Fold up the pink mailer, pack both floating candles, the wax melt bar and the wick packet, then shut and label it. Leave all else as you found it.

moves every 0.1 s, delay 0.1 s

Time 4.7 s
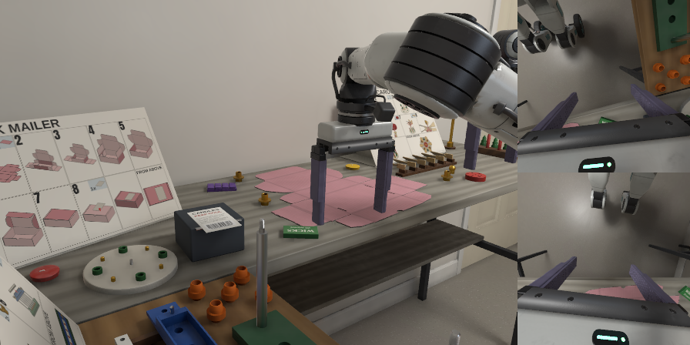C517 R636566487500600500409500458128e708516493 L544575431500600500409500458128e545505355

hold
R500498500 L500498500
R500492500e500493500 L500493500e500493500
R500485500e500485500 L500485500e500484500
R500479500e500479500 L500479500e500479500
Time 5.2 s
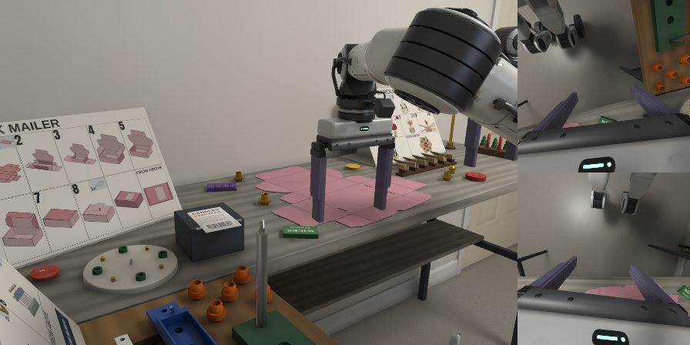C517 R635563487500600500409500458128e708515493 L544573431500600500409500458128e546504355

R500476500e500477499 L500475500e501478500
R500476500e500478499 L500475500e501479500
R500479500e500480500 L500478500e500480500
R500480500e500480500 L500481500e500480500
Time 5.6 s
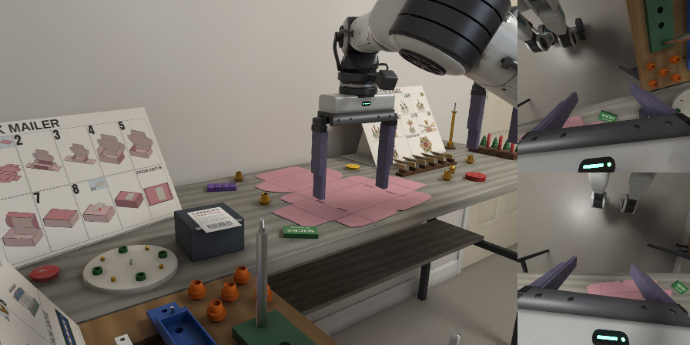C517 R636553487500600500409500458128e708505492 L544562431500600500409500458128e546495355

R500481500e500481500 L500482500e500481500
R500482500e500482500 L500482500e500481500
R500482500e500482500 L500482500e500481500
R500482500e500481500 L500482500e500481500
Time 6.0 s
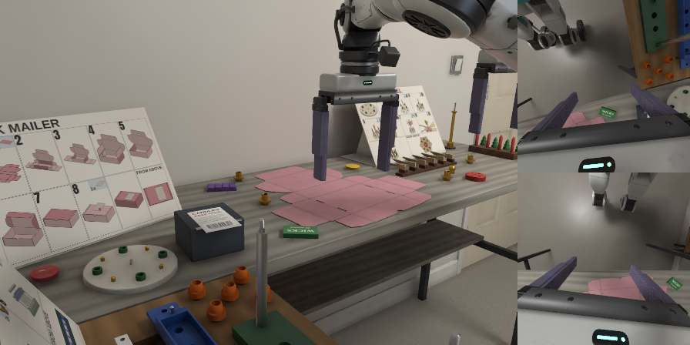C517 R636545487500600500409500458128e708496492 L544554431500600500409500458128e546486355

R500481500e500481500 L500481500e500481500
R500482500e500481500 L500482500e499482500
R500486500e501483501 L500486500e499483500
R500493500e501490501 L500493500e499489500
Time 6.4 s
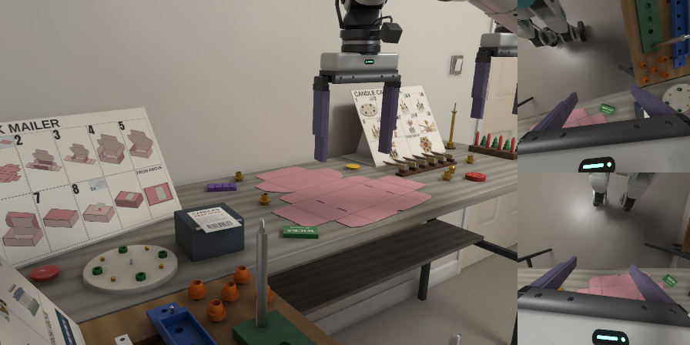C517 R636537487500600500409500458128e708488492 L544546431500600500409500458128e546477355

hold
hold
hold
hold
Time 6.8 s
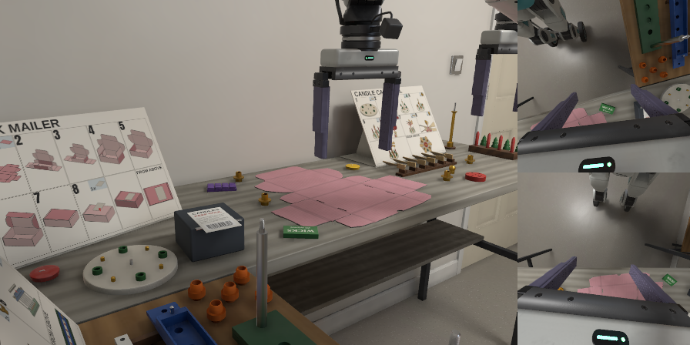C517 R636536487500600500409500458128e708485493 L544545431500600500409500458128e545475355

hold
hold
L499500499500501500500
L497501498500503501500
L496502497501504502500
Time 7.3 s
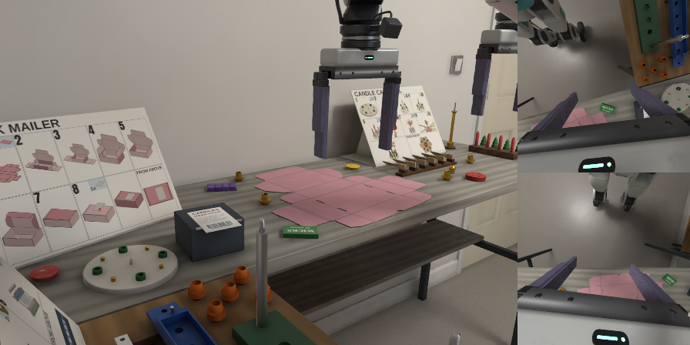C517 R636536487500600500409500458128e708485493 L543545431500600500409500459128e545475355

L495503496501506502500e500502492
L493504494501508502500e501501491
L492504494501509503500e500504490
L492505493502511504500e500506488
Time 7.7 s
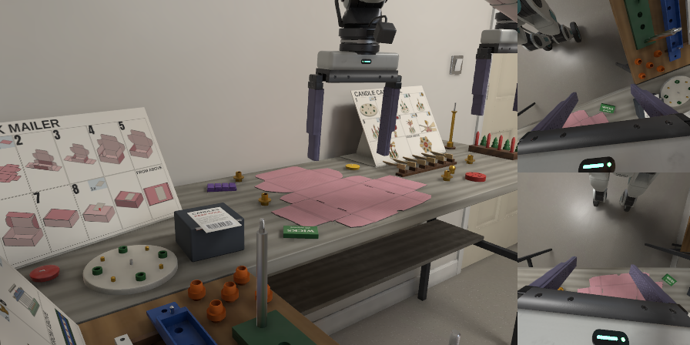C517 R636536487500600500409500458128e708485493 L541546429497600502405498468128e545476352

L492507493502513504500e500507487
L492508493502515504500e500509487
L492509494501517505500e500510487
L493510495501519505500e499512487
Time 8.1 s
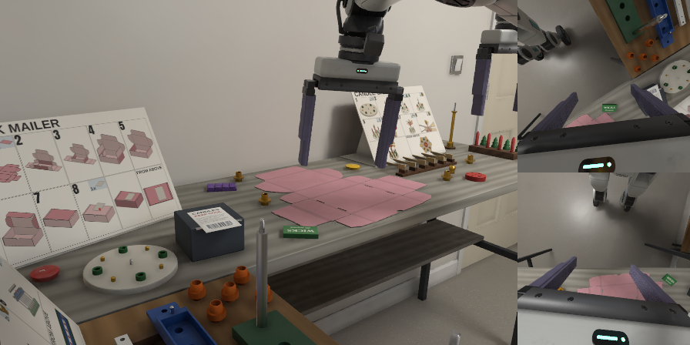C517 R636536487500600500409500458128e708485493 L538550426491599506401492489128e545480346

L495511497502521506500e499514487
L497511499502523507500e499516487
L500512501502525507500e499518488
L503513506503527507500
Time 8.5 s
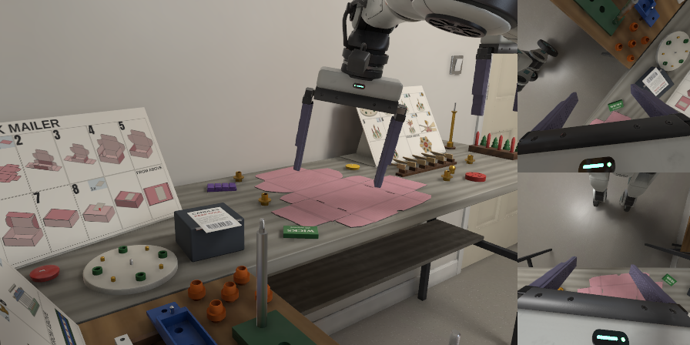C517 R636536487500600500409500458128e708485493 L536555424485598513404483523128e545486341

L506513514505530508500
L511512525508533509500e496526496
L519509543514536510500e494533501
L527502564522535509500e491539507
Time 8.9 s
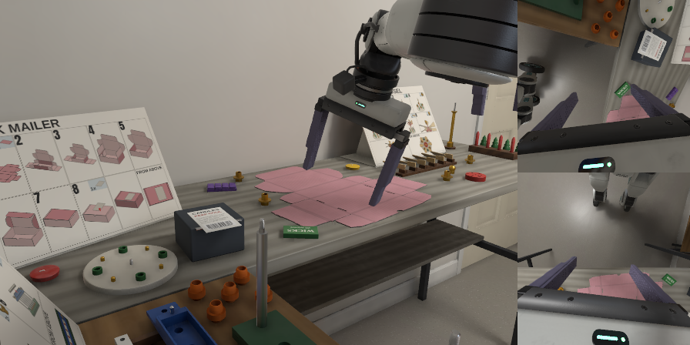C517 R636535487500600500409500458128e708485493 L540560432483594531428467561128e544496337

L531492573528528505500
L531482573530520501500
L528475566531514497500
L523467560532510495500e498521511
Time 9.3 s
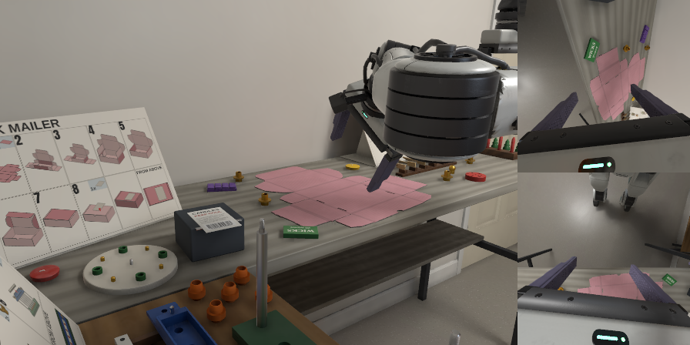C517 R636536487500600500409500458128e708485493 L552556463497571570458435564128e540513342

L519460553531507494500e498518512
L518453546531506494500e498517512
L518449537532506494500e499514511
L522446528531508494500e499512512
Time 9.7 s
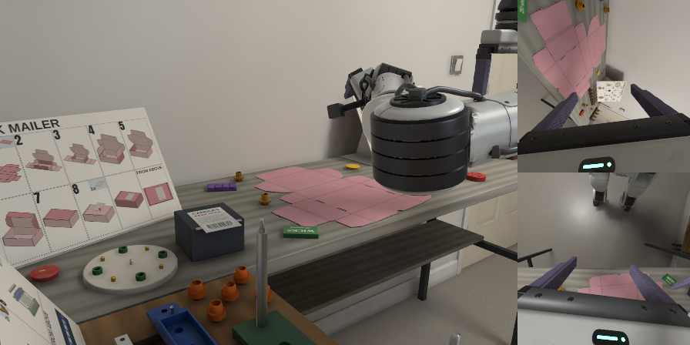C517 R636536487500600500409500458128e708485493 L561538486510532594458415533128e539523348

L529445518529511495500e498506513
L538448507526515498500
L547457495522520500500e497497512
L552470486517523502500e497494512
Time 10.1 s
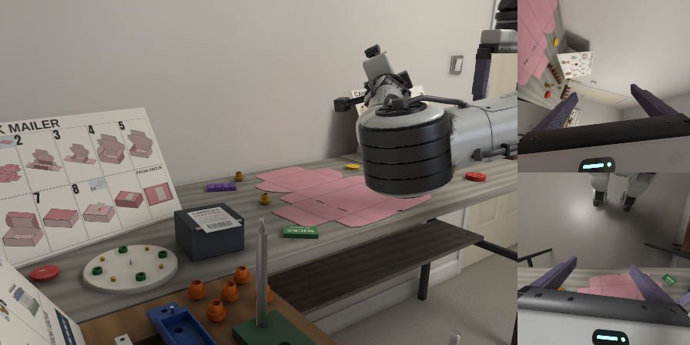C517 R636536487500600500409500458128e708485493 L576515492530490595458409504128e539526354

L557484479510526505500e497491513
L556497475505527507500
L550509473500527509500
L540517474496525511500
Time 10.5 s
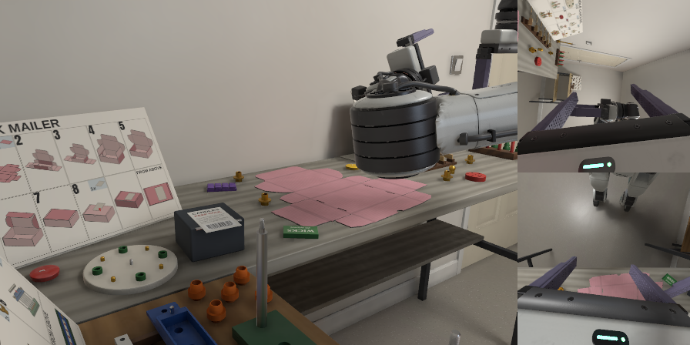C517 R636536487500600500409500458128e708485493 L600510483565483574467406507128e537522360

L530523477492521512500
L521526480490517513500
L513527484489514514500e498484512
L505527487488511514500e498479511
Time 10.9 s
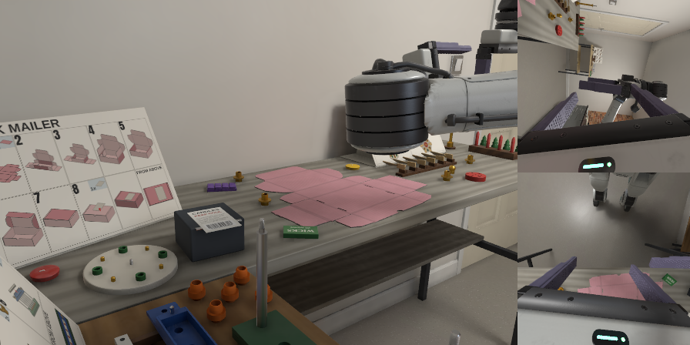C517 R636536487500600500409500458128e708485493 L612520473585505552490404526128e536517365

L498527489487508515500
L492527491487506516500
L487527492486503516500e501483508
L482526493486501516500e501480506
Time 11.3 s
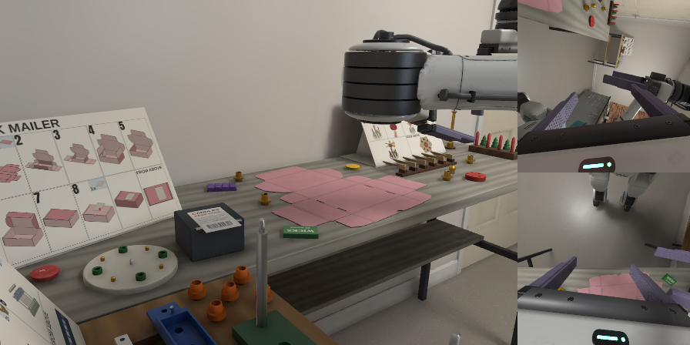C517 R636536487500600500409500458128e708485493 L610533468586534538515412544128e536510369

L478524493487500517500e501482504
L475522494488498516500e502482505
L472519495488496516500e502483503
L470516494489495515500e502486501
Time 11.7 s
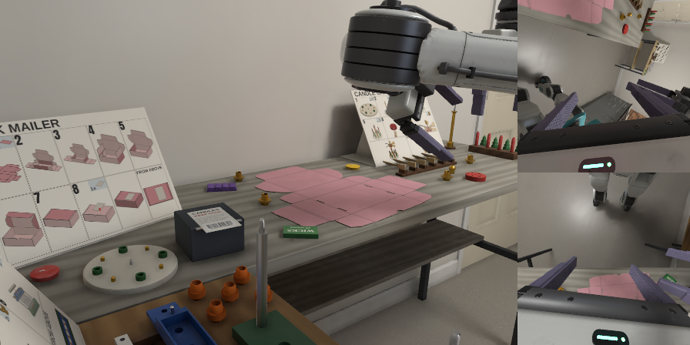C517 R636536487500600500409500458128e708485493 L600543464574560530533428561128e536501371

L470513494490494514500e502486500
L470510495491494513500e503484501
L471508496492494512500
L473506496493494511500
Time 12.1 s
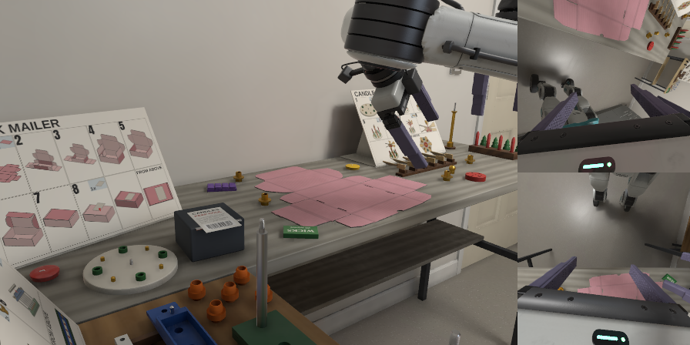C517 R636536487500600500409500458128e708485493 L586548462557578526540446574128e537495371

L475504496494494510500
L478503496495494509500e502491499
L481502496496495507500e503489500
L485501497497496505500
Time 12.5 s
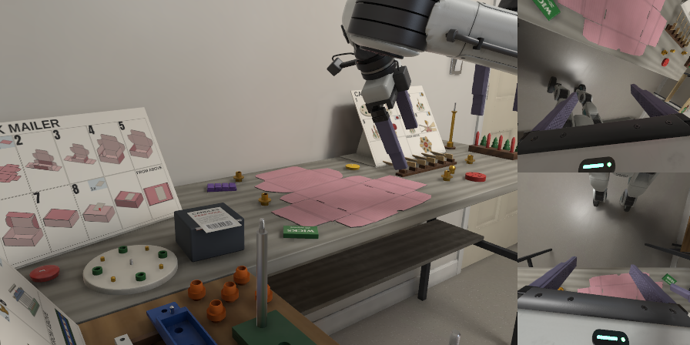C517 R636536487500600500409500458128e708485493 L576549460544587523539459582128e538491371

L489500498497497504500
L493500499498498503500
hold
hold
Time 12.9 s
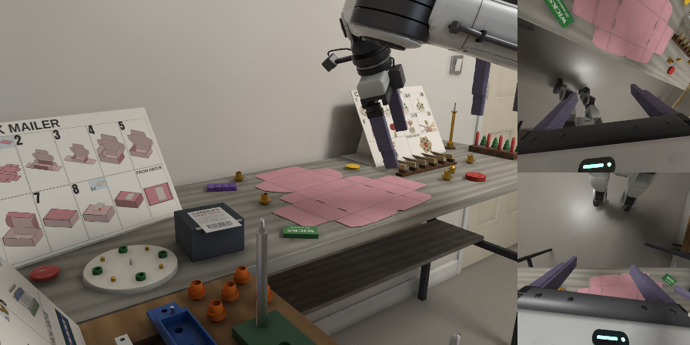C517 R636536487500600500409500458128e708485493 L571549459538590522538464585128e539489371

hold
B500500503
B500500511
B500500522
L499500499 B500500534
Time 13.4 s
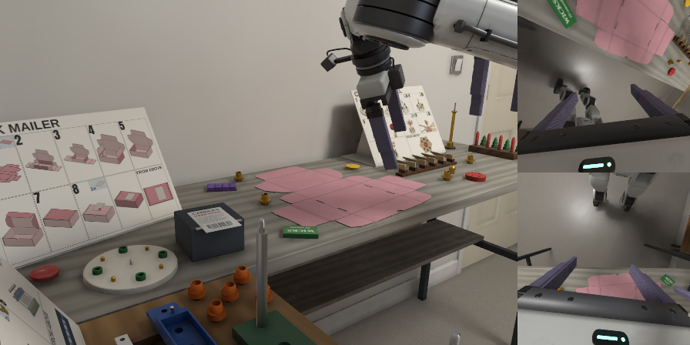C517 R633536486500600500410500456128e707485493 L570549457537590522536464586128e539489369

R499500499 B501500544
L499500499 B501500552
R499500500 B501500560
L500500499 B501500566
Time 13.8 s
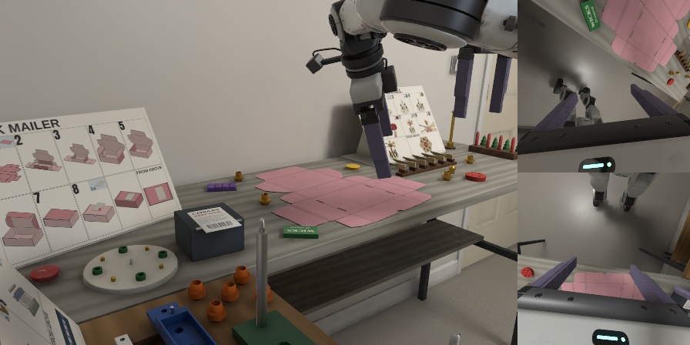C517 R619536480500600500418500443128e692485497 L560549441534590528523464590128e542489352

B501500571
B500500575
B500500577
R500500499 B501500577
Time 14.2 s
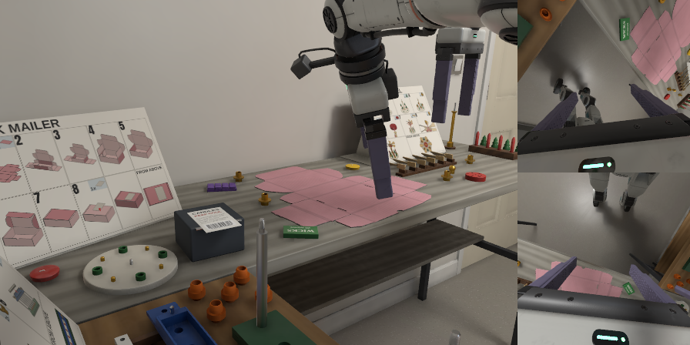C517 R598536465500600500432500426128e667485498 L550550415527590535503463593128e551489324

B501500575
L500500500 B501500572
B501500567
B501500561
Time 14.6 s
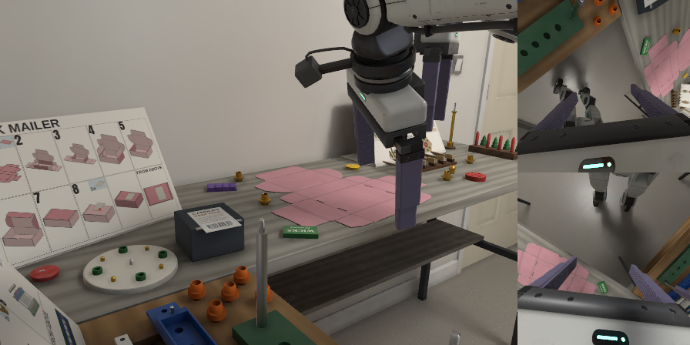C517 R581536446500600500451500413128e640485494 L546549386518590540481463591128e568489298

B500500553
R500500501 L500500501 B500500544
B500500535
B501500525
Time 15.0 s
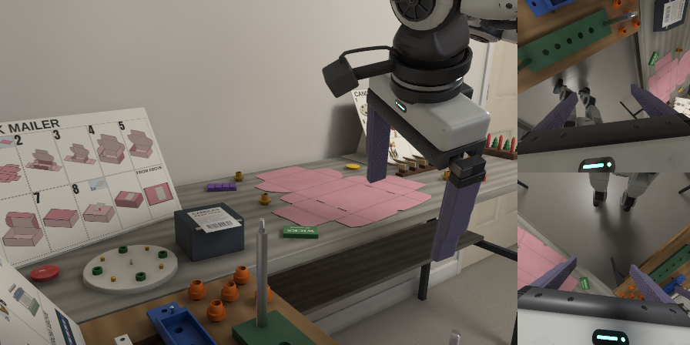C517 R573536431500600501465500406128e622485487 L547549367512590542468463587128e584489282

R500500501 L500500501 B501500513
R501500502 L500500502 B502500501
L500500502 B506500490
B513500478
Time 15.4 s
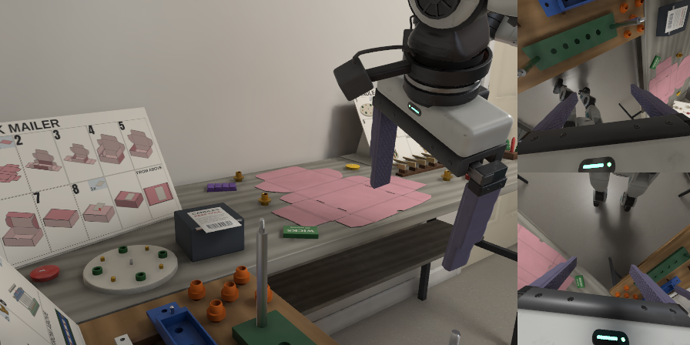C517 R571536429500600501468500405128e617485485 L547549364511590543465463586128e588489278

B521500467
L498501501 B528499456
B534498446
L500500502500501500500 B539498438
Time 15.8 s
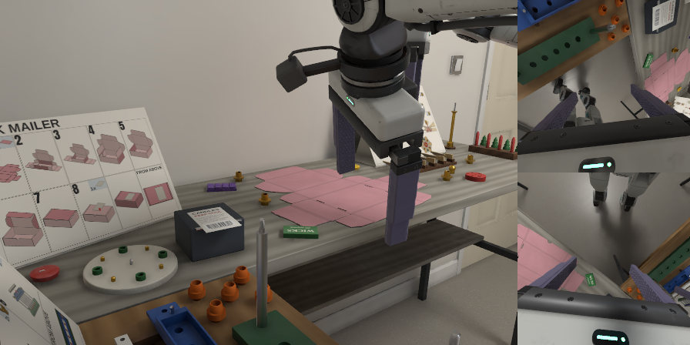C517 R568536444500600501457500410128e619485493 L536549382516590541475463590128e570489290

R500500502 B543498433
B546497428
B548496425
B548496424
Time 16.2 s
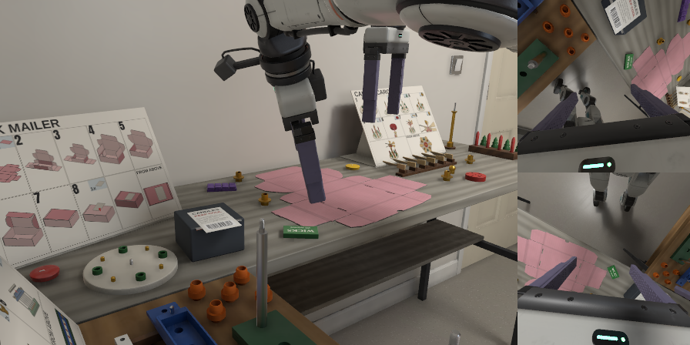C517 R565535473500600500439500421128e626485510 L521549419524590537495463593128e536489321

B546497426
B544497429
B541497434
B537498441
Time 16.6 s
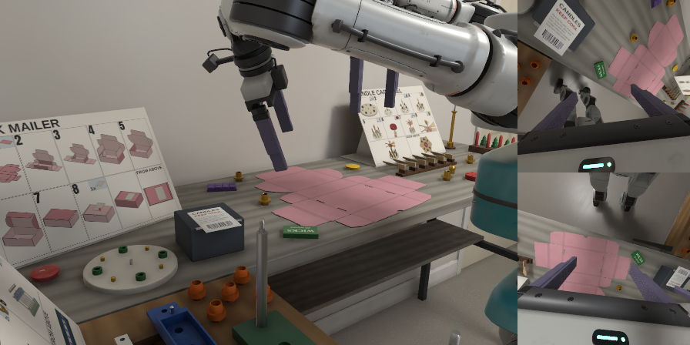C517 R569536504500600500423500437128e637485526 L514549461532590530517463592128e506489362

B532499450
B526499460
R500500498 B518499471
B511500482
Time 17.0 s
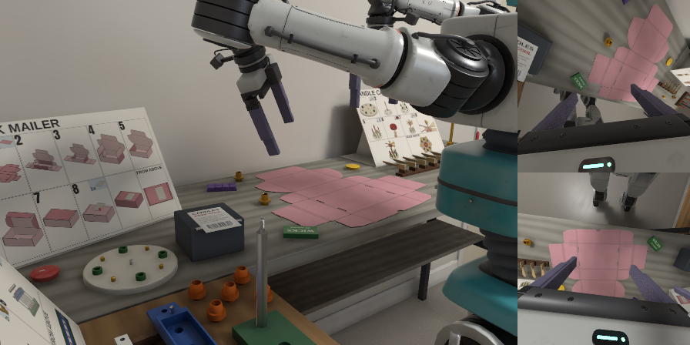C517 R575536523500600500414500448128e646485535 L514550488536590525530464588128e491489395

R500499498 L500499498
R499499498
L499500498
L500500500500499500500
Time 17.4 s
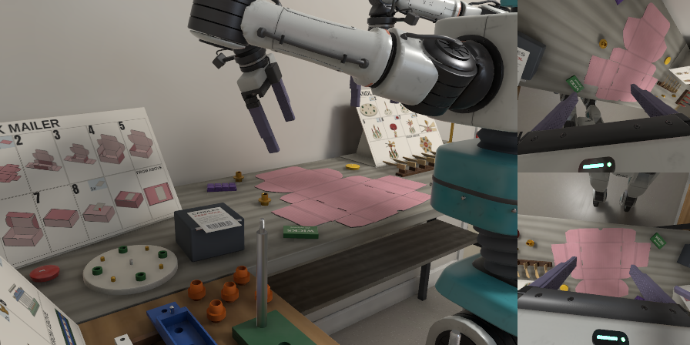C517 R576536524500600500413500450128e648485537 L515549491536590525531463588128e489489401

hold
hold
hold
R507516509500511500492 L510512514500498499486
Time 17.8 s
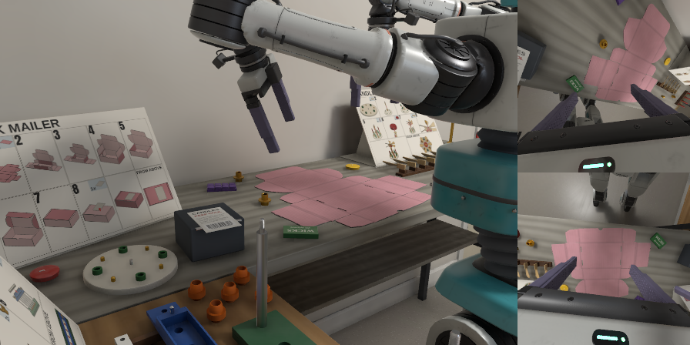C517 R576536525500600500413500450128e648485537 L515549491536590525531463588128e489489401

R513532519501522501475 L521524528500496497460
R514539522501528501500 L526528533500494496460
R512537519500532501461 L525526532501493496460
R511535514500533501500 L523524530501492495460
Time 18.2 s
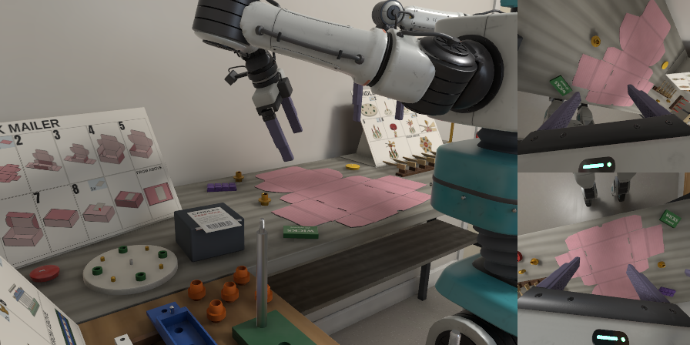C517 R581549532500600501402500482103e654490540 L523559503538588527523463590102e489489410

R511534514501533502483 L523523531501492494460
R511533515501532502500 L522523532501492494460
R511532515500532502495 L520523531500492494460e506506529
R512535514500533502500 L520523530500492495467
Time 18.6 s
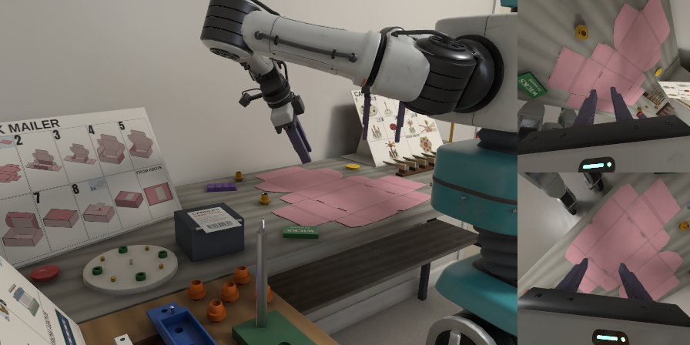C517 R586564539498600503405497532070e661497542 L533570517542585532509461592023e490492423

R512538515500533502500e513513502 L520524530501493495500
R512539516500530501500 L520524530501494496500
R511534516500525501500 L519522528500495496500
R507520510500514501500 L513513517
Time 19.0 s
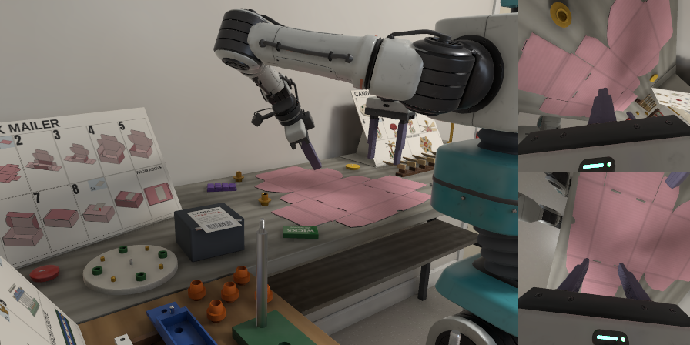C517 R591581545498600503431496572070e667504543 L542580530545582536498461592000e494497437

R503507503
L499499501501499500500
R500499499501500500500
hold
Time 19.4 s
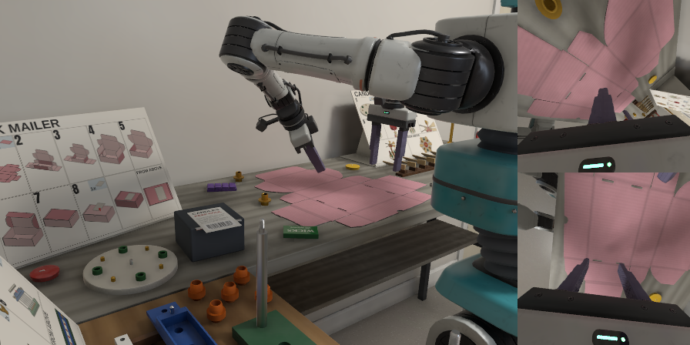C517 R592584547497600504437495577070e669506543 L544582533546581537495461592000e496500441

hold
R500516501 L500516500
R500532502 L500533501
R499539501 L500540502
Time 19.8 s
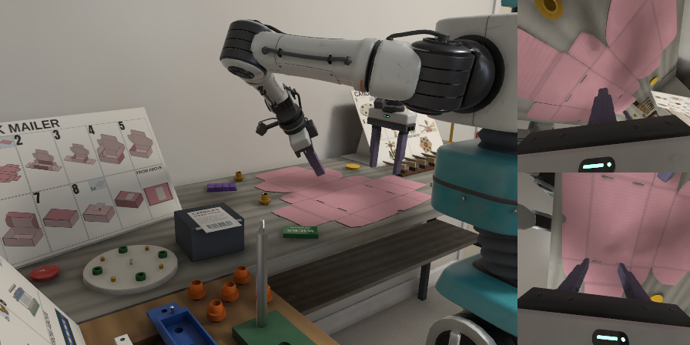C517 R593589547497600504437495578070e669507543 L544587533546581537495461592000e496501442

R499536500 L499535502
R500525499 L499524501
R500514499 L500514501
R500509500 L501510500
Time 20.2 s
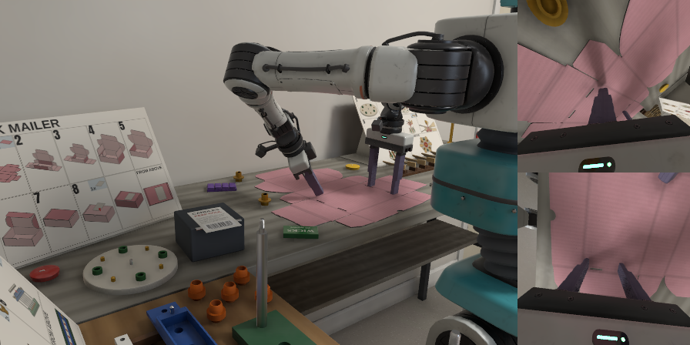C517 R592602547497600504437495577070e667515543 L544600534546581537495461592000e497510445

R500508499 L500508500
R501505497500502500500 L500506501500502500500
R501505495499504500500 L500505502500504500500
R502505492499506500500 L500505504500506500500
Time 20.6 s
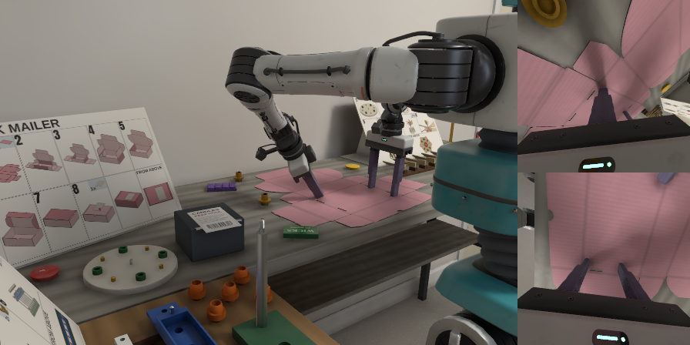C517 R592603547497600505438495578069e667516543 L544602534547581536497460592000e497512445

R503504490500506501500 L501505504500506501500
R503505489500506501500 L501505502500505501500
R503505489500505500500 L501505499500504500500
R502505490 L501505497500503500500
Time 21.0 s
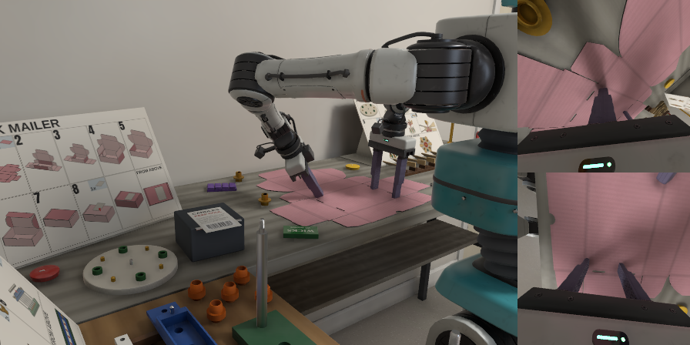C517 R593603544497600505445495583069e668516543 L544602535549581533505460592000e499515447

R501506491499502500500 L501506496
R501506493
R500503495 L501504496
R500494496 L502494497
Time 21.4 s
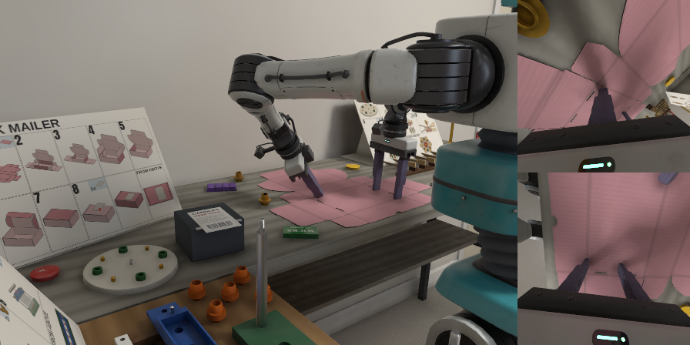C517 R594603542498600504447495585069e668516543 L544602534550580533506459591000e498515447

R500483497 L503482498
R499471495 L505470503
R499468487e501481501 L509466505
R499476478 L519474509
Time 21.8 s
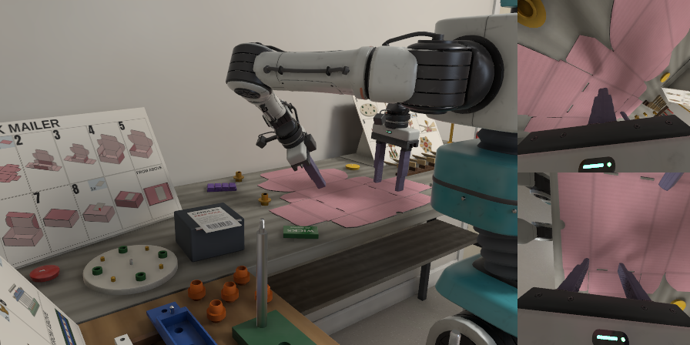C517 R594594539497600504447495585070e669513543 L546593535549581532506460591000e498510446

R500487470 L530486512
R499495465 L536496514
R498498464 L537499516
R499500463 L536500516500500500500
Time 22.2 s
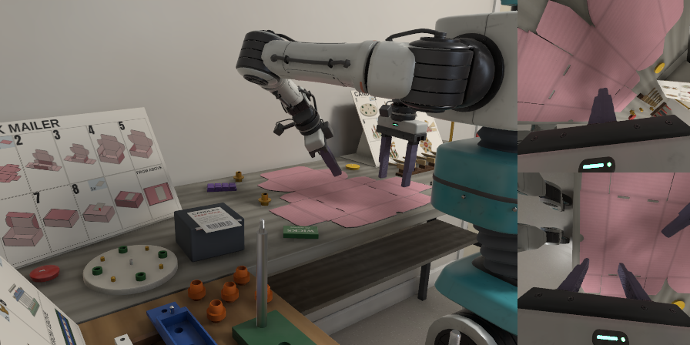C517 R593589525497600505447495585070e667508543 L559587540550581532506460592000e502505452

R501501465 L533500515
R501501479 L521500509
hold
R500500499
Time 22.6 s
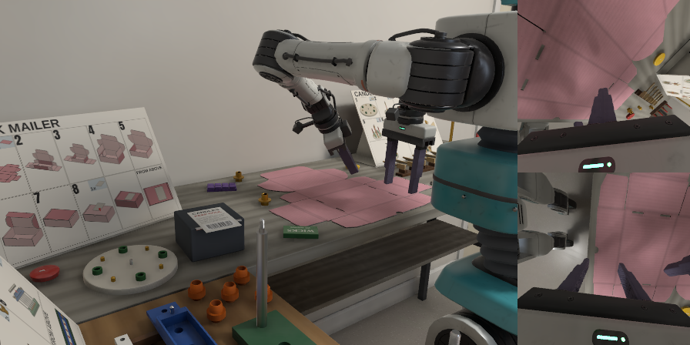C517 R594589514497600505447495585070e662509543 L571587545549581531507461592000e510504461

hold
R501502501 L500502500
R501512503500498500500 L499512501500499500500
R501523504500497500500 L498524501500497500500
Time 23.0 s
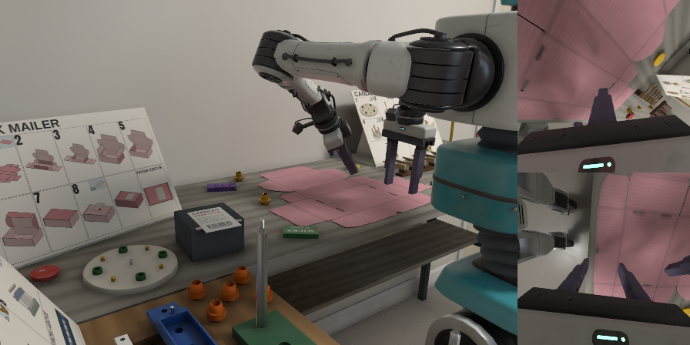C517 R594590514497600504447495584070e662509543 L571588545549581532506460592000e510504461

R503528504500496500500 L498529501500496500500
R504526504 L498528500500497500500
R502519502500498500500 L499522500500498500500
R500511501e498502500 L499516499
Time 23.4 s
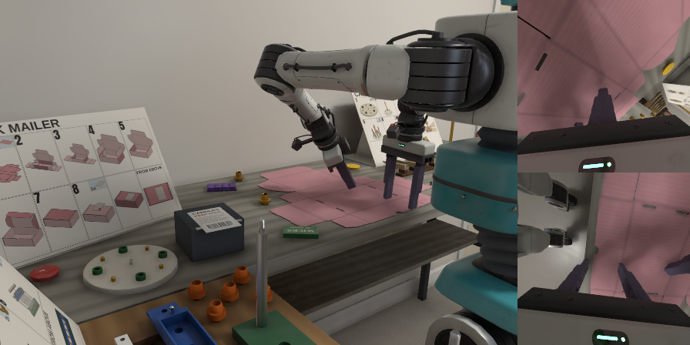C517 R595601516498600504443495582070e663515543 L570600546548581534502461592000e511511462

R499508501 L499513499
R499506501 L499515499
R498506504 L499515499
R496505507 L500515498
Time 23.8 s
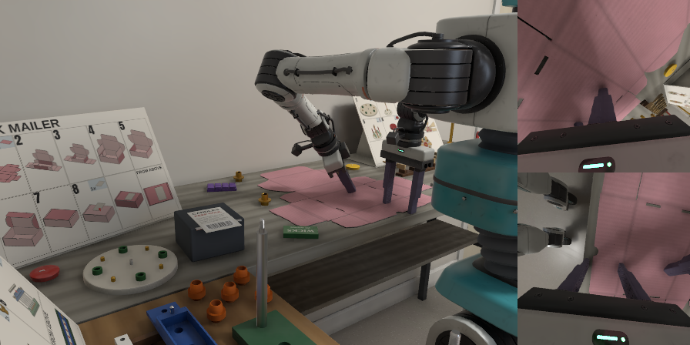C517 R595604516498600504442495581070e662516543 L570602546548580535501459591000e511514462

R494505510 L501515497
R492504511 L502516495
R494501508
R495497507
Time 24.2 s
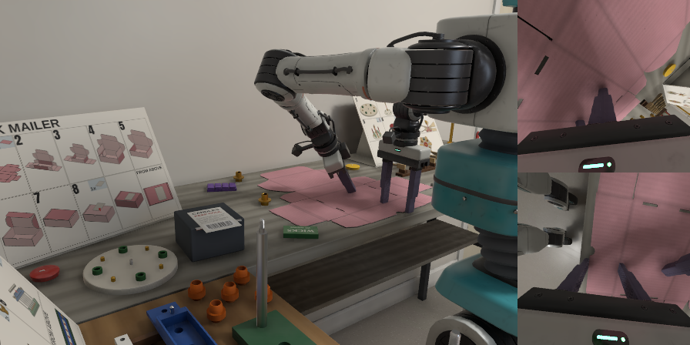C517 R594604517499600503442497581071e662516543 L570602546548580536501458591000e511513462

R494492507
R494488507
R494487507
R494487509
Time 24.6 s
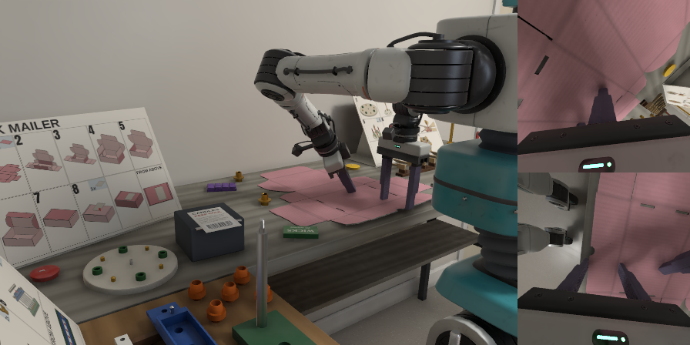C517 R593601518499600503442497581071e662515543 L570602546548580536501458591000e511513462

R493485510
R493485509
R499489501
R507495492
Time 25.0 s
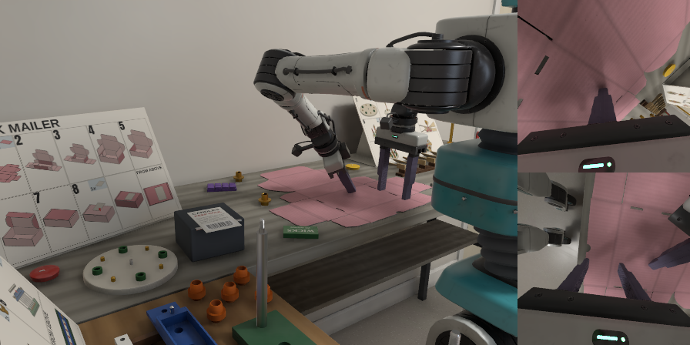C517 R591595520498600504442496582070e662512543 L570602546548580536500458591000e511513462

R509510489
R507524491
R503524496
R499516502
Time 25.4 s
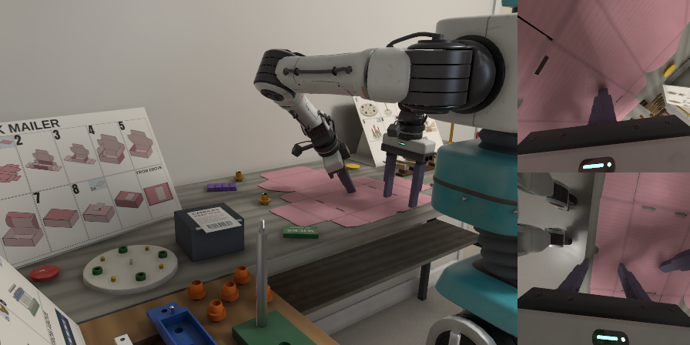C517 R595600515498600504442495581070e663514543 L570602546548580536500458591000e511513462

R495508507
R492503510
R494497508
R496492506
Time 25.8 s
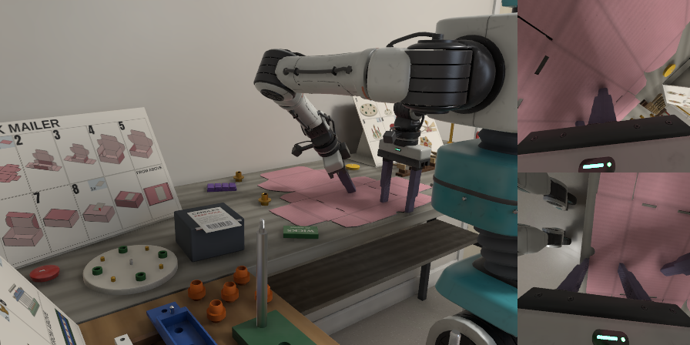C517 R593603517498600504442496581071e662516543 L570602546548580536501458591000e511513462

R495485507
R493482509
R492482513e501486501
R493485512
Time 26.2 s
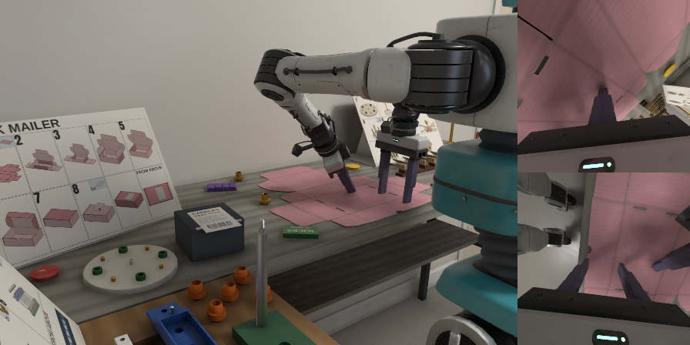C517 R591597519498600504442495582070e662514543 L570602546548580536500458591000e511513462

R492486513
R490487514
R488489517
R488492518
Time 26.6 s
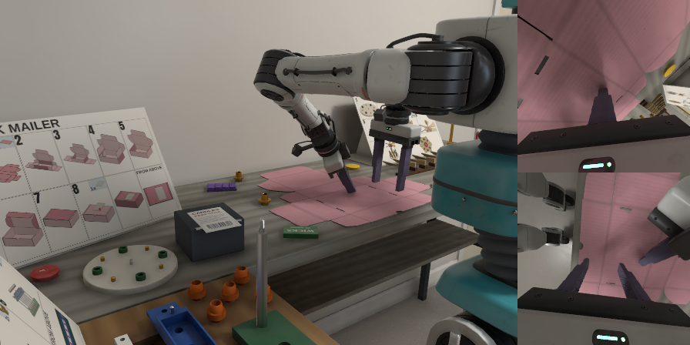C517 R588590525498600504442495581070e661509543 L570602546548580536500458591000e510513462

R488494519
R489496518
R493499512
hold
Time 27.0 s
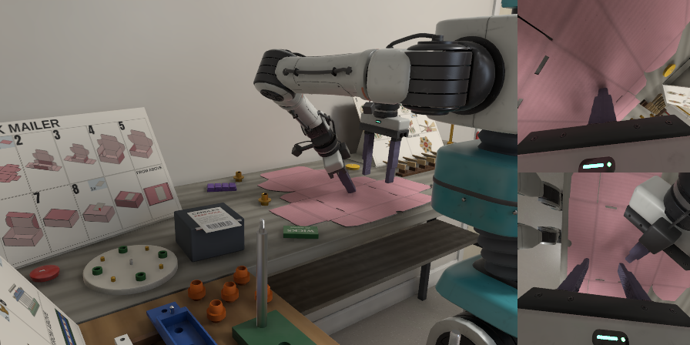C517 R583588532498600504442495582070e658508543 L570602546548580536500458591000e510513462

hold
hold
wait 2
R499502502
hold
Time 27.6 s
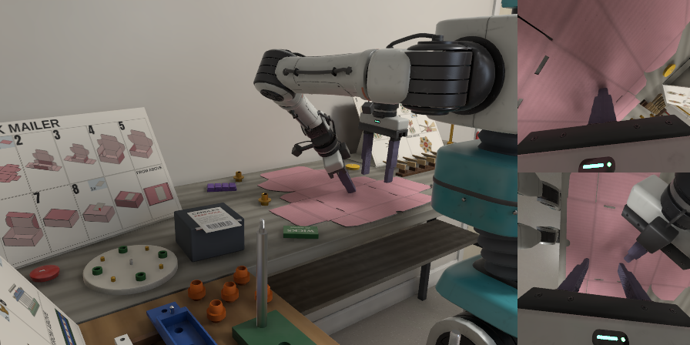C517 R583588532498600504442495581070e658508543 L570602546548580536500458591000e510513462

hold
R500501502
hold
R501502500
R507510490
R514519480
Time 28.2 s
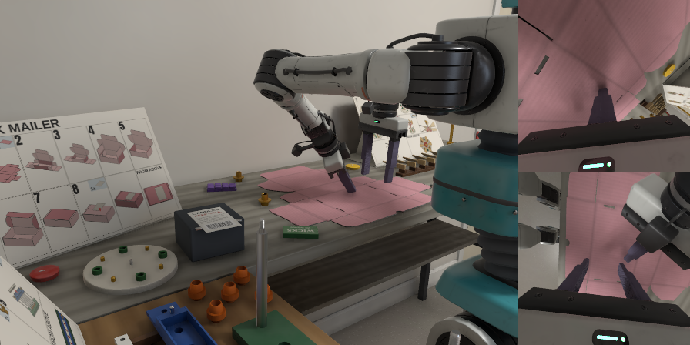C517 R583588532498600504442495581070e658509543 L570602546548580536500458591000e510513462

R518522476
R518522476
R517522476
R517521478
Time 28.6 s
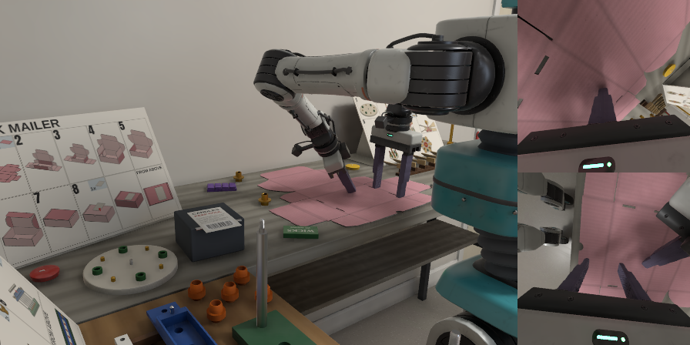C517 R590596522497600504442495582070e661513543 L570602546548580536500458591000e510513462

R510516488
R503511497
R500509501
R499509502
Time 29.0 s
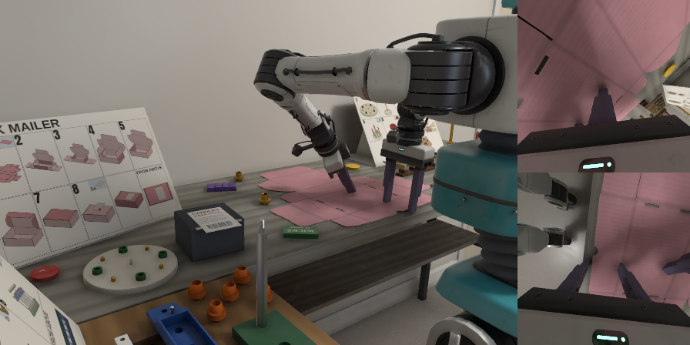C517 R595603516497600504442495582070e663516543 L570602546548580536500458591000e510513462

R497508505
R495508507e497499500
R492508510 L501516495
R490506513
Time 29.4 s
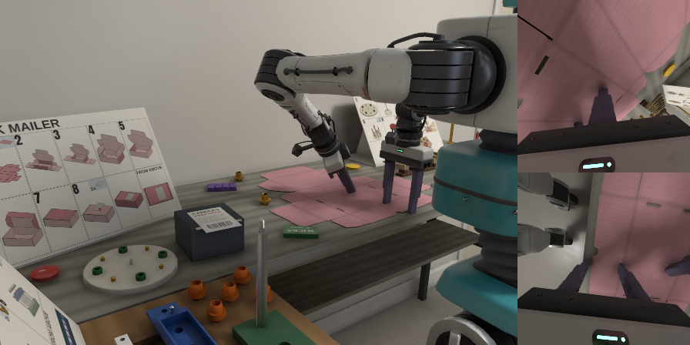C517 R595604516499600503442497582070e662516543 L570602546548580537501458591000e511513462

R492503510
R494499509
R494493508
R494488508
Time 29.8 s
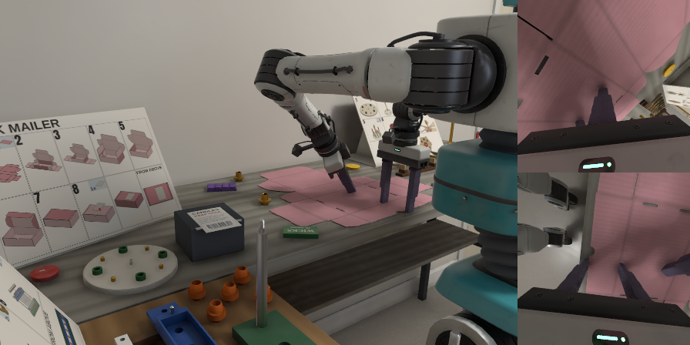C517 R593604517499600503442497581072e661516543 L570602546548580537500458591000e510513462

R493486509502500502500
R493487510
R492487511
R492487511
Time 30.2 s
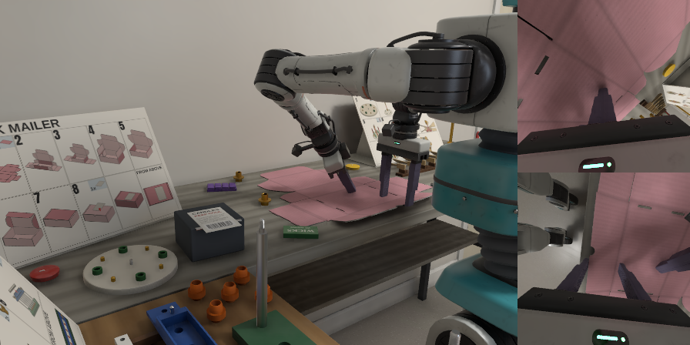C517 R593599518499600503442497581072e662513543 L570602546548580536500458591000e510513462

R496489505
R501494498
R505510493
R507524492
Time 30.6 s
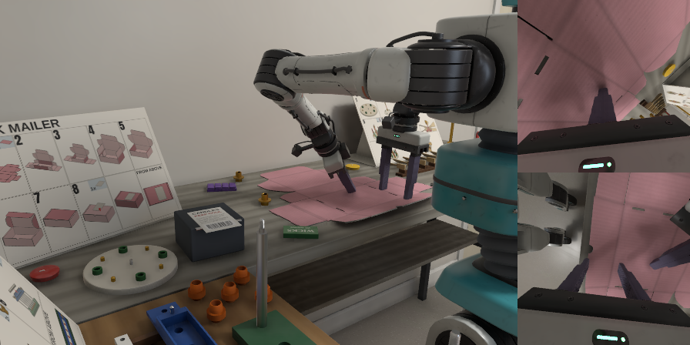C517 R592595518498600504442495581070e662511543 L570602546548580536500458591000e510513462

R504524496 L500516496
R499516502
R494508508
R492502510
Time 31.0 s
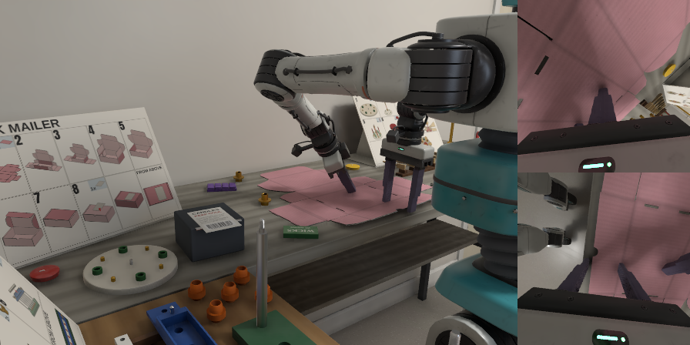C517 R594603516497600505442495581070e662516543 L570602546548580536500459591000e510513462

R493497509
R494492508
R492486510
R491482512
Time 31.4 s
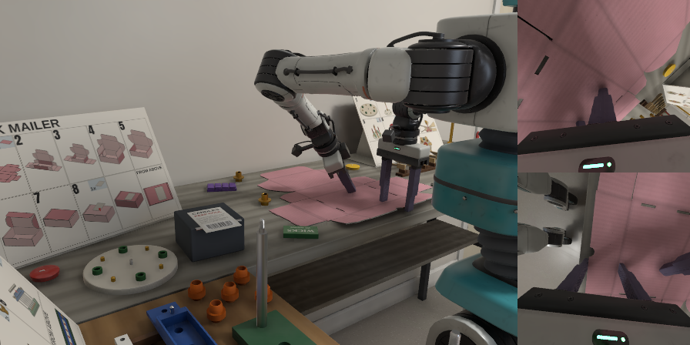C517 R593602518498600503442497581071e662515543 L570602546548580536500458591000e511514462

R489481514
R487481516
R486483518
R485486519
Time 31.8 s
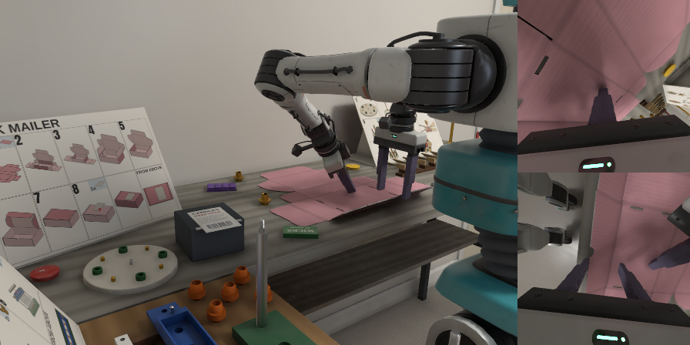C517 R591594521499600503442497581071e661512543 L570602546548580536501458591000e511514462

R485490520
R486493521
R486495521e493494499
R486498520
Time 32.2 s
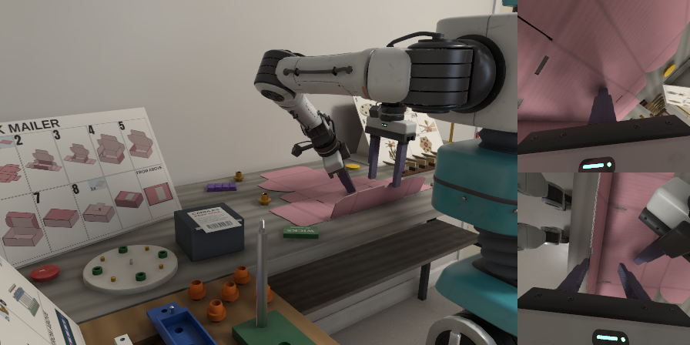C517 R586589527498600503442496581070e659509543 L570602546548580536500458591000e511514462

R491500513
R496501506
hold
R498501503
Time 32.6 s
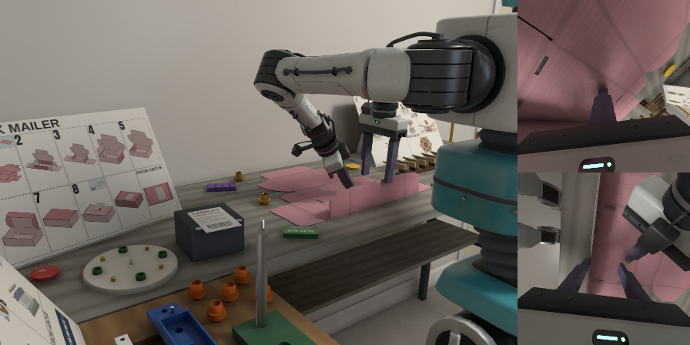C517 R583588532498600504442496581070e657508543 L570602546548580536500458591000e510514462

R498501504500500501484
R497502507
R495502510500500500469
R495504511
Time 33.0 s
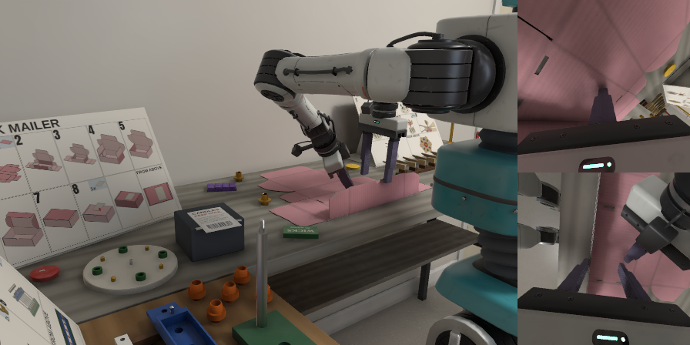C517 R582588533497600504442495581070e657508543 L570602546548580536500458591000e510514462

R495505510501500500463
R495506509
R495509508501500501493
R496511507
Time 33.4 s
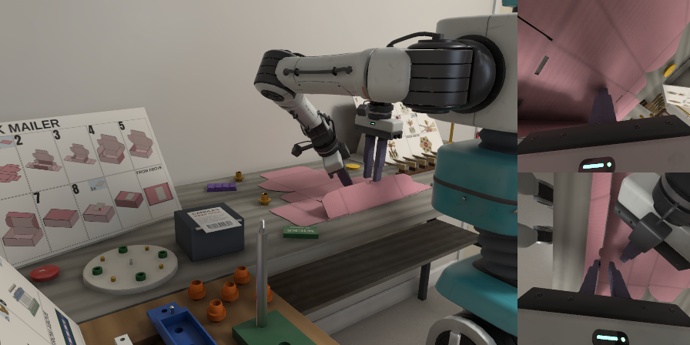C517 R580590536498600504442495581023e655509542 L570602546548580536501458591000e510514462

R497512506500500500500 L500514496
R497515506 L499503499
R497516506 L497490501
R497517506 L488476497
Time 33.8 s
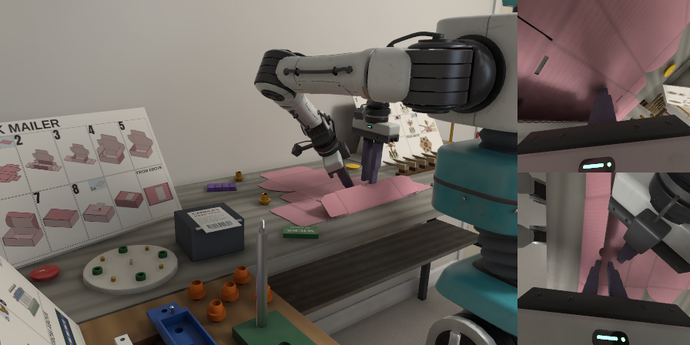C517 R579592538497600504442495581017e654511542 L570602546548580535501459591000e511513462

R498517505 L478466492
R498517504 L472468484
L469474480
L466479477
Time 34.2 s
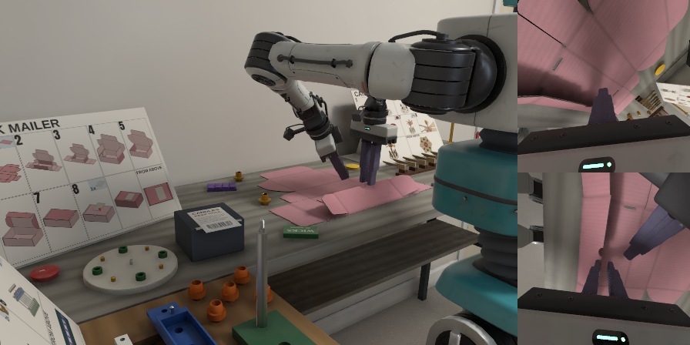C517 R578594539498600504442496581018e653512542 L562589541547581535501460592000e505505455

L464482475
L462484475
R499515503 L464486477e484493467
L477492486e492495482
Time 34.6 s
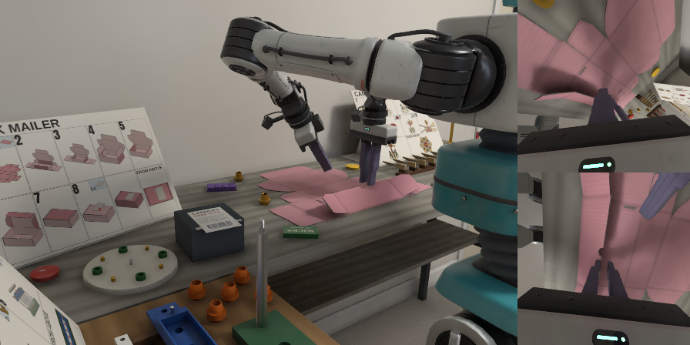C517 R578594539498600504442496581018e653512542 L547580529547581535501460592000e495500440

hold
hold
hold
hold
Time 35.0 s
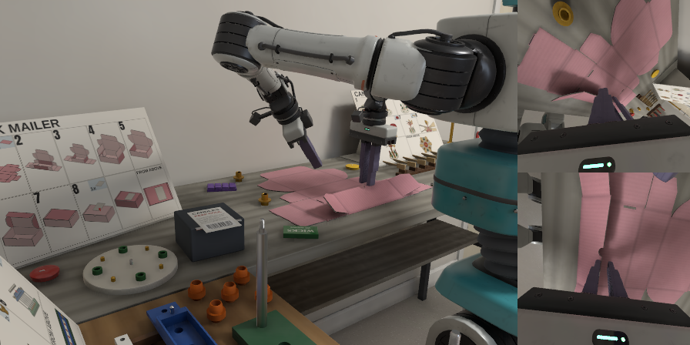C517 R578594539498600504442496581017e653512542 L541577525548581534502460592000e493498435

hold
L499503502
L498503502
hold
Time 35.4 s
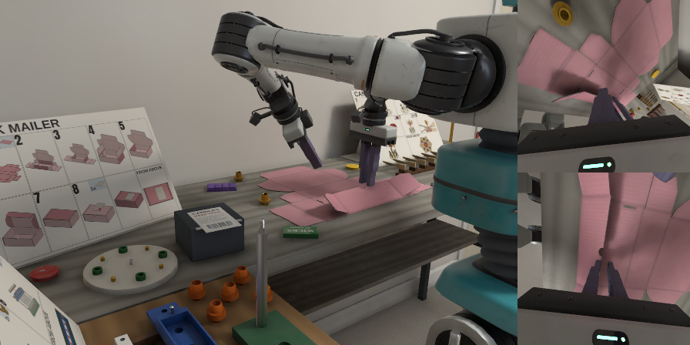C517 R578594539498600504442495581017e653512542 L541578526548581534501460592000e493499435

L499502502
hold
hold
hold
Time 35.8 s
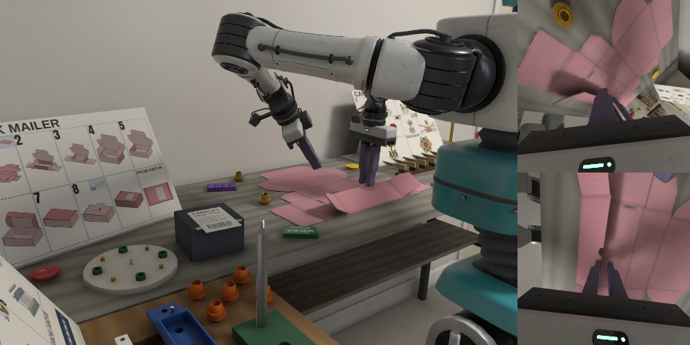C517 R578595539497600504442495581017e653512542 L541578526548581534501460592000e493499435

hold
hold
hold
hold
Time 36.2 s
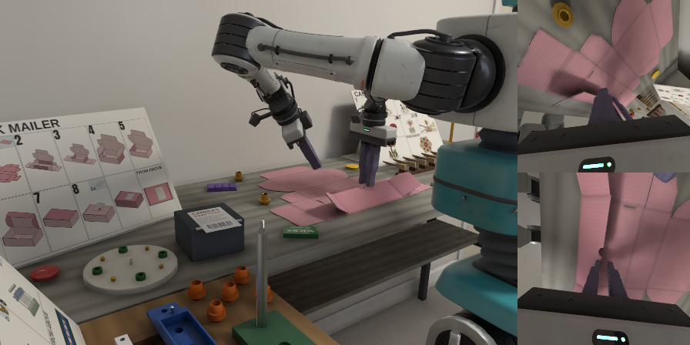C517 R578595539497600504442495581017e653512542 L541578526548581534501460592000e493499435

hold
hold
hold
R503498497500500500507 L496499498
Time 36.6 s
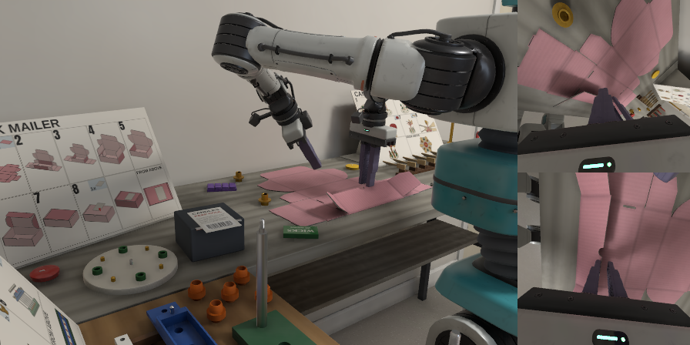C517 R578595539497600504442495581017e653512542 L541578526548581534501460592000e493499435

R506486492500500500516 L492497495
R509480488 L491496494
R511478485500500500523 L492495495
R512480484500500500500 L491495495
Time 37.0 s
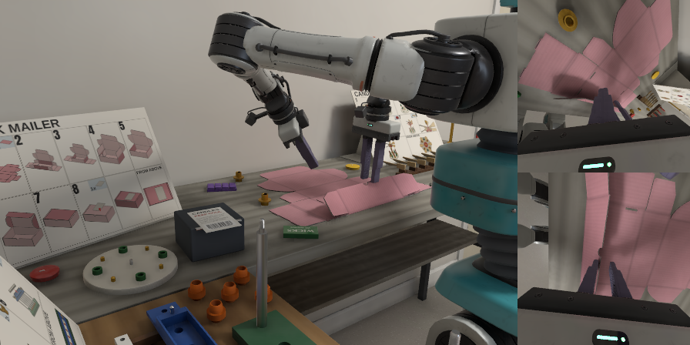C517 R580590536497600504442495581033e656509543 L538577524548581534501461592000e492498432

R512482484500503500500 L491496493499499501514
R509484491502516502500 L500499486495496509511
R505486499504529504500 L510501478490493518522e512461507
R507488504505535505500 L514501475488491522500e517460514
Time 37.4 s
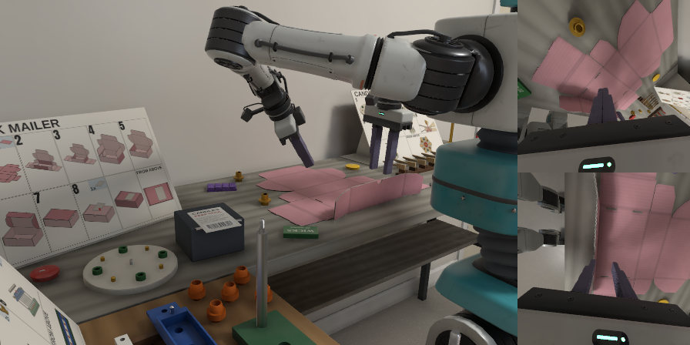C517 R585581531496600506451493587039e660505543 L536575520543584533501464593010e492494430

R510491505505536504500 L512502474488490522519e521467520
R512495506505537504500 L511503474488490522500e528467527
R513498508505537505500 L512503474488490522510
R515499508505536505500e507496500 L513503476488490522500
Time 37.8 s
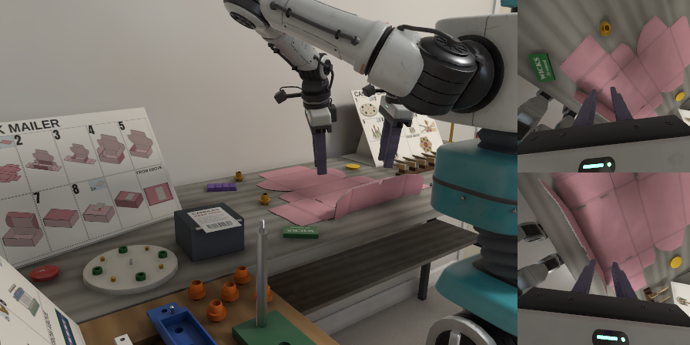C517 R589577533495599517504484599039e664502543 L542576509508598520497481598033e501478438

R516500508505536505503e503496499 L513505477488490522511
R514501507505536504500 L513507477488490522500
R514502507505537504500 L513508478488490520500
R515502506505537505500 L509505487493494512500
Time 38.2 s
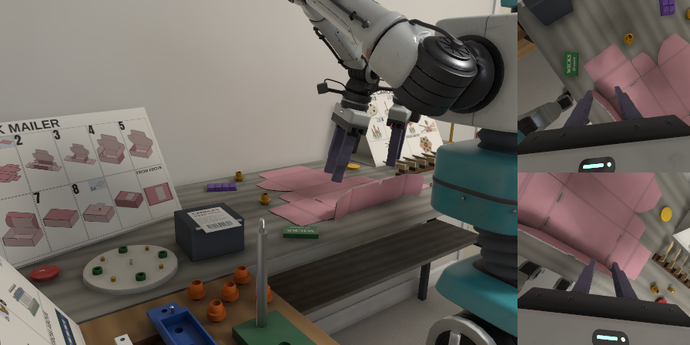C517 R595577536500597526557479580039e666501543 L547578498473596500486495599054e523468456

R516501505506536505496
R515501505506536504500
R515502506505536504500
R516502507505536505506e501500500
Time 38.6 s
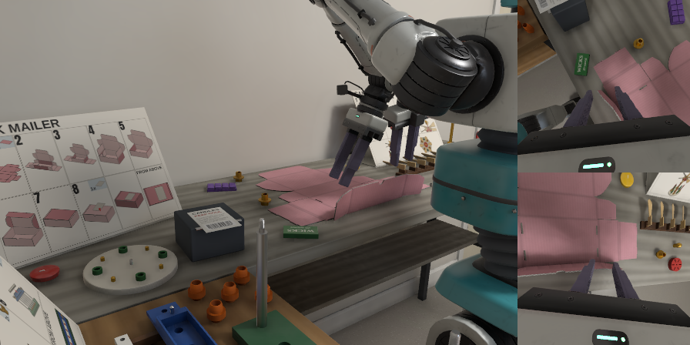C517 R602577539509595531591480535042e666502543 L550579495463593493480500598054e531469462

R516502507505537505500
R516501506505537505500
R516501504505536504500
R516502504505536504500
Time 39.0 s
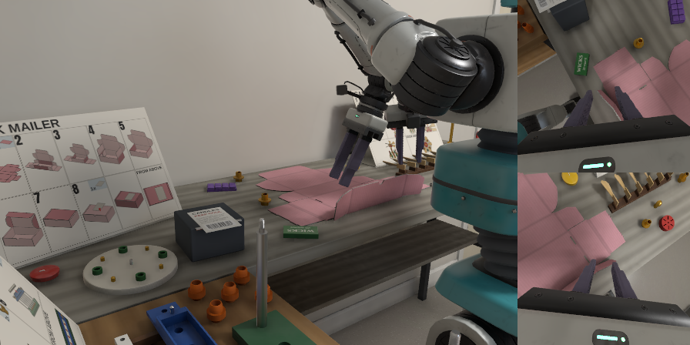C517 R609578542519593530597487480038e667503543 L550579495463593493481500598054e531469462

R515502504506536505500
R515501504506536505500
R514501503505534504500
R508500502503521502500
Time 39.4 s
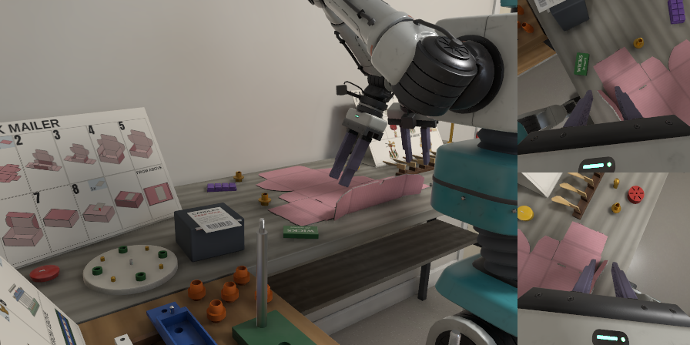C517 R616579544528593525572497431038e669506543 L550579495463593493481500598054e531469462

hold
R500500500
hold
hold
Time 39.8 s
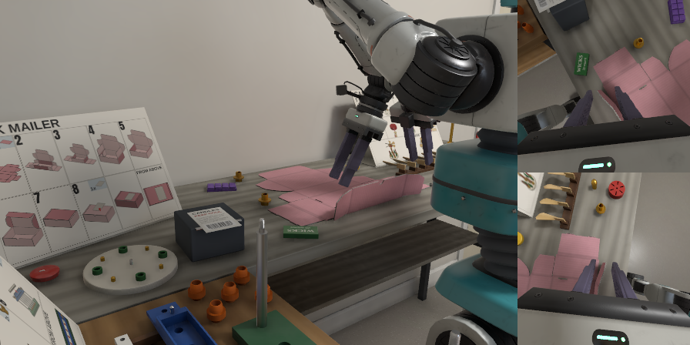C517 R618579544530593522558500418038e670506543 L550579495463593493481500598054e531469462

hold
R500500499 L500500499
R500499498 L501499499
hold
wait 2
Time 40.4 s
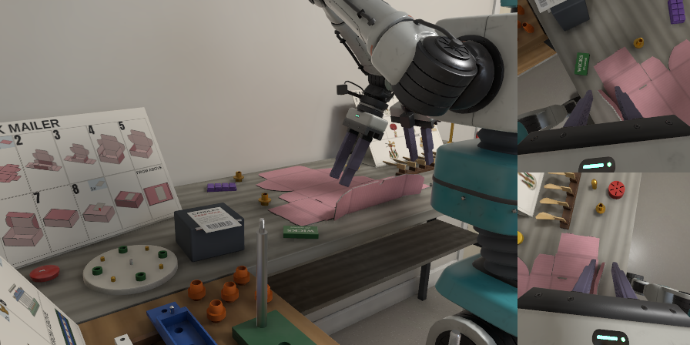C517 R618579544530593522558500419038e670506543 L550579495463593493481500598054e531469462

R500515498500500500503e498503500 L503515498499505500516
R500530497 L505529496499510500500
R500535498 L504532497500507500500
R499531499500500501462 L501527501501502500460
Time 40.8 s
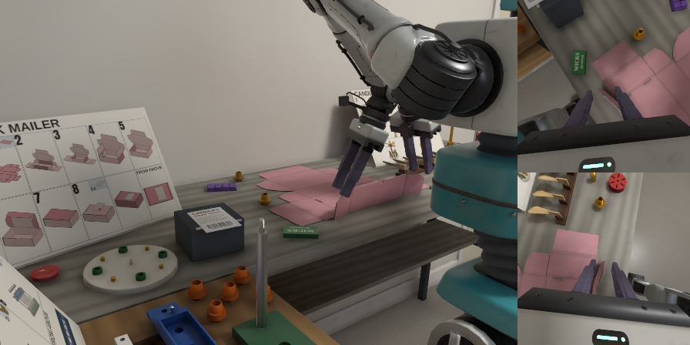C517 R618587543531593522558500419038e669508543 L551587494463593495489501599054e532472464

R498519504 L490517511500500500460e499510509
R497505509 L481507520500500500460
R498500507 L485502515500500500460
L495501505500500500460
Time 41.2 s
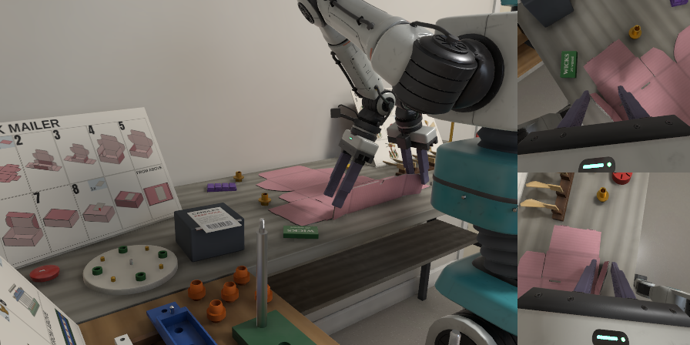C517 R617594545530593522558500419025e668512543 L546593499463593495490501599058e532477468

L500499501501500500460
L501499500501500500470
hold
L500500500
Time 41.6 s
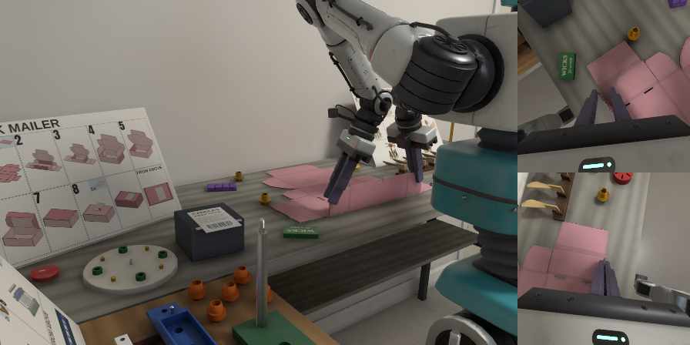C517 R617593545530593522558501419002e668512543 L546593500463593496490500599024e531478468

hold
hold
R497501506500487499500 L499501506500510500500
R492501512500474499500 L499501512500520500500e493504498
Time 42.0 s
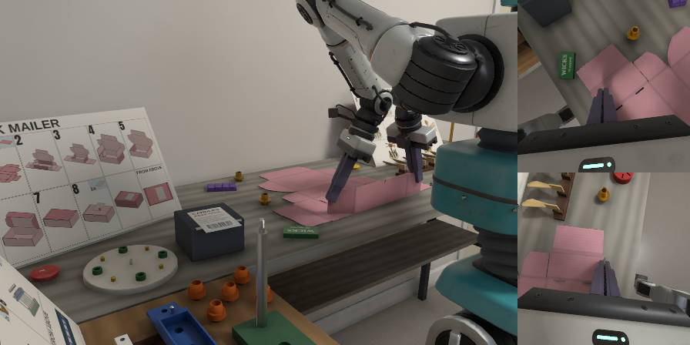C517 R617593545529593523560501420002e668512543 L546593500463593497491500600002e531478468

R489501512500470500500 L500500513500524500500e484511496
R488501510500469500500 L500500513500525501500e481513495
R487502508500469500500 L501500513500525501500e485508495
R486502507500469500500 L503500512500525501500e492501496
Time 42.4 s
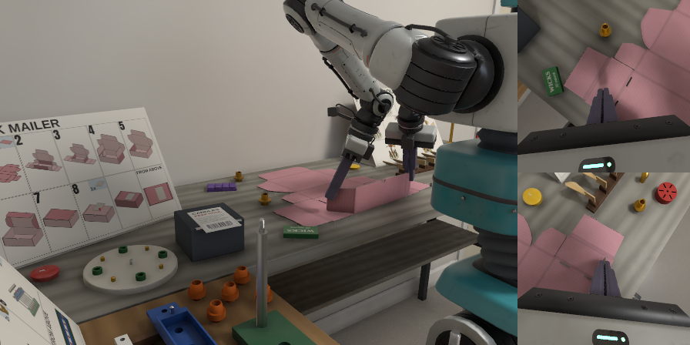C517 R612593550516593534589501455002e670510543 L546593506464593510527501596002e525481466

R486502506499469500500 L505500512500526500500e495497495
R485502504499470500500 L505500511501526500500e490502494
R484502502500470500500 L506500510501525501500e485508493
R485502500500469499500 L507501510501526500500
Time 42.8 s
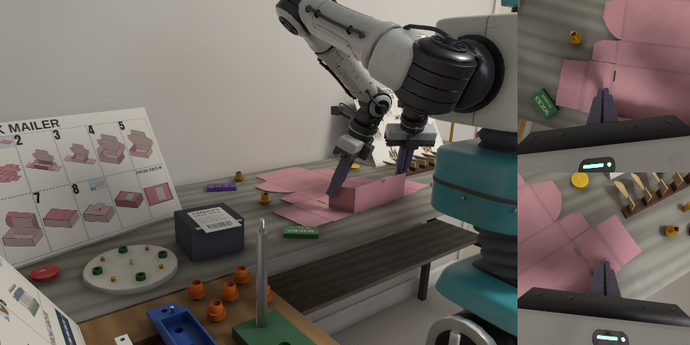C517 R605593551500593538600501499002e674508543 L548593511470593522561501580002e522482464

R485502497499469500500 L508501510501526500500
R486502496499469500500 L509500509501525501500
R486502494499469500500 L510500507501525501500e488506493
R486502492499469500500 L510500507501526500500e486508492
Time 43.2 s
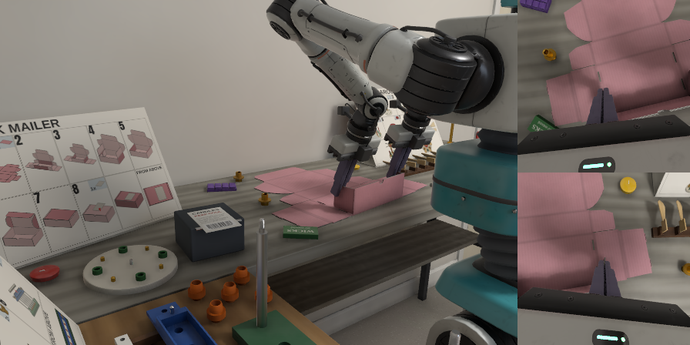C517 R598593550483592534590500544002e679508543 L552593515481593531586501551002e517484462

R487502490499469499500 L511500506501526500500
R489502489499469499500 L512499505502525500500
R491502488499469500500e507496498 L513499503502525500500e489507492
R493503487499469500500e506495498 L513499503501525500500e488510492
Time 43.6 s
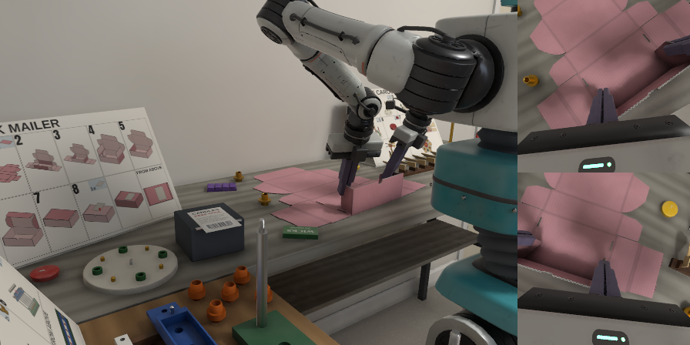C517 R593593546469593523560500580002e683507542 L556594517494593536599500515002e513486458

R494502485499469499500 L513499502501525500500e491505493
R496502483500470499500 L512499500501525500500e494500494
R497502482500470499500 L513499498501525500500e497498496
R498502482499469499500 L513499497501525499500e493504494
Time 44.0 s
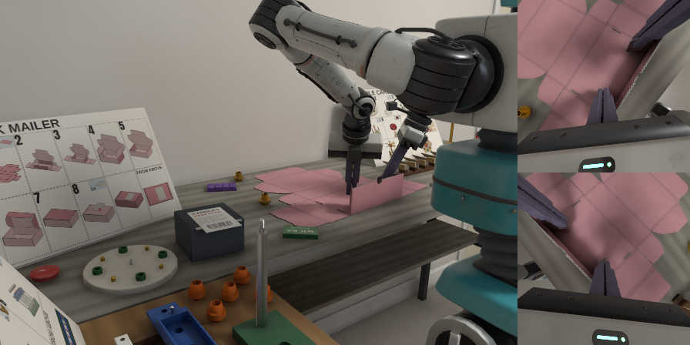C517 R590593540462592507517500598002e686505541 L562594518508593536597501477002e509488456

R500502483499469499500 L513499496501525499500e490511493
R501502484500472499500 L511499496501523499500
R501502490500483499500 L507499498501514499500
R500502495
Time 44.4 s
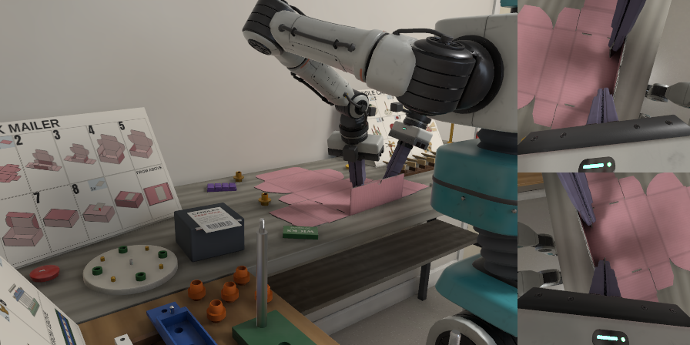C517 R590593533463592491476500597002e687505541 L566594516520593531584500445002e506491454

R500502497500498499500
R500502497500498499500 L501499502
hold
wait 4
R500502498500501499500 L500499502501498499500
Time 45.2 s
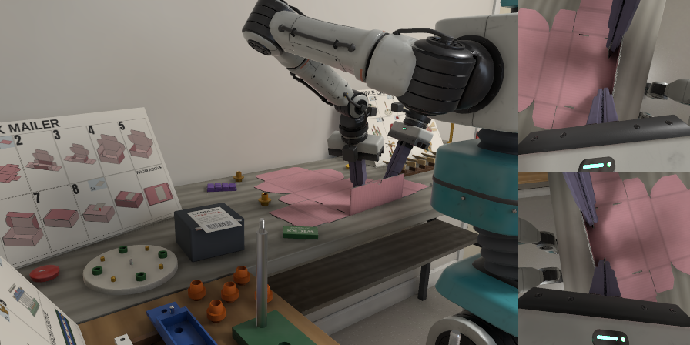C517 R591593533463592490474500597002e686506541 L567594516520593530583500444002e506491453

R499502504500512499500 L495499505501487500500
R498502511500525499500 L489499507501474500500
R499502516500531499500 L486499507501468500500
R500502517500532499500 L484499506501467500500
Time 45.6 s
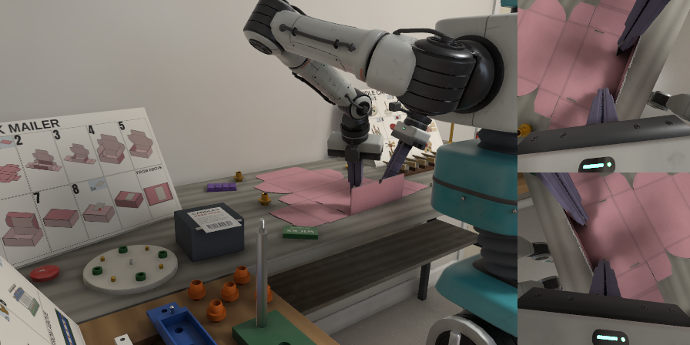C517 R590593537462592499498500600002e687505541 L563594517512593535594500466002e507491454

R503502516500533499500 L483499504501467500500e504501505
R505502514499533499500 L483500502501467500500e506501507
R507502513499533499500 L483500499501467500500e506502507
R509502512499533499500 L484500497501467500500
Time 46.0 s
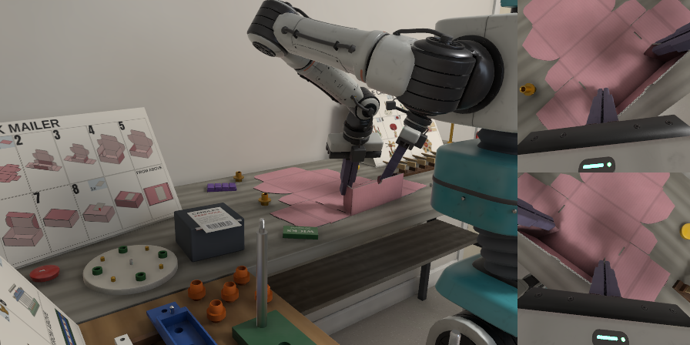C517 R591593544466592517545501589002e685505541 L556594518495593536599500515002e508492456

R511502511500533499500e490501503 L485500494501467501500
R511502509500530499530e489500503 L486500494501469501530
R507502504499519499500 L492500496501481501500
R503502501499508499500
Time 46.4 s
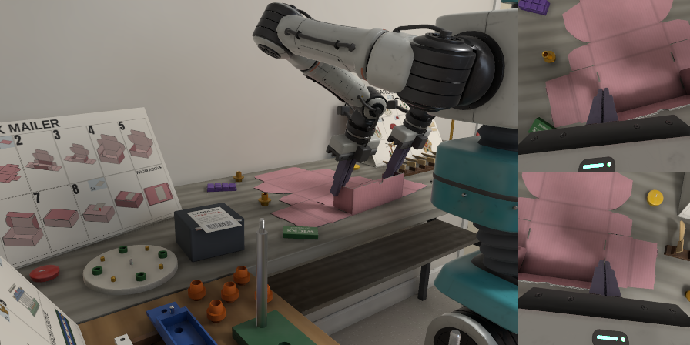C517 R596593548476592530579500561002e681506542 L550594515479593530583500556002e511493459

L499500501501498501500
hold
hold
L500500499
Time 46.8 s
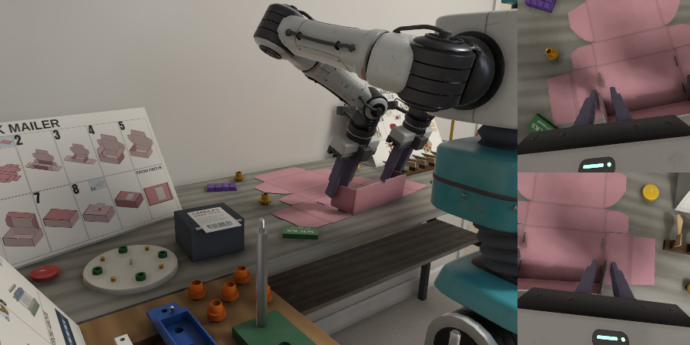C517 R596594548478593530581500559032e680506542 L550594515478593531581500558032e511493460

hold
hold
hold
R499479500 L499480499
R499461502499500500504 L496462497499500499504
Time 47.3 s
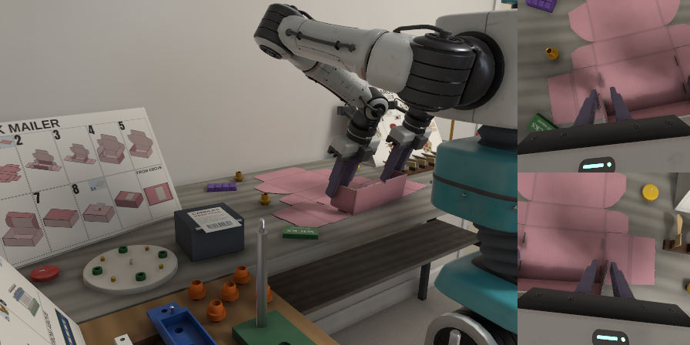C517 R596594548478593530581500558032e680506542 L550593514478593531581500558032e511493460

R506463513495500497500 L485463494496500496500
R514476525491500495519 L472475492492500493519
R520490534489499494500 L463488493491500491500
R524501537488499494521 L460499493491500491514
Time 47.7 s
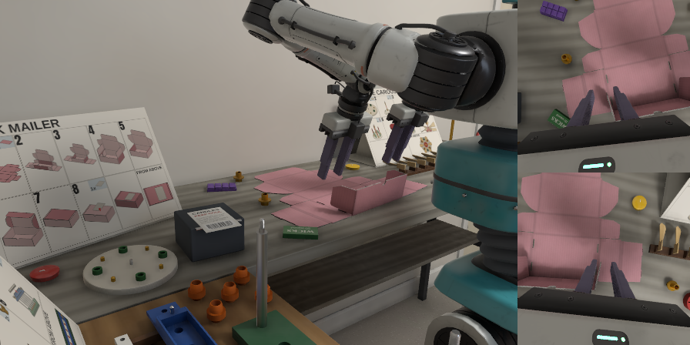C517 R599579554481595524581501558044e685500541 L544579512483595525581499558051e504486450

R525511535488500494500 L460510490490500491500e482512476
R524518532489500495515e496507502 L462519488490501491515e485515480
R524527525490499494500 L468528486491501492500
R523531517491499494500 L476531484492500493500
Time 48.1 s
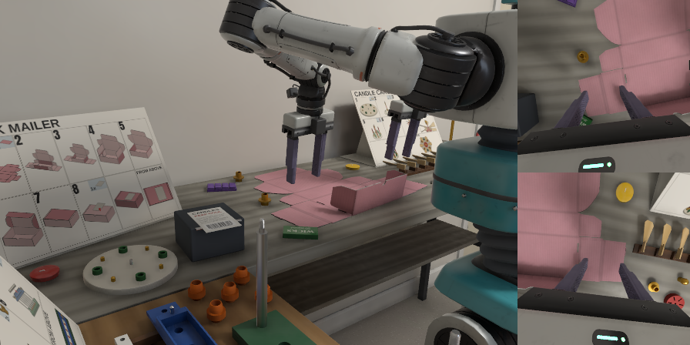C517 R609583569490599505581505558081e686502541 L526582508498599511581495558080e496491438

R515521509494500497500 L487520489495500495500
L496506497
hold
L500500500
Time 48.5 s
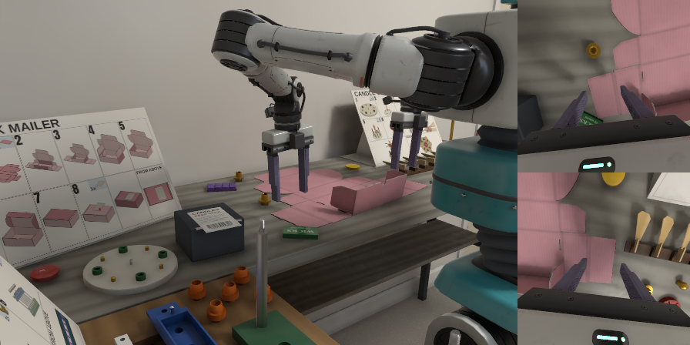C517 R615592574495600495581507558080e683506542 L520591503506600503581493558080e493497435

R499503500 L500502499
R498518500501496499500 L502509495500498501500
R497531499501493499500 L505518490500497500500
R497523499 L506522488500496500500
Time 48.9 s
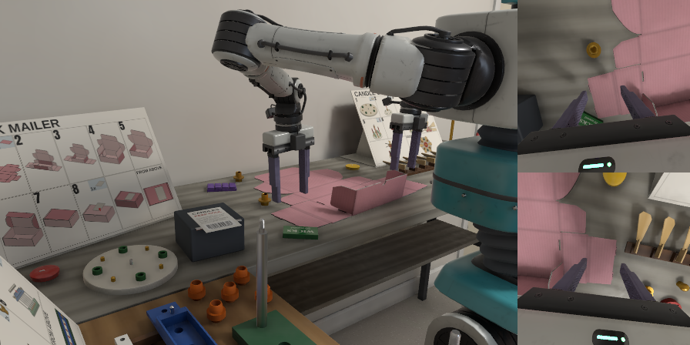C517 R615595574495600496580506560080e682508542 L520592502505600504580494559080e493498435

R499509500 L505522488500496500500
R499506500 L504519492
R499510499 L503516498
R496508497 L504509503
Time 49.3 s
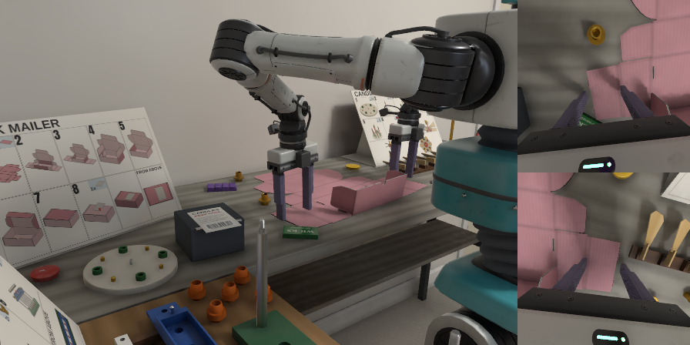C517 R614602574496600496577506563080e680511543 L523602498505600504577494563080e492502435

R495503495 L506504506
R493502494 L508504507501500499500
R495502496 L509503508
R496498497 L508500508
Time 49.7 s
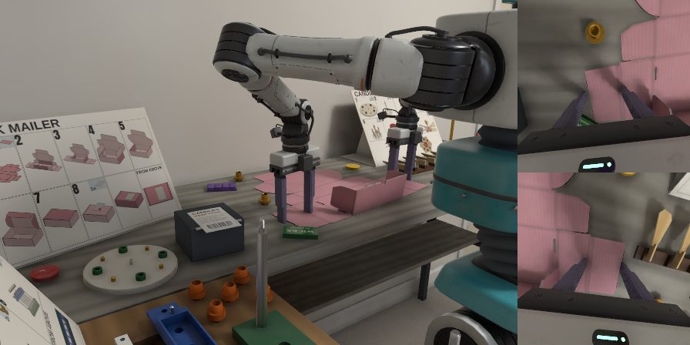C517 R613604572496600497577505563081e679512543 L523603498502600502577497564081e493502437

R497494498499499501500 L506496506
R497490499 L505491504
R496488497 L504488503
R496488496 L504487504e500492498
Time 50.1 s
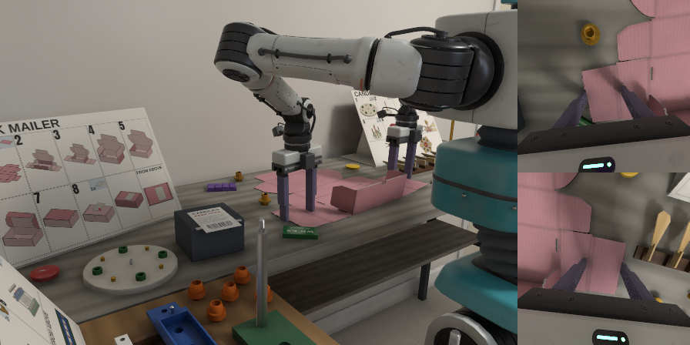C517 R613602572497600497577504564081e679511543 L525602499503600502577496563081e494502438

R496490496 L504488503
R503494501 L497493498
R509500506 L491500493
R509510506 L491511494
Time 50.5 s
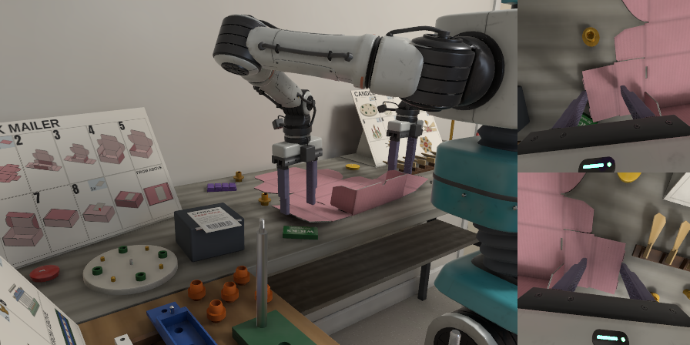C517 R613598572496600497577505564080e680509543 L524598499504600503577495563080e493499436

R502517500 L498518499
R495513495 L505513505
R490503492 L510503509
R491493493 L510494509
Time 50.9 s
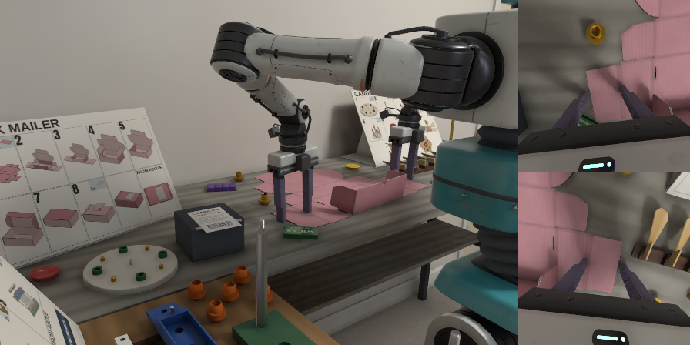C517 R614603572496600496577506564080e681512542 L523603498504600503577495563081e493502436

R493488495e498491501 L506488505
R492484494 L508482507
R496484497 L505484504
R497489499 L504490503
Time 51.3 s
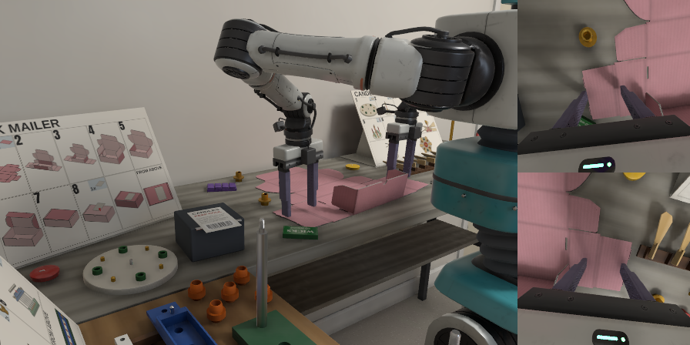C517 R611599570496600497577505564080e679509543 L526599501504600504577494563080e494500438

hold
hold
hold
R510494509 L494496495
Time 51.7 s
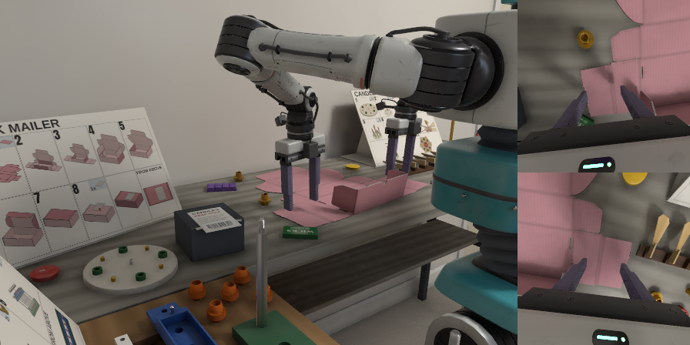C517 R610596569496600496577506564080e679508543 L527596502505600504577494563080e494499438

R518489517499501500500 L489491491
R514491513 L487489490e495492486
R505498504500500500500 L487491492
L492495495
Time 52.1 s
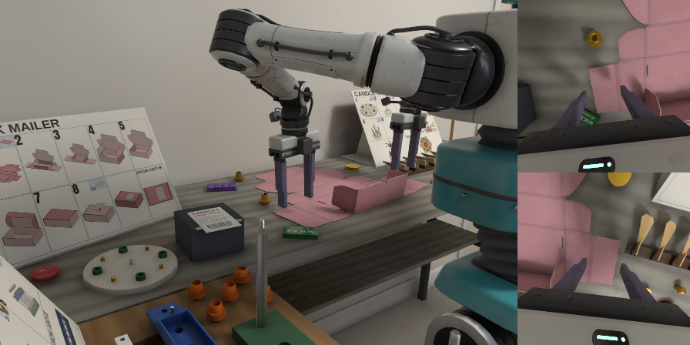C517 R615592574495600495577507563080e682507542 L522593498504600504577494563080e492497433

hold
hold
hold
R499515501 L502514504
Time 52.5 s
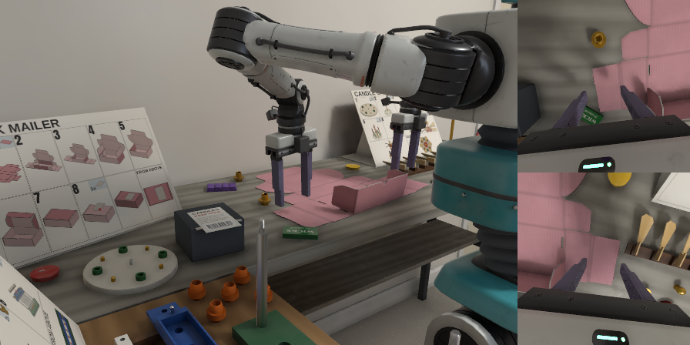C517 R615593574495600496577506563080e682507542 L521592497505600504577494563080e492497431

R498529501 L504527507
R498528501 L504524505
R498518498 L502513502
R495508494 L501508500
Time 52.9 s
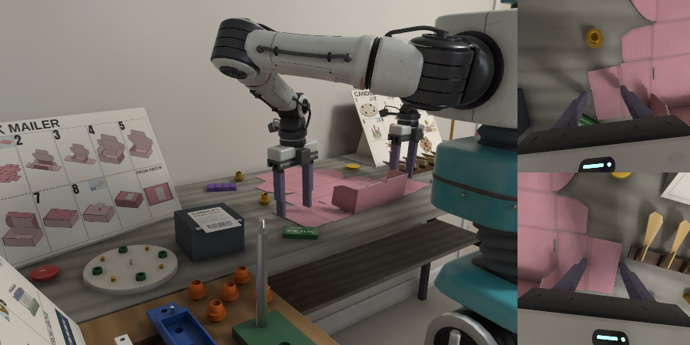C517 R614603575496600495577506563080e680511543 L523600499505600503577494563080e493501435

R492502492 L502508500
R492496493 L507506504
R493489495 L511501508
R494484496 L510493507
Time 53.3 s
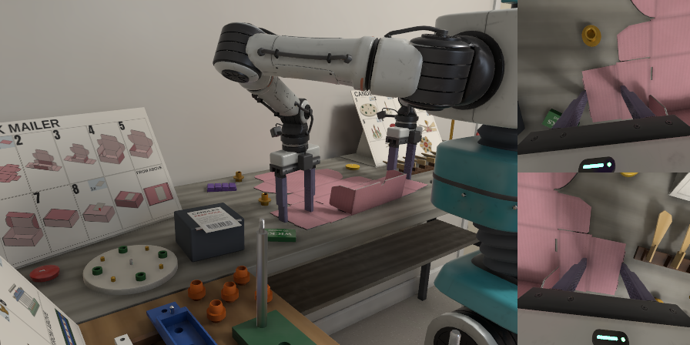C517 R612602572496600496577505563081e679511543 L524603500504600503577495563081e493502437

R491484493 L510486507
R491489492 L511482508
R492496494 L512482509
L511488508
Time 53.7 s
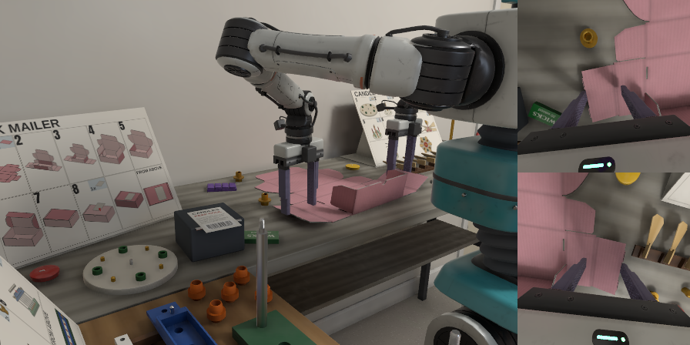C517 R612597572497600498578503563082e679508543 L526598501502600502577497563082e494500439

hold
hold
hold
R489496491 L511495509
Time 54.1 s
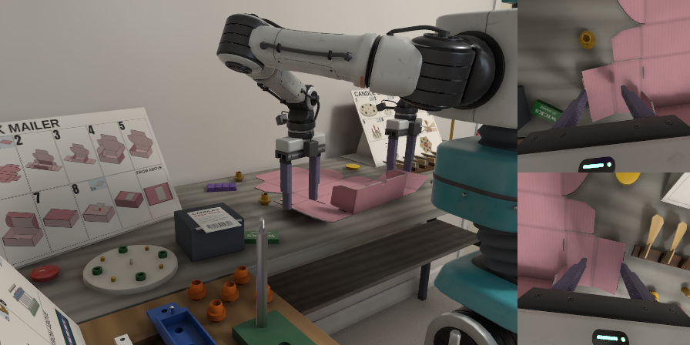C517 R612597572498600498578503563082e679508543 L526596501502600502577497563082e495499440

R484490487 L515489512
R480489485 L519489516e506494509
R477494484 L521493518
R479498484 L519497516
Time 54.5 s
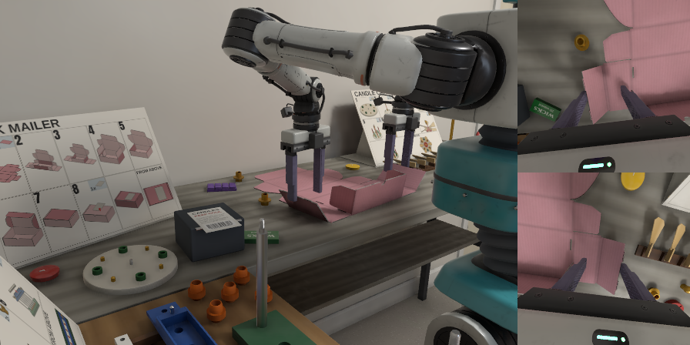C517 R607592568498600498578503563081e677506543 L531591505502600502578497563080e497496442

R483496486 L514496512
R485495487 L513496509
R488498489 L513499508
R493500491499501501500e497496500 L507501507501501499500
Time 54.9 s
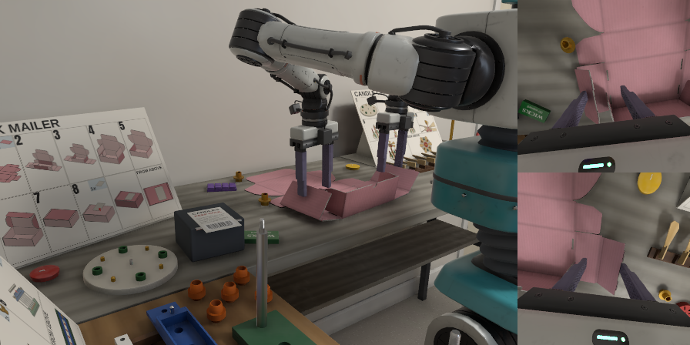C517 R601591563496600497577505563081e673506543 L537590510504600503577495563080e500496447

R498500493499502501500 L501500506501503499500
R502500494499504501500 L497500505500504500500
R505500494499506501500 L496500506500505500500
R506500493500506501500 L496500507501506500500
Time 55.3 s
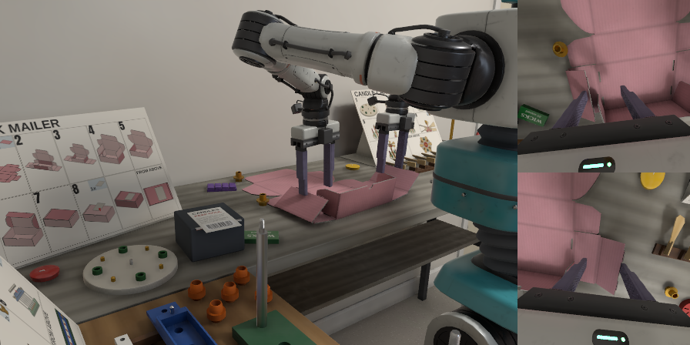C517 R601591560495600496580506559081e674505543 L537590513504600503580495559080e501497449

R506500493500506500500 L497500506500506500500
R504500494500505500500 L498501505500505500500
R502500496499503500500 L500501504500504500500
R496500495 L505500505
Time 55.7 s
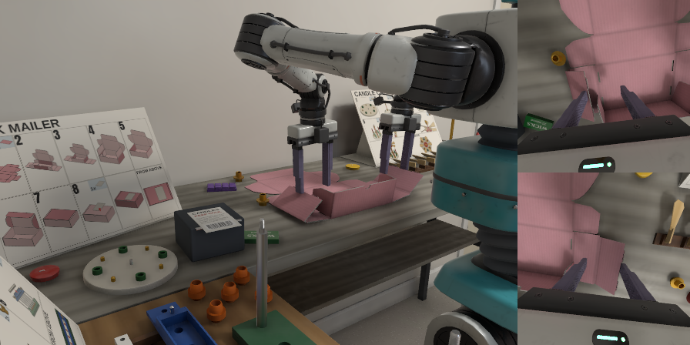C517 R603591558495600497585506553081e677504543 L536590515505600503585495552080e502498451

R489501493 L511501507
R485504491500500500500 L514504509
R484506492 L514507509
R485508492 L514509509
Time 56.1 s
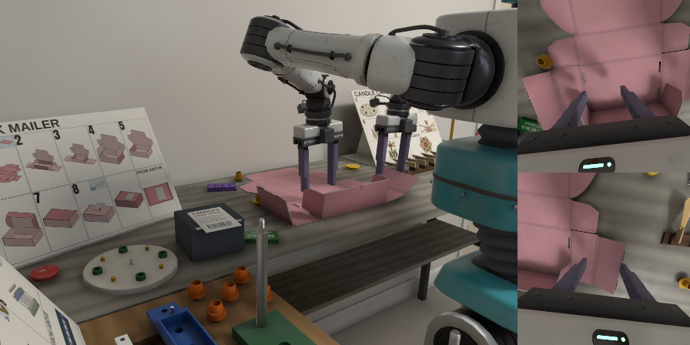C517 R598592555495600496585506552081e674505543 L540591518505600503586495552080e504498454

R487510493 L513510508
R489513494 L511511507
R490516494 L509513506
R492517495 L506515505
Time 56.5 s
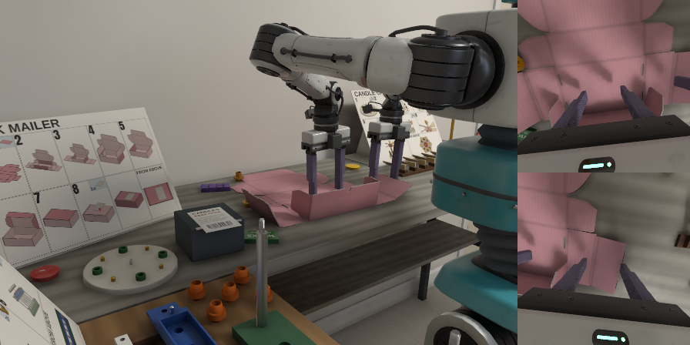C517 R593597552495600496585506552081e668507543 L546596522505600503585495552080e509501459

R495516497 L504515504
R497509498 L502510502
hold
hold
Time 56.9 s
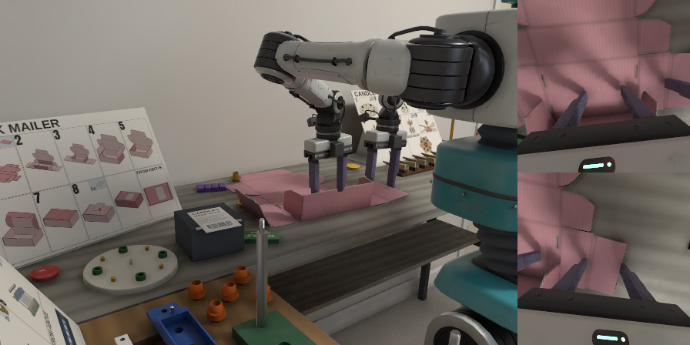C517 R591602550495600496585506552081e665510543 L548601523505600503585495552080e511505462

hold
hold
R504487501 L485496498500501500500
R507476502 L469493495499502501500
R504482502 L463494492499502502500
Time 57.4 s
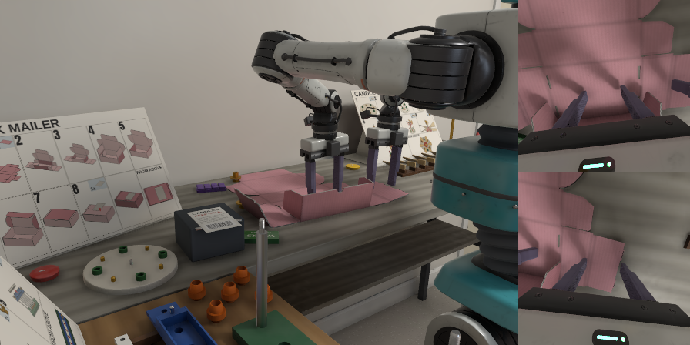C517 R592598551495600496585506552080e666509543 L543600523504600503586495551080e510505461

R503495501 L463499490499502503500
R508500505 L464504487498502503500e488496485
R515500509e512496500 L469507485498502502500
R518500510500501500500 L483507490
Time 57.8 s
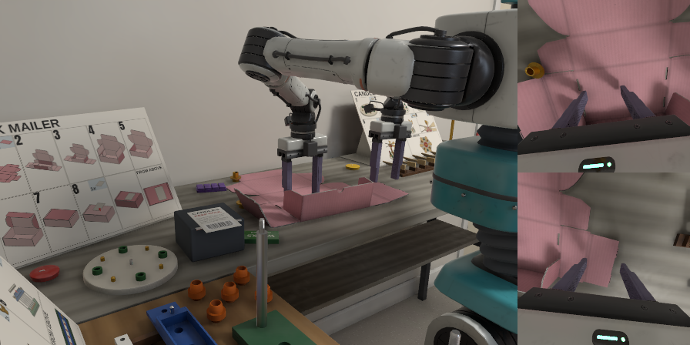C517 R595595552495600496585506552080e669507543 L527600517501600500588499548080e504503454

R518499509 L495508496500501501500
R518499510 L500508500
R518498511 L502507501
R518498510 L503504498
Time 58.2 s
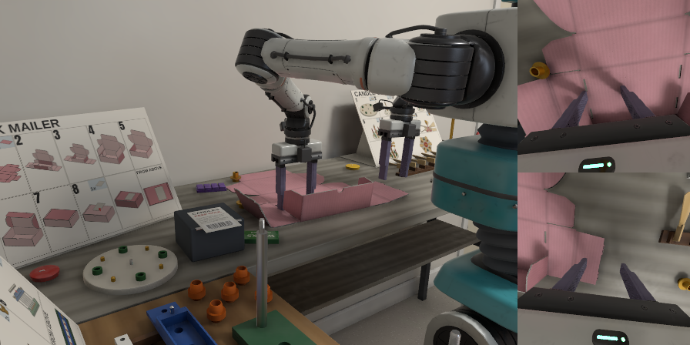C517 R603595557495600496586506551080e676506543 L524603516500600500588500547080e502504452

R518499509500501500500 L506502495
R517499509 L511503496
R516498510 L516503500500499500500
R516498510 L522503506
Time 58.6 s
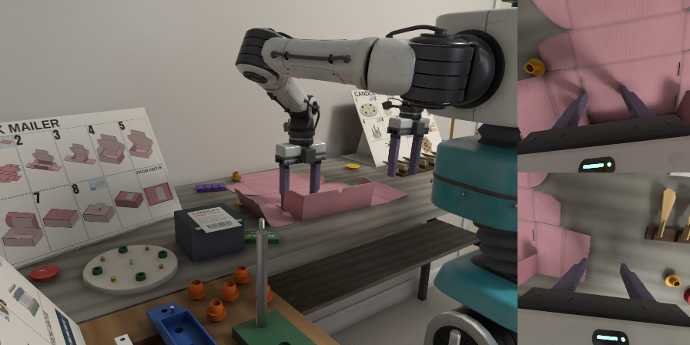C517 R611594561494600496586507551080e683506542 L527603515500600500588500547079e502504452

R516499510 L526503510
R516499510 L528503513500499500500
R516499509500501500500 L529503513
R510500505 L529503515500499500500
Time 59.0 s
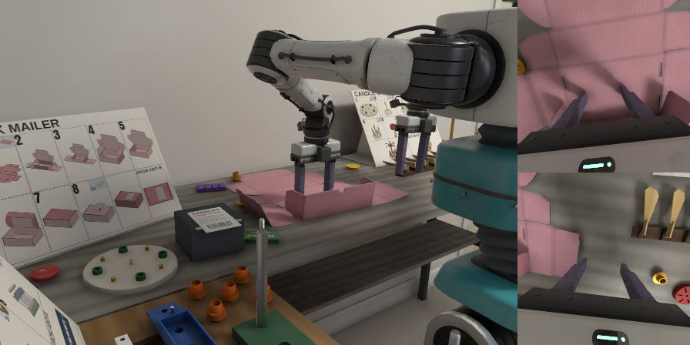C517 R618593565494600496586507550080e688506541 L538603519500600500588500548079e507505458

L528502515
L525503515
L523504515
L519505512500499500500
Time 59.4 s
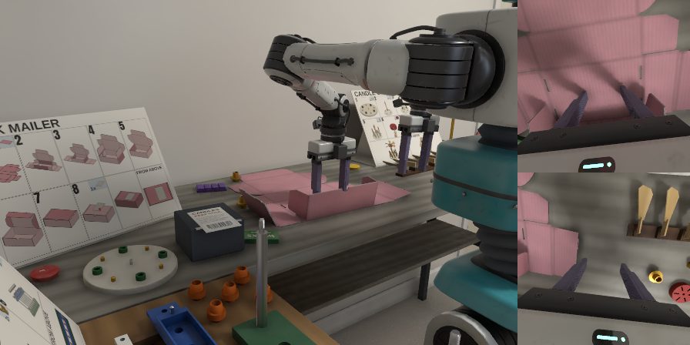C517 R620593566494600497586507550080e690506540 L550603526500600500587500549080e515506466

L514505509
L508505505
hold
hold
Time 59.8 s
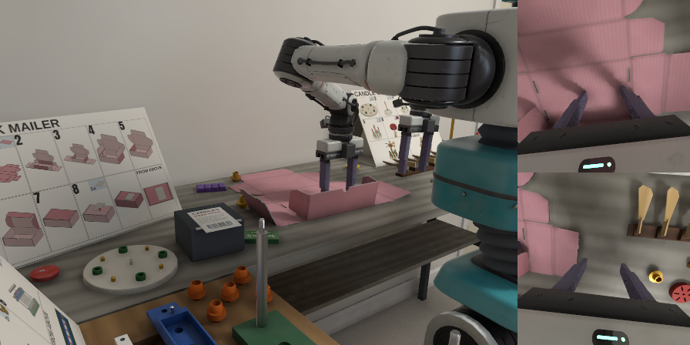C517 R620593566494600497586507550080e690506540 L555603529500600500587500550079e520507470

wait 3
R500501502
R499501502
R499501501
hold
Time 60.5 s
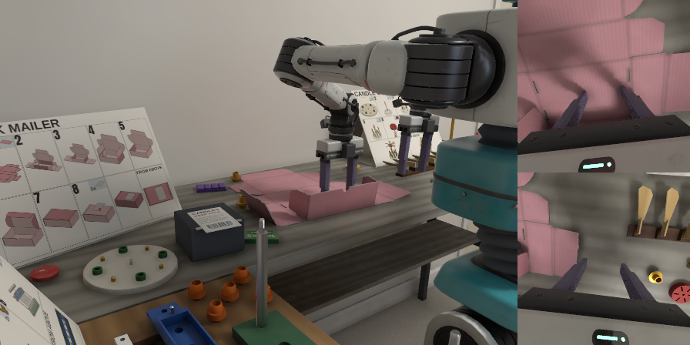C517 R620593566494600497586507550080e690506540 L555603529500600500587500550079e521508470

hold
L500499501
L498492501500500499496
L489477500502500497500
L479465498504500495490
L471462494504500494500
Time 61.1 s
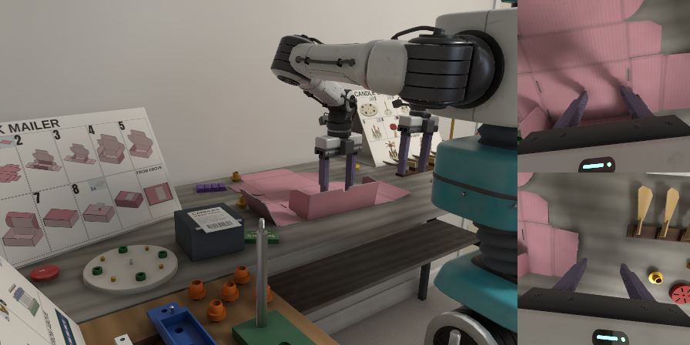C517 R620594567494600496586507550080e690506540 L553599529502600501587498550075e518505468

L467465490503500493495
L463474487503500493500
L462483483503500493495
L462489480503500493500
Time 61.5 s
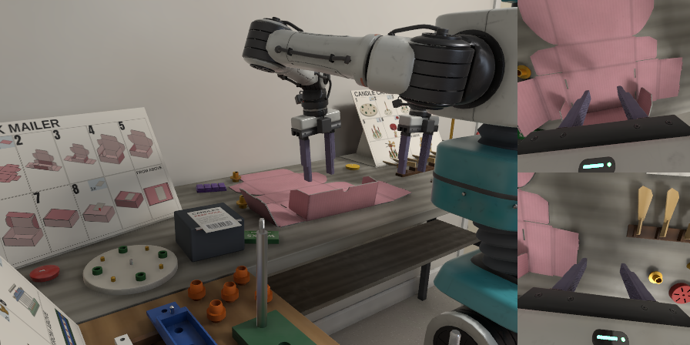C517 R620594566494600496586507550080e690506540 L539584525512599507586486549065e503499453

L462492479503501493495e477501461
L462495477503501494500
L462496476503500494495
L463496476503500493500
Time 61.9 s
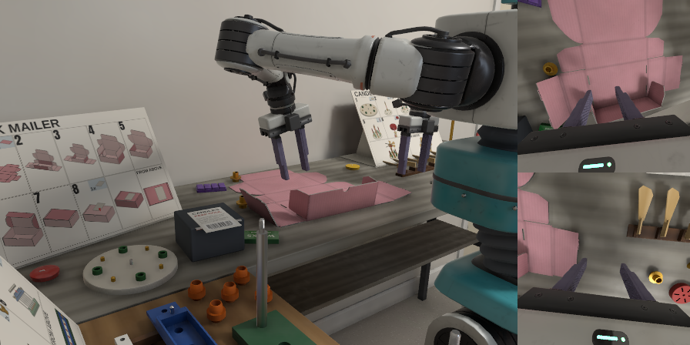C517 R620594566494600496586507550080e690507540 L522580515522597513584475547055e493500435

L464496476503500493495
L464498477503500494500
L463501478504500494495
L462508479504500493500
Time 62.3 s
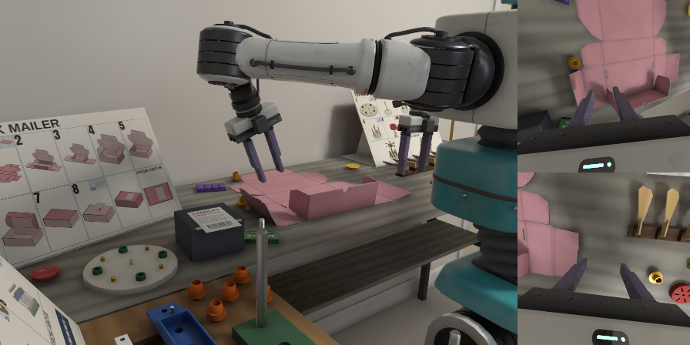C517 R620593566494600496586507550080e690506540 L506579504531593518581464546045e488504419

L463514482503500494500
L481520492501500496500
L500524502
L510526507e501505510
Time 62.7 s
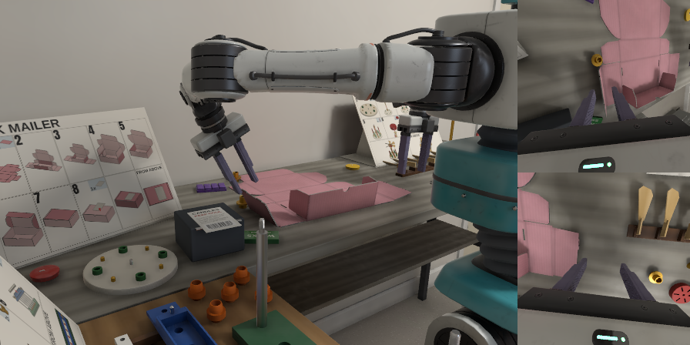C517 R619593566494600497586507550080e690506540 L492584497540589522578454544040e486509412

Re499495500 L510524506500500501500
L506514504
hold
L500501500
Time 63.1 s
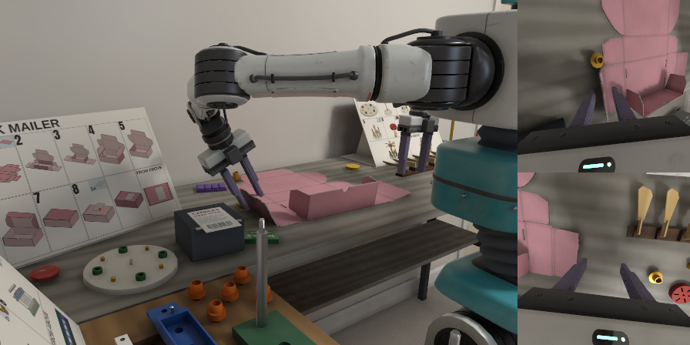C517 R619593566494600496586507550080e690505540 L496594499540589522578455544040e487512415

L500500500500500500460
hold
hold
hold
hold
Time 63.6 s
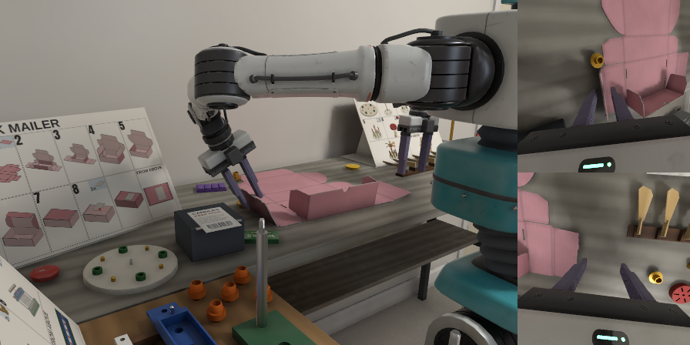C517 R619594566494600496586507550080e690505540 L496594500540589522578455543023e487512416

hold
hold
hold
R488502495500500499500 L504500501
R475503489 L509501502
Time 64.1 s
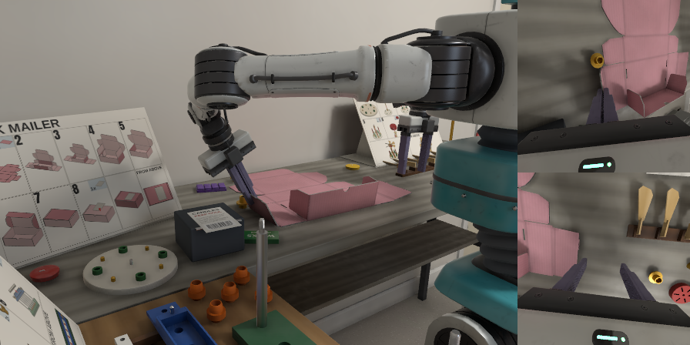C517 R620594566494600496586507550080e690505540 L496594500539589522578455543002e487512415

R471503487501500499500 L515501504
R472502487501500499500 L521499506
R472503486501500499500 L526499509500500500500
R471504486501500499500 L527499512
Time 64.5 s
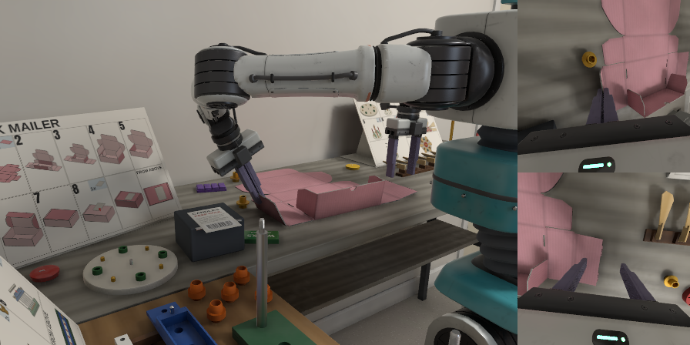C517 R608595561496600497586505550080e680506543 L502594501539589522578455544002e487511416

R471503485501500499500 L526500513
R472502485501500499500 L525501513
R472502486 L522501512
R471502487500500499500 L518500509
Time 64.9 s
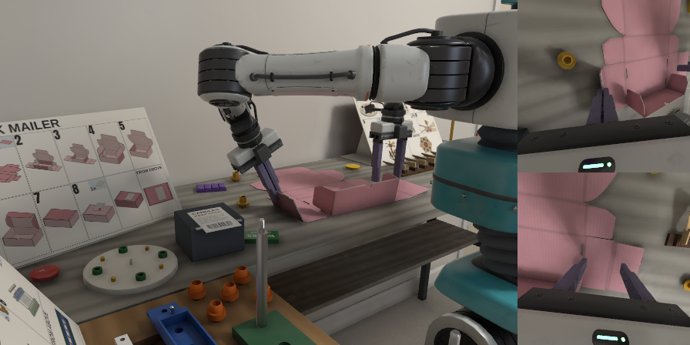C517 R595596554498600499587502550080e668506543 L514594507539589522578455544002e488511421

R471501487 L513500506
R473501487501500499500 L509500504
R484501492 L504500502500499500500
hold
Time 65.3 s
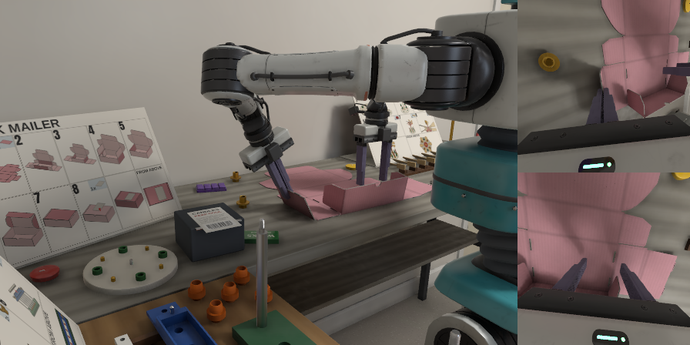C517 R583597548500600499587500550080e655508542 L520594510539589522578455544002e488511424

hold
hold
hold
hold
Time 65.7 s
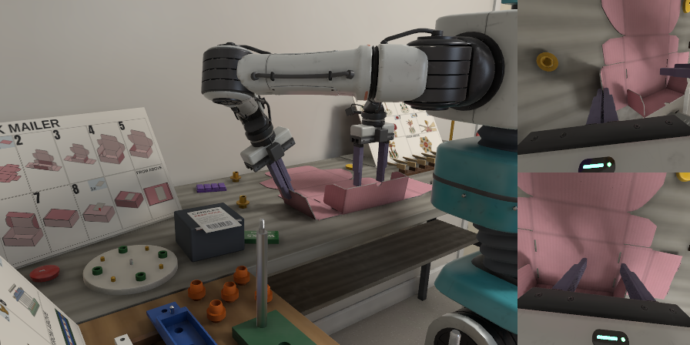C517 R582597548500600500587500550080e654508542 L520594510539589522577455544002e489511424

R500499499
hold
hold
hold
R500511502
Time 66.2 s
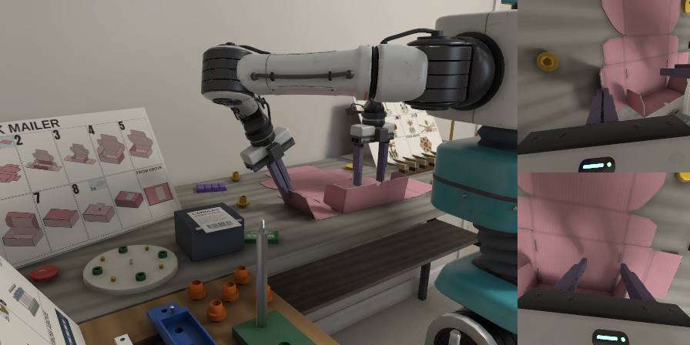C517 R582597548500600500587500550080e654508542 L520594510539589523577455544002e489511424

R500521503 L500500500500500500516
R500518502
R499510501 L502499501500500501533
R499507500 L508495505497500506500
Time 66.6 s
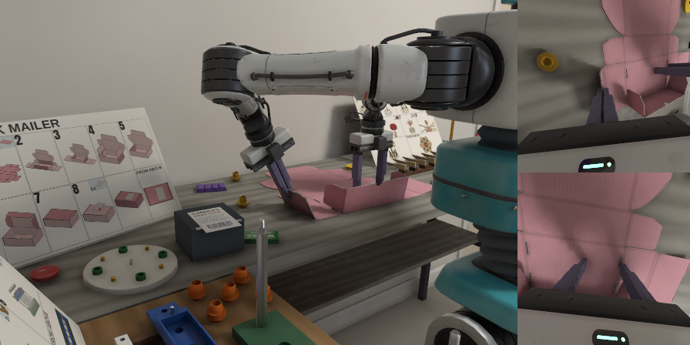C517 R582603549500600499587500550080e653511542 L520594510539589522578455544002e488511424

R500506500 L516492510494500511540
R500507500 L520494510491500514527
L518496508491500515522
L515497506493500513500
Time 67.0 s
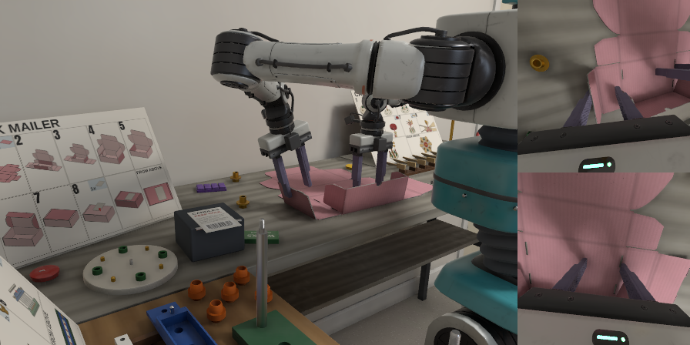C517 R582604548500600500587500550080e652512542 L527591514523596513584473548065e492505434

L513498506494500510512e517486528
L512499506495500508500e517487525
L511500507496500508500e517490523
L512500507497500505500e513496517
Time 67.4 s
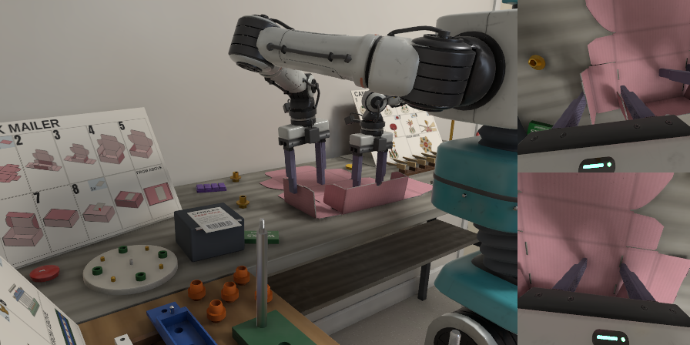C517 R582604548500600500587500550080e652512542 L533590516508600505586491550080e499499447

L514501508
L514504508
L514506509
L514509509
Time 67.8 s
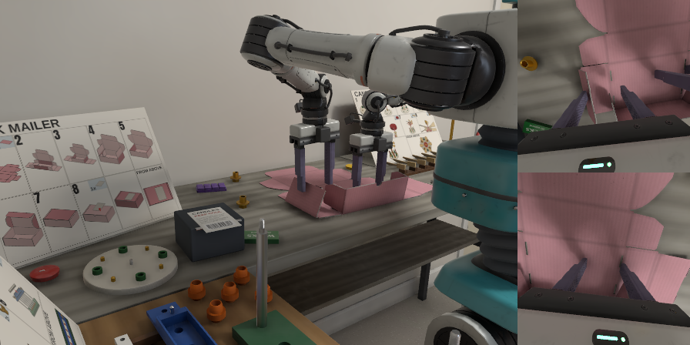C517 R582604548500600500587500550080e652511542 L538591519505600503587495550080e504498454

L514511509
L512514507
L511516506
L507518505
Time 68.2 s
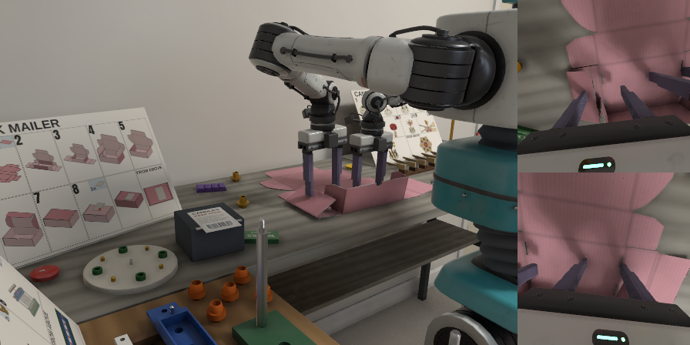C517 R582604548500600500587500550080e652511542 L544596522505600503587495550080e508501459

R501505500 L504518504
R505494502 L501514502
R512482505 L500508501
R524480512500500501500
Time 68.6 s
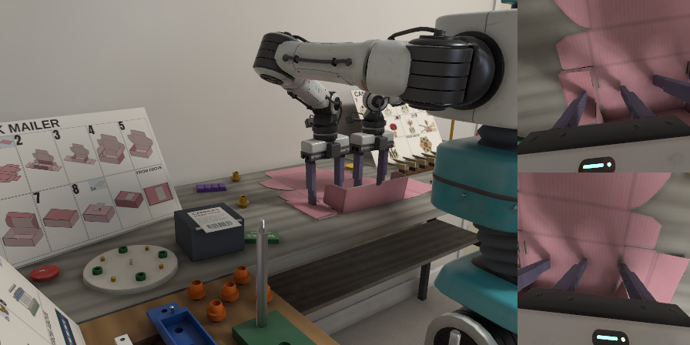C517 R583602549500600500587500550080e653511542 L546602524505600502586494550080e510505462

R536490517499500502500e537490504
R539496519
R539497518498500501500
R539499518498500501500
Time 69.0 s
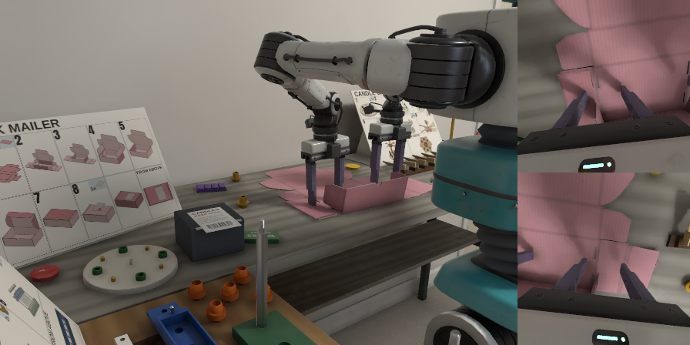C517 R598597556498600499587503550080e668506543 L546602524505600503586495550080e511505462

R540501519499500502500
R540503521
R537504520499500501500
R522503513
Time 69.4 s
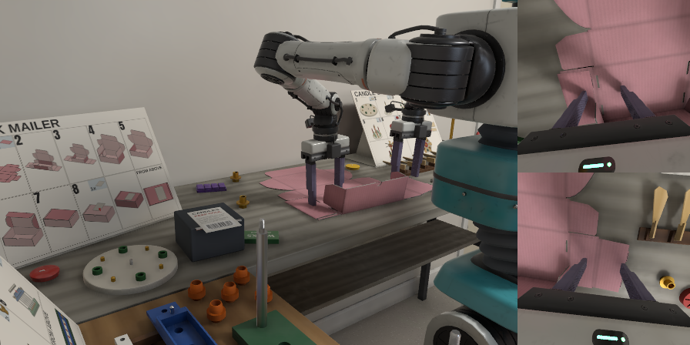C517 R616597565495600497586506550080e684507542 L546602524505600503586495550080e511505462

R507502504
hold
R500500500
R500501500 L500503500
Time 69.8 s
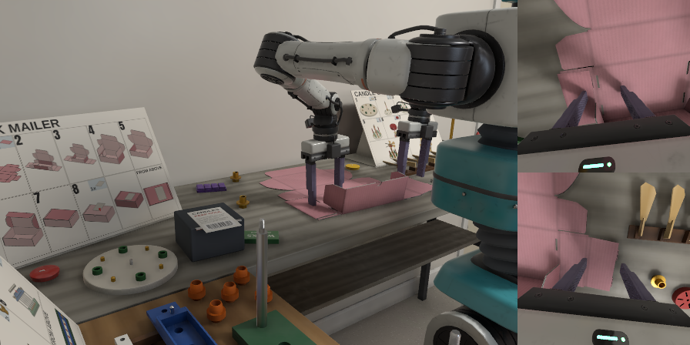C517 R619598567495600496587506550080e689508541 L546602524505600503586495550080e511505462

R499506500500499500500 L500505500498500503500
R497512500 L500507499496500507500
R498515501500499500500 L501508498495499508500
R498514500 L502508498496499507500
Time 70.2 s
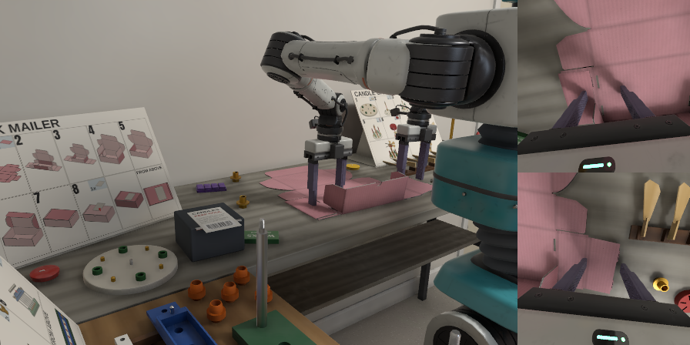C517 R619601567495600496586506551080e688509541 L546603524497600498586503550080e514505465

R496508497 L502508498497499504500
R494504497
R492503496 L501510498499500501500
R490502495
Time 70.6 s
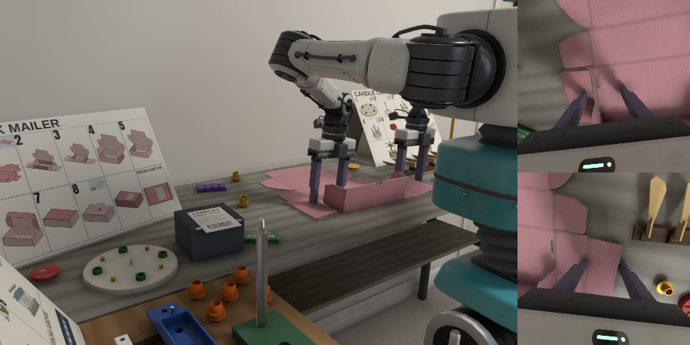C517 R618604567496600497586505551081e686510541 L546602524492600496586509551079e518505468

R492497496
R494492496
R493487496
R491485494
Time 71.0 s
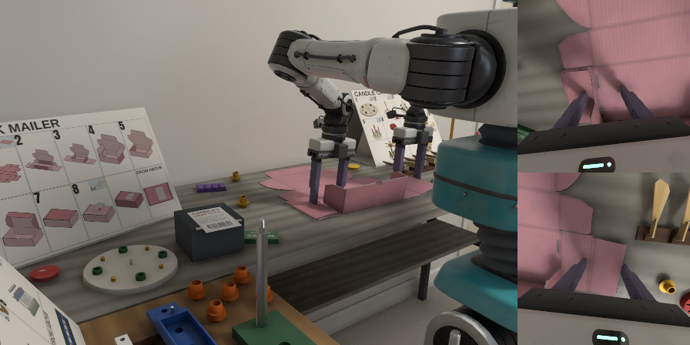C517 R616601565496600497586505551081e685510542 L546602524493600497586508551079e518504468

R488484493e497490501
R486485492
R483487490
R482490490
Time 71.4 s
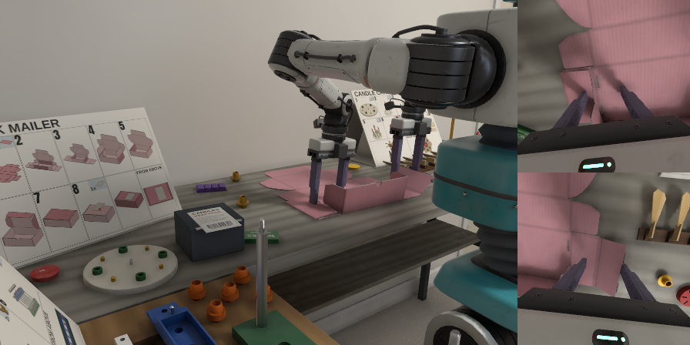C517 R613594563496600498586504551082e684506542 L546602524492600497586508551079e518504468

R486495492
hold
hold
hold
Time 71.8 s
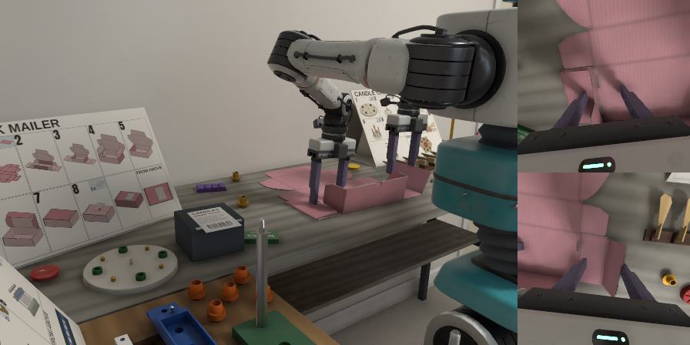C517 R609592561496600497586505551081e681505542 L546602524493600497586508551079e518504468

R492498495
R486496490
R484498489
R484501490
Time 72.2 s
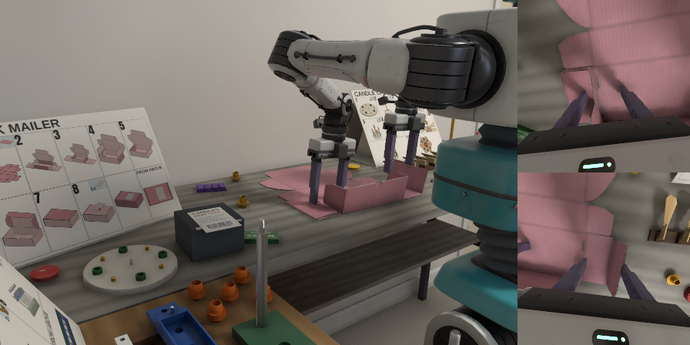C517 R606590558495600497586506551081e680504542 L546602524493600497586508551079e518504468

R484502491
R484501492
R483504492
R484507492
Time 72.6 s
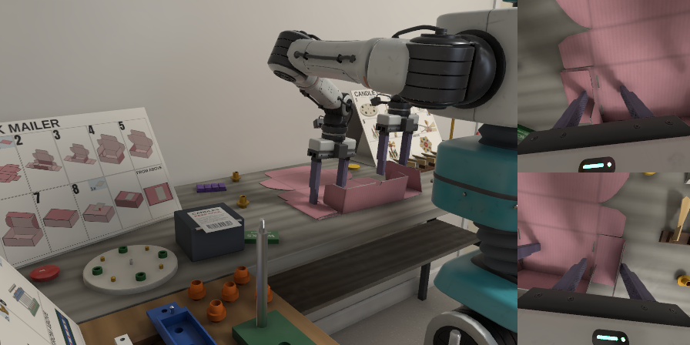C517 R599591554495600497586506551081e674504543 L546602524493600497586508551079e518504468

R485509492
R486511493
R488514495
R490515496 L501509498
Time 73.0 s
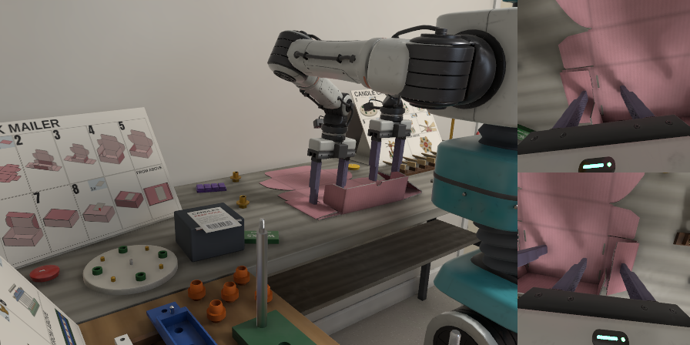C517 R593595551495600497586506551081e668506543 L546602524493600497586508551079e518504468

R492517497 L501507498500500497500
R495519497 L501504497502500494500
R498513499e496503500 L501500497504500492500
R500507500 L501497497504500492500
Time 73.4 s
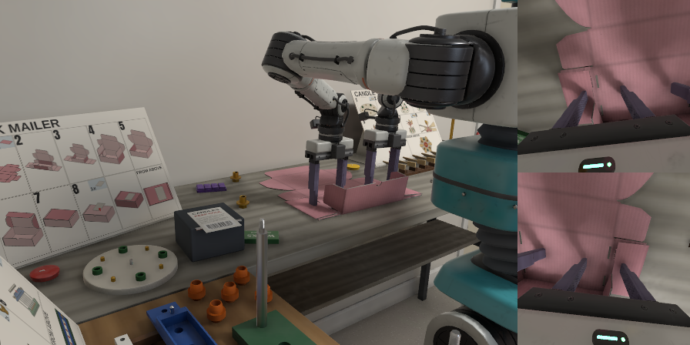C517 R590602549495600497586506551081e664510543 L546602523499600500586501551080e515505465

L501498498502500495500
hold
R501503500
hold
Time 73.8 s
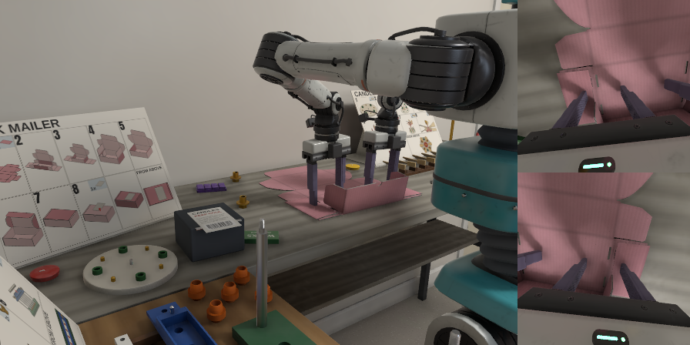C517 R590602549495600497586506551080e664510543 L546601523505600503586495551080e510505461

R501501501 L499499499
R504490504 L494488498
R509478508 L488476496
R516475510 L483474492
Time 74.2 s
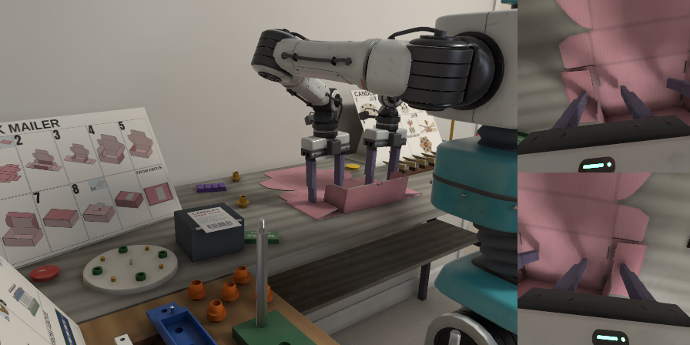C517 R591599550495600497586506551080e665509543 L545598522505600503586495551080e509504460

R520480512 L480481488
R523488514 L477489486e485489480
R524497515500500500505 L476496486500500500503
R520509512 L480508489
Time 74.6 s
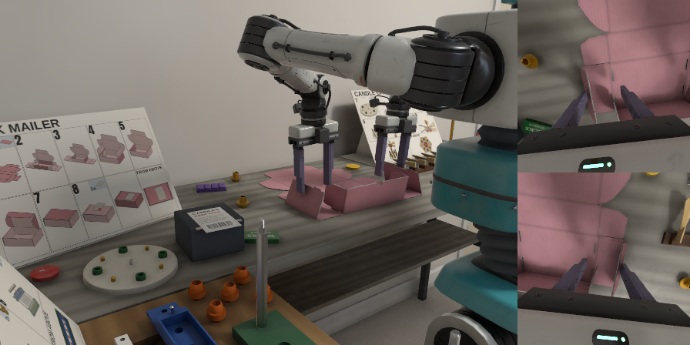C517 R600591556494600497586506551080e674505543 L535590517505600503586494551080e503498453

R514519508 L486519493500500500505
R505525504 L495525497
R497526501 L501526500
R495520499 L503521502
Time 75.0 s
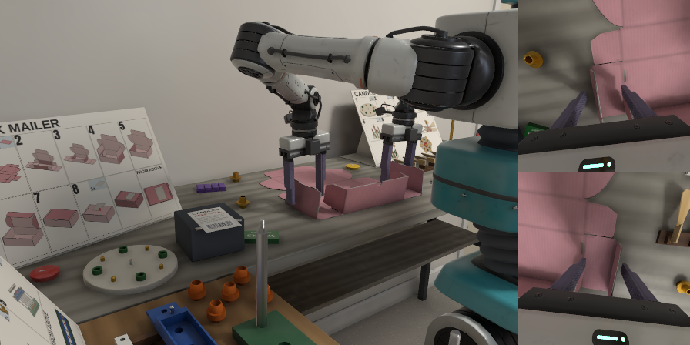C517 R605600559495600496586506551085e678508543 L531599514505600503586494551085e500501449

R496513498 L504514503
R495506497 L506506504
R492506495 L508502504
R489505493 L510501506
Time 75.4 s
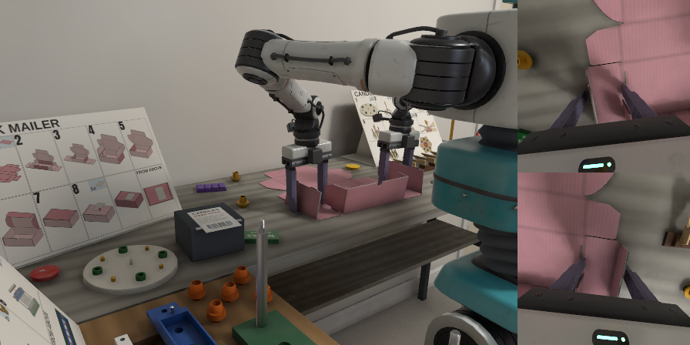C517 R603604558496600498586504551087e675511543 L533603515504600503586495551085e502505452

R486504491 L511500506
R488499492 L507496505
R493494494 L505491505
R493488494 L506486505
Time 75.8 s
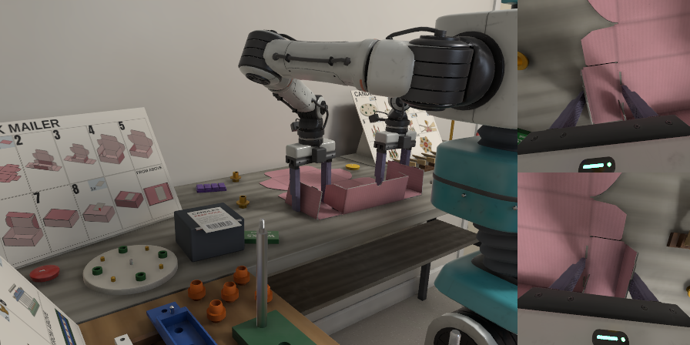C517 R601604557497600498586503551087e672511543 L535603516503600502586496551086e504505454

R493485494e500491500 L508484505
R491485494 L508485505
R491486494 L509486506
R490486493 L510487507
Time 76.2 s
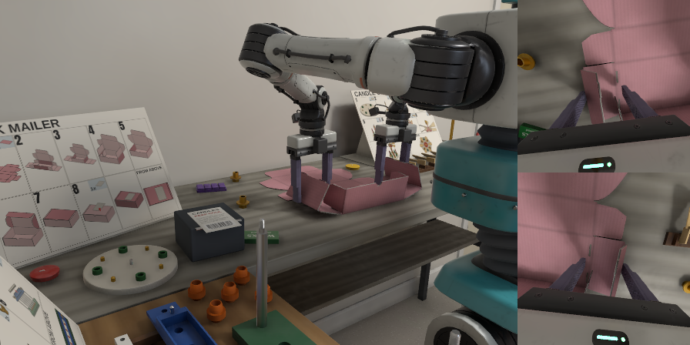C517 R600598556497600498586504551087e672507543 L535597517503600502586496551086e504502454

R489487493 L510487507
R488489492 L511488506
R487490492 L512490506
R486491492 L513491507
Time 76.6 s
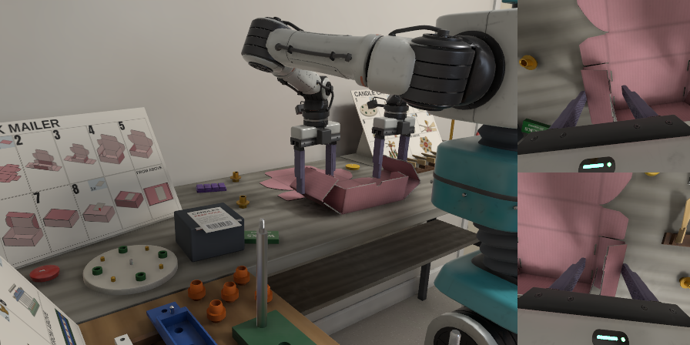C517 R598592555497600498586504551087e671505543 L538591519503600502586496551086e505499455

R485492492 L513492507
R486493491 L513493507
R489493492 L512493506
R493496494 L507495504
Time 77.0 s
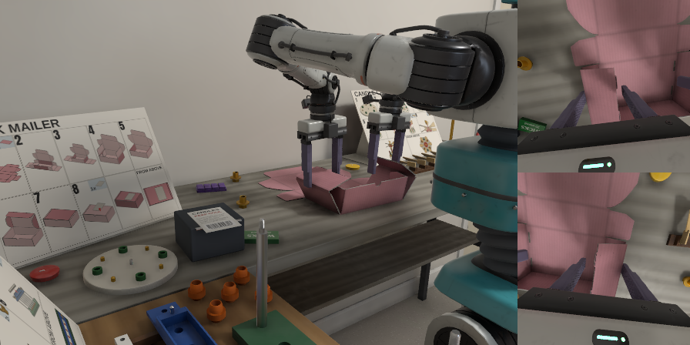C517 R593589552496600498586505551086e668503543 L543588522504600503586495551085e507498457

R497498497499500501500 L503498502
hold
hold
R506504504 L495504497
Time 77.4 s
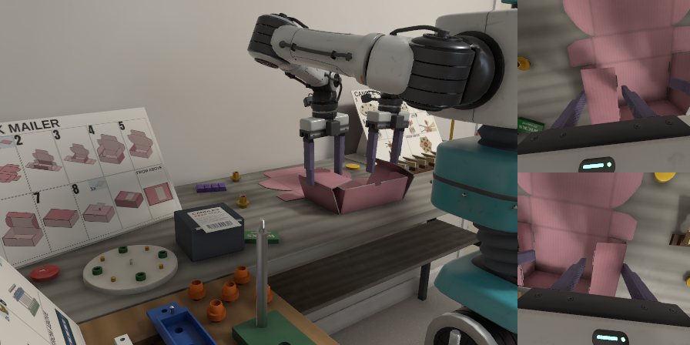C517 R591588551495600497586506551086e667503543 L544587522505600503586494551085e508497458

R512507507 L489508494
R515508508 L486509492
R515508508 L485508491
R515508508 L485508491
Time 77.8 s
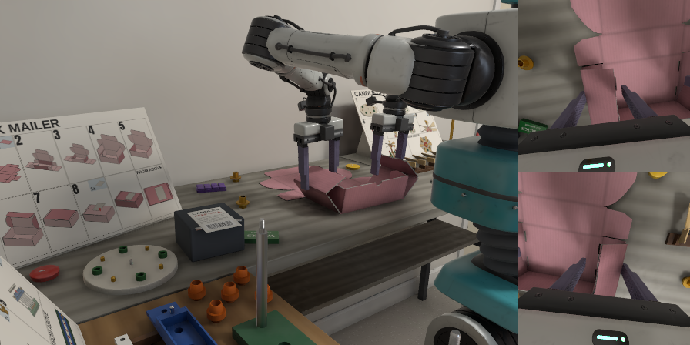C517 R597591554495600496586506551086e671504543 L540590520505600503586494551085e505498455

R512507510 L484507496e494500492
R498504525504500502500 L480503516503500502500
R483501541508501504485 L475499537507500505485
R476501548509501505500e481501501 L471501544509499506500
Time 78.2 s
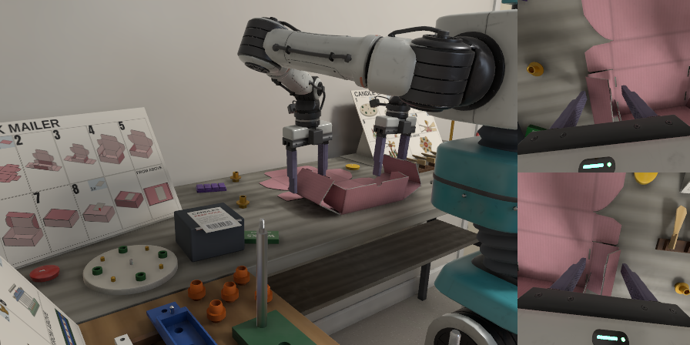C517 R598593562492600501586506551085e674506543 L531592523503600507586494551085e503499453

R476502547509500505500 L471503541509499505500
R485501529506500504500 L481502525506500503500
R495500510
L499499501
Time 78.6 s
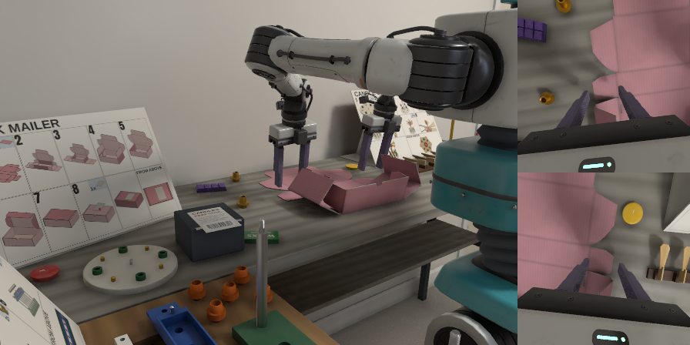C517 R590594578487599510586507551070e666508543 L522593537497599516586494551070e507502457

hold
hold
hold
hold
R496515499498501498500 L499517502498501499500
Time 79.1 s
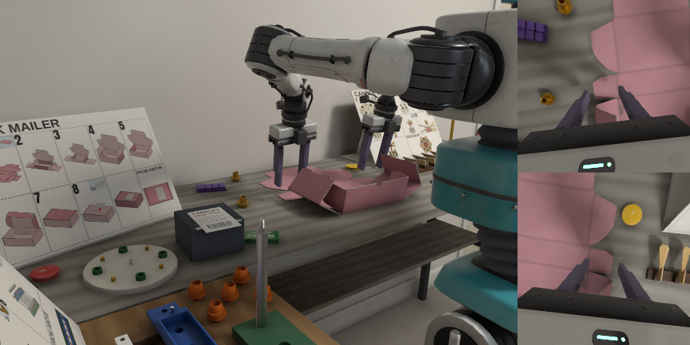C517 R590593578486598510586507551070e667508543 L521592537497599517586494551070e506502457

R492528498495501496500 L498533503495501497500
R492528498495501497500 L500532503495501497500
R495518498497500499500 L502518503497501498500
R496508496 L506507502
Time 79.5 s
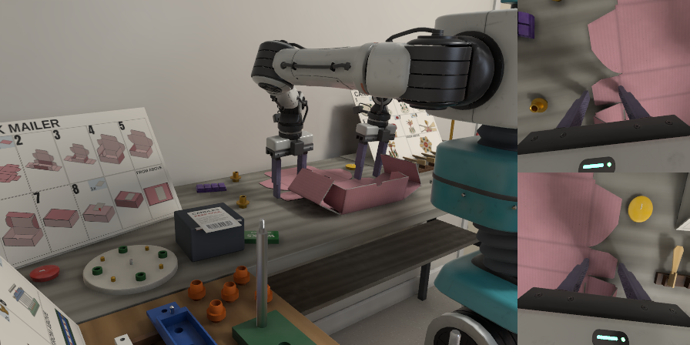C517 R587602577490599505587506550070e659513543 L521603538500599511586494550070e510510461

R494504496500500500500 L509506504
R492504494 L511505505
R491503494 L513504506
R492499495 L510501504
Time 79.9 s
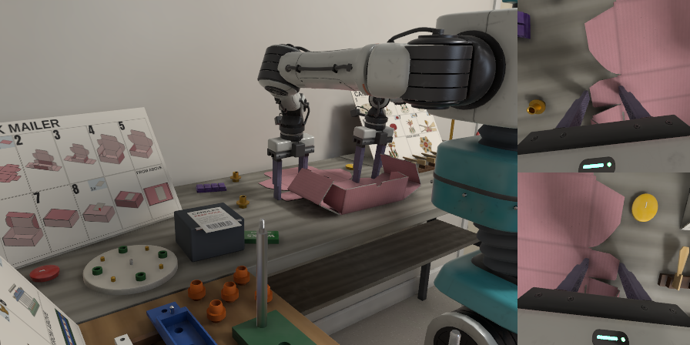C517 R586604576492600506587504550071e657514542 L522603538499600509587497550071e513511464

R492495495 L510497504
R492490494 L510492505
R491486494 L510488505
R490486494 L511487505
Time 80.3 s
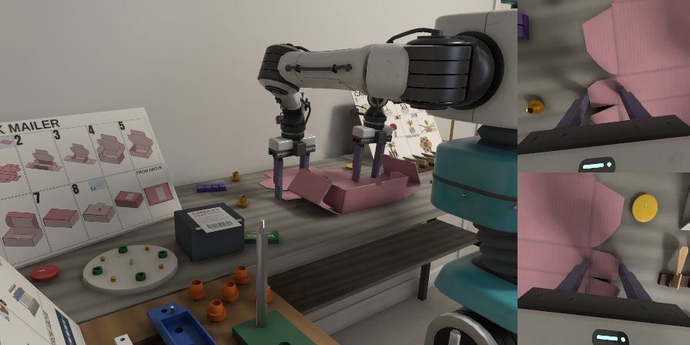C517 R586602576493600506587504549072e657513543 L522602539499600509587497550072e512510464

R489488494 L512488505
R489489494 L513489505
R490489495 L512489504
R499493499 L504493500
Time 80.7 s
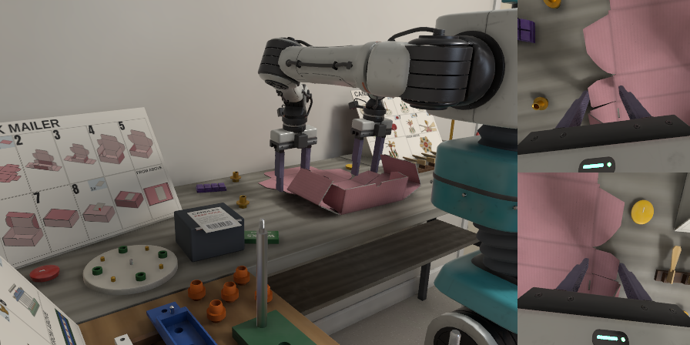C517 R585596576493600506587503549072e656510543 L523597539498600509587497550072e513507464

R510500504 L494499495
R512514506 L490514493
R508525504500500501500 L492525493501499500500
R503519502 L496521496
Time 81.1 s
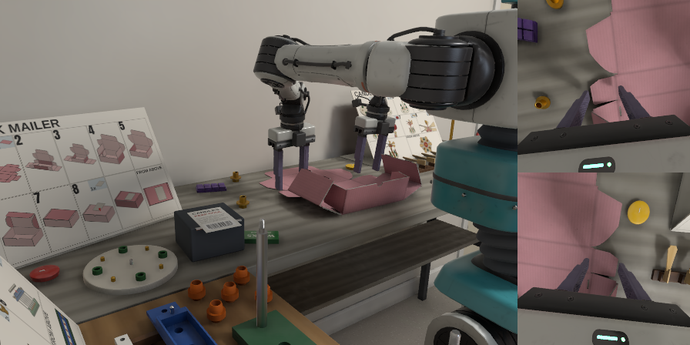C517 R587597577491599505587506550070e659511543 L522597538501599510587494549070e510508461

R502506501
R501500500
hold
L501500501
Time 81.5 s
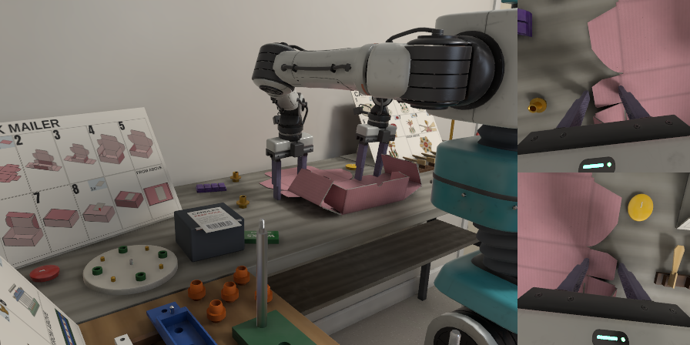C517 R588602577490599505586506550070e660513543 L521603537500599511586494550070e510510461

R497502499 L504501503
R494503497 L508502504
R493502496 L508502505
R493500496 L507500505
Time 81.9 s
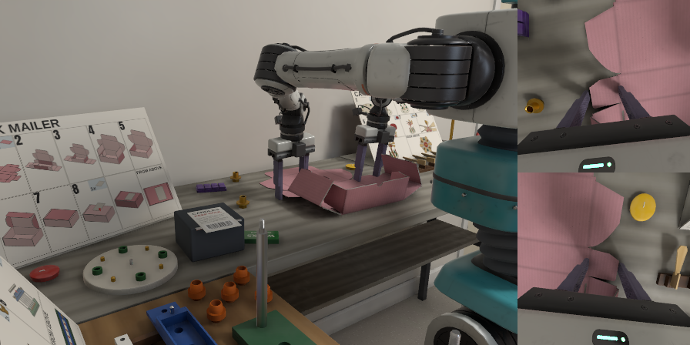C517 R587603577490599505586506550070e659514543 L523603538500599511586494550070e511511462

R493496496 L507497505500501499500
R492492496 L509492505
R491488494 L511488505
R489485493 L513486505
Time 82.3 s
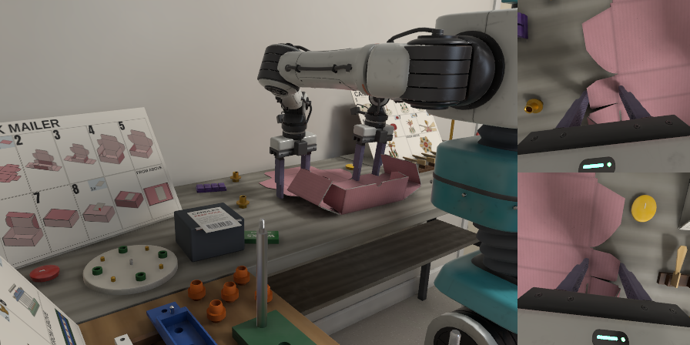C517 R586601576492600506587504549072e657513543 L523602539499600510586496550071e512510463

R487485492 L515486506
R485486491498499501490 L516487507501500498490
R485488490 L515489507
R487491492499500502500 L512491506
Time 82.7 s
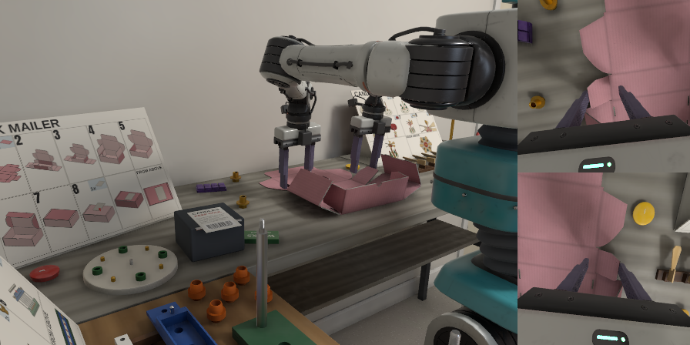C517 R583594574492600505587504549071e655509542 L527595541499600510586496550071e513507464

R493495496 L506494504
R497498498
hold
hold
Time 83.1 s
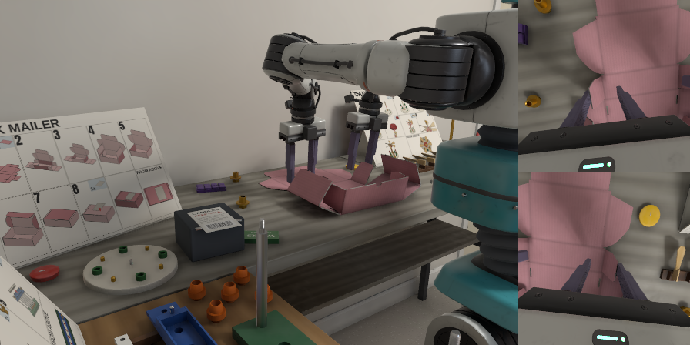C517 R580592572491599505587506549062e654508542 L530592542501599510586494550061e515506465

L501500500
hold
hold
hold
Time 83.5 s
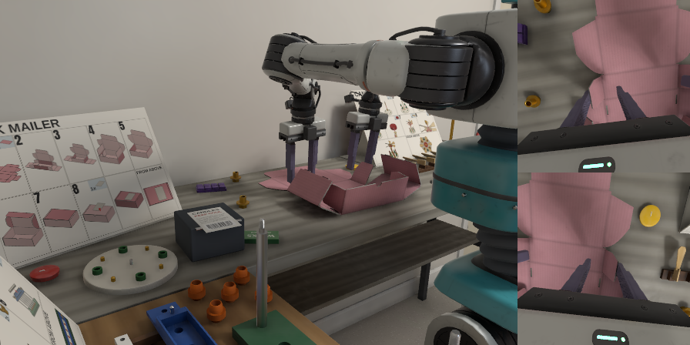C517 R580592572491599505587506549062e654508542 L530592542501599511586494550061e515506465

R496498498499499501489 L503497501501500499489
R492496496498499503473 L506494503502500497473
R492497495498500505500 L508496504503500495500
R492499495497500506470 L508499504503500494463
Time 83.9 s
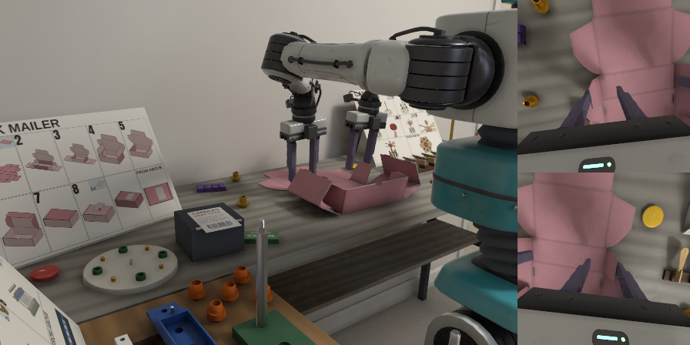C517 R578591571489599503586508550054e654508542 L531591543503599512586492550061e514505465

R491501495496500506500 L508501504503500494500
R490502495496500506500 L509501506504500493500e496502497
R489504494496500507500 L511502507504500493500
R487505493496500507500 L513503507503500494500
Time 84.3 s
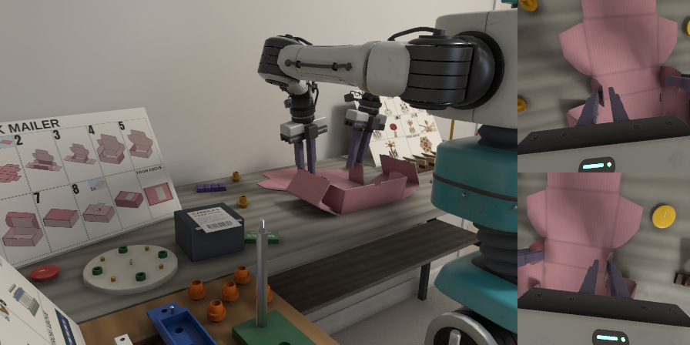C517 R574591569480598498585518550024e656510543 L535591545512598517585481549025e512507463

R488508493497500506500 L513507507503499494500
R488510494497500506500 L513509507504499494500
R490511494 L510511506503500496500
R492512495499500502500 L509513506
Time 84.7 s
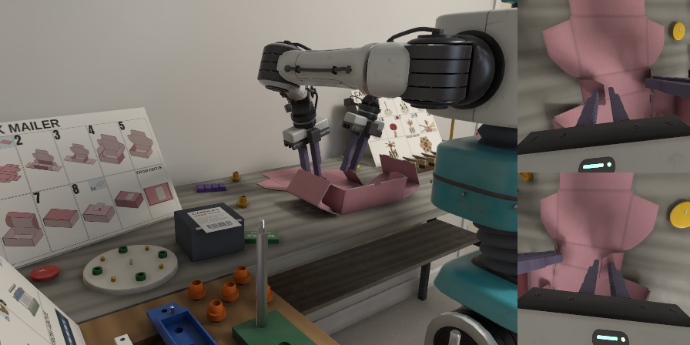C517 R569594566471595493583529548024e657515542 L541594548520595522583471548024e512510463

R494514496 L506515506
R496515497 L504515504
R498510499 L501509502
hold
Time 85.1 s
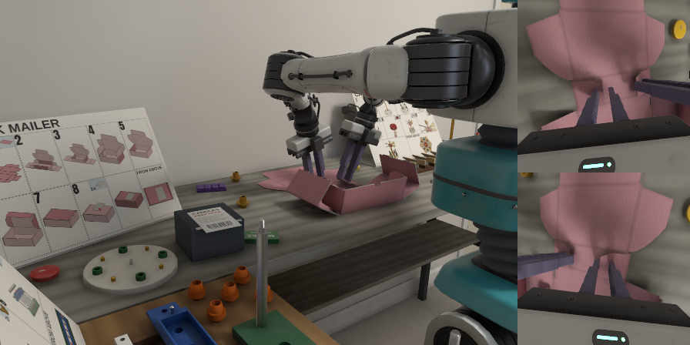C517 R566600564469595492582531548024e654518542 L544600550522595523582469548024e515514465

R500501500
hold
hold
R504490502 L497491498
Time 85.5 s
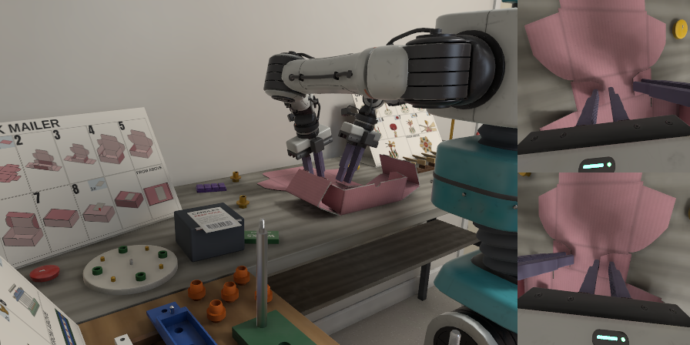C517 R566600564469595492582531548024e654518542 L544600550522595523582470548024e515515465

R509479505500500499500e508484503 L493481495
R513475508502500496500 L488476492498500503500
R516479510504500492515 L484478489495500507515
R520483512506500490500 L480483488494500510500
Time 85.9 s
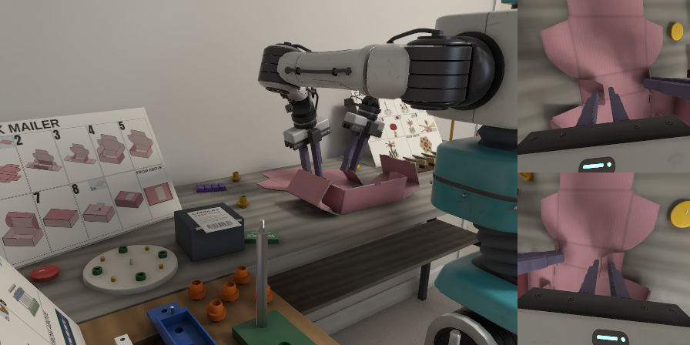C517 R570592567473596494583526549024e656513543 L540592548518596521583473548024e512510463

R521485513506500490500 L478488489493500512510
R513482509504500493500 L478498495490500512500
R504479504 L481507503488501511500
R500478501 L489507503491501507500
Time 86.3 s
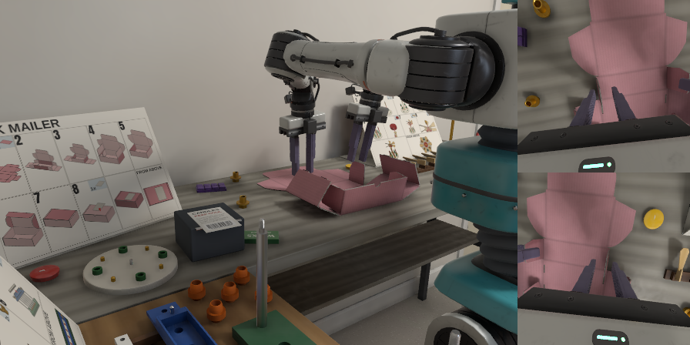C517 R577584571485599501586513550039e656506543 L530589544502600508586494550039e516504466

R498479497500500501494 L497502501
R487486480503502506500
R478496463505503512478
R477502455506503515500
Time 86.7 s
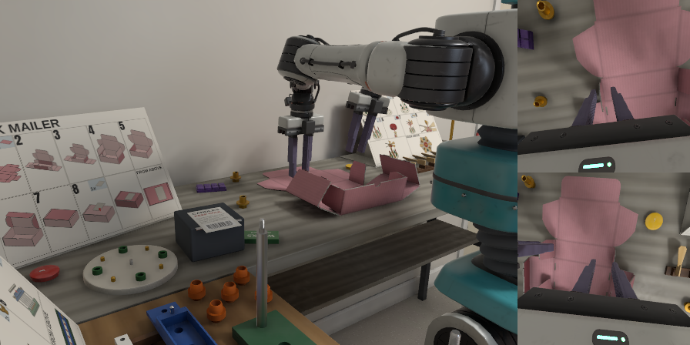C517 R573577565478598505586517549039e659502543 L529590545498600503587500550034e522506471

R479506452506503516461
R483513453506503516500
R488519459505503514500
R494513475502502509500
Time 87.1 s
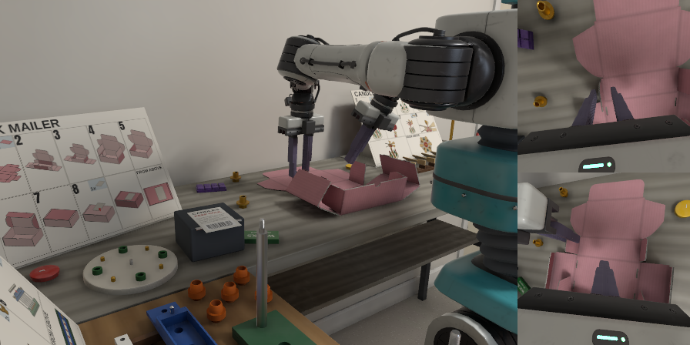C517 R565581545457589515582532547000e666502543 L529590545498600503587500550034e522506471

R498504491
hold
hold
R499517499 L498506498500500500495
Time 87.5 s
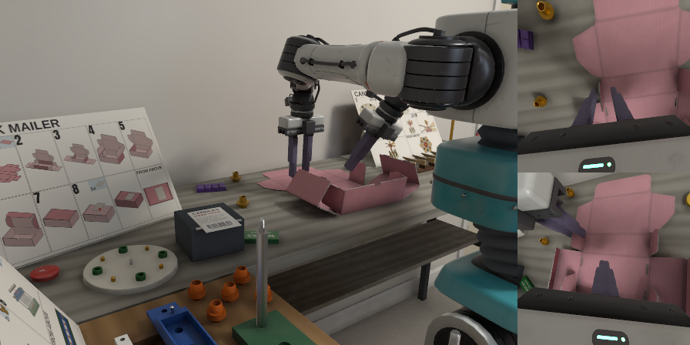C517 R564583541452586517581536547000e667505543 L529590545498600503587500550034e522506471

R498534497e492516501 L497511497
R499540496e492519499 L498509498
R500536497e494521499 L499502499500500500505
R501527498e497517499
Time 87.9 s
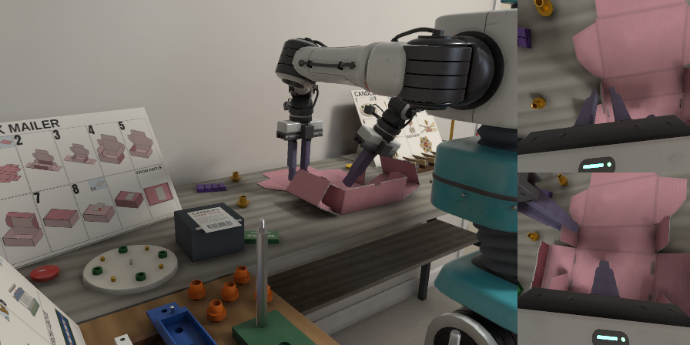C517 R563597539452586517581536547000e665511543 L528593544498600503587500550029e522508470

R501518499e498512499
R500513500e498508499 L500500500
R500515500500500500500e497508499 L500501500500500500495
R500516500
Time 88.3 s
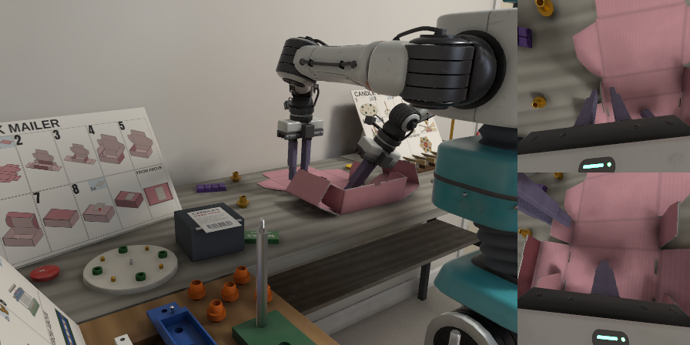C517 R564602539451586517580536547000e664516543 L528592544498600503587500550029e522507470

hold
L498501502499500499495
hold
L500502501500500500495
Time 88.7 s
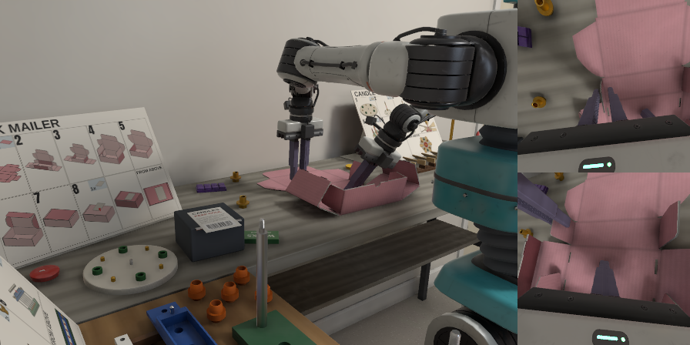C517 R564602539451585517580537547000e664516543 L528592544498600503587500550021e522508470

hold
L498501502500500500495
hold
L499501501500500499497
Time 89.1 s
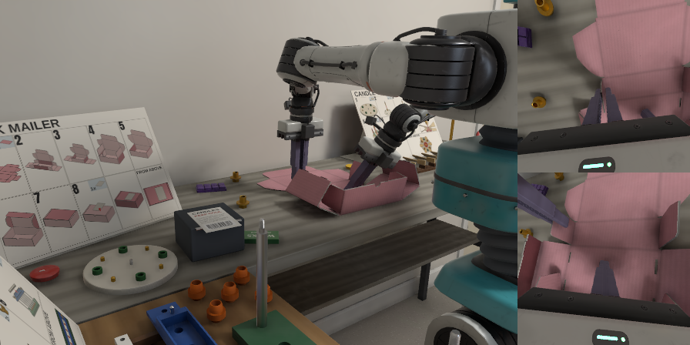C517 R564602539451585517580537547000e664516543 L528592544498600503587500550011e522508470

hold
L499501501499500500497
L499502502
hold
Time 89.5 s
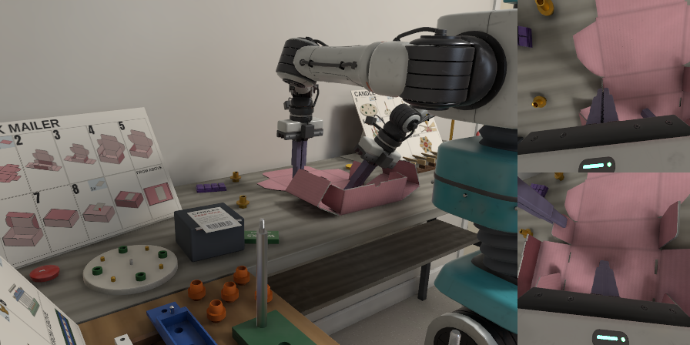C517 R564602539451585517580537547000e664516543 L528592544498600503587501550002e521508470

hold
hold
L502498498504500502500
L504495494508500504500
L505495490509500504500
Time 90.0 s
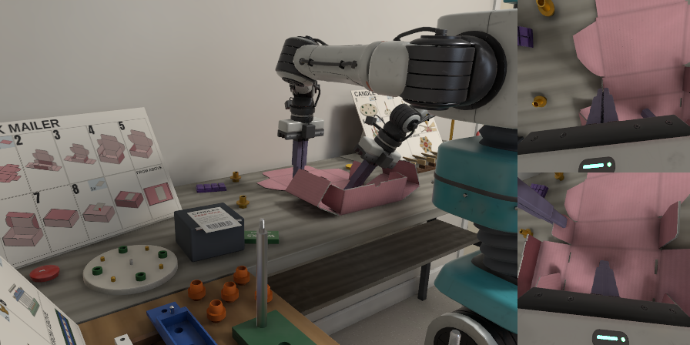C517 R564602539451585517580537547000e664516543 L528592543495600506587501550002e520506469

L507495487508500504500
L509497486507500504500
L510499486506500503500
L511501486506501502505e495486492
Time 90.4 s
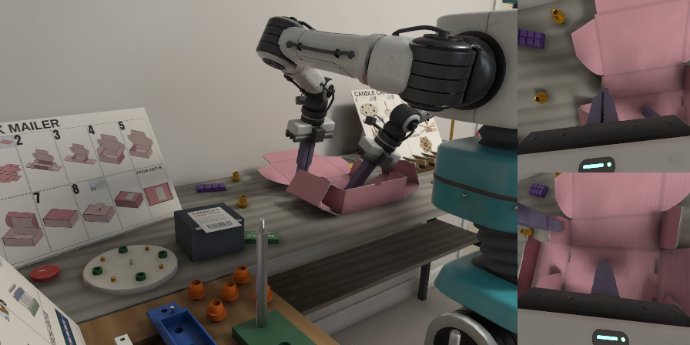C517 R563602539451585517580537547000e664516543 L530590539486596523586501551002e511498462

L511504485505501502500e496488493
L512506484505500502500
L512508484505500502500
L511510485504501502500
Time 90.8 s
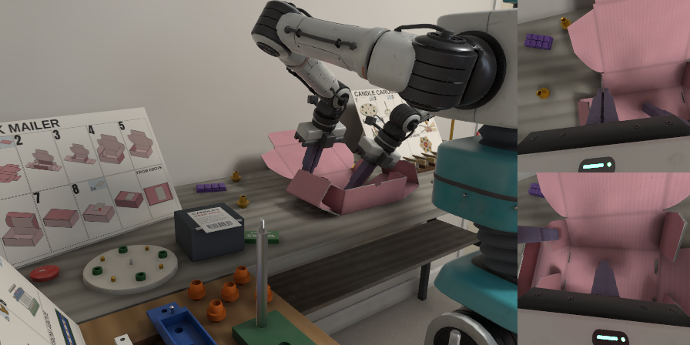C517 R563602539451585517580537547000e664516543 L533589535478591536586501551003e510492458

L510512486504501502500
L509514486505501502500
L509517487505501502500
L508519487504501502500
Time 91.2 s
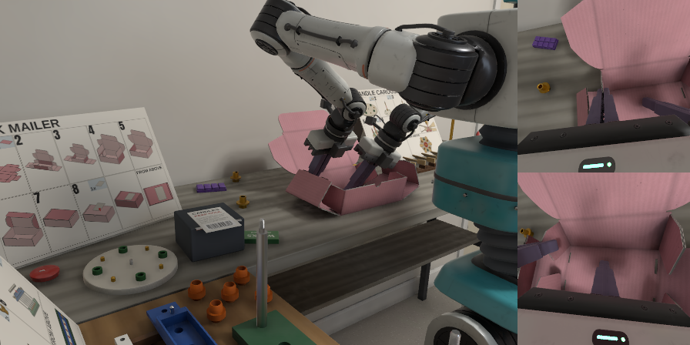C517 R563602539451585517580537547000e664516543 L535590530471584547586501551003e509492458

L508520488504501502500
L507521489504501502500
L506521491504501502500
L504518495
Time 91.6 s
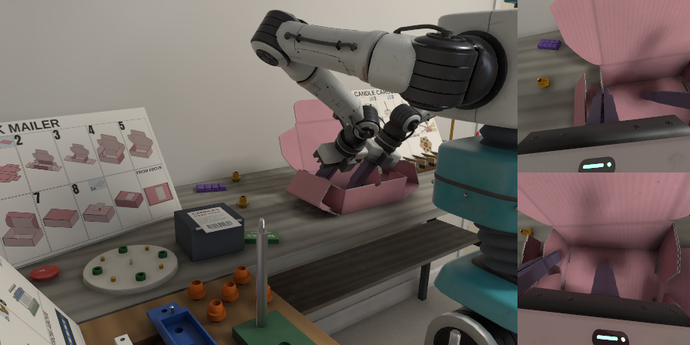C517 R563602539451585517580537547000e664516543 L538593525466575556586501551003e509497459

L502513499498502499500
Le501501501
hold
hold
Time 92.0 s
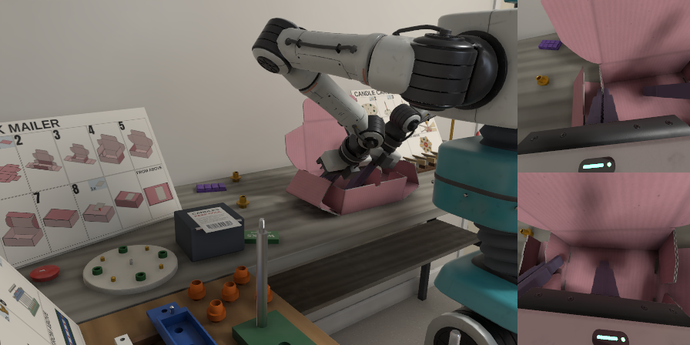C517 R563602539451585517580537547000e664516543 L539595524464572559586501551002e510500461

L501514499
L501517498
L502520497
L502522497
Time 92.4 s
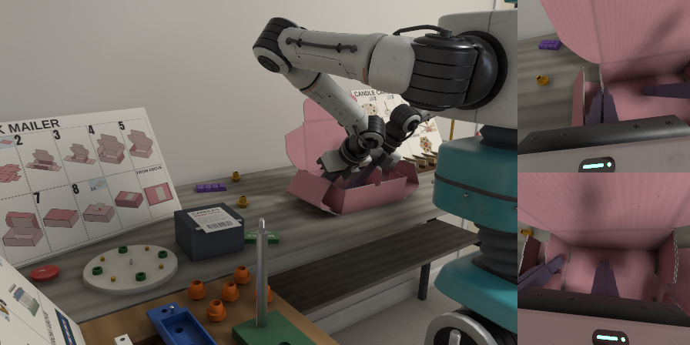C517 R563602539451585517580537547000e664517543 L539595524464572559586501551002e510500461

L502522497
hold
hold
L502522497498501498500
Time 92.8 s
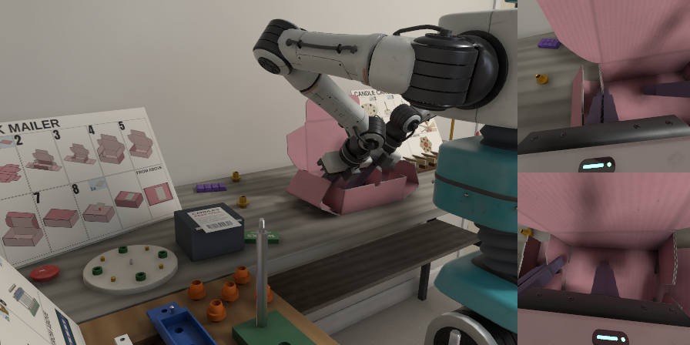C517 R563602539450585517580537547000e664517543 L539596524464573559586501551002e510501461

L503525497
L504527496
L504529494
hold
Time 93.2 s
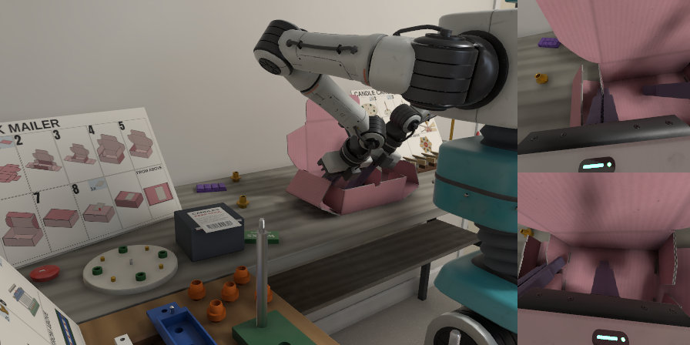C517 R563602539450585518580537547000e664517543 L540596524464573558585501552003e510501461

hold
R500502500499499498500
R501487499
R507468496498500501500e516480501
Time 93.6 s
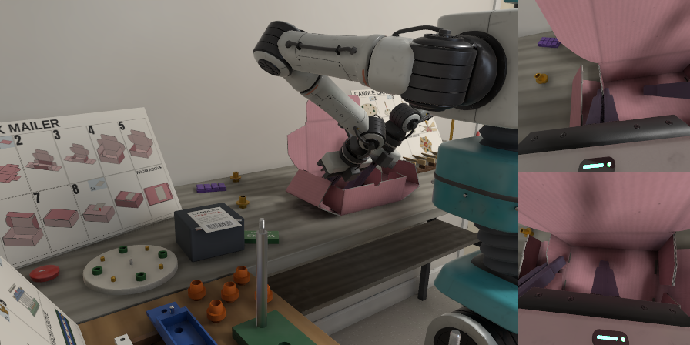C517 R564601539451586517580536548000e664516543 L539597524464573558585501552003e510501461

R515455495497500505500e530476501
R521455496497500506500e539478498
R523458498497500505514e541480494
R526458504497500505508e545482490 Le502514504
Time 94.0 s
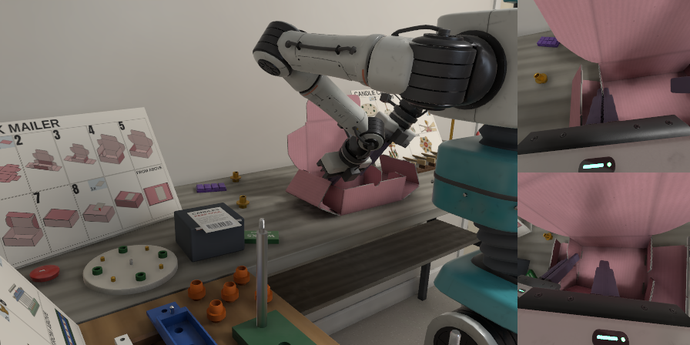C517 R571582536446583514577543546000e676507543 L539597524464573558585501552002e510501461

R529460510497500505536
R532467521497500505500
R534478529496500505540
R533484534496500506540
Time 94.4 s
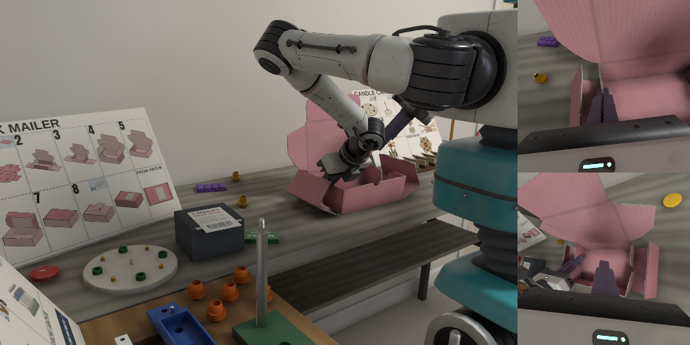C517 R585566542439579511574551544000e697502537 L539597524464573558585501552002e511501461

R532490534497500505540
R529503535497500505540
R525516535497500505540
R520529533498500505540
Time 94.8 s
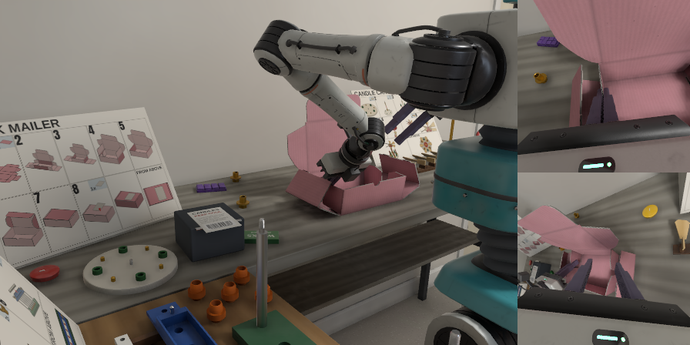C517 R599564557432573507569560541065e714505529 L539597524464573558585501552002e511501461

R515534529498501505530
R508524517
R502509507
hold
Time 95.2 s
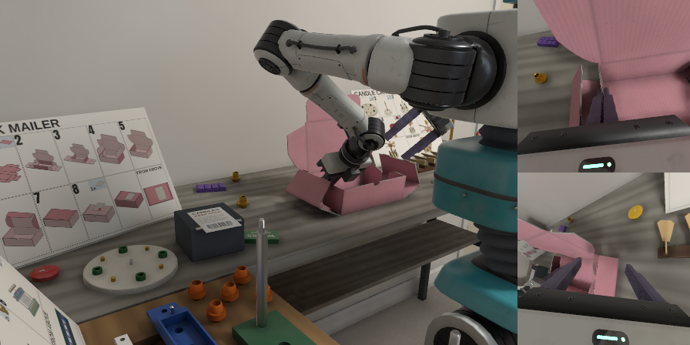C517 R604575566428569506566565539106e716511527 L539597524464573558585501552002e511501461

hold
hold
hold
R498502501
R497503502
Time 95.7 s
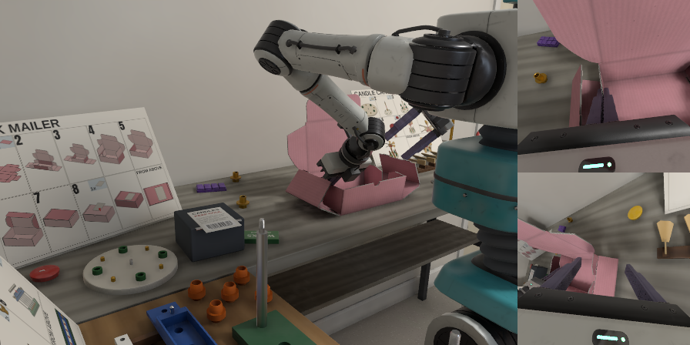C517 R604575566428570506566564539106e716511527 L539597524464573558585501552002e511501461

hold
hold
hold
R492512497e494499505 L504525493499502499490
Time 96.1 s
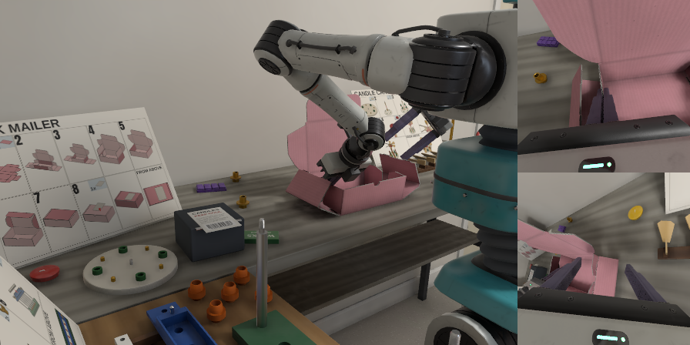C517 R604575567429570506566564539106e716511527 L539597524464573558585501552002e511501461

R486523493e489502508 L504523493
R483527492e488504509 L504522492
R483526492 L504521492
R482524491 L504520493
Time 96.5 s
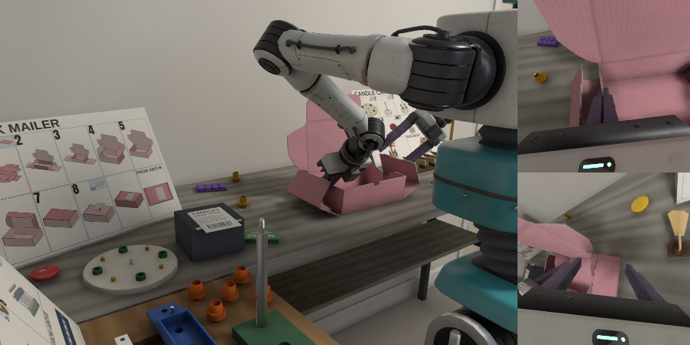C517 R598584563429570506566564539106e712511530 L539597524464573558585501552002e511501461

R482520490500500500503 L504519493
R486507494
R492493497 L504519493
R494487498
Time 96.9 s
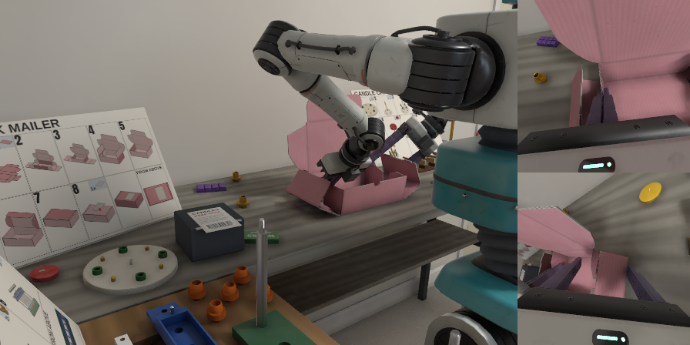C517 R592589560428570506566564539109e706513534 L539597524464573558586501552002e511501461

R493488497500500500494
R491489497
R489490496500500500493
R487491495
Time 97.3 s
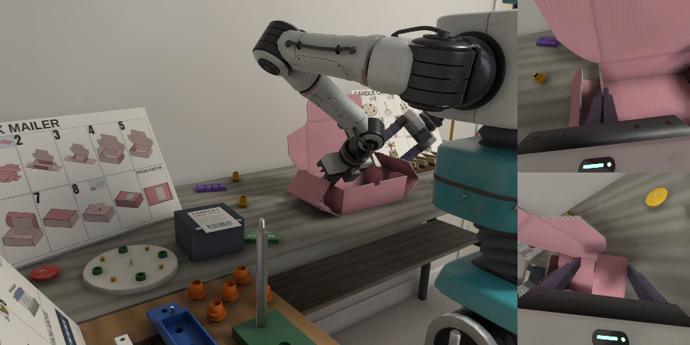C517 R589584558429570506566564539108e705511534 L540597524465573558586500552002e511501461

R486493494
R486494493
R485496493
R485497492e489494505
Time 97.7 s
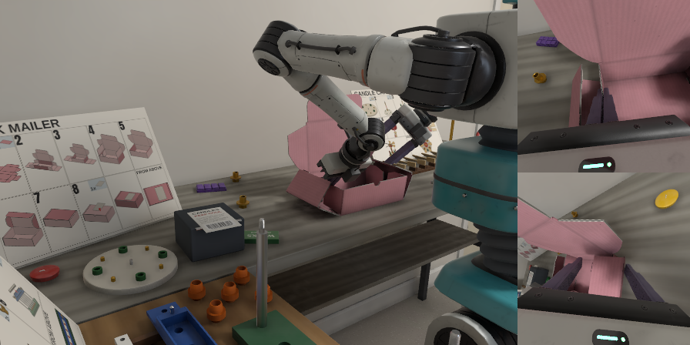C517 R584580555429570507566564539102e702509536 L540597524465573558586500552002e511501461

R487499493499500501476
R494504498
R503509503500500500460
R507510505500500500460
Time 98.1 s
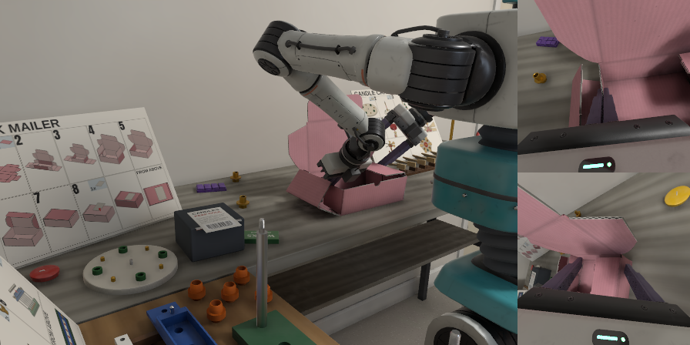C517 R580580553428569506566564539102e698508537 L540597524464573558586501552002e511501461

R506509504500500499460
R502507503503499494477
R497506500506499488494
R496506500508500485500
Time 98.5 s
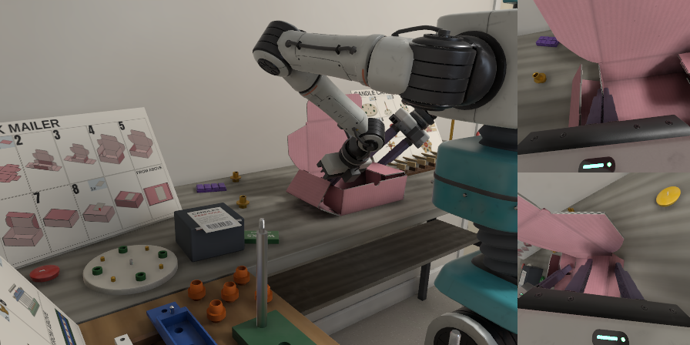C517 R583584555433574509570558542053e698508537 L540597524465573559586500552002e510501461

R496506500508500485500
R496507501508499486500e471487508
R496509501508499486496
R496510501507500486500
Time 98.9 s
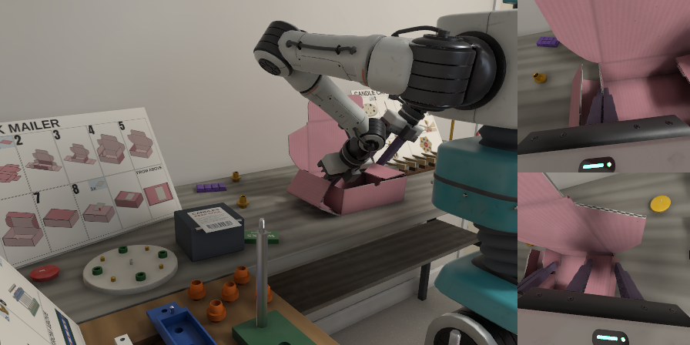C517 R583586555452586519581534548050e687503541 L540597524464573558586501552002e511501461

R496511501507500487496
R496512501507500488500
R496513501505500490492
R498514501504499492500
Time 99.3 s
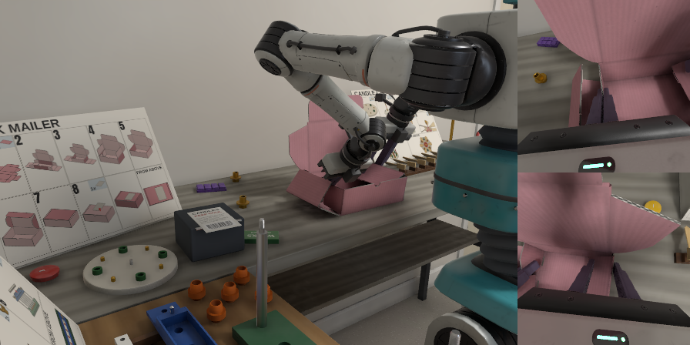C517 R583590556471591530586511550040e673500543 L540597524464573558585501552002e511501462

R498515500502499494490
R500516502501500495500
R499516501500499497490
R502515501499499499486
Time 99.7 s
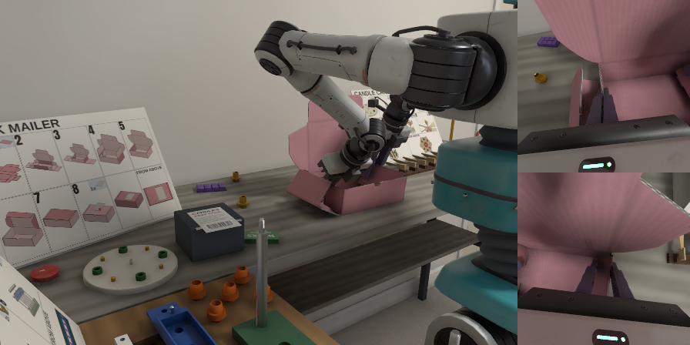C517 R584594557480592535586500550027e665500543 L540597524464573558585501552002e511501462

R502516501
R502515501
R502512501498499499495
R502510501
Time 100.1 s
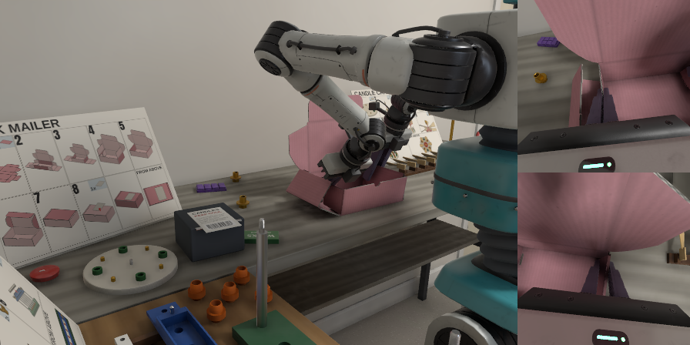C517 R585596558479592535586500551018e666501543 L540597524464573558586501552002e511501462

hold
R501509500499500499500
hold
R501507500499500499496
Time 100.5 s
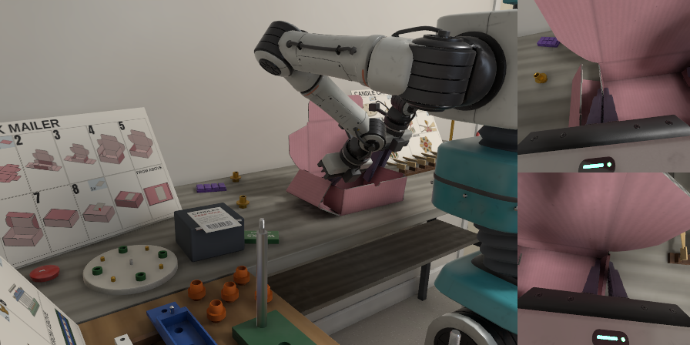C517 R585596558479592534586501551017e666502543 L540597524464573558585501552002e511501462

R501506500499499499490
hold
R499505499499499499506
hold
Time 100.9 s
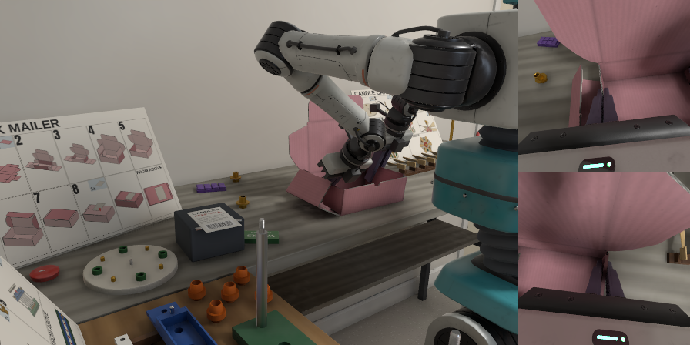C517 R586597558479592534586500551009e666502543 L540597524464573558586501552002e511501462

hold
hold
hold
hold
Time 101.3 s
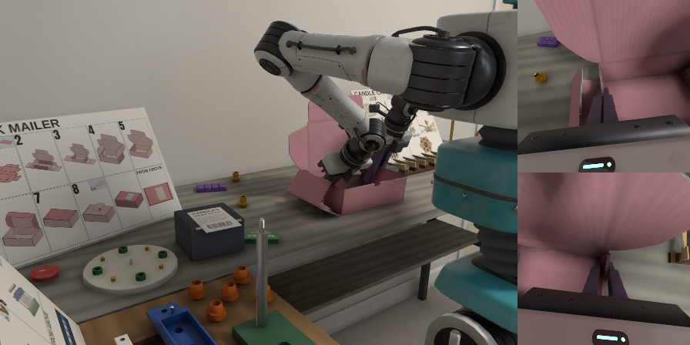C517 R585597557480592534586500551017e666502543 L540597524464573558585501552002e511501462

L499501501500500500500
hold
hold
hold
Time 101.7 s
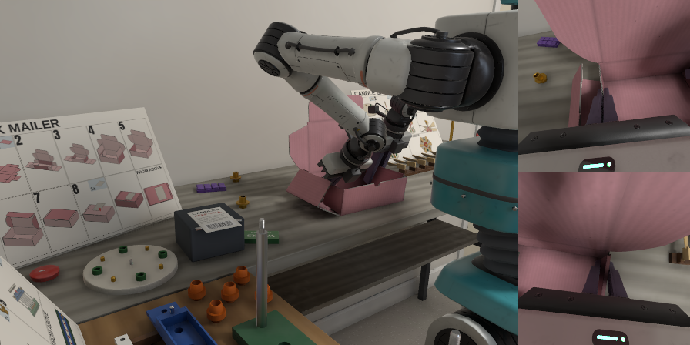C517 R585598558480592533586500551017e666502543 L540597524464573558586501552002e511501462

hold
R500501501500500500497 L499501500500500500522
hold
hold
hold
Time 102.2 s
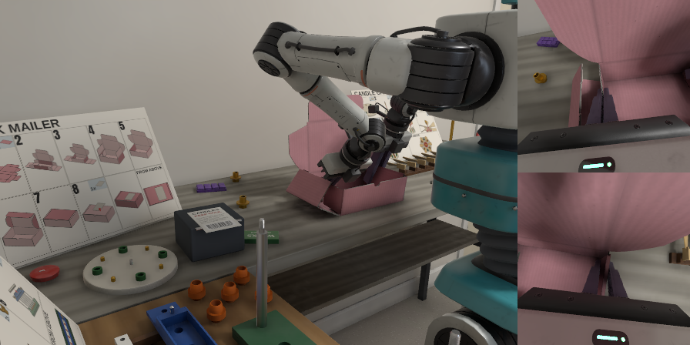C517 R585598558480592533586500551015e666502543 L540597524464573558585501552005e511501461

R502502502500501499497
hold
R502502503501500499497
hold
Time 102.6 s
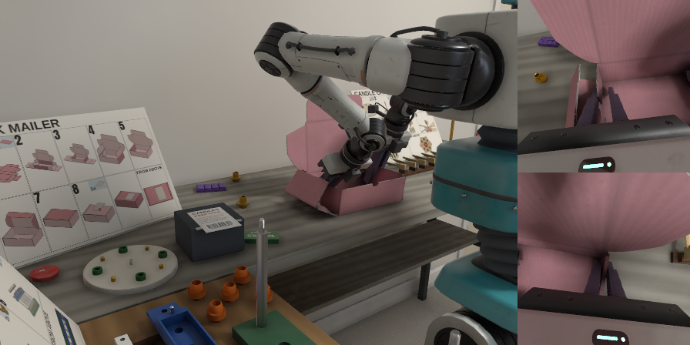C517 R585598557480593532586501551012e666502543 L539597524463573557585502553023e511501462

L503496495499503498500
L508486487
R503501503501501499497 L510473482e493479490
L510460483e495469488
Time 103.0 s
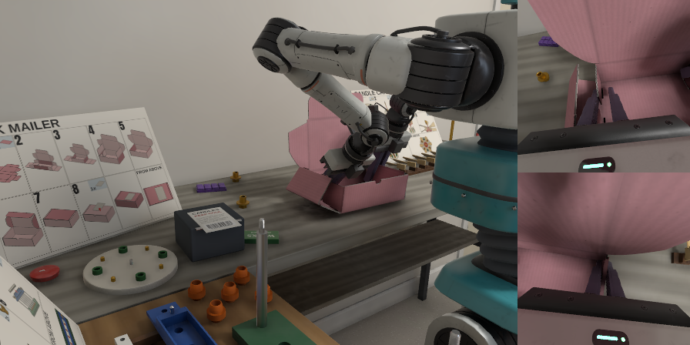C517 R584598556479593532586502552010e666502543 L542593521464574557586502552022e511499461

L517460489501503495500e493471485
R507505509503502498497 L534474498502504486500e491486487
L548485506503505479497e492499491
R499501501502501498497 L551490510503504478500e494507496
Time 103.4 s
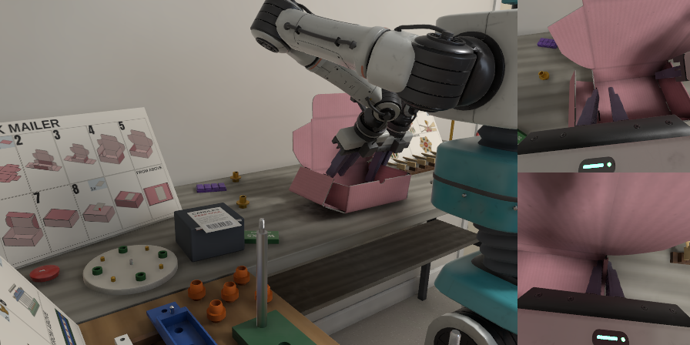C517 R586598558478592532586502552010e668503543 L553580518475577559586490550024e510490457

R500500500501501498497 L550491512503503479500e496511500
L550493515503503479508e498515503
R500500500500500500500 L549498518503503479497e500521506
L546503520503503479500e500526506
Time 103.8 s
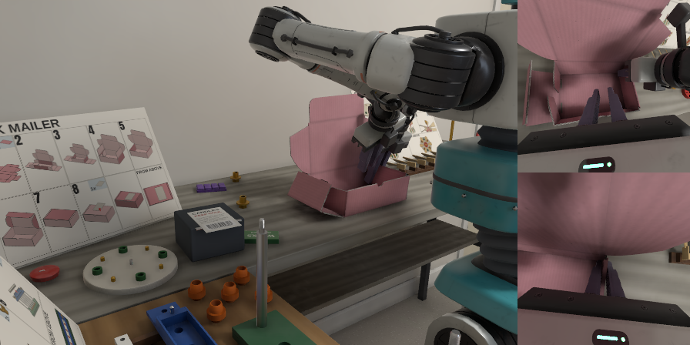C517 R585598558480592533586500551011e666502543 L575577524503578563580461545020e509494458

L544507520502503481500e503529508
L543508519502503485508e509528512
L534507516502502490497e513520513
L517504508e508512507
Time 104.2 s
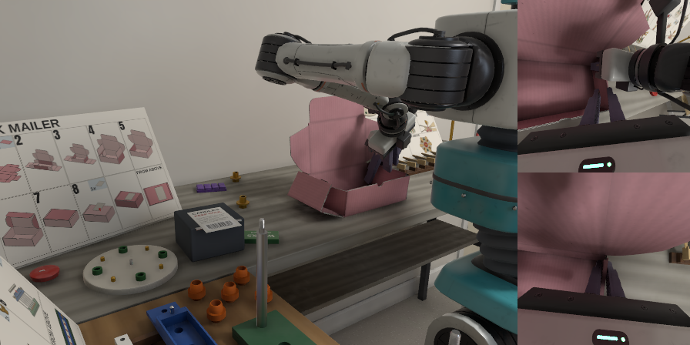C517 R585598558480592533586500551010e666502543 L594580533525573564569441541018e511505462

Le501505501
hold
hold
L501500500500500500497
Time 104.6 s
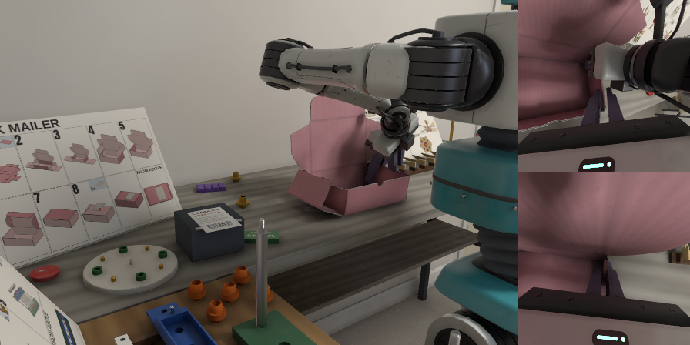C517 R585598558480592533586500551009e666503543 L596581534526572565568439540014e513508464

hold
L500500500500500500497
hold
L500501500500500500497
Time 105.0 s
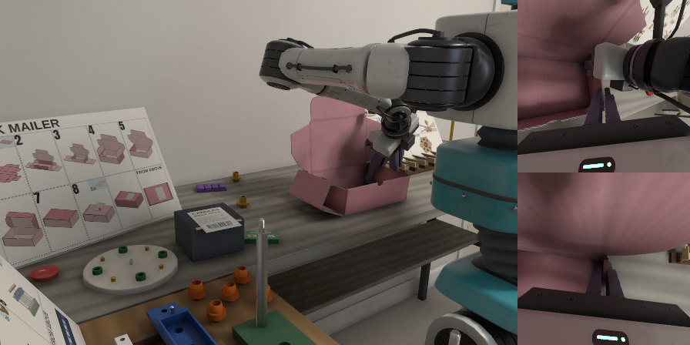C517 R585598558480592533586500551009e666503543 L596581534526572565568439540007e513508464

hold
L500500500
R500498499
R501498499
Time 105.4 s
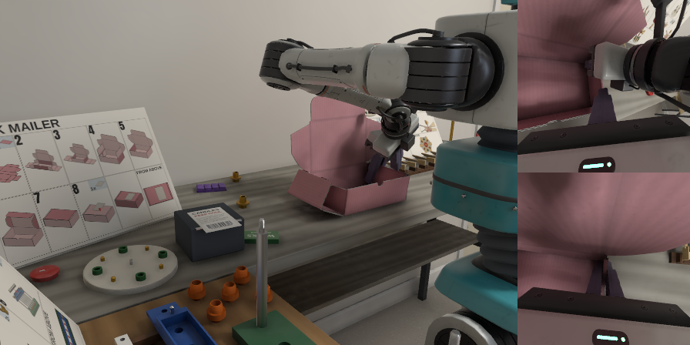C517 R585598558480592533586500551009e666503543 L596581534526572565568439540000e513508464

hold
hold
L501501500
R500500499 L506504496
R500501499 L510507493
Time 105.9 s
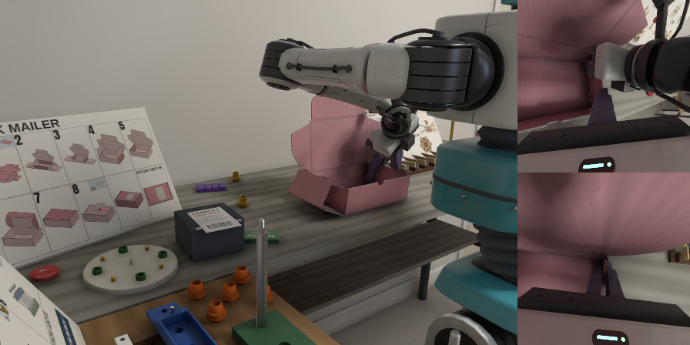C517 R586598558480592533586500551009e666502543 L596581534526572565568439540000e513509464

R501502499 L507508495
R500502500500500500496 L502509498500501500500
R499500500500500500497 L499509500e500503500
L498511500e500504500
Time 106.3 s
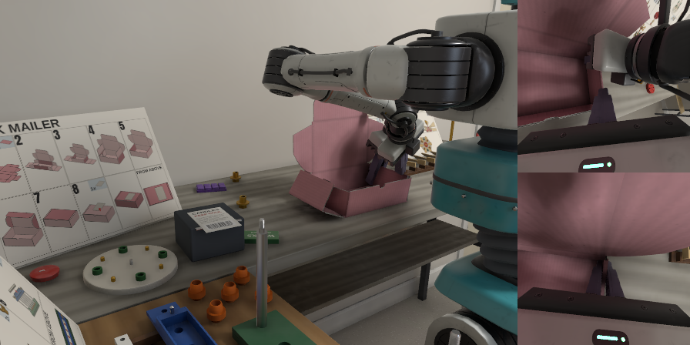C517 R586599557480592533586500551009e666503543 L599584533526571565568439539000e514512465

L498519500e501512500
L498526500e502514501
L497527500
R499500500500501500504
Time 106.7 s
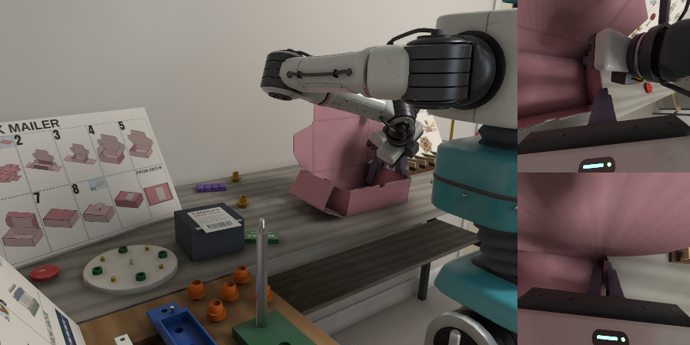C517 R586599557480592533586500552009e666503543 L599584533528569567568436537000e513514464

R500499500500501500500 L498527499
R500500500500500499495 L498526497
hold
hold
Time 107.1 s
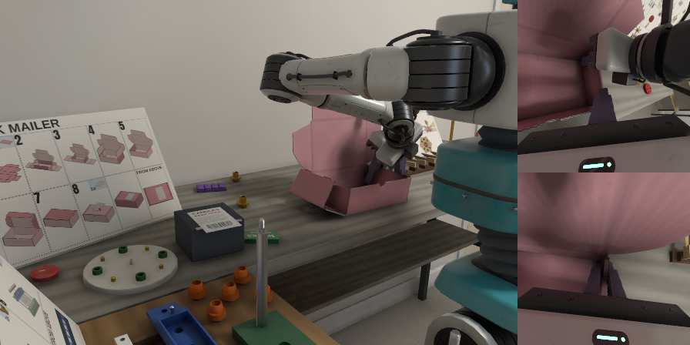C517 R586598557479592533586501551014e667503543 L599584533529568568567435536000e513515464

hold
hold
hold
R500500500500501499495
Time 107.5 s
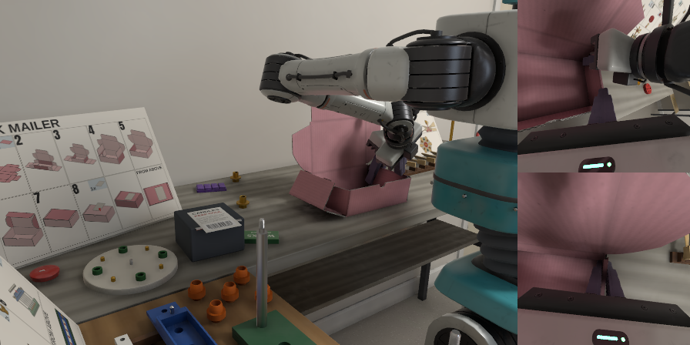C517 R586598557479592533586501552010e667503543 L599584533529568568567435536000e513515464

R500500500500501499495
hold
hold
hold
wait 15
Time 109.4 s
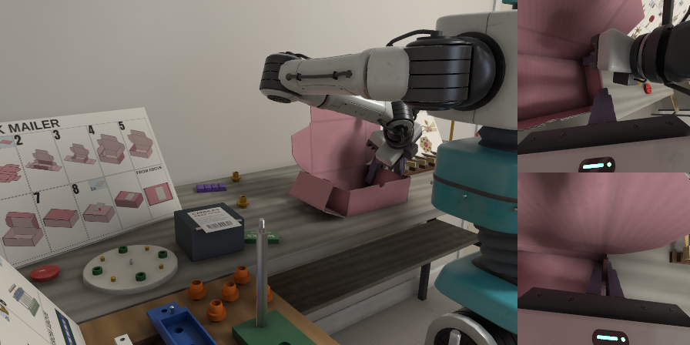C517 R586598557479592533585501552009e667503543 L599584533528568568567435536000e513515464

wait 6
R500500500500501499514
R500500500500501499503
hold
hold
hold
hold
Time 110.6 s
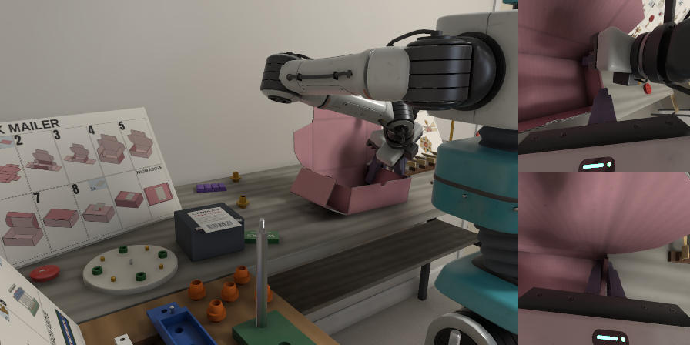C517 R586598557480592533586500551012e666503543 L599585533529568568567435536000e513515464

hold
hold
hold
hold
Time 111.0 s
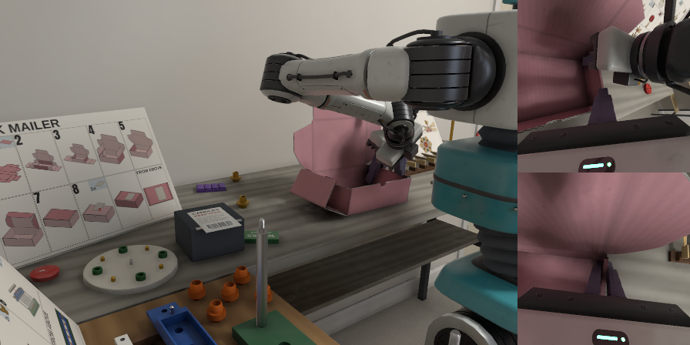C517 R586598557480592533586500551012e666503543 L599585533529568568567435536000e513515464

hold
hold
hold
hold
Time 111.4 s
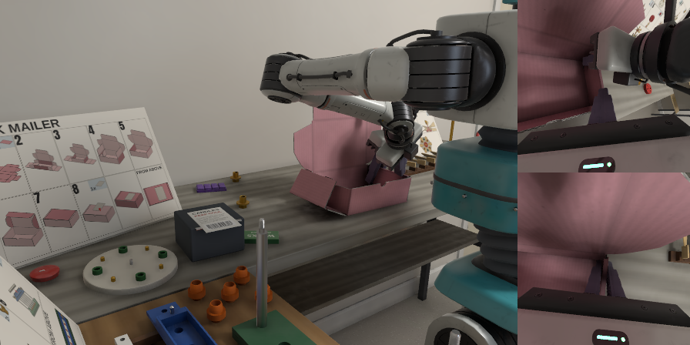C517 R586598557480592533586500551012e666503543 L599585533528568568567435536000e513515464

hold
hold
hold
hold
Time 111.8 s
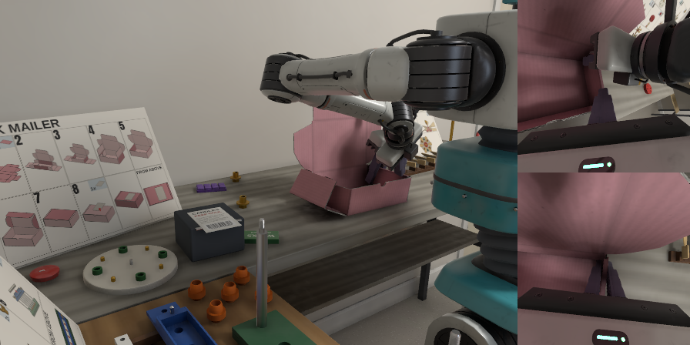C517 R586598557480592533586500551012e666503543 L599585533528568568567435536000e513515464

hold
hold
hold
L497505495
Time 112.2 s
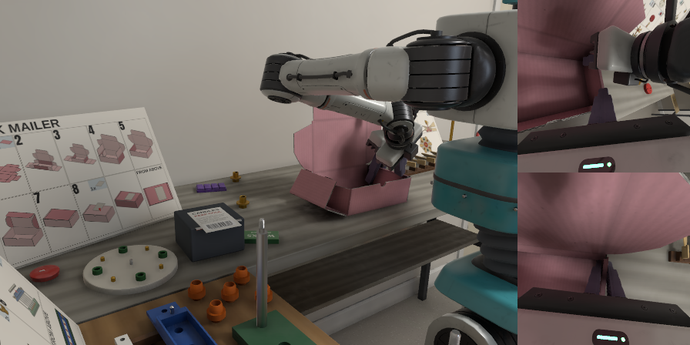C517 R586598557480592533586500551012e666503543 L599585533528568568567436536000e513515464

L494488491e498477500
L481478489498500501500e484475486
L463481482e470478470
L455485481e466482461
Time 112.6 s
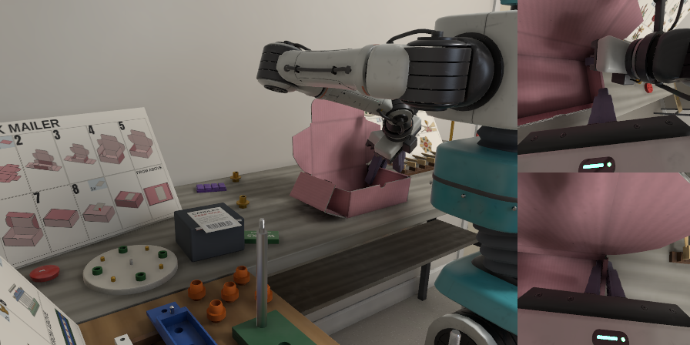C517 R586598557480592533586500551012e666503543 L595580530527571565568438539000e510509461

L456485485500500500500e470481459
L456485488e474479457
L455483490500500500521e478477455
L455483492500500499500e482479454
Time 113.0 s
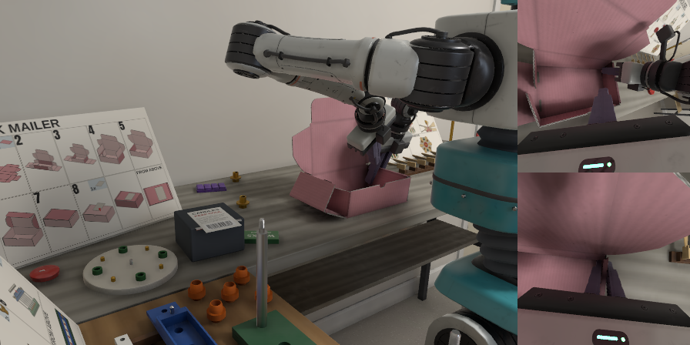C517 R586598557480592533586500551012e666503543 L575573522527571565568438539000e496500443

L456484493500500499540e487480456
L456484493500500500540
L456485492500500500540e492490457
L454489493500500500540e492504458
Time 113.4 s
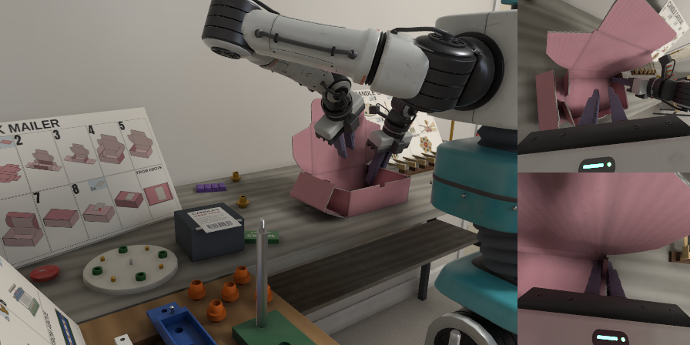C517 R586598557480592533586500551012e666503543 L555565519528570566567437539032e490491422

L453494494500500500540e493509461
L454504494500500500528
L457516494500500500514
L461528496
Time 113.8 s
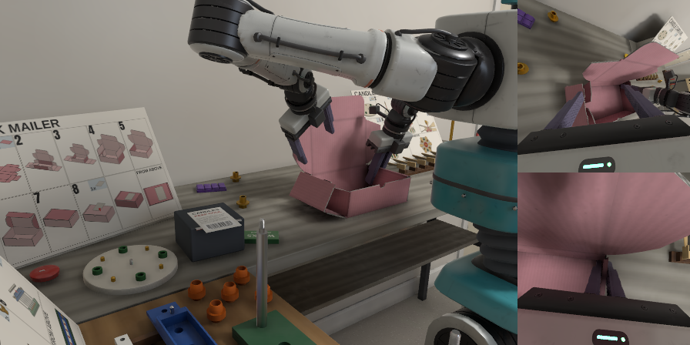C517 R586598557480592533586500551012e666503543 L535563515528570566567436539099e488494405

L467533498
L481523499
L494508499500500500500
hold
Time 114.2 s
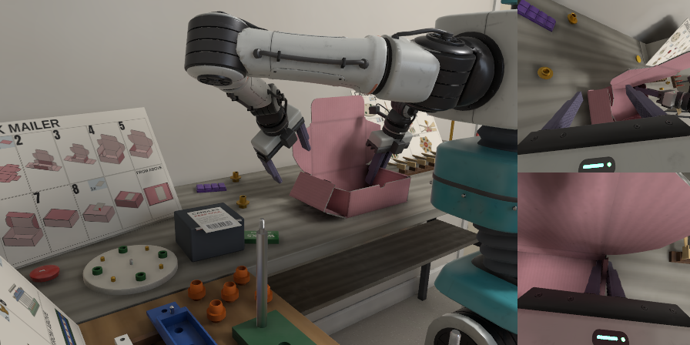C517 R586598557480592533586500551012e666503543 L522574514529569566566436539105e487501401

hold
L507511502
L514523504e499508514
L516528504500499500500
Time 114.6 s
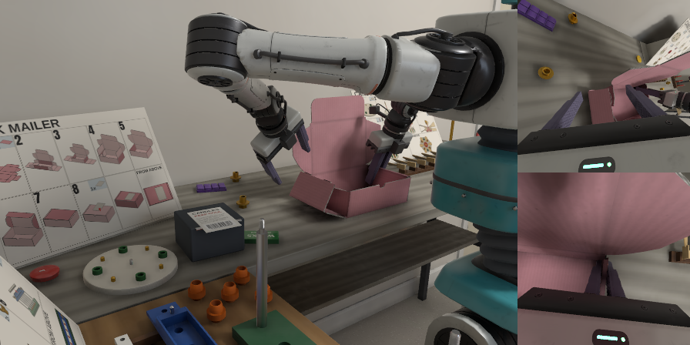C517 R586598557480592533586500551012e666503543 L522576514529569566566436539105e487502402

L516527504500498500500
L518526507
L519523508500499500500
L513508507
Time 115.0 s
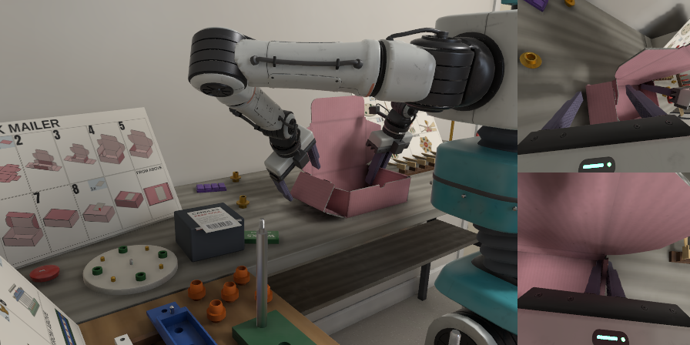C517 R586598557480592533586500551012e666503543 L530588517528570566566436540105e486507411

L507492504500499500503
L507485504
L508486505
L509487506500501500495
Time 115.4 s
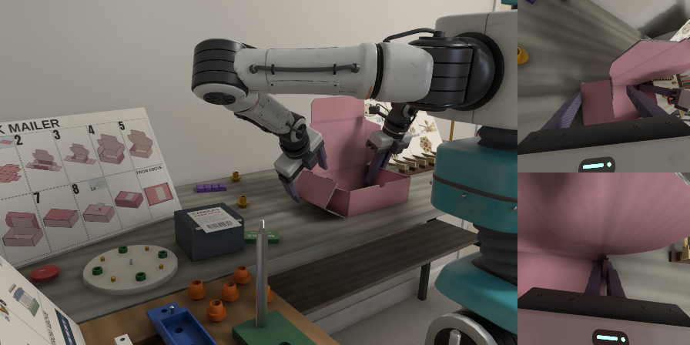C517 R586598557480592533586500551012e666503543 L535587519527570567565436541108e487509414

L510488506500500500494
L511490507e501495509
L513491508
L513493508
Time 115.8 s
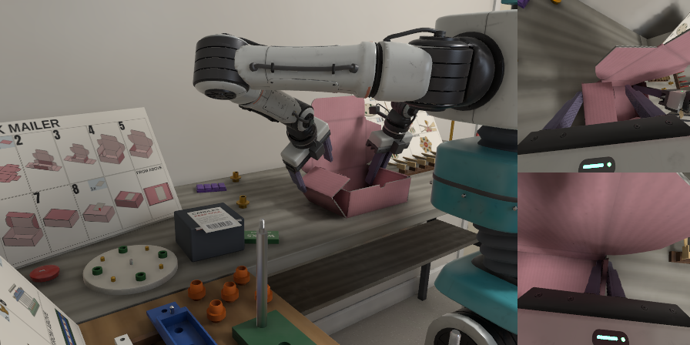C517 R586598557480592533586500551012e666502543 L539582522527570566565436541102e487507417

L514495507
L514496508
L514498508501501499475
L506503504
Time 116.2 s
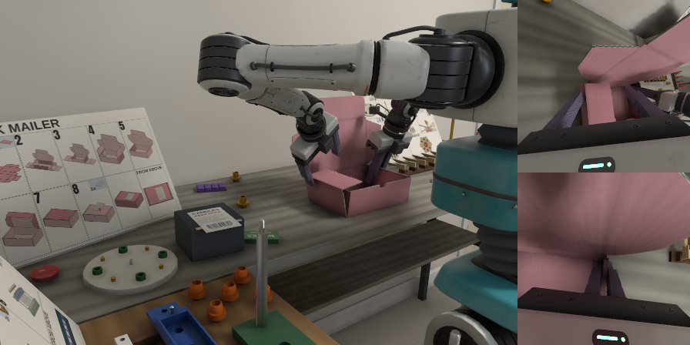C517 R586598557480592533586500551012e666502543 L545580525526570566566437541102e488507422

L496508499500500500460
L492509496500500500460
L493508496500500501462e498501496
L496507498496500506500e502494508
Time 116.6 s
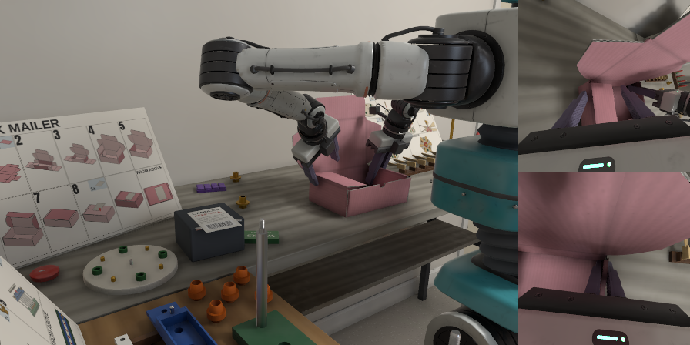C517 R586598557480592533586500551012e666502543 L544582526527570566566436540070e488509422

L499505501492500511491e506486522
L500505502491500514500e509484528
L500505501491500515489e512485531
L501507500491500515500
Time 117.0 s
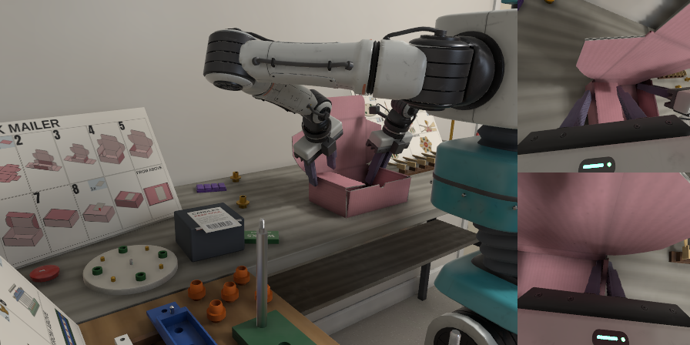C517 R586598557480592533586500551012e666503543 L543585525516579559574450546062e490504430

L501507501491500514488
L500509501491500513500
L499510500491500513497
L499511499492500512500
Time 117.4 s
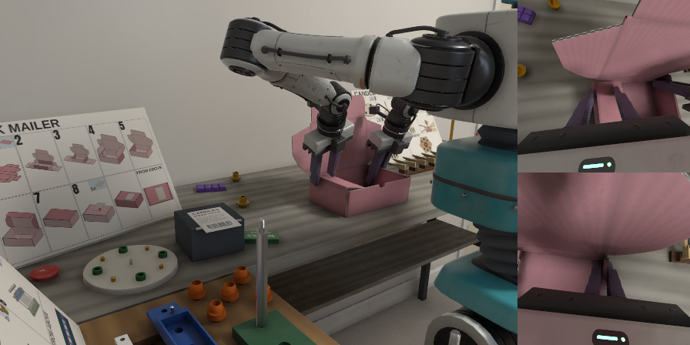C517 R586598557480592533586500551012e666503543 L543587525498588548582474551049e497500444

L499511500493500511492e519496525
L498511500494500508500e516496519
L498511499495500506490
L497511499497500505500
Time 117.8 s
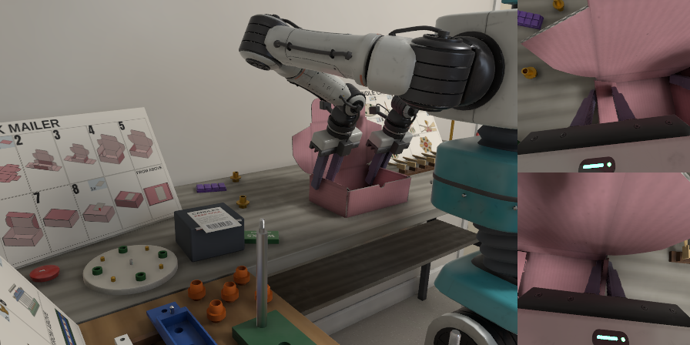C517 R586599557480592533586500551012e666503543 L543592525484591537585494553038e505498454

L497512498498500503490
L495511497498500501488
L494512496
L494511495499500499494
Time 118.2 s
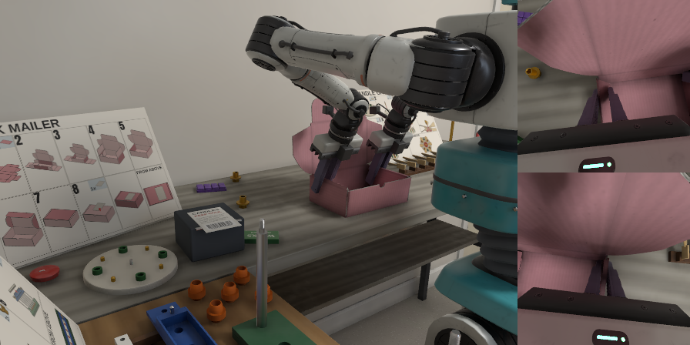C517 R586598557480592533586500551012e666503543 L541594524479592534585500552021e507498457

L494508496
L495507496
hold
hold
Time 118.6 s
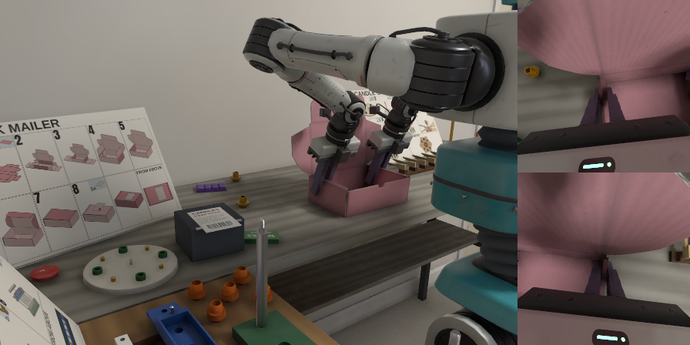C517 R586598557480592533586500551012e666503543 L540596524480592534585499552016e506499456

L497504498
L497504498499500501503
hold
hold
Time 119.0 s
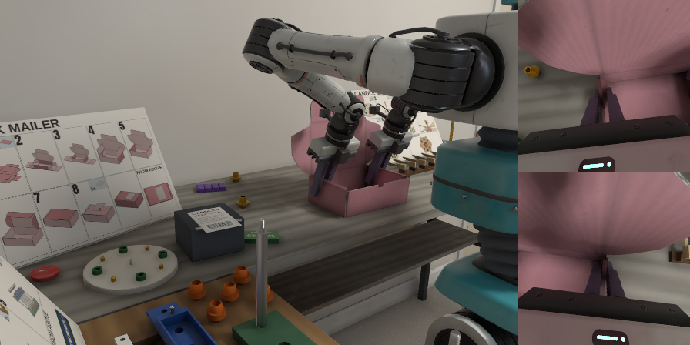C517 R586598557480592533586500551012e666503543 L540596523480592534585500552015e506500456

L498503499499499500500
L498501499500499500497
hold
R500500501500500500512
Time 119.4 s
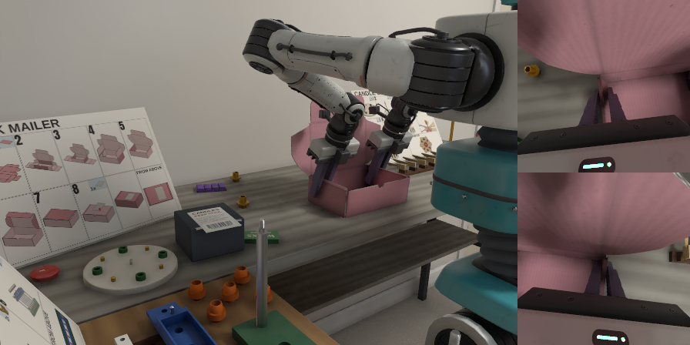C517 R586598557480592533586500551012e666503543 L539597523479592533585500553019e506500456

hold
L498501500499500500497
hold
hold
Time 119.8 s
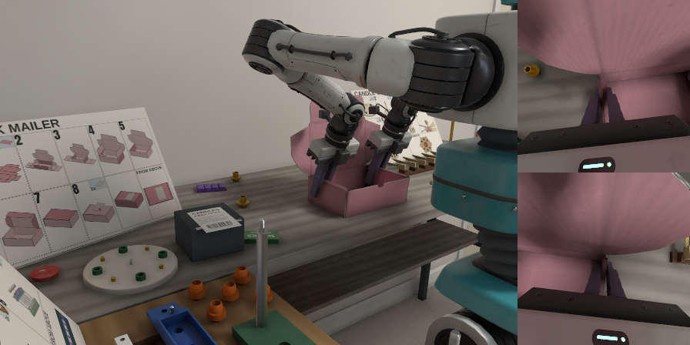C517 R586598557480592533586500552012e666503543 L539597523480592533585500552015e506500456

L499500499500500501497
R501492498
R503474495 L500500500500500500500
R504461493e511477497
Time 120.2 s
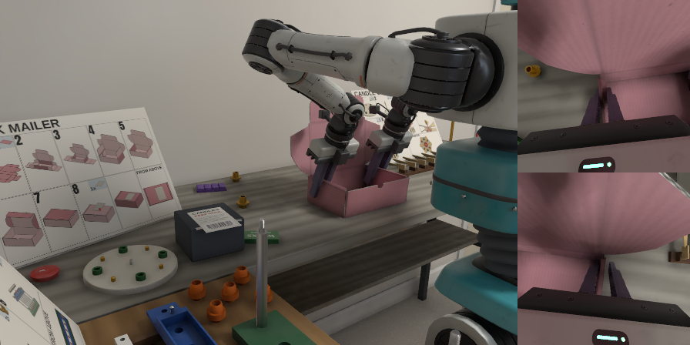C517 R586597557480592533586500551024e667502543 L539597523479592533585500552014e506500456

R505457492e512475496
R500464483498500503500e512482496
R491481465494500510500e513495498
R484494452492500515497
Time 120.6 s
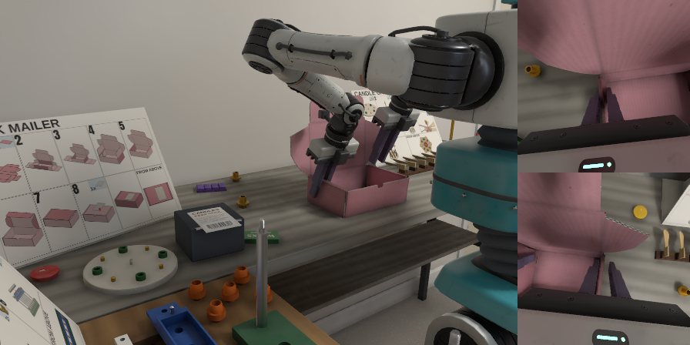C517 R587580552478592532586502551024e672493542 L539597523479592533585500552013e505500456

R483497448491500516500
R481497447490500517500
R478498448490500518500e504517502
R472500451491499517497e492520503
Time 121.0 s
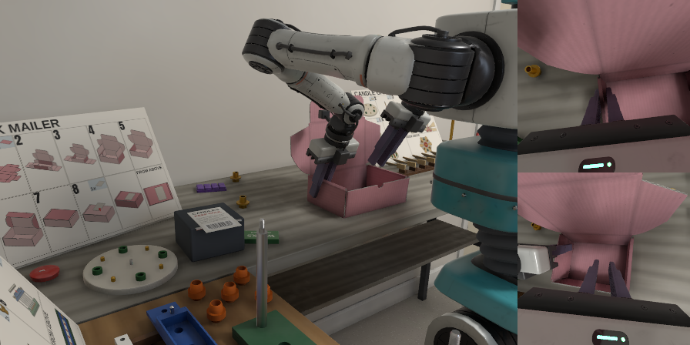C517 R580577530457588520582529549021e677497542 L539597523479592533585500552013e506500456

R463503457491499517500e484530504
R457506463491500516497e476535503 Le500499500
R454508468493500512500e466532501 L500501500500500500497
R462507477496499508497e469527498
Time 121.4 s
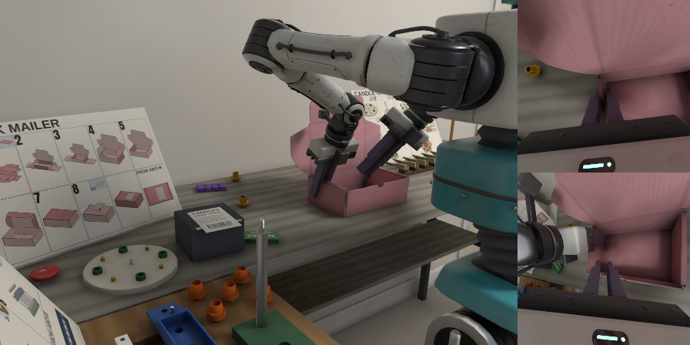C517 R565579510436576509571555543015e670509543 L539597523479592533585500552013e506500456

R481504489e484513498
R496501498500500502497
R500500501
R500500501500500500497
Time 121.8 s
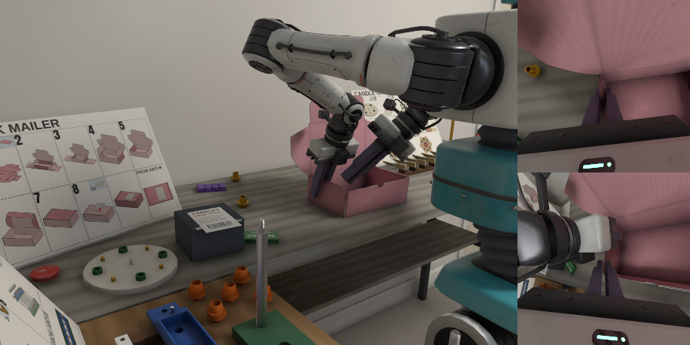C517 R555580504430572506567562541008e662516543 L539597523479592533585500552012e506500456

hold
hold
R496504500 L500500500500500500497
R493508500 L500500500500500500497
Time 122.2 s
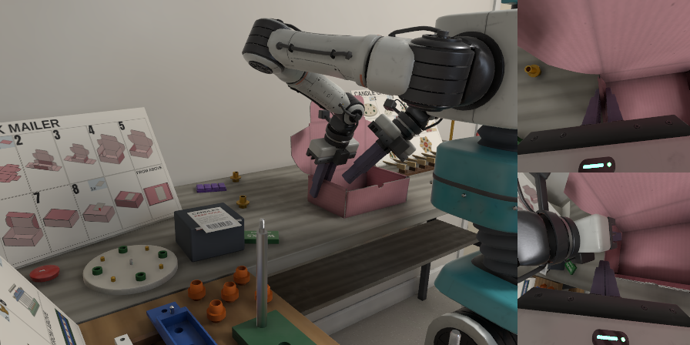C517 R555580504430572506567562541000e662516543 L539597523479592533585500552012e506500456

R495509500
R498508501
R500508502
R500511502
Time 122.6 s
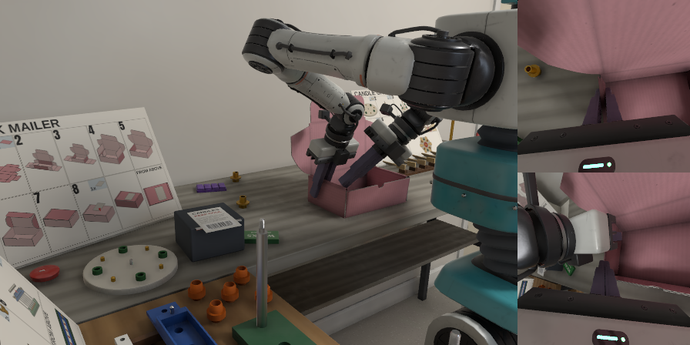C517 R553583504430571506567562542000e660518542 L539597523479592533585500552010e506500456

R501519502e499508499
R502526502
R502527503 L501500501
L501500501500500500505
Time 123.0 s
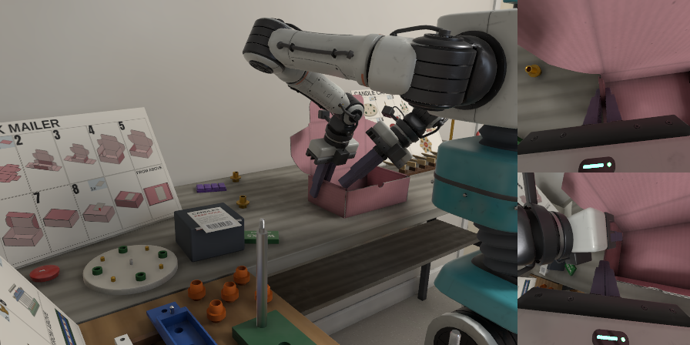C517 R553584504427569505564564542000e661520542 L539597523479592533585500552010e505500455

hold
hold
L500500501499499500497
hold
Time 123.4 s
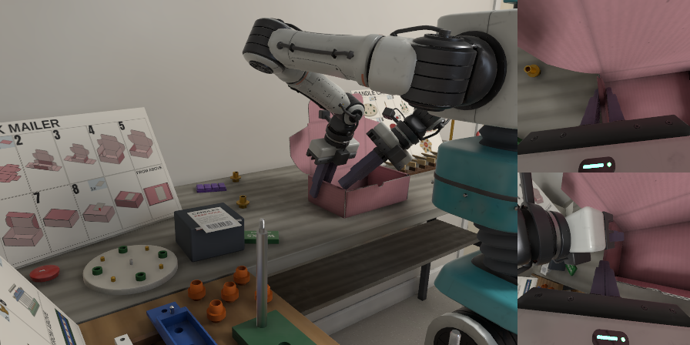C517 R553584504427568505563565542000e662521542 L539597523480592534585500552015e505500455

L499500502500500500500
L499500502500500500507
L500500502500500500500
hold
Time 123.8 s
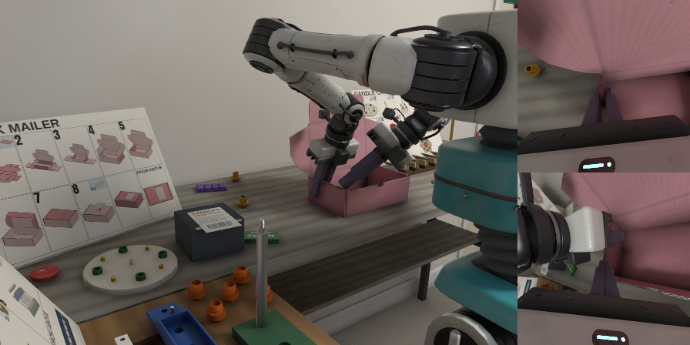C517 R553584504427568505563565542000e662521542 L539597522479592533585500552012e505500456

hold
hold
L499502501
hold
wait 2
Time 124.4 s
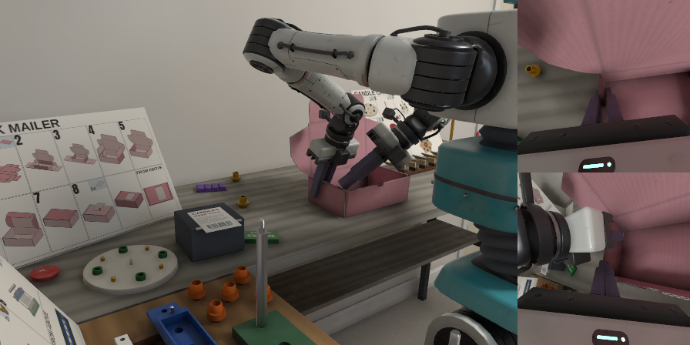C517 R553584504427568505563565542000e662521542 L539597523479592533585500552013e505500456

L499502501500500500517
hold
hold
hold
hold
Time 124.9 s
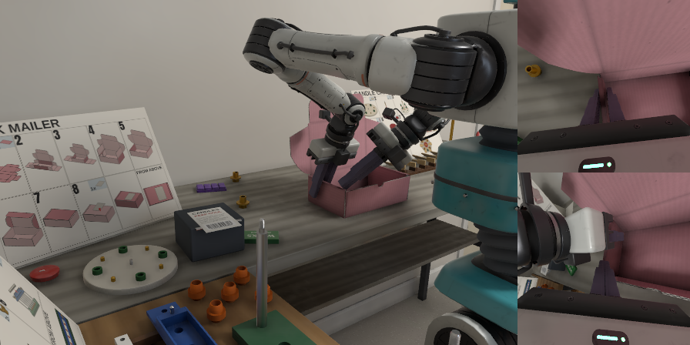C517 R553584504427568505563565542000e662521542 L539597523479592534585500552027e505500456

hold
R505519504 L499495501
R509507506 L501479499
R511493508 L502466497
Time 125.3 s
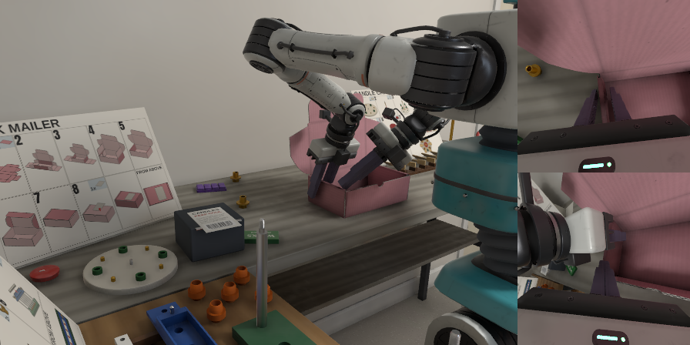C517 R553584504427568505563565542000e662521542 L539596522479592534585500552030e505499455

R508473507e507474503 L503460495
R512467510e515467503 L497465489499496496504
R516468520500500498500e525465501 L481480481497488487500
R519470529499500498510e532466497 L466495477496482481508
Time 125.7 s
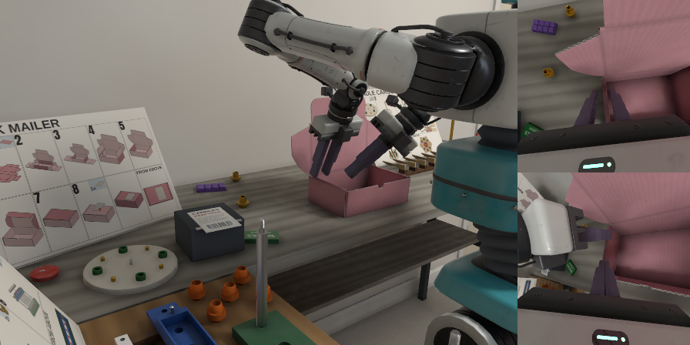C517 R558576508430571506567562541000e667512543 L539580520480592533584498554030e503491450

R523472532500499498500 L456505480495479482500
R527474533500499497519 L452511486493478486505
R527474534500500497500 L452514494492477489500
R527474536501501497511 L452516500491476491503
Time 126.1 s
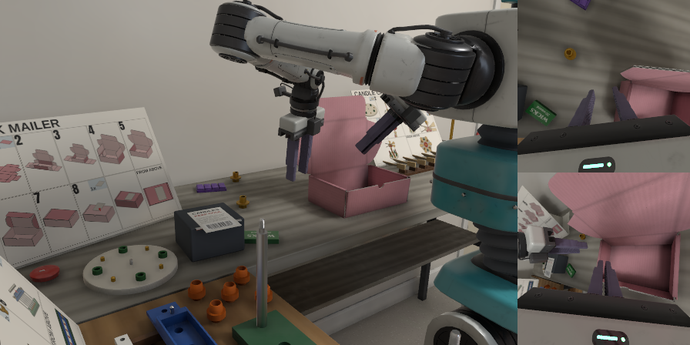C517 R568563521432574505568560542016e684499541 L522581511497597523561484578043e492495432

R528476536501501497500 L451516505490474492500
R529479538502500496509 L451514510490473495500e508508521
R530483539502500496500 L451512515490473500500
R529486539502501496509e521497489 L457508515491477503500
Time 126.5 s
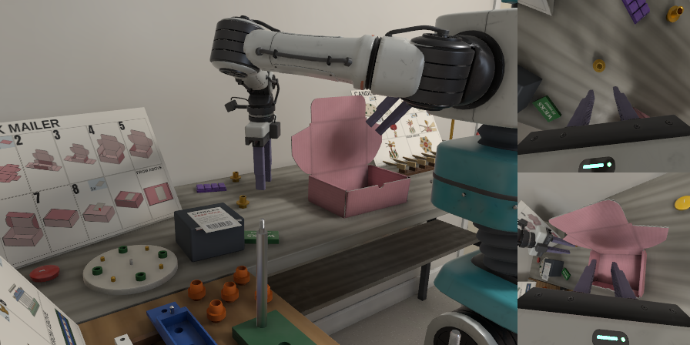C517 R580552538436576507571556542036e698495536 L501587512504600508525491597046e493500436

R528489541503501495500 L476504509495487503500
R526491543504501494511
R523493545504501494500
R520498548505501493511
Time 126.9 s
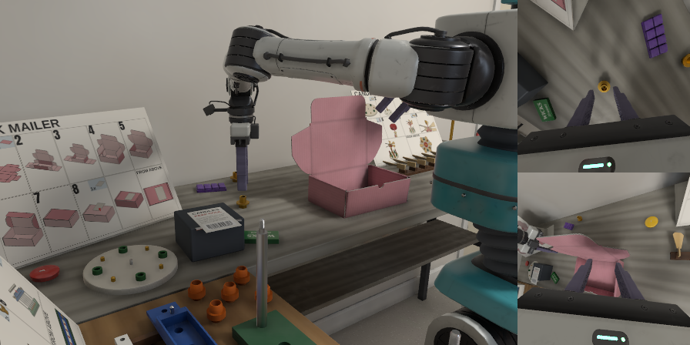C517 R592547556441580511575549543056e706494532 L490589516501600500503500600046e498503445

R516506549505502493500
R512513549506502492512
R507521547507503491500
R501527544508503491500e475498511
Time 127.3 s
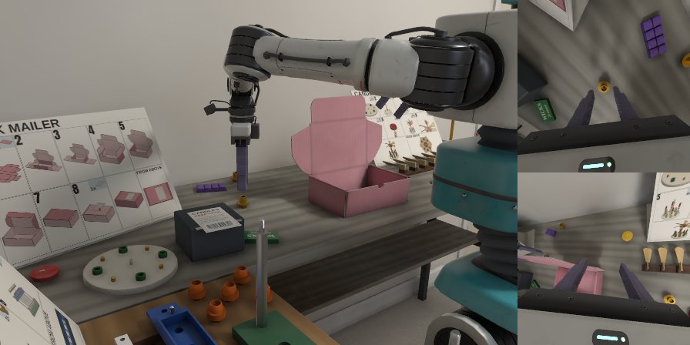C517 R600549578450585518581538545079e702494534 L490589516500600500503500600046e497503445

R496533540508502491500e470500512
R491536537508502492500e467504512
R488540532508503492500
R485541527508503493505
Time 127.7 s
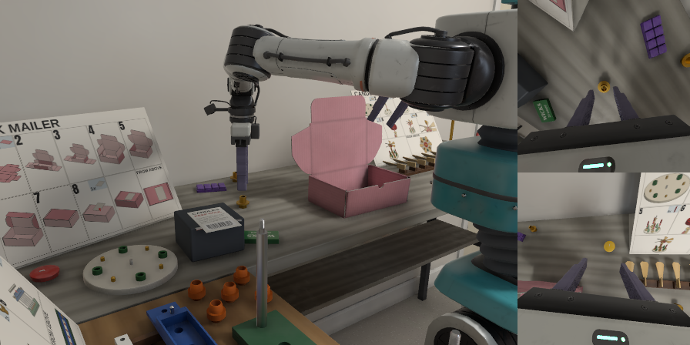C517 R598562596463588528586522546079e689495539 L490589516500600500503500600046e497503445

R483543523508502493500
R481545520508502493500
R479546516507502494500
R481540511506502495497
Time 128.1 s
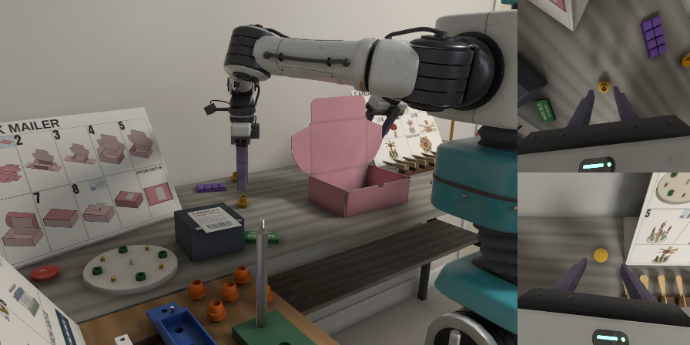C517 R591581606474588539589507544084e672501543 L490589516500600500503500600046e497503445

R489523505
R496507500502500500500 L500500500
hold
R499500499501500500500
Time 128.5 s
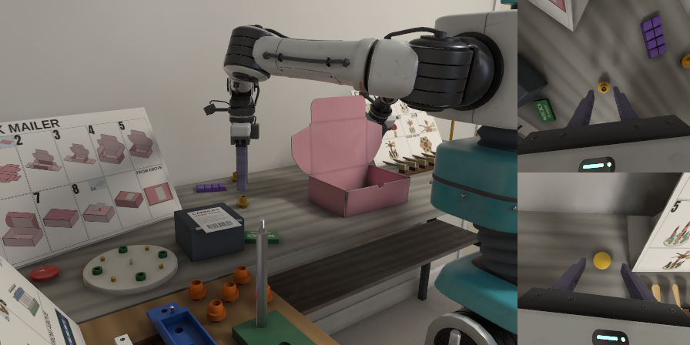C517 R587592609479587544590500543084e662507543 L490589516500600500503500600046e497503445

R499500500
hold
hold
R496512507 L500513500500499500490
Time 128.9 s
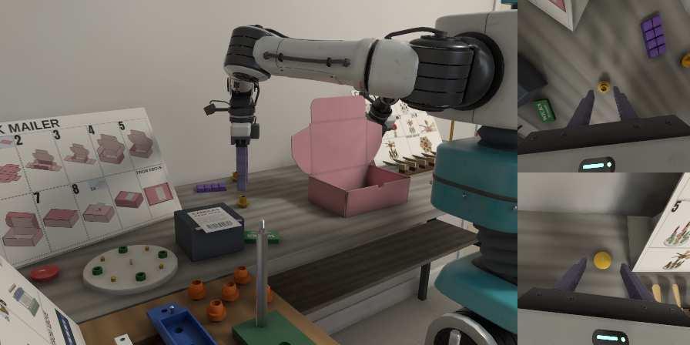C517 R586592609479587545590500543081e662507543 L490589516500600500503500600046e498503445

R492522513500500501500 L500525500499499500488
R493522511 L500524500
R497514507 L500514501500500500494
R499509505 L500508499
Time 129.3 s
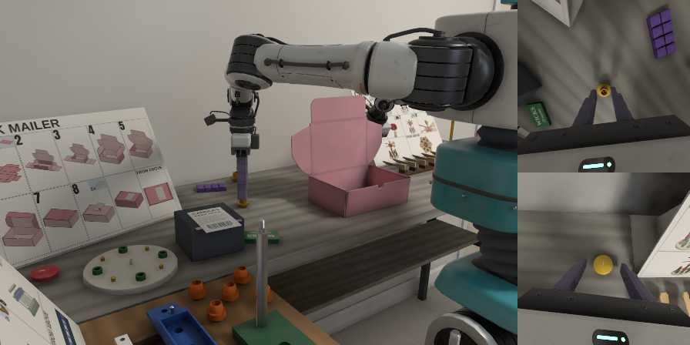C517 R584599613478587544590501543081e657513543 L490597517500600499503501600034e498507447

R499509505 L500507498
R499506504 L500505499
hold
hold
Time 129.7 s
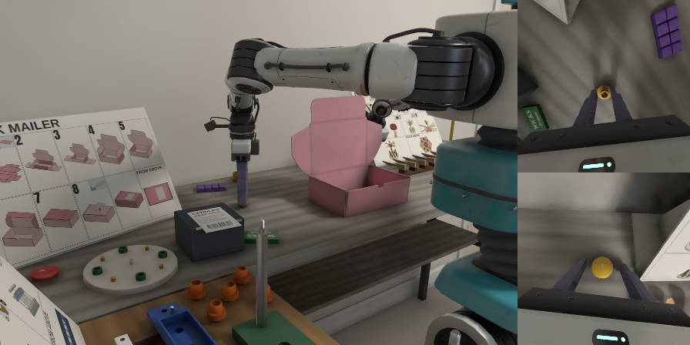C517 R584602615478587545590501543081e654516542 L490600516500600499503501600032e498509447

R500500500500500500464 L500500500500500500483
R500500500 L500500500
hold
hold
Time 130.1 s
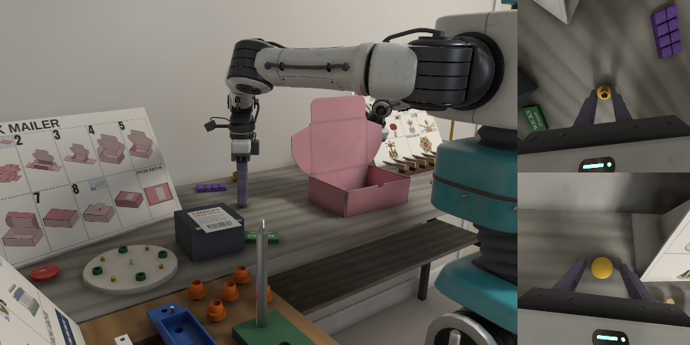C517 R584602615478587545590501543081e654516542 L490600516500600499503501600023e498509447

hold
hold
L500500500500500500495
hold
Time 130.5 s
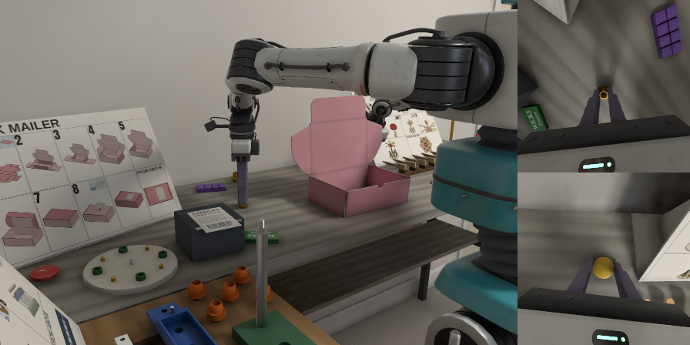C517 R584602615478587545590501543050e654516542 L490600516500600499503501600018e498509447

R500500500500500500494
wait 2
R499489499 L501497500
R501477498 L501494500
R508465492498500499500 L500492501
R517460484496500499500e526467503 L502492503
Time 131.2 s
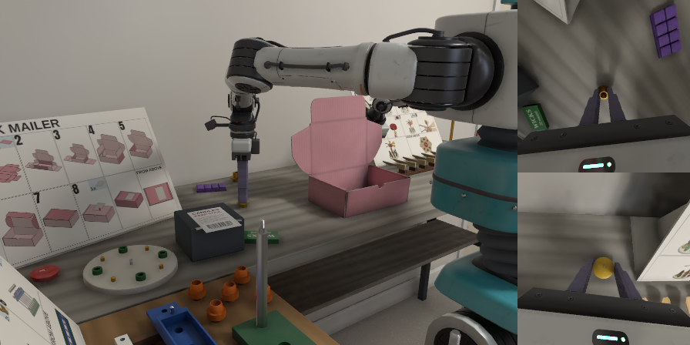C517 R584597615478587545590501543050e656513542 L490599516500600499503501600018e498508447

R524461477496499499500e536467501 L508495505
R528465472496499498500 L513498506
R529468470 L516499506
R528469469497499499500 L517500506
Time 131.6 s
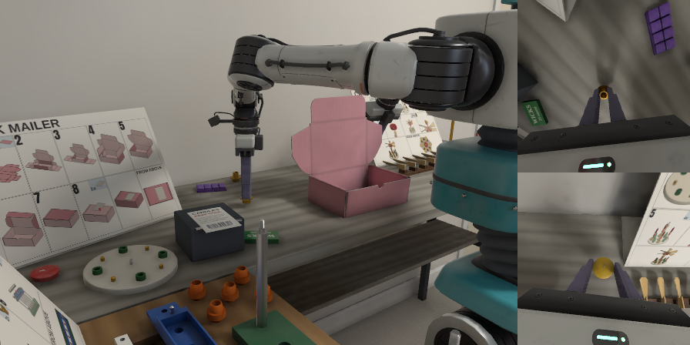C517 R593580606479589541590501544050e671500543 L493597518500600499503501600018e499507448

R527471467497499499500 L518501505
R526475465497499499500 L517501505
R521482458 L516500505
R514488452498499499500e523491490 L514500505
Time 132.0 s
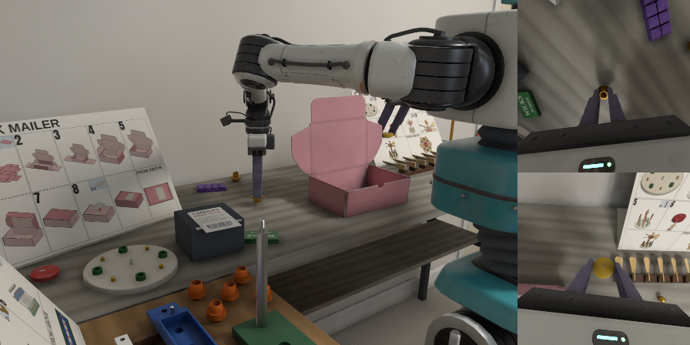C517 R605568591479590538589501545050e688493539 L501597520500600499502501600018e501507451

R505494450e514492493 L509504503
R496499450499498500500e505493496 L503509500
R485506452500497500500 L500508500
R476512456500498500500 L499504500
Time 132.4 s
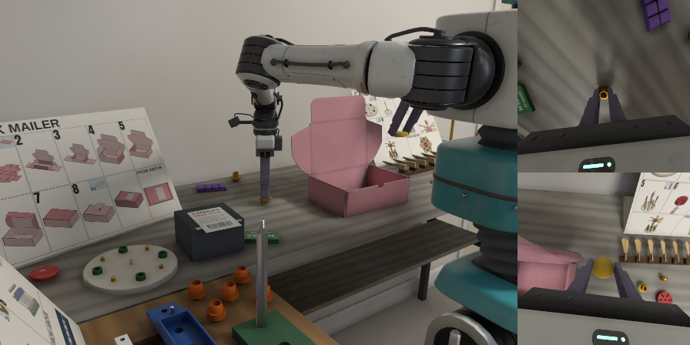C517 R608564570479590537588502547050e696489536 L505599522500600499503501600018e502507452

R468516461501498500500 L500502500
R461518466501498501500e455499511 L501503500
R457518472501498502500e450501509
R456518478502498502500e449505506
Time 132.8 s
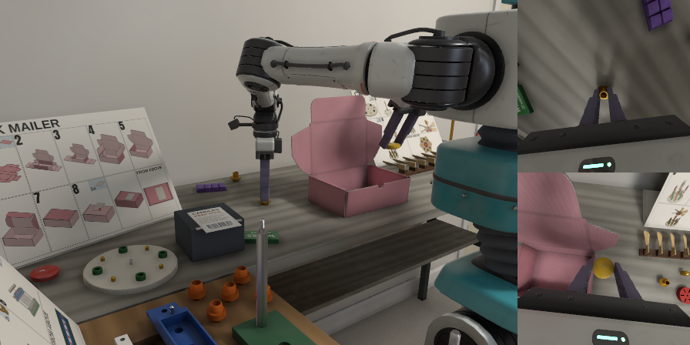C517 R595570553477590538587501549050e681488540 L505600522500600499502501600018e502508453

R454519485503497502500e449510503
R456519490504497502500e452512500 L501503500500500500520
R473512495
R491504499
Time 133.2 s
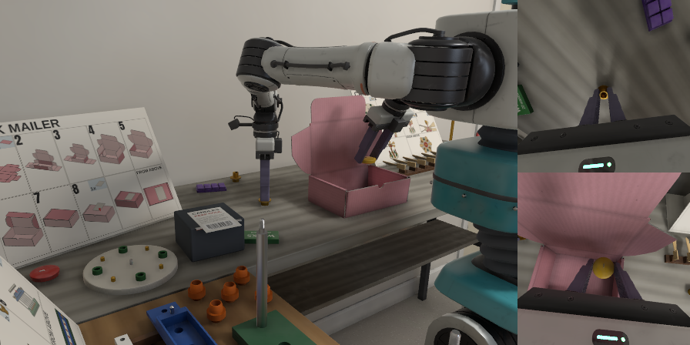C517 R575579545474587541585500552050e658492541 L505600522500600499502501600018e502508453

R500500501500500501500
hold
hold
hold
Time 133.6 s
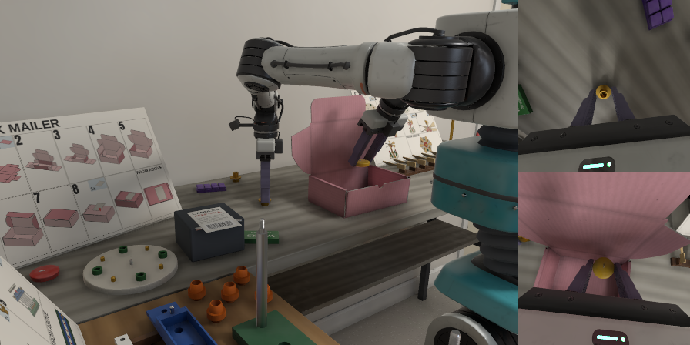C517 R573580545473587542585501553050e656493541 L505601522500600499503501600038e502508453

hold
hold
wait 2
R501512500 L499490499
R501524500 L499480499
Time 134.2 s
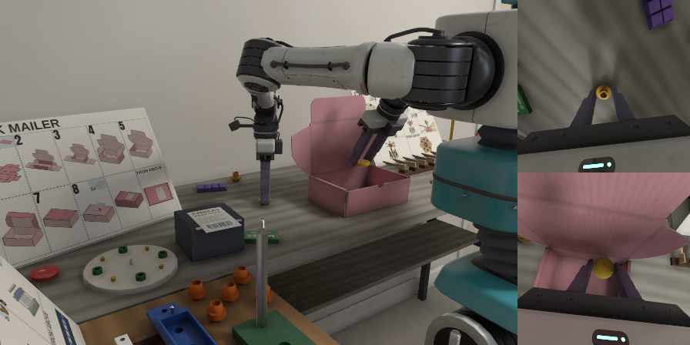C517 R573580545473587542585501552050e656492541 L505600522500600499503501600038e502508453

R502527499 L499475499
R502525498500501500500 L496476497500500500505
R502526499 L482475490502500502500
R501526500e493514500 L468476482504501504508
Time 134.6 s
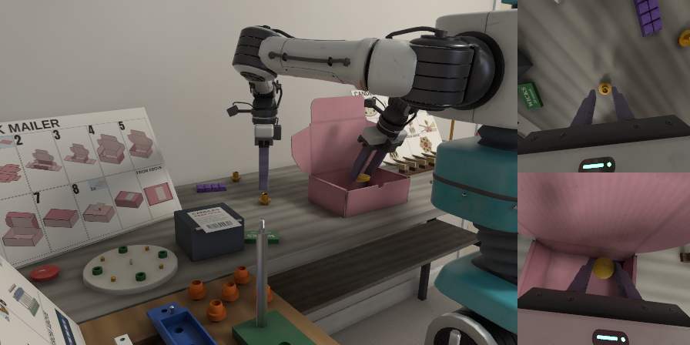C517 R574592544474587542586501552050e654499542 L503590521499600500503500600038e501503450

R500519500 L462481475504501504500
R500511500 L462486471503500504504e484488465
R501508500 L462489468502500504500
R501508500 L460490467501501504505
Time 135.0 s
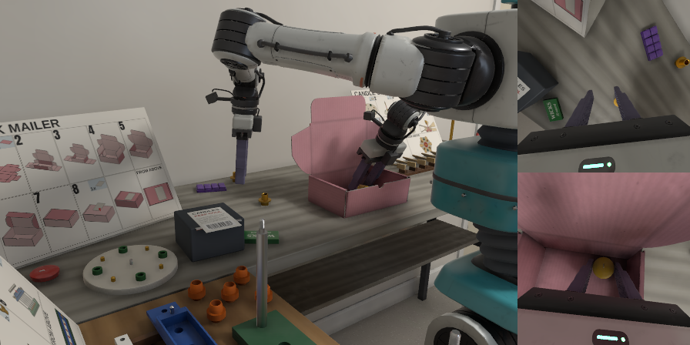C517 R574600544474587542586501551050e652504542 L487582509493600506503494600050e493497435

R500505500 L459492467501501504500
R500502500500500500514 L459494468501500504504
R500500500500501500511 L460495465500500504500
L460496462500500504505
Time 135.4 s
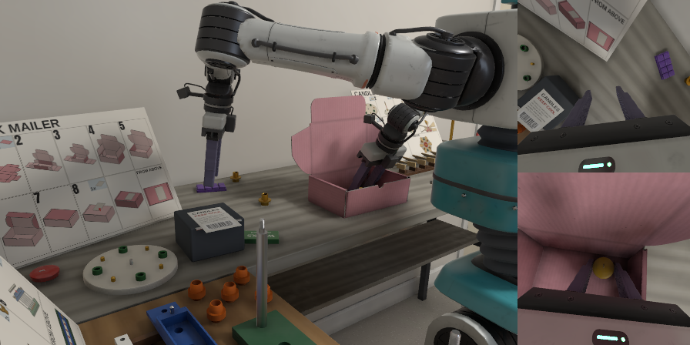C517 R574601544474587542586501551050e652506542 L469578494487599508505492600059e488496419

R500500500500500500500 L460496461500500505500
L461497460500500505504e499502465
L462500460500500505500e501503465
L463503461500501505505e501508469
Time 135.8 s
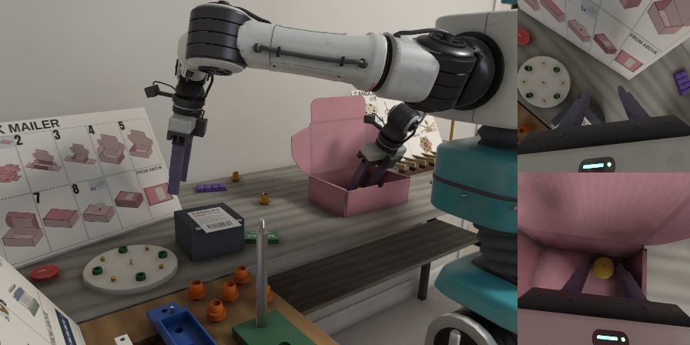C517 R574601544474587542586501551061e652506542 L452577476480598509506492600068e487498403

L464505460500501506500e502510470
L464507460500500506504e504510470
L464508460500500506500e504510475
L464509460500500506504e504512477
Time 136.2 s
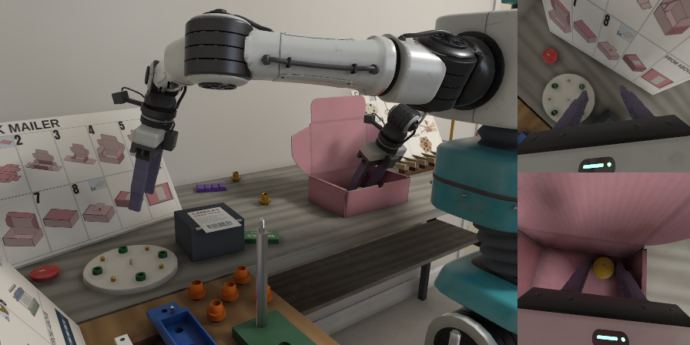C517 R574601544474587542586501551061e652506542 L436580458472596509507492599077e488502389

L464511461499500506500
L465512460499500507500
L468513460499500508500
L470514460498500508500
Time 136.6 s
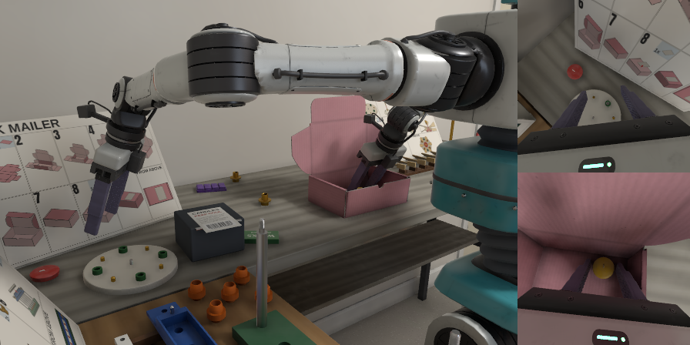C517 R574601544474587542586501551061e652506542 L420585441463593509508494599081e491507380

L471517460497500510500
L475519462496500511500
L485512476497500507500
hold
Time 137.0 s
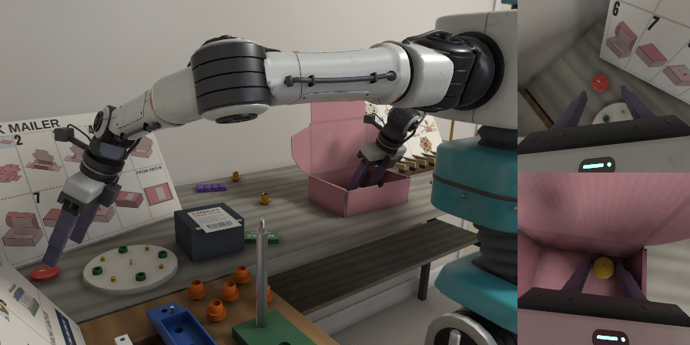C517 R574601544474587542586501551061e652506542 L409592424451587504509500600081e493510373

hold
L500500501
L499501500
L492505499500499500500
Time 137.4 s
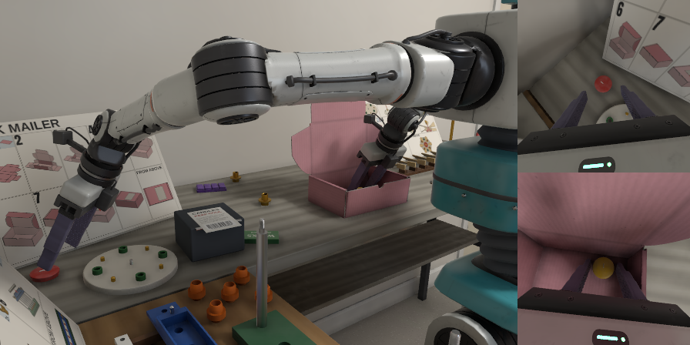C517 R574601544474587542586501551061e652506542 L408592423450587504509501600081e493510372

L485510499
L483513499
L483513498
L487512499500499501500
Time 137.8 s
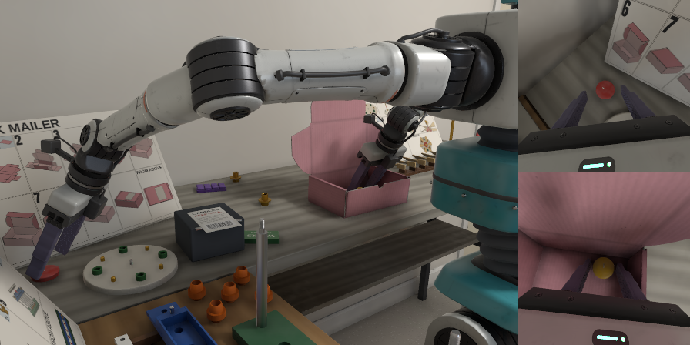C517 R574601544474587542586501551061e652506542 L402597423450587503508501600081e491510378

L492511500
L494510500500500500500
L494508500
L496505500
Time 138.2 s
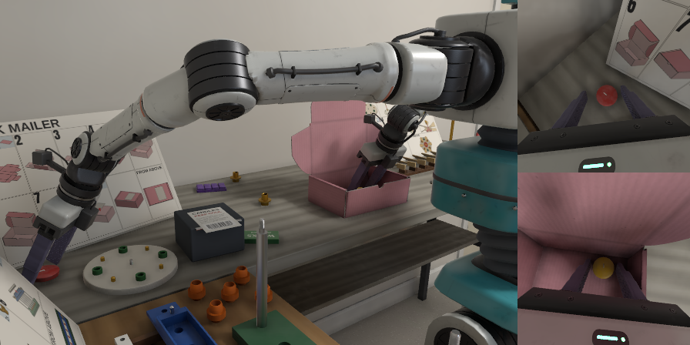C517 R574601544474587542586501551061e652506542 L398601422450587503507501600081e489510384

hold
hold
L501499501500500500464
hold
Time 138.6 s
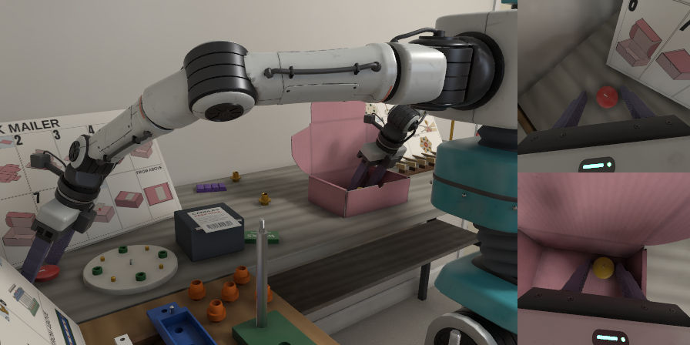C517 R574601544474587542586501551061e652506542 L398602422450586503507501600081e489511386

L500500500
hold
hold
hold
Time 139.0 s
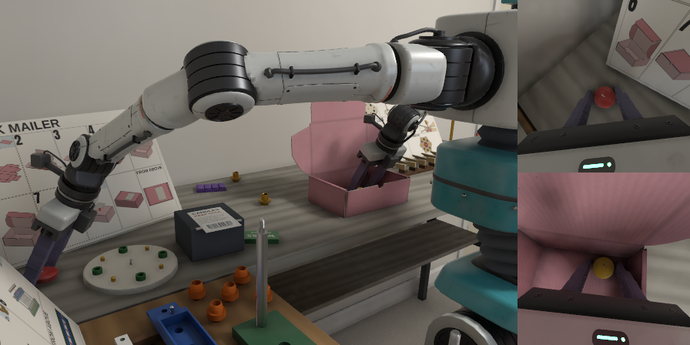C517 R574601544474587542586501551061e652506542 L398602422450587503507501600050e489511386

hold
hold
R500487500 L500490500500500500494
R500473500 L502478500
R500467501e506478499 L513467502498501501500
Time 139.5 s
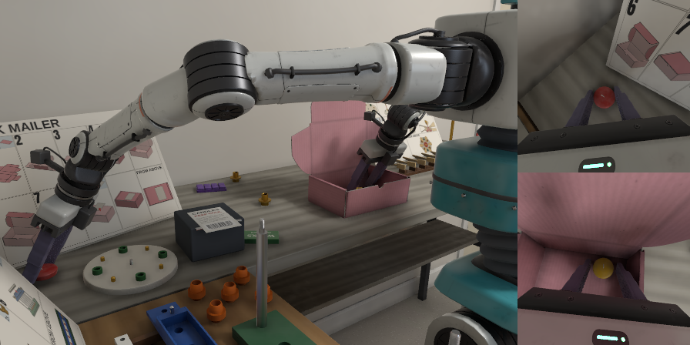C517 R574597544474587542586501551061e652505542 L398599423450586503507501600050e489511385

R500468501500498499503e506476498 L524462506495502503500
R501464500498488497500 L534467512495501504500
R505461500495478495493 L541474518496501503500
R515463503494473495500 L544480521497502502500
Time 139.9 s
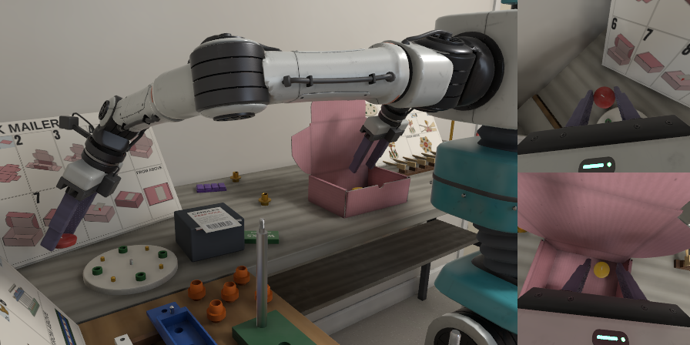C517 R575582544472588537579499561061e657494541 L410585426446584499509507599049e493509374

R523467505494471496488 L545484522497502501500
R529472508495469497500 L546487523497502500500
R533475511495469498495 L546490525498502500500
R534479515496469500500 L544492526498502500500
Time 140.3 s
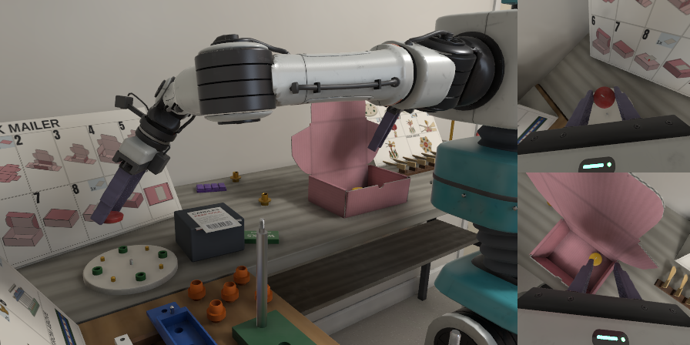C517 R585568547465592515545502589044e680488540 L429577436444583498512511599049e495510370

R534483519496469501495 L543493527498503499500
R532486523496470502500 L542494526
R529487526497469504497 L542496526499502500500
R522491529498469506500 L544495527499503500500
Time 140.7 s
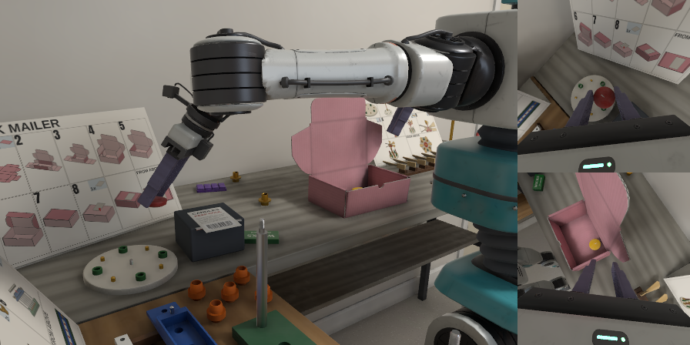C517 R600560557460591492500509600036e697494536 L448574448444583498515513598049e492508375

R514496532498470507500e484508508 L545494529499503499500
R498500531498472507500 L545494528499502499500e491487535
R483502528498476507500 L544495527499502499500e493486538
R483503517499485505500 L545497527499503499500
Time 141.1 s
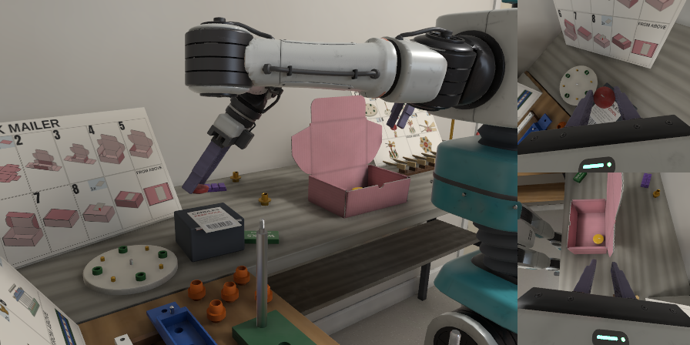C517 R603558570458586470457510590036e691499539 L468571461443582499519514597049e488505388

R492502506 L545498528499503499500
L546497529500503499500
L545497529500503499500
L544499530500503499500e509491553
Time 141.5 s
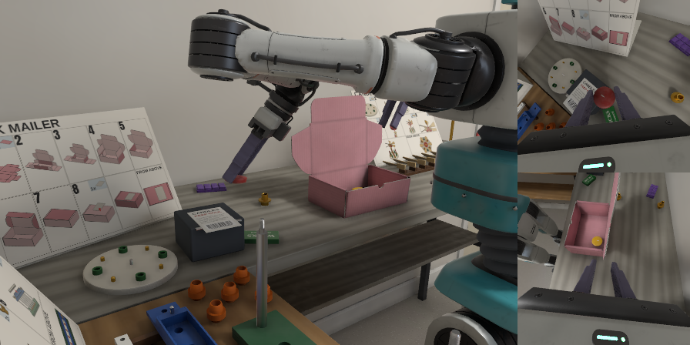C517 R599558573458584466449509585036e680501542 L487570473444583501524515596049e487500408

L544500533500503499500
L545499533500503499500
L546498530501503499500
L544499530501504499500e521496544
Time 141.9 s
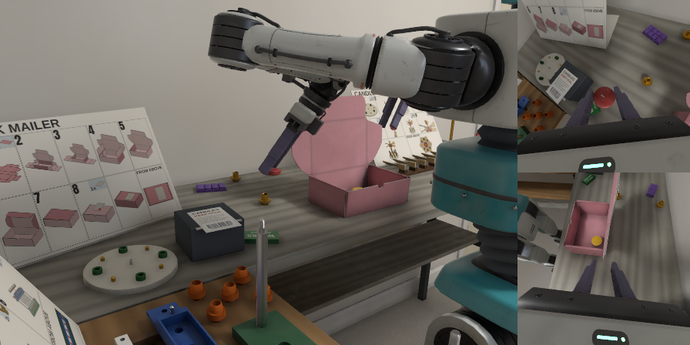C517 R599559573458584466449509586036e681501542 L507569488445583503528515595049e492498431

L541501530501504498500e526487541
L539502532501504498500e528488538
L539502533501504498500e529496536
L542504534502504498500
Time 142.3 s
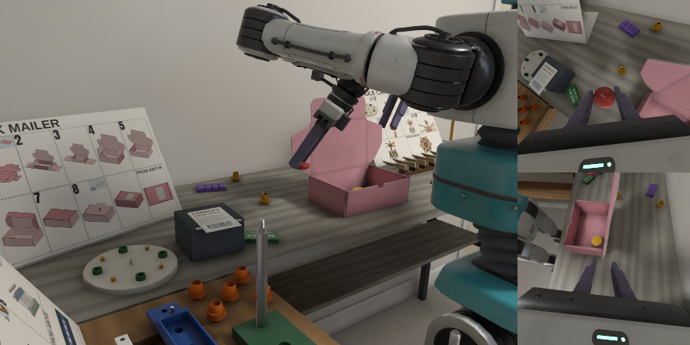C517 R599559573458585466449509586036e681501542 L525570502447584507533514593049e503494451

L544507535502505498500
L542509537503505498500
L537510538504506497500
L532513539505507496500
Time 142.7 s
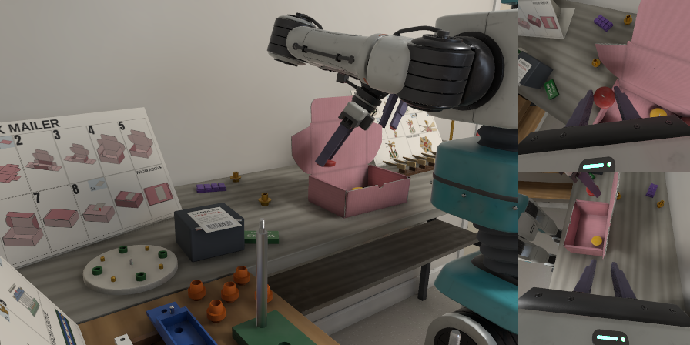C517 R599559573458585466449509586036e681501542 L544573518450585513540510591049e517497466

R500500500 L527517538507508495500
L517513526506506497500
L505505510503503499500
hold
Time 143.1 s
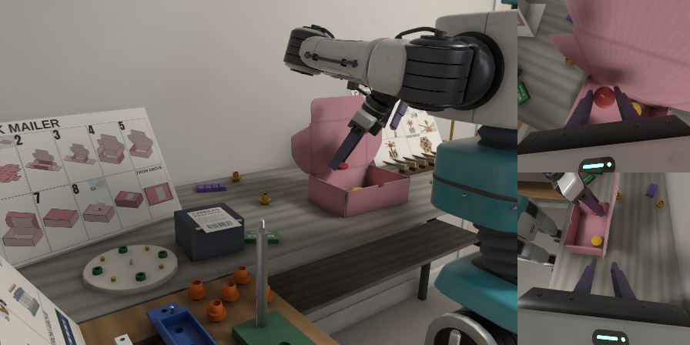C517 R599559573458584466449509586036e681501542 L553579531455586523548502588049e525502472

L498500500
L499501500
L500510501
L500522501500501499500
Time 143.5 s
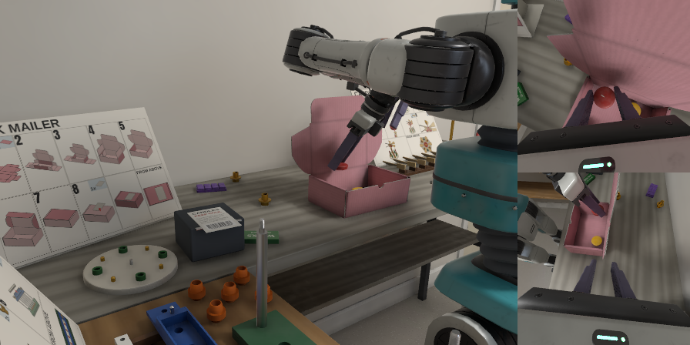C517 R599559573458584466449509586036e681501542 L553579531456586524548501588049e525502472

L501528502
L501528504501501500500
L502528504
L501528502
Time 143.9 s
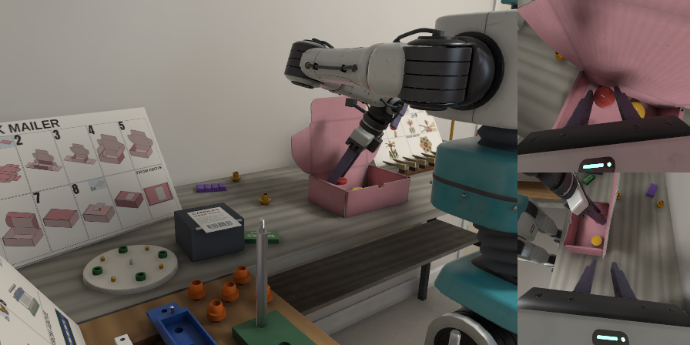C517 R599559573458584466449509586036e681501542 L553591532456587524550501587049e526508473

L500522500500501499500
L500515500
L500510499
L501508499500500500515
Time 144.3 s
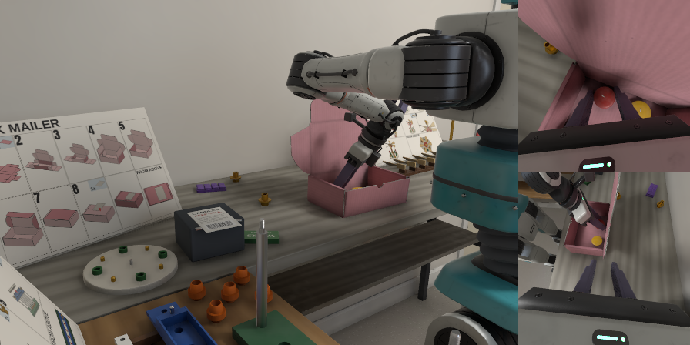C517 R599559573458584466449509586036e681501542 L553600532457587525550500586049e527514474

L501506500500500500511
hold
L500502500
hold
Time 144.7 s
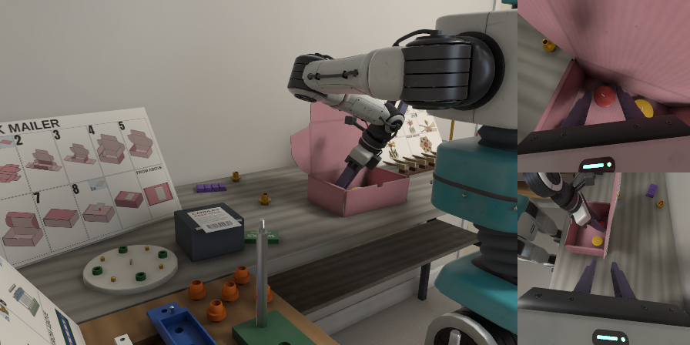C517 R599559573458584466449509586036e681501542 L554602532457587525550500586065e528515474

hold
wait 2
L501487501e499489500
L502473502
L503468501
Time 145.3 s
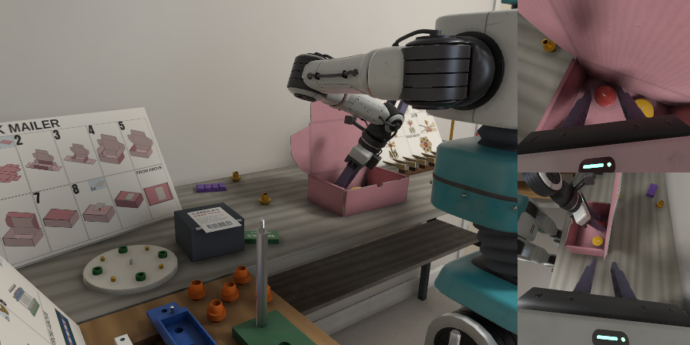C517 R599559573458584466449509586036e681501542 L554600532457587525550500586060e528514474

L501469498500501500503
L495466491501506497500
L488464482501511494512
L481464476502513494500
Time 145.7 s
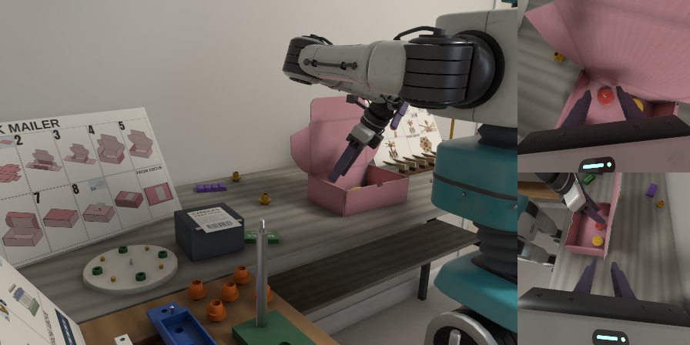C517 R600559573458584466449509586036e681501542 L554585531460587527554498584063e523505471

L478465472502513496508
L474467471502512497500
L471469473502512498509
L465473474502512499500e465490440
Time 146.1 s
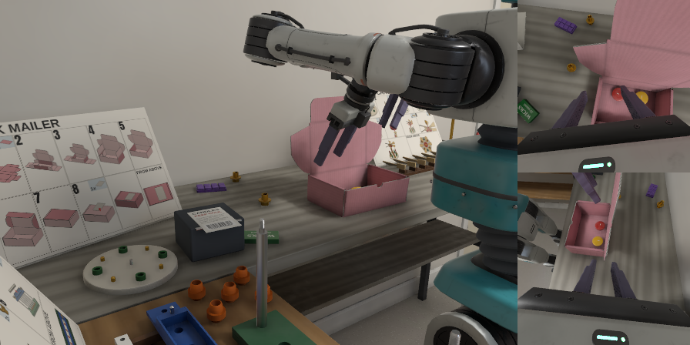C517 R599559573458584466449509586036e681501542 L544570519472588538569491572080e503496452

L461478477502512499509e470495436
L458485483503512500500e475502435
L455490489503512501508
L453498497503512501500
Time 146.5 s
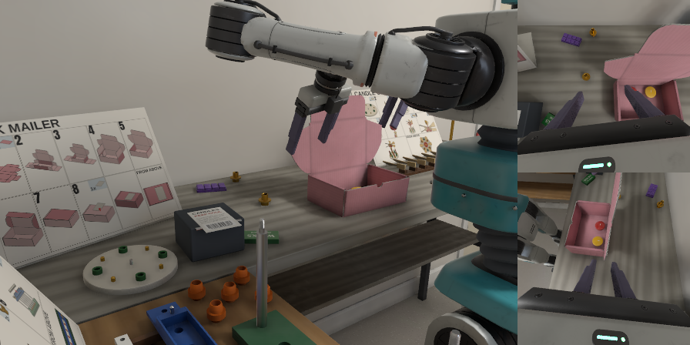C517 R599559573458584466449509586036e681501542 L527560510481587546581487557098e490494424

L453504506504511502508
L453510514504509503500
L453514519503508503505
L457518524503508503500
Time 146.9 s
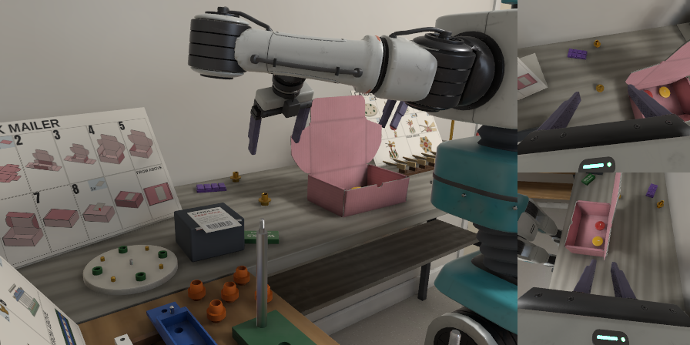C517 R599559573458584466449509586036e681501542 L506561511488584553590486542114e487500407

L461522527503506504500e500505511
L464526528503505504500e501506519
L465528529503505504500
L467529530502504504500
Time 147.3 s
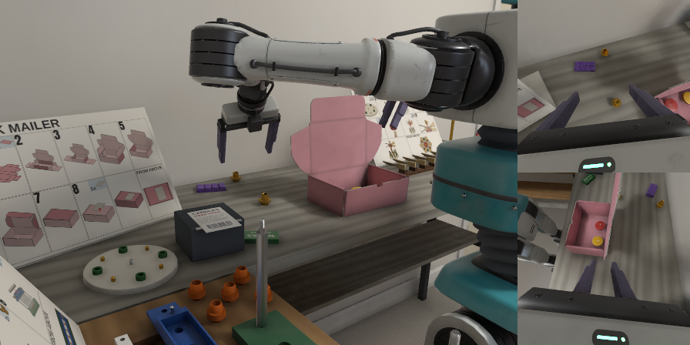C517 R599559573458585466449509586036e681501542 L488570523489581558594489532119e487504411

L469527531502504504500
L473528532502504504500
L475530533502503504500
L476531533502502506500
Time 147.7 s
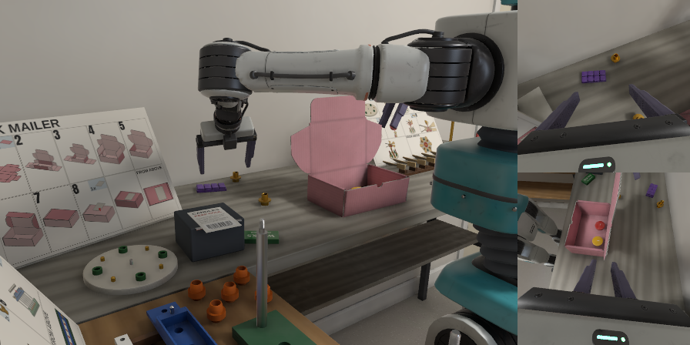C517 R599559573458585467449509586036e681501542 L474583536489579561597494525119e488511423

L478529530501502506500
L488517519501501504500
L497506507
hold
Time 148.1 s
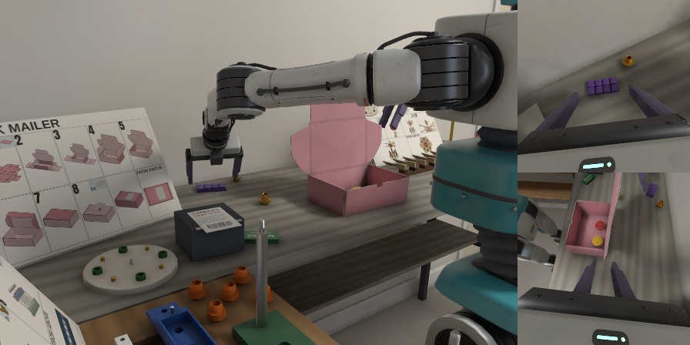C517 R599559573458585466449509586036e681501542 L464594547486577562597500522119e493519436

L501500501
L501501504
L498508513
L495516521500501500500
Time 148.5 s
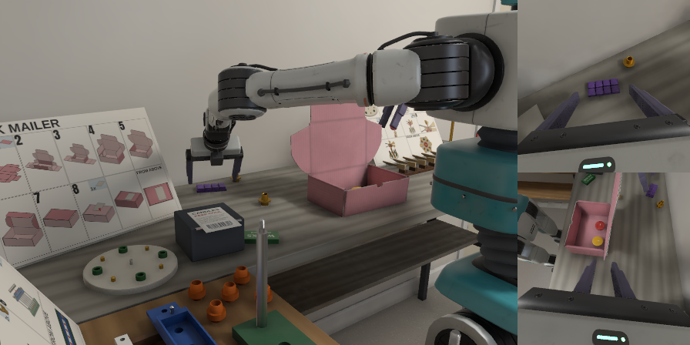C517 R599559573458584466449509586036e681501542 L464594548485577562597500523119e494520437

L495516518
L496512510
L497508506
L499507506
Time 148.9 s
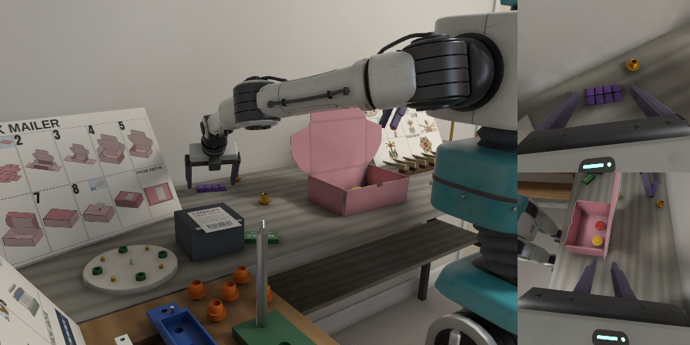C517 R599559573458584466449509586036e681501542 L462600555486577562598500522119e500526447

L500505504
hold
hold
L500499500500500501464
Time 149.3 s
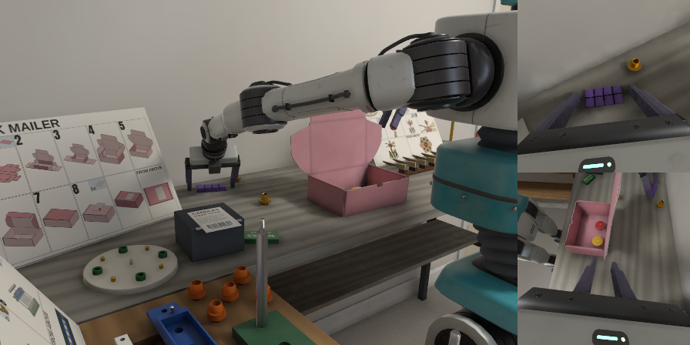C517 R599559573458584466449509586036e681501542 L462602556486577563598500522119e503528450

hold
L500500500500500500500
hold
hold
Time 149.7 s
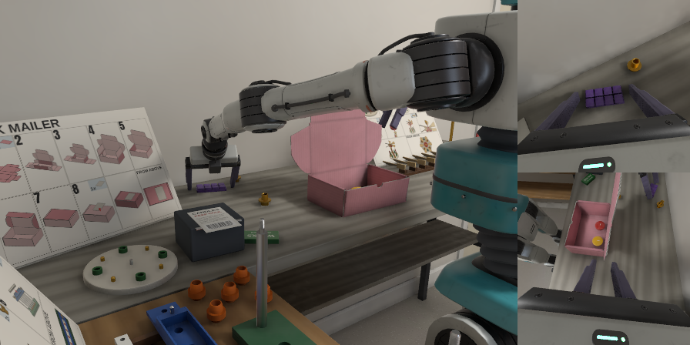C517 R599559573458584466449509586036e681501542 L462602556485577563598501522116e503528449

hold
hold
hold
L500489501500500500494
L501477500
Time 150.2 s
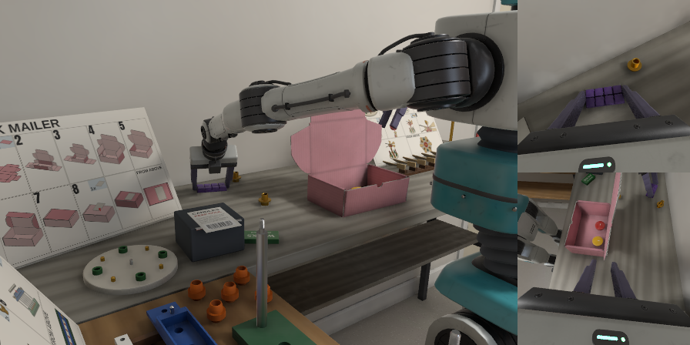C517 R599559573458584466449509586036e681501542 L462602556485577563598501522089e503528449

L507465495497498500500
L514459489494497501500
L518457480494496501500
L519459473495496500500e484461474
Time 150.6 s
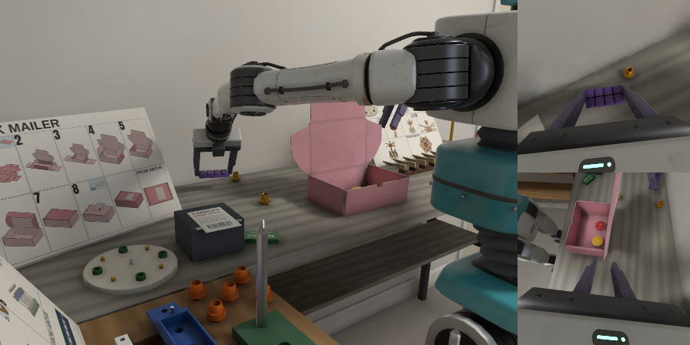C517 R599559573458584466449509586036e681501542 L465588554483579559597503524089e497517445

L520463470496497500500e487466474
L522466470496497500500
L524469469496496500500
L527470468496496500500
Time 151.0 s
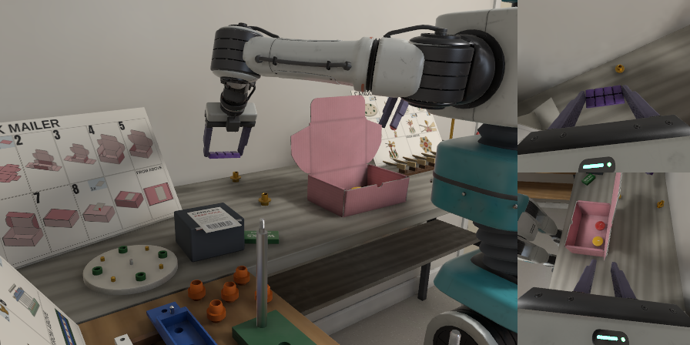C517 R599559573458584466449509586036e680501542 L474571542479582554595505529089e492502433

L529473468497497500500
L531475469497497500500
L535477470497496500500e500483485
L540478471498496501500e502482490
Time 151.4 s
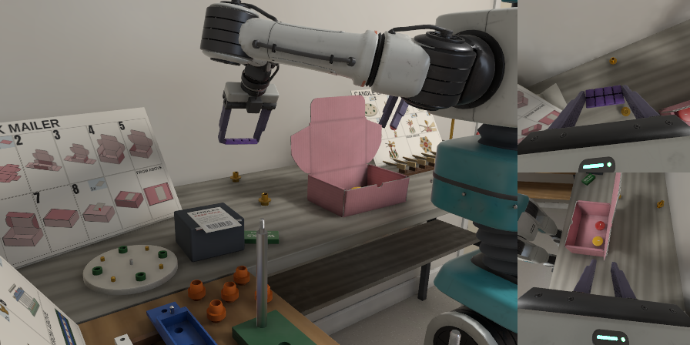C517 R599559573458584466449509586036e681501542 L487559528475584549594507534089e489494423

L542482473498496501500e503485495
L543487476498496500500e504487502
L545494480499496500500e505489509
L547499483500496500500e507489516
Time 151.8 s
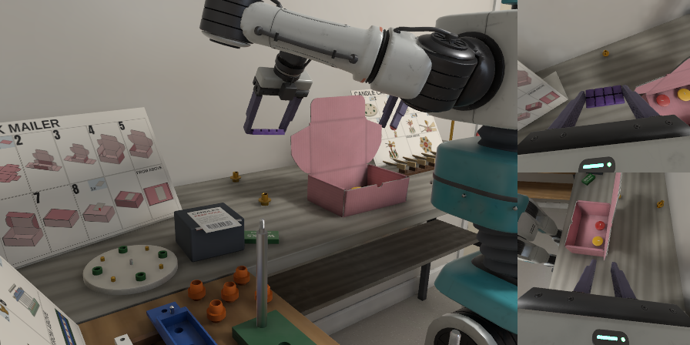C517 R599559573458584466449509586036e681501542 L505551517471584546591509540089e491488420

L549506488501497500500e510490524
L549511494501497500500
L548517500501497500500
L547521505502498499500
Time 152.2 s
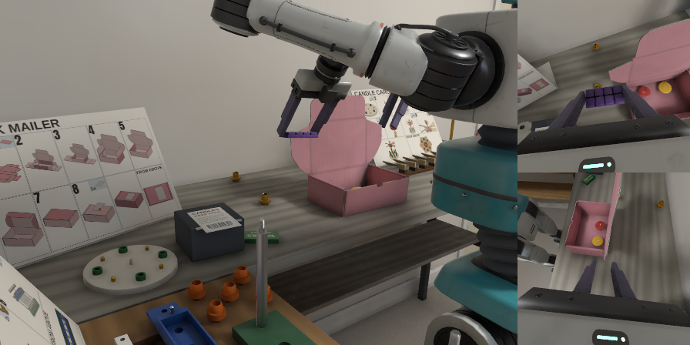C517 R599559573458584466449509586036e681501542 L526553511468583546589509545089e495483431

L546524508503498499500
L544526510504499499500e529509545
L541528513505499499500e530513542
L537529514505499499500e529519538
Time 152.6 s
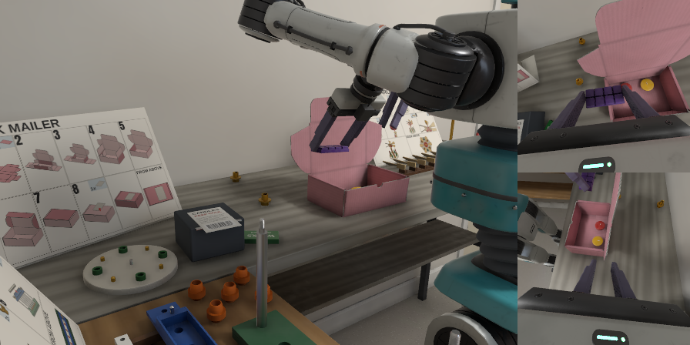C517 R599559573458585466449509586036e681501542 L546563515467581548587507549089e506486451

L533531516506500499500e528523533
L530530516506500498500e526524527
L518518510504500499500
L505506503
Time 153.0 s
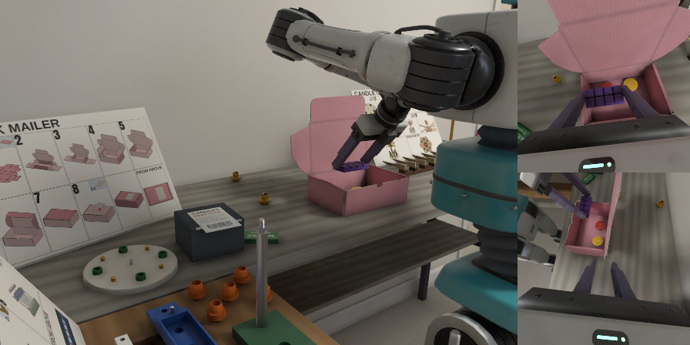C517 R599559573458585466449509586036e681501542 L562577522467577554586502550089e518495467

L500500499
hold
hold
hold
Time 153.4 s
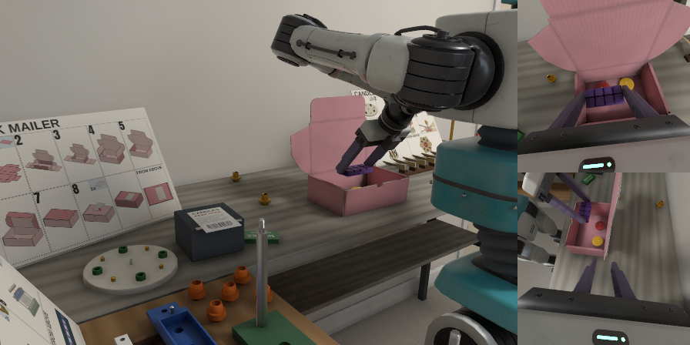C517 R599559573458584466449509586036e681501542 L563578522467577555587501550089e519497468

L499513501
L498526501
L498530500
L498529500501500499500
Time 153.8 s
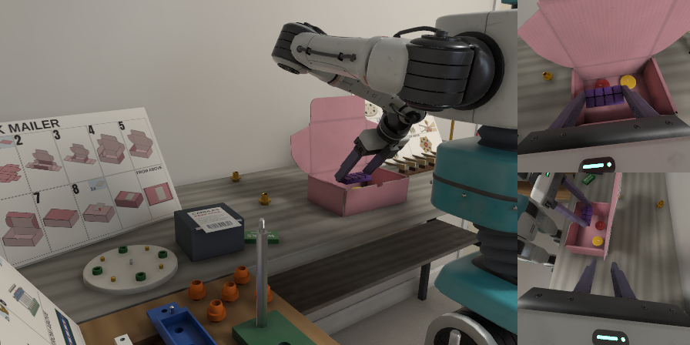C517 R599559573458584466449509586036e681501542 L562585523467577555586501550089e520501469

L498529500e501517502
L498527500500500500500e503514503
L499519500
L500512500
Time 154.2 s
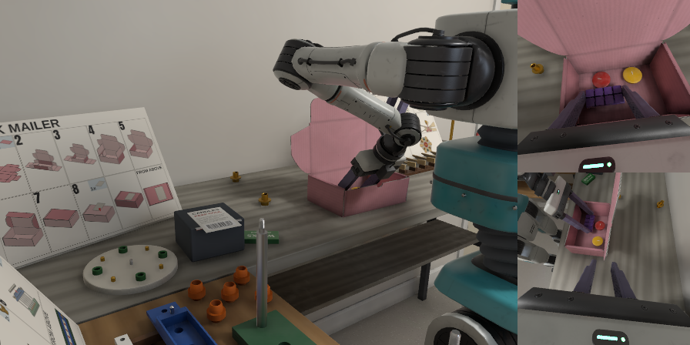C517 R599559573458584466449509586036e681501542 L562598523467577555586500550089e521508470

L500509500
L500507500500500500514
L500504500500500500511
hold
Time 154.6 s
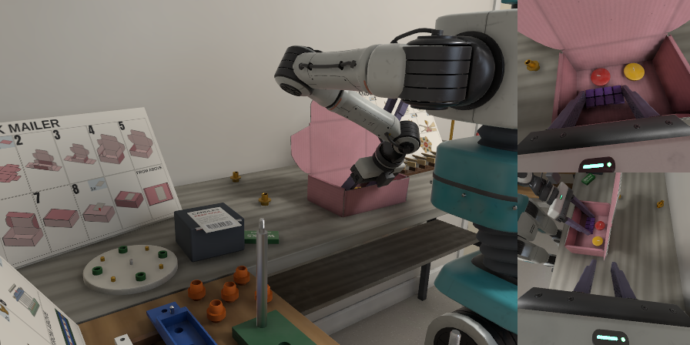C517 R599559573458584466449509586036e681501542 L562601523467576555586501550089e521512470

L500501500
hold
hold
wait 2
L500487499
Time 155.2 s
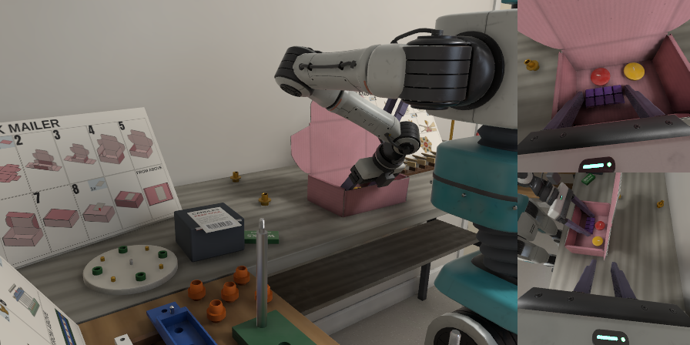C517 R599559573458584466449509586036e681501542 L562601523467577555586500550100e521512470

L499473499
L499468500e495479496
L499469499499501501503e496476496
L497465491494509506500e494466492
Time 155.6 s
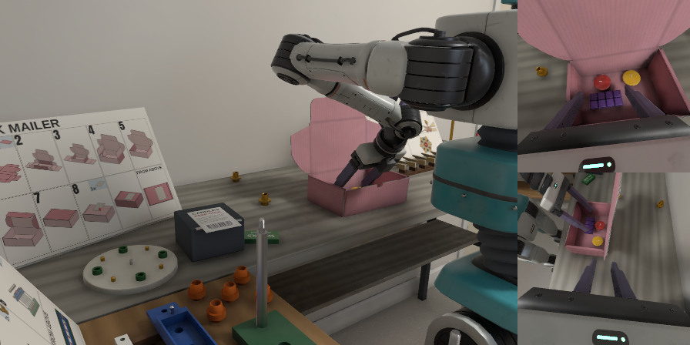C517 R599559573458584466449509586036e681501542 L561590523468577555587501550100e520506469

L493461482488519511493
L486468476484524513500
L478479474483525513489
L471487473482526512500
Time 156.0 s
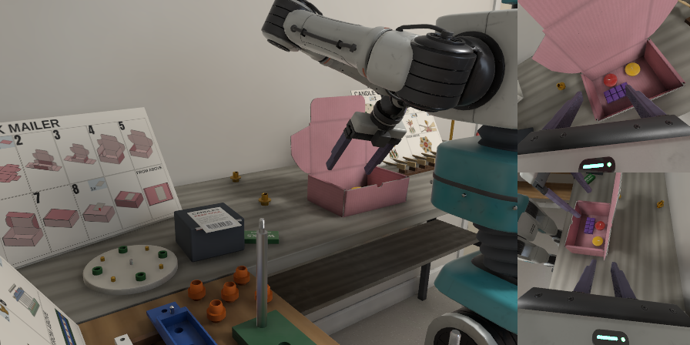C517 R599559573458584466449509586036e681501542 L557575515470581550595522521103e515489462

L466492473482527510485
L465496473483527509500e474484456
L465500473483528508496e477488456
L463503472483528507500e477496454
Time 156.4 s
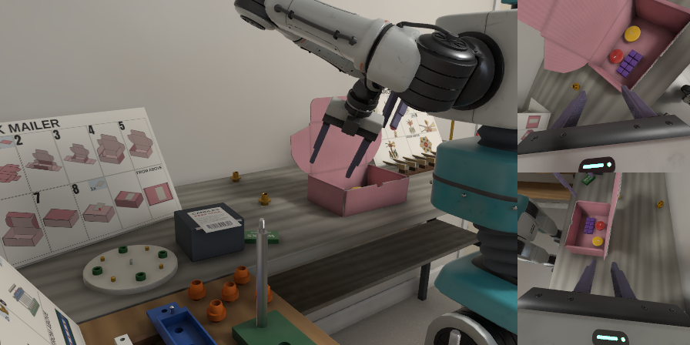C517 R599559573458584466449509586036e681501542 L542572503476589539590535474080e503480444

L461506470484529506497
L461509468485529504500e476517449
L461512468485529503500e478528451
L462515469486529502500e483532454
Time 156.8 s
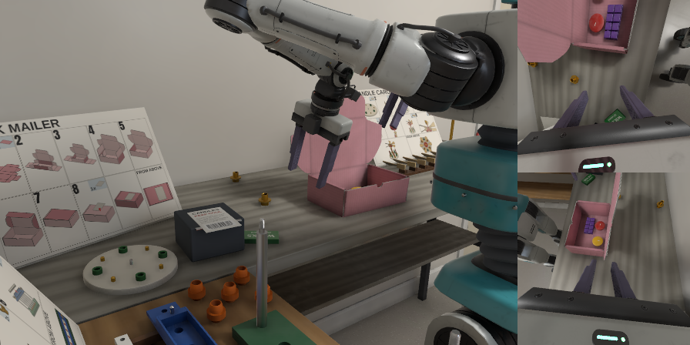C517 R599558573458584466449509586036e681501542 L525575490484595526566530431077e493482422

L464517470487529501500e490527461
L465519470487529500500e493526465
L466522470487529499503
L468524471488530497500
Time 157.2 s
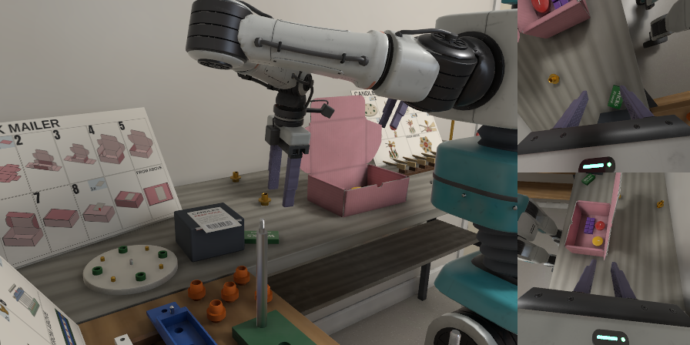C517 R599559573458584466449509586036e681501542 L510583477493599512530513405077e487496403

L472522475489529495500
L484514484493518497500
L495504495497506500495
hold
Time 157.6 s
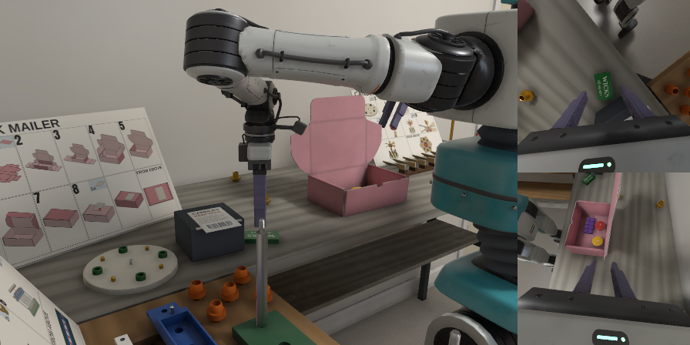C517 R599559573458584466449509586036e681501542 L501591468501600500497500400080e487501397

hold
L500500500500500500505
hold
hold
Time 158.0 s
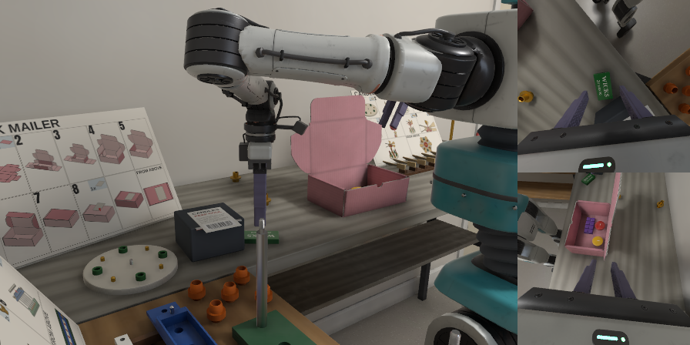C517 R599559573458584466449509586036e681501542 L501591468500600499497499400075e487500397

hold
L501514498501500500500
L502527497e499513501
L502524497e499514502
L501515500e499510501
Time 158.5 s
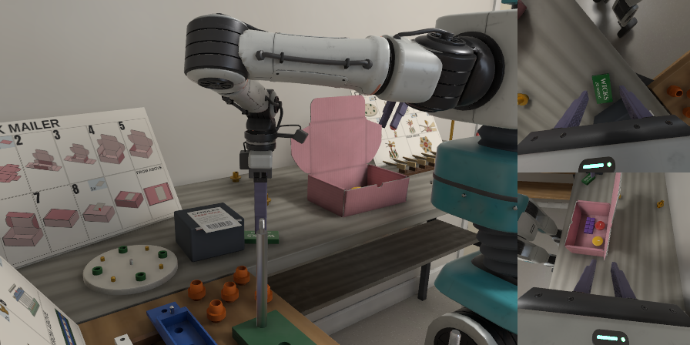C517 R599559573458584466449509586036e681501542 L501597467500600500497500400075e487503398

L500512501
L501511501
L500506501
hold
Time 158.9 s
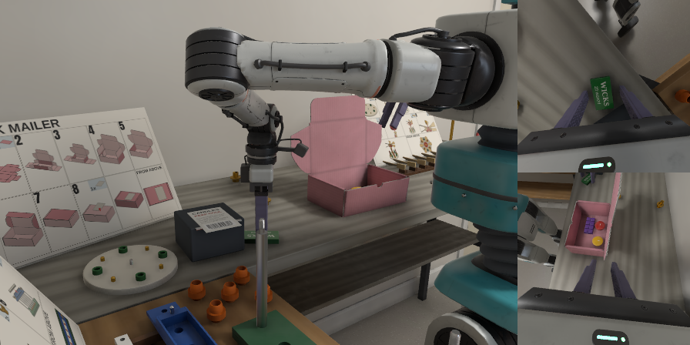C517 R599559573458584466449509586036e681501542 L502603467500600500497500400075e486506399

L500500500
L500500500500501500464
hold
hold
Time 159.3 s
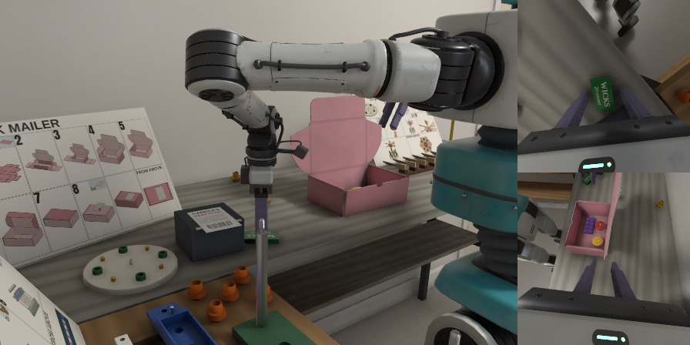C517 R599559573458584466449509586036e681501542 L502603468500600500496500400075e486506399

hold
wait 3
L500500500500500500494
hold
hold
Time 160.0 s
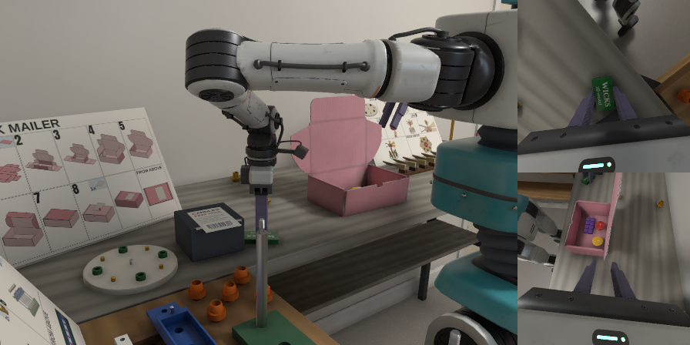C517 R599559573458584466449509586036e681501542 L502603468500600500496500400043e486506399

L500490500
L502478501501499500500
L512469509501497500500
L523466518502495499500
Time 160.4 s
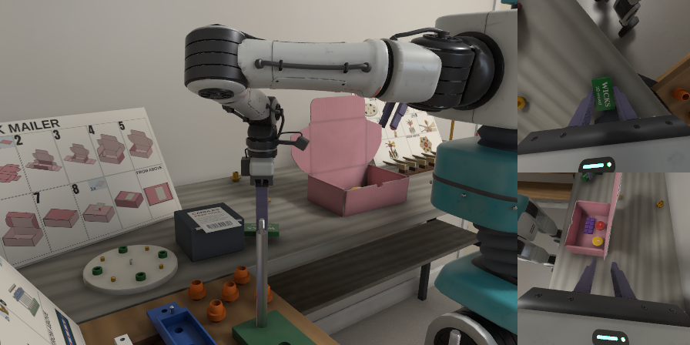C517 R599559573458584466449509586036e681501542 L503597468500600501498501400043e487505397

L531469524502495499500
L535475526501495499500e501485532
L537481527501495499500e503484537
L538485527501494499500
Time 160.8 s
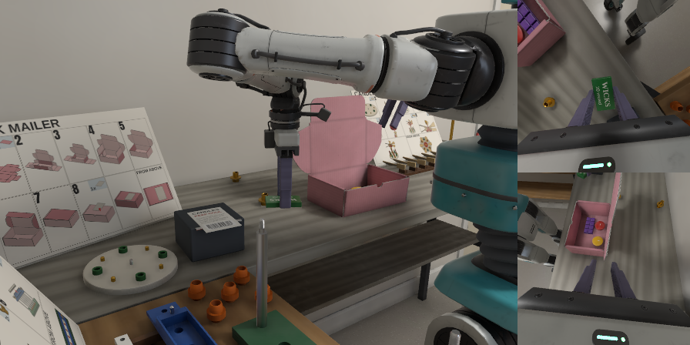C517 R599558573458584466449509586036e681501542 L516584479500600503506503400043e487500407

L537486528501494499500
L537486529501495499500
L539488530501495499500
L540490531501494499500e518488543
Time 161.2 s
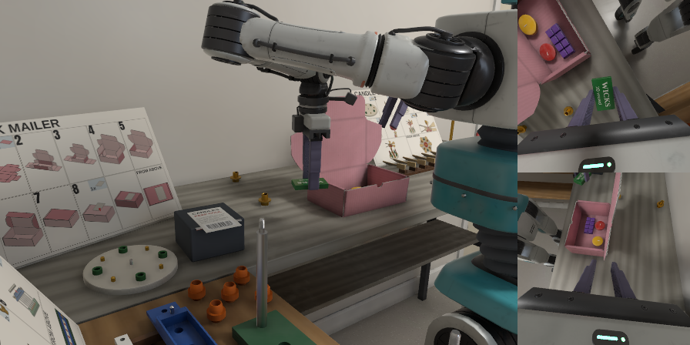C517 R599559573458585466449509586036e681501542 L533578492501600504514504401043e490495425

L540492530501493499500
L539493530501494499500
L538494529501494499500
L538496529500493499500
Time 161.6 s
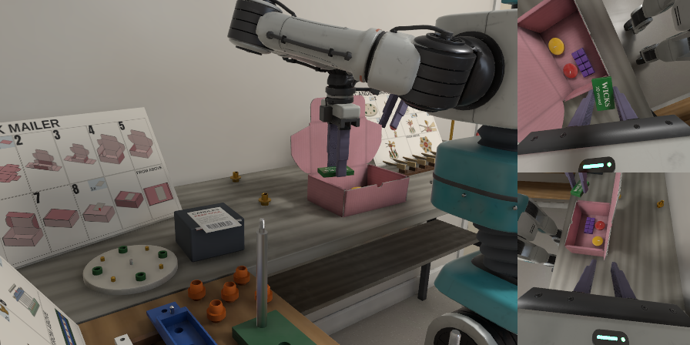C517 R599559573458585466449509586036e681501542 L550575505501600505524504403043e499491445

L538500531500492500500
L537503533500492500500
L538505532500492500500
L539507530500491500500e540505531
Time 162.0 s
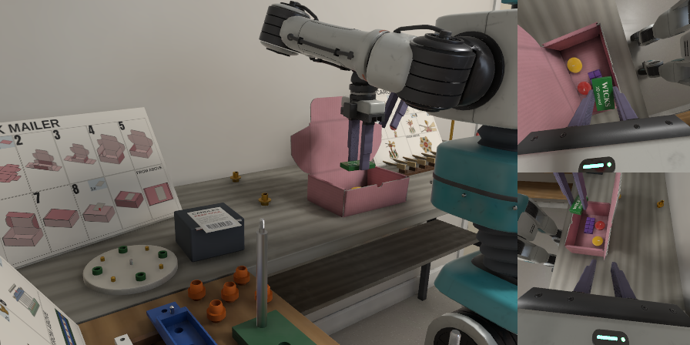C517 R599559573458585466449509586036e681501542 L567575519501600503536503407043e513492462

L539511530499489500500e545507530
L535512529498488501500e545512526
L520508518499493501500
L506503506500498500500
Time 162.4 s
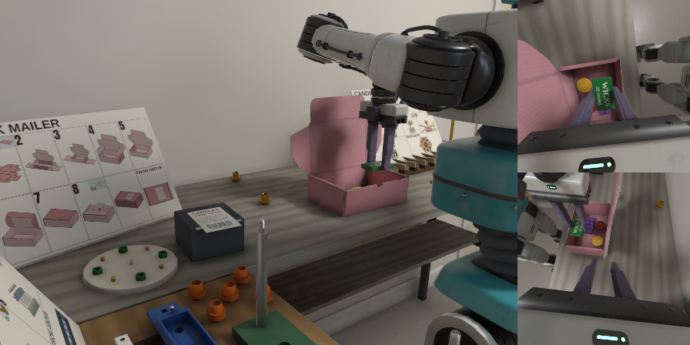C517 R599559573458584466449509586036e681501542 L583579531499600500550500413043e533496475

hold
hold
hold
hold
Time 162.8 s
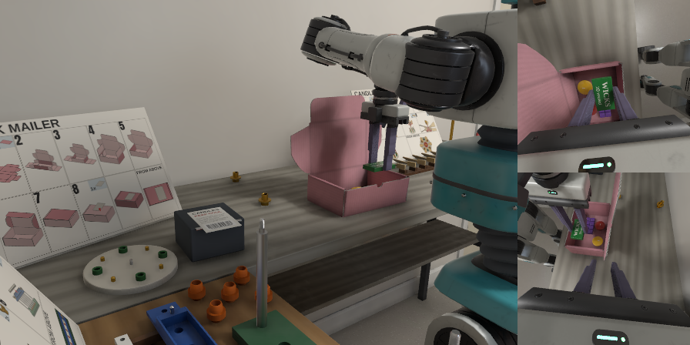C517 R599559573458584466449509586036e681501542 L583580532500600500551500414043e535497476

L499500500
L498500501
hold
hold
hold
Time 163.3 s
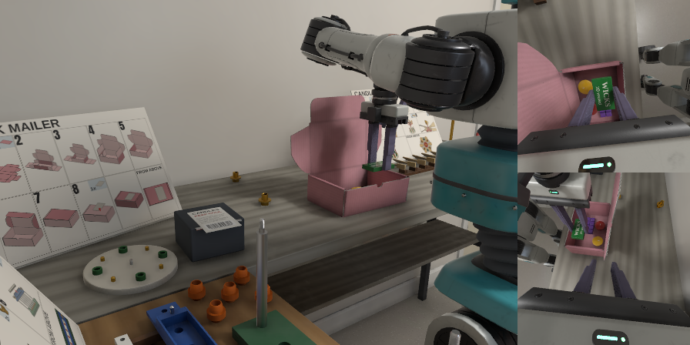C517 R599559573458584466449509586036e681501542 L583580532500600500551500414043e535497476

L502512500
L503524501
L501529501
L500529502
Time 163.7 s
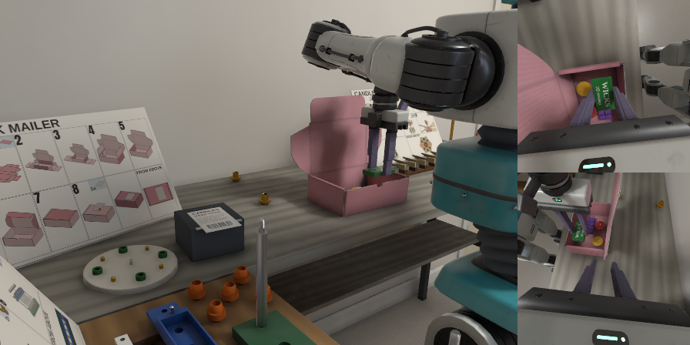C517 R599559573458584466449509586036e681501542 L583585532500600500551500414043e536500477

L501529502
L502527502
L501520502
L499513501
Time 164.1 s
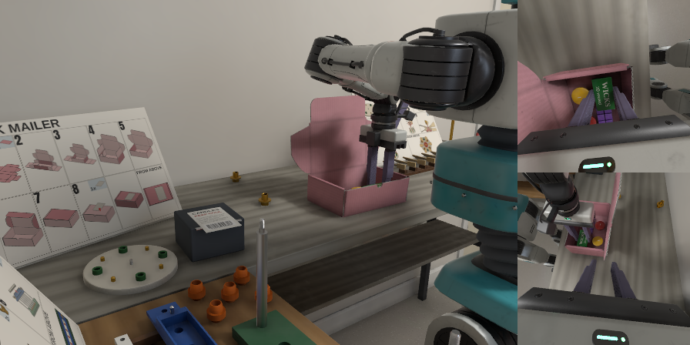C517 R599559573458584466449509586036e681501542 L584597533500600500551500414043e538507478

L499510501
L500509501500500500515
L500505500500500500512
hold
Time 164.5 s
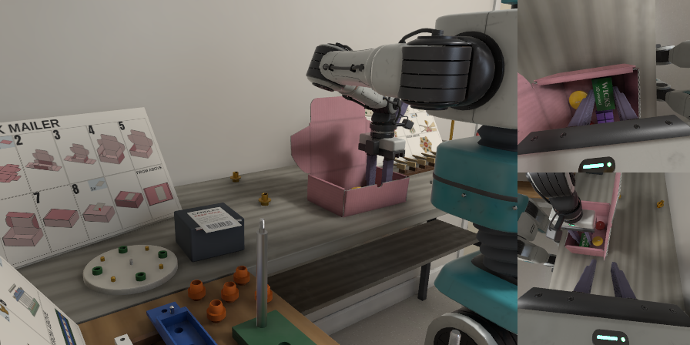C517 R599559573458584466449509586036e681501542 L583603533500600500551500414043e539510479

L499501500
hold
hold
L500500500
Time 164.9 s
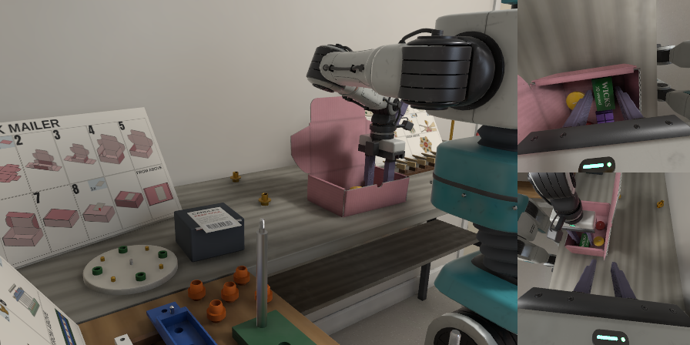C517 R599559573458584466449509586036e681501542 L583603533500600500551500414055e538511479

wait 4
L501500500
hold
hold
hold
L500486499
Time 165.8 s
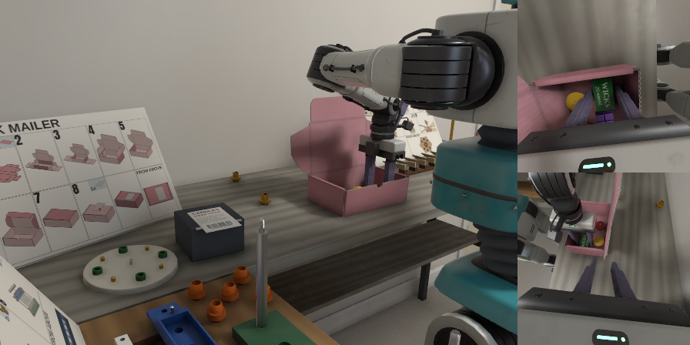C517 R599559573458584466449509586036e681501542 L583603533500600500551500414055e539511479

L500473499
L500468499
L498469499500500499497
L486467500502500496500
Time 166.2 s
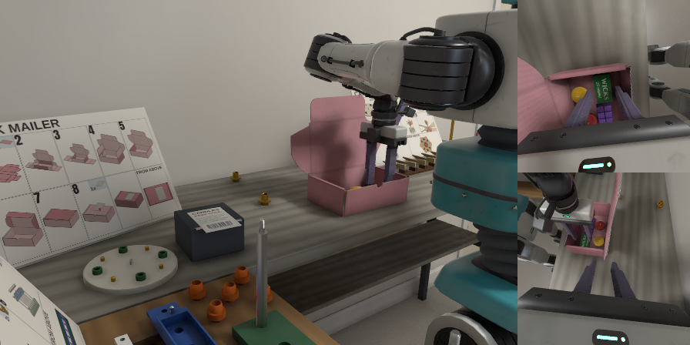C517 R599559573458584466449509586036e681501542 L583592533500600500551500414055e537505478

L471467498503500492490
L462473490503500490500
L458481482503500491493e449492465
L458489478503500492500e452497461
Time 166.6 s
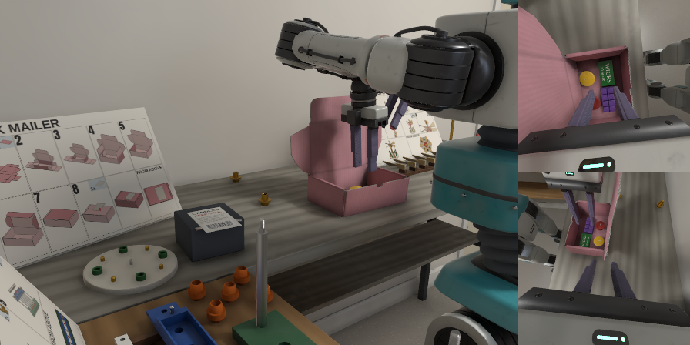C517 R599559573458584466449509586036e681501542 L570579530511599506551499414045e521499469

L458494475502500492496e455501456
L459496475502500491500
L460493477503499491496
L459491477503499491500
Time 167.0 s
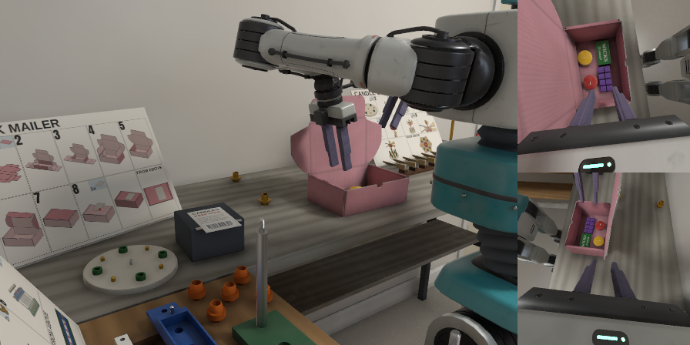C517 R599559573458584466449509586036e681501542 L552576519524596511551497414037e501499450

L457489479503500490500
L456488485503500489500
L456487493503499489500
L460483508503499490500
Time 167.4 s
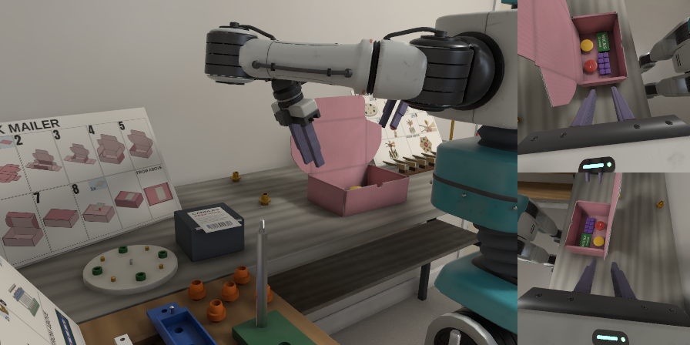C517 R599559573458584466449509586036e681501542 L533571511539591517551494414037e490503428

L465480522502500492503
L471478533501500495500
L478478536501500497500e513492536
L488486524501500498500
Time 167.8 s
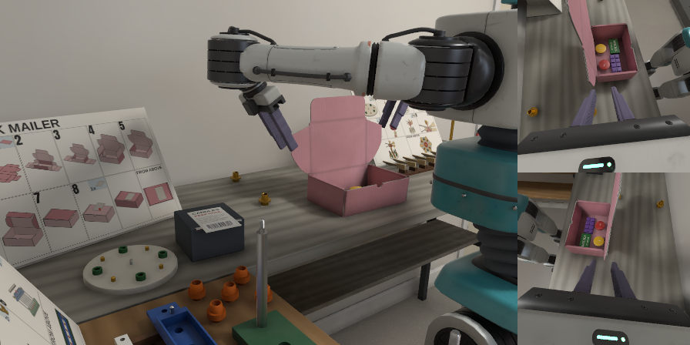C517 R599559573458585466449509586036e681501542 L518562521549585520550491414037e490505430

L497495508501500500503
L500500501500500501496
hold
hold
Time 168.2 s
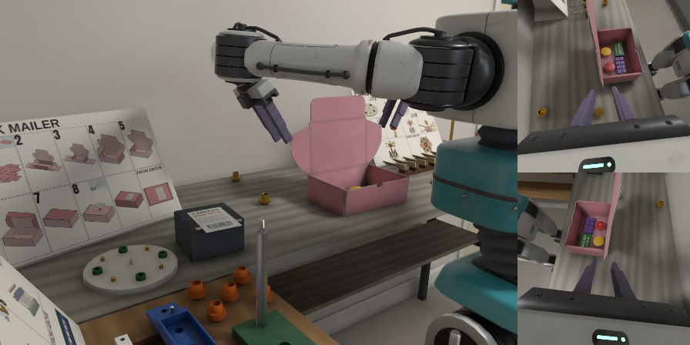C517 R599558573458584466449509586036e681501542 L516559525550584520550491414040e493504436

L500500500500499500506
hold
L500500500500500500500
hold
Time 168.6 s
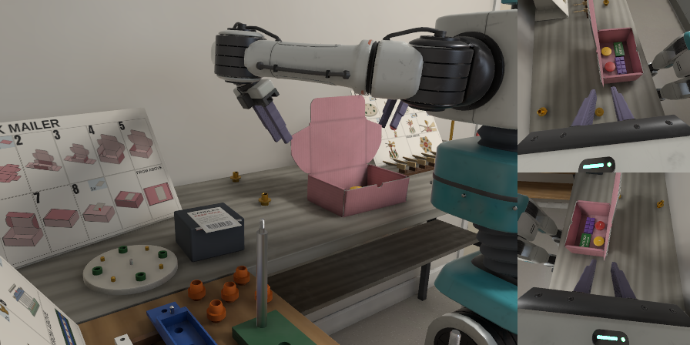C517 R599559573458584466449509586036e681501542 L516559525550584521551491414036e493504436

hold
hold
R490507495500500499503 L509507505500500500503
R480514490499500499496 L518513510499500500496
R476516489 L522514512
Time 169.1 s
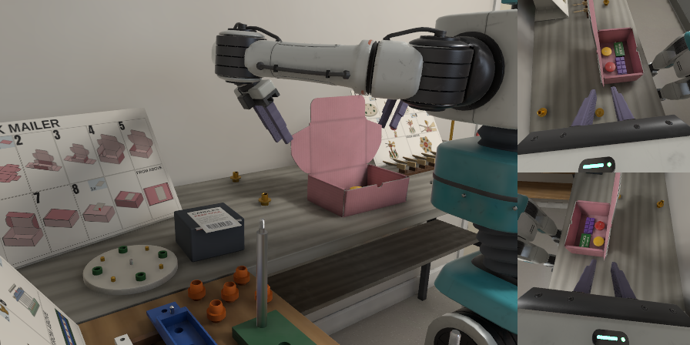C517 R598560572459585466449509586036e680501542 L518560526550584521550491414036e493504437

R478514490499500499500 L520512510
R487508493 L513507505500499500500
L504502502
R500500500
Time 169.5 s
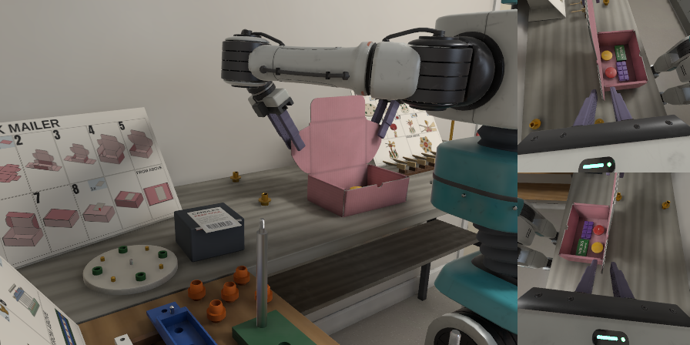C517 R589565568460585465449512585032e674504543 L526565530549585520551490414032e495506441

R500500501500500501468 L500499500500500500468
hold
R500500500500500500500
L500500500
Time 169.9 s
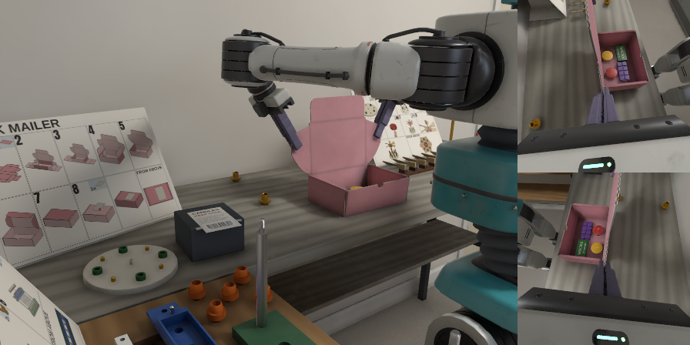C517 R589565568460584465449511585003e674504543 L526565531549585520551490415002e495506441

hold
hold
R502501497502511497500 L502501497498490502500
R504502493503521494500 L503502493496480505500
R505501490504524492500 L506502492495476506500
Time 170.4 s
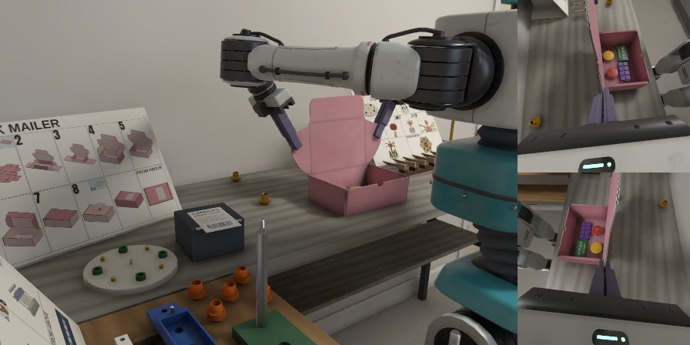C517 R589565567458585468455511589002e677503543 L526565530548585522556490418002e494505439

R504501491503524491500 L506503494494475507500
R502501491502524491500 L506503495492476507500
R501501491502524490500e501478496 L507503495492476507500
R500501491502523490500e494476497 L507503496492476507500
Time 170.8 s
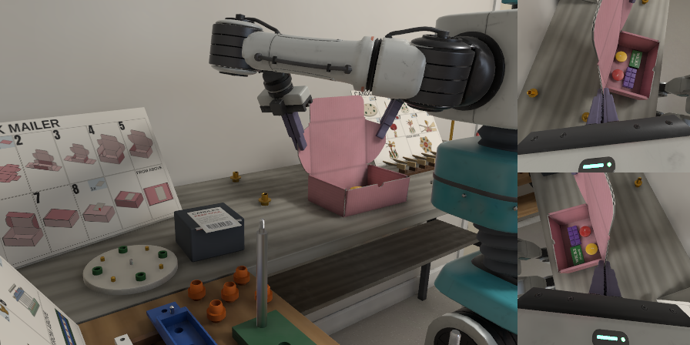C517 R591565563457589487493511599002e688497540 L528565527531589532583490445002e492499432

R499501490501523489500 L507503496492476506500
R498501490501524489500 L508504497491476506500e513478518
R497502491501523489500 L509505496491477506500e516478522
R496502491500523490500 L509506496490477505500e518481524
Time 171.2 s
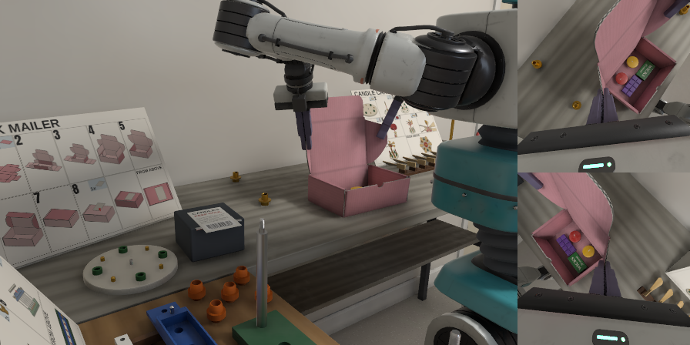C517 R591565559465594502532510594002e686488539 L532564525514593533598492482002e494491435

R496503491499523489500 L509507496490477504500
R495503491498523489500 L510507497490476503500
R494504490497523490500 L510508497489476502500
R494504491497523490500 L510508498489476501500
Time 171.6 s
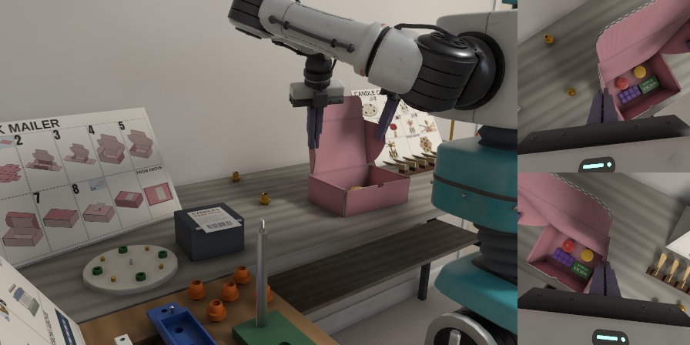C517 R588564556476596513565506576002e677481538 L536564525499596528598495519002e501484443

R494504492496523491500 L510509500489476500500
R493505492495524492500e464492496 L510509501489476499500
R493505493494523493500e467495496 L510510500491477498500
R496506495494514495500 L508510498493485497500
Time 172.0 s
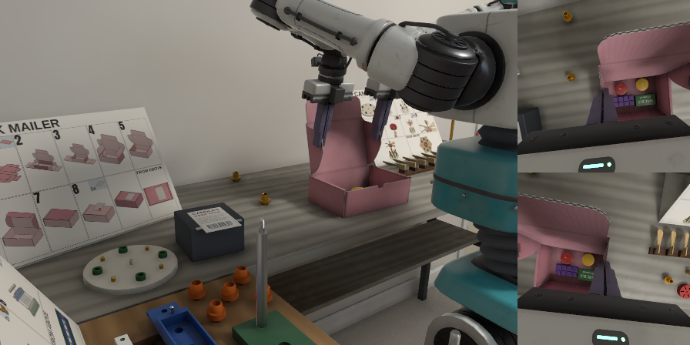C517 R585564553491598517588500547002e663476536 L540563526488598516584501554002e511480454

R499505496495505498524 L505510496495494495524
R500505497
R500505498
L502509496
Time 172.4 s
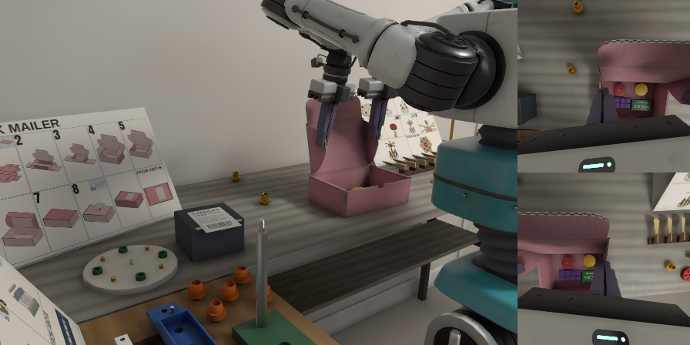C517 R584564552496599517593497536002e658475535 L542563527486598512577504564002e514480457

hold
hold
hold
hold
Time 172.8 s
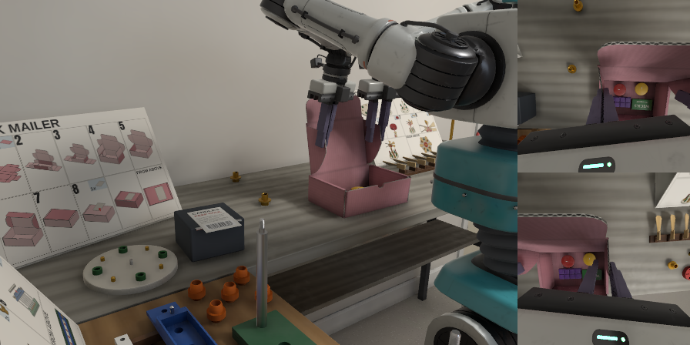C517 R585565552497599514593498536027e658476535 L542564526487599510577503564012e514480457

hold
hold
L501499501500500500500
hold
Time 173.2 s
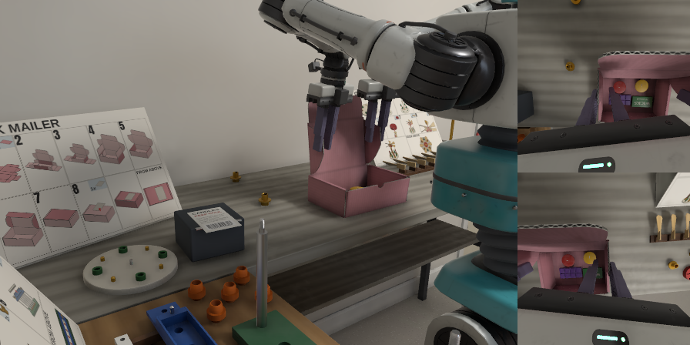C517 R584565552497599513593498535027e658476535 L542566526490599509576502564026e513481457

hold
hold
R505498499502488503505 L497497495503513500505
R511495499504475505500 L495494489507525501500
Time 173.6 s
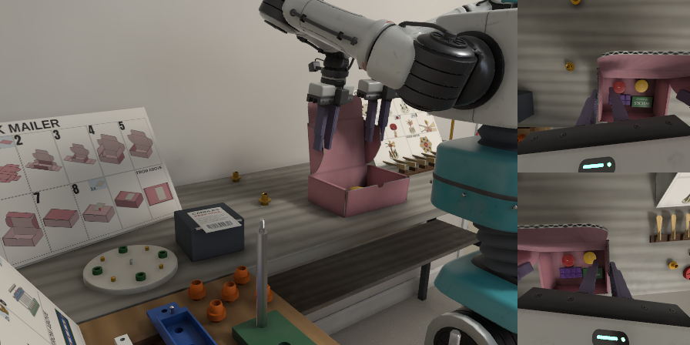C517 R584565552496599513593499538027e658476535 L542565526490599510578502562026e514481458

R516495499504471506500 L493494486508528501500
R516498500504471507500 L492497487508529500500
R515500503504472509505 L491499489509528499497e473507463
R514500504504473510497 L491500489511527499500e474510460
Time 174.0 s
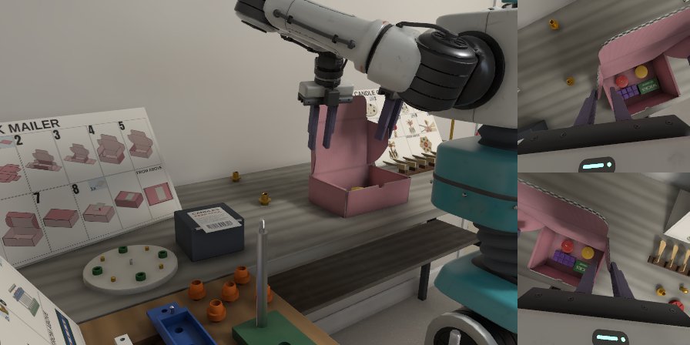C517 R591564552479597514567504574032e675478537 L538563521496597526597497523031e503481445

R514499503504473511500 L491499489512527498500e474516456
R514499503504473512500 L490500489512527497500e476522455
R514499505502473513500 L488500491512527495500e480526456
R513499507501473513500 L487500493512527494500e485528461
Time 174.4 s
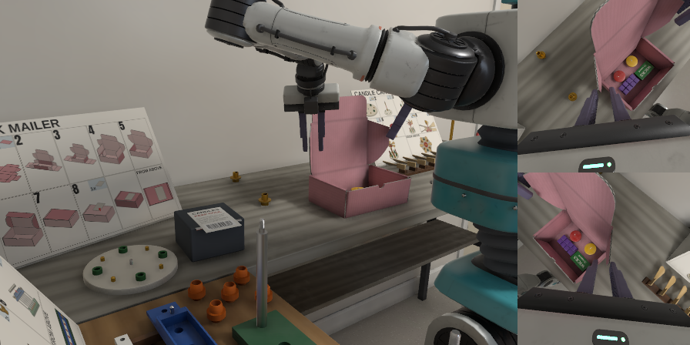C517 R597563554457590507531507595029e696488535 L534563516514590541598494481028e492488426

R509501508500473512500 L487501497510527494500e490526472
R505502509499472511500 L488501502509528494500
R503502511498472511500 L489502504508528493500
R501501512497473510505 L490502506508527492505
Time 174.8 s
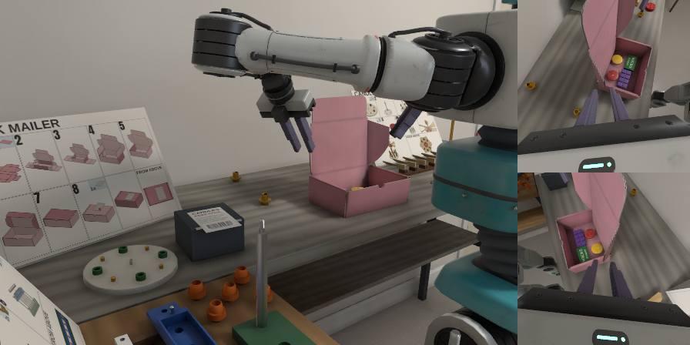C517 R601563557443581485488511599029e706498533 L528563516540581543581491442028e487500413

R495502512498479507500 L493503510505521495500
R489504512500487503511 L496505514502513498511
R487505511500491501500 L497506516501510500500
R486505511500491501506 L496506517501509500506
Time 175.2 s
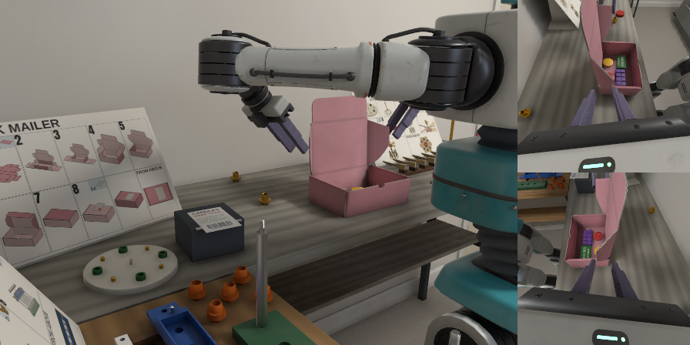C517 R598564563443575466461511591040e696504538 L526565521557575534561490422039e488507421

R486505512500491501500 L496505518501508499500
R488506512500492500500 L496505516500508499500
R492504507500495500500 L498503510500505500500
hold
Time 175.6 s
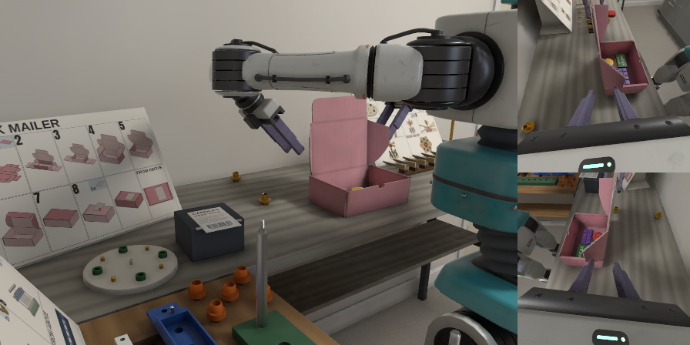C517 R592566568447574458449512585046e682507542 L524567529562574527550489414045e492510434

hold
hold
R497500497501500501500 L507500500501499501500
R494500494502500501500e504494499 L514499500502498502500
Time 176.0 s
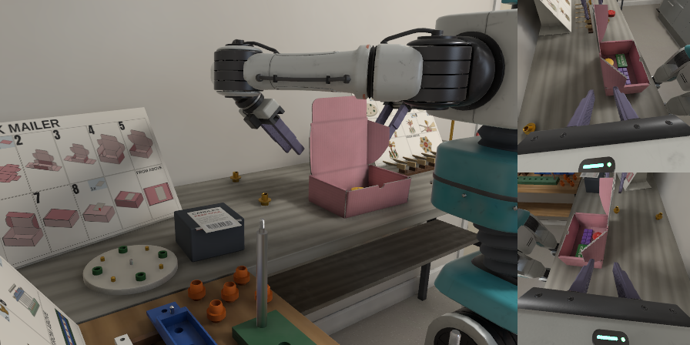C517 R592567567447574459449511585046e680507543 L524567529561574528551490414045e492510435

R493499493502500501500e503494499 L516498499
R493499492502500501500 L514498498
R493500490 L513499499
R494499489 L512499500e500497499
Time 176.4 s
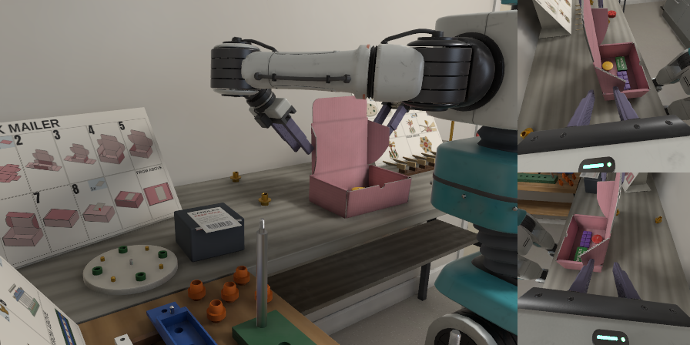C517 R589566564446575461448508585046e682505542 L531567528560575530552492415045e491509433

R494499488 L512499503e502497503
R492499489 L513500505e502499505
R491500490 L513501507e503499506
R489500491 L512500508
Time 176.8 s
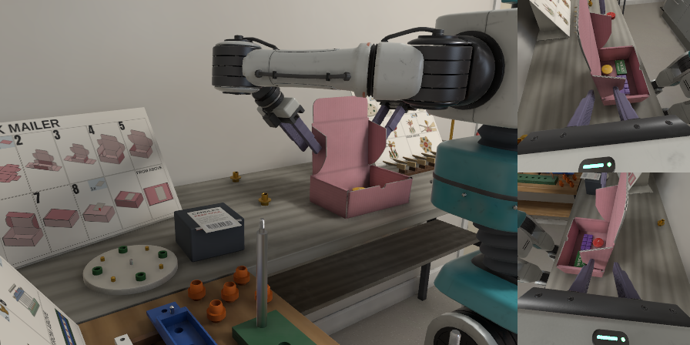C517 R586566559446575461449508585046e683504542 L536566530560575530552492415045e492508434

R488501493 L510500509
R488500495 L508500510
R487500496 L505501507
R488500497
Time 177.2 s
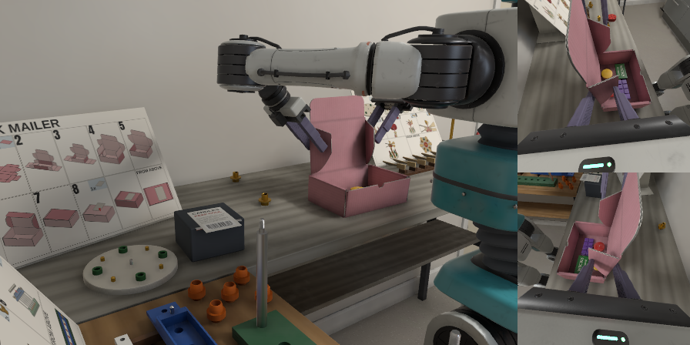C517 R581566556446575461448508585046e680504542 L540567534560575529552492415045e493508438

R493500499
R497500500
hold
R500500500500500500460 L501500501501500500460
R500500500500500500460 L501500501501500500460
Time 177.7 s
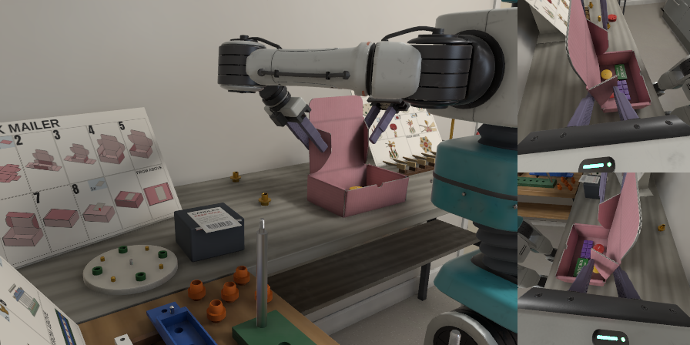C517 R578566556446575460448508585046e678504543 L540567534560575530552492415045e494508439

R500500500500501500460 L500500500500500500460
R500500500500501500490 L500500500
R500500499500500500494
L501500500500500500471
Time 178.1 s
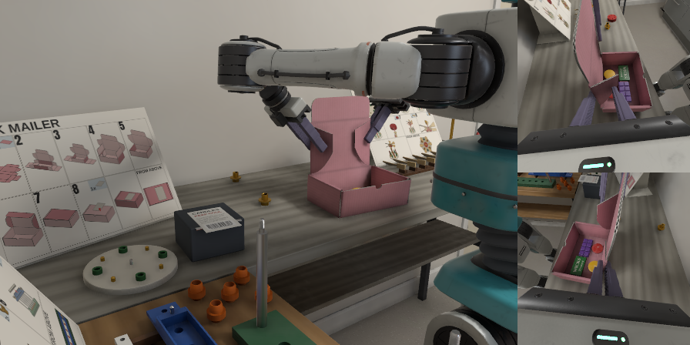C517 R579566556446575461449508586006e678504543 L540567534560574530552493415029e494508439

R499500500500500500482
hold
hold
hold
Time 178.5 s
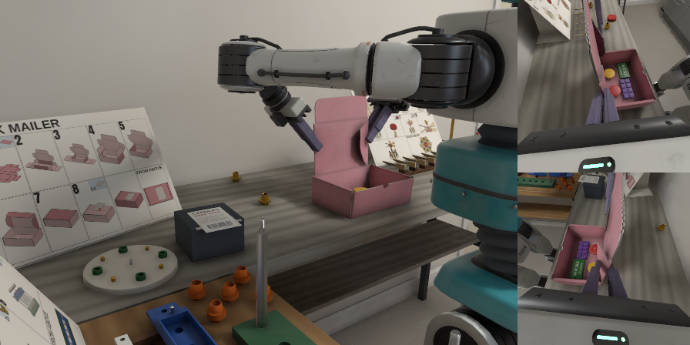C517 R578566556446575461449508586007e678504543 L540567534560574529551493414004e494508439

hold
hold
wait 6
R499500501500502501540 L500500501500498499540
hold
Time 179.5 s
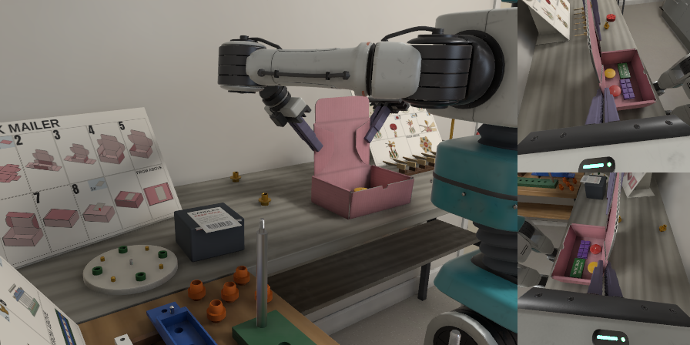C517 R578566556447574459447509585006e677504543 L540567534560575529551493414004e494508439

hold
hold
L501499500500500500500
hold
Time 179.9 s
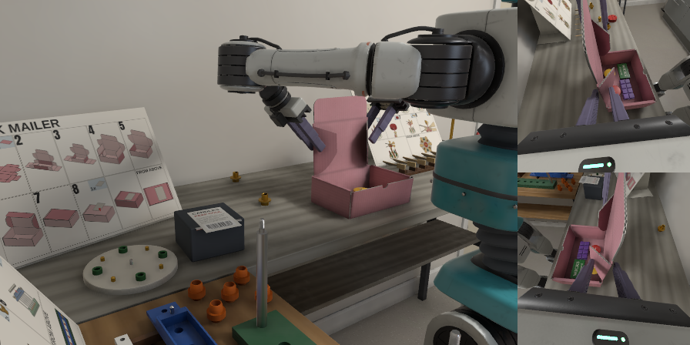C517 R578566556446574460449508585046e677504543 L540567534560574530552493415036e494508438

hold
hold
hold
hold
R506500502 L495501495
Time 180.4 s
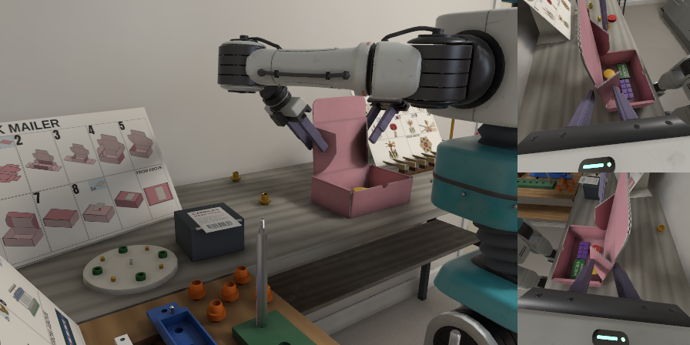C517 R578566556446574460449508586046e678504543 L540566534560574530552493415044e494508439

R512500503 L490501491
R514501505 L488500490
R514500507 L487499491
R516496510 L484496490
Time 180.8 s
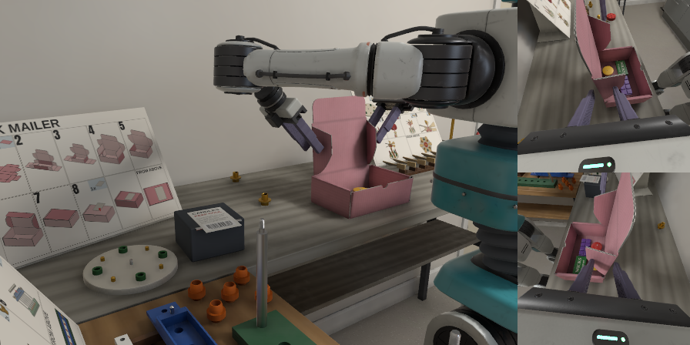C517 R583566558446574460449508586046e681505542 L536567530560574530552493415044e492508435

R517490512501500500505 L482491491500500499503
R509479510502500500500 L488477498503499494500
R499470507502499501500 L497464506506499490495
R495466507503499502500 L499459509507499488500
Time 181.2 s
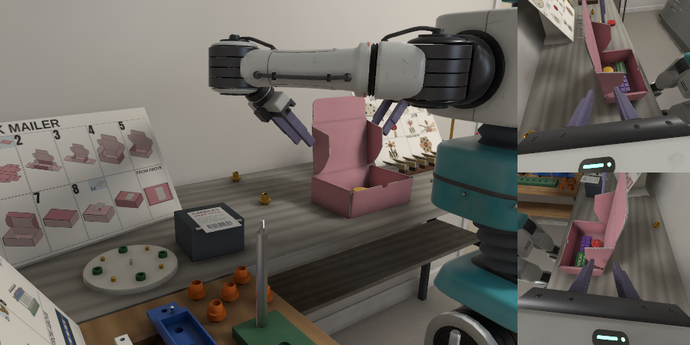C517 R588559562445574462449506586051e684503542 L531559528564570533552493415047e490508431

R496466508503500502500 L498458512508499487489e501500499
R497466508503500501500 L499457513508499486500e501498502
R497468506503500501500 L499459514507499488500e502500504
R498480503 L499475509505499493500
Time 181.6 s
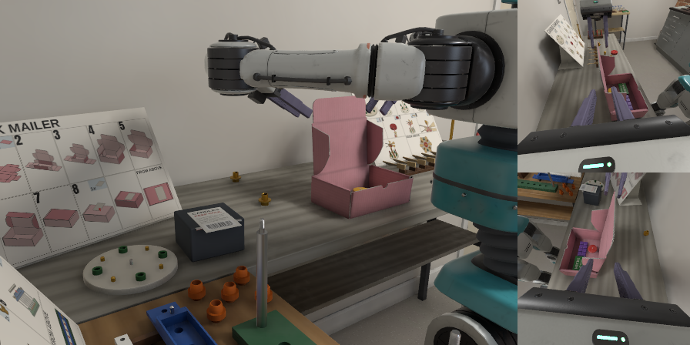C517 R586544566443575465448501586051e683498541 L530540534575552541552492415036e490508430

R500494501500500501505
L500500501500500499500
hold
hold
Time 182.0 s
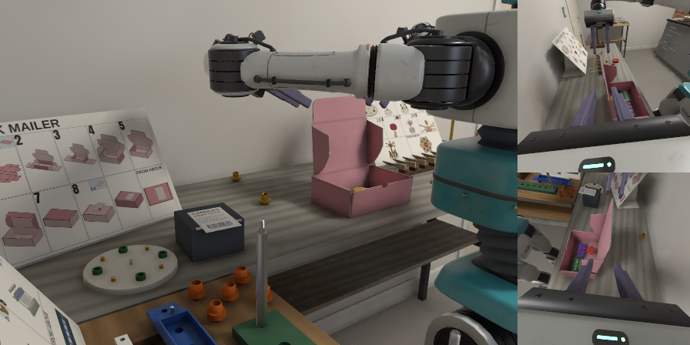C517 R586541566443574466448500586051e683496541 L530536535577547543552492415036e491509431

R500500500500500500505
R500500500500500500505
R500500500500500500505
R500500500500500500505
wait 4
R500500500500500500503
hold
hold
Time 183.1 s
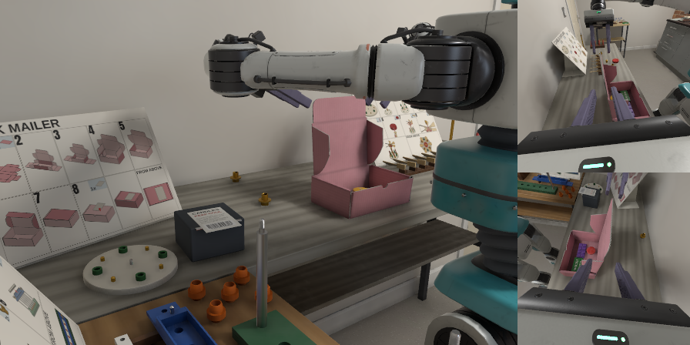C517 R586541566443574466448500586056e683496541 L530536535577547543552492415036e491509431

L510503504500499500503
R500500500500500500494 L519506508499499499497
L523508509498499499500
L522508509498499499493
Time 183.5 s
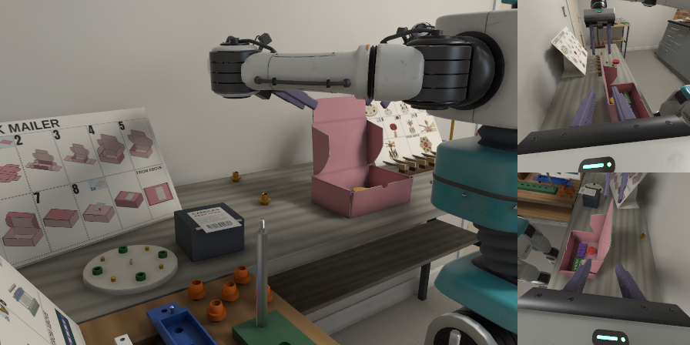C517 R586541566443574466448500586059e683496541 L535538537577547543553491416039e491509432

R500500500500500500504 L522508509499499499500
L521507509499499499500
L513505506499499499500
hold
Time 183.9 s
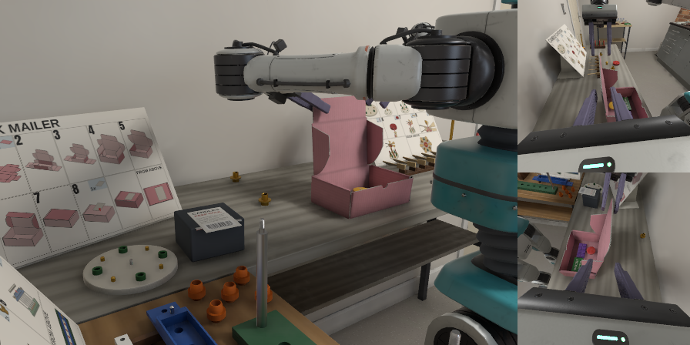C517 R586541566443574466448500586053e683496541 L544541541577547543554488416032e492511436

hold
L499499500500500500468
hold
hold
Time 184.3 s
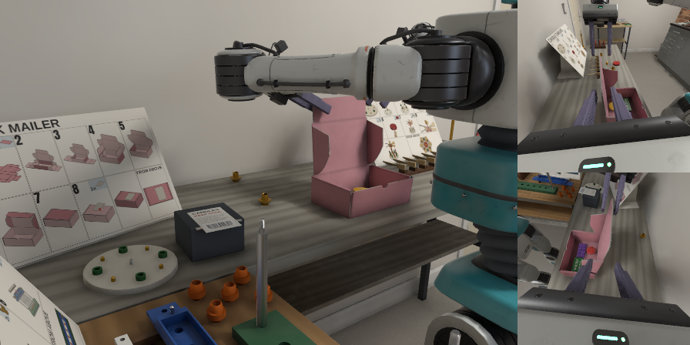C517 R586541566443574466448500586053e683496541 L544542542577547543554488417032e493511436

hold
hold
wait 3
L501502500
L501504499502500501500
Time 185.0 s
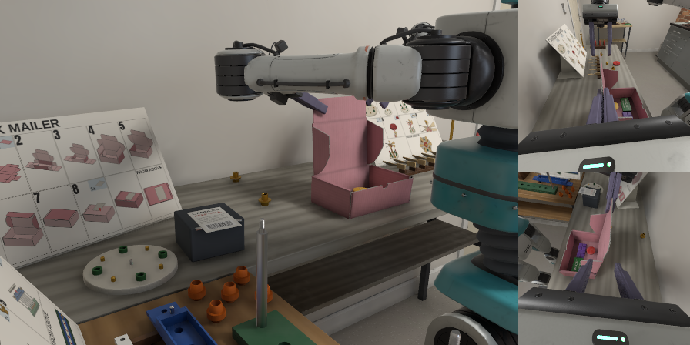C517 R586541566443574466448500586053e683496541 L544542542577547543554488417002e493511436

L502504497509500506500
L504505494517500511500
L504506493521500513500e490501472
L504506493522500514500
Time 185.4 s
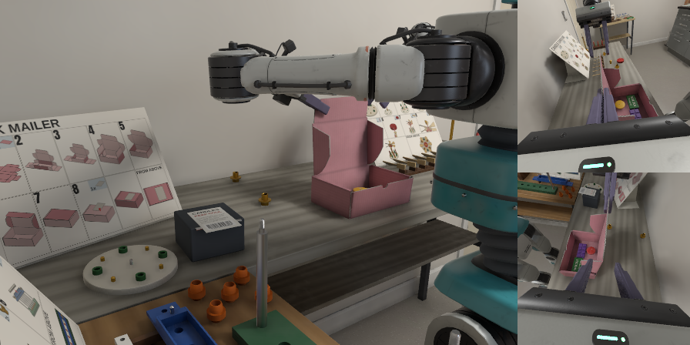C517 R586541566443574466448500586053e683496541 L546541540572547552554510417002e491511431

L504507494522500514500
L504508494522500514500
L504509495522500514500
R497501499 L503509495522501514500
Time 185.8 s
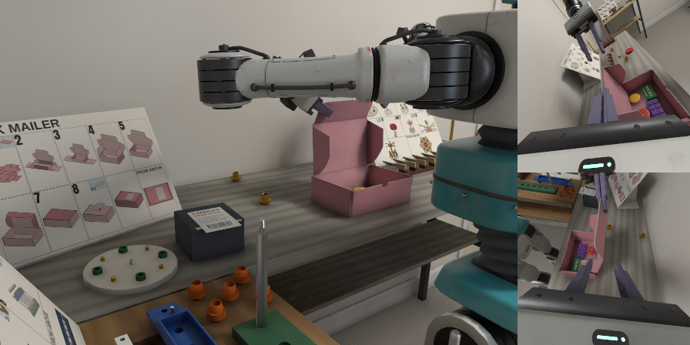C517 R586541566443574466448500586053e683496541 L547542537561541567548548427002e488512420

R482501490 L503509496521501513500
R466501480500499499500e481493502 L503510496521501513500
R459501476e476492502 L503511496521501513500
R457499474500499500500e474495502 L504511496521501513500
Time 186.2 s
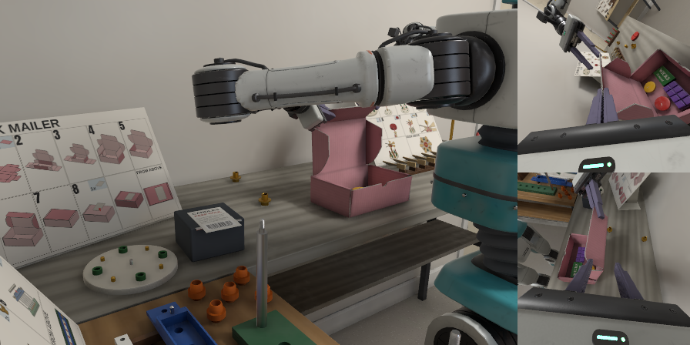C517 R578542561444576466448500585053e679495541 L547543535553529580535578448002e487517412

R449499469499499502500e469496502 L513512498520502513500
R444499467498499504500 L519511500519503512500
R465511478 L511510504511501507500
R492513494 L502506502503500502518
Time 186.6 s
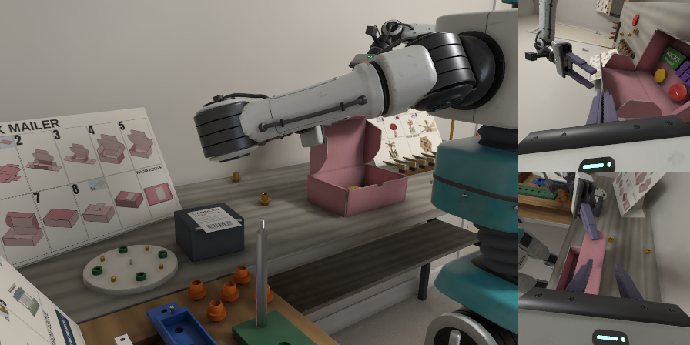C517 R560542550446576463444500583053e665492542 L549546533549514586517595475002e489530405

R502508500 L501502502
L500499503
hold
L500499501
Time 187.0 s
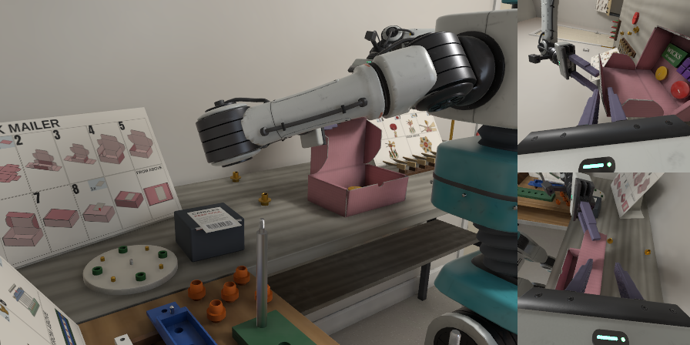C517 R560544549444575464446500584053e666494542 L549545534549514586516596475020e490532405

R500503500
hold
L499500500
hold
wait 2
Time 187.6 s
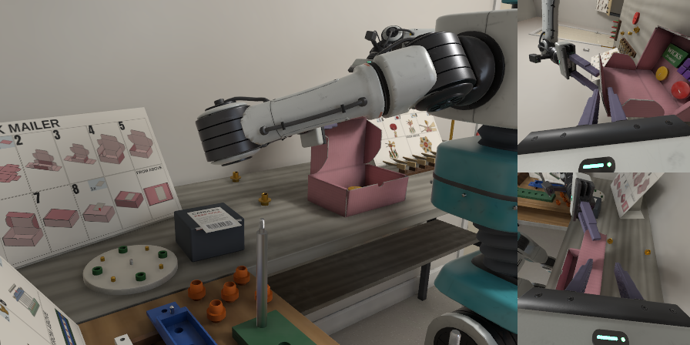C517 R560544549444574464446500584053e666494542 L549545534549514586517595475020e489531406

L491497486
L482493471
L480494465e504499459
L482497469498500499500
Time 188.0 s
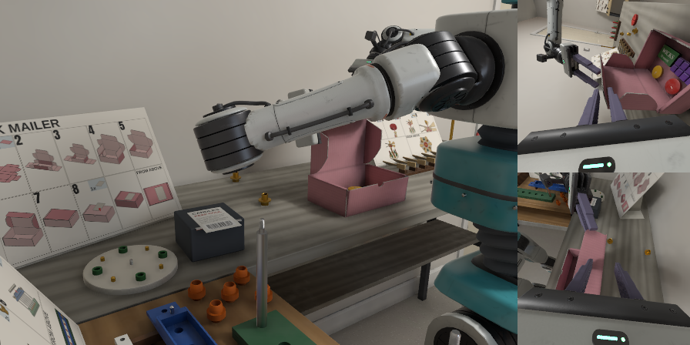C517 R560544549444574464446500584053e666494542 L544543525549514586517595475020e490532397

R500503499 L485502479490499496500e499481477
R500503497 L487507489480497493500e495474493
R502507494 L486511493475495492500
R503513492 L484514492473494491500
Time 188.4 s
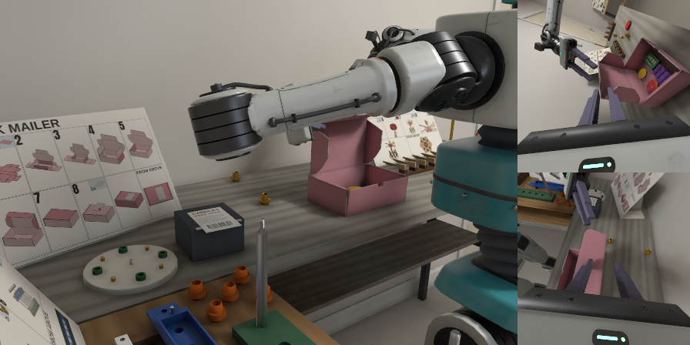C517 R560544548444574464446500584053e667494542 L538545517548528583524587457020e490525387

R504518493 L482515491472493491500
R505521494 L482515490471493491500
R506522493501500498500 L484514490471494491500
R507520490503500496500 L486513490471494491500
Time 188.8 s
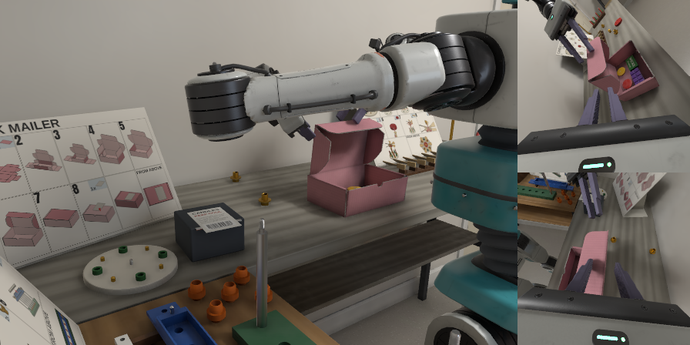C517 R562550545444574464446500584053e670496542 L530552513546554570540558429020e488519390

R508516488504500494500 L485512490471494491500
R509513485504500494500 L485511489472494491500
R509514485504500494500 L490507491481496494500
R509515486504500493500 L496503496492498498500
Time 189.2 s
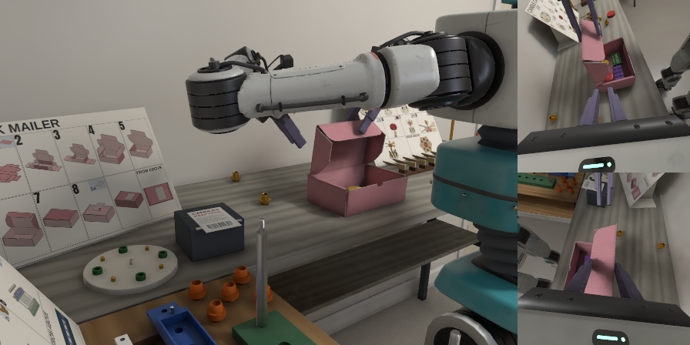C517 R566556539450580468446500584053e672495542 L524557508550572548553518417020e487518400

R509516487504500493500
R509517488505499494500e496490498 L500500500500500500500
R507514492503499495500
R504508497501500497500
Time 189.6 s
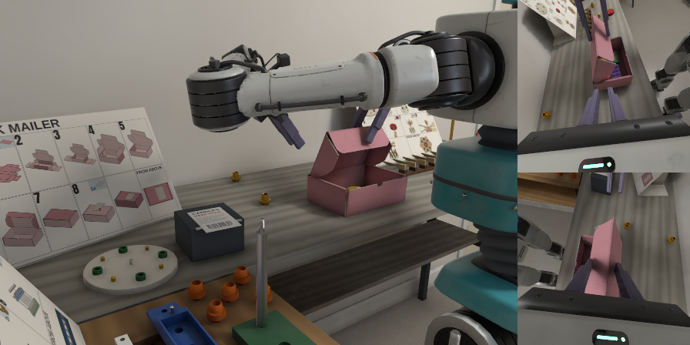C517 R569561534456586474446498584053e672491541 L523557508550573546554515417020e487518402

hold
R501504500
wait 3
L499501501
hold
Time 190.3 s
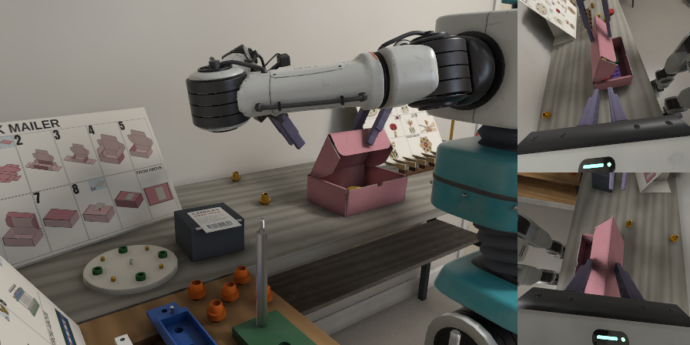C517 R570562533457587474446499584053e672490541 L523557508550573546554515417020e487518402

L500501501
hold
hold
R503509497504500498500
R506515493509499497500
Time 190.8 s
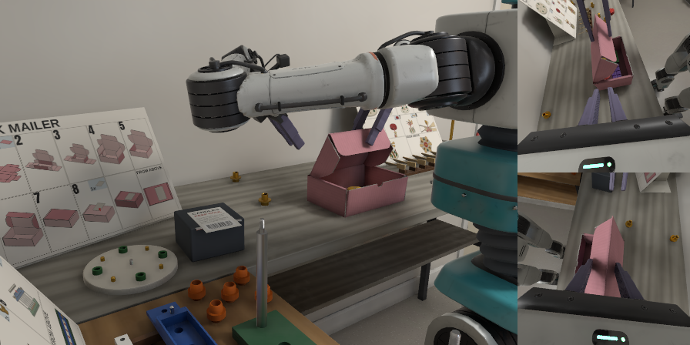C517 R570562533457587475446498584054e672490541 L523558508550573546554515417020e487518402

R507517491511500497500
R506517491510501498500
R504518492511501498500
R503518493512501498500
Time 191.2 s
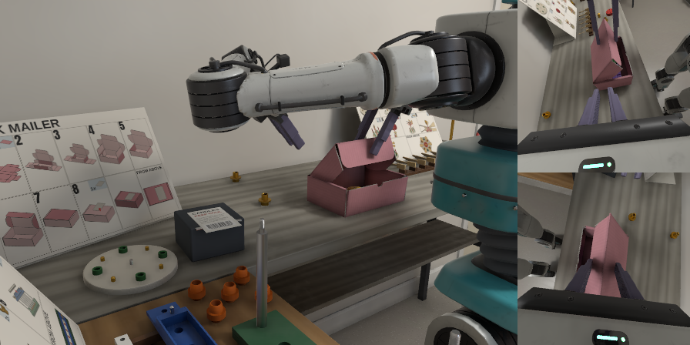C517 R572568529459591489447486583054e672484539 L523558508550573546554515417020e487518402

R503517494511501499500
R504516495511501499500e487490496
R504517496510501500500e488499499
R504517496508501500508e489503501
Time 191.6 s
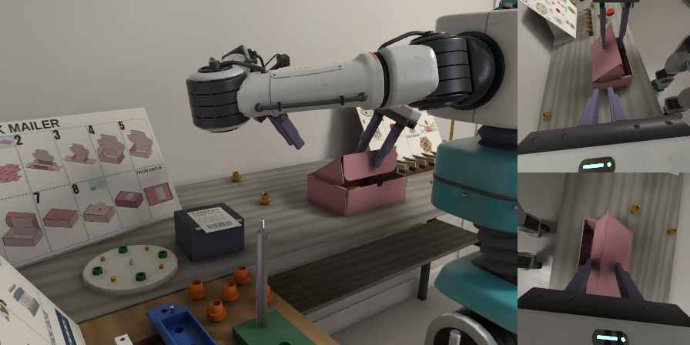C517 R574575527460591507448471580054e666478537 L523558508550573546554515417020e487518402

R506514492499501496500
R509511488490501492500
R508508488486500491500
R506506491485500491500
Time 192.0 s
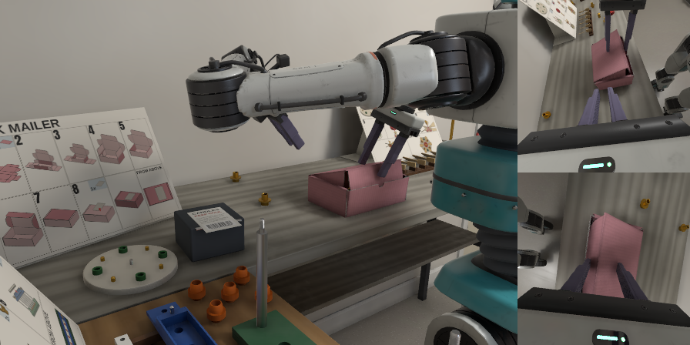C517 R576580523466594504447478582063e663479537 L523558508550573546554515417020e487518402

R504506494485500491500
R502507496486499491500
R501509497488499492500
R500510498490500494500
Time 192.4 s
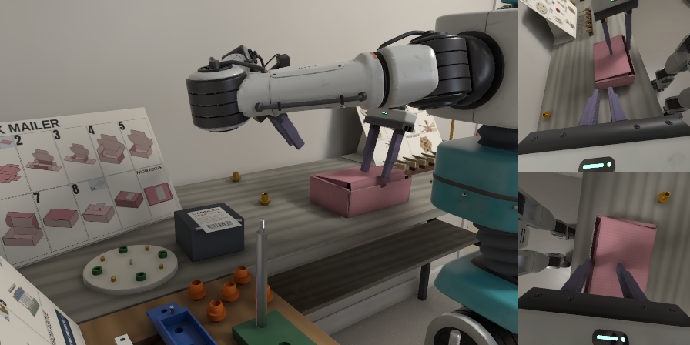C517 R578582521479596484445502584062e661486540 L523558508550574546554515417020e487518402

R500507498
R500503499
hold
hold
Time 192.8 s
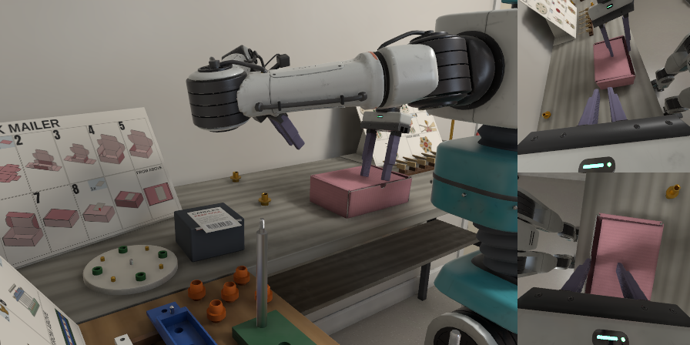C517 R578584520483596478446510584062e659490541 L523558508550573546554515417020e487518402

hold
R500489500
R502475500500500499500
R513468504502500497500e512477494
R527469507505500496500
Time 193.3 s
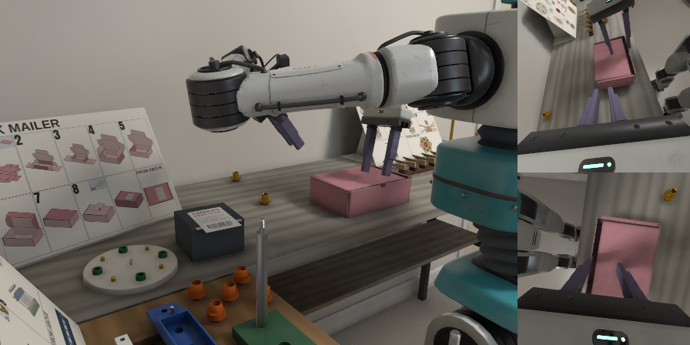C517 R578579520483596478446510584062e660488540 L523558508550573546554515417020e487518402

R539478510507500495500
R547488511507500494500
R550495511507499494500
R550497511507499494500e535493492
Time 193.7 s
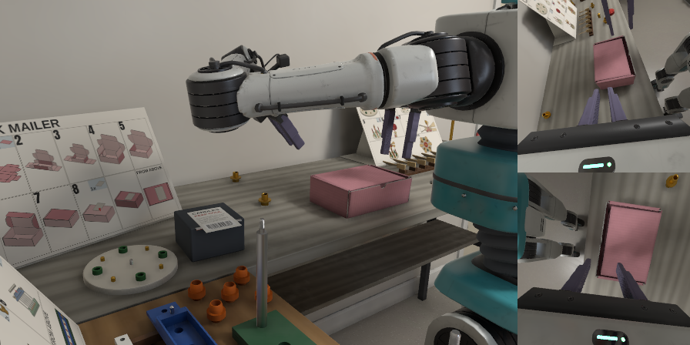C517 R594569524490599487447506584062e673479537 L523558508550573546554515417020e487518402

R550499512506500494500e536494490
R549500513505500495500e539505491
R549499512505500495500e544516492 Le500496500
R546497510504500496500e542523492
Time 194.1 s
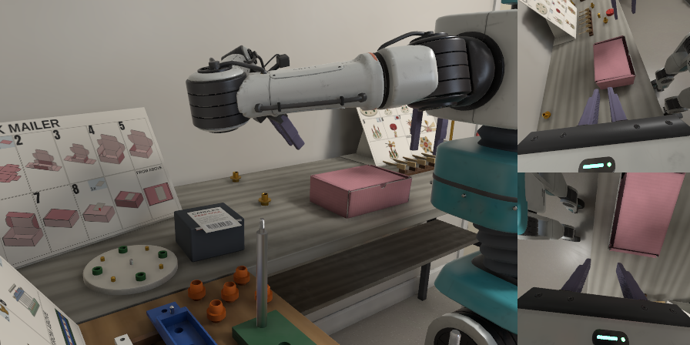C517 R616568530496600496446501584062e690478533 L523558508550573546554515417020e487518402

R528497506502500497500e526516495
R510500502
hold
hold
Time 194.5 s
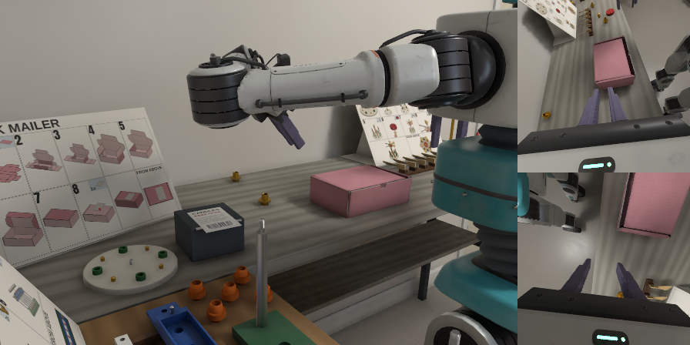C517 R629568532500600500447500584062e703485531 L523558508550573546554515417020e487517402

B499500501
B490500505
B475500512
R501499498501500500500 B462499518
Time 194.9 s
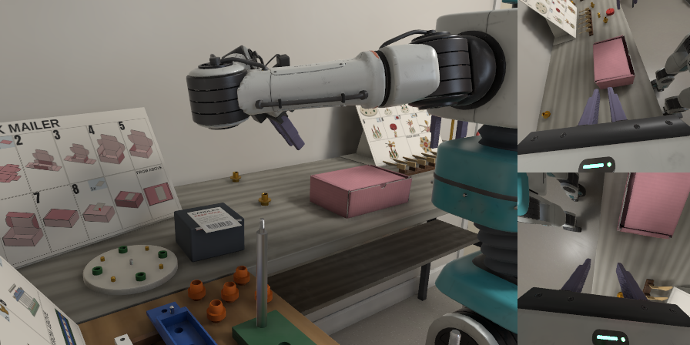C517 R629568532501600500446501584062e702485530 L523558507550574546554514417020e487517400

R501498497 B457499521
B463499518
B477500511
hold
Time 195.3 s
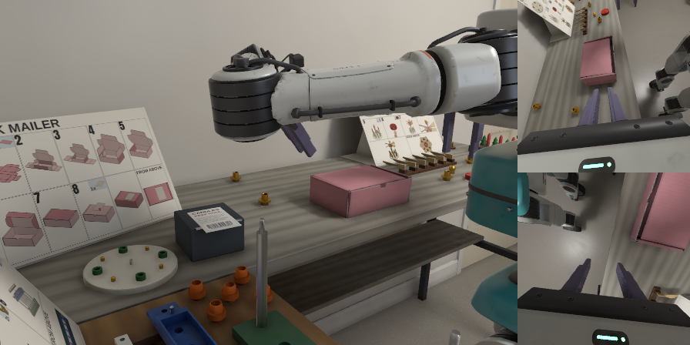C517 R632567516501600501441500581062e705484520 L528557485547573549559515421020e498517378

hold
hold
hold
hold
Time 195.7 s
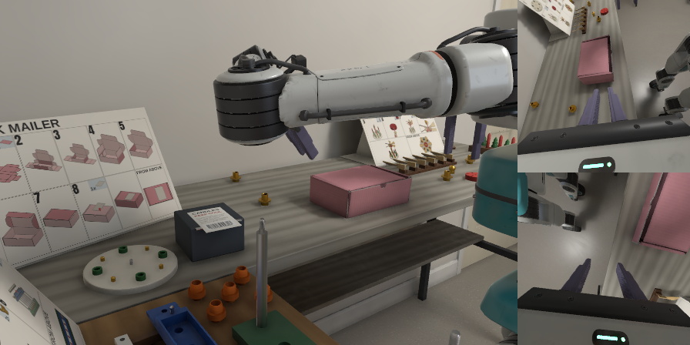C517 R632568516501600501441500581062e705484519 L528558484547573549559515421020e499517375

hold
hold
L487505482503501502504
L474510463506501505514
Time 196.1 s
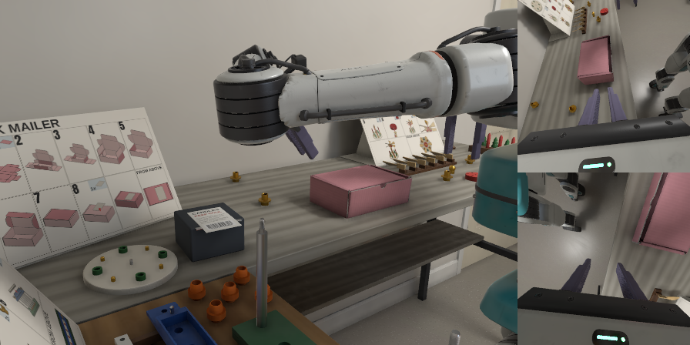C517 R632568516501600501441500581062e705484519 L528558484547573549559515421020e499517375

L468511456508501506500
L468511458508501506525
L468510461508502507500
L469508462509502508535
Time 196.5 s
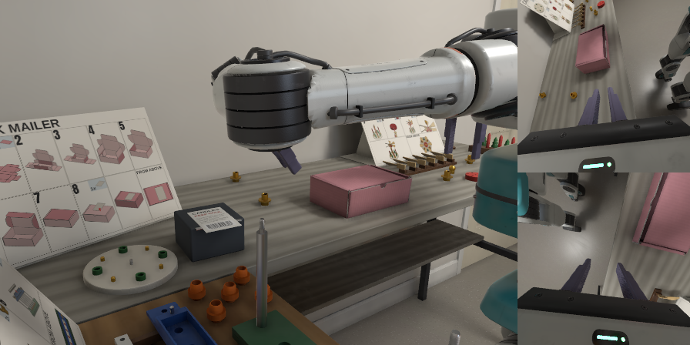C517 R632568515501600501441500581062e705484519 L516562466541572556556528422020e504513354

L470509461509502508500
L470510460509502509540
L467511460510502510527
L466513461512502511510e519491476
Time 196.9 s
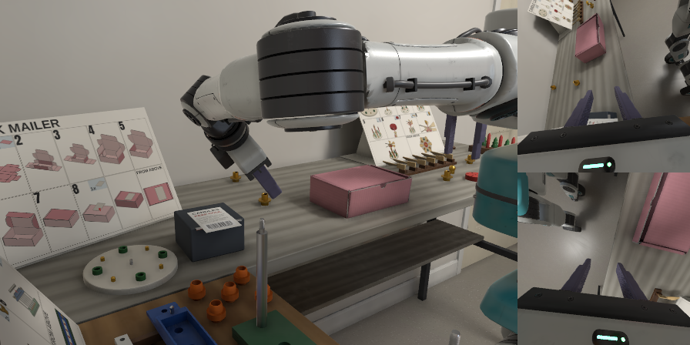C517 R632568515501600501441500581062e705484519 L502566449534568565550546426060e513505338

L467518468514502514500e514497483
L470521476514502515500
L482516486508501510500
L494505496503500504500
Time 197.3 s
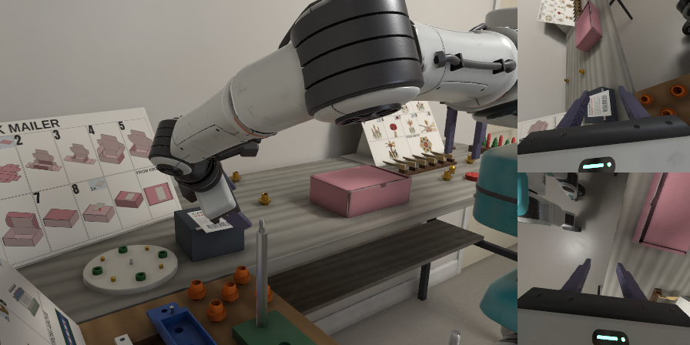C517 R632568515501600501441500581062e705484519 L488573434523559577537568437070e520503331

hold
hold
hold
hold
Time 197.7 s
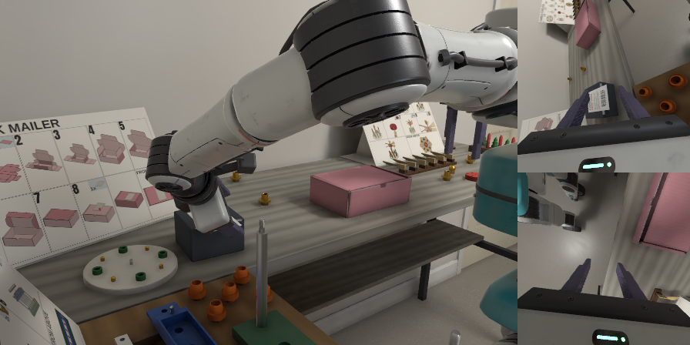C517 R632568516501600501441500581062e705484519 L487574433521558579534571439070e520503331

L498507506500501500487
L495514511500502500475
L493518514500502500500
L493517514499502500500
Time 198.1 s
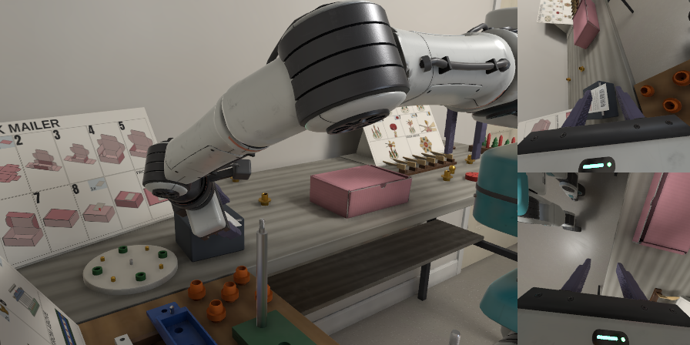C517 R632568516501600501441500581062e705484519 L485578436523558579533571438047e517505333

L494512511
L495507508
L496505506
L496504506500500501488
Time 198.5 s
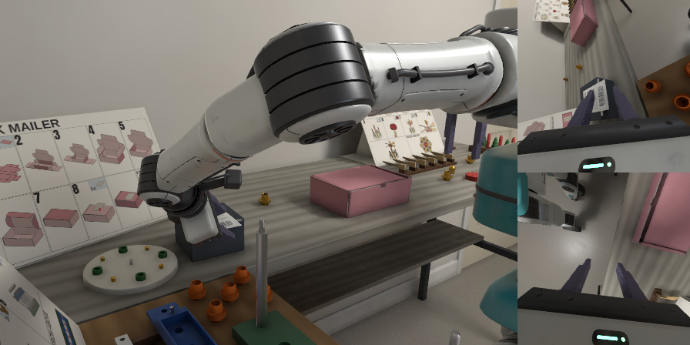C517 R632568516501600501441500581062e705484519 L483583441524558578532571437045e513508339

L498500504
L499497501500499500477
L500495501
L500495502500500500483
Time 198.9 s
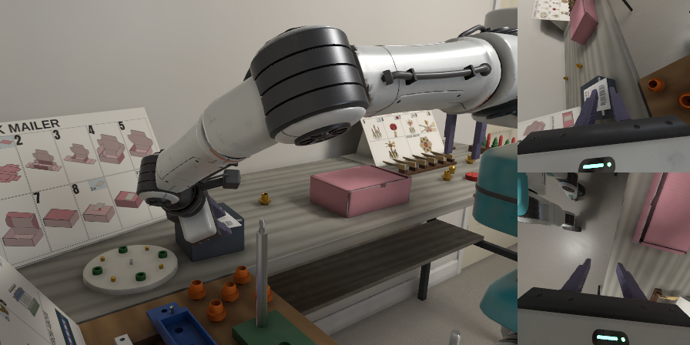C517 R632568516501600501441500581062e705484519 L482583442523558578532571437022e512509340

L499495502
L497495505501500500488
L497496505
L498501504
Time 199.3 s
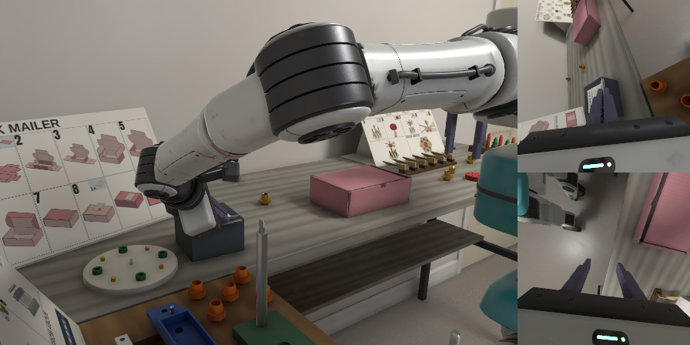C517 R632567515500600501441500581062e705484519 L482579443524557579532572438001e512508340

hold
hold
hold
L499494503
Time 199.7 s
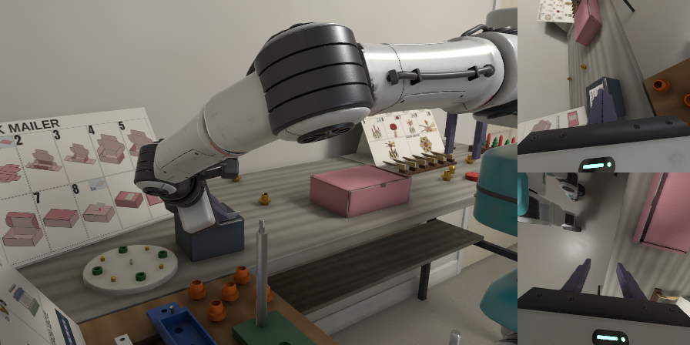C517 R632568515501600501441500581062e705484519 L482578443524557579532572438000e512508340

L497483504
L497474507
L498474507
L497475506
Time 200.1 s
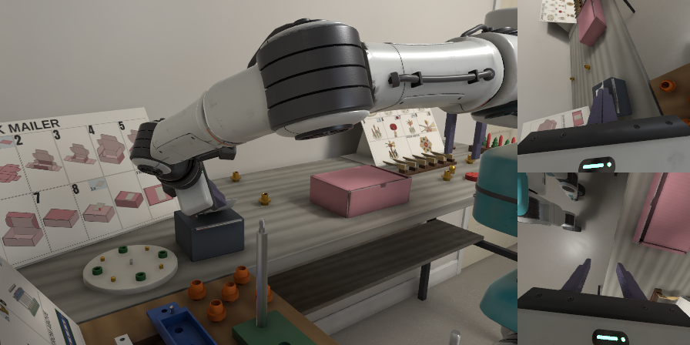C517 R632568516501600501441500581062e705484519 L481571445524558578532571437000e513508339

L496476505
L497476504
L500477506
L514482515
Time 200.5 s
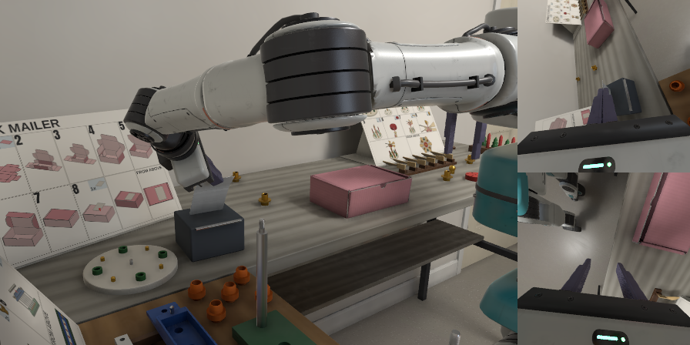C517 R632568516501600501441500581062e705484519 L479560447524558578532571437000e513507339

L529488525500499500500
L535492532
L535494534
L535495534501499500500
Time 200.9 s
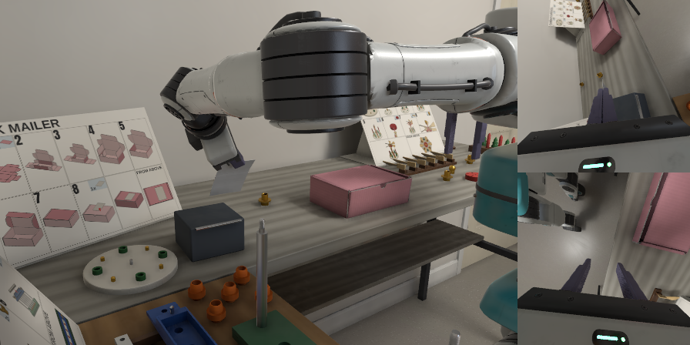C517 R632568515501600501441500581062e705484519 L491555459523558578533571437000e513507339

L536497532
L538497531
L538498531500499500500
L537499531
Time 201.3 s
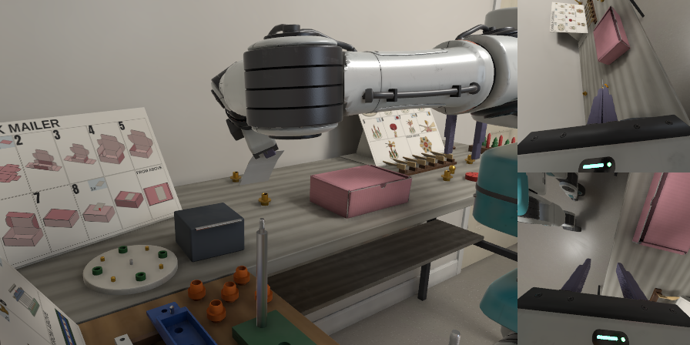C517 R632568515501600501441500581062e705484519 L508553473522558578533571438000e509509345

L536500531
L535500531
L536500531500499500500e488506534
L536500530
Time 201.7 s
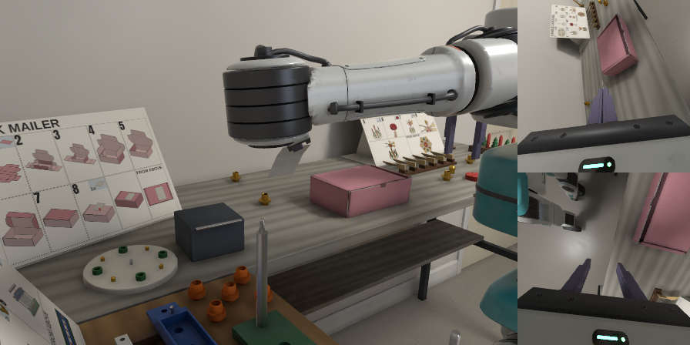C517 R632568516501600501441500581062e705484519 L523553487521558579534571438000e503513357

L535500530
L536502530500499499500
L536502530
L537502530500499500500
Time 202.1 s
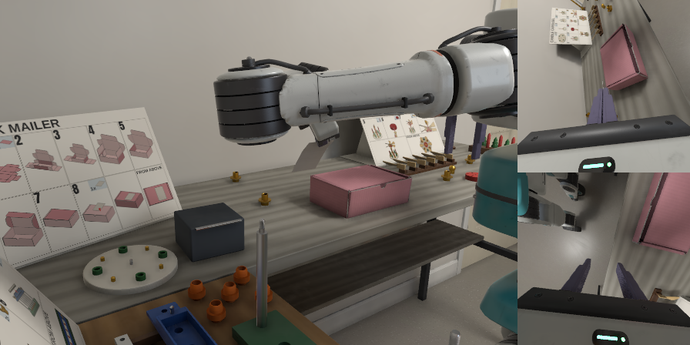C517 R632568515501600501441500581062e705484519 L540554501521558579535571439000e499517375

L538501531e503509550
L537501532501499500500e507509550
L535501531501499500500e511509549
L535504529500499500500
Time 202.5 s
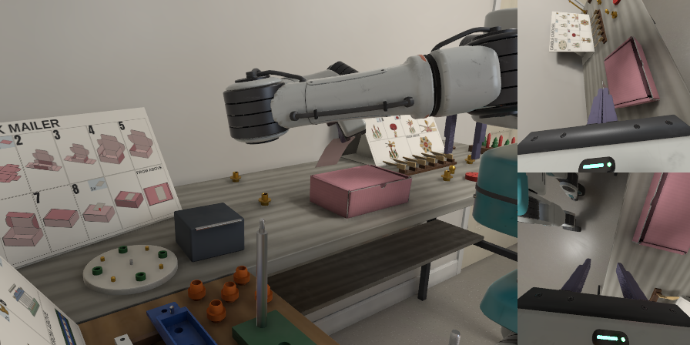C517 R632568516501600501441500581062e705484519 L556554515520558579535571439000e500521397

L537504528500499500500
L538507530500498500500
L535508530
L521506518
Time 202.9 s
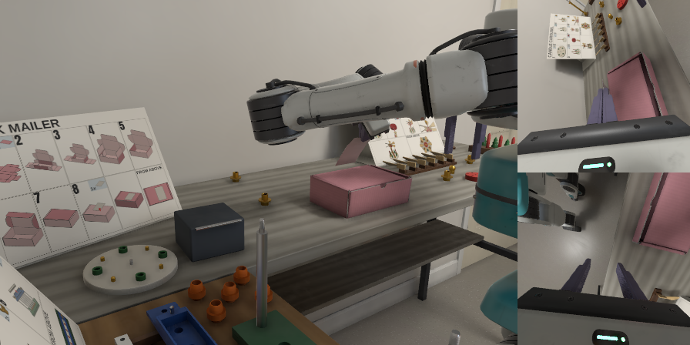C517 R632568516501600501441500581062e705484519 L572557529518558579537571440000e508526418

L506502505
hold
hold
hold
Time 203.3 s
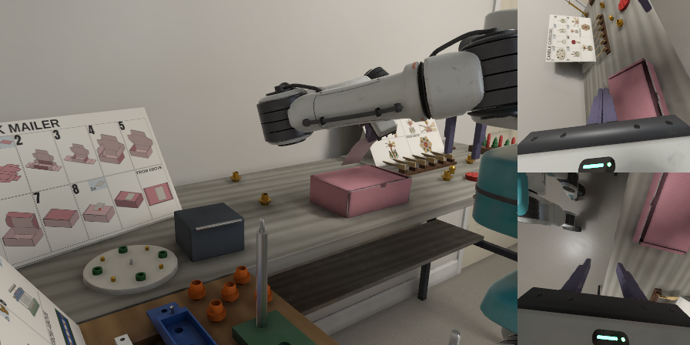C517 R632568515501600501441500581062e705484519 L575558531518558579537571440000e512528424

hold
L497506501
L495512503
L495515503
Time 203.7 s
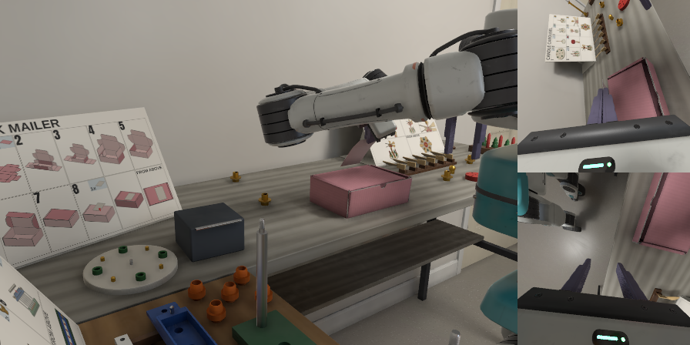C517 R632568515501600501441500581062e705484519 L575560532518558579537571440000e512528424

L496514501
L500512496500500499500e498503495
L504510492e499504495
L505509491
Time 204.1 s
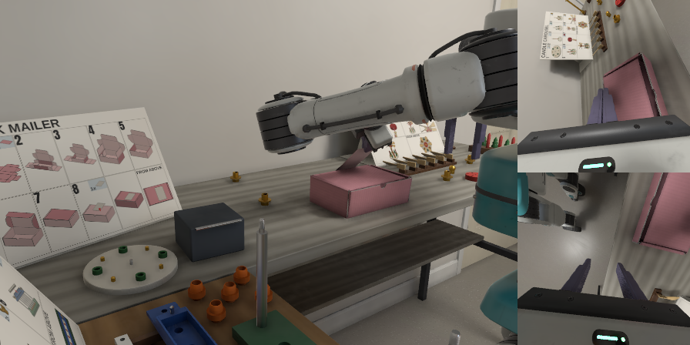C517 R632568516501600501441500581062e705484519 L574565531518558579537571440000e512531422

L504511491
L503512492
L503512493
L503513494
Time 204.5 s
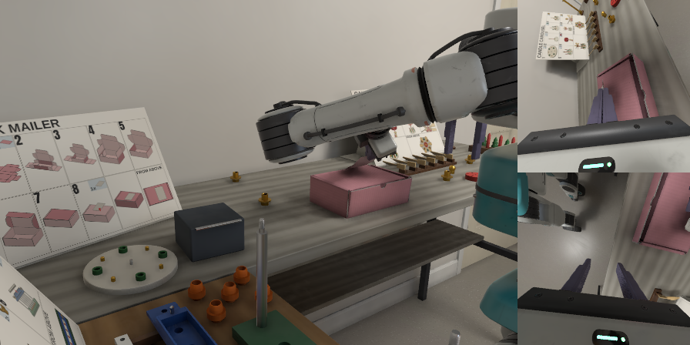C517 R632568516501600501441500581062e705484519 L576570528518558579537571440000e512534420

L503515495
L503515496
L504513498
L503507500
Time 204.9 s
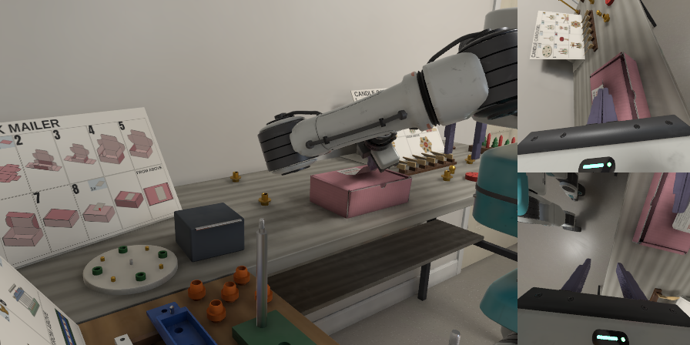C517 R632568515501600501441500581062e705484519 L577576526518558579537571440000e513539418

L501502500500500500526
L500500500
hold
hold
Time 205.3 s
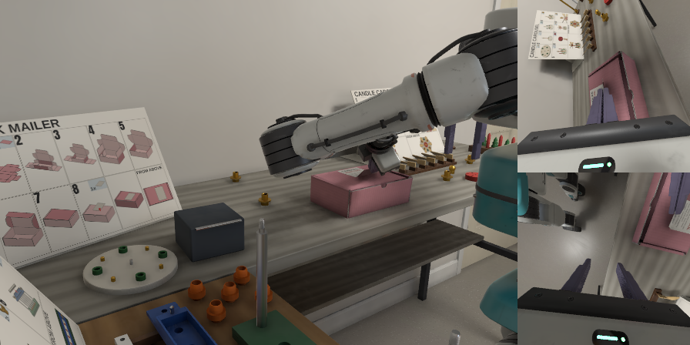C517 R632568516501600501441500581062e705484519 L578578526518558580537571440013e513540418

hold
hold
hold
hold
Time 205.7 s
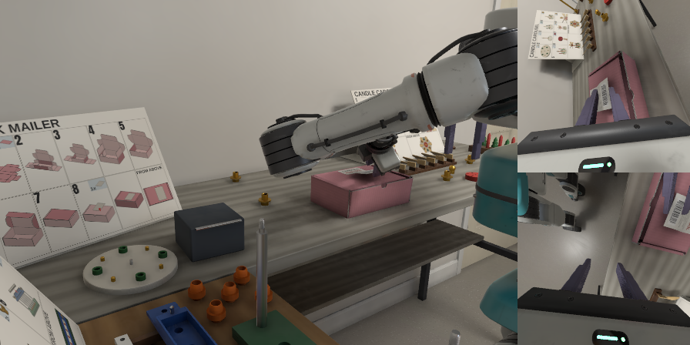C517 R632568516501600501441500581062e705484519 L578578526518558580537571440026e513540418

L504497493500500500503
L509495486500500500506
L510494483
L509492484
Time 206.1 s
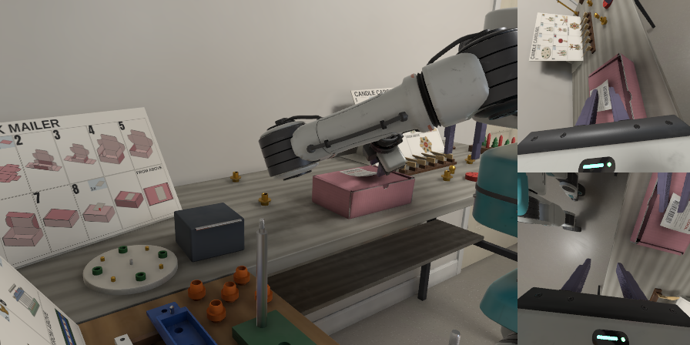C517 R632568516501600501441500581062e705484519 L580576522518558579537571440026e513541417

L506486488e496493500
L503480494
L498480505498500500500
L494486514494499500500
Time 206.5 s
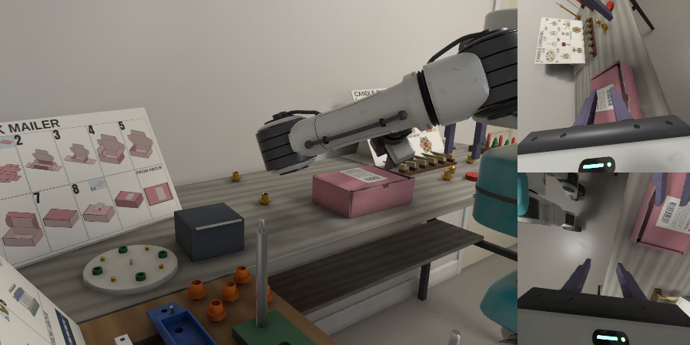C517 R632568515501600501441500581062e705484519 L582569518518558579537571440032e512538417

L491497520486498499500
L490504521479496497503
L490507521475495497500
L490507520474496497496
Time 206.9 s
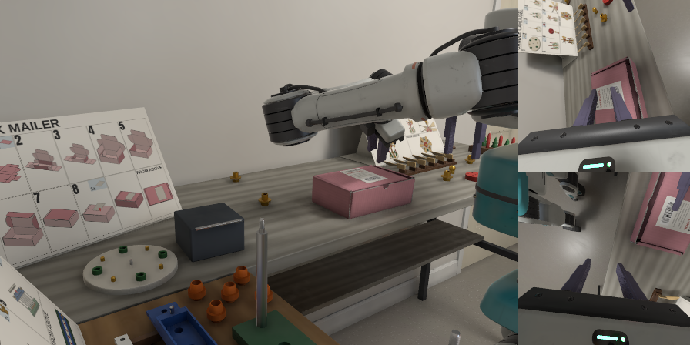C517 R632568516501600501441500581062e705484519 L578569526517575564542553427032e514529427

L491505519475496497500
L491505517476495498495
L492504515480496498500
L493502513484497498500
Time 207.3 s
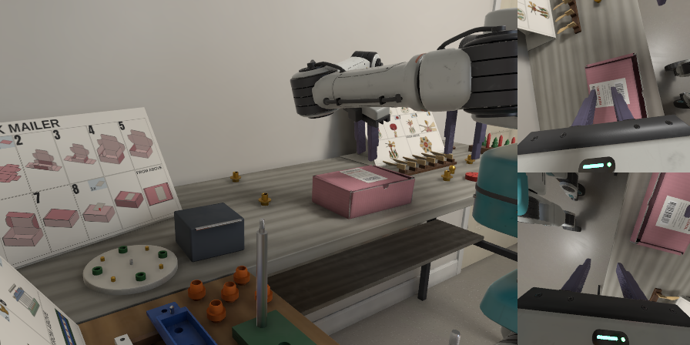C517 R632568516501600501441500581062e705484519 L574571535518593533549521415031e527519444

L492502511485496499500
L494502507489497500500
hold
hold
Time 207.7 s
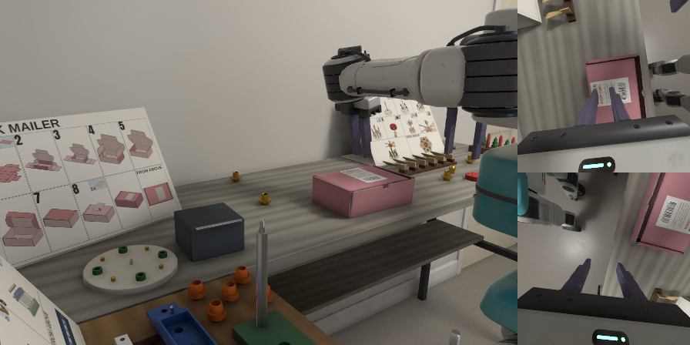C517 R632568516501600501441500581062e705484519 L572572538519597515552503414027e543514454

L498500501
hold
L500503501
L502512499500500500500
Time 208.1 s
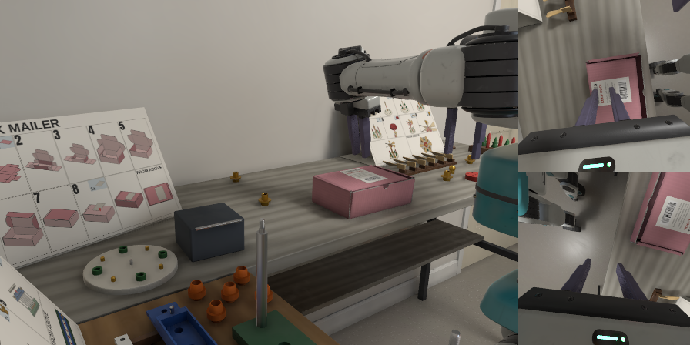C517 R632568516501600501441500581062e705484519 L572572539519597515552503415027e543514454

L504520498
L505524498
L506523499500501499500
L504518499
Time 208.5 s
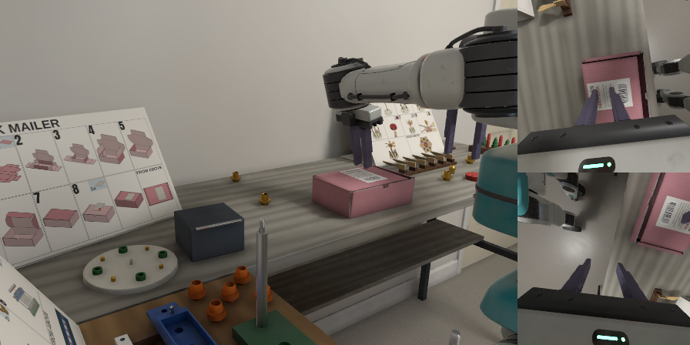C517 R632568516501600501441500581062e705484519 L573581538519597515552503415027e543518454

L501511500
L500509500
L500509501
hold
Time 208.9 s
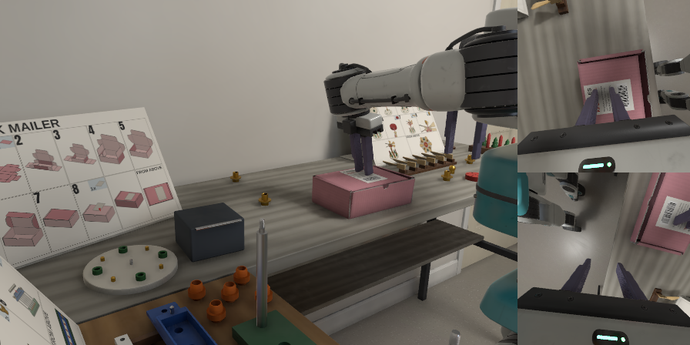C517 R632567515501600501441500581062e705484519 L574585538520597516551503414027e544520454

L500507501
L500499501
L501490499500500500500
L505487493
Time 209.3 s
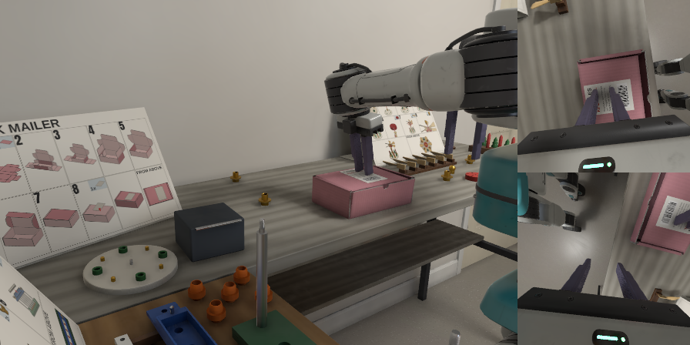C517 R632568516501600501441500581062e705484519 L574584538519597515551503414027e544520454

L508492484
L510501481
L509507483
L506510490
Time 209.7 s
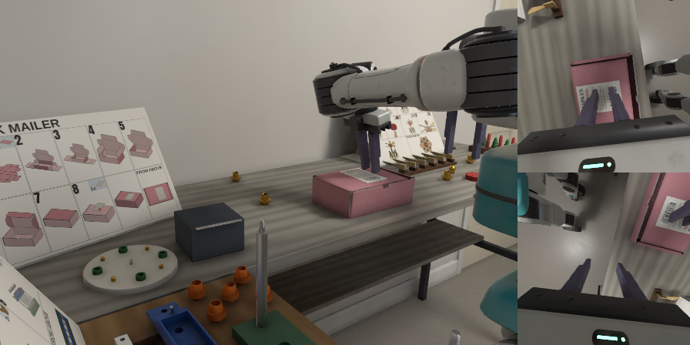C517 R632568515501600501441500581062e705484519 L578582531519597516551504414027e538520451

L502510496
L500510499
L500509500
hold
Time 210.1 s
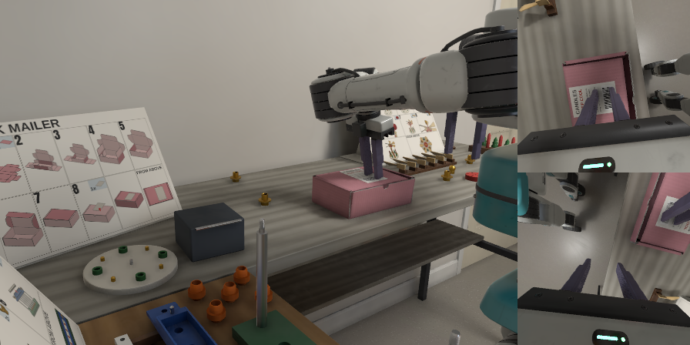C517 R632567515501600501441500581062e705484519 L579585530519597516551504414027e537522450

hold
hold
hold
L499491500
L498474499499500500506
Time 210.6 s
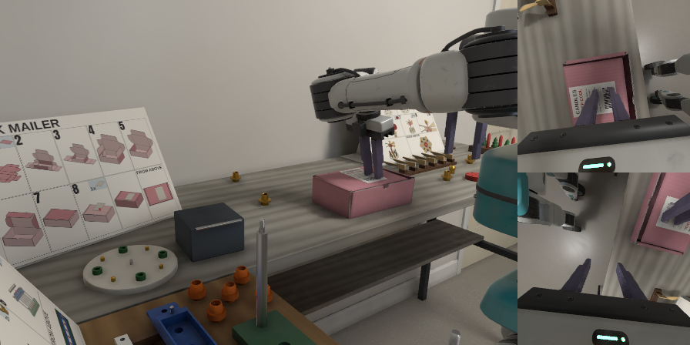C517 R632568515501600501441500581062e705484519 L579585529519597515551503414027e537522450

L498462497
L497463493500500500518
L492468486
L488472480500500500527
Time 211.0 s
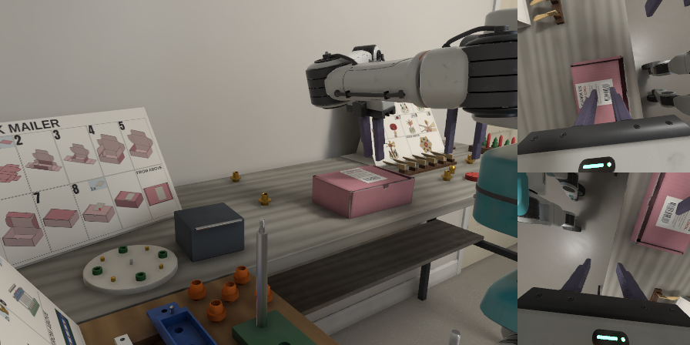C517 R632568515501600501441500581062e705484519 L577570527519597515551503414042e534516449

L485475475
L485477472500500500512
L483479472
L483481474
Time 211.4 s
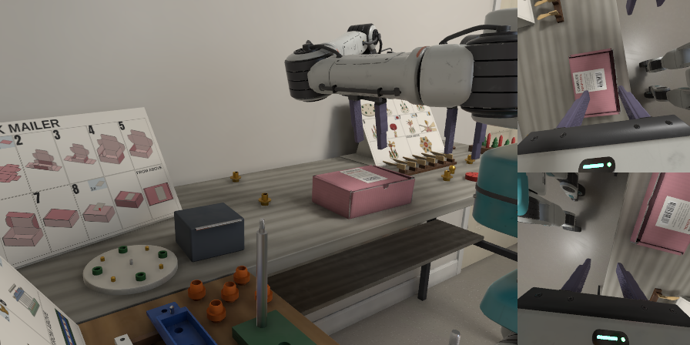C517 R632568515501600501441500581062e705484519 L571559516519597516552504415070e524511442

L489488484
hold
hold
hold
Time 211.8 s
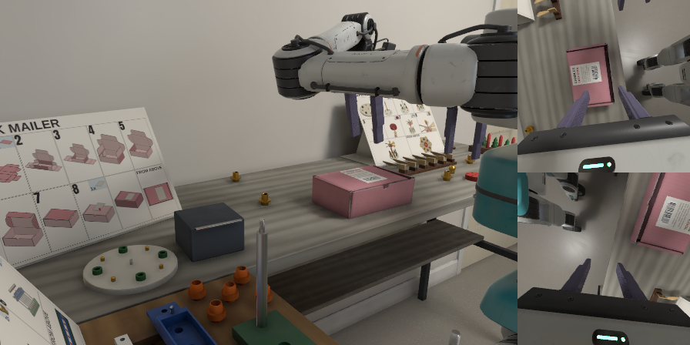C517 R632568515501600501441500581062e705484519 L567555510519597516552504414070e518510436

hold
hold
L500500500
hold
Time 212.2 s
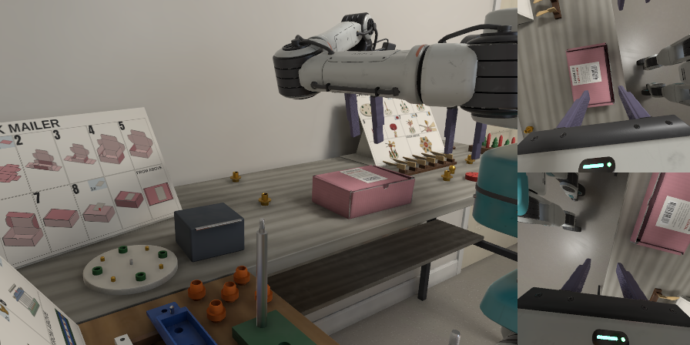C517 R632568515501600501441500581062e705484519 L567555510519597516552504414070e519510437

hold
hold
hold
hold
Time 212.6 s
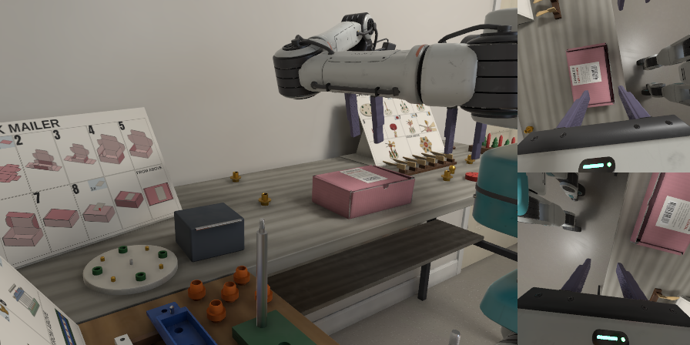C517 R632568516501600501441500581062e705484519 L567555510519597516552504414070e519510437

done
